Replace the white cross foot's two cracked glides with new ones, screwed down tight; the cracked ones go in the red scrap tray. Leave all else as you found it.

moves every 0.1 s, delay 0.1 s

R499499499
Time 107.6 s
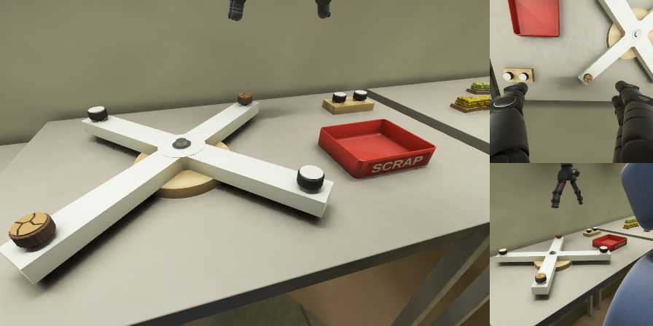C534 R519506389500600500403499477152t500408677i515590678m485590678e585432298 E487534

R498499499
R496498499 B500500498
R494498499500499500500 B500500496
R492498499 B500500494
R490499499500498500500 B500500492
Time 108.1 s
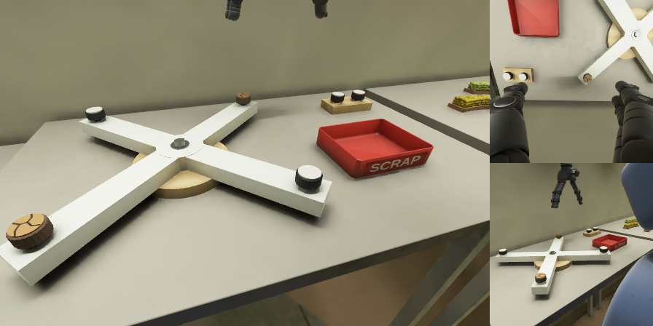C534 R517506389499600499403499476152t500408677i515590678m485590678e584432299 E487534

R487499499 B500500490
R485499499501498500500 B500500488
R483499499501497500500 B500500487
R481499499500497500500 B500500486
R479499500500496500500 B500500484
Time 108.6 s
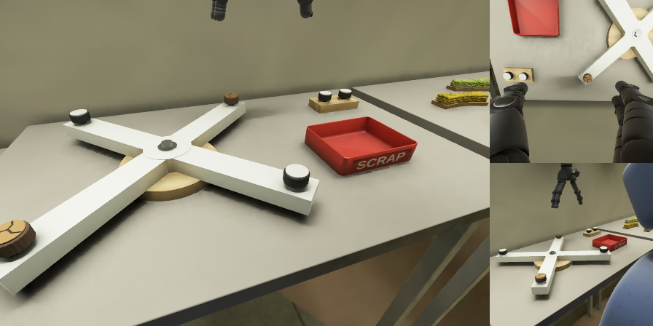C534 R509506389500600500404500472152t500408677i515590678m485590678e579432301 E487534

R477499500500496500500 B500500482
R476498498500496500500e483499504 B500500481
R475498498500496500500e483499504 B500500480
R474499497500496500500e484501506 B500500479
R472500497500496501500e483502506 B500500478
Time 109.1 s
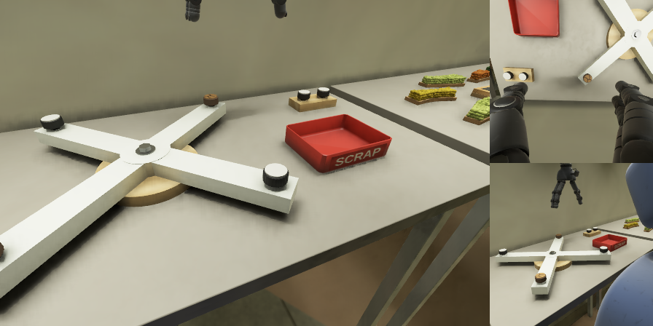C534 R496506389500600500406500465152t500408677i515590678m485590678e569431303 E487534

R472499497500496501500e483502505 B500500477
R471498496501495500500e481502506 B500500476
R471498496501495500500e481502506 B500500477
R471499496500495500500e481502505 B500500477
R471499495500495500500e481502505 B500500476
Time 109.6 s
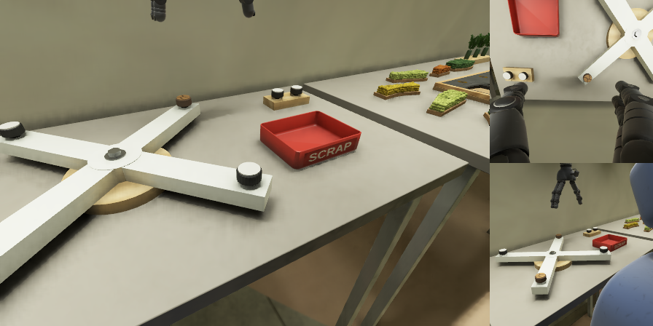C534 R481506388500600500410500457152t500408677i515590678m485590678e558431305 E487534

R471499494500495501500e481502504 B500500476
R472499493500496501500e482502503 B500500477
R472499493500496500500 B500500477
R474498493500496500500 B500500479
R475499493500496500500 B500500479
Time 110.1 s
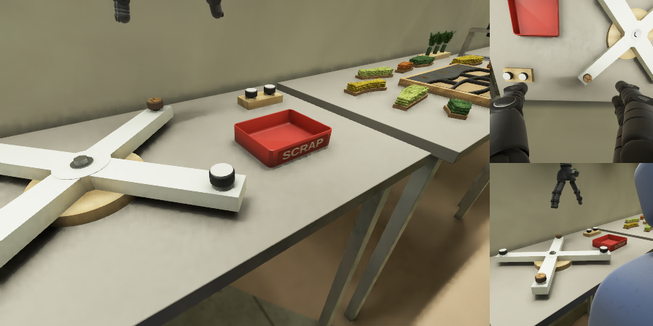C534 R465506385500600499414500449152t500408677i515590678m485590678e546432305 E487534

R476499493500496501500 B500500480
R477499493500496501500 B500500481
R479499493500496500500 B500500482
R480499493500497500500 B500500483
R482499493501497500500 B500500485
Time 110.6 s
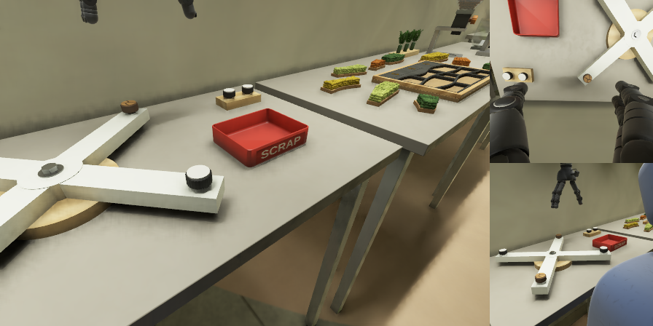C534 R453506382500600499418500443152t500408677i515590678m485590678e537433304 E487534

R485499494501497500500 B500500487
R486499494500498500500 B500500489
R487499495500498500500 B500500490
R490499495500498500500 B500500492
R493499496 B500500494
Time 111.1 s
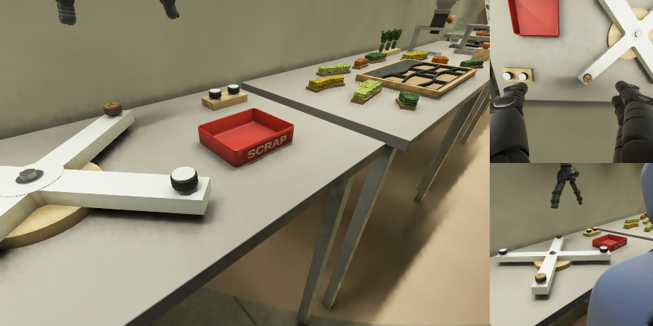C534 R446506379500600500421500439152t500408677i515590678m485590678e531433303 E487534

R495499497 B500500496
R497499498 B500500498
hold
hold
E509500
E533500
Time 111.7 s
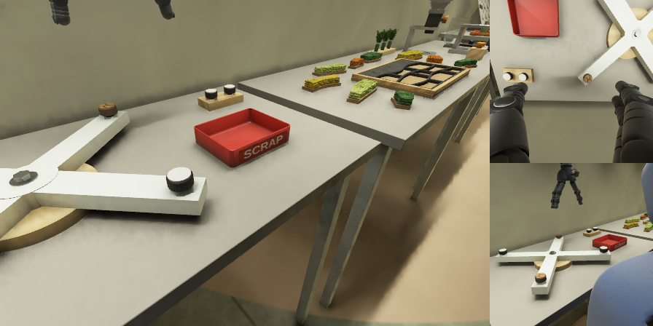C534 R444506379500600500421500439152t500408677i515590678m485590678e530434303 E487534

E565500
E591500
E602500
E591500
E562500
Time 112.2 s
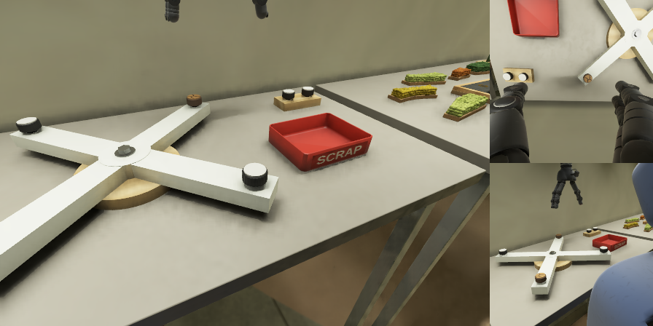C534 R498506389500600500405500468152t500408677i515590678m485590678e554434289 E506534

hold
hold
hold
hold
hold
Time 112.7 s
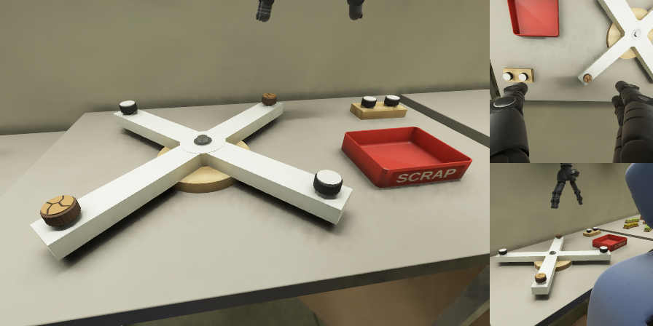C534 R533506386500600500401500490152t500408677i515590678m485590678e566434276 E519534

hold
R495504500500507500500t500502500i500498500m500498500e502502504
R492508500500515500500t500511500i500489500m500489500e504503505
R491510501500518500500t500512500i500488500m500488500e505503506
R491510501500517500500t500511499i500489499m500489499e506503506
R491510500500517500500t500508499i500490499m500490499e506503506
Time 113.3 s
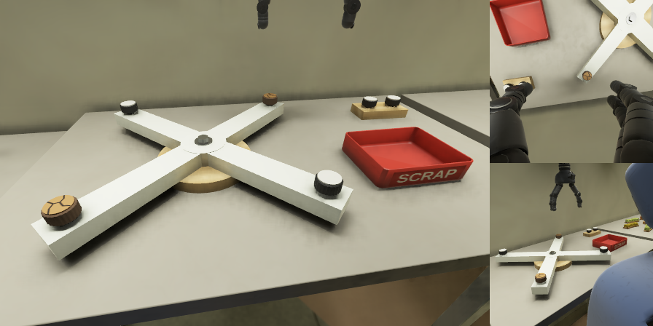C534 R530510386500600499401500511137t500419677i515579679m485579679e567434277 E519534

R491510500501517500500t500506500i500489500m500489500e506504506
R491510501501516500500t500506500i500488500m500488500e507506508
R491509501500516500500t500506500i500488500m500488500e505506509
R492509501500517500500t500507500i500488500m500488500e505504507
R491510500501517500500t500508500i500488500m500488500e507506509
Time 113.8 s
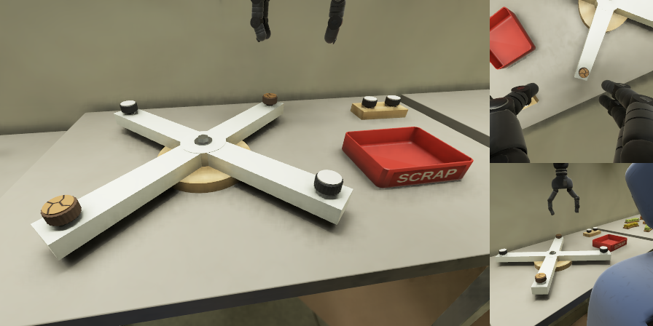C534 R526516387500600499409500542110t500429677i515562678m485562678e569436280 E519534

R491510501501517500500t500508500i500488500m500488500e509508512
R491510501500517500500t500509500i500488500m500488500e506506510
R491510501500517500500t500509500i500488500m500488500e503504507
R491510500500517500500t500510500i500488500m500488500e505507509
R492510501500517500500t500510500i500488500m500488500e507509512
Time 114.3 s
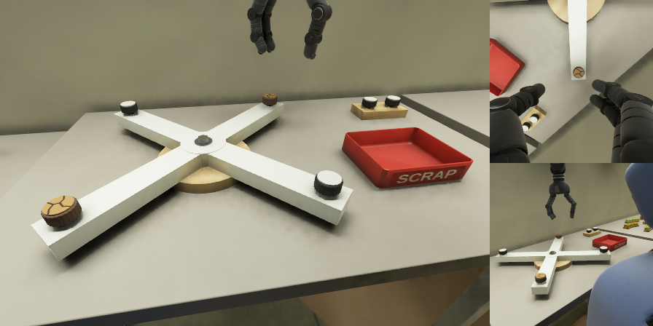C534 R521522388500600500428500570080t500442677i515545678m485545678e571438284 E519534

R493511501500517500500t500510500i500489500m500489500e506507509
R493511500500517500500t500511500i500495500m500495500e503505506
R493511500501516500500t500512500i500496500m500496500e505506508
R493511501501516500500t500512500e508508511
R494511501500517500500t500502500i500497500m500497500e506507510
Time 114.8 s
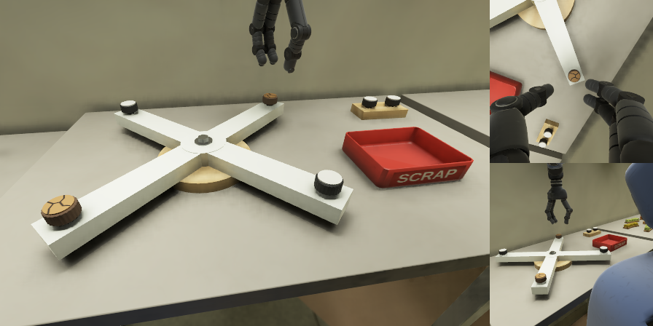C534 R518529389500600500455500589053t500458677i515534678m485534678e574441288 E519534

R495512500500517500500t500510498i500490498m500490498e503505506
R495512499500517500500t500502500i500499500m500499500e505506507
R496512499500517500500t500511498i500494499m500494499e509509511
R497512500500516500500t500500501i500505501m500505501e511511513
R498510500501514500500e510510511
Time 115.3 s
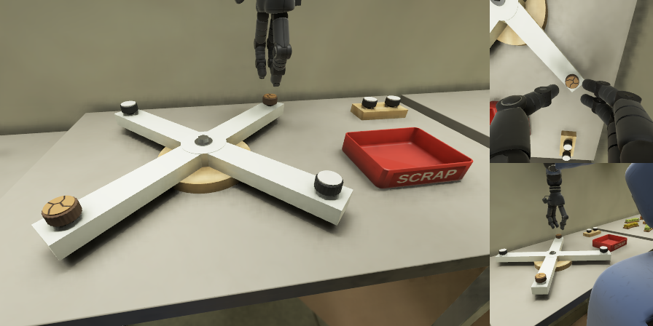C534 R516536389500600500487500599037t500468676i515528677m485528677e577445292 E519534

R499507500501511500500t500497501
R498502499500506500500
hold
hold
hold
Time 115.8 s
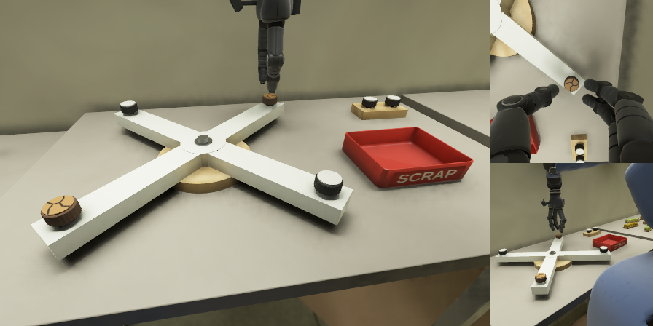C534 R516539389500600500500500600044t500466677i515532678m485532678e580447295 E519534

hold
hold
hold
R498499499
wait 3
R499505499500501500500
R499512498500502500500
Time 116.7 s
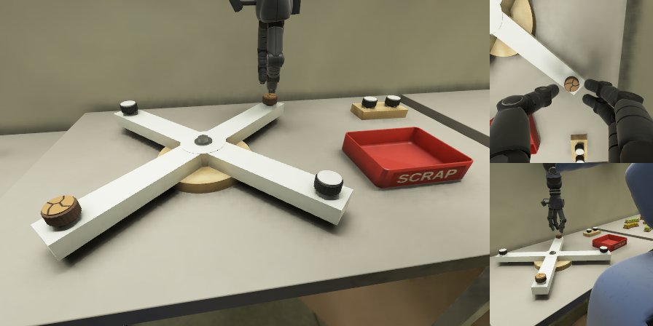C534 R516539389500600500500500600044t500466677i515532678m485532678e580447295 E519534

R499517499500503500500
R498517499500504500500
R499513499500503500500
R499508498
R499503499
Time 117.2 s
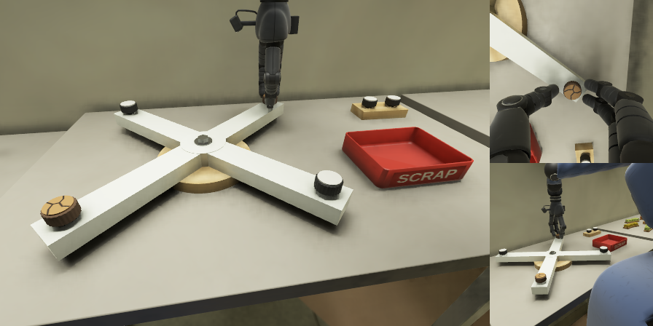C534 R516548388500600500506500600044t500466677i515532678m485532678e584452300 E519534

hold
hold
Rt500509500i500492500m500492500
Rt500512500i500488500m500488500
Rt500512500i500488500m500488500
Rt500507498i500494499m500494499
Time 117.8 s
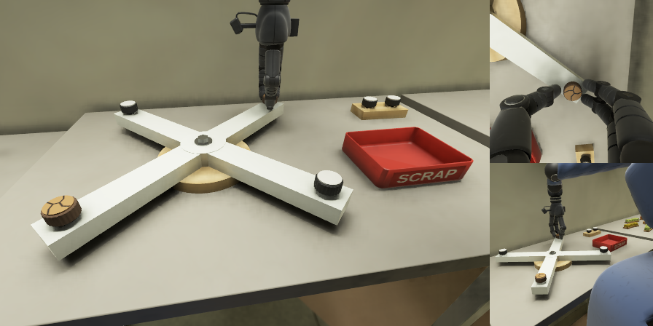C534 R516548388500600500506500600032t500472677i515527678m485527678e585452300 E519534

Rt500515494i500489496m500488496
R499499499500501500500t500524489i500482493m500481492
R499499499500497500500t500523490i500483493m500482493e499498498
R499498499500488500500t500524490i500482494m500480493e496496496
R499498499500478500500t500525489i500482493m500480493
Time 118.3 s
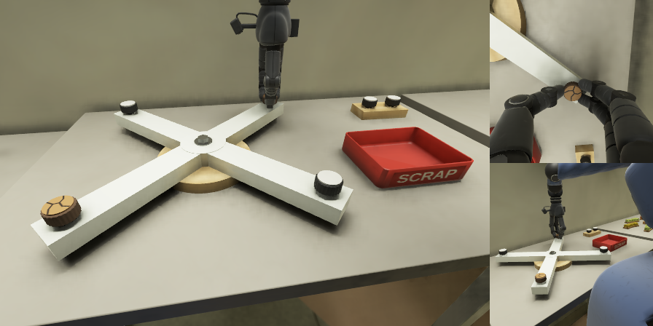C534 R516549388500600500504500600022t500477676i515521677m485522678e585452300 E519534

R499498499500467500500e493492492
R500498500500458500500
R500498500500451500500e486488487
R500498500500449500500
R500498501500447500500e483487486
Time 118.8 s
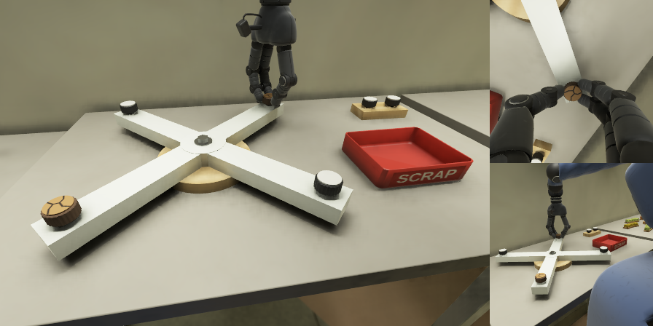C534 R516548388500600500442500581022t500477676i515521677m485522678e580447294 E519534

R499498501500447500500t500520492i500487495m500484494
R499498501500448500500t500516494i500489497m500487496
R499498501500447500500t500514495i500491497m500489496e481489486
R499498501500447500500t500512496i500492498m500490497
R498498501500447500500t500511496i500493498m500491497
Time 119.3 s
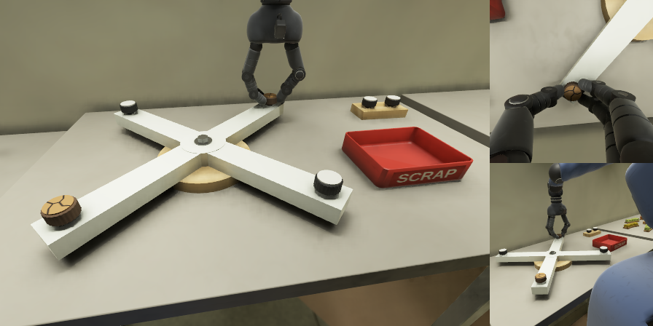C534 R516548389500600500400500493022t500477676i515521678m485522678e571440286 E519534

R498499501500447500500t500510497i500494499m500492498e479491488
R498499501501449500500t500509497i500495498
R498499501500448500500m500493498
R498499500500447500500t500508497i500495498e479495490
R497499500500447500500t500508498i500496499
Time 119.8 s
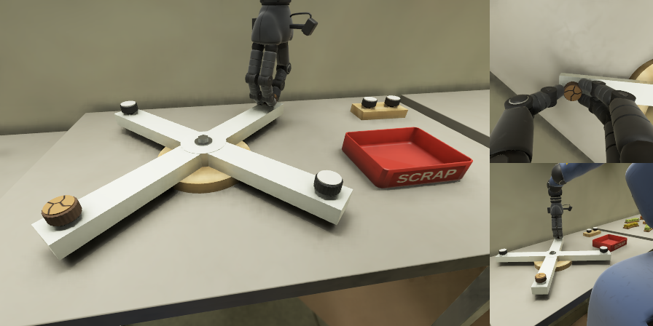C534 R516548390500600500452500412023t500476676i515522678m485523678e559435279 E519534

R497499499500448501500i500495499e478496491
R497499499500447501500
R497499499500449500500t500508497
R498499499500451500500m500493498e492500499
R498499499500452500500t500507498i500496499m500494499e502501502
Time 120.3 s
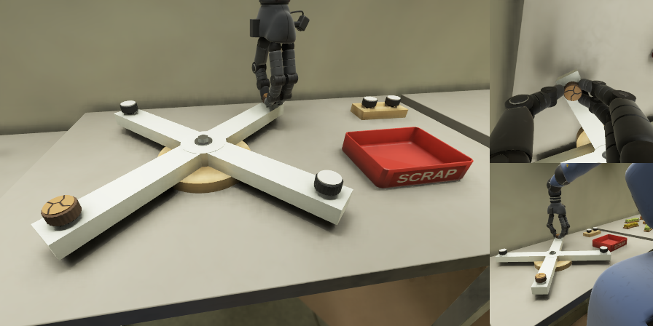C534 R515548390500600500549500413024t500476676i515522678m485523678e546432273 E519534

R498499498500452501500t500506498m500494498e503501502
R498499498500453500500e502501502
R498499498500452500500e502501502
R499499498499452500500e501501502
R499499498499454500500e501501502
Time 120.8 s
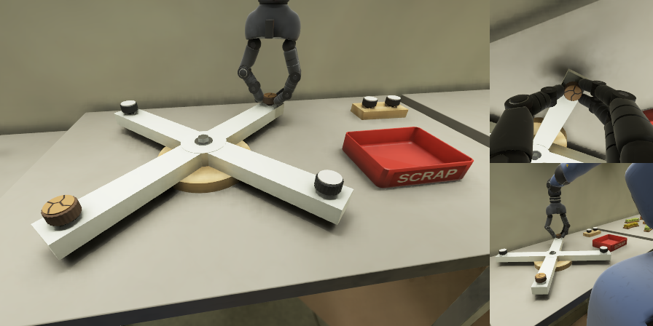C534 R515548389500600500599500487024t500476676i515522678m485524678e547432272 E519534

R499499498500454500500e502500502
R500499498500457500500e502500502
R500499498500461500500e501501502
R500499499500470500500e501501502
R500499499500483500500
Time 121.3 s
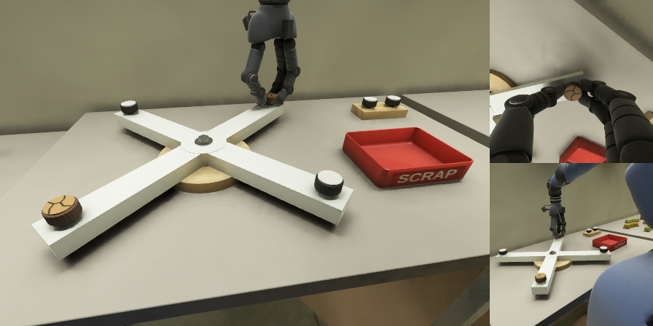C534 R515548389500600500576500565024t500476676i515522678m485523678e547432272 E519534

R500499499500492500500
Rt500505499i500497499m500495499
Rt500506498m500494498
Rt500507498i500496498
hold
R499499499500503499500t500503499i500498499m500497499e507502506
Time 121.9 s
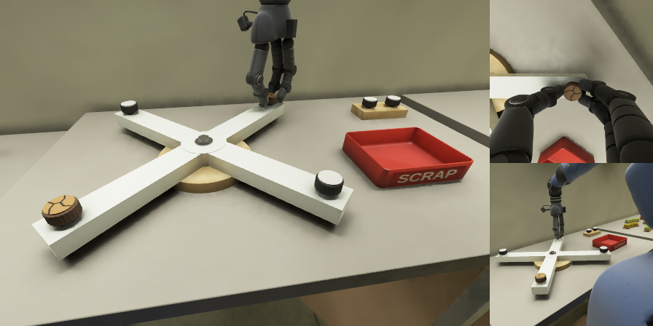C534 R515548389499600500564500577024t500476677i515522678m485523678e547432272 E519534

R499499499500509499500t500499500i500500501m500501500e515503509
R499499500500521500500t500498500i500502500m500501500e526506514
R499499500500535500500t500497500i500503500m500503500e538511521
R499499500500543500500t500496500i500504500m500504500e540514526
R498499500500546499500t500493500i500508500m500506500
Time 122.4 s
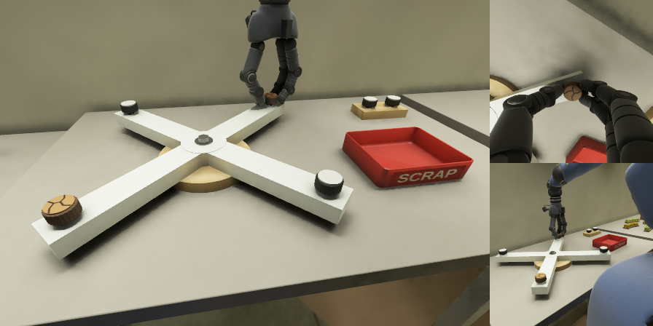C534 R515548389499600500589501546029t500473677i515524678m485526678e558434277 E519534

R498499500500547499500t500495500i500506500
R497499500500550499500
R499499500500553499500
R499499500500554499500
R499499501500554500500
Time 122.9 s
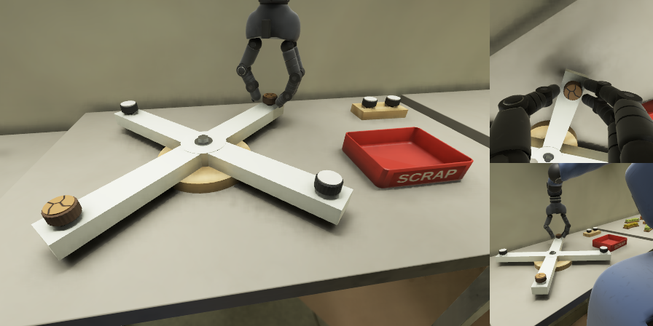C534 R515548389500600500588500453040t500468677i515531678m485531678e571440287 E519534

R499500500500555500500
R500500500500552499500
R499499500500547499500
R499499499500542499500e505509510
R499499499500544500500
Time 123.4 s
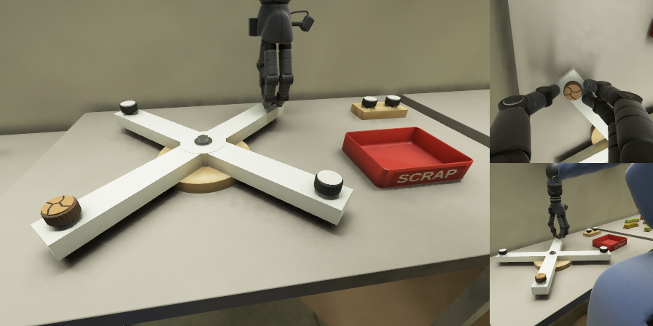C534 R515548390499600500510500400040t500468677i515531678m485531678e581448296 E519534

R499498499500548500500e507511512
R500500499500551500500
R500499499500549499500
R500499499499549500500
R499499499500550500500e507514513
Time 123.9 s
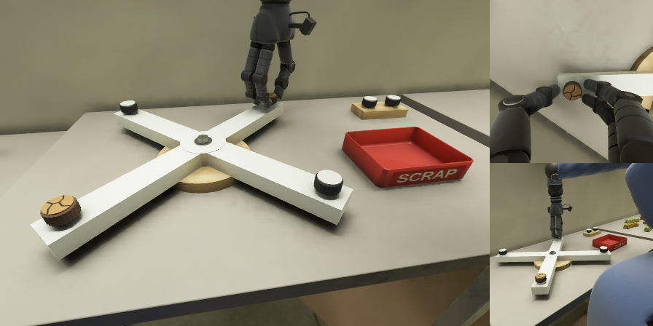C534 R516548389500600500426500433040t500468677i515531678m485531678e586454302 E519534

R499500498500548499500
R498499498500545500500
R498500499500542500500e505509509
R500499499500542500500e498499501
R498498498500541500500e498499500
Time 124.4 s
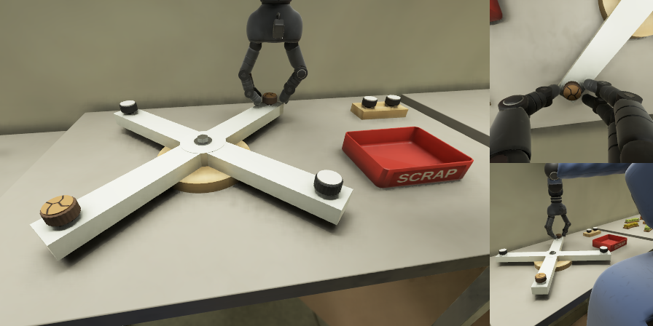C534 R516548389500600500401500515040t500468677i515531678m485531678e591461307 E519534

R498499498500542500500e501505504
R499500499500541500500e499500501
R499499499500542500500e499500501
R498498498500541500500e500501502
R498500499500539500500e495495495
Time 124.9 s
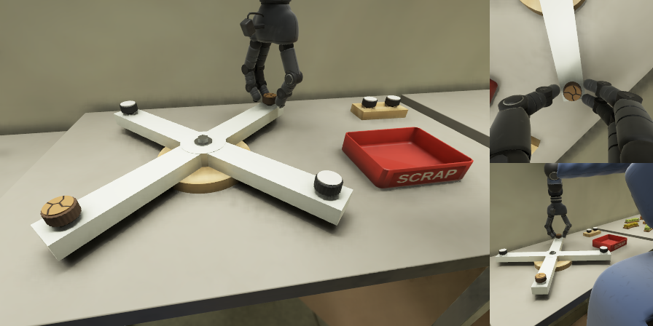C534 R516548388500600500442500582040t500468677i515531678m485531678e590460307 E519534

R498499499500532500500t500505500i500495500m500495500e491488490
R498498499500521500500e494491492
R499499499501511500500t500505500i500495500m500495500
Rt500505500i500495500m500495500
R499499500500501500500t500501500i500499500m500499500
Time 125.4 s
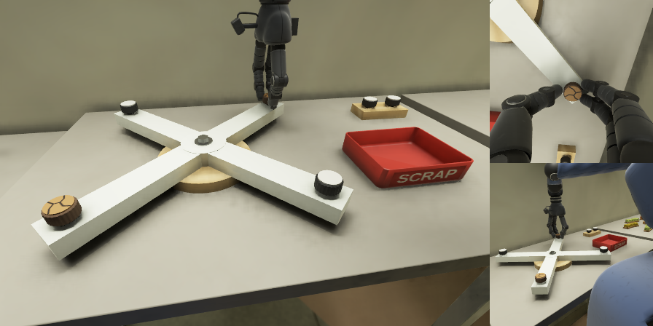C534 R516548388500600500482500598031t500473677i515526678m485526678e588456303 E519534

Rt500506498i500496499m500495499
Rt500512496i500491497m500491497
R499499499500497500500t500514495i500490497m500489497e497496497
R499499499500492500500t500514496e492490491
R499499499500484500500i500491498m500490497e489487488
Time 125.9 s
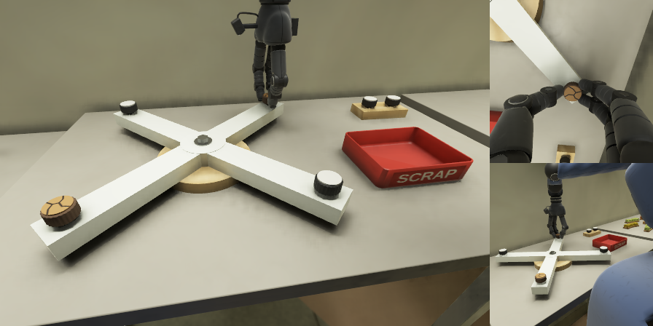C534 R516548388500600500479500598024t500476676i515522677m485523678e587455303 E519534

R499498500500471500500t500512496i500492498
R500499500500461500500t500511496
R500499500500455500500t500512496
R500499501500450500500
R499499501500448500500
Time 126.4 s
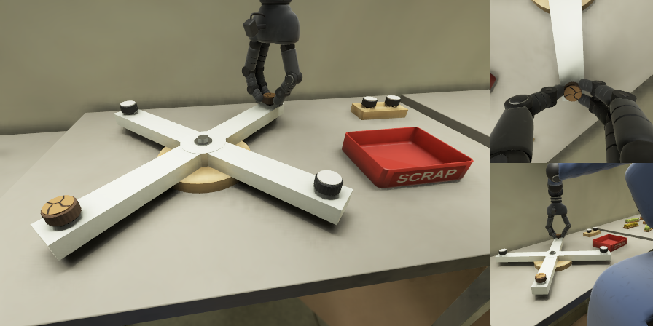C534 R516548389500600500422500563023t500476676i515522677m485523678e582449296 E519534

R499499501500448500500t500510496i500494498m500492498e486489487
R499499501500447500500
R499499501500447500500m500493498e483488486
R498499501500447500500
R498499501501447500500t500511496i500493498m500492497
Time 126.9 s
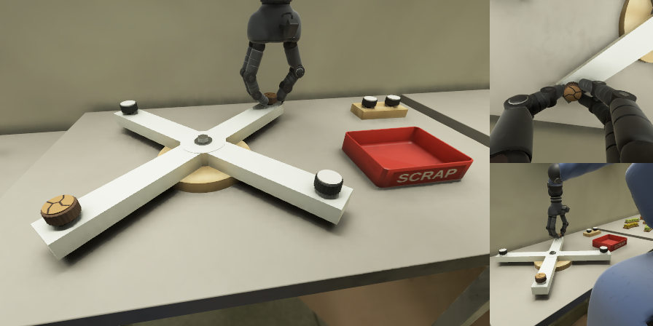C534 R516548389500600499406500467024t500476676i515522677m485523678e573442289 E519534

R498499501500445501500t500512496m500491497e482490486
R497499501500445500500t500513495i500492497
R497499501500445500500
R497499500500445501500
R497499500501445501500i500491497m500490497e480493488
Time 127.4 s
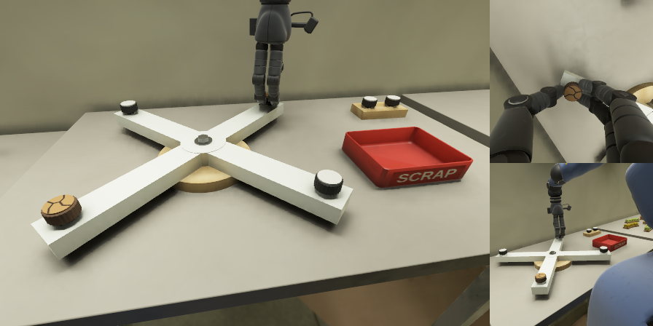C534 R516548390500600499481499402023t500476676i515522677m485523678e562436281 E519534

R497499499501446500500t500514495i500490497m500489497
R497499498500446500500t500514495i500489497m500488496
R498499499500446500500t500515495
R498499498500449500500
R498499498500451501500t500514495e488499497
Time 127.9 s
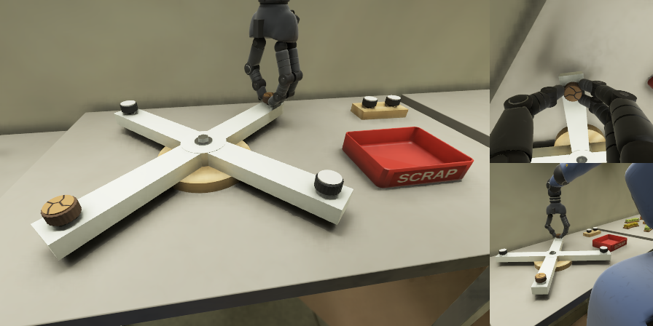C534 R515548390500600500575500434023t500477676i515522677m485523678e550433274 E519534

R498499498500452501500i500490497e497500500
R499499498500453500500e502500502
R499499498500453500500t500513496i500491497m500490497e503501502
R499499498499452500500e503501502
R500499498499454500500t500512496e502501502
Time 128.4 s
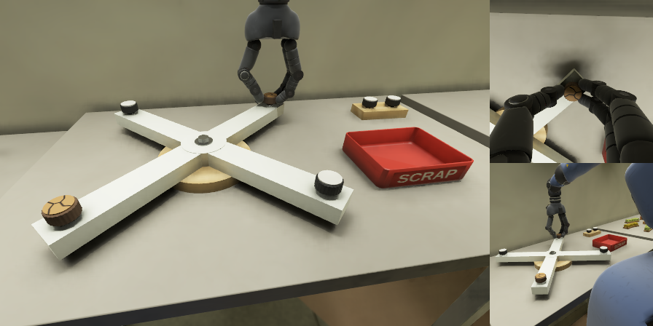C534 R515548389500600500598500520023t500477676i515522677m485523678e546432272 E519534

R500499498500458500500e502501502
R500499498500464500500i500492497m500491497e502501502
R500499499500475500500t500511496
R500499499500488500500t500508497i500494498m500493498e502501504
R500499499500500500500t500503499i500498499m500498499e510502507
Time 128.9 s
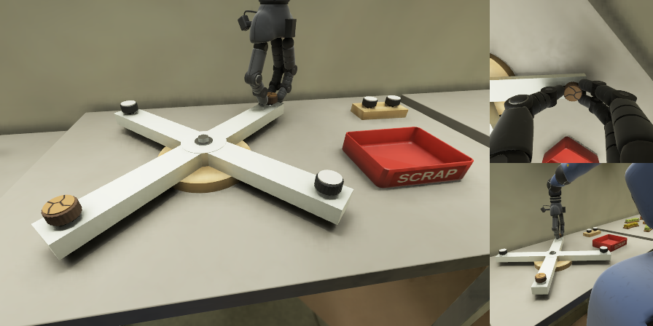C534 R515548389500600500566500575023t500477676i515522677m485523678e547432272 E519534

R500499500500512500500t500499500i500501500m500501500e518504510
R499499500500527500500t500498500i500502500m500502500e531508517
R498499500500539500500t500497500i500504500m500503500e542513526
R499499500500545500500t500496500i500504500m500504500e537515527
R499499500500546499500t500494500i500507500m500506500
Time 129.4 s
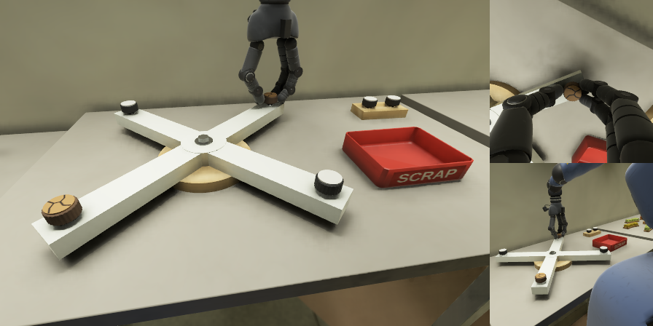C534 R515548389499600500592501539029t500473676i515525677m485526678e561435278 E519534

R497499499500548499500i500505501m500504500
R497499500500551499500
R499499501500553499500m500501500
R499499501500554499500
R499499500500554500500
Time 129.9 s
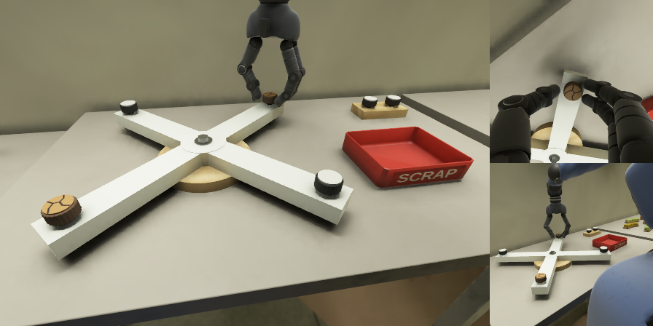C534 R515547390500600500584501446040t500468676i515531678m485531678e572441288 E519534

R499499500500553500500
R500499500500551499500
R499500499500546499500e508512514
R499500499500543500500e504507509
R500499499500545500500
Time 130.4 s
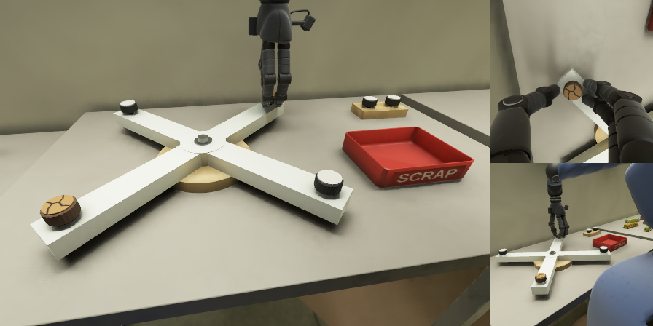C534 R515548390499600500503500400040t500468676i515531678m485531678e581448296 E519534

R500498499500549500500
R500499499499550500500
R499500500500550500500e506513514
R498500499500549499500
R499499498500549499500
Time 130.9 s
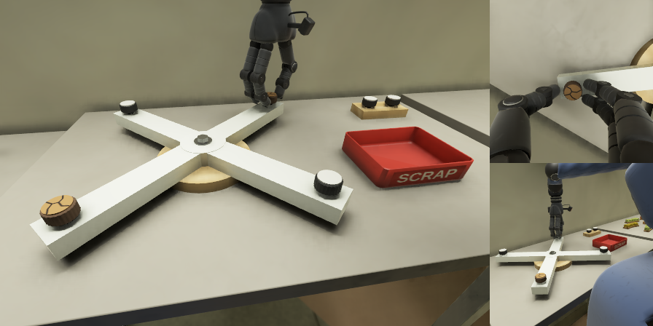C534 R516548390499600501421500439040t500468676i515531678m485531678e587455302 E519534

R499499498500548500500
R499499498500544500500e506511511
R499499498500542500500e500504504
R498499499500542500500e497499500
R498499499500541500500
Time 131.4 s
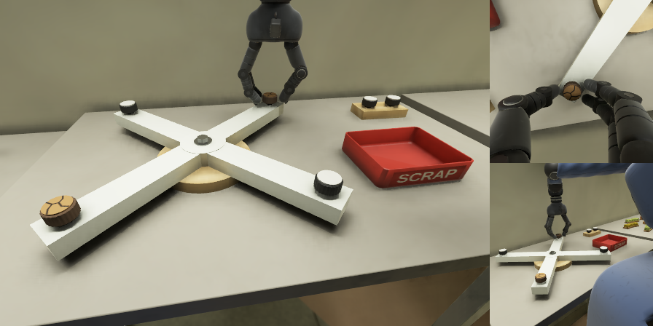C534 R516548389500600500402500522040t500468676i515531678m485531678e590460307 E519534

R499498499500541500500e501503503
R499499499500542500500e499499499
R498499498500542500500e500501501
R498499498500539500500e499499499
R499499499500537500500t500501500i500498500m500499500e493490492
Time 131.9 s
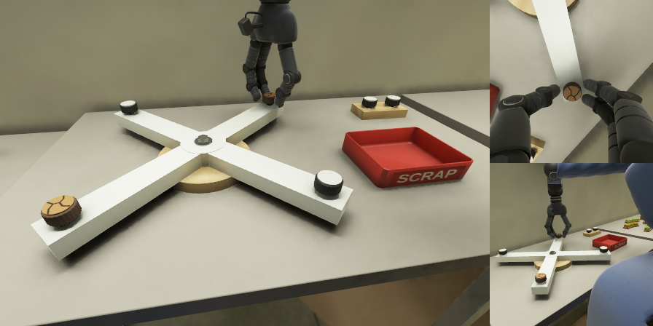C534 R516548388500600500447500585040t500468676i515531678m485531678e590460307 E519534

R498498499500529500500t500504500i500495500m500495500e492488490
R498499499501516500500i500495500e495494494
R499500500501507500500t500504500i500495500m500495500
R499499499500502500500t500504500i500495500m500495500
R499499499t500504500i500496500m500495500
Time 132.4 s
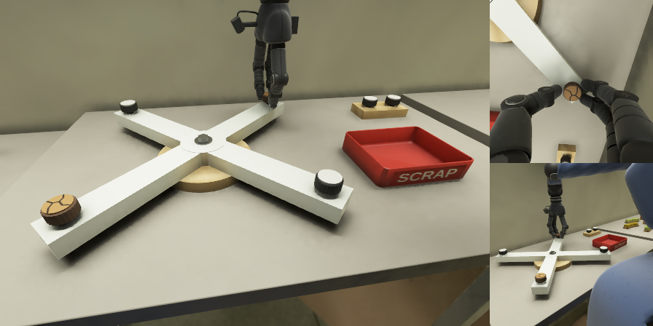C534 R516547389500600500482500598031t500472676i515525678m485526678e587455303 E519534

Rt500501500i500499500m500499500
Rt500506498i500495498m500495498
R499499499500496500500t500513495i500489496m500489496e496495496
R499499499500490500500t500517493i500486495m500486495e491488490
R499499499500478500500e489487488
R500498500500466500500t500515495m500487496
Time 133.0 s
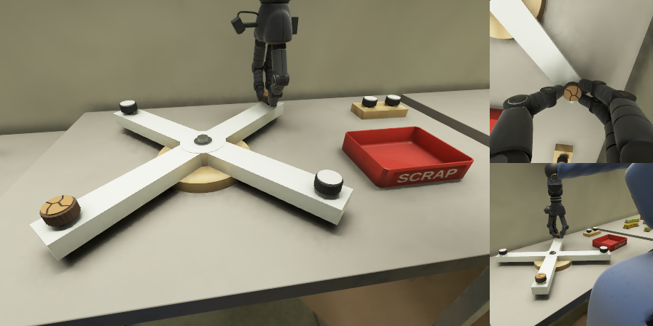C534 R516548388500600500475500597023t500476675i515521677m485523677e585453300 E519534

R500498500500458500500
R500498500500453500500t500516494i500488496m500487496
R500498501500449500500
R500499501500449500500t500515494
R499499501500448500500e485488488
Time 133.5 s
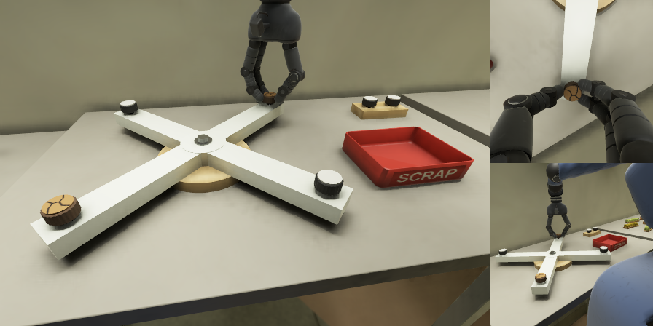C534 R516548389500600500412500548023t500476675i515521677m485522677e580447294 E519534

R499498501500447500500t500514495i500489497m500488497
R499498501500445500500e481488486
R498499501500446500500
R498499501500447500500e481489487
R498499501500446500500t500513496i500491497m500490497
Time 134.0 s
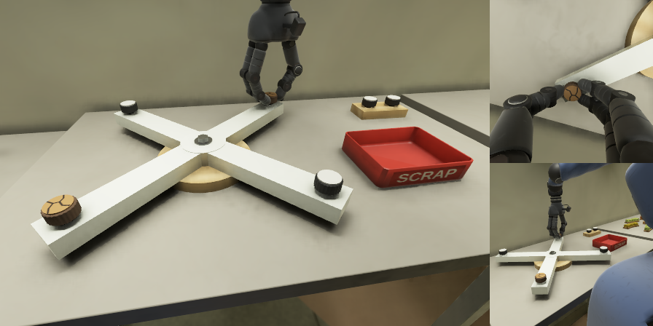C534 R516548389500600500414500449023t500476676i515521678m485522678e571440286 E519534

R497499501500446500500t500512496
R497499501500447500500i500492497m500491497e480493487
R497499501501446501500t500511496
R497499500501445501500
R497499499500446500500e476494489
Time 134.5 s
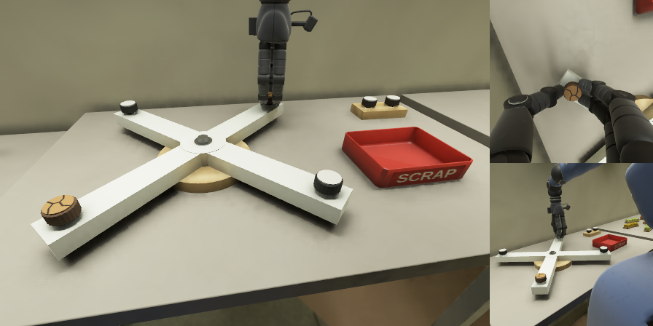C534 R516547390500600500500500400023t500476676i515521678m485523678e559435279 E519534

R497499499500446500500
R497499499500447500500
R498499498500450500500
R498499498500452500500e492500498
R498499498500453501500e501501501
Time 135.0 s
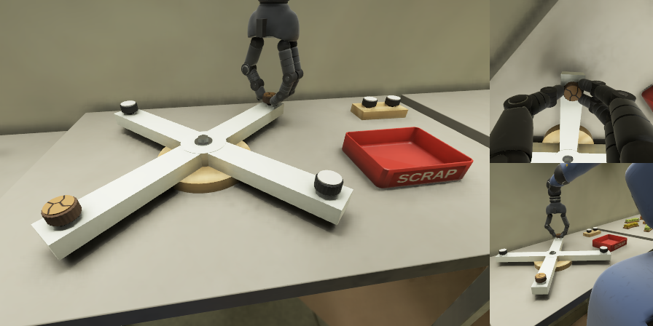C534 R515548390500600500585499448023t500476676i515521678m485523678e546432273 E519534

R499499498500453501500e503501502
R499499498500453500500e502501502
R499499498500453500500e502501503
R499499498500455500500e502501503
R500499498500460500500e502501503
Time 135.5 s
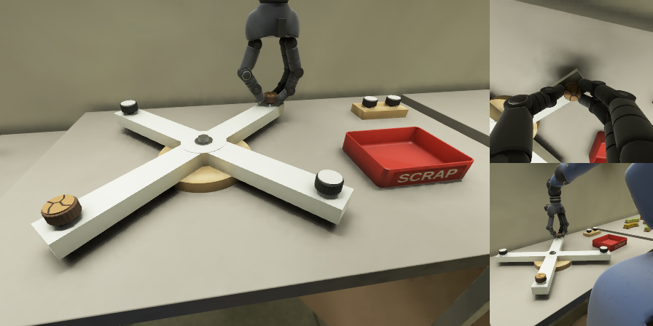C534 R515547389500600500593500536023t500476676i515521678m485523678e547432272 E519534

R500499499500468500500e502501503
R500499499500480500500
Rt500506498i500495498m500494498e505502504
R499499499500505500500t500501500i500499500m500499500e513503508
R499499500500518500500t500499500i500501500m500501500e523505513
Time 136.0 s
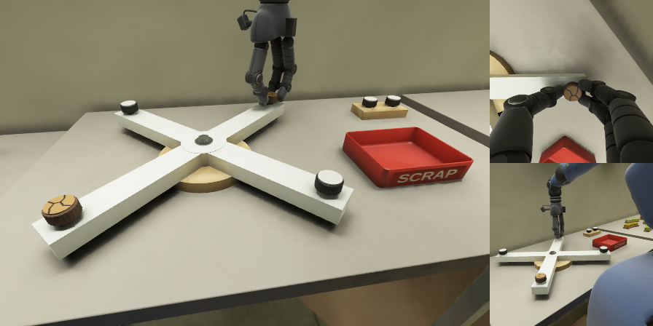C534 R515547389500600500565500576023t500476676i515521678m485523678e548432272 E519534

R498499500500533500500t500498500i500503500m500503500e536509521
R498499500500543500500t500496500i500504500m500504500e543514527
R499499500500546500500t500494500i500508500m500506500
R499499499500546499500t500494500i500507500
R497499499500549499500
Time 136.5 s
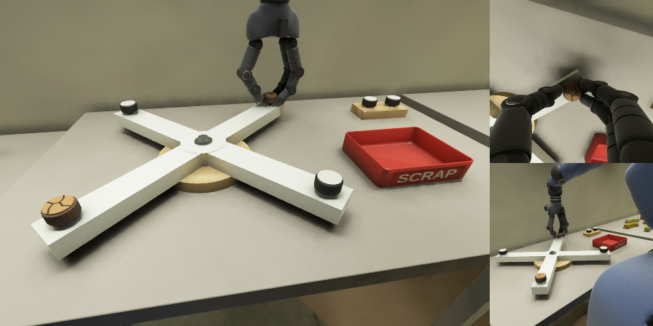C534 R515547389499600500597501524032t500472676i515526678m485528678e565436281 E519534

R498499501500553499500
R500500501500554499500t500499501
R499500500500553500500
R499499500500554500500
R499499500500553499500
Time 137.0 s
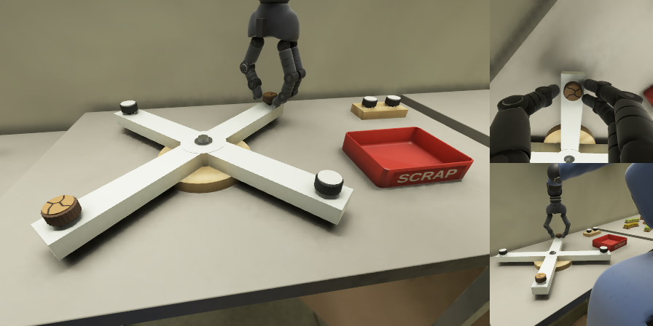C534 R515548389499600500572501431041t500467677i515531678m485531678e576443290 E519534

R499499500500549499500
R499500500500544500500e507511512
R500500499500544500500
R500499499500548499500e507511513
R500499499500550500500
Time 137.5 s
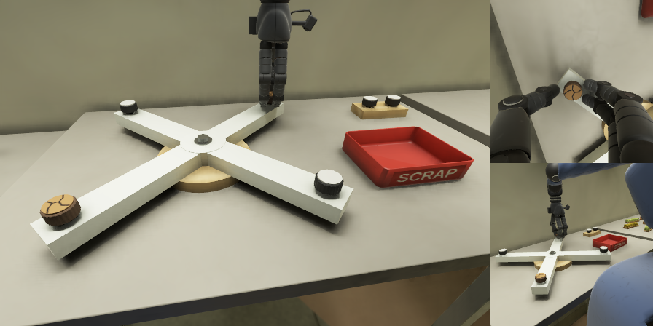C534 R516547390499600500488500401041t500467677i515531678m485531678e583449297 E519534

R499499499500550500500
R500499499499549500500e506514513
R499499499499549500500
R498499498500548499500
R499500498500546499500
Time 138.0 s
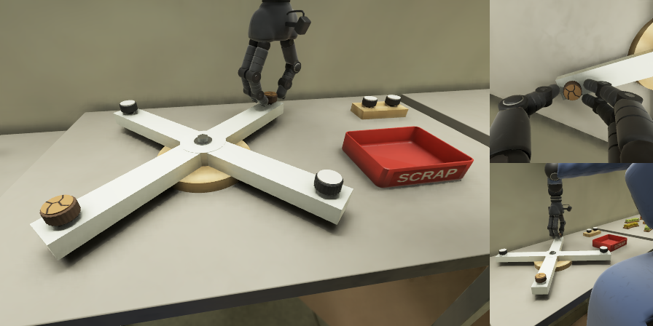C534 R516547389499600500411499453041t500467677i515531678m485531678e588457304 E519534

R499500499500543500500e505510509
R499499499500541500500e499499500
R498498498500541500500e498498500
R498498498500541500500
R499500499500542500500e500501501
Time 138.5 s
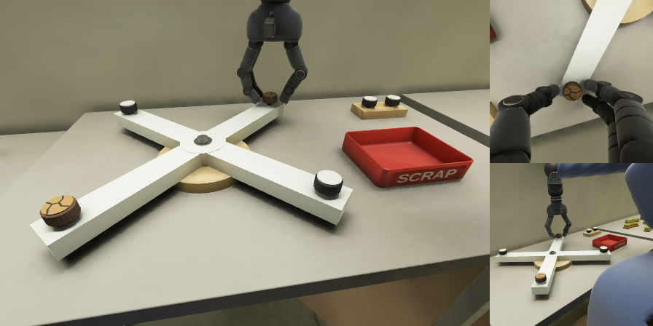C534 R516548389500600500406500535041t500467677i515531678m485531678e590459307 E519534

R499500499500542500500e498498499
R497498498500541500500e500502502
R498499499500538500500e497496497
R499499500500534500500t500506500i500496500m500495500e492489490
R498498499501523500500e493490491
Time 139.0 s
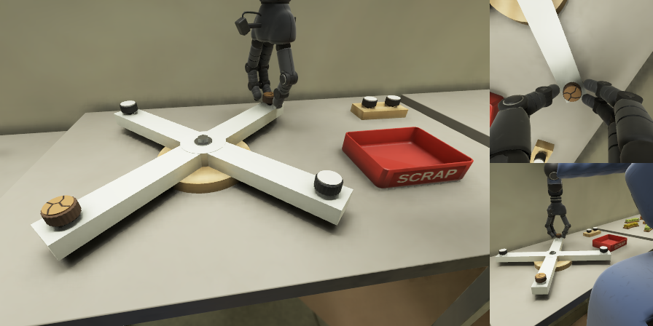C534 R516548389500600500459500591041t500467677i515531678m485531678e589459306 E519534

R499499499501513500500t500506500i500496500m500495500e496495495
R499499499500505500500t500506500i500496500m500495500
R499500499500501500500i500496500m500495500
Ri500496500
Rt500502499i500501500m500499499
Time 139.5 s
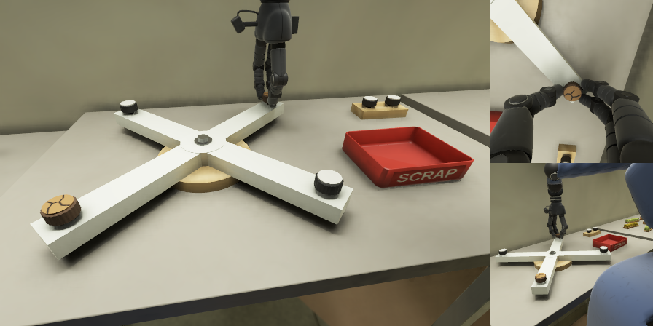C534 R516547388500600500482500598027t500475677i515525678m485525678e587455303 E519534

R499500500500499500500t500509497i500496499m500494498
R499500500500494500500t500515494i500491497m500489496e494493495
R499499500500486500500e489487488
R499499500500473500500
R500499500500463500500t500512496i500495499m500491498
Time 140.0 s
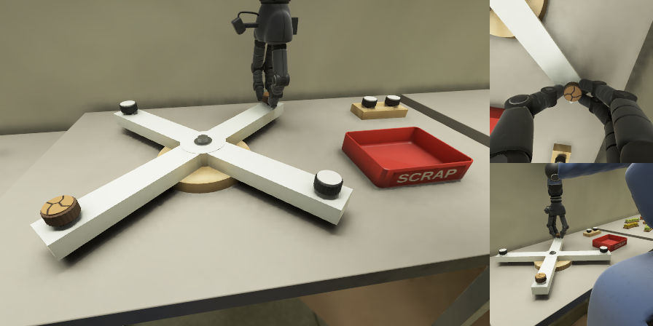C534 R516548388500600500472500596023t500477676i515522677m485523678e585452300 E519534

R500498500500455500500t500513496
R500498501500450500500i500494498m500490497
R499499501500448500500
R499499501500449500500t500512496i500495498m500492497e486487487
R499499501501447500500t500511496i500496499m500492498
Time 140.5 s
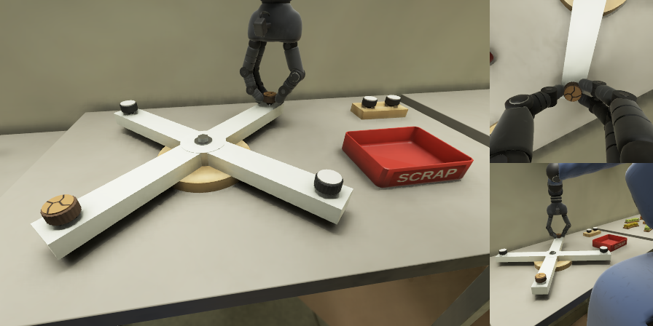C534 R516548389500600499409500541023t500477677i515522677m485523678e580447294 E519534

R499499501501445500500
R498499502500445500500e481489486
R498499501500446500500
R497499501500446500500
R497499501500446500500e479490487
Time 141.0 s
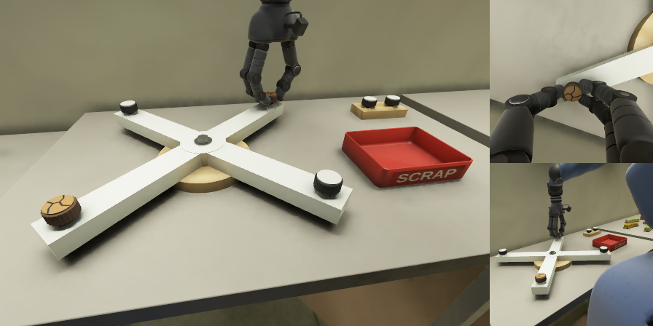C534 R516548389500600500418500443023t500477676i515522677m485523678e570439286 E519534

R497499501500445500500
R497499500500445500500
R497499500500446500500e479493488
R497499499501445501500
R497499499500446501500
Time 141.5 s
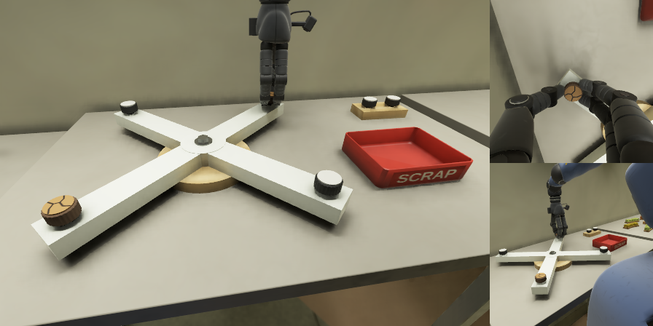C534 R516548390500600499509499400023t500477676i515523677m485524678e558435278 E519534

R498499498500446500500e477497490
R498499498500448500500
R498499498500451500500e486498495
R499499498500452501500e496499499
R499499498500453501500e502500501
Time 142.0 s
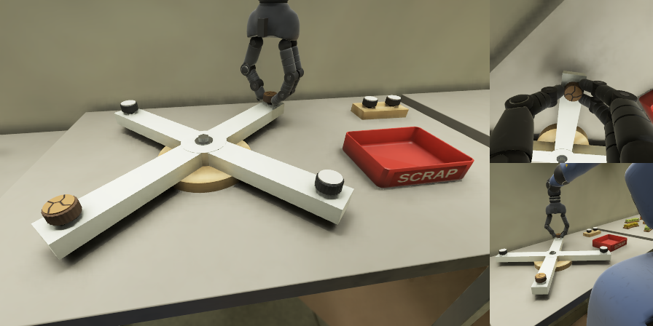C534 R515547390501600500589499455023t500477676i515523677m485524678e547432273 E519534

R499499498500454500500e503501502
R500499498500453500500e503501502
R500499498500453500500e502501502
R500499499500457500500e502501502
R500499499500462500500e502501503
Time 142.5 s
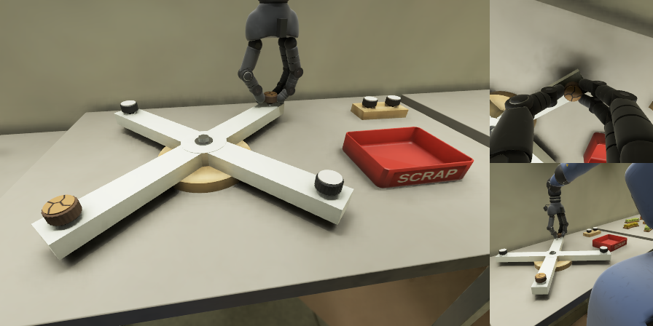C534 R515547389500600500591500542023t500477676i515523677m485524678e547432272 E519534

R500499499500473500500
R500499499500485500500t500508498i500496499m500493498e501501503
R500499500500498500500t500503499i500498499m500497499e509502506
R500499500500509500500t500499500i500501500m500501500e517503510
R499499500500524500500t500499500i500502500m500502500
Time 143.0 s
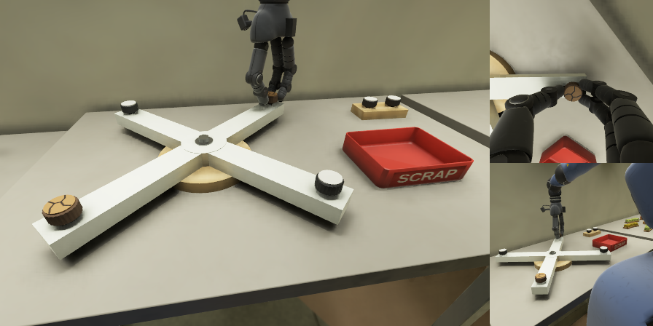C534 R515547389500600500566500575024t500476677i515523677m485524678e548432272 E519534

R499499500500538500500t500498500i500504500m500503500e522506514
R498499500500546500500t500497500i500505500m500504500
R498499501500549500500t500493499i500507500m500506500
R498499500500550499500t500494500i500505501
R499499500500550499500m500503500
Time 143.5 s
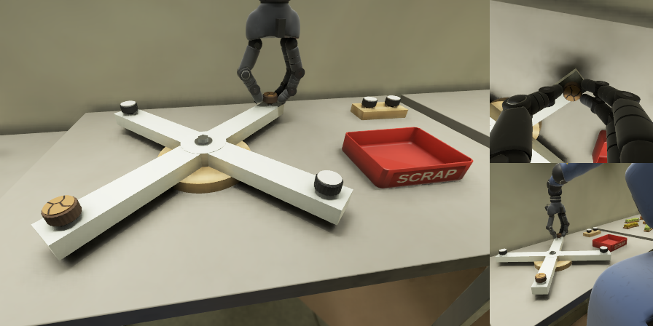C534 R515547389499600500599501514034t500472677i515528677m485528678e560435279 E519534

R499499500500549499500
R499499500500550500500
R499499500501550500500
R500499500500549499500
R499499500500550499500e510512516
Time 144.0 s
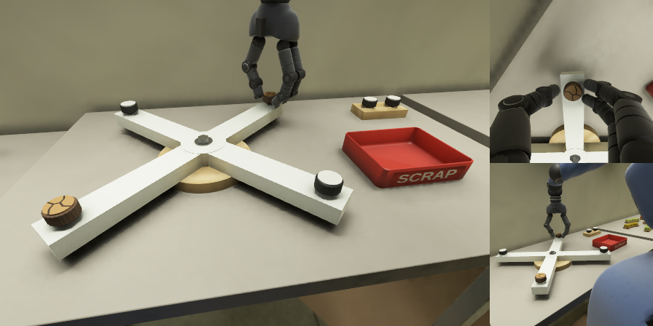C534 R515547390499600500568501426041t500468677i515531678m485531678e572440286 E519534

R499500500500550499500
R499499499500549500500
R500499500500550500500
R500499499500550500500e510514516
R499500499499549499500
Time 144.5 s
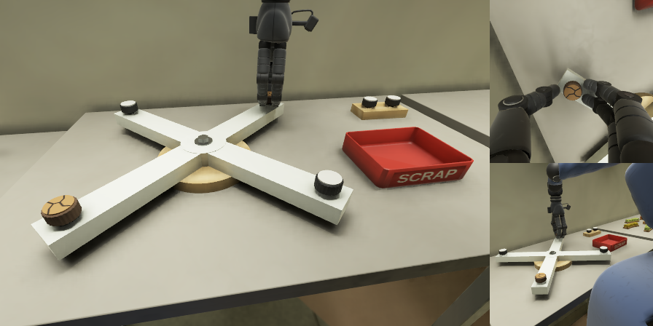C534 R516547390499600501477500403041t500468677i515531678m485531678e581447295 E519534

R499499498499551499500
R499499499500550500500e510513514
R499499499500549500500
R499499498500550500500
R498500498500549499500
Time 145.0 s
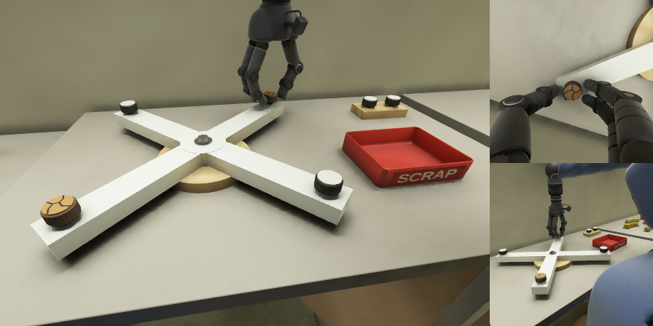C534 R516547389499600500407499463041t500468677i515531678m485531678e586454302 E519534

R499500498500548499500e505512512
R498499499500546500500
R498499498500543500500e503508507
R499499499500541500500e495494495
R498498499500539500500e489485487
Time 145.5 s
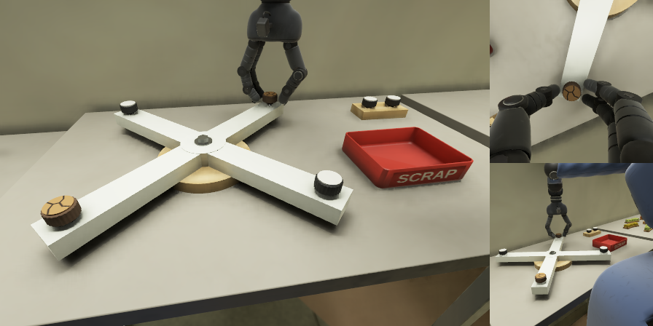C534 R516548389500600500413500550041t500468677i515531678m485531678e590460307 E519534

R498498498500533500500t500505500i500494500m500495500e489485487
R499500499500521500500e493491492
R500500500500510500500t500505500m500495500
R499499499t500505500i500494500m500495500
R499499499500501500500t500505500m500495500
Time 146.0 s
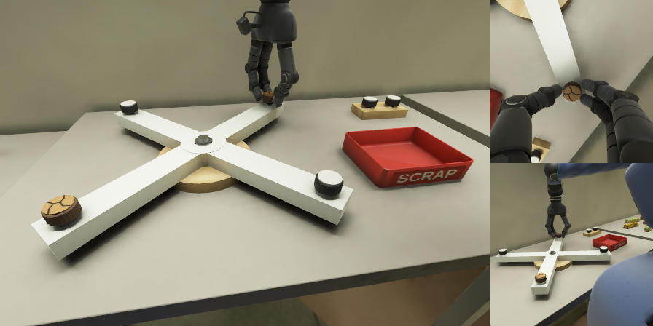C534 R516548389500600500449500586031t500472677i515526678m485527678e586454302 E519534

Rt500505499i500496499m500496499
Rt500511496i500492497m500492497
R498499499501497500500t500517493i500487495m500487495e498497497
R499498499501492500500m500489496e494492493
R499498500500483500500t500517494i500487496m500488496
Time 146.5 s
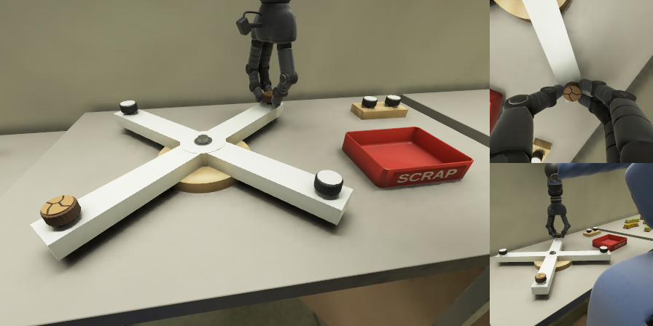C534 R516548388500600500448500586024t500476676i515522678m485523677e586453301 E519534

R499498500500469500500t500516494e491491492
R499498501500458500500i500488496
R499498501500452500500t500515494e487488488
R499498501500449500500m500489497
R499498501500448500500
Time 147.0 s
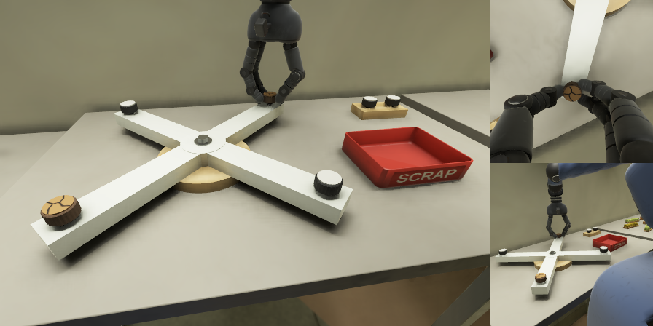C534 R516548389500600500408500538023t500476676i515521678m485522677e580447295 E519534

R499498501500448500500e483488486
R499498501500447500500
R498498501500449500500
R498498501500449500500e482489487
R498498501500449500500
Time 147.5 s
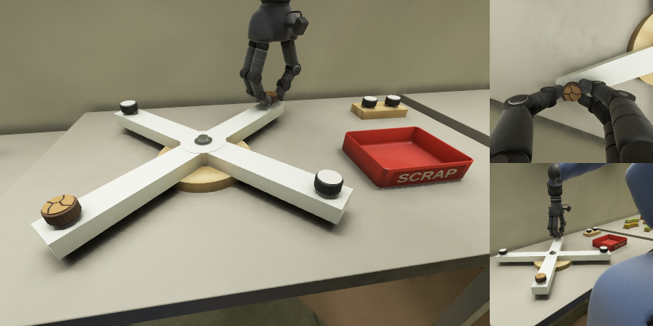C534 R516547389500600499418500443023t500476676i515521678m485522678e571440287 E519534

R497498501501447500500
R497498501501447501500e481492487
R497498500500449501500
R497498500500449500500
R497498500500449500500
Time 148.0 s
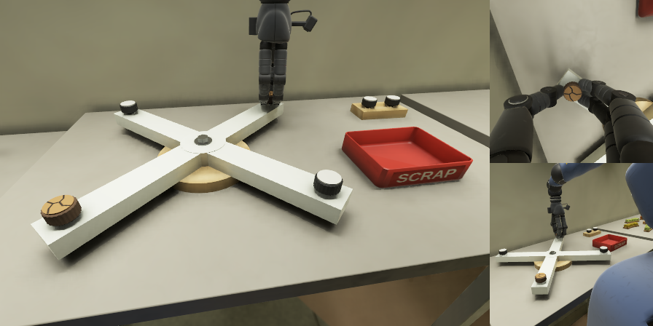C534 R516547390500600499504499400023t500476676i515522678m485522678e560435279 E519534

R497498499501448500500
R498498499501448501500e479496490
R498498499500449500500
R498498499500451500500e485499496
R498498499500452501500e497499499
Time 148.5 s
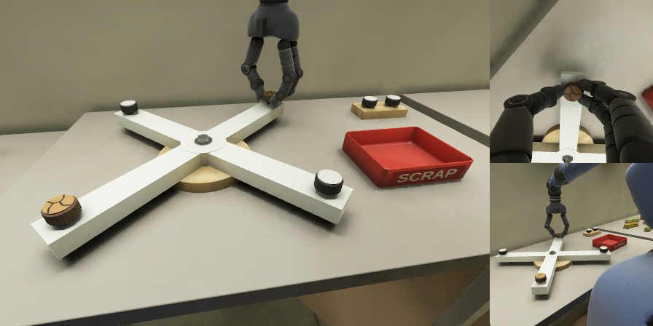C534 R515547390500600500586499449023t500476676i515522678m485522678e548432273 E519534

R499498499500454501500e503500501
R499498498500453500500e503500502
R499499498500453500500e502501502
R500499499500454500500e501501502
R500499499500459500500e501501502
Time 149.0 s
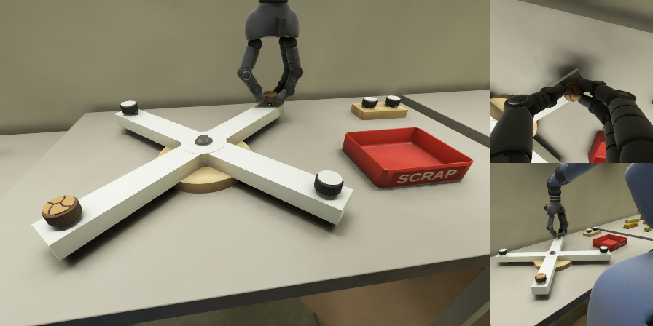C534 R515547389500600500593500537023t500477676i515522678m485523678e547432272 E519534

R499499499500468500500e501501502
R499497499500480500500
R499495499e505501503
R499490499e511501504
R500487500e512501503
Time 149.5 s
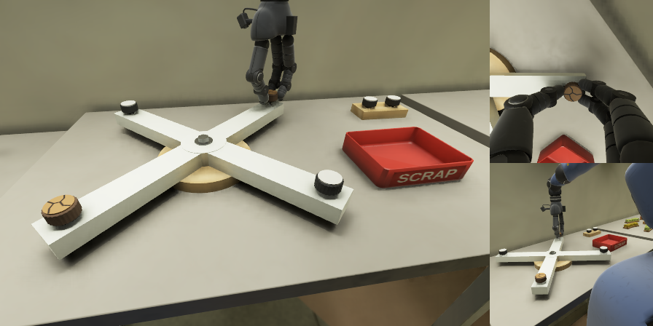C534 R515546389500600500563500577023t500477676i515522678m485523678e548432272 E519534

R499484499e510501503
R498484499e509500503
R498488499e505501503
hold
hold
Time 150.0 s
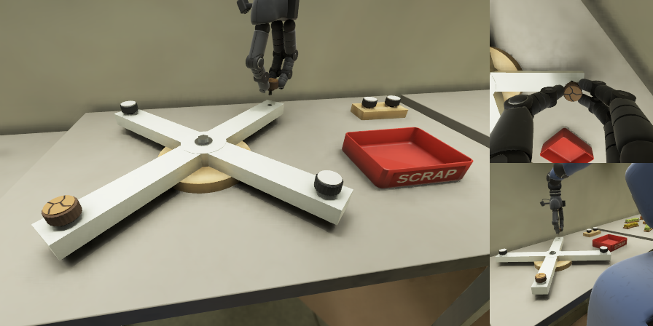C534 R515539389500600500564500577023t500477676i515522678m485523678e553431272 E519534

hold
R501491497e505500500
R506484493e512498497
R514484484500499500500t500514496i500488496m500488496e521495491
R523489476e529495487
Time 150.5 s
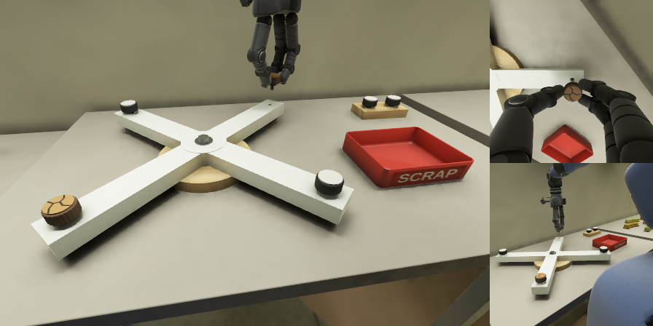C534 R517536388500600500564500577023t500477676i515522678m485523678e556431270 E519534

R530493470500499500500e539496484
R534497466499498499500e546498484
R534498465499498499500e549501486
R534499465499498499500e552504487
R535499465499498499500e547505484
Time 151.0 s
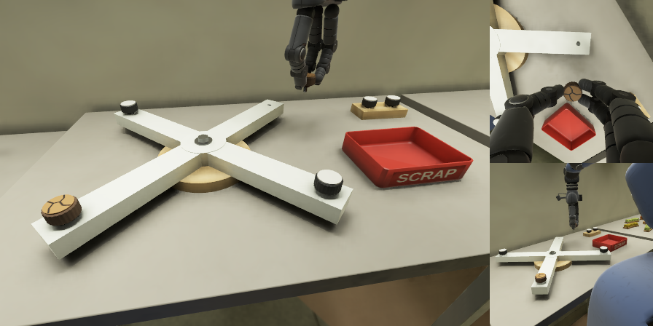C534 R533533371499600501562500579023t500476676i515522678m485522678e580429260 E519534

R535499465499498499500e547507484
R533498465499498499500e551512487
R534500465499498499500e552516489
R533505467e550518490
R529509470498498499500e543518492
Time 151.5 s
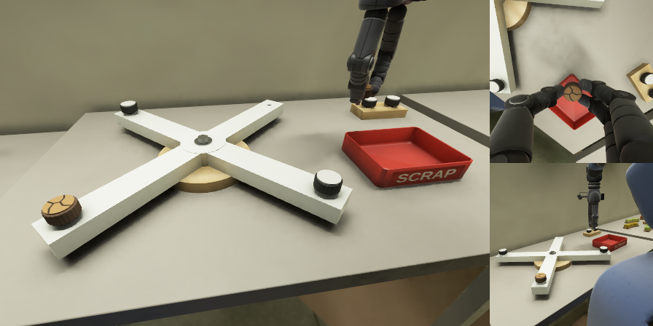C534 R553533352499600501559499581023t500476676i515522678m485522678e610434251 E519534

R520516480
R511521488
R503517495499499499500
R500510498
R499504499
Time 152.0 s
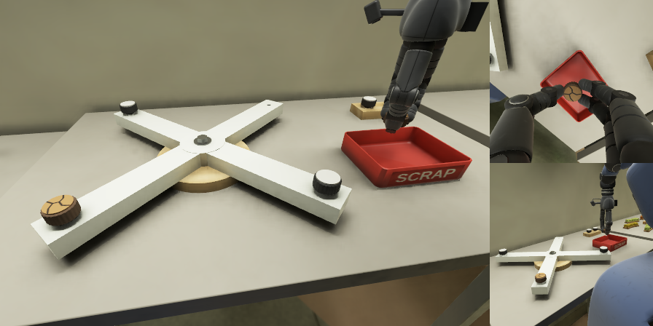C534 R563542343500600500556500583023t500476676i515522678m485522678e625441249 E519534

hold
hold
hold
R499504500
R499511500
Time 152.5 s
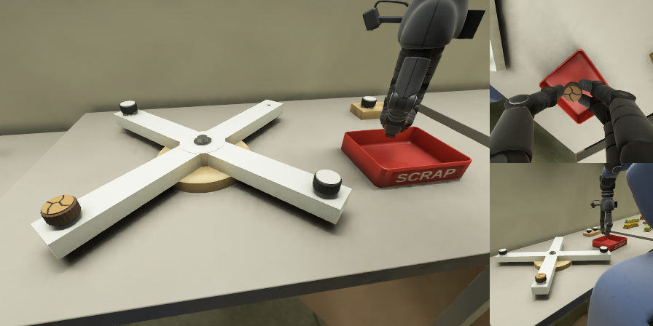C534 R563543343500600500556500583023t500476676i515522678m485522678e626442249 E519534

R500517499
R499519499
R499518500
R499515500
R499510499
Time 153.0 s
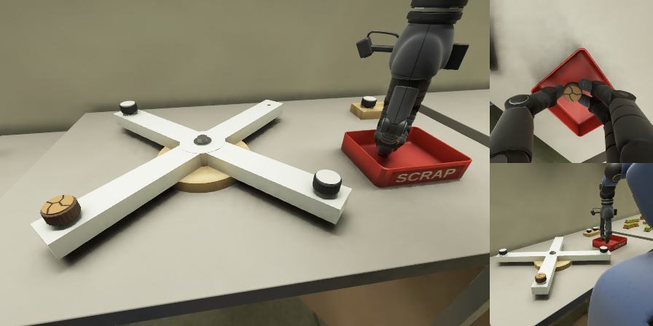C534 R563553343500600499556501583023t500476676i515522678m485522678e629445254 E519534

R499506499t500511496i500491497m500491497
R499502499t500504499i500497499m500497499
Rt500499500i500501500m500501500
R498499500t500498500i500502500m500502500
Rt500497500i500503500m500503500
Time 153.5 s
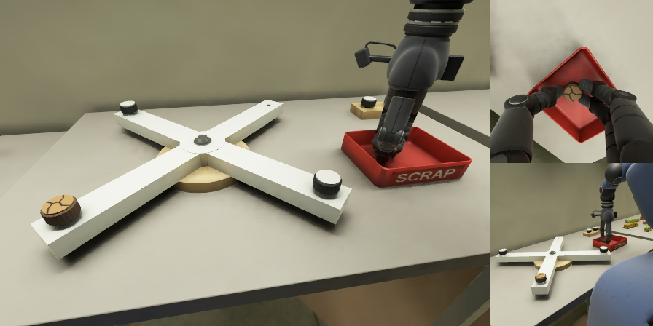C534 R563556343500600499556500583026t500475677i515523678m485524678e631447255 E519534

Rt500496500i500504500m500504500
R499499499t500495500i500505500m500505500
Rt500497500m500503500
hold
hold
hold
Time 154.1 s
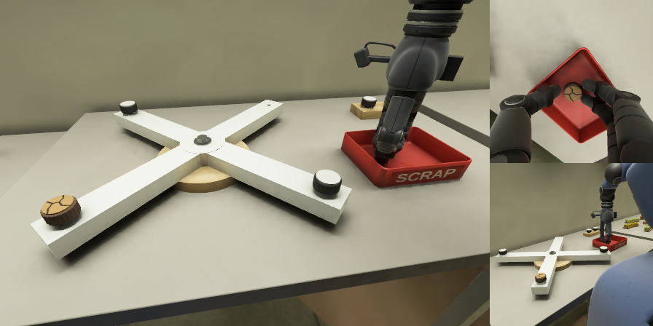C534 R563556343500600499556500583036t500470677i515529678m485529678e631447255 E519534

hold
R499493499e497497496
R499486499
R498479499500502500500
R499475500500505500500t500496500i500504500m500504500
R501471503500511499500
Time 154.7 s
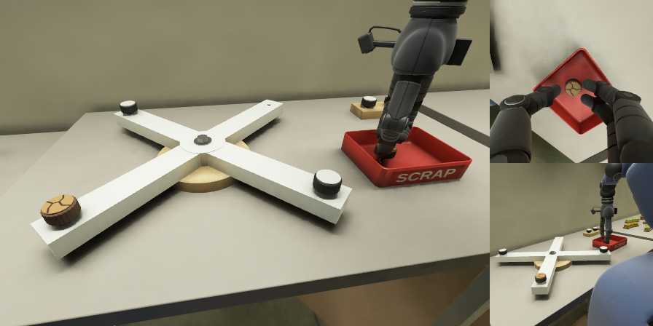C534 R563550343500600500558501581037t500470677i515529678m485529678e629445252 E519534

R502469507500516499500i500503500
R506473514500518500500
R510481521500519500500
R513489526500519500500e491499512
R514495528501519499500
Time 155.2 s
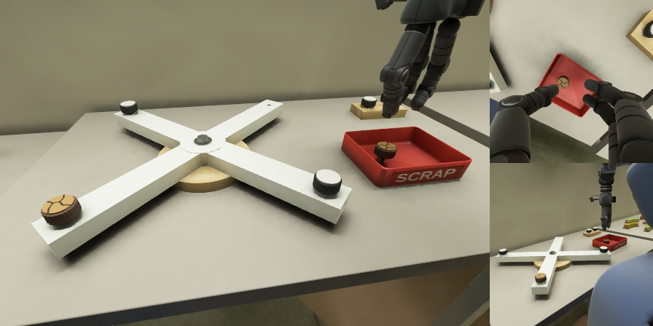C534 R568537350499600499581501559044t500466677i515532678m485533678e624442252 E519534

R514498528501518499500
R514499528500518499500
R514499529501519499500
R514499529501519499500
R515499528501519499500
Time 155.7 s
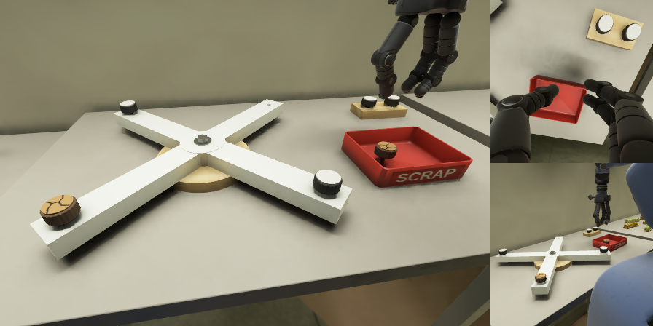C534 R576536367500600500596500526044t500466677i515532678m485533678e621444262 E519534

R514498528501519499500
R514498528501518500500
R514499529501518500500e487502518
R514499529501519499500e479498517
R513497528501519499500e484502520
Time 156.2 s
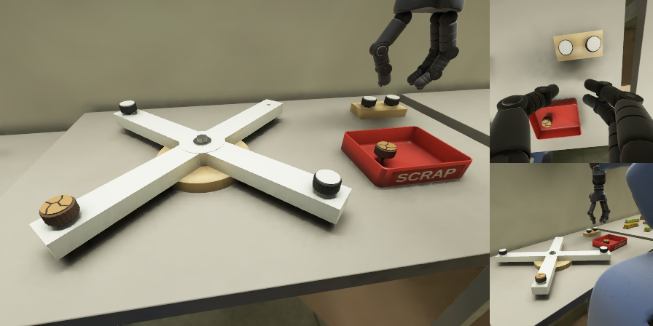C534 R585536383499600499600501490044t500466677i515532678m485533678e616446273 E519534

R515499528501518499500
R515501529501518499500
R513505527501518499500
R510509523501517499500e494511521
R507512515501514499500e495507513
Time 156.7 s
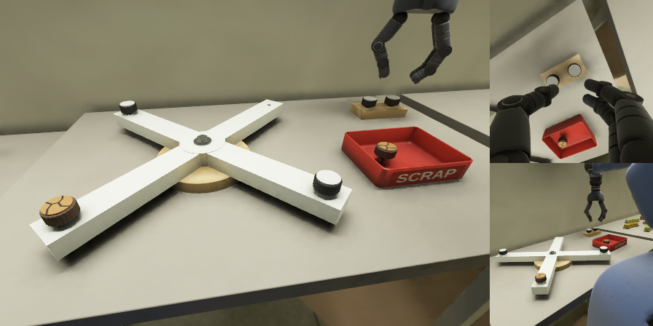C534 R593538398500600500590500456044t500466677i515532678m485533678e609450285 E519534

R504513508501511500500e502507509
R501510503501508500500e507508506
R500506500501504500500e507506504
R499502499e504503503
Re502502503
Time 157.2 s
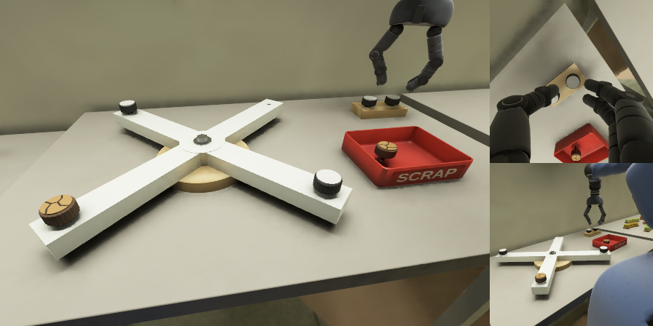C534 R595544402500600500582500443044t500466677i515532678m485533678e609453289 E519534

R498499499500500499500
hold
R499500500
R500505501
R501513502
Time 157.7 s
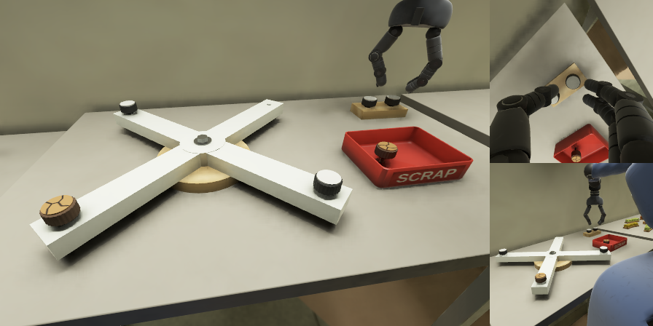C534 R596545402501600500582500443044t500466677i515532678m485533678e609453289 E519534

R501518502
R500518501
R499513500
R498508499
R499503499
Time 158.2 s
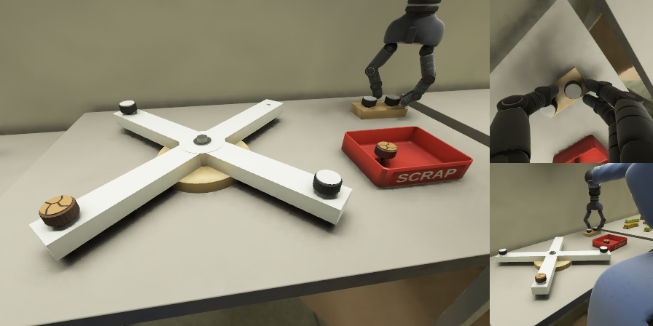C534 R596554403501600500582500443044t500466677i515532678m485533678e613457291 E519534

hold
hold
Rt500505500i500496500m500495500
Rt500512500i500488500m500488500
Rt500512500i500488500m500488500
Rt500503499i500497499m500497499
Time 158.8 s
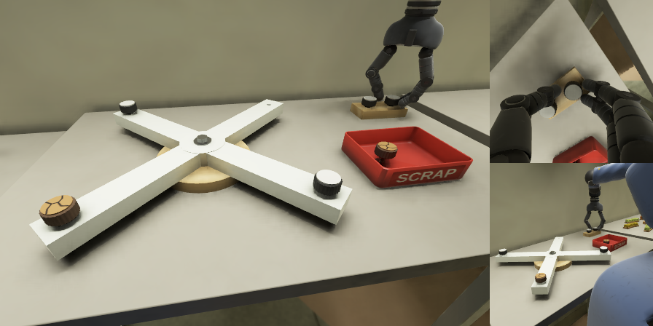C534 R596554403501600500582500443031t500473677i515526678m485526678e614457291 E519534

Rt500507497i500494498m500494498
Rt500513495i500491497m500491497
Rt500516495i500488497m500488497
R499496499
R499493499i500488496m500488496
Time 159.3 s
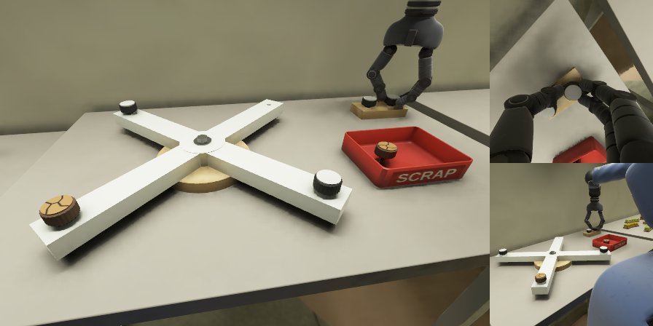C534 R596554403501600500582500443023t500477676i515523678m485523678e614457291 E519534

R498489499
R498486500
R499483500
R499483499
R499488499
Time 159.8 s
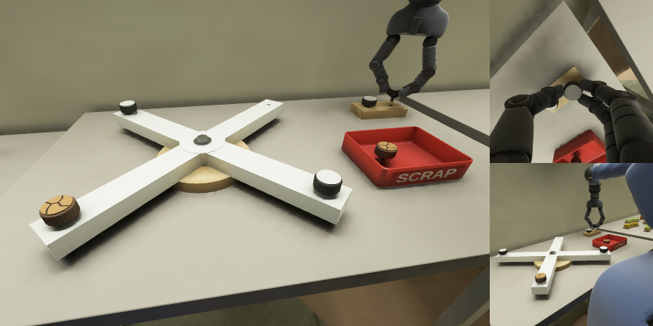C534 R596548403500600500582500443023t500477676i515523678m485523678e612455290 E519534

hold
hold
hold
R498491499
R497483499
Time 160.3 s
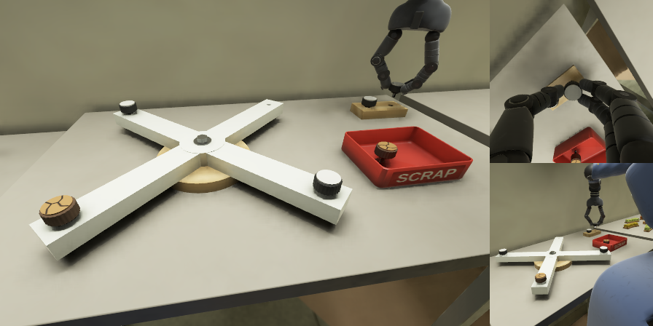C534 R596546403501600500582500443023t500477676i515523678m485523678e610454290 E519534

R492476498500498500500
R487474497500495500500
R476477495500489500500
R467484494500484500500
R461491493500482500500
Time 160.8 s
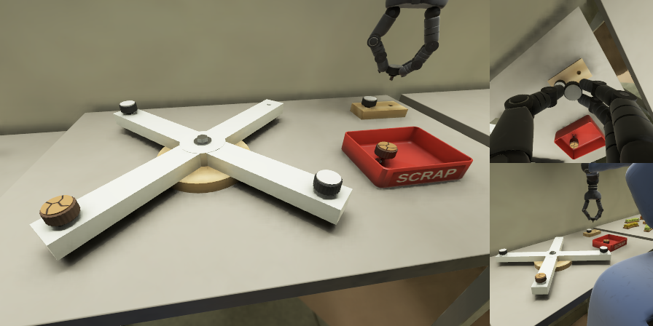C534 R588534401500600500588500453023t500477676i515523678m485523678e602449287 E519534

R460497492500482500500
R459499492499482500500
R459499493499483500500
R459498493500483500500
R459499492500482501500
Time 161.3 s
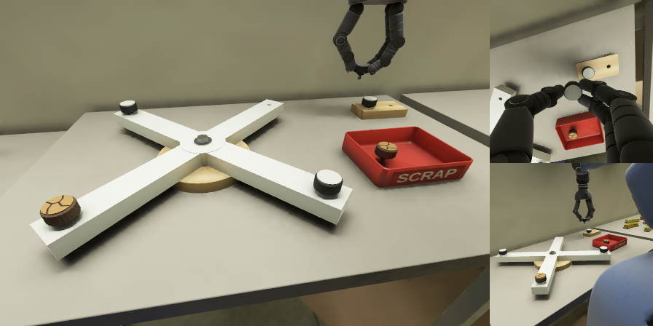C534 R567533398501600500599499485023t500477676i515523678m485522678e593444286 E519534

R459499492500482501500
R460499492500482501500
R460498492500482501500
R458498492500482500500
R458499492500482500500
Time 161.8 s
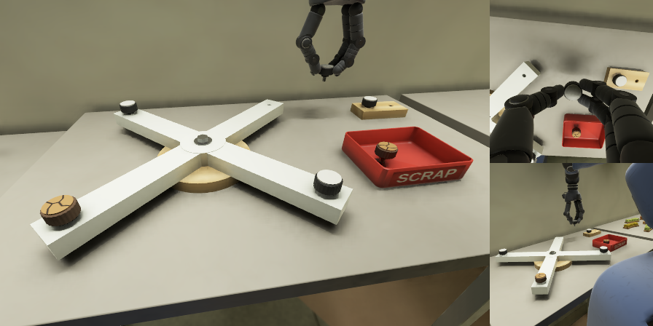C534 R545533394500600500598500521023t500477676i515523678m485522678e585441284 E519534

R459499493500483501500
R460499493500483501500
R461501492500482501500
R462507493500482501500
R469513494500485500500
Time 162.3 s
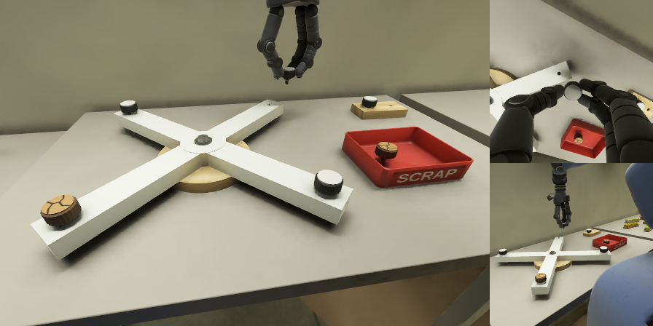C534 R523534390500600500585500552023t500477676i515523678m485522678e574439284 E519534

R479517496500487500500
R488517498500490501500
R496513499500493501500
R499507499500496501500
hold
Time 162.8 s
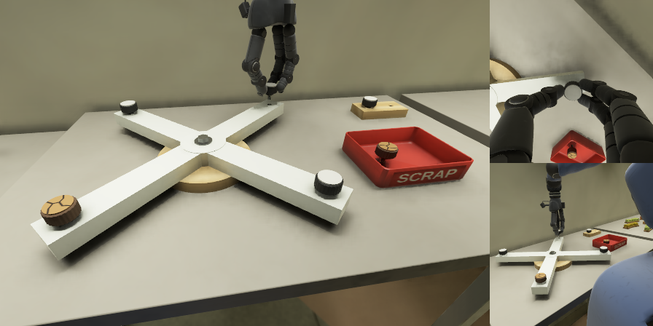C534 R515542389500600500573500568023t500477676i515523678m485522678e572440287 E519534

R499500499
hold
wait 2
R499501499
R499504499
R499505499
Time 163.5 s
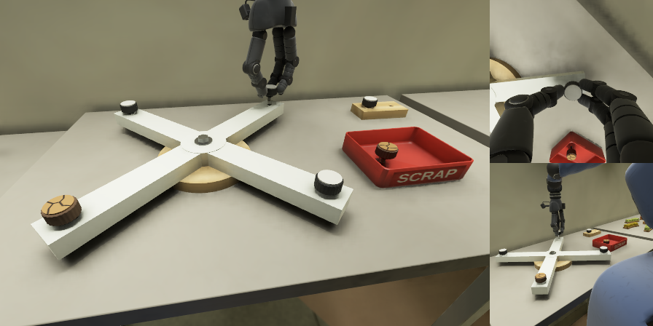C534 R515543389499600500573501569023t500477676i515523678m485522678e573441287 E519534

R499504499
R499503499
R499502500
R499503500
R498504499
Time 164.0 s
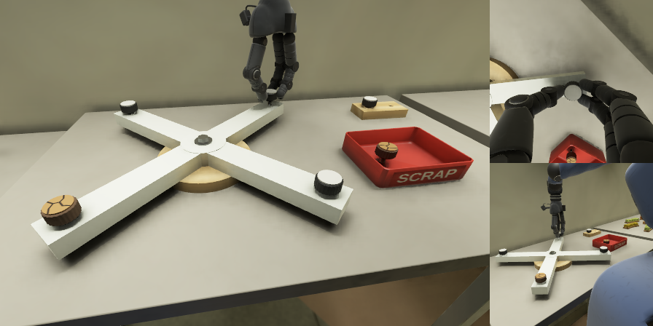C534 R515546389499600500573500569023t500477676i515523678m485522678e574442288 E519534

R498502499
R498501499
hold
R499499500
R499499499
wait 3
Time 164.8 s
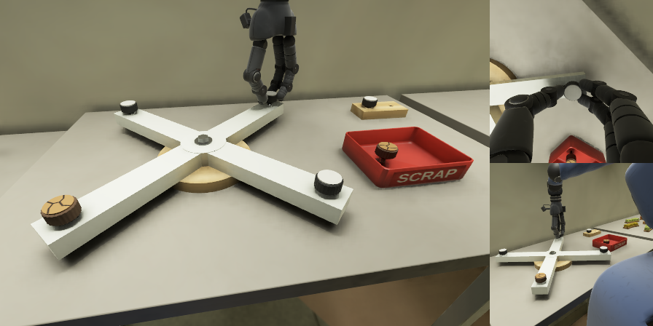C534 R515547389499600500573500569023t500477676i515523677m485522678e575442289 E519534

hold
R498499499500506500500
R498499499500514500500
R498499499500527500500
R498499500500539500500
R498499500500547500500
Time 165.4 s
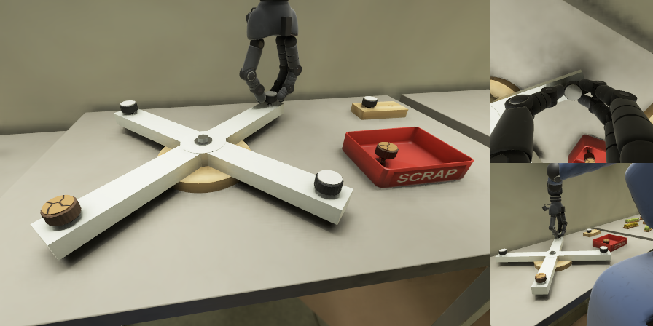C534 R515547389499600500590500544023t500477676i515523677m485522678e577443291 E519534

R498499500500551500500
R498499500500552500500
R498499500500552500500t500513496i500489497m500490497
R499499500500552500500
R499499500500551500500
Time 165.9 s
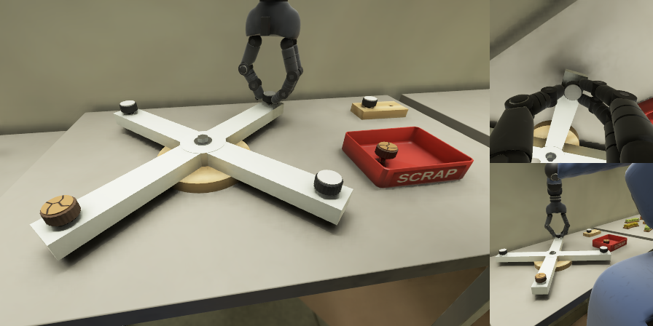C534 R515547389499600501587501450023t500477676i515523678m485522678e584451299 E519534

R499499499499550500500
R499499499500550500500t500512495i500490497m500491497e506513513
R498499499500548500500t500511495i500491497
R499499499500546500500t500511496m500492498
R499499499499543500500t500512496e501507507
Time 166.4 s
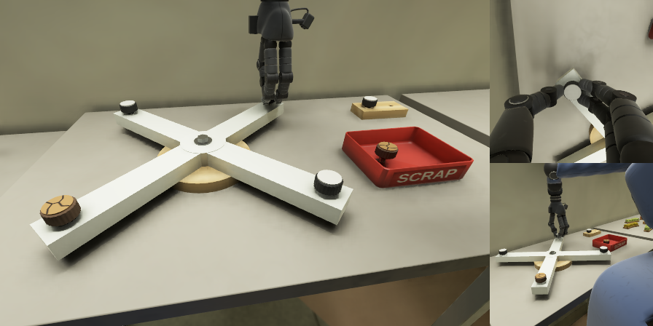C534 R516547389499600501511501401023t500476676i515522678m485522677e589458306 E519534

R499499499500541500500t500514495i500490497m500491497e497499500
R498499499500542500500
R499499498500542500500t500513495i500491497m500492497e501504504
R499499499500542500500t500512496i500493498m500494498e498497499
R498499498500541500500t500511496
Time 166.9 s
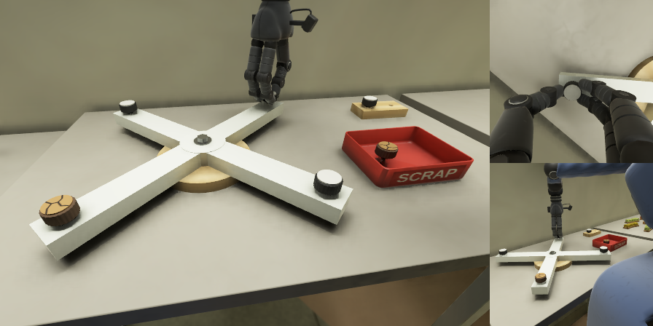C534 R516547389500600500436500423023t500476676i515522677m485521677e590460307 E519534

R499499498500542500500e500500500
R499499498500542500500i500494498m500495498e498498498
R498499498500542500500
R499499498500542500500t500512496m500494498e501502502
R499499498500542500500t500514495i500493497e499498499
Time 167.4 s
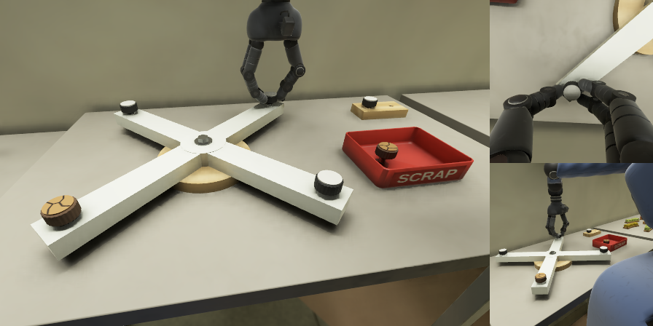C534 R516547389499600500400499493023t500475676i515522677m485521677e590460307 E519534

R498499498500542500500i500491498m500492498
R498499498500541500500i500491497e501503502
R498499498500542500500t500514495e498499498
R497499498500541500500e500502502
R497499498500541500500e499499500
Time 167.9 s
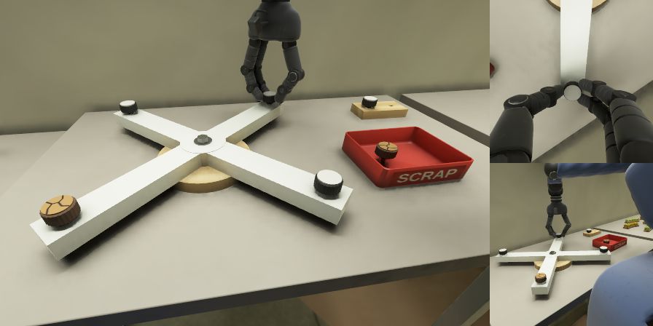C534 R516547389500600500426500567023t500476676i515522677m485522677e590459306 E519534

R497499498500541500500t500513496e498497498
R497499498500539500500e495493493
R497499498500533500500e492489490
R497499499500522500500e493491492
R497499499500510500500t500508497i500494498m500494498e495494494
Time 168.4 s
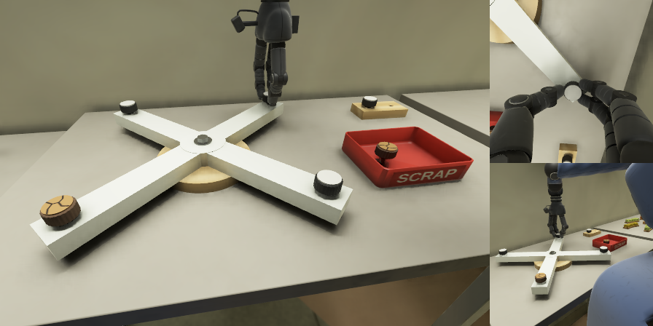C534 R516547388500600500487500599023t500477676i515522677m485522678e588456303 E519534

R498500499500497500500t500502500i500498500m500498500e494493493
R498499499500485500500t500499500i500501500m500501500e494493493
R498500499500470500500t500497500i500502500m500502500
R499500500500457500500t500496500i500503500m500503500e492490490
R500499500500451500500t500494500i500505500m500505500
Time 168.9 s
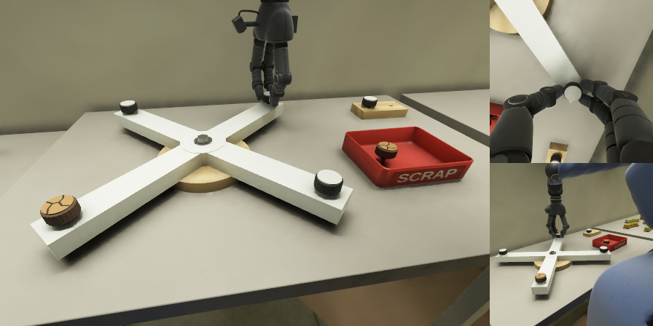C534 R516547388500600500461500592028t500474676i515524678m485525678e584451299 E519534

R500499499500449500500t500494500i500506500m500506500e488488487
R500499500500447500500
R499499501500448500500e485488487
R499499501500447500500
R499499501500446500500e484488486
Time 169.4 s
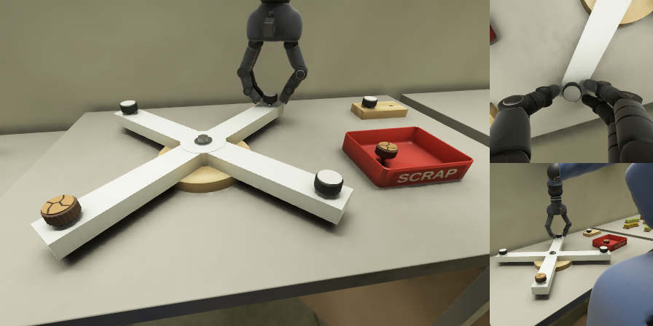C534 R516547389500600500402500518040t500468677i515531678m485531678e576444291 E519534

R499499500500446500500
R499499500500445500500e482490486
R499499501500447501500
R498499501500447501500e481492488
R499499500500446500500
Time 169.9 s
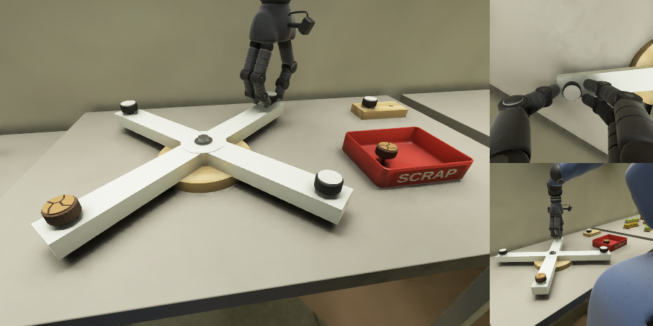C534 R516548390500600500435499424041t500468677i515531678m485531678e566437283 E519534

R498498499501446500500
R498499500501446500500
R499499500500446500500
R498500499500446500500e478497492
R498499499500447500500
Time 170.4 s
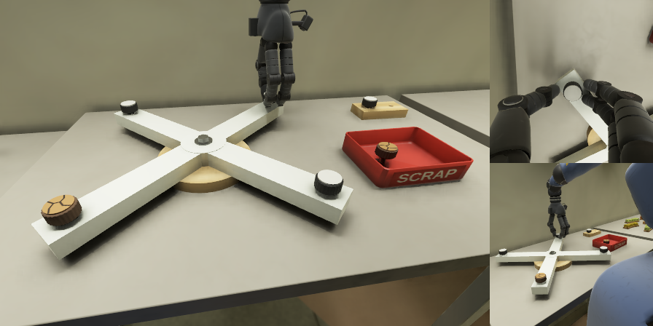C534 R516548390500600500534500406041t500468677i515531678m485531678e554433276 E519534

R498499498500450500500
R499498499500451501500e494499499
R499499499500452501500e503500503
R499499499500453500500e503501503
R499499498500453500500e501502502
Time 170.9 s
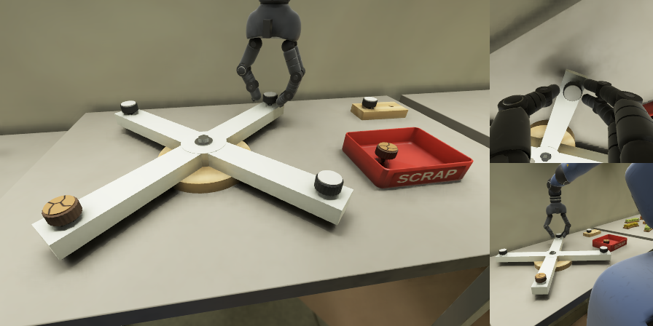C534 R515548389500600500597500474041t500468677i515531678m485531678e547432272 E519534

R499499498500454500500e501501502
R499499498500454500500e501501502
R499499498500458500500e501501503
R499499499500465500500t500505500i500496500m500495500e501501503
R499499499500476500500
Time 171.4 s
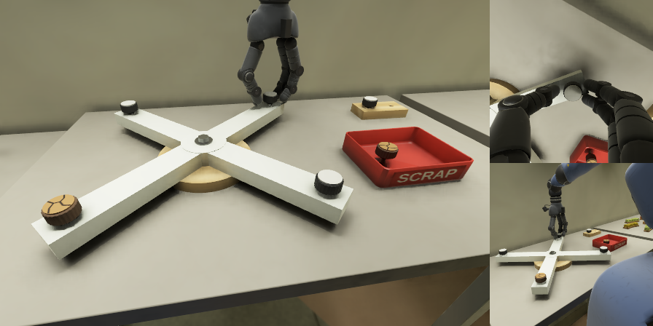C534 R515548389499600500584500555041t500468677i515531678m485531678e547432272 E519534

R499499499500488500500t500505500i500496500m500495500e500502503
R499499499500495499500t500505500i500496500m500495500
Rt500505500i500496500m500495500
R499499499500500500500i500496500
Rt500503499i500498500m500497499
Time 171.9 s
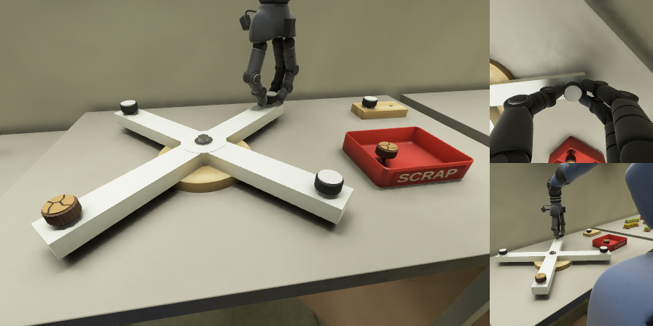C534 R515548389500600500572500569027t500475677i515525678m485524678e546432271 E519534

R499499499500502500500t500508497i500495498m500493497
R499499500500507500500t500512495i500492497m500491496e511502507
R498499500500514500500t500510496i500493497m500492497e521504511
R498498500500528500500t500511497i500492498m500491498
R498498500500541500500t500513496i500490498m500490498e522506514
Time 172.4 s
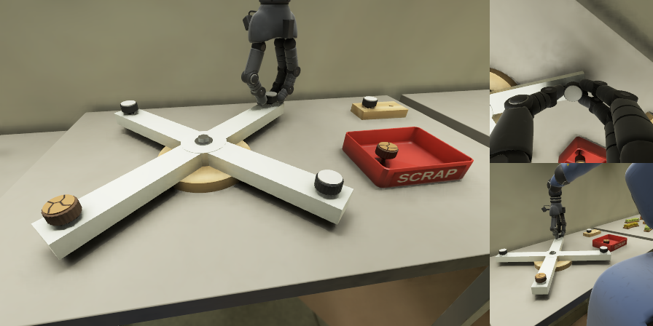C534 R515548389499600500583500556024t500477676i515524677m485523677e551432274 E519534

R498498500500547500500t500516494i500488496m500487496
R499498501500549499500t500515494i500488496
R499499501500549499500t500513495i500490497m500489497
R499498500501550500500t500512495i500491497m500491497
R499498500500550500500t500511496i500492497
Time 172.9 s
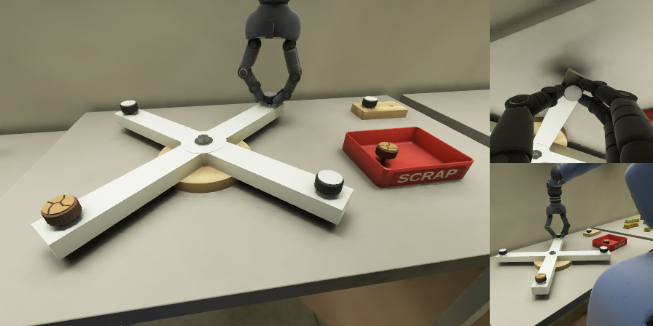C534 R515548389499600500595501468023t500477676i515523678m485522678e563436280 E519534

R499499500500549500500t500510497i500493498m500492498
R499498500500550499500
R499498499500550499500
R499499499500550500500t500510496m500493498e514512516
R500499499500549500500t500509497i500494498
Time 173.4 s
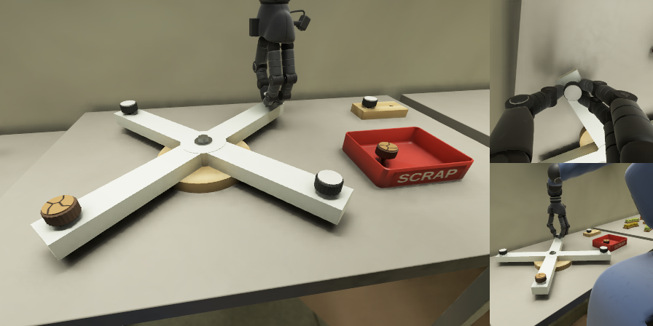C534 R515548390499600501527501404024t500477676i515523678m485522678e574442288 E519534

R499499499500550500500m500494498
R499498499500550500500t500508497i500495498
R499499498499550500500m500495498e510514516
R499499498499550500500
R499498498500550499500
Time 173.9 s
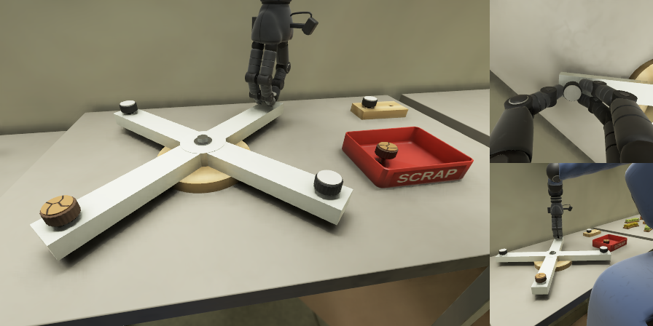C534 R516548389499600500437500423024t500476676i515523677m485522678e582449296 E519534

R499498498500550500500t500511496i500494498m500494498e508514515
R498498498500550500500t500512496m500493498
R498498497499550500500i500493498
R498498498499549500500m500492498e506513513
R497498498500548500500
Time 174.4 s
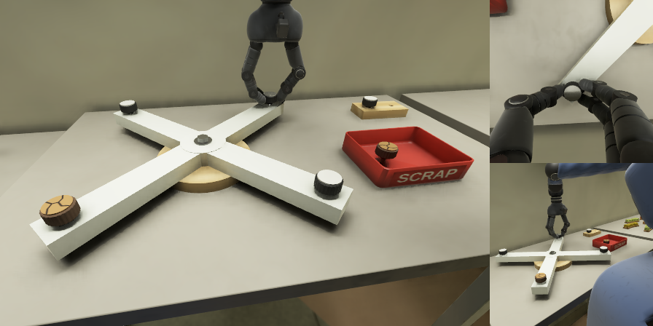C534 R516548389499600500400499508024t500476676i515523677m485522678e589456303 E519534

R497498497500545500500
R497498498500543500500e502508508
R497499498500540500500t500510496i500494498m500493497e494495497
R497499498500538500500t500510497m500494498e489486488
R497498498500529500500t500509497i500495499e489487489
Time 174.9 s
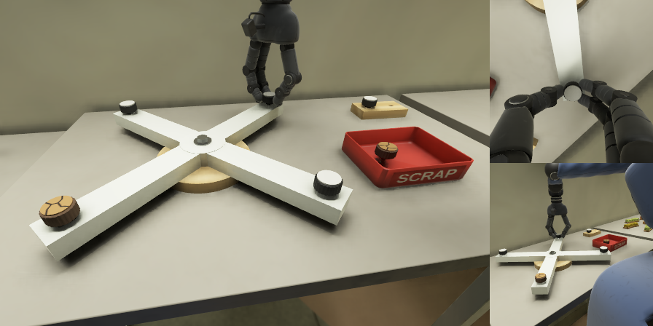C534 R516548388500600500439500579023t500476676i515523678m485522678e590459306 E519534

R497498498500517500500e493492494
R497499499500504500500t500504499i500497499m500497499e493492493
R497499499500493500500t500499500i500499500m500499500e490488489
R498498499500480500500t500498500i500501500m500501500e489487488
R498499499500467500500t500497500i500503500m500503500
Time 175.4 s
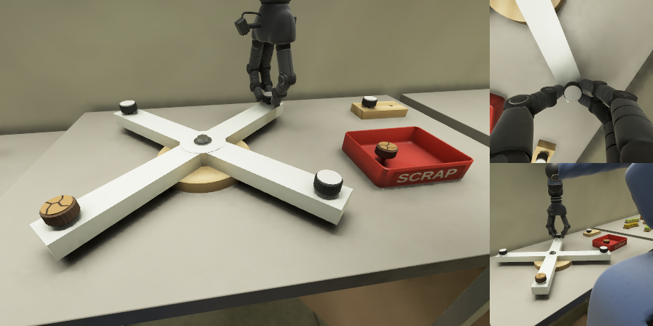C534 R516548388500600500451500587026t500475677i515524678m485523678e585453300 E519534

R499499500500457500500t500496500i500504500m500504500
R500499500500451500500t500493500i500506500m500507500
R500499501500449500500
R500499501500448500500m500504500
R499499501500448500500t500499500e484488487
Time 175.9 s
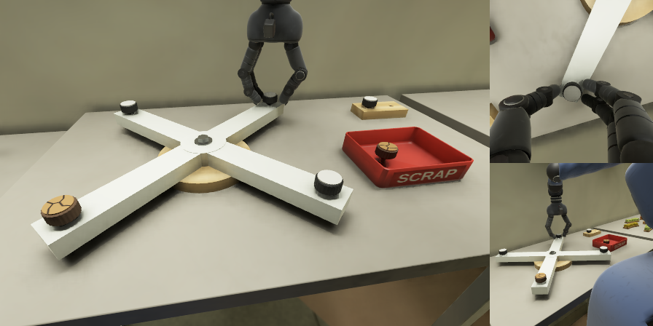C534 R516548389500600500402500519040t500468677i515530678m485531678e580447294 E519534

R498499500500447500500
R498499500500446500500e482488486
R499499501500445500500
R499499500500446500500
R499499500500446500500e482490486
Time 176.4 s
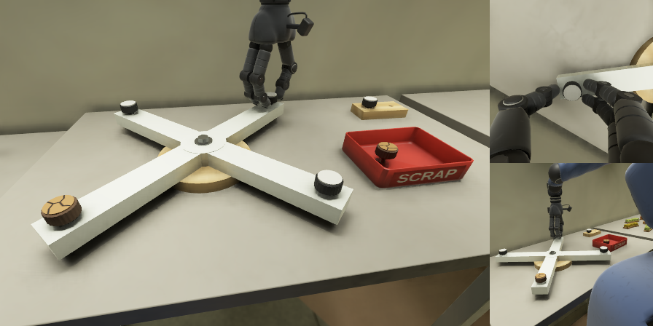C534 R516548390500600500434500425041t500467677i515531678m485531678e570440286 E519534

R498499500500446500500
R498498499500446501500
R498499499500446501500e481493488
R499499500501446501500
R498499499501445500500
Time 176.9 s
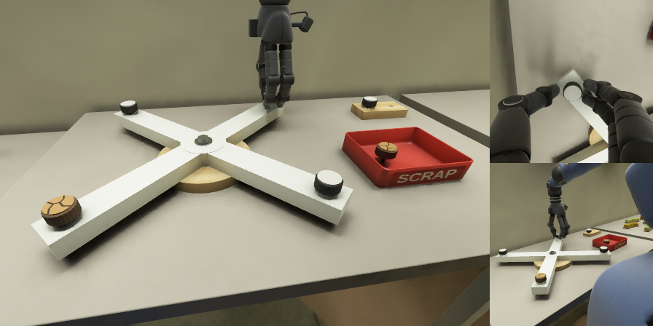C534 R515548390500600500532500405041t500467677i515531678m485531678e559435278 E519534

R498499499500446500500
R498498499500447500500
R499499499500451500500
R499499498500453501500e493500498
R499499498500453501500e502501501
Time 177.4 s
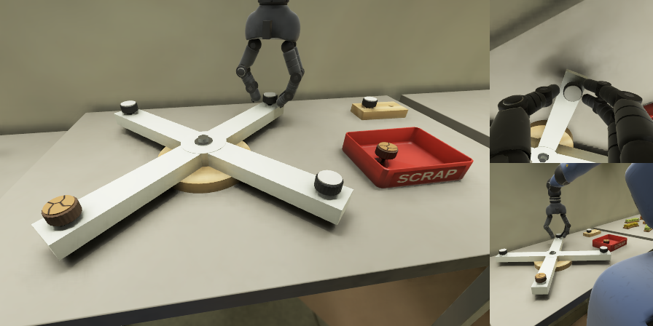C534 R515548389500600500597500476041t500467677i515531678m485531678e546432273 E519534

R500499499500453500500e503501502
R499498498500453500500e502501502
R499499498500453500500e502501502
R500499498500455500500e501501503
R500499499500459500500e501501503
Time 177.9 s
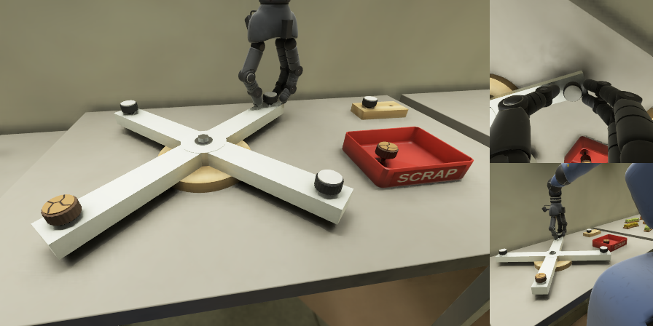C534 R515548389499600500579500561041t500467677i515531678m485531678e547432272 E519534

R499499499500466500500t500505500i500495500m500494500e501501503
R499499499500478499500
R499499499500489499500t500505500i500495500m500494500e500501503
Rt500505500i500495500m500494500
Rt500502500i500499500m500498500
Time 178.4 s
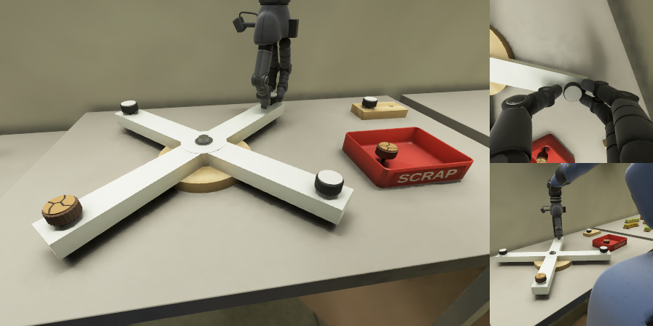C534 R515548389500600500544500590031t500472677i515526678m485526678e547432272 E519534

Rt500508497i500494498m500493497
Rt500511495i500492497m500491496
R499499499500502500500t500506498i500496499m500494498
R499498499500507500500t500507498i500495499m500493498e511502506
R499498500500517500500t500510497i500492498m500490497e523505512
R498499500500531500500t500511496e536509520
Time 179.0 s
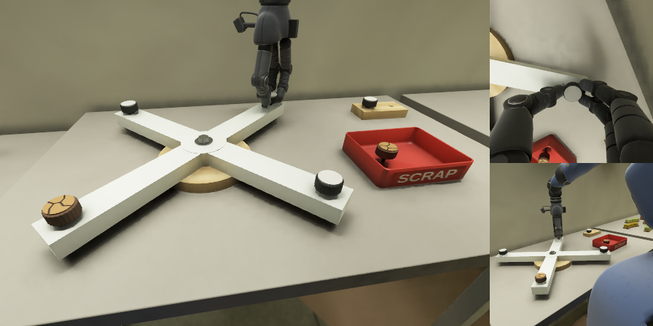C534 R515548389500600500548500588025t500476676i515523677m485524678e549432273 E519534

R498498500500541500500t500512496i500491497m500489497e542514526
R498498500500545500500t500513495i500490497m500488496
R498498500500546500500t500515494i500489496m500488496e522512519
R497498500500550499500t500516494i500489496m500487496
R498498500500552499500
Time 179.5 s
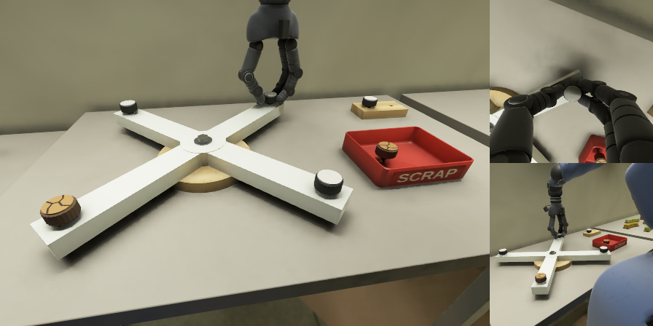C534 R515548389499600500595501531023t500476676i515522677m485522678e567437283 E519534

R498498500500554500500t500515495i500489497
R498498500500555500500m500488496
R498498500500554500500t500514495
R498498500500554499500t500514495i500490497
R499498500500550500500t500512496i500491497m500489497
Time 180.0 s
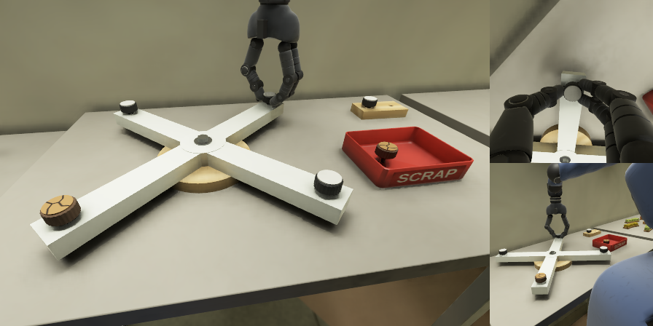C534 R515548389499600500576501435023t500477676i515522678m485522678e578445292 E519534

R498498499500545500500i500492497m500490497e508510512
R499498499500544500500t500511496m500491497e503507509
R498498499500547499500t500510496i500493497
R498498499500550500500t500510497i500494498m500492498
R499498499500550500500
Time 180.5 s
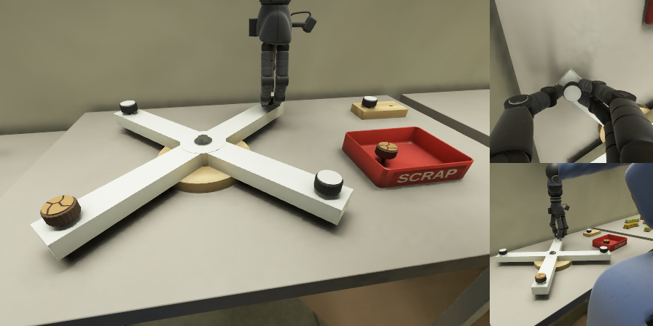C534 R516548389500600500494500400023t500476676i515522677m485522678e583451298 E519534

R499498499500549500500t500511496i500493498e508514514
R498498499500550500500m500492497
R498499499500549500500e506513512
R498498499500548500500t500510497i500495498m500493498
R498498498500547500500
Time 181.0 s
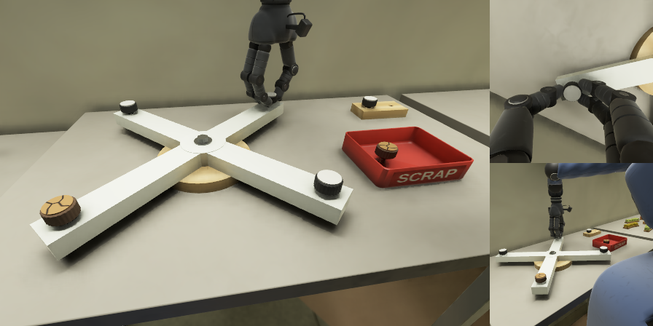C534 R516548389500600501415500448023t500476676i515522677m485522678e589458305 E519534

R498498499500546500500e501504505
R498498498500544500500e497498500
R498498498500542500500
R498499499500541501500e500502501
R498499498500542501500e498498498
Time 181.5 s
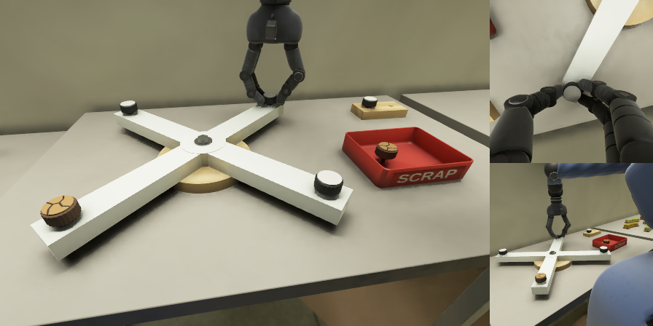C534 R516548389500600501405500531024t500476677i515522677m485522678e591461308 E519534

R498498498500541500500t500509497m500494498e498498499
R497499499500538500500t500508497i500495499e494493495
R497499499500533500500e491488490
R498498498500521500500e494491492
R498499499500509500500t500505498i500497499m500496499e496493494
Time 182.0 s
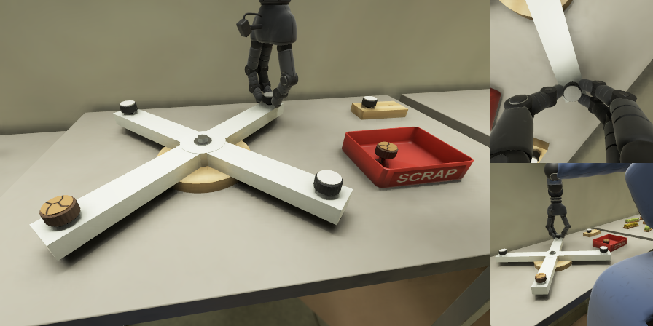C534 R516548388500600500451500587024t500476676i515522678m485523678e588457304 E519534

R498499499500497500500t500501500i500499500m500499500e493490491
R498499499500484500500t500499500i500501500m500501500e490487487
R499499499500470500500t500497500i500502500m500502500
R499499500500460500500t500496500i500504500m500503500
R500499501500453500500t500493500i500507500m500507500
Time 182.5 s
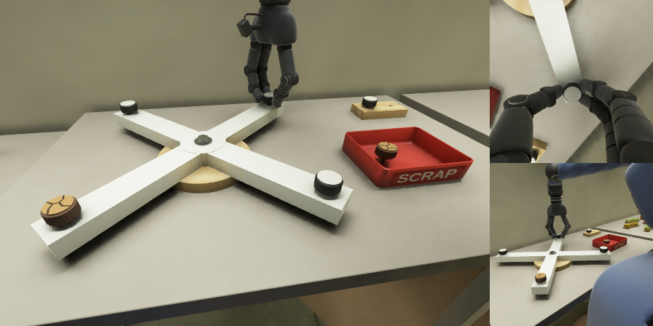C534 R516548388500600500438500578027t500474677i515523678m485525679e584451299 E519534

R500499501500450500500
R499498500500449500500
R499499500500448500500t500499500i500502500m500501499e487489487
R499499501500447500500
R499498501500447500500e484488486
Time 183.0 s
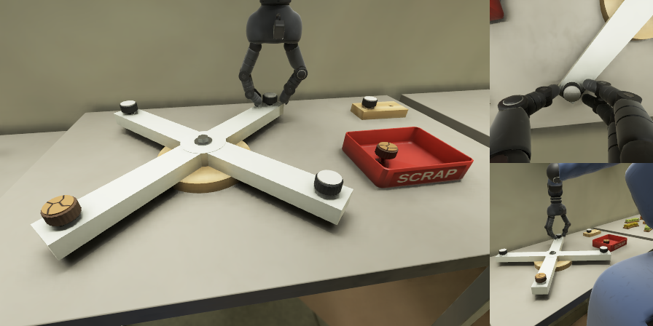C534 R516548389500600500400500495041t500467677i515530678m485531678e577445292 E519534

R499498501500446500500
R499499500500446500500e482489486
R498499500500446501500
R498499499500446501500
R498499500501447500500e480491487
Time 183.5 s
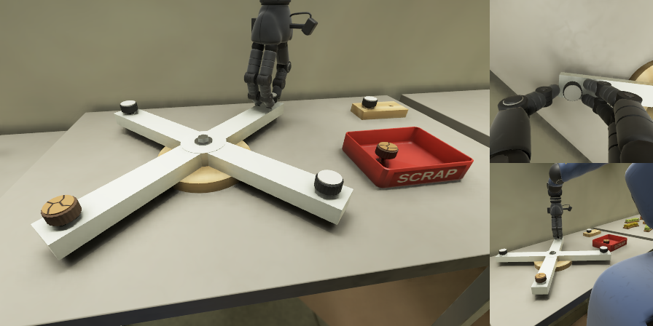C534 R516548390500600499455499411040t500468677i515531678m485531678e567438284 E519534

R498498500501447500500
R498498499500446500500
R499499499500446500500
R498499499500445500500e478496490
R498499498500446501500
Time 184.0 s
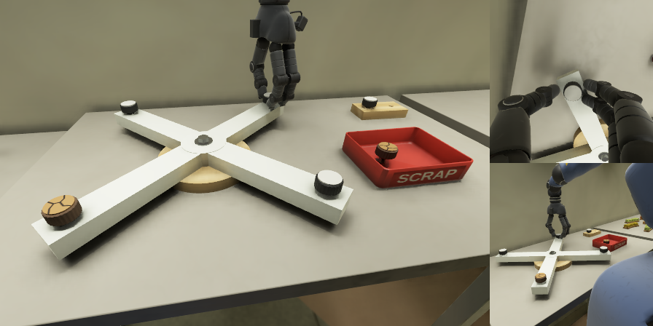C534 R515548390500600500554500416040t500468677i515531678m485531678e555434277 E519534

R498499498500449501500
R499499499500452500500e487499497
R499498499500454500500e494500500
R499499499500454500500e501501501
R500499498500453500500e503501502
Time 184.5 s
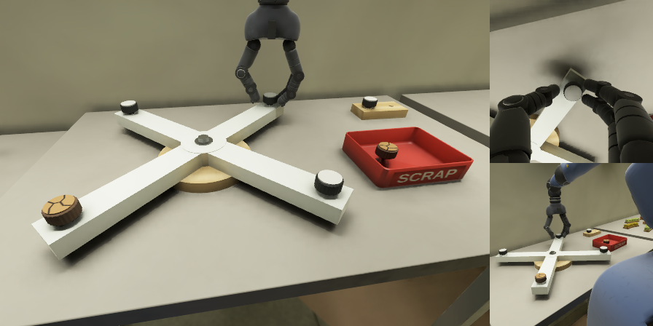C534 R515548389500600500600500498040t500468677i515531678m485531678e547432272 E519534

R500499498500453500500e502501502
R499498498500454500500e501500502
R499499499499458500500e501501503
R500499499499464500500t500504500i500496500m500497500e501501503
R500499499500476500500t500505500i500495500m500496500
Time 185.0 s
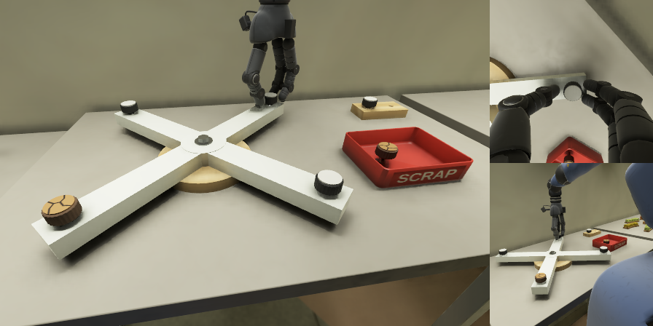C534 R515548389500600500565500576040t500468677i515531678m485531678e547432272 E519534

R499499499500486500500t500505500e501501502
R498499499500494500500t500505500i500495500m500496500
Rt500505500i500495500m500496500
Rm500496500
Rt500501500i500500501m500500501
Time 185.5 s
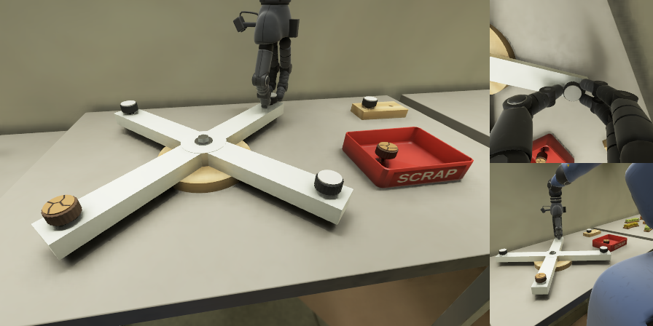C534 R515548389499600500544500590027t500475677i515524678m485525678e547432272 E519534

R499499499500501500500t500508497i500495498m500496499
R499499499500506500500t500515494i500489496m500490497e508502505
R499499500500513499500t500516494i500487495m500488496e517503509
R498499500500527499500e531507517
R498499501501539500500t500514495m500491497e542512525
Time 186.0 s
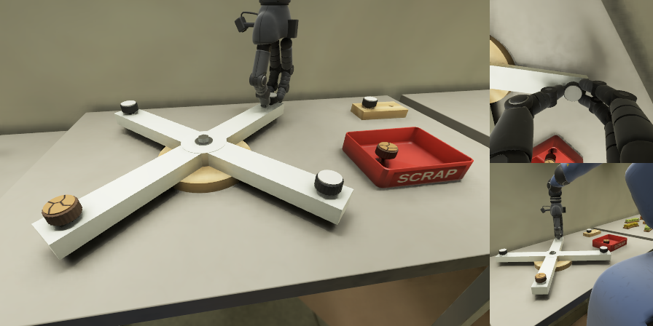C534 R515548389500600500557500582023t500477676i515523678m485523677e551432274 E519534

R498498501500545500500t500513495e539515526
R498498500500546500500t500513496i500489497
R498498500500549499500i500490497
R498498500500552499500
R498498500500554500500t500512496m500492498
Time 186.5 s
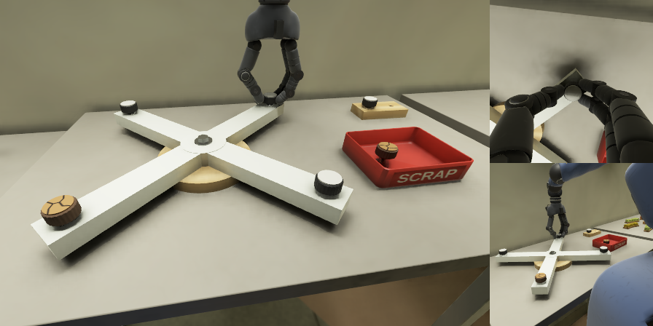C534 R515548389499600500600501508023t500477676i515523678m485523677e569438284 E519534

R499499500500554500500t500511496
R499499500500554499500t500510496i500490497m500493498
R499498500500554499500i500491497
R499498499500550500500t500509497m500494498
R499499499500545500500i500492497e509512514
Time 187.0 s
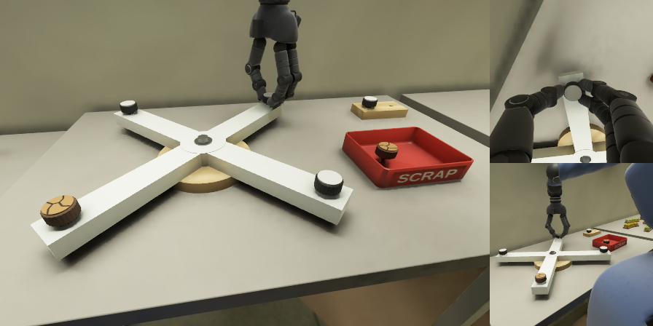C534 R515548390499600501557501418024t500477676i515523678m485523678e579446293 E519534

R499499499500543500500e502507509
R499498499500546500500i500492498
R499498499500549500500
R499499499499550500500
R498498499499551500500e506514515
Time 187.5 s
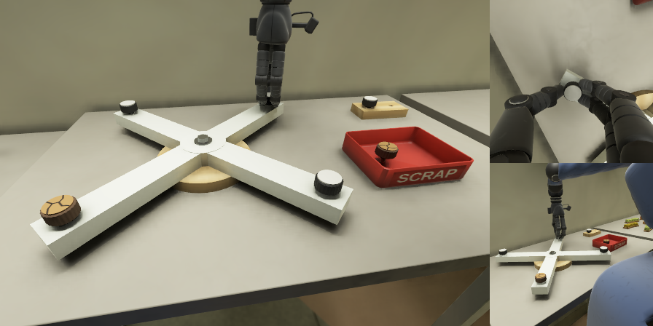C534 R516548390499600501471500404024t500476676i515522678m485523678e585452299 E519534

R498498499500549500500
R498499498500548499500t500509497i500493498m500495499
R498499498500549500500m500496499e505513512
R498499498500548500500
R498498498500547500500t500509497i500494498e503508508
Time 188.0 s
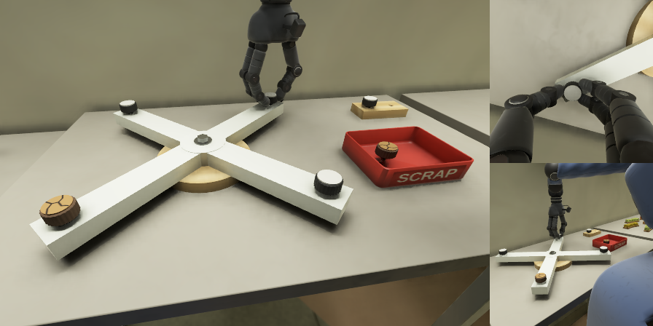C534 R516548389500600501405500468024t500476677i515522678m485523678e590459306 E519534

R497498499500545500500e498500501
R497499498500543500500
R497499498500541500500m500497499e498499500
R498499499500541500500t500509497e497497498
R497498499500541500500e500502502
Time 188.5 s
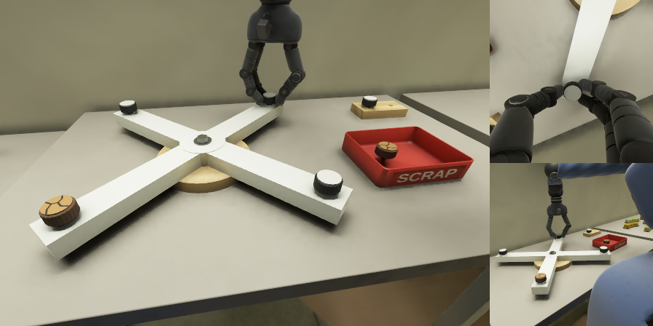C534 R516548389500600500413500549024t500476677i515522678m485523678e590460307 E519534

R497499499500539501500e498497497
R497499499500535500500e493488490
R497498499500525500500e493489491
R498499499500512500500t500507498i500495498e496494494
R498499499501499500500t500502499i500498499m500499499e494492491
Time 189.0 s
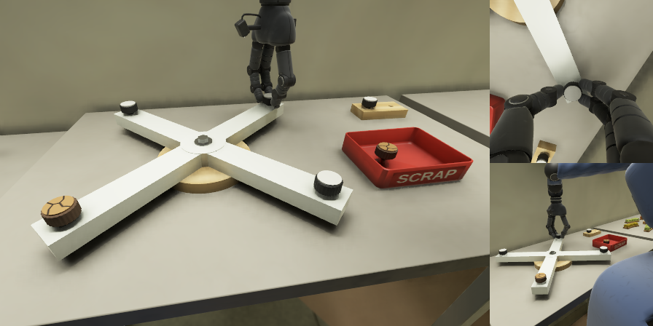C534 R516549388500600500457500590024t500476676i515522678m485523678e588456304 E519534

R498499500501488500500t500499500i500501500m500501500e491488488
R499498500500475500500t500498500i500502500m500502500
R499499500500464500500t500497500i500504500m500504500
R500499501500456500500t500496500i500505500m500504500
R500499500500451500500t500493500i500506500m500505500
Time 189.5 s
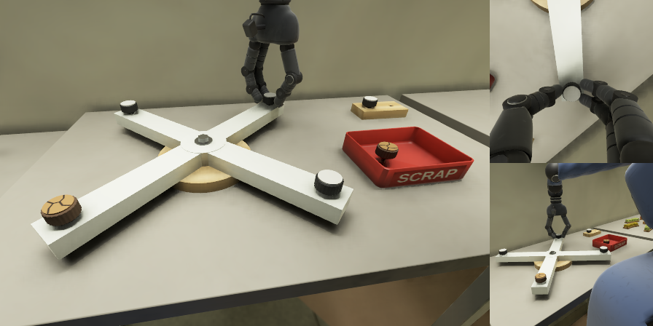C534 R516548389500600500423500564030t500473677i515525678m485526678e584450298 E519534

R500499500500449500500i500505500
R500499500500448500500t500497500e486487487
R499499500500447500500
R498498501500447500500e483488486
R499499501500446500500m500501500
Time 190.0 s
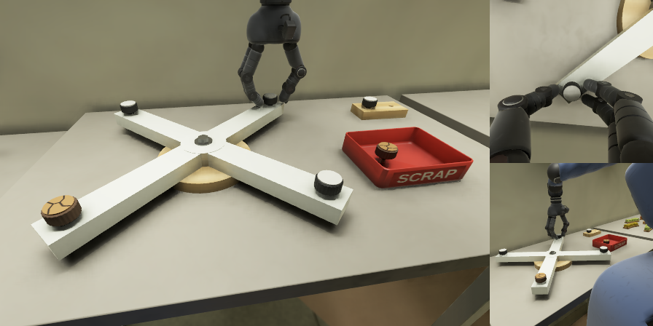C534 R516548389500600500405500470041t500467677i515531678m485530678e577444291 E519534

R498499500500447500500
R499499500500446500500e482490486
R499499500500446500500
R498499500500446501500
R498498500500447501500e481492488
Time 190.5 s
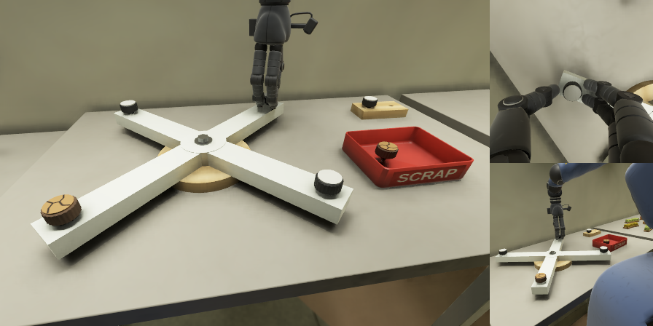C534 R516548390500600500478500402041t500467677i515531678m485531678e565437283 E519534

R498499499500447500500
R497499499501446500500
R498499499500446501500
R499499499500446501500
R499499499500448500500
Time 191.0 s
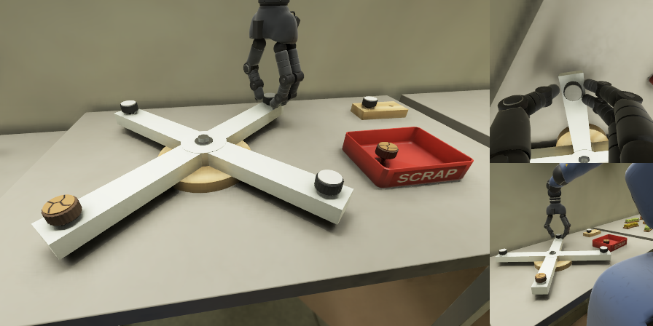C534 R515548390500600500574500433041t500467677i515531678m485531678e554433276 E519534

R499499498500452500500
R499498498500453501500e493499498
R499499499500454501500e502500501
R500499499500454500500e503501502
R500499498500453500500e502501502
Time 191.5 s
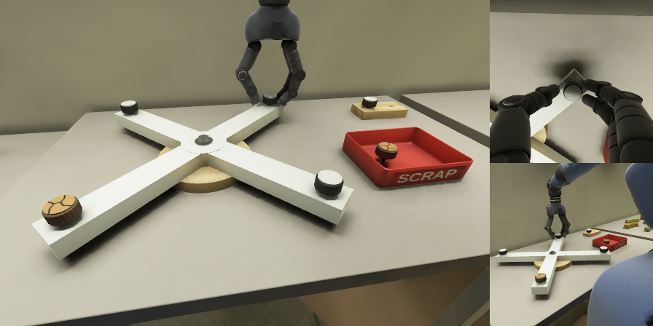C534 R515548389500600500598500520041t500467677i515531678m485531678e547432273 E519534

R499499498500453500500e502501502
R499499499500456500500e501501502
R499499499500462500500t500502500i500499500m500499500e501501502
R500499499500472500500t500511500i500490500m500491500e501501502
R500499499500484500500t500512500i500488500m500489500
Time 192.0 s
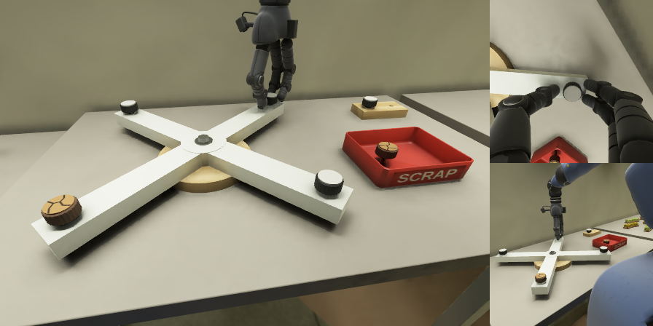C534 R515548389499600500553500585040t500468677i515531678m485531678e547432272 E519534

R499499499500492500500t500511500i500489500m500489500e500501503
Rt500504498i500498499m500498499
Rt500514493i500491495m500491496
Rt500524488i500484492m500484493
Rt500526488i500481493m500481493
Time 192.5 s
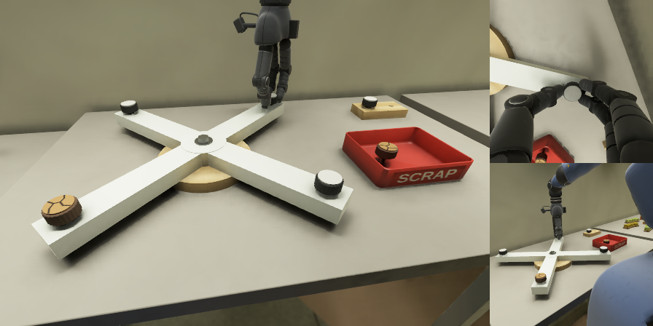C534 R515549389499600500544500590023t500476676i515522677m485523677e547432272 E519534

R499498500500506499500t500526488i500482493e507502505
R499498500500514499500t500527488i500481493m500480493e516503509
R498498500500525500500e529506515
R498498500500537500500e541511523
R498498501500544500500e541515527
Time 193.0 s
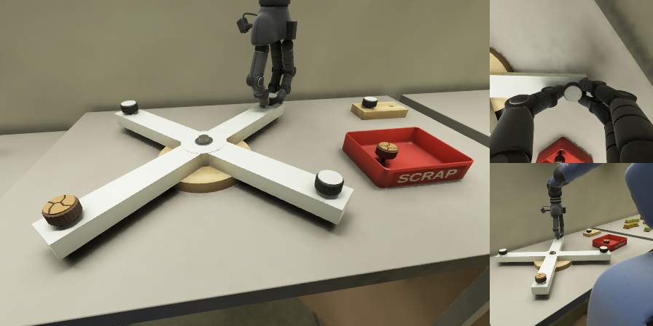C534 R515549389500600500568500573022t500478676i515522677m485523677e554433275 E519534

R498497500500547500500
R498497500500549500500
R498498500500551499500
R499497500500552499500
R499497500500554500500
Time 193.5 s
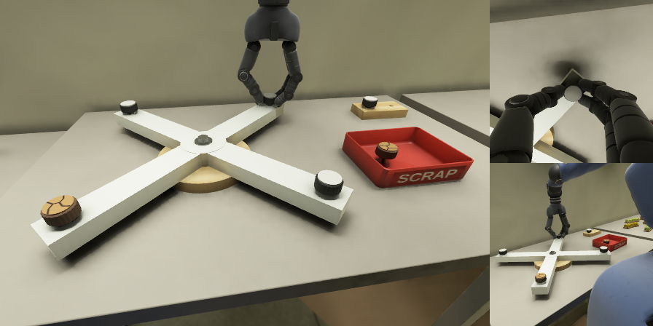C534 R515549389500600500599500488022t500478676i515522677m485523677e570440286 E519534

R499497500501554500500
R499497500500554500500
R499497500500551500500
R499497499500546500500
R499497499500543500500e505508509
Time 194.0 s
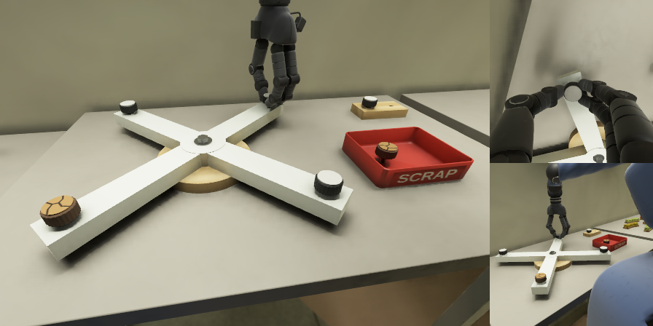C534 R516549390499600500543501410022t500478676i515522677m485523677e580447295 E519534

R499497499500544500500
R498497499500548499500
R499497499500551500500e508514514
R498497499500550500500
R498497498500548500500
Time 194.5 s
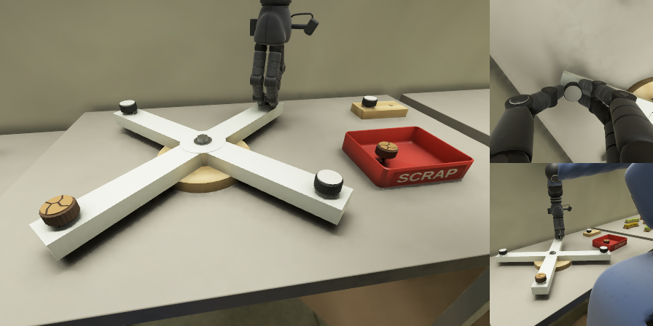C534 R516549389499600500456500410022t500478676i515522677m485522677e586453301 E519534

R498497498500549500500
R498497498500548500500e502506507
R498497499500544500500e491490493
R497497499500540499500e485482485
R498497499500536500500e484482484
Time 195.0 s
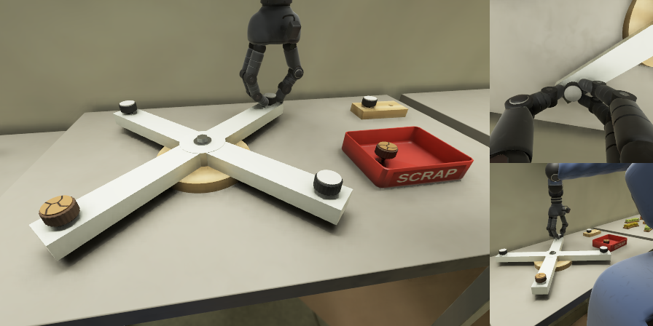C534 R516549389500600500402500478022t500477676i515521677m485522677e588456303 E519534

R498497499500531500500e489488488
R498497499500526500500
R498497499501523500500e503503504
R498497499501518500500
R498497499500513500500e497499500
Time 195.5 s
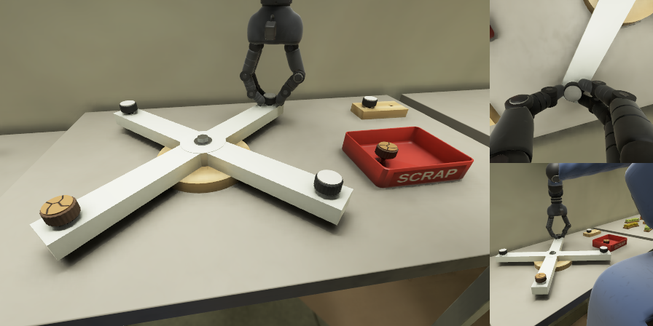C534 R516549389500600500405500530022t500477676i515521677m485522677e585452299 E519534

R498497500500507500500
hold
hold
R498497500t500517494i500489497m500487496
R498496500t500503499i500498499m500498499
Rt500499500i500501500m500501500
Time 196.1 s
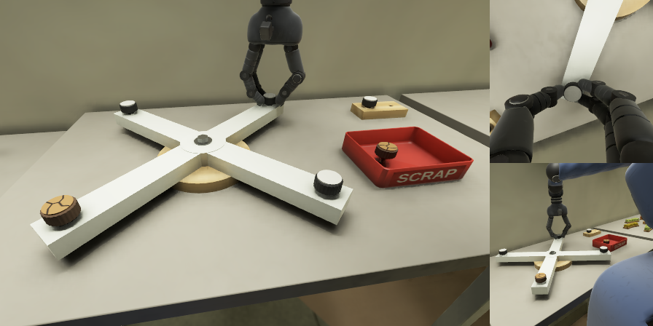C534 R516549389500600500407500537022t500477676i515521677m485523677e585451299 E519534

R498496500t500498500i500503500m500502500
Rt500497500i500503500m500503500
R499495499t500495499i500506500m500507500
R499490499t500492499i500508500m500507500
R498484499m500506500
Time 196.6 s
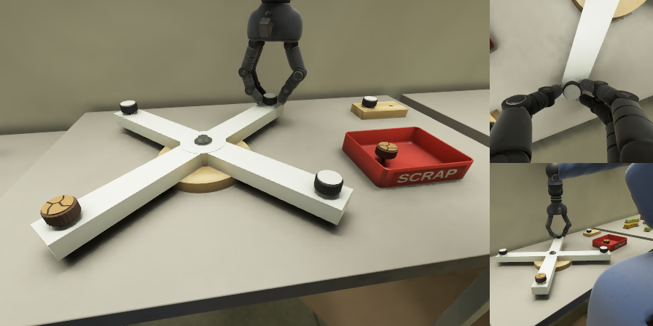C534 R516547389500600500408500538033t500471676i515526678m485528678e584451298 E519534

R495474495t500496500
R491468489500501500500i500502500e481481480
R482473476500502500500e482478474
R473483465500503500500e492486481
R469492460499504500500e500494490
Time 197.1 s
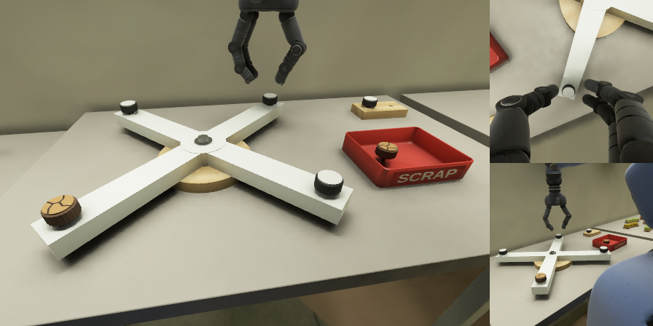C534 R510534381500600501408499540044t500466676i515532678m485532678e578443289 E519534

R468498460499504500500e503497496
R467500459500504500500e504498497
R467499458500503500500e503499498
R468499458499503500500e501500499
R467500458499504501500e500501501
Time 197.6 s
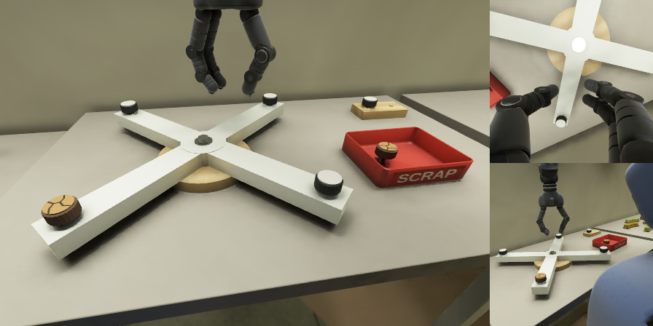C534 R493533359500600501411500546044t500466676i515532678m485532678e579440284 E519534

R467500458499504501500e499501502
R468499458499504500500e496501503
R467499458499503500500e493501503
R467500459499503501500e492501504
R467500458499504501500e491501504
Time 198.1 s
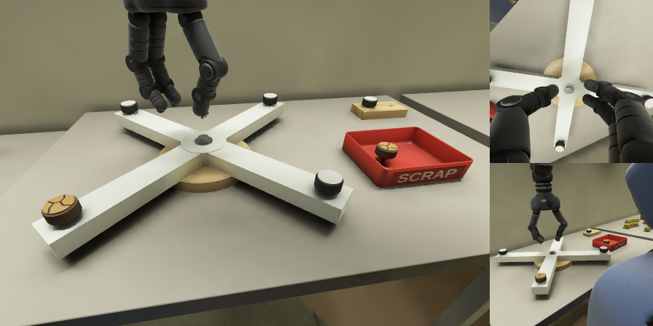C534 R476533336500600501415500553044t500466676i515532678m485532678e576439284 E519534

R467500458499504500500e488501505
R467500459499503500500e486502506
R467500459499503501500e485502506
R469500460499503501500e484502505
R471501462499503501500e483502506
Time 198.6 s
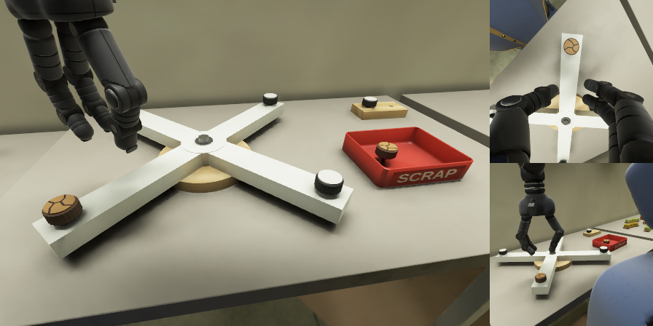C534 R458533313500600501419500558044t500466676i515532678m485532678e568439285 E519534

R476506470499503500500e485504509
R483510479499502500500e489506511
R490511488499501501500e495507511
R495508495499501501500
R498504498
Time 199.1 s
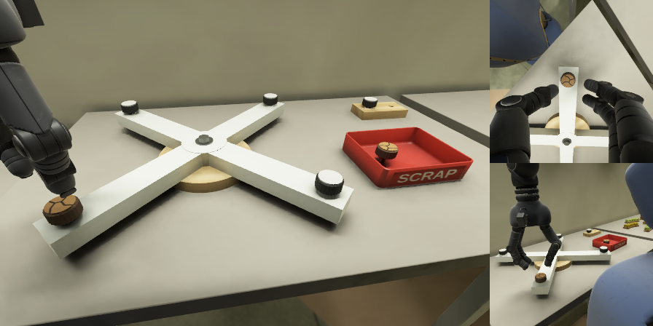C534 R449537301500600500421500562044t500466676i515532678m485532678e561440288 E519534

hold
hold
hold
R501506495500501500500
R503513492500502500500
R503517493500502500500
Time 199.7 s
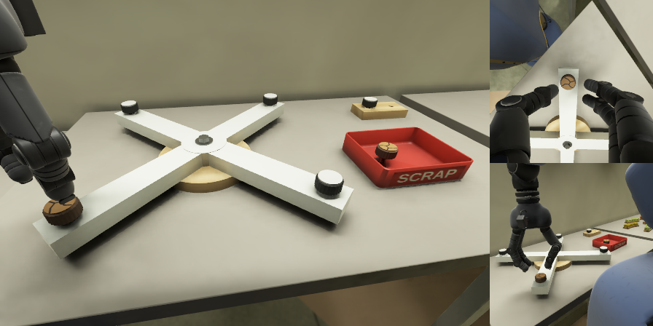C534 R449539300500600500422500562044t500466676i515532678m485532678e561442290 E519534

R501518495500502500500
R499515497500502499500
R499510499
R499505499
hold
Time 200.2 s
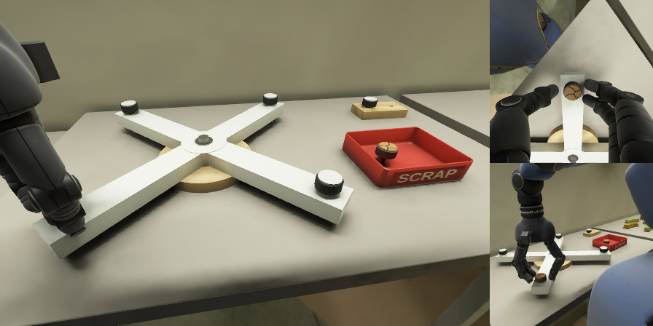C534 R450547298501600500424500565044t500466676i515532678m485532678e561445296 E519534

hold
Rt500507500i500493500m500492500
Rt500511500i500489500m500489500
Rt500511500i500489500m500489500
Rt500501500i500499500m500499500
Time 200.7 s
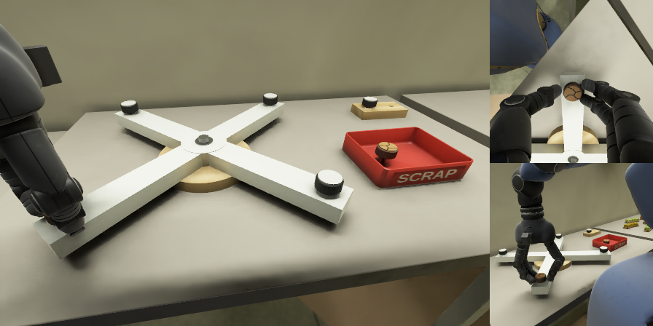C534 R450548298500600500424500565029t500473676i515525678m485525678e561446296 E519534

Rt500508497i500495498m500493497
Rt500515494i500489496m500487495
R500500499500496500500
R500499500500489500500t500514495e503496495
R499499500500479500500t500517493i500488495m500485495
R500499500500467500500t500520492i500486495m500484495
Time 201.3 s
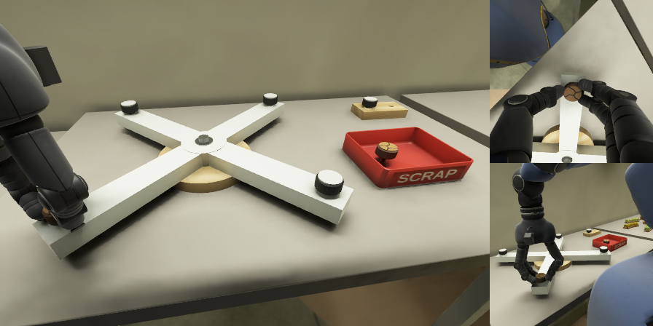C534 R450548298500600500417500556023t500477675i515522677m485523677e561445295 E519534

R500499501500459500500t500522490i500484494m500482493e502491486
R499499501500454500500t500523490i500483494m500481493
R499499501500452500500t500525489i500481493m500479492e501489482
R499499501499452500500
R498499501499452500500t500524490i500483494m500480493e499489482
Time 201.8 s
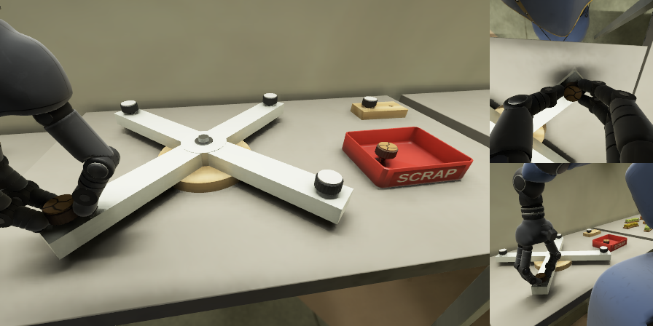C534 R450548299500600500403500477022t500477675i515520676m485522677e561440287 E519534

R498499501500451500500t500522491i500485495m500481494
R498499501500451500500t500520492i500486495m500483494
R497499501500450500500t500519493i500487496m500484495e496489480
R497499500500450500500t500517494i500488496m500485495
R497499500500450500500t500516494i500489496m500486495
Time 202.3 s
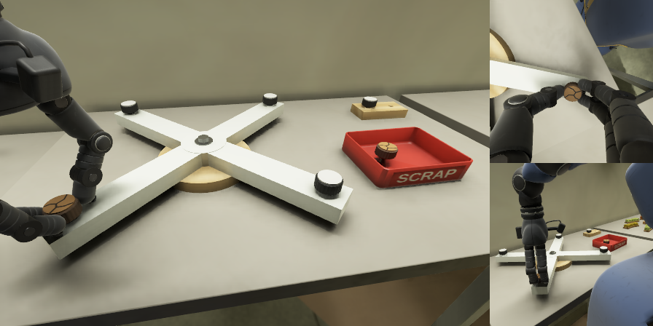C534 R450548299500600500462500408022t500477675i515521677m485522677e560434277 E519534

R497499500500450500500m500487496e494490478
R497499499500450500500t500515495i500490497
R497499499500450500500t500514495m500487496e493491478
R497499499499450500500i500491497m500488496
R497500498499450500500e492492478
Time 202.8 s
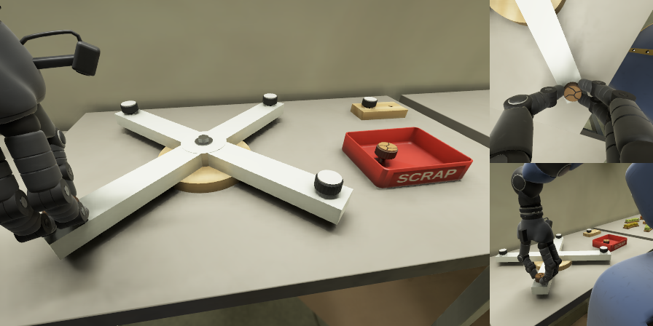C534 R449548300500600500554500416023t500477675i515521677m485523678e557428265 E519534

R497500498500450500500t500513495
R498499497500450500500
R498500497500450500500t500513496
R499500497499450500500e491494477
R499499497499451500500
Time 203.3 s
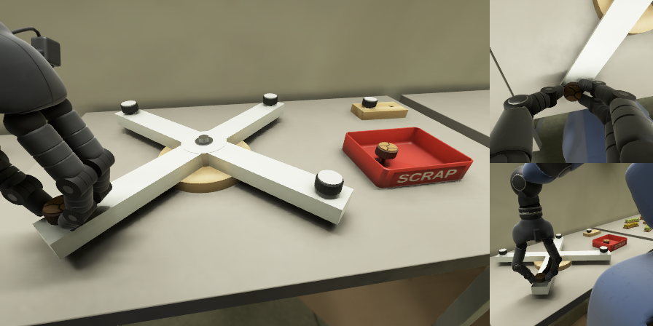C534 R449548299500600500600500497023t500477675i515521677m485523678e553424253 E519534

R499500497500453500500
R500500498500454500500
R500500498499455500500e497498493
R501500498499455499500t500511496i500492497m500489497e501500501
R501500498500454499500e502500501
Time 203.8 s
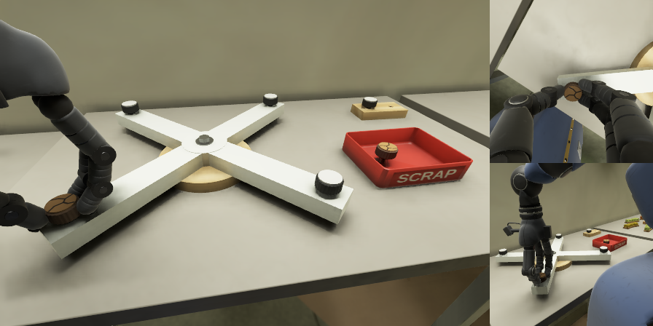C534 R449548299500600500565500576023t500477676i515521677m485523678e549422244 E519534

R501500498500454500500e502500500
R501500499499457500500e504501506
R501500499499461499500e508504516
R501500499500469500500e510504519
R501500500500481500500e507503513
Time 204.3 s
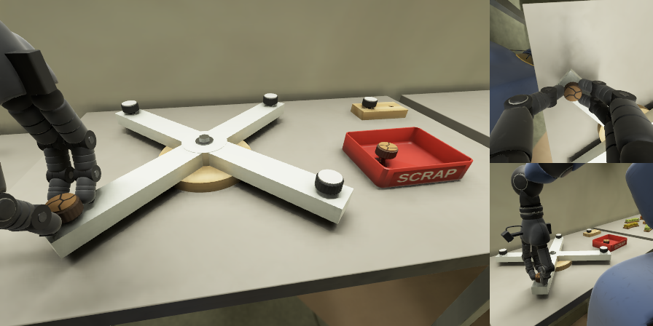C534 R449547298500600500489500599023t500477676i515521677m485523678e551423247 E519534

R500500499500491499500
hold
hold
R500500500500506500500t500508497i500494498m500492497e508504516
R500500500500514500500t500503499i500498499m500497499e512507527
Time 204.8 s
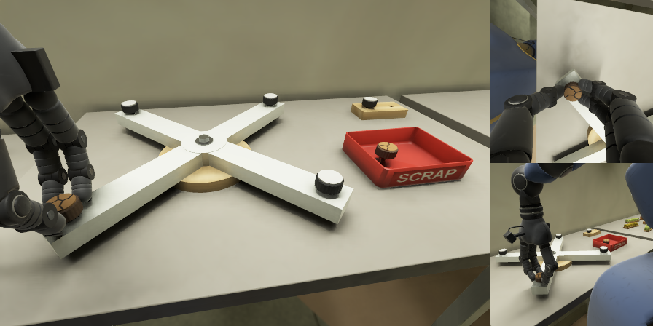C534 R449547298500600500478500597023t500477676i515521677m485523678e552423250 E519534

R500500500500528500500t500499500i500501500m500501500
R499500499501541500500t500498500i500503500m500502500
R499500499501547500500t500497500i500504500m500504500
R499500499501550500500t500496500i500504500m500504500
R498499500501550500500t500494500i500507500m500506500
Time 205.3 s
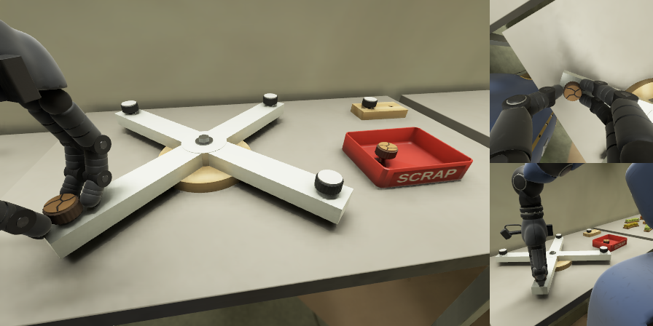C534 R449548298500600500543500590029t500473676i515525677m485526678e557427263 E519534

R498499500500549500500
R498500500500549500500i500504501m500503500
R498500500501549499500t500499501e500509518
R498500500501549499500
R499500499500549500500
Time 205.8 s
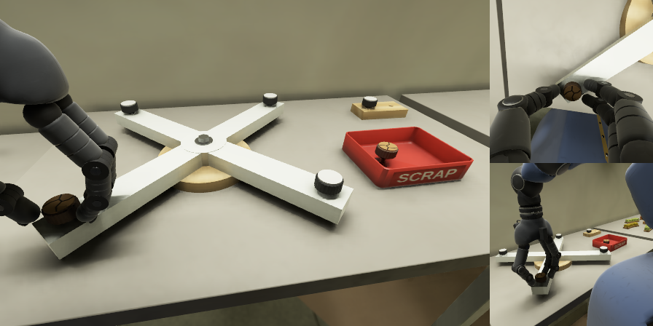C534 R449547299500600500598500517040t500468676i515531678m485531678e559433275 E519534

R500500501500550500500e502510519
R499499501501549499500
R499499500501549499500
R499499500501549500500
R500500500500549500500
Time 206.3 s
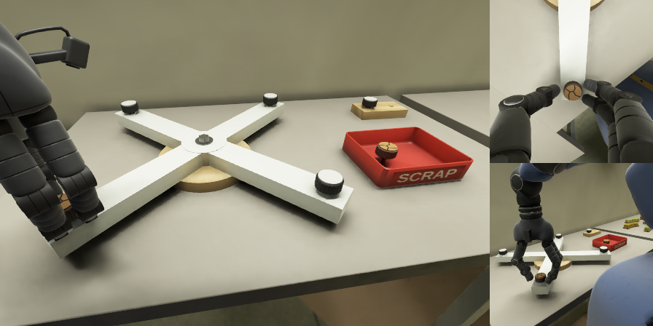C534 R449547300500600500571500430040t500468677i515531678m485531678e560439286 E519534

R500500499500549500500e501510517
R500500499501548500500
R500499499501548499500e500505507
R500500499500544499500
R500499499500543500500e500507509
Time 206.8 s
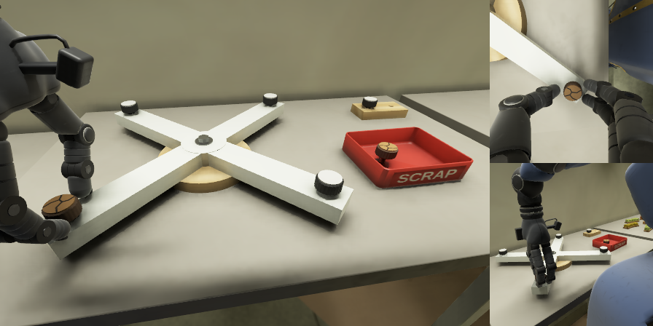C534 R449548300500600500486500401040t500468677i515531678m485531678e561444294 E519534

R500500499500544500500
R500500499500546500500
R500500499501547500500
R500499499501547499500e499509511
R500499498500547500500
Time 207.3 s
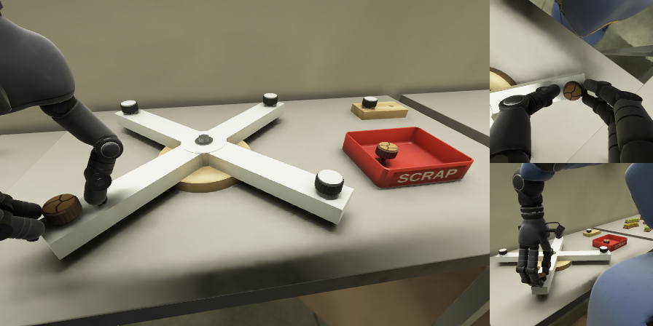C534 R450548299500600500415500447040t500468677i515531678m485531678e561450301 E519534

R499500498500547500500
R500500498500547500500e498505507
R499500498500542500500e501490489
R499499498501535500500t500506500i500495500m500495500e502482478
R499499498501523500500e502489485
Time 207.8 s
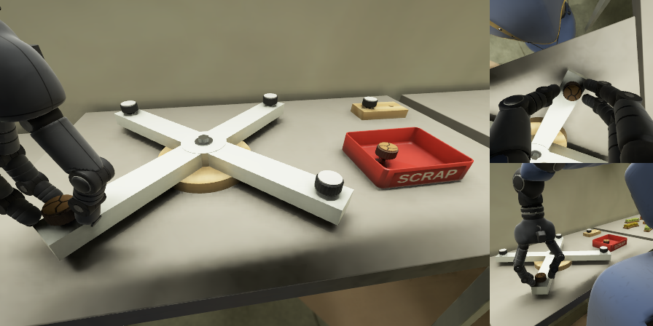C534 R450548299500600500404500529040t500468677i515531678m485531678e560451303 E519534

R500499499500512500500t500506500i500495500m500495500
R500499501499505500500t500505500i500495500m500495500
R499499500i500495500m500495500
Rt500503499i500498500m500499500
Rt500508497i500495498m500496498
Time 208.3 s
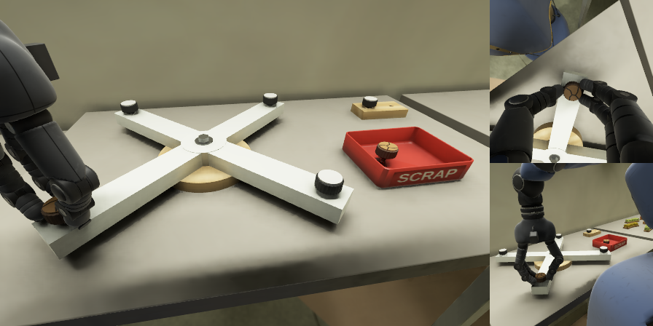C534 R450548299500600500411500545026t500475677i515524678m485524678e561448300 E519534

R499500499500498500500t500511496i500494498m500494498
R499500499500493500500t500510497m500495498
R499499500500486500500t500512496i500492498m500493498
R499499500500472500500t500512496m500492498
R499499500500460500500e502489486
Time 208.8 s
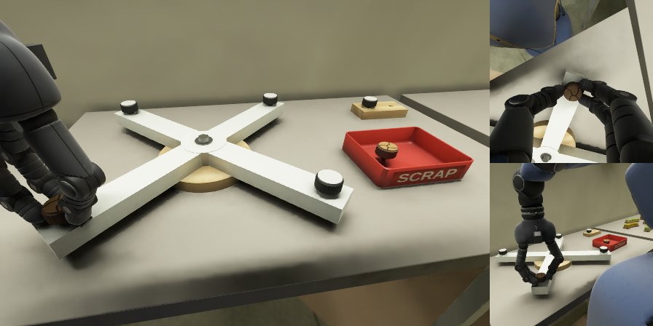C534 R450548299500600500404500529024t500476676i515523678m485523677e561448299 E519534

R499499501500455500500
R499499500500453500500t500511496i500493498m500493498
R498499500499453500500e500490485
R498499500500452500500
R498499500500452500500t500510497i500494498m500494498
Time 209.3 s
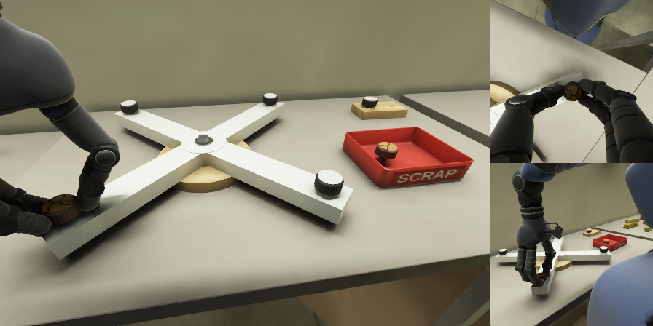C534 R450548299500600500416500445024t500476676i515523678m485523677e561442291 E519534

R498499500500452500500e498489482
R498499500500451500500
R498499499500451500500
R498499500499450500500e497489481
R498499499499450500500
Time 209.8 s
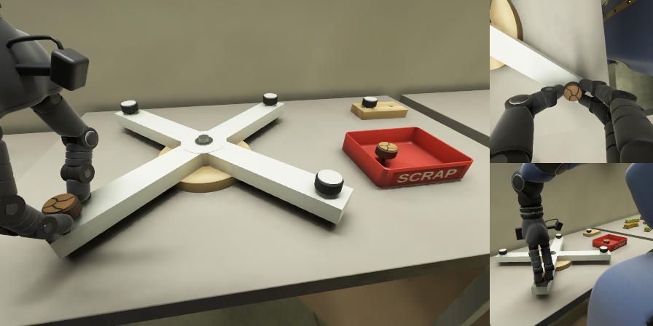C534 R449548300500600500495500400024t500476677i515523678m485523677e560436282 E519534

R498499499500450500500
R498499499500450500500e496491479
R498499498500451500500
R499499498499451500500
R499500498499451500500t500509497m500494499e495491479
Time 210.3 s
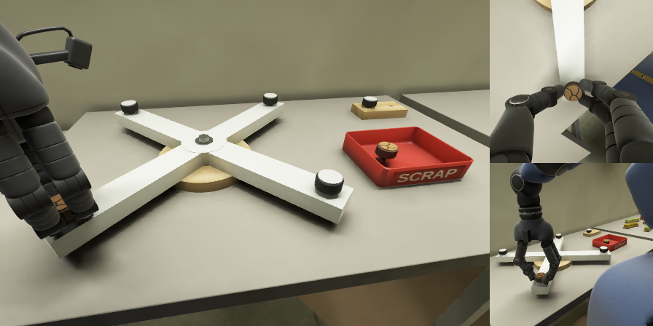C534 R449547299500600500579500438024t500477677i515523678m485523677e558430270 E519534

R499499498500451500500
R500499498500451500500
R500500499499450500500t500508497m500494498
R500500499499451500500e494492478
R501500499500450500500
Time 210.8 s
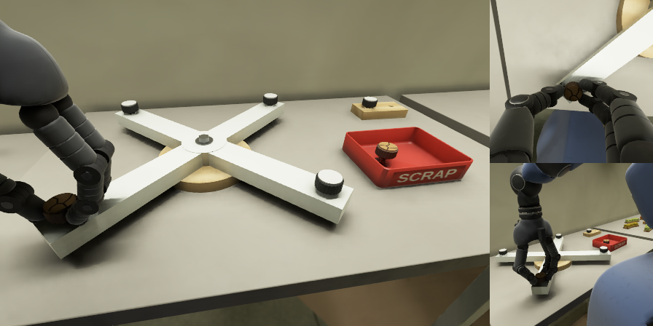C534 R449547299500600500596500528024t500477676i515523678m485523678e554426259 E519534

R500499499500449500500
R501499499499449500500t500510497m500494498
R501500500499450500500t500511497i500493498
R501500500500452500500m500493498
R501499500500457500500e500500497
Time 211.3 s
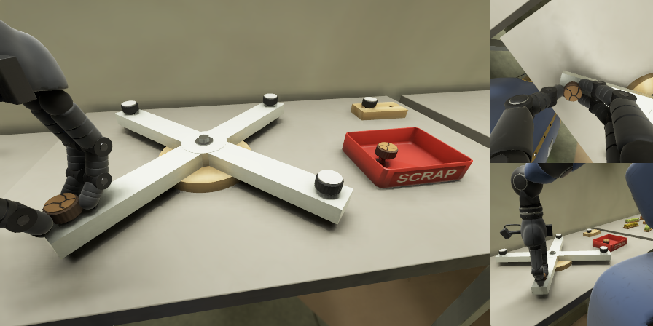C534 R449548299500600500532500595024t500476677i515522678m485523677e550423246 E519534

R500499500500461500500m500494498e509504517
R500500501499472500500e510504519
R500500500500484500500t500508497i500495498m500495498e505503512
R499499500501497500500t500504499i500498500m500498500e506504514
R499500500501508500500t500499500i500501500m500501500e508506522
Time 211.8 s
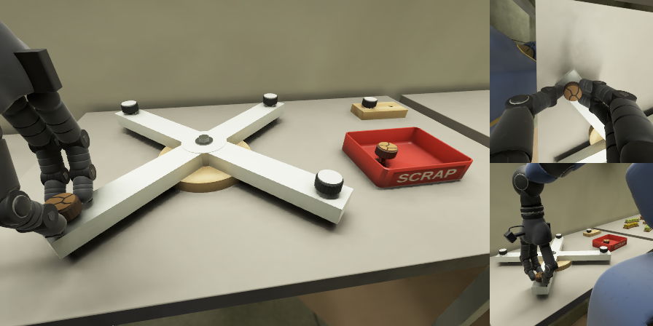C534 R450547298500600500479500598024t500476677i515523678m485523677e553423250 E519534

R499500500500522500500t500498500i500502500m500502500
R498499500500537499500t500497500i500503500m500503500
R497499499501546499500t500497500i500504500m500504500
R497500499501548500500t500493499i500506500m500506500
R499500500501549500500
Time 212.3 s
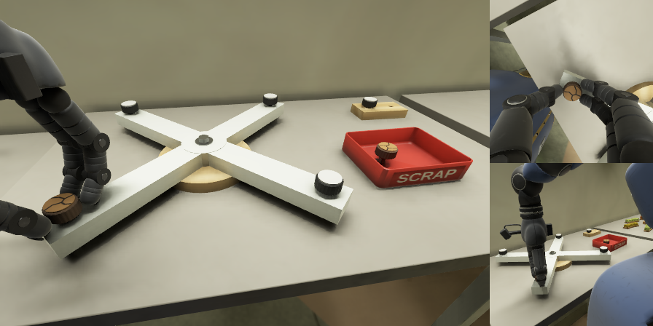C534 R449547299500600500538500592032t500472677i515526678m485527678e556427261 E519534

R499499500500549500500t500496500
R498499499500548500500
R498500500501549500500
R498500500501550499500e501509518
R499500500500549499500
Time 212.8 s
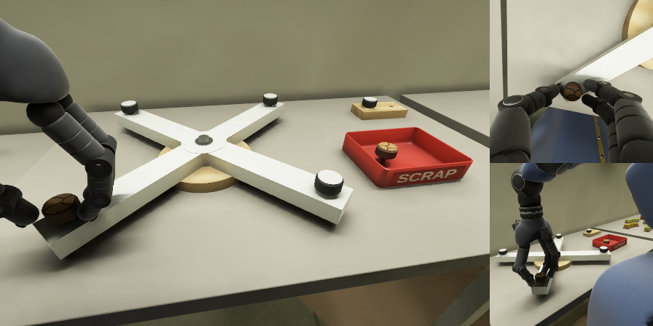C534 R449547299499600500597501523041t500467677i515531678m485531678e559433275 E519534

R499500500501550500500
R499499500501549500500
R499499500500549500500e500510517
R499499500500549500500
R500500500501549499500
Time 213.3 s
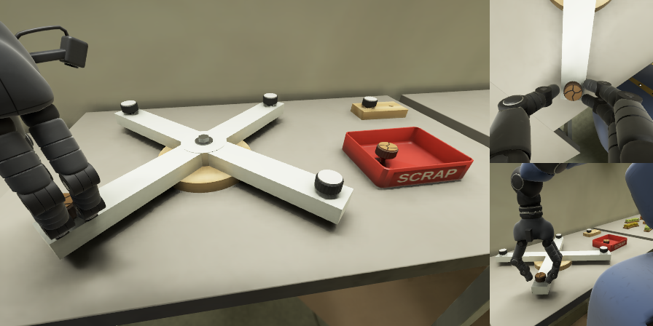C534 R449547299499600500575500434041t500467677i515531678m485531678e560438285 E519534

R500500500501549499500
R500500500500549500500
R500499499500548500500e501506509
R501500499500546499500e499502503
R500499498501543499500
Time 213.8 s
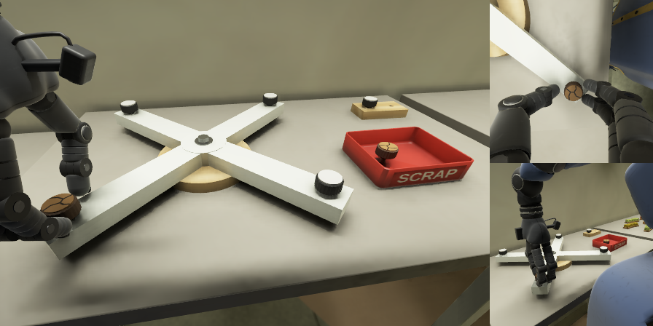C534 R449547300500600500491500400041t500467677i515531678m485531678e561444294 E519534

R500499499501543500500
R500500499500546500500e501511515
R500500499500547500500
R499499498501547500500
R499499498501547500500
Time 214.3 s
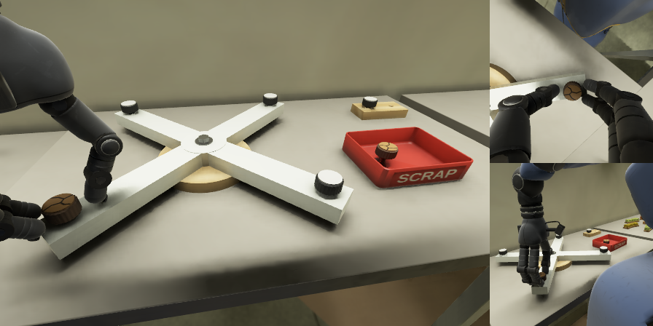C534 R450547299500600500418500443041t500467677i515531678m485531678e561449300 E519534

R500500498500546500500e499510511
R500500499500546500500
R499499498500543500500e500496496
R499500498500538500500t500503500i500498500m500498501e502482479
R499499498501527500500t500506500i500495500m500491501e502485482
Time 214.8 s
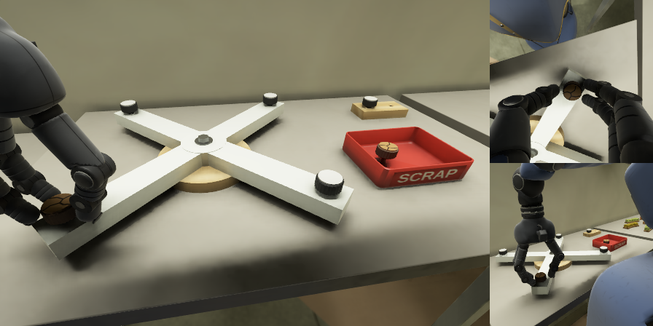C534 R450548299500600500403500525041t500467677i515531678m485531678e560452304 E519534

R500499499500515500500m500496500
R500499500499507500500t500506500i500495500m500494500
Rt500505500i500495500m500496500
Rt500503499i500499499m500497499
Rt500509497i500494498m500492498
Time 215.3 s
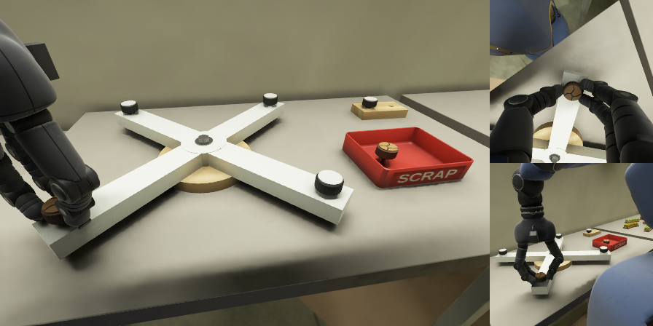C534 R450547299500600500411500545027t500475677i515524678m485524679e561449300 E519534

Rt500515494i500489496m500488495
R499499499500495500500m500488496
R499499499500488500500m500488496
R499499500500476500500m500489497e502493491
R499499500500463500500
R499499500500455500500i500491498
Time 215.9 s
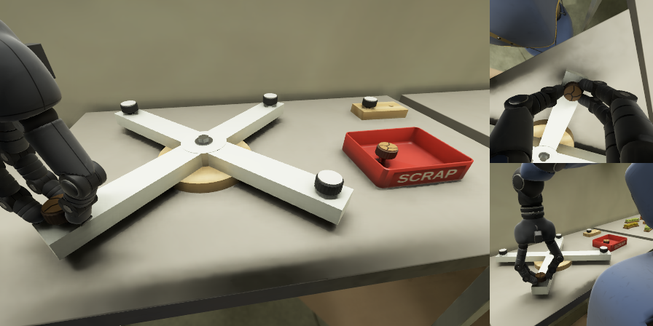C534 R450548299500600500404500527023t500477676i515523677m485522678e561447298 E519534

R499499501500453500500e502490485
R499499500500452500500t500512496
R498499500500453500500m500490497e500489484
R498499500499453500500t500511496i500492498
R498499500499452500500i500493498m500491497e499489482
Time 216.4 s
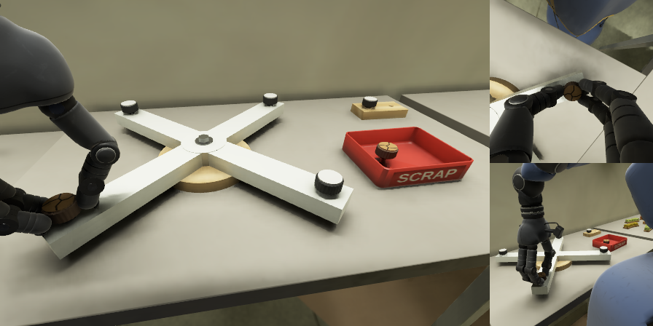C534 R450547299500600500419500442023t500476676i515523677m485522678e561441290 E519534

R498499500500451500500t500511496i500494498m500492497
R498499500500451500500t500510497
R498499500500450500500
R498499500500450500500e497489479
R498499499500451500500
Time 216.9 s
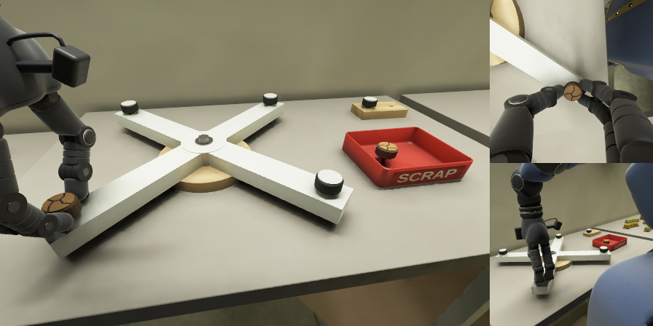C534 R449547300500600500499500400024t500476676i515523678m485522678e560435280 E519534

R498499499500450500500
R498499499499450500500e496490479
R499499499499452500500
R499499499500451500500
R499499499500450500500
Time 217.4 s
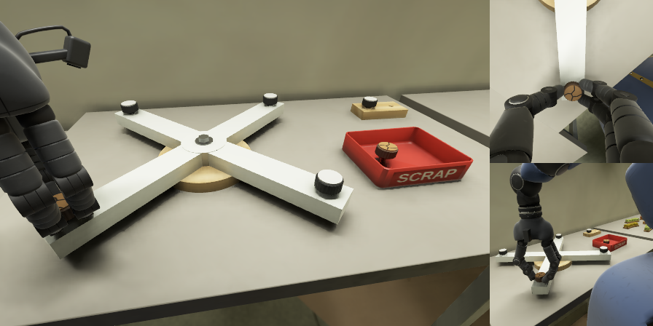C534 R449547299500600500581500441023t500477676i515523678m485522678e557430268 E519534

R499499499499451500500e495491478
R499499499499451500500
R500499499500450500500
R500499499500449500500
R500499499499448500500e492493476
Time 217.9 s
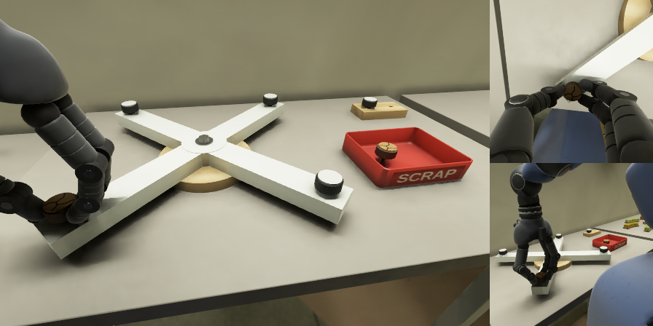C534 R449547299500600500595500532023t500477676i515523678m485522678e554425256 E519534

R500499499499449500500
R500500499500450500500
R500499500500451500500
R500499500499455500500e500500498
R500500500499461500500e509504516
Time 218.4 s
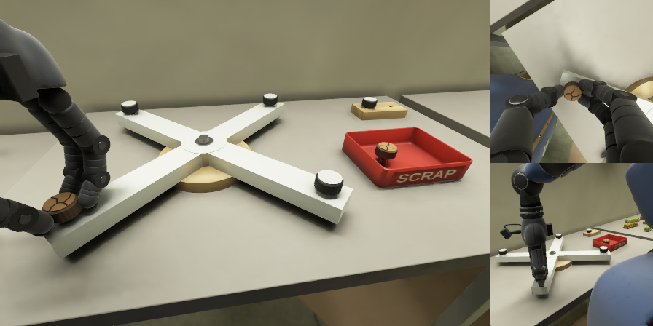C534 R449547299500600500526500597024t500476676i515523678m485522678e549422244 E519534

R500499500500470500500e510504519
R500499500500481500500e506503513
R499500500500494499500t500505498i500497499m500496499e505503513
R499499500501506499500t500501500i500500501m500500501e507506520
R499499500501519500500t500499500i500502500m500502500
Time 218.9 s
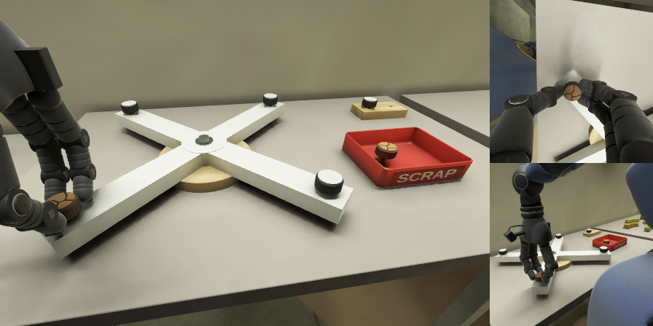C534 R450547299500600500479500598024t500476676i515523677m485522678e553424251 E519534

R498500499501534500500t500498500i500503500m500503500
R497500499500544500500t500497499i500504499m500504499
R497500500500548500500t500494500i500507500m500507500
R498499500501548500500t500494500i500505500
R498499499501548499500
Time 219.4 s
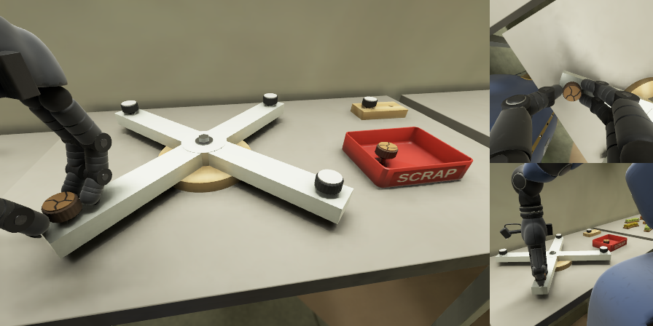C534 R449547299500600500544500590033t500472676i515527677m485527678e557428264 E519534

R498500499500550499500
R499500500500550500500m500501500
R499500500501549500500
R499499500501549500500e501508517
R498499500501549499500
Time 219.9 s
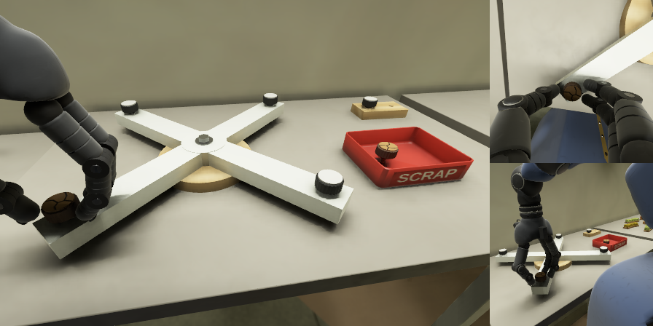C534 R449547299500600500599500517040t500467677i515530678m485531678e560434277 E519534

R499500500501549499500
R499500500500549500500
R499499500500549500500
R500499500501549500500e500510516
R500500499501549500500
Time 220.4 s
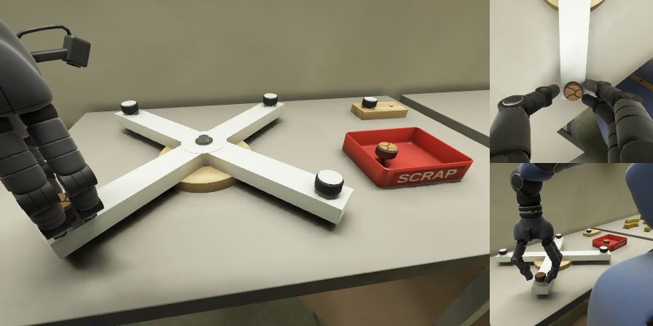C534 R449547300500600500571500430040t500467677i515530678m485531678e560440288 E519534

R500500499500549500500
R500499500500548499500e499507510
R500500500500546499500e498502503
R500500498501543499500
R500499498501543500500
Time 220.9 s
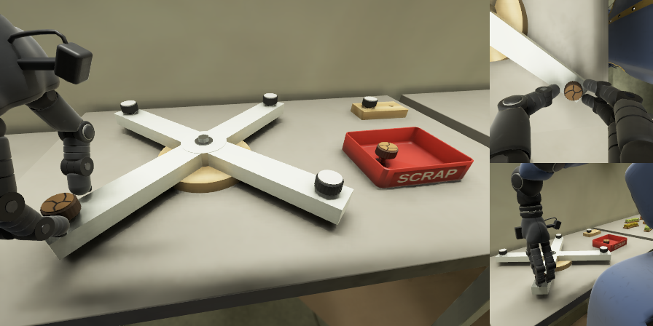C534 R449547300500600500486500401040t500467677i515530678m485531678e561444294 E519534

R500499499500545500500
R500500499500546500500e500510513
R500500499501547500500
R500499498501547500500
R500499498500546500500
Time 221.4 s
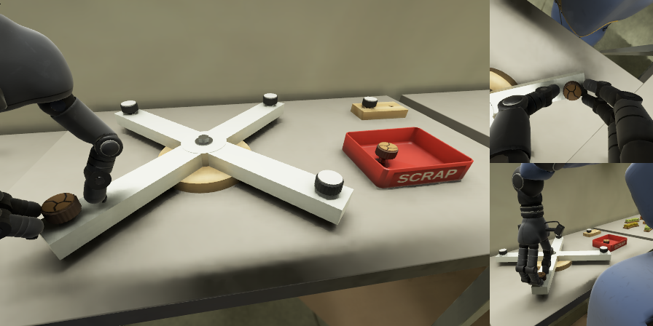C534 R450547299500600500415500447040t500467677i515530678m485531678e561450301 E519534

R499500499500547500500e498510511
R499500498500544500500e499498498
R499500498500540500500t500501500m500499500e502485482
R499499498500530500500t500505500i500496500m500495500e503484480
R500499498500517500500
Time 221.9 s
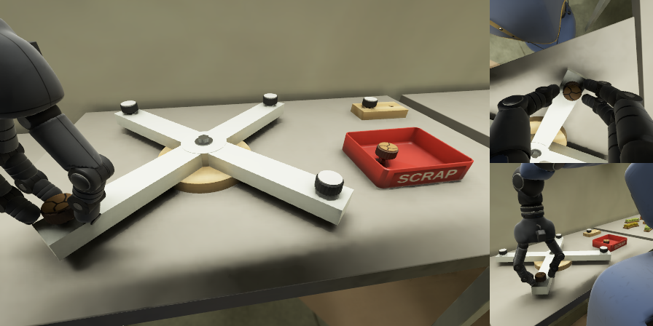C534 R450547299500600500404500530040t500467677i515530678m485531678e560450301 E519534

R500499500500508500500t500505500m500495500
Rt500505500i500496500m500495500
Rt500505500m500495500
Ri500496500
Rt500501499i500501500m500499499
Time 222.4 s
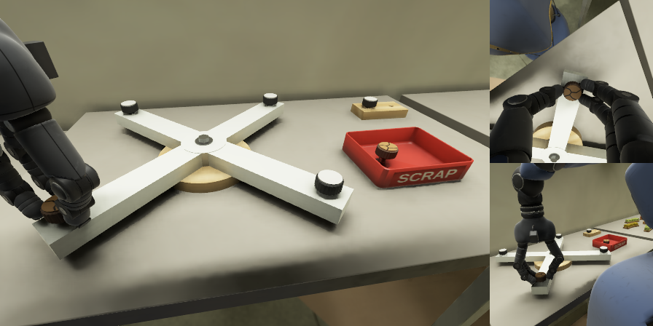C534 R450547299500600500411500545027t500475677i515525678m485524678e561448300 E519534

R499499499500497500500t500509497i500495499m500493498
R499499499500491500500t500516494i500490497m500488496
R499499500500479500500t500517493i500488496m500487495
R499499500500465500500t500517494m500487496e502492489
R499499500500456500500t500516494i500490497m500488496
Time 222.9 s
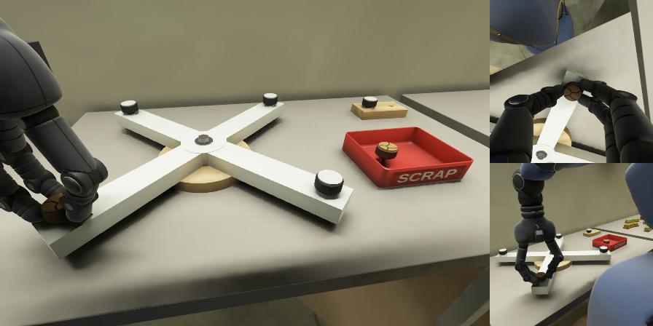C534 R450547299500600500403500523023t500477676i515522677m485522677e561447299 E519534

R499499500500453500500t500515495
R498499501499453500500t500514495i500491497e500489484
R498499501499452499500i500492498m500489497
R498499500500453500500
R498499500500452500500t500513496m500490497e501489484
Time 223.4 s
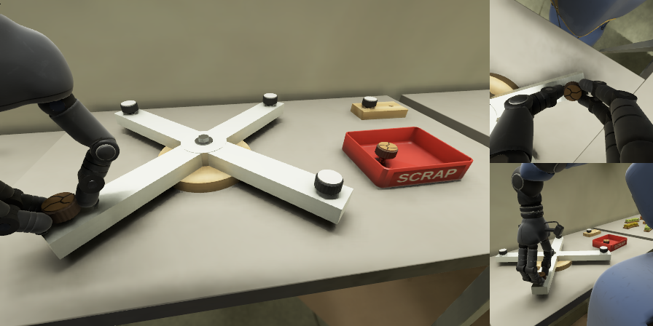C534 R450547299501600500422500437023t500476676i515523677m485522678e561441290 E519534

R498499500500452500500
R498499500500451500500t500512496i500493498e499489481
R498499500499451500500t500512496m500491497
R498499499500451500500t500511496i500494498m500491497
R498499500500450500500t500510497m500492498e497489479
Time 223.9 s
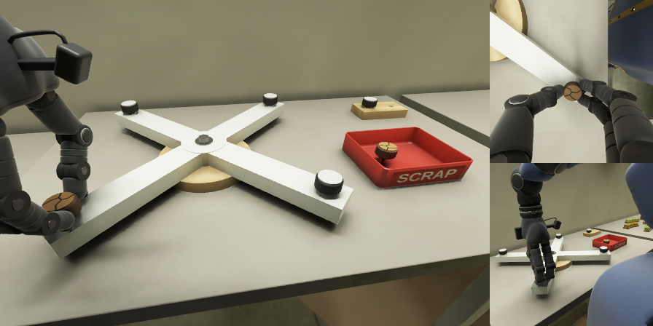C534 R449547300500600500505500400023t500477676i515523678m485522678e560435280 E519534

R498499499500451500500i500494498
R498499499499451500500t500509497e496490479
R499500499499451500500i500494498m500492498
R499500499500451500500t500508497
R499499499500450500500
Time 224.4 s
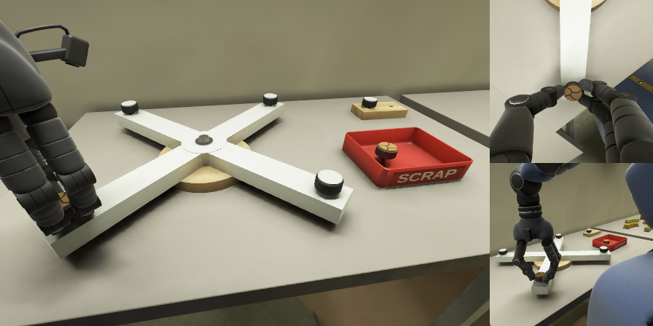C534 R449547299500600500584500446024t500477676i515523678m485523678e557430269 E519534

R499499499500450500500i500495498e495492477
R500500499500451500500
R500500499499450500500e494492478
R500499499499449500500t500510497i500494498m500492497
R500499499500448500500m500491497
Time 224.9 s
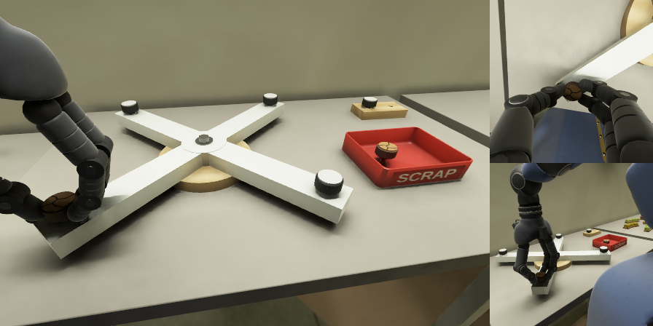C534 R449547299500600500593500538024t500476676i515523677m485522678e554425256 E519534

R500500499500448500500
R500500500499449500500i500494498e491495477
R500499500499452500500
R500499500500455500500e499499494
R500500500500459500500e508502514
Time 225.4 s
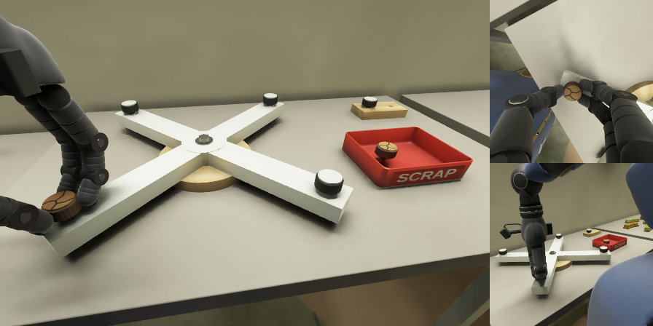C534 R449547299500600500522500598024t500476676i515523677m485522678e549422244 E519534

R500499500500466500500e510504520
R500499500500479500500e507503514
R499500500500492500500t500506498i500497499m500495498e505503512
R499500500500504500500t500501500i500499500m500499500e506505518
R499499500500516500500t500499500i500501500m500501500e508507524
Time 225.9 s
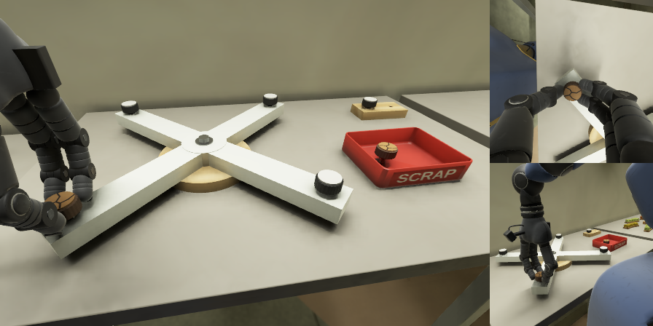C534 R450547299500600500480500598024t500476677i515523677m485522678e553424251 E519534

R498500500501531500500t500498500i500503500m500503500
R498500499501543499500t500497500i500504500m500504500
R498500499501547499500t500494499i500507500m500507500
R497499499501549500500t500494499m500506500
R498499499500550500500t500496500i500504501
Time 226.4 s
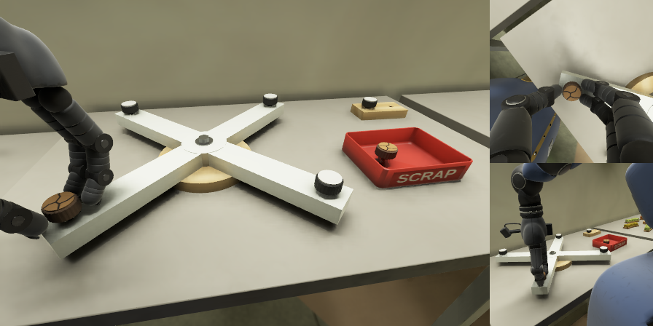C534 R449547299500600500549500587035t500470677i515528677m485528678e557428263 E519534

R499500500500550500500
R498500500501549500500m500501500
R498500500501550500500e501509518
R499500500501550499500
R499500500500550499500
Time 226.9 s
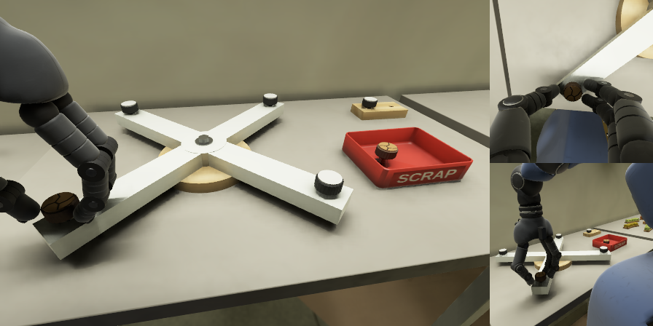C534 R449547299500600500600500509041t500467677i515531678m485531678e559433276 E519534

R499500500500550500500
R499499501501550500500
R499499500501549500500e501510516
R500500499501547500500
R500500499500547499500
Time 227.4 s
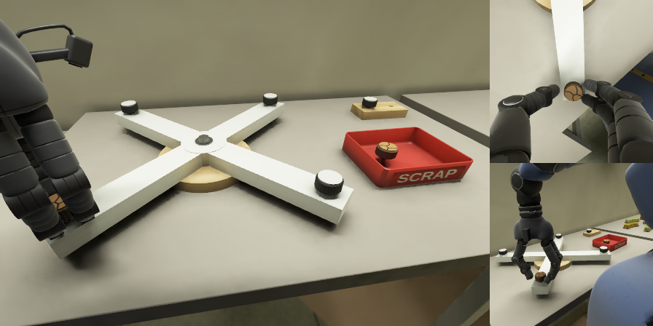C534 R449547299499600500565500424041t500467677i515531678m485531678e561439287 E519534

R500499500500547499500
R500499500501545500500e500507511
R500500499501543500500e501503504
R500500498500543500500
R500500498500546500500e500509512
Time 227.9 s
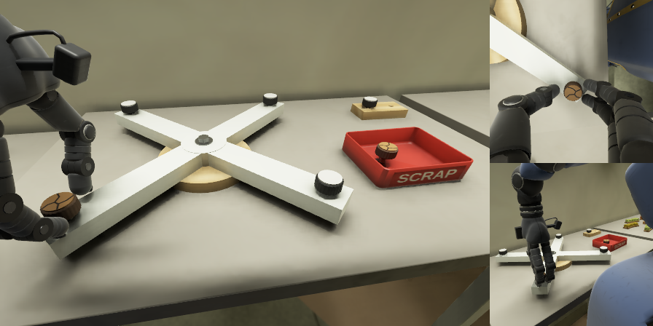C534 R449547300500600500483500401041t500467677i515531678m485531678e561444294 E519534

R500500500500547500500
R500499499500547500500
R500499498500547499500
R500500498500548499500e497509512
R499500498501545500500e500502502
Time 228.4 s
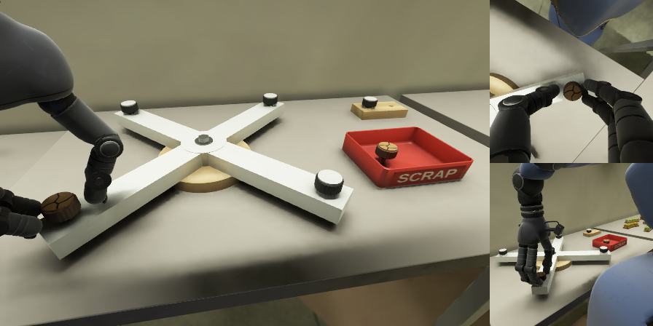C534 R450547299500600500412500453041t500467677i515531678m485531678e561450302 E519534

R499500499501540500500e502490488
R500499498500533500500t500505500i500495500m500495500e502490488
R500498498500520500500
R499500500500510500500t500505500i500495500m500495500
Rt500505500i500494500m500495500
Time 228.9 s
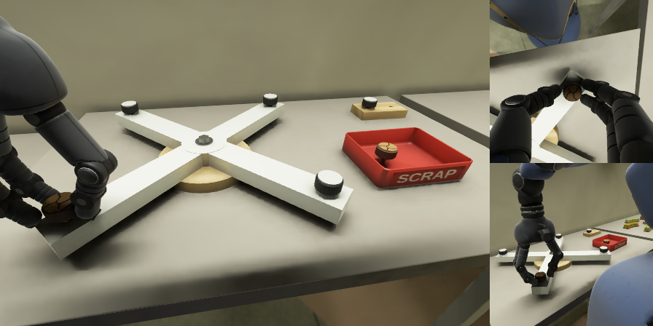C534 R450547299500600500401500510033t500471677i515527678m485527678e561448299 E519534

Rt500505500i500495500m500495500
Rt500503499i500497499m500498499
Rt500511496i500493497m500493497
R500499499500497500500t500518493i500487495m500487495
R499499500500492500500t500518493
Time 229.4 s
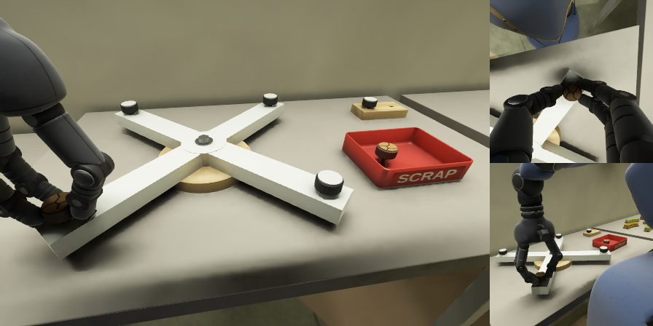C534 R450547299500600500401500511024t500475676i515523678m485523677e560448300 E519534

R499499500500482500500i500487496
R499498500500467500500t500516494
R499498500500457500500t500515494i500488496m500489497e502490485
R498499500500454500500
R498498501500453500500e500488484
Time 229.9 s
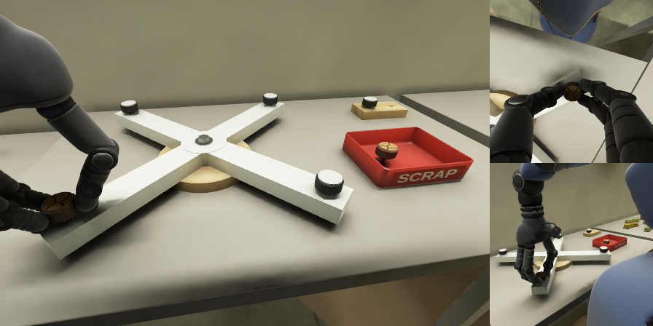C534 R450547299500600500409500458023t500476676i515522677m485522677e561445296 E519534

R498498501499452500500t500515495i500489497m500490497
R498499500499451500500e500489483
R498499500500451500500
R498499500500451500500
R498499500500451500500e498489481
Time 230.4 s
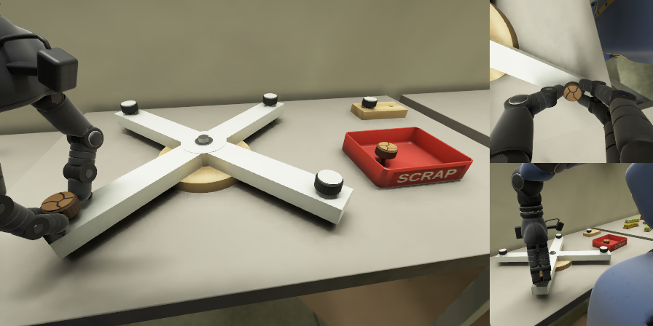C534 R450547300500600500480500402023t500476676i515522678m485522677e561439287 E519534

R498499500500450500500
R498499499500450500500
R498499499500451500500e497489480
R498499499500451500500
R498499499500450500500
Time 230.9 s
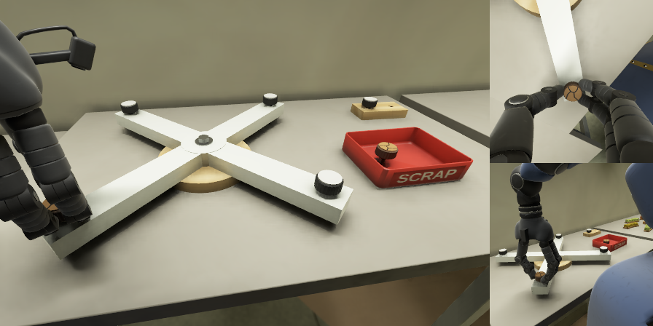C534 R449547299500600500568500427023t500477676i515522678m485522678e559433276 E519534

R498499499499450500500e496491478
R499499499499451500500
R499499499500451500500
R499499499500451500500
R499499499500450500500e495492477
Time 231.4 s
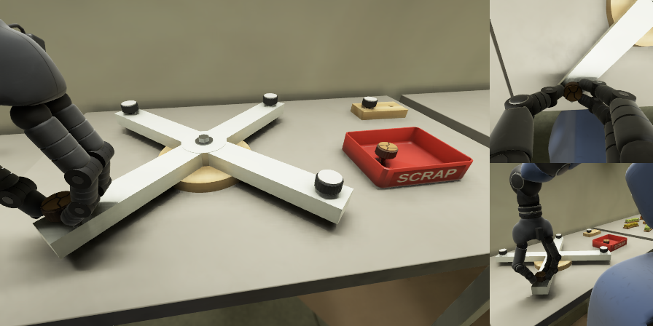C534 R449547299501600500599499514023t500477676i515522678m485522678e556428264 E519534

R500499499499450500500
R500499499499451500500e495493478
R500499499499451500500
R500499499500451500500
R500500499499451500500e492494478
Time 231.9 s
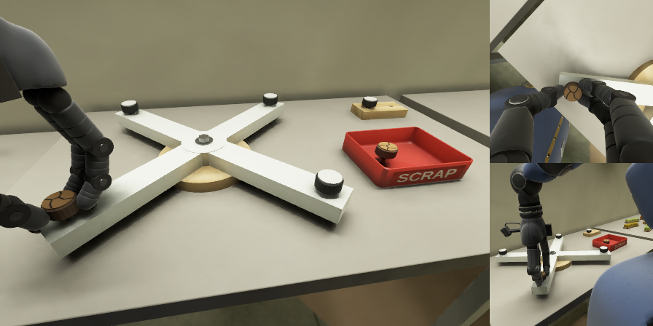C534 R449547299501600500546500589023t500477676i515522678m485522678e552424251 E519534

R500499500499454500500
R500499500500462500500e501499499
R500499500500473500500e509503514
R500497500499486500500e509503515
R499493499e508502510
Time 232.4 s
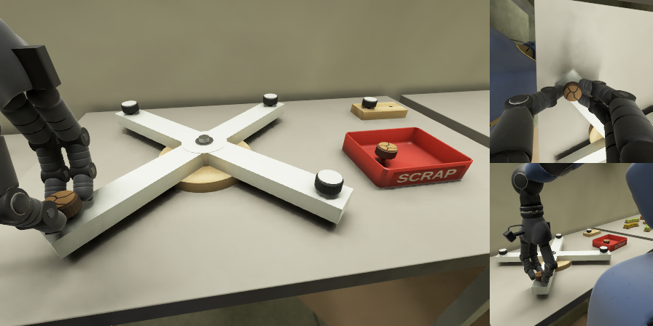C534 R450547299500600500478500597023t500477676i515522678m485522678e551423247 E519534

R499488499e509502510
R499485499e510503512
R498484499e510504513
R499487499e507503510
R499492499e503501505
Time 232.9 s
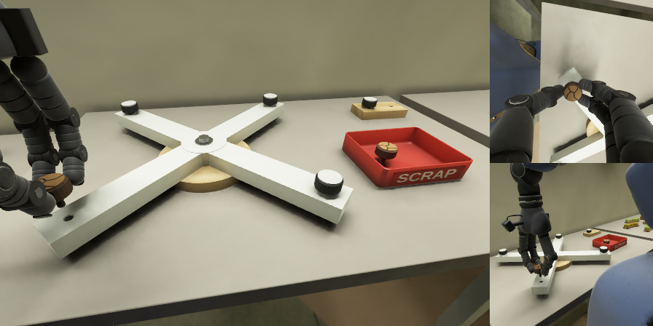C534 R449540298500600500477500597023t500477676i515522678m485522678e556424254 E519534

hold
hold
hold
R503492501
R510485503
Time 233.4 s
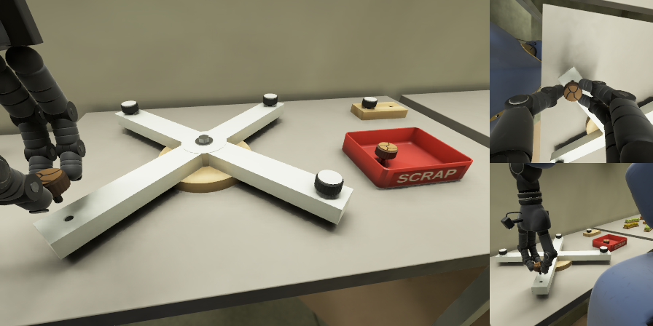C534 R450539299500600500477500597023t500477676i515522678m485522678e557425255 E519534

R522486506500501500500
R533491510500503500500
R543495514501508500500
R548497516501511500500
R549499515500512499500
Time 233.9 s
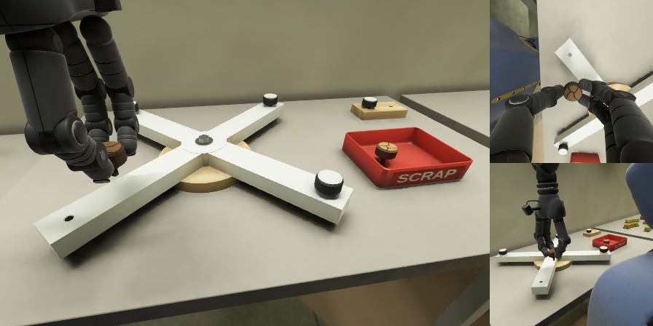C534 R467534304499600500485500599023t500477676i515522678m485522678e570424250 E519534

R549499516500513499500e538508504
R548499516500514499500e539509505
R549499517500514499500
R549499515501513499500
R549498515501513498500e534510500
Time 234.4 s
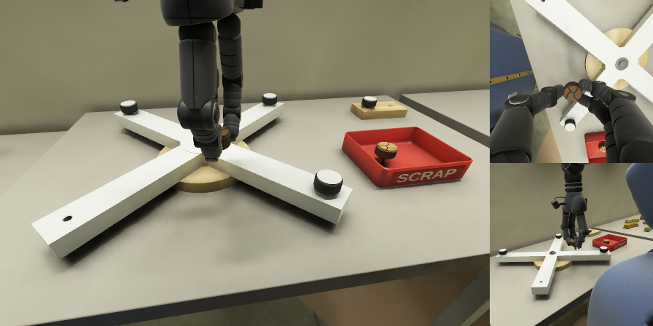C534 R495534314499600500510500599023t500477676i515522678m485522678e591427249 E519534

R549498516500513498500e533511503
R549500518500513499500e527508493
R548499516501513498500
R549498515501513498500
R548498516500513499500
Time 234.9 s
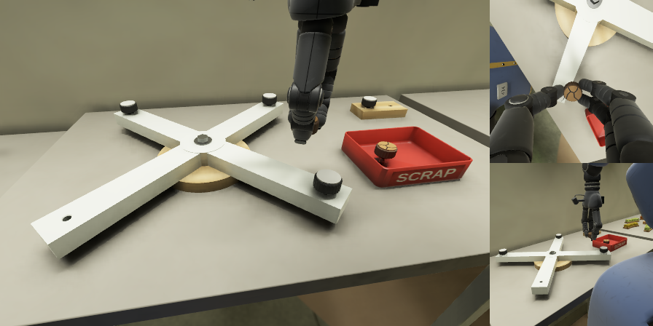C534 R523533323499600500534500594023t500477676i515522678m485522678e609433246 E519534

R549498517500513499500e527512501
R549499516501513498500e526513502
R549499516501513498500e519509495
R549497516500513498500e514506492
R548498516500513498500e512505493
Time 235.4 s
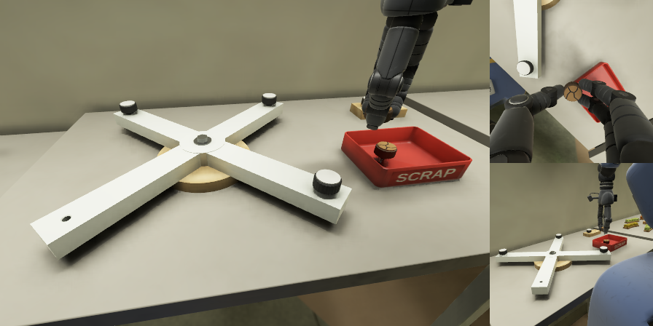C534 R551534332498600500557501582023t500477676i515522678m485522678e623439244 E519534

R546503516501513499500t500513495i500488495e513506495
R542508514501512498500
R529515510500510498500
R516519506500508499500
R506517503501505499500
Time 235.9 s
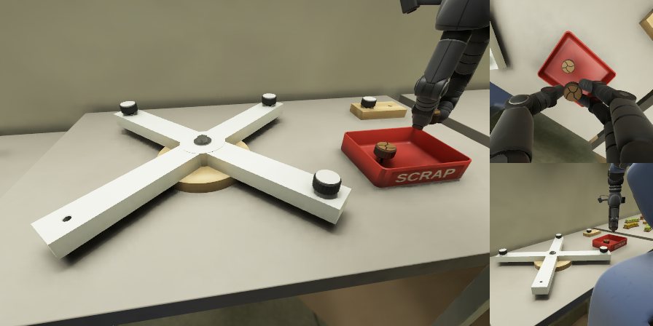C534 R573539339499600499573501568023t500477676i515522678m485522678e631443243 E519534

R501510500501503499500
R499504499
hold
hold
hold
R500504499
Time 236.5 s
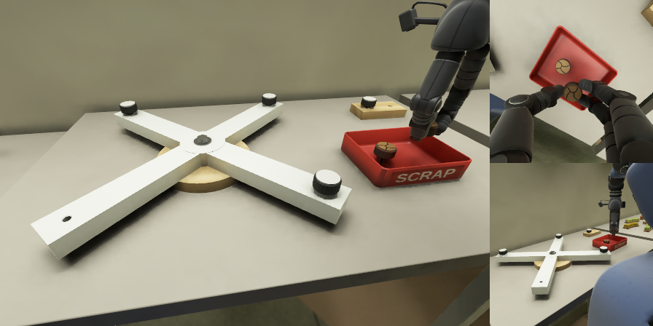C534 R574544340500600500576500565023t500477676i515522677m485522678e634446245 E519534

R501510499
R502515499
R502518499
R501518499
R499515499e506506505
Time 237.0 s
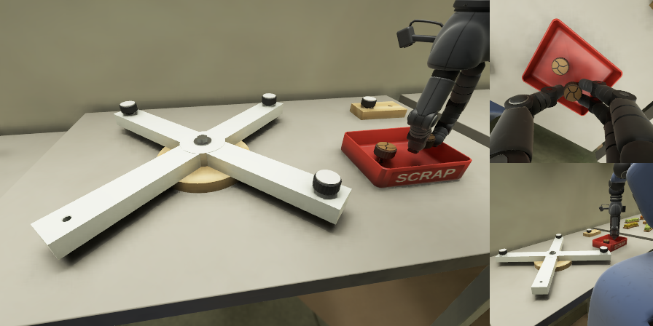C534 R575551339500600500576500565023t500477676i515522677m485522678e637449247 E519534

R499511499
R499506499t500510496i500491497m500492497
R499502500t500503499i500497499m500497499
Rt500499500i500501500m500501500
Rt500498500i500502500m500502500
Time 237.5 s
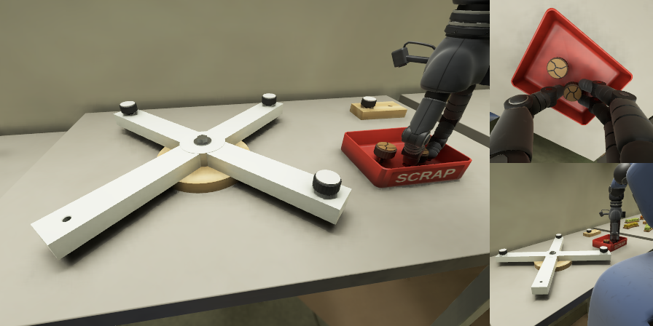C534 R575557339500600500576500565024t500476676i515522678m485522677e639451249 E519534

Rt500497500i500503500m500504500
Rt500496500i500504500m500504500
Ri500504500m500504500
hold
Rt500499500m500502500
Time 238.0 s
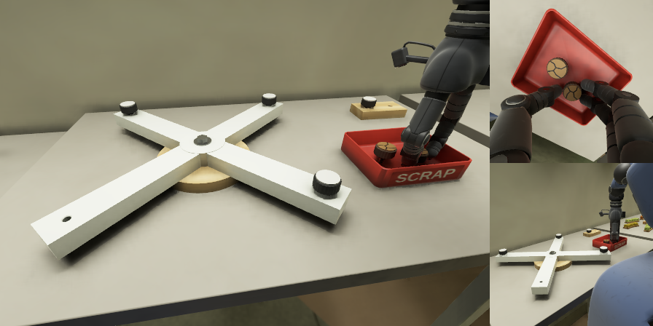C534 R575556339500600500576500565033t500471676i515527678m485527678e639451249 E519534

Rt500499500i500501500
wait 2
R498490499
R498479499
R499468500500501500500
R500461505500503499500t500496500i500504500m500504500e484486490
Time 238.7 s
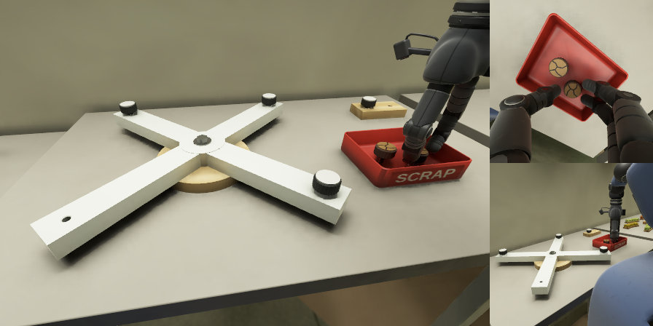C534 R575552339499600500576500565036t500470677i515529678m485529678e638449247 E519534

R500464520500503499500e476485503
R501472536500503499500e473488518
R503485547499504500500e474494531
R504494553500504500500e476498538
R504499553501504499500
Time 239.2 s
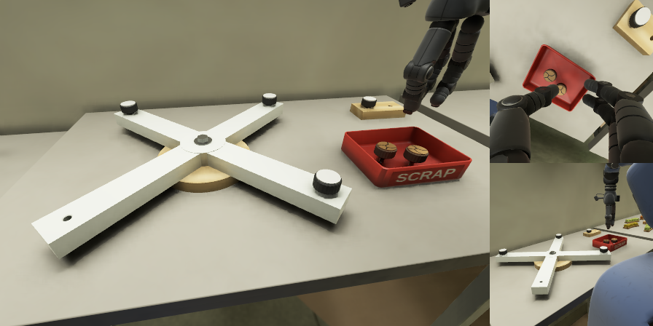C534 R577536354499600500580501561044t500466677i515532678m485532678e626443252 E519534

R504499552501504499500
R504499553501503499500
R504500554501503499500
R503503551501504499500e472509540
R503505547501504499500e468506534
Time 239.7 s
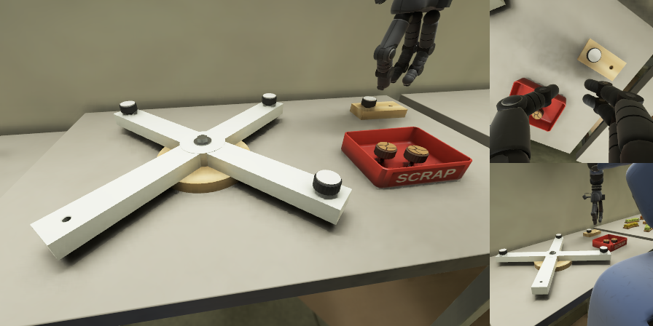C534 R580536383500600499583501555044t500466677i515532678m485533678e611444274 E519534

R502511535e479507525
R501517522502502499500e495511520
R502516511e506510512
R501511504501501500500
R498505500
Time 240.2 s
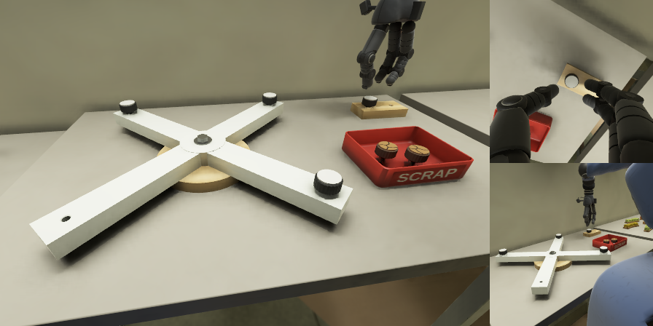C534 R582543400500600500586500551044t500466677i515532678m485533678e601448287 E519534

hold
hold
R499498499
hold
hold
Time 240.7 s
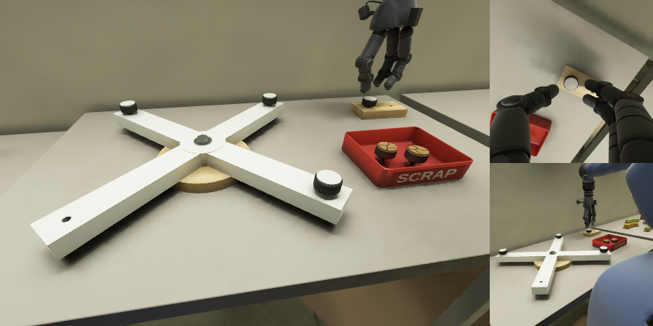C534 R581544400500600500586500550044t500466677i515532678m485533678e602449287 E519534

R497506499
R496513499
R497518499
R498518499
R499513499
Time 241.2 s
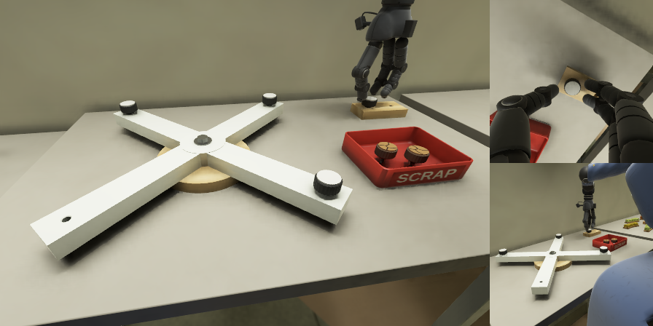C534 R580551400500600500586500550044t500466677i515532678m485533678e605451288 E519534

R499507499
hold
R499500499
hold
Rt500508500i500492500m500492500
Rt500512500i500488500m500489500
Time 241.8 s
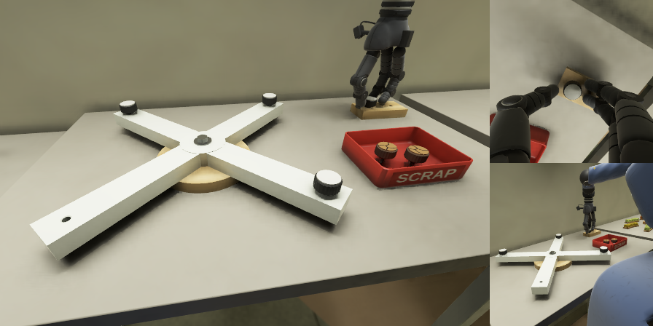C534 R581554400500600500586500550044t500466677i515532678m485533678e608453289 E519534

Rt500512500i500488500m500489500
Rt500502500i500498500m500498500
Rt500506497i500496498m500497498
Rt500511495i500492496m500493497
R498498499t500510496i500492497m500493498
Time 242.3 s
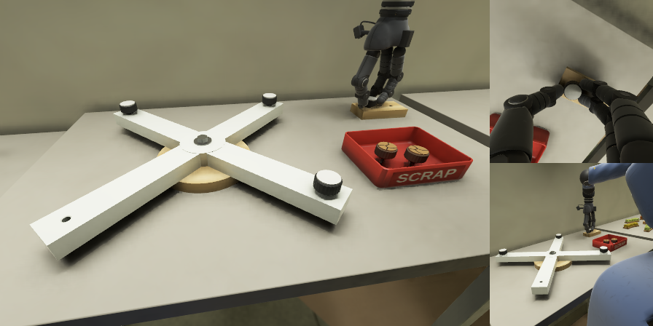C534 R581554400500600500586500550025t500476676i515524678m485523677e608453289 E519534

R498495499
R499491499i500492498
R499487500m500493498
R499484500
R499482499
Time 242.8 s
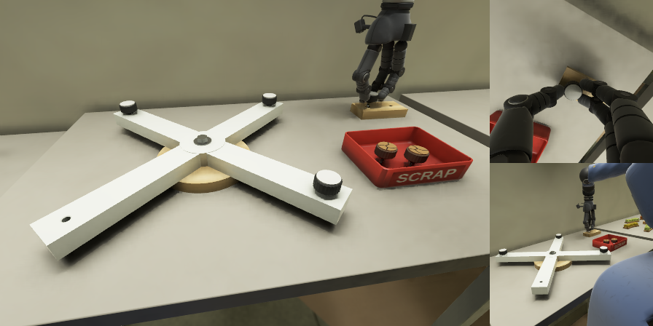C534 R580550400500600500586500550024t500477676i515524678m485523677e606451289 E519534

R499485499
hold
hold
hold
hold
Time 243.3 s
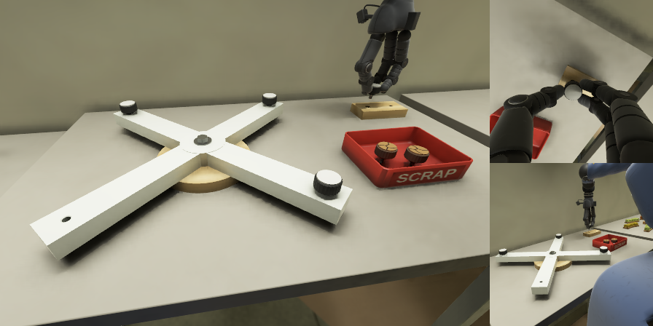C534 R581546400500600500586500550024t500477676i515524678m485523677e604449287 E519534

R498488499
R496478497
R489471492
R480471485
R469480476500495500500
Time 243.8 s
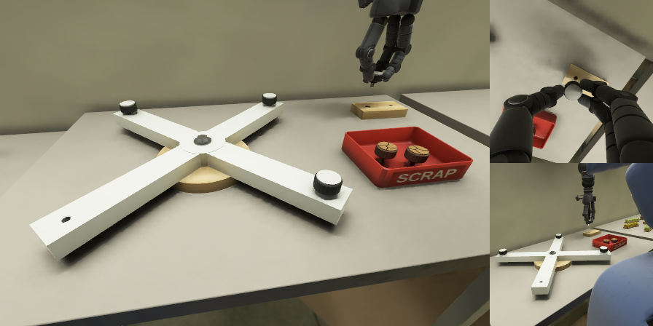C534 R578537398500600500586500550024t500477676i515524678m485523677e600446285 E519534

R460491469500490500500
R457497466500489500500t500509497i500491497
R456499466499488500500t500511497i500490497m500492498
R455499466499488500500t500512496i500488496m500490497
R454500466499488500500t500513496
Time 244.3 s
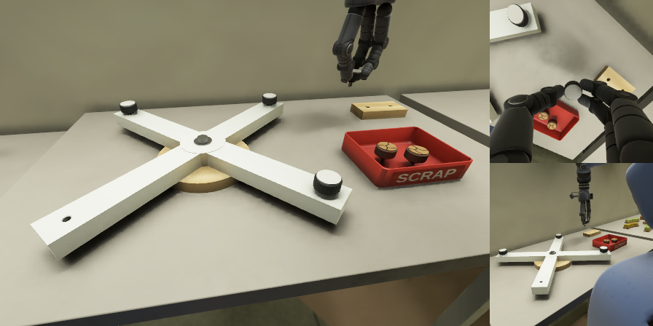C534 R556533381501600501575499566024t500477676i515523677m485523677e598440274 E519534

R456500466499489501500i500488496m500490497
R456499466499488501500t500514495
R456499466499488501500
R455500466499489501500
R455500465499488501500
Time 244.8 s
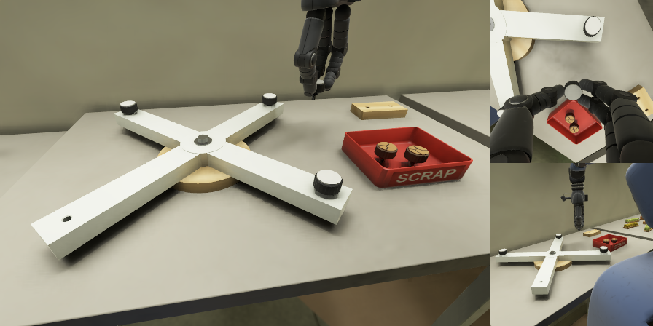C534 R531533362501600501559499581023t500477676i515523677m485522677e597436268 E519534

R456499466499488501500
R456499466499489501500
R455500465499488501500
R455500467499488501500
R455500467499488500500
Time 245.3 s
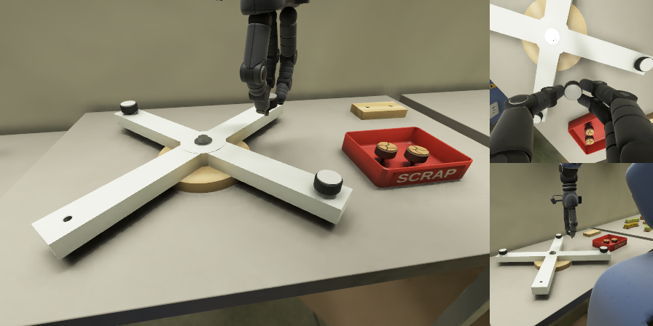C534 R507533343501600501539499592023t500477676i515523677m485522677e592433266 E519534

R455500466499488500500
R455499466499489501500
R456499466499489501500
R455500466499488501500e483497502
R455500466499488501500
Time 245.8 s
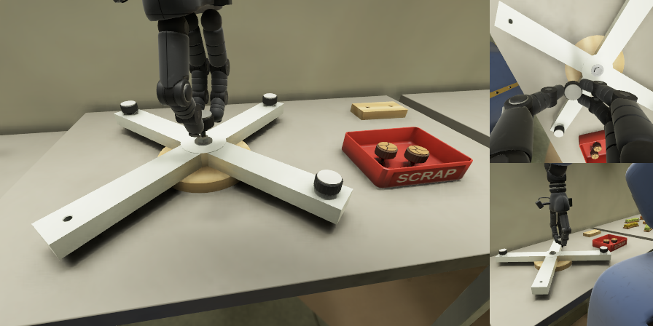C534 R483533325501600500518499598023t500477676i515523677m485522677e583431266 E519534

R454500466499488501500
R454500466499488501500
R455500466499488501500
R458503468500489501500
R461508471500490501500
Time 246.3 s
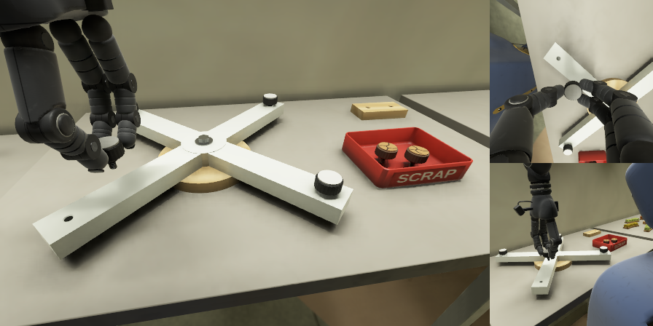C534 R459534306501600501495500600023t500477676i515523677m485522677e569429266 E519534

R472515480499491501500
R483520488499493501500
R492518495499496501500
R497510498499497501500
R499504499t500511496i500489497m500492498
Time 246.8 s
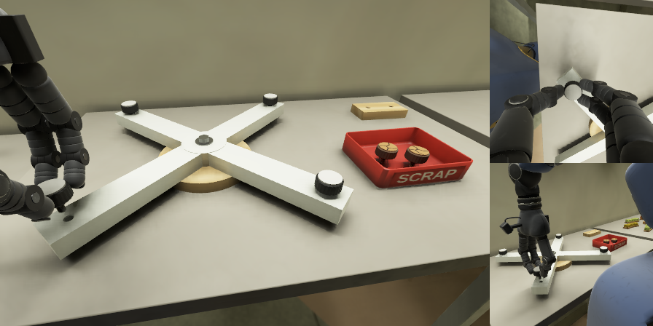C534 R449542298501600500482500598023t500477676i515523677m485522677e559431270 E519534

Rt500509497i500491497m500494498
hold
hold
R500501499m500493498
R501503499
R501503499
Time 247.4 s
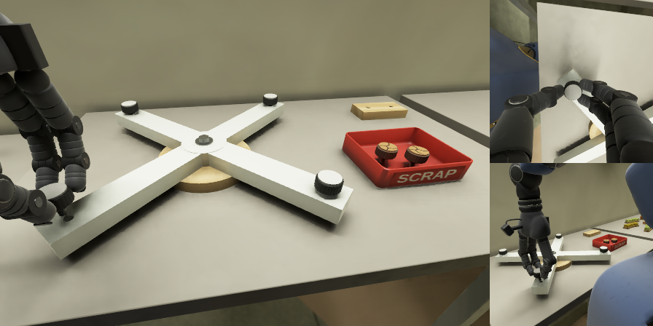C534 R449543298500600500481500598024t500477676i515523677m485522677e560431272 E519534

R500503499
R499503499
R499503499
R499503499
R499503499
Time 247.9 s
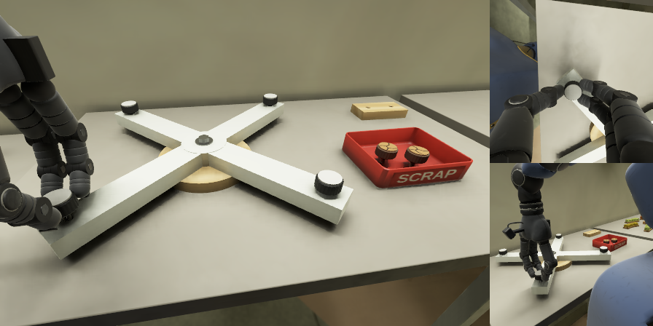C534 R450545298500600500481500598024t500477676i515523677m485522677e560432273 E519534

R499503499
R499502499t500510497i500490497m500492498
R499502499t500512496i500489497m500491497
Rt500514495i500488496m500490497
R499499499
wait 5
R498500499500506500500t500510497i500491498m500493498
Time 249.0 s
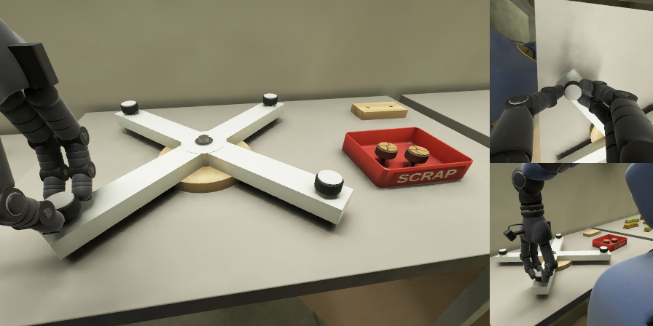C534 R450546298500600500481500598023t500477676i515523677m485522677e560432273 E519534

R498500499500514500500t500511496i500490497m500492498
R498500499500527500500t500513495i500488496m500490497
R498500499501540500500t500515495i500487496m500489497
R498500499501546500500t500516494i500486496m500487496
R498500500500548500500m500488496
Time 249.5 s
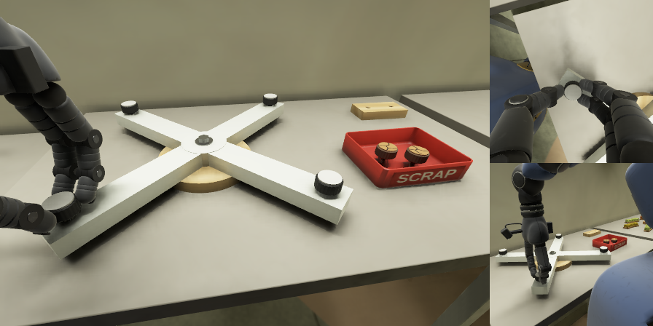C534 R449546298500600500522500598023t500477676i515523677m485522677e560434278 E519534

R498500500500550500500
R498500500500549500500
R498500500501549500500
R498500500501549500500
R499500500500549500500t500514495i500488496m500490497e499510515
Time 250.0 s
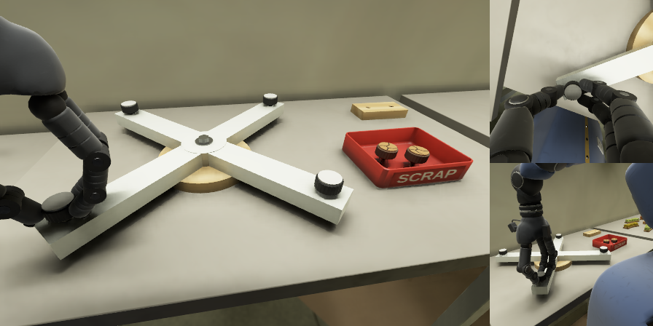C534 R449547298500600500592500540023t500477676i515523678m485522677e560441290 E519534

R499500500500549500500
R499500500501549500500
R500500500501549500500
R500499500500548500500
R500500500500548500500
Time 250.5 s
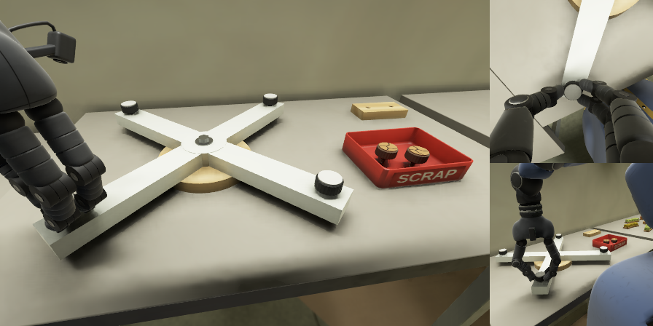C534 R449547299500600500586500450023t500477676i515523678m485522677e560447298 E519534

R500500499500547500500
R500499499501547500500t500513496i500489497m500492498
R500499499501547499500t500512496i500490497m500493498e498508509
R500500499500547499500t500511496i500491497e499506507
R500500499500545500500t500510496i500492497m500494498e502496496
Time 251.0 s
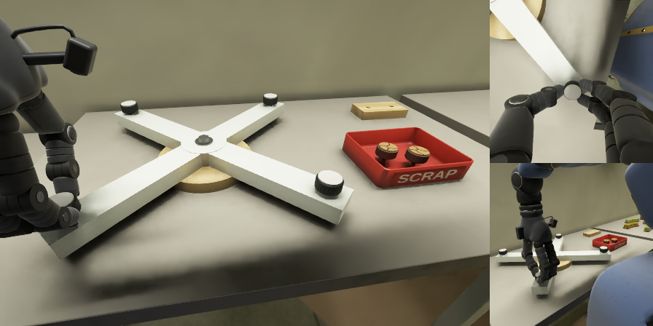C534 R449547299500600500513500401023t500476676i515522678m485522677e559453305 E519534

R501500498501543500500i500493498m500495499e503496495
R501500498501542500500
R500499498500543500500t500512496i500493498m500495498e501505506
R500500498500543500500i500492498m500494498e502495495
R500500498500545500500
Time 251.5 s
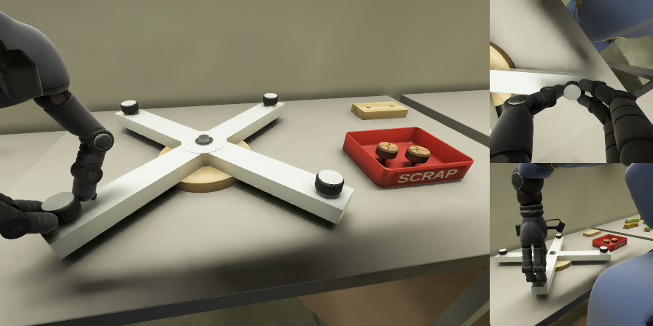C534 R450547299500600500434500425024t500476676i515522677m485522677e560454306 E519534

R500499497500546500500t500512496e501506506
R500500498500544500500i500492497e502499498
R500500497501543500500e502494493
R499500497501541500500e502494494
R499500497500539500500e503487485
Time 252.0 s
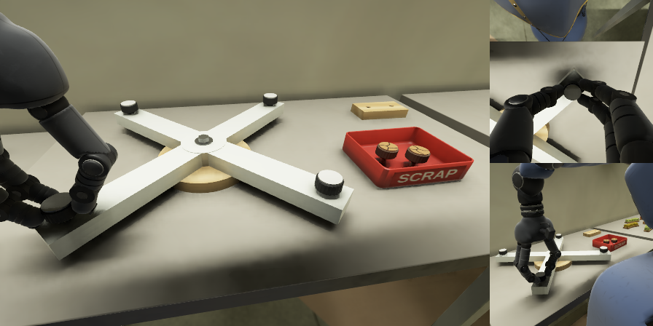C534 R450547299500600500400500500023t500476676i515522677m485522677e560452304 E519534

R499500497500532500500e504483479
R499500497500521500500
Rt500507498i500495499m500496499
R499500499500496500500t500501500i500499500m500499500
R499500498500484500500t500498500i500501500m500501500e502496495
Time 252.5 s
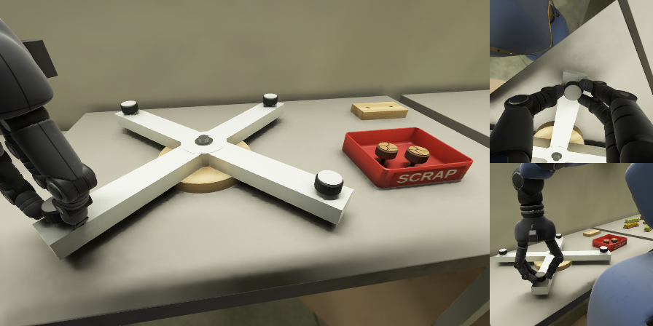C534 R450547299500600500412500547024t500476676i515523677m485522677e560447298 E519534

R499500499499469500500t500497500i500502500m500502500
R499500500499457500500t500496500i500503500m500503500e502491488
R499500500500453500500t500494500i500506500m500506500
R500499500500452500500m500506500
R499499500499452500500t500496500e501490483
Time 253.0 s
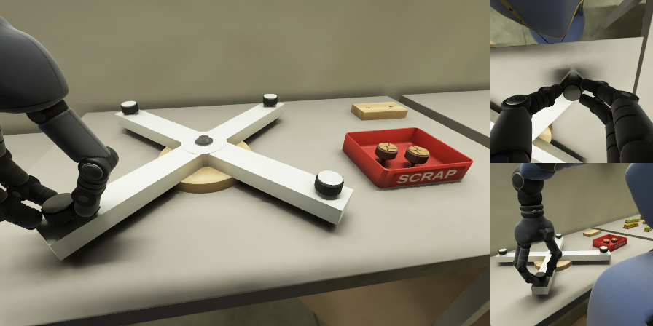C534 R450547299500600500401500488032t500471677i515526678m485526678e561443293 E519534

R499500501499451500500i500502500
R498499501500450500500
R499499500500451500500e499489482
R499500500500451500500
R498500500500451500500e498489481
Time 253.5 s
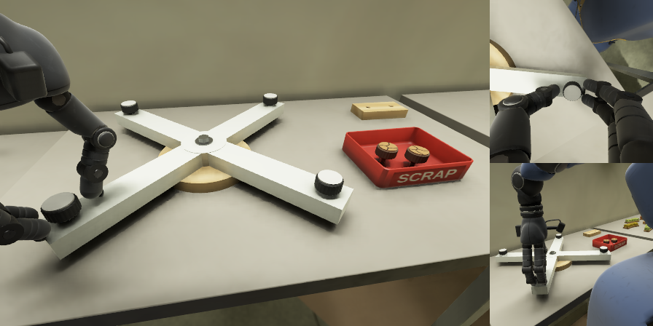C534 R450547299500600500451500413040t500468677i515531678m485530678e561437283 E519534

R498499500499450500500
R498499499499451500500
R498500499500451500500e496490480
R498500499500451500500
R499500498500450500500e496491478
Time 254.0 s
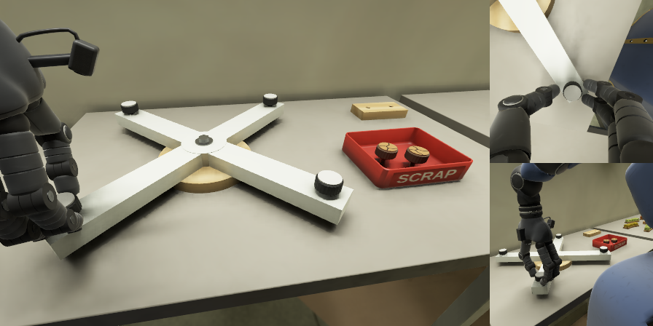C534 R449547299500600500542500409040t500468677i515531678m485531678e558432272 E519534

R499500499499450500500
R499499499499451500500
R499499499499451500500e495491478
R499500498500451500500
R499500498500450500500
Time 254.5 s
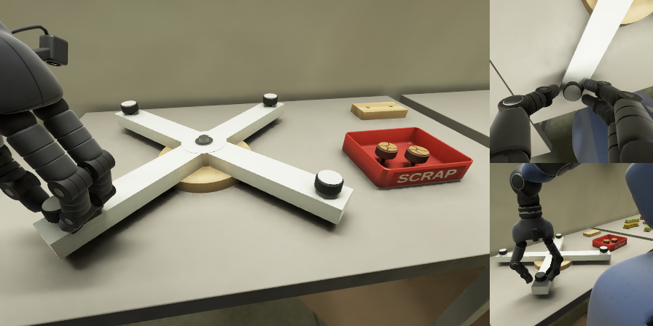C534 R449547299501600500598499483040t500468677i515531678m485531678e555427260 E519534

R500500499499450500500e494494479
R500499499499450500500
R500499499499449500500
R500499499499450500500
R500500499499451500500
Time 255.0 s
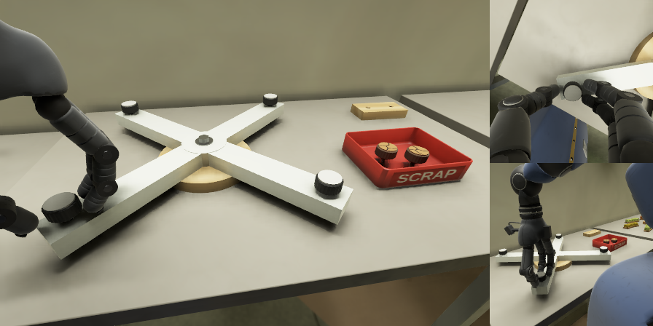C534 R449547299501600500569499572040t500468677i515531678m485531678e551423248 E519534

R500500499500454500500e499499494
R500499499500458500500e508502511
R500499500499465500500t500505500i500496500m500496500e511504520
R500500500499476500500e508504517
R499500499500487500500t500505500i500496500m500496500e504502509
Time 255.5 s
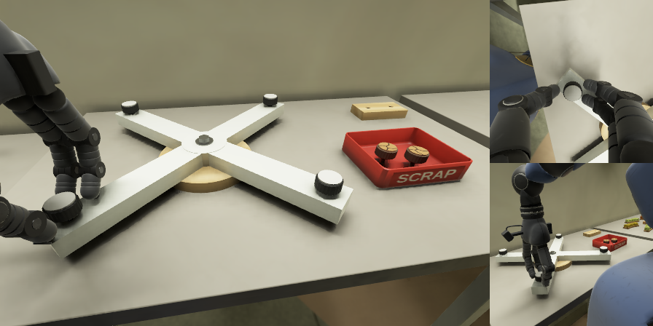C534 R450547299500600500493500600039t500468677i515530678m485530678e551423248 E519534

R499499498t500505500i500496500m500496500
Rt500505500i500496500m500496500
Ri500496500m500496500
Rt500502499i500499500m500499500
R499499499500501500500t500509497i500494498m500494498
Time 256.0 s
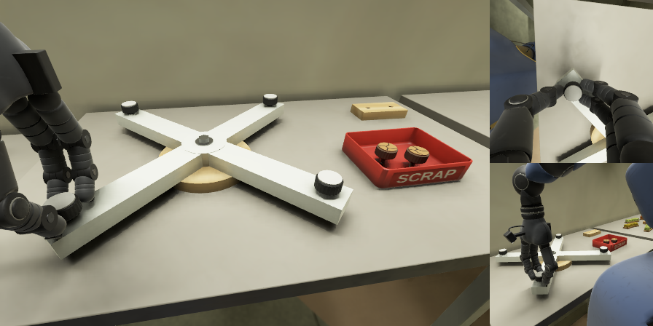C534 R450548298500600500482500598027t500475677i515525678m485524678e553423250 E519534

R499499499500506500500t500515494i500489496m500489496e505504514
R498499499500514500500t500515494i500488496e508507525
R498499500500528500500t500515494i500487496m500488496
R498499500501541500500t500514495i500488497m500489497
R498499500501547500500m500490497
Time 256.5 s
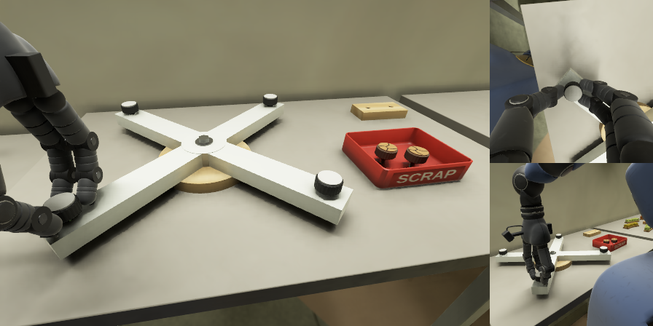C534 R449548298500600500506500600023t500477676i515524677m485523677e555426258 E519534

R498499500500549500500i500489497
R498499500500549500500t500513496i500490497m500491498
R498499500501550499500t500512496m500492498
R498499500501549499500i500491497m500493498
R499499500501549500500t500511496i500492497e503509518
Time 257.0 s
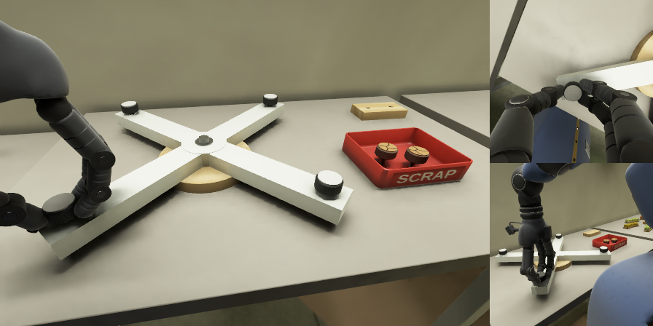C534 R449548298500600500584500555023t500477676i515523678m485522678e558431271 E519534

R499499500501549500500t500510497m500494498
R499499500501548500500t500509497i500493498
R500499500500550500500m500495498
R500499500500549500500e501510518
R500499500501549499500i500494498
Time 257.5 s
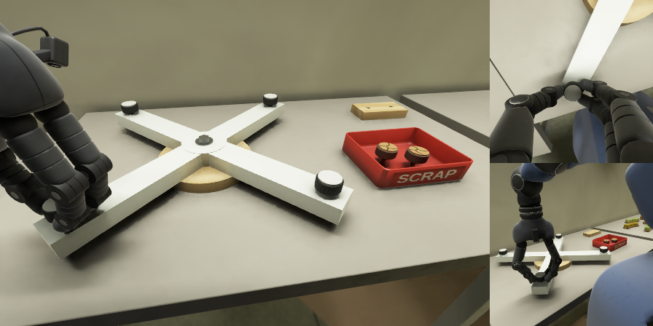C534 R449548299500600500593500464024t500477676i515523678m485522678e560437283 E519534

R500499499501549499500
R500499500500549500500
R501499499500550500500e501512517
R500499499501549500500
R500499498501547500500t500510497i500493498e500505506
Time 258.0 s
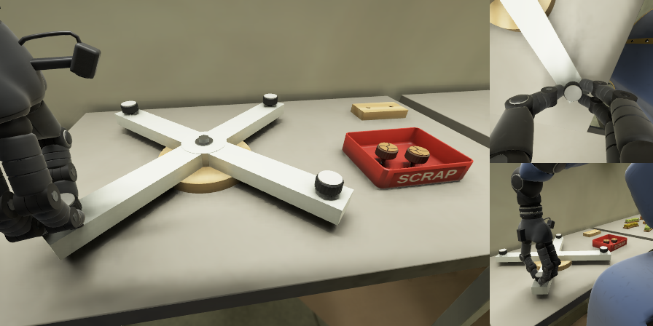C534 R449548299500600500525500403024t500477676i515524678m485523677e561443292 E519534

R500499498500543500500
R500499498500543500500e500506510
R500499498500544500500
R500499498500546500500
R500499498500547500500
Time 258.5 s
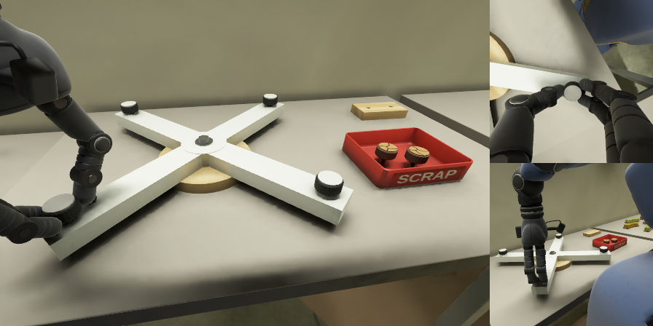C534 R450548299500600500442500418024t500476677i515523678m485522677e561447298 E519534

R500499497500547500500e498510512
R499499497500547500500t500509497i500494498m500496499
R499499497500547500500
R499499497500546500500i500495498e498505506
R499499497500542500500t500508497e501490487
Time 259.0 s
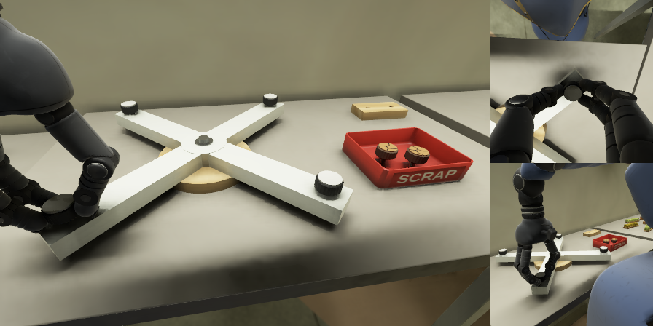C534 R450548299500600500400500495024t500476677i515523678m485523677e560453305 E519534

R498499497500534500500e503481477
R498499498501522500500e502486482
R499499498500510500500t500506498i500496499m500497499e502492489
R499499499499497500500t500501500i500499500m500499500
R498499499500485500500t500499500i500501500m500501500
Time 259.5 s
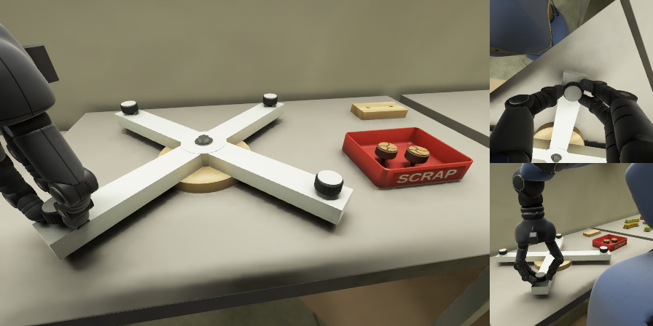C534 R450548299501600500412500548024t500477676i515524678m485523678e560446297 E519534

R499499499500470500500t500497500i500502500m500502500
R499499499499458500500t500497500i500504500m500504500e503491487
R499500500499454500500t500494500i500506500m500505500
R499500501500452500500t500493500m500507500
R499499501500451500500t500495500m500504500e501489484
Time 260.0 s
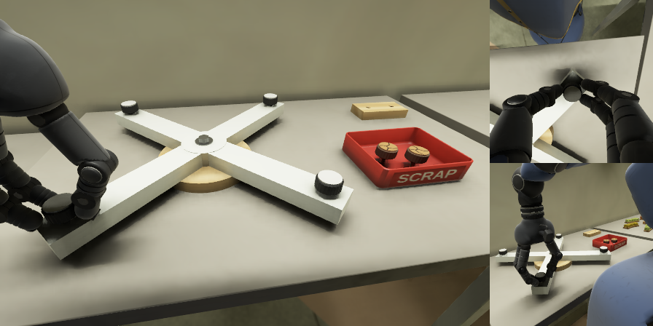C534 R450548299501600500400501490032t500472677i515528678m485527678e561442292 E519534

R499499501499451500500
R499499500499452500500e500489482
R499499501500452500500
R499499500500451500500
R498499499499451500500e498490481
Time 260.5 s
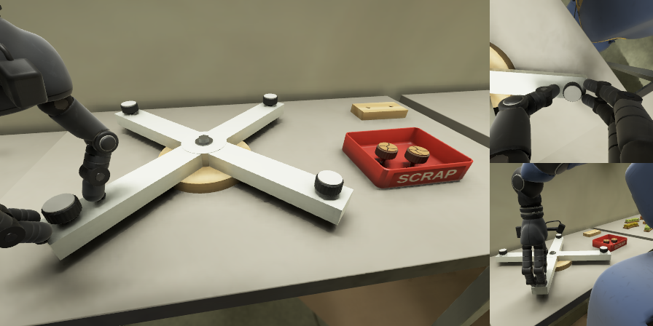C534 R450548299500600500449500414041t500467677i515531678m485531678e560436282 E519534

R498499500499451500500
R498499499500450500500
R498500499500450500500e496490479
R498500499500451500500
R498499499499451500500
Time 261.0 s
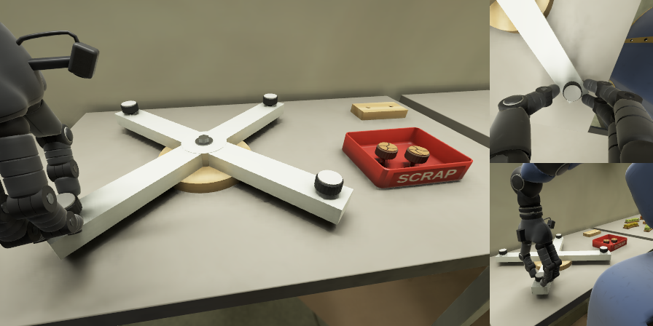C534 R449548299501600500541500409041t500467677i515531678m485531678e558431271 E519534

R499499499499451500500e496492479
R499499499500451500500
R499499498500451500500
R499499498499451500500e495493480
R500500499499451500500
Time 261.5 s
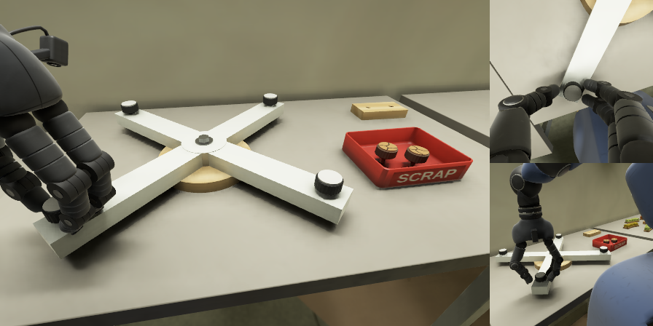C534 R449547299501600501598499481041t500467677i515531678m485531678e554426259 E519534

R500499499499449500500e493493477
R500499498499450500500
R500499498499450500500
R500499499499451500500
R500499500500452500500e497498490
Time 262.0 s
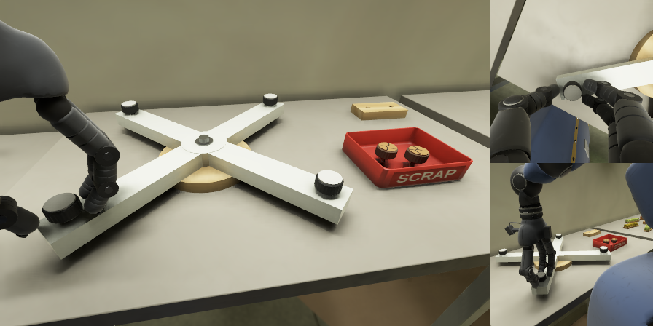C534 R449548298501600500571499570041t500467677i515531678m485531678e550423247 E519534

R500500499500452500500e502499499
R500500499499458500500e507502510
R500499499499463500500t500504500i500497500m500497500e510504519
R500499500499474500500t500506500i500495500m500496500e509504517
R499499499500486500500m500496500e505502510
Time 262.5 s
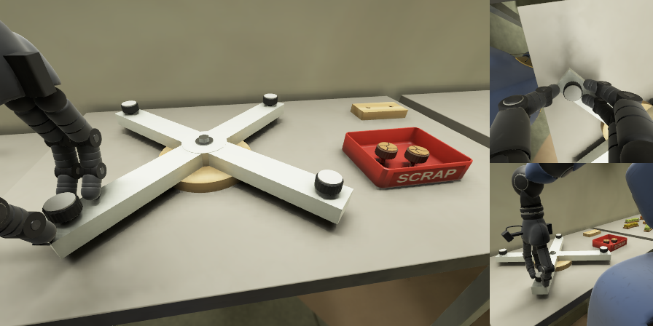C534 R450548298500600500495500600040t500468677i515530678m485530678e551423248 E519534

R498499498500494500500t500506500i500495500m500496500
R499499499i500495500m500496500
Rt500503500m500496500
Rt500502499i500499500m500499500
Rt500507498i500496499m500497499
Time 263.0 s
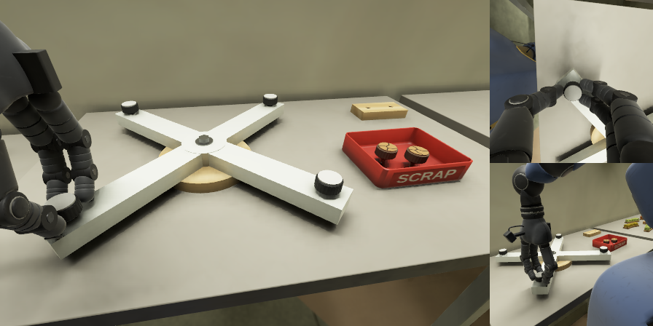C534 R450548298500600500482500598027t500475677i515524678m485524678e553423250 E519534

R499500500501505500500t500511496i500493498m500495498e504503511
R499500500501512500500m500494498e508507522
R498499500500525500500
R498499500500539500500t500510496
R498499500501546500500t500511496i500493497m500494498
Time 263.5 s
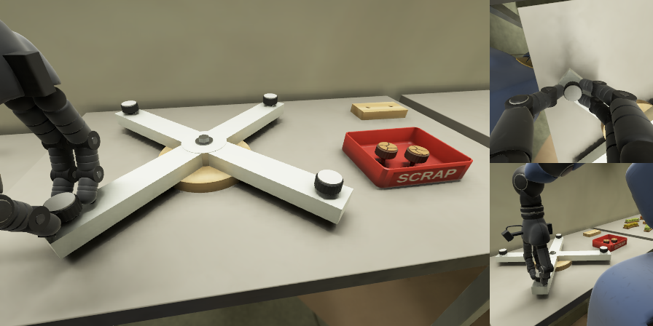C534 R449547298500600500511500599024t500476676i515523678m485523677e555426258 E519534

R498499500501549500500t500512496
R498499500500550500500
R498499500500550500500t500513495i500491497m500493498
R499499500501549499500m500492498
R499499500501549499500e501508517
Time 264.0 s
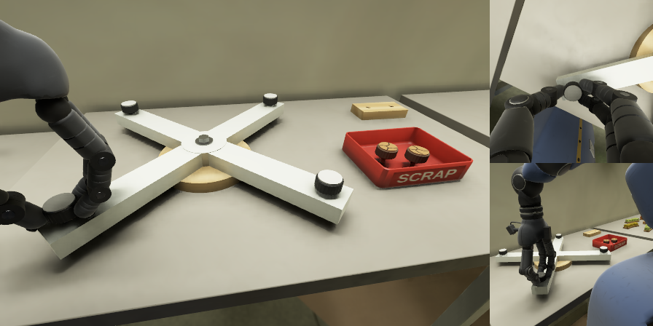C534 R449548299500600500587500550024t500477676i515523677m485523677e559431271 E519534

R499499501501549500500
R499499500501549500500
R500499500500549500500
R500499500500549500500e501509517
R500499500501549499500
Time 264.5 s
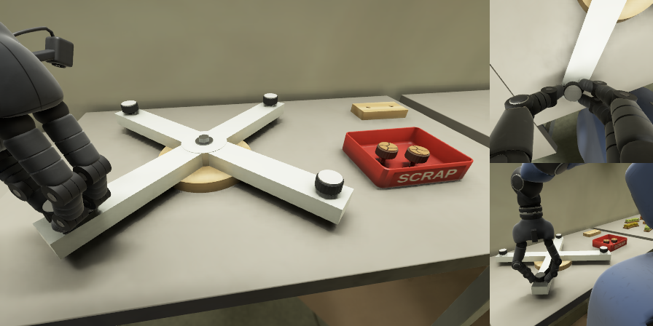C534 R449548299499600500591500459023t500477676i515523677m485523677e560437282 E519534

R500499500501550499500
R500499500500549500500
R501499499501549500500
R500498499501549500500e500509514
R500499498500547500500e500504506
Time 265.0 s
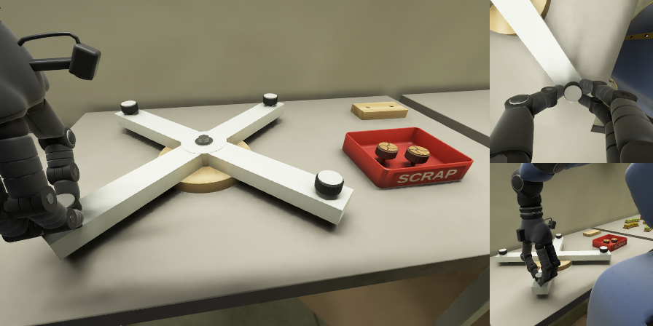C534 R449548299500600500519500402023t500477676i515523677m485523677e561443292 E519534

R500499498500545500500
R500498498501543499500e499506508
R500499498501543499500
R500499498500546500500
R500498498500548500500e501510513
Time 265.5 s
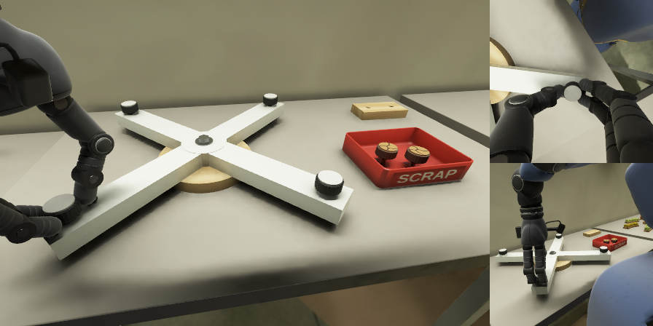C534 R450548299500600500438500422023t500477676i515523677m485523677e561447297 E519534

R500499498501547500500
R499499497501547500500
R499498498500547500500
R499498498500546500500e498506507
R498499498500542500500e500492490
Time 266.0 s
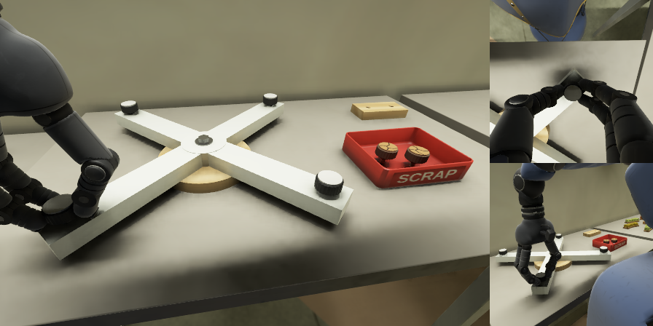C534 R450548299500600500400500501023t500477676i515523677m485523677e560453305 E519534

R498499498500537500500e502481477
R499498498500525500500e502483479
R499498499500513500500t500510497i500494498m500495498e502490488
R499499499500500500500t500503499i500498499m500498499
R499499499500488500500t500499500i500501500m500501500
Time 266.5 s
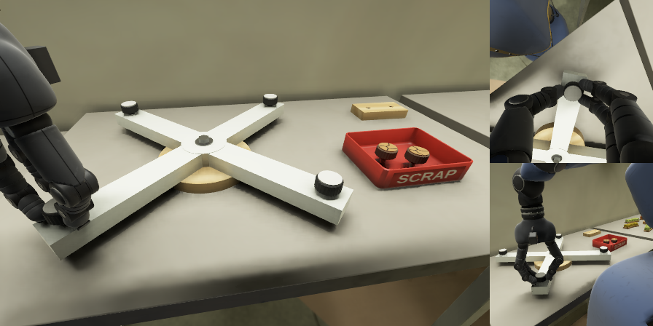C534 R450548299500600500412500548024t500476676i515523677m485523677e561447298 E519534

R499499500500473500500t500498500i500502500m500502500
R499499500500460500500t500497500i500503500m500503500e502491486
R499499500499454500500t500496500i500504500m500504500
R499499500499453500500t500493500i500505500m500506500e501490484
R499499501500452500500t500495500i500504500
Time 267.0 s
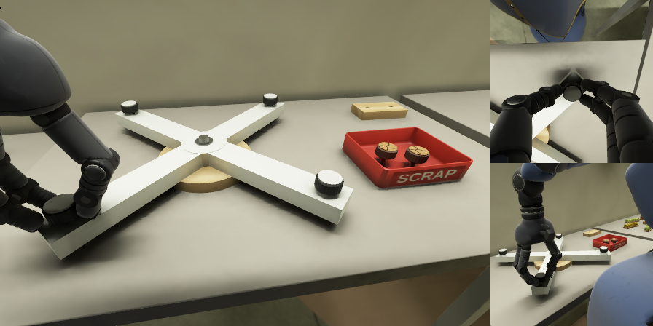C534 R450548299500600500401500485032t500472677i515527678m485527677e561443292 E519534

R499499501500451500500m500503501
R499499501499451500500t500499500i500502501e499489483
R499500500499450500500
R499499499500451500500
R498499500500451500500e497490480
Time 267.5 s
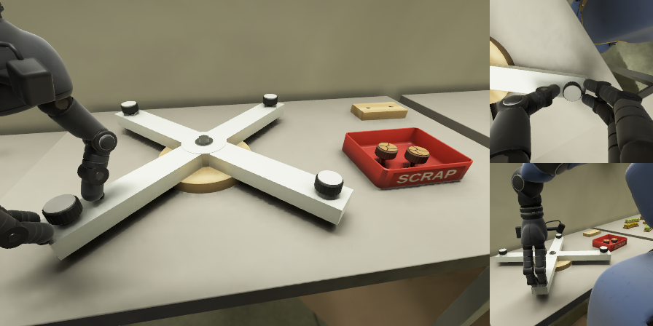C534 R450548299500600500454500411040t500468677i515531678m485531678e560437283 E519534

R498500500500451500500
R498500499500451500500
R499499499500451500500e496490479
R499499499499451500500
R499499499499451500500e495491479
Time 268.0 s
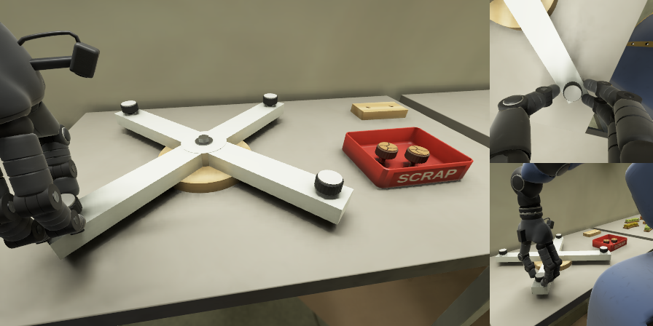C534 R449548299500600500546500411041t500468677i515531678m485531678e558431271 E519534

R499500500500451500500
R498499498500451500500
R499499498499451500500e494492479
R499500499499451500500
R499500498500451500500
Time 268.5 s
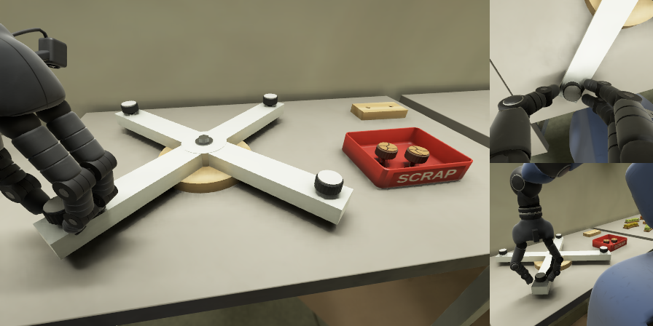C534 R449548299501600500599499486041t500468677i515531678m485531678e554426259 E519534

R500499499500449500500e494494478
R500499499499449500500e493494477
R499499499499450500500
R500499499499450500500
R500499499499452500500e497497489
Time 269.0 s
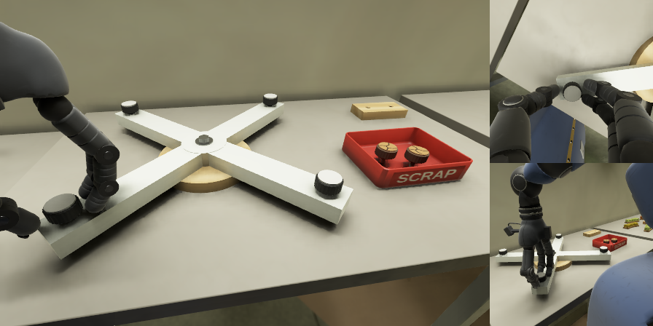C534 R449548299501600500567499574041t500468677i515531678m485531678e550423247 E519534

R500500499499453500500e501499498
R500500499499456500500e506502508
R500499499500462500500t500502500i500497500m500498500e511504518
R500499499500472500500t500505500i500494500m500494500e510504518
R500499499500484500500e505502511
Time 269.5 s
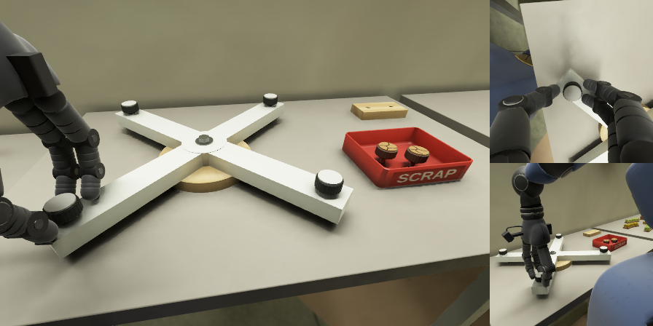C534 R450548299500600500492500600039t500469677i515530678m485530678e551423248 E519534

R499499499500493500500t500505500i500494500m500494500
Rt500505500i500495500m500495500
Rt500502499i500498499m500498499
Rt500506498i500494498m500495498
Rt500510496i500491497m500492497
R499500499500504500500t500512496i500489497m500491497e503503510
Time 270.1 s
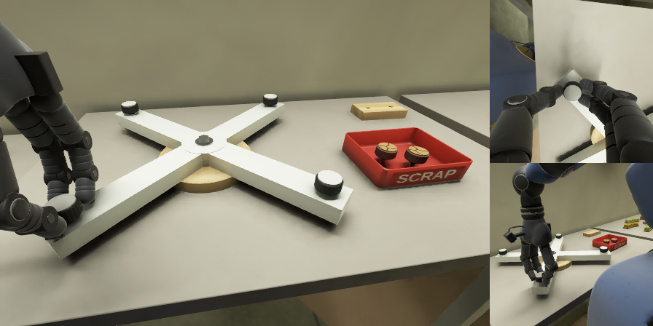C534 R450548298500600500482500598026t500475676i515524678m485523678e552423250 E519534

R498499499500510500500t500514495i500488496m500490497e507506521
R498499499500522500500m500489497e508508525
R498499499501536500500
R498499499501545500500m500491497
R497499500500549500500
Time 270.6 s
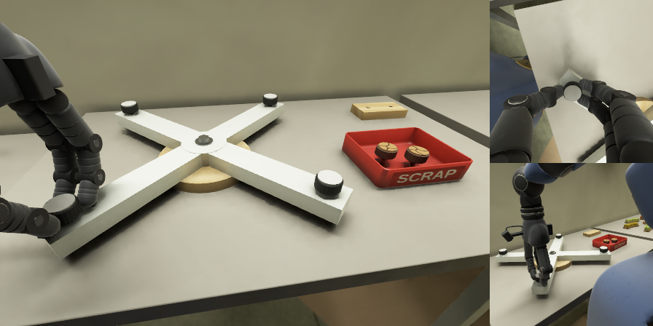C534 R449548298500600500515500599023t500476676i515522678m485521677e556426259 E519534

R497499500500550500500t500512496i500489497
R498499500501549500500i500490497m500492497
R498499500501549500500
R498499501500549500500t500511496e501509519
R498499501500550500500
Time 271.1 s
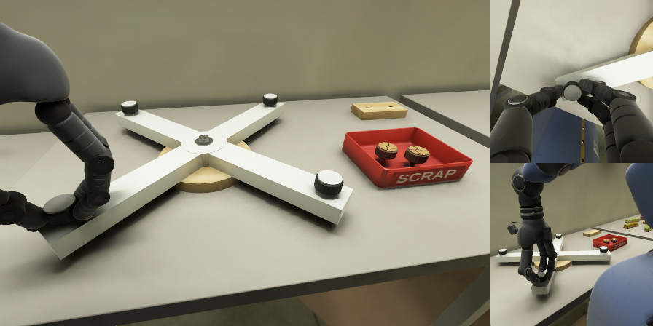C534 R449548299500600500589500545023t500476676i515522678m485521677e559432273 E519534

R498499500501549499500
R499499501501550499500
R499499501501549500500
R499499501501549500500e502510518
R500499500501549500500
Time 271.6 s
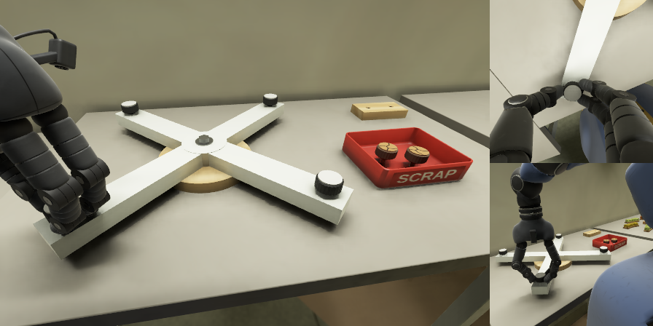C534 R449548299500600500589500454023t500476676i515523678m485522677e560437284 E519534

R500499500500549500500
R500499500500550500500e501511516
R500499500501549500500
R500499499501548499500e499506509
R500499499500545500500e500504506
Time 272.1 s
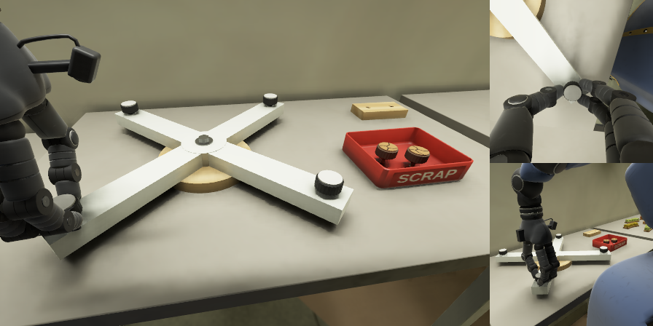C534 R449548299500600500514500401023t500476676i515522678m485522677e561443293 E519534

R500499499500543500500
R501499499501544500500
R500499499501546499500
R500499498500547500500e499509512
R500499498500547500500
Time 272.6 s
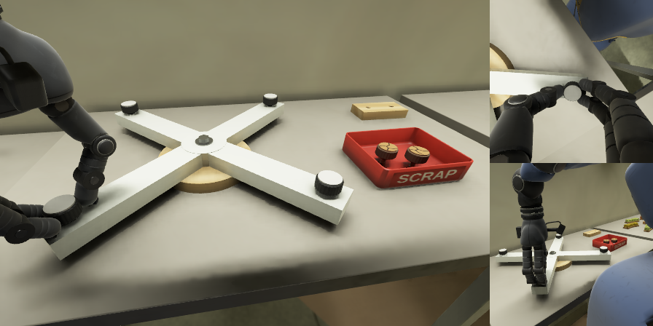C534 R450548299500600500434500425023t500476676i515522678m485521677e560448299 E519534

R500498498501546500500
R500498498501547500500
R500499498500547500500t500513496e498509510
R499499497500544500500e500496495
R499499497500539500500e502482478
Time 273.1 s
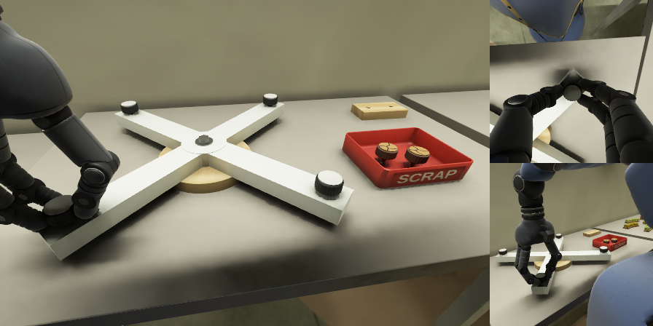C534 R450548299500600500400500506023t500476676i515522678m485521677e560453306 E519534

R499499498500527500500e503482478
R499499498500515500500t500510496i500492497m500494498e502490486
R499499499500502500500t500504499i500496499m500497500
R499499499500491500500t500499500i500501500m500501500
R499499499500476500500t500498500i500502500m500502500
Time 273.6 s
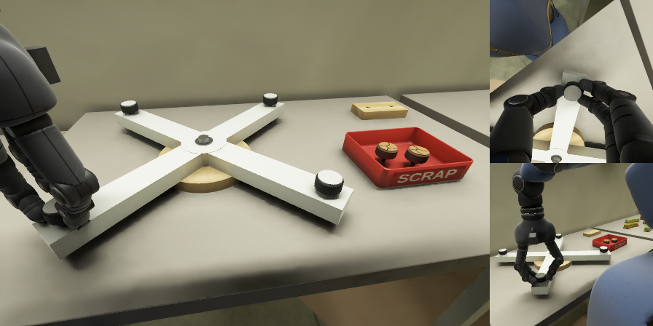C534 R450548299500600500411500547024t500476676i515523678m485522677e560446297 E519534

R499499499500462500500t500497500i500503500m500503500e502491488
R499499500499453500500t500496500i500503500m500504500
R500499501499452500500t500494500i500506500m500507500e502489484
R499499501500452500500
R499499500500451500500
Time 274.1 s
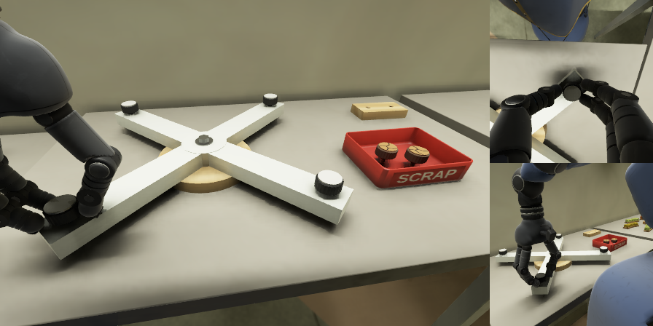C534 R450548299500600500402500479033t500471676i515527678m485527678e561442291 E519534

R499500500499451500500e500490483
R499500501499452500500
R499499500500452500500
R498499500500452500500e497489481
R498499500500452500500
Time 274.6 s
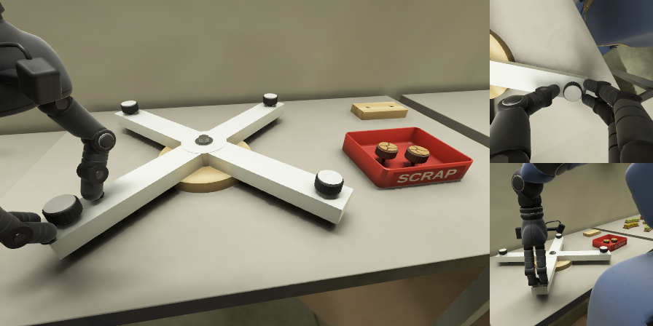C534 R450548299500600500460500408040t500468676i515531678m485531678e560436281 E519534

R498499499500452500500
R499499499499452500500e496491480
R498499499499451500500
R498499499500449500500
R499500499500449500500e495491478
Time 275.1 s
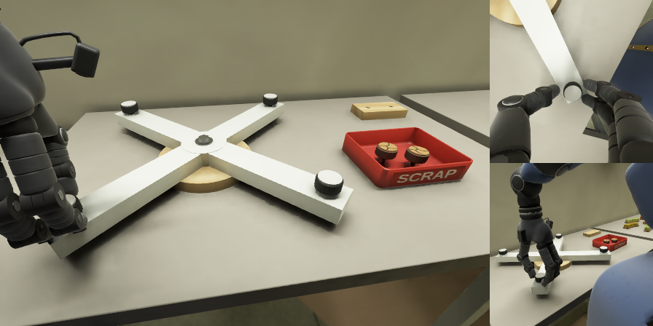C534 R449548299500600500550500414040t500468676i515531678m485531678e557430270 E519534

R499499498499449500500
R499499498499449500500e494492478
R499499499500450500500
R499499498500450500500
R499499499499449500500e493494478
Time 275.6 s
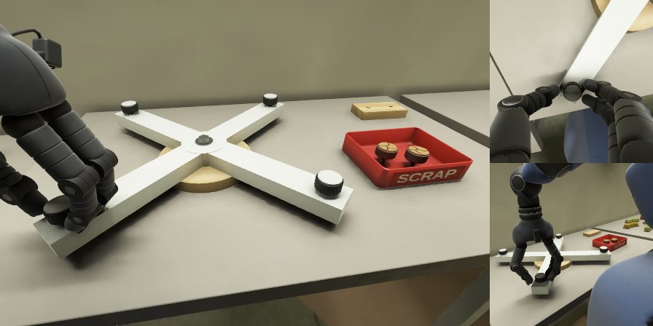C534 R449548299501600500600499494041t500468676i515531678m485531678e553425257 E519534

R500500499499449500500
R500500498499450500500
R500499499499452500500
R500499499499454500500e497497490
R500499499499459500500e505501507
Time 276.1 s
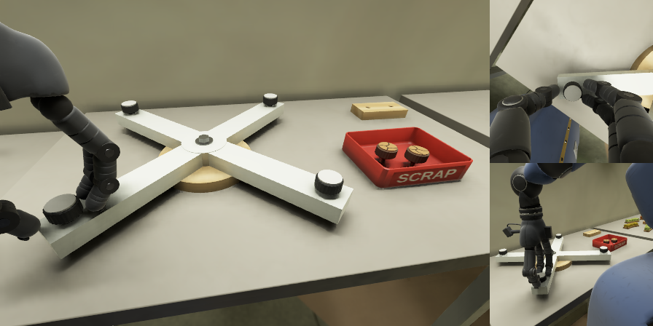C534 R449548299501600500561499579041t500468676i515531678m485531678e549422245 E519534

R500499500500466500500t500504500i500495500m500496500e511504519
R500499500500477500500t500511500i500488500m500489500e509504516
R499499499500487500500t500511500i500488500
R498499498500495500500t500506501i500495500m500491501
Rt500498500i500500499m500499500
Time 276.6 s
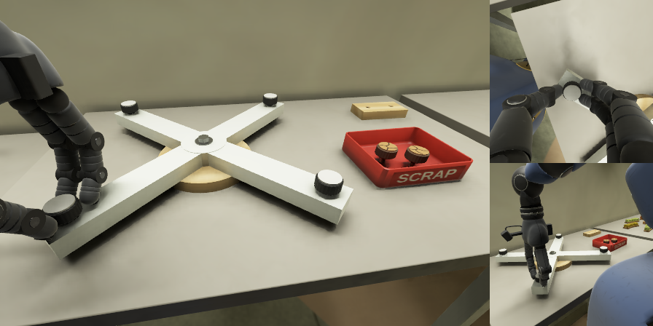C534 R449548298500600500510500600026t500474677i515523679m485523678e552423250 E519534

Rt500511496i500489496m500492497
Rt500521491i500481493m500484493
R499500499500502500500t500526489i500478492m500481492e502501507
R499499499500509500500t500520492i500484494m500485494e507504518
R499499499500518500500t500520492i500483494m500484494e509507525
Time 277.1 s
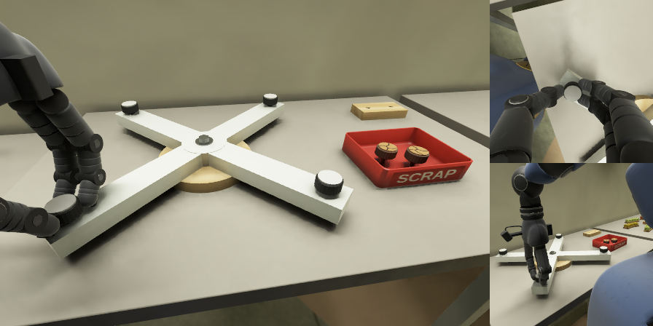C534 R449548298500600500512500599022t500477676i515521678m485522678e552424251 E519534

R499499500500530500500t500522491i500482494m500483494
R498499500501541500500t500525489i500479492m500481493
R498499500501546500500t500527487i500478491m500479491
R498499500500547500500
R498499500500548500500m500479492
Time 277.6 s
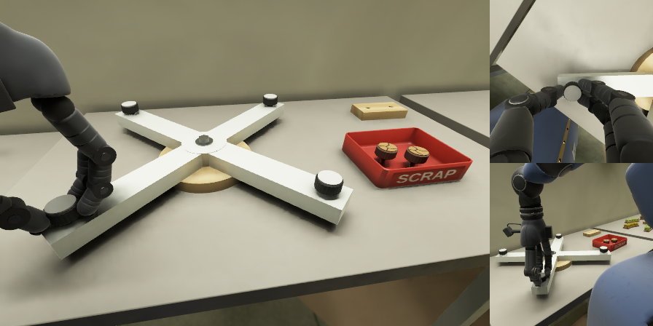C534 R449548299500600500573500569022t500477676i515521678m485522677e556428263 E519534

R499499500501549500500t500527488
R499499500501549500500e502509518
R499499500500547500500
R499499500500547500500
R499499500501548499500
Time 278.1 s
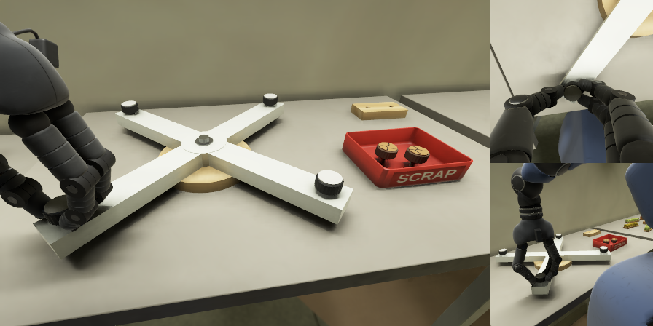C534 R449548299500600500599500483022t500477676i515521678m485522677e559433275 E519534

R499499500501549499500e500509517
R499499500501548500500
R500499500501547500500
R500499500500548500500e502510517
R500499499500548500500
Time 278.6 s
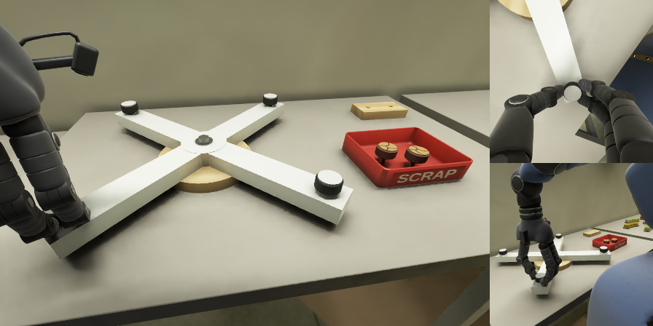C534 R449548299500600500546500411022t500477676i515521678m485522677e560439286 E519534

R500499499501548500500
R500499499501548500500
R500499499501548500500e500507510
R500499499501545500500e499502503
R499499499501541500500
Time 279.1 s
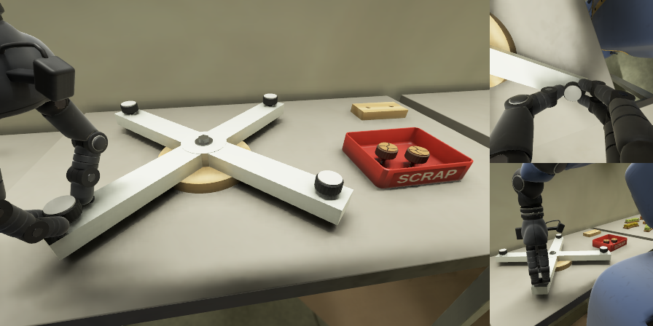C534 R450548299500600500457500410022t500477676i515521678m485522677e561445295 E519534

R499499499500536500500
R499499499500532499500e499506507
R499498499501528499500
R499498499501523500500
R499499499500519500500e500502503
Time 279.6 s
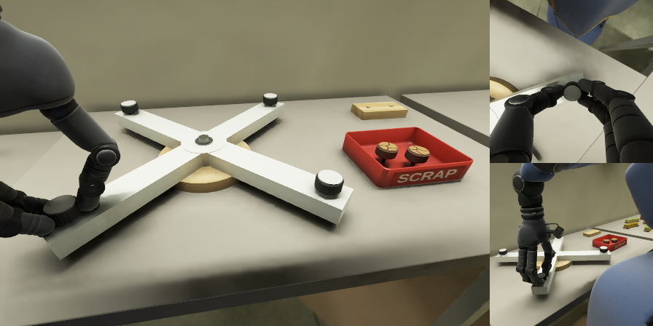C534 R450548299500600500412500452022t500477676i515521678m485522677e561448299 E519534

R499499499500514499500e500496495
R499498499501508499500
hold
R499499500500502500500i500481492m500478491
hold
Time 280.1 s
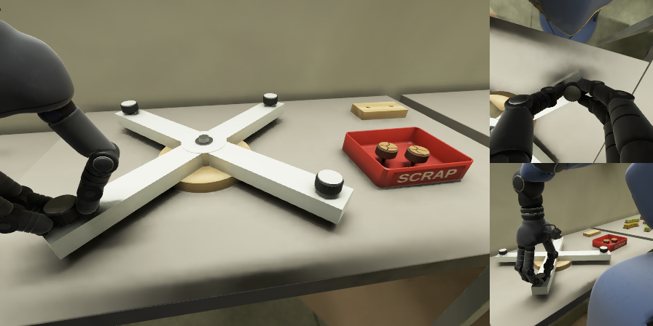C534 R450548299500600500406500466021t500477676i515520677m485522678e561447298 E519534

R499498500t500519492i500486495m500484494
Rt500506498i500496499m500495499
Rt500499500i500501500m500501500
R499497500t500498500i500502500m500502500
R499497500t500497500i500503500m500503500
R499497500t500496500i500505500m500504500
R499496500t500491500i500511500m500508500
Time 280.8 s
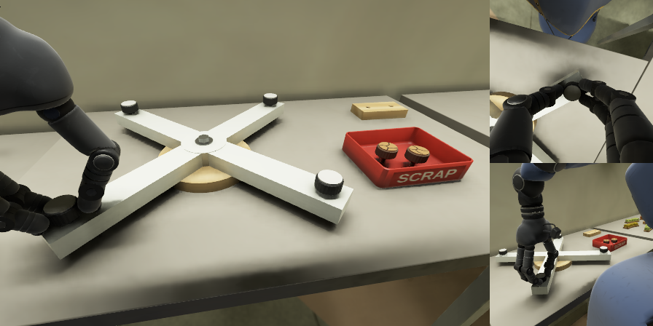C534 R450548299500600500405500468028t500474676i515523678m485525678e561447298 E519534

R499492499t500493500i500512499
R499486499t500496500i500507500
R500477499i500502500e503489485
R500469499e503485479
R499463499i500499500e502483476
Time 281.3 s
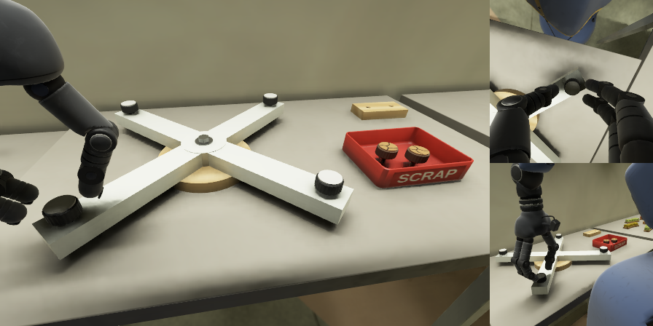C534 R450541299500600500405500468044t500466676i515534678m485533678e561444294 E519534

R498461500e500481471
R498463500e499477460
R499470499e499480462
R499478499e499488476
R499485500e499494487
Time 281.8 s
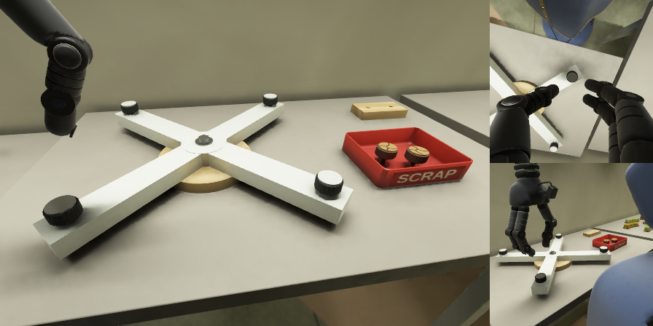C534 R450522299500600500405500468044t500466676i515533678m485533678e562433277 E519534

R499493500
hold
hold
hold
hold
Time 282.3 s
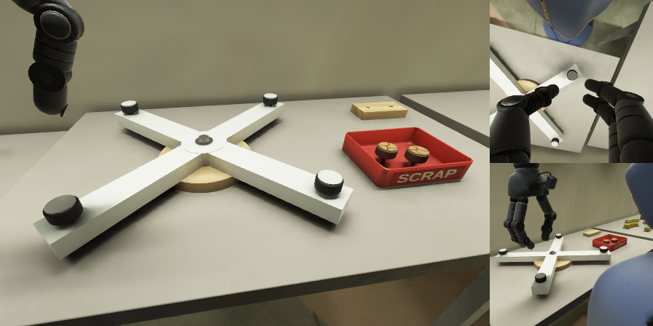C534 R450518299500600500405500468044t500466676i515533678m485533678e561432273 E519534

hold
hold
hold
hold
hold
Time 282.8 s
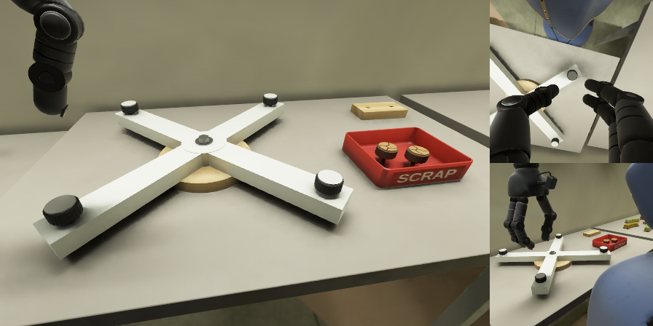C534 R450518299500600500405500468044t500466676i515533678m485533678e561432273 E519534

done
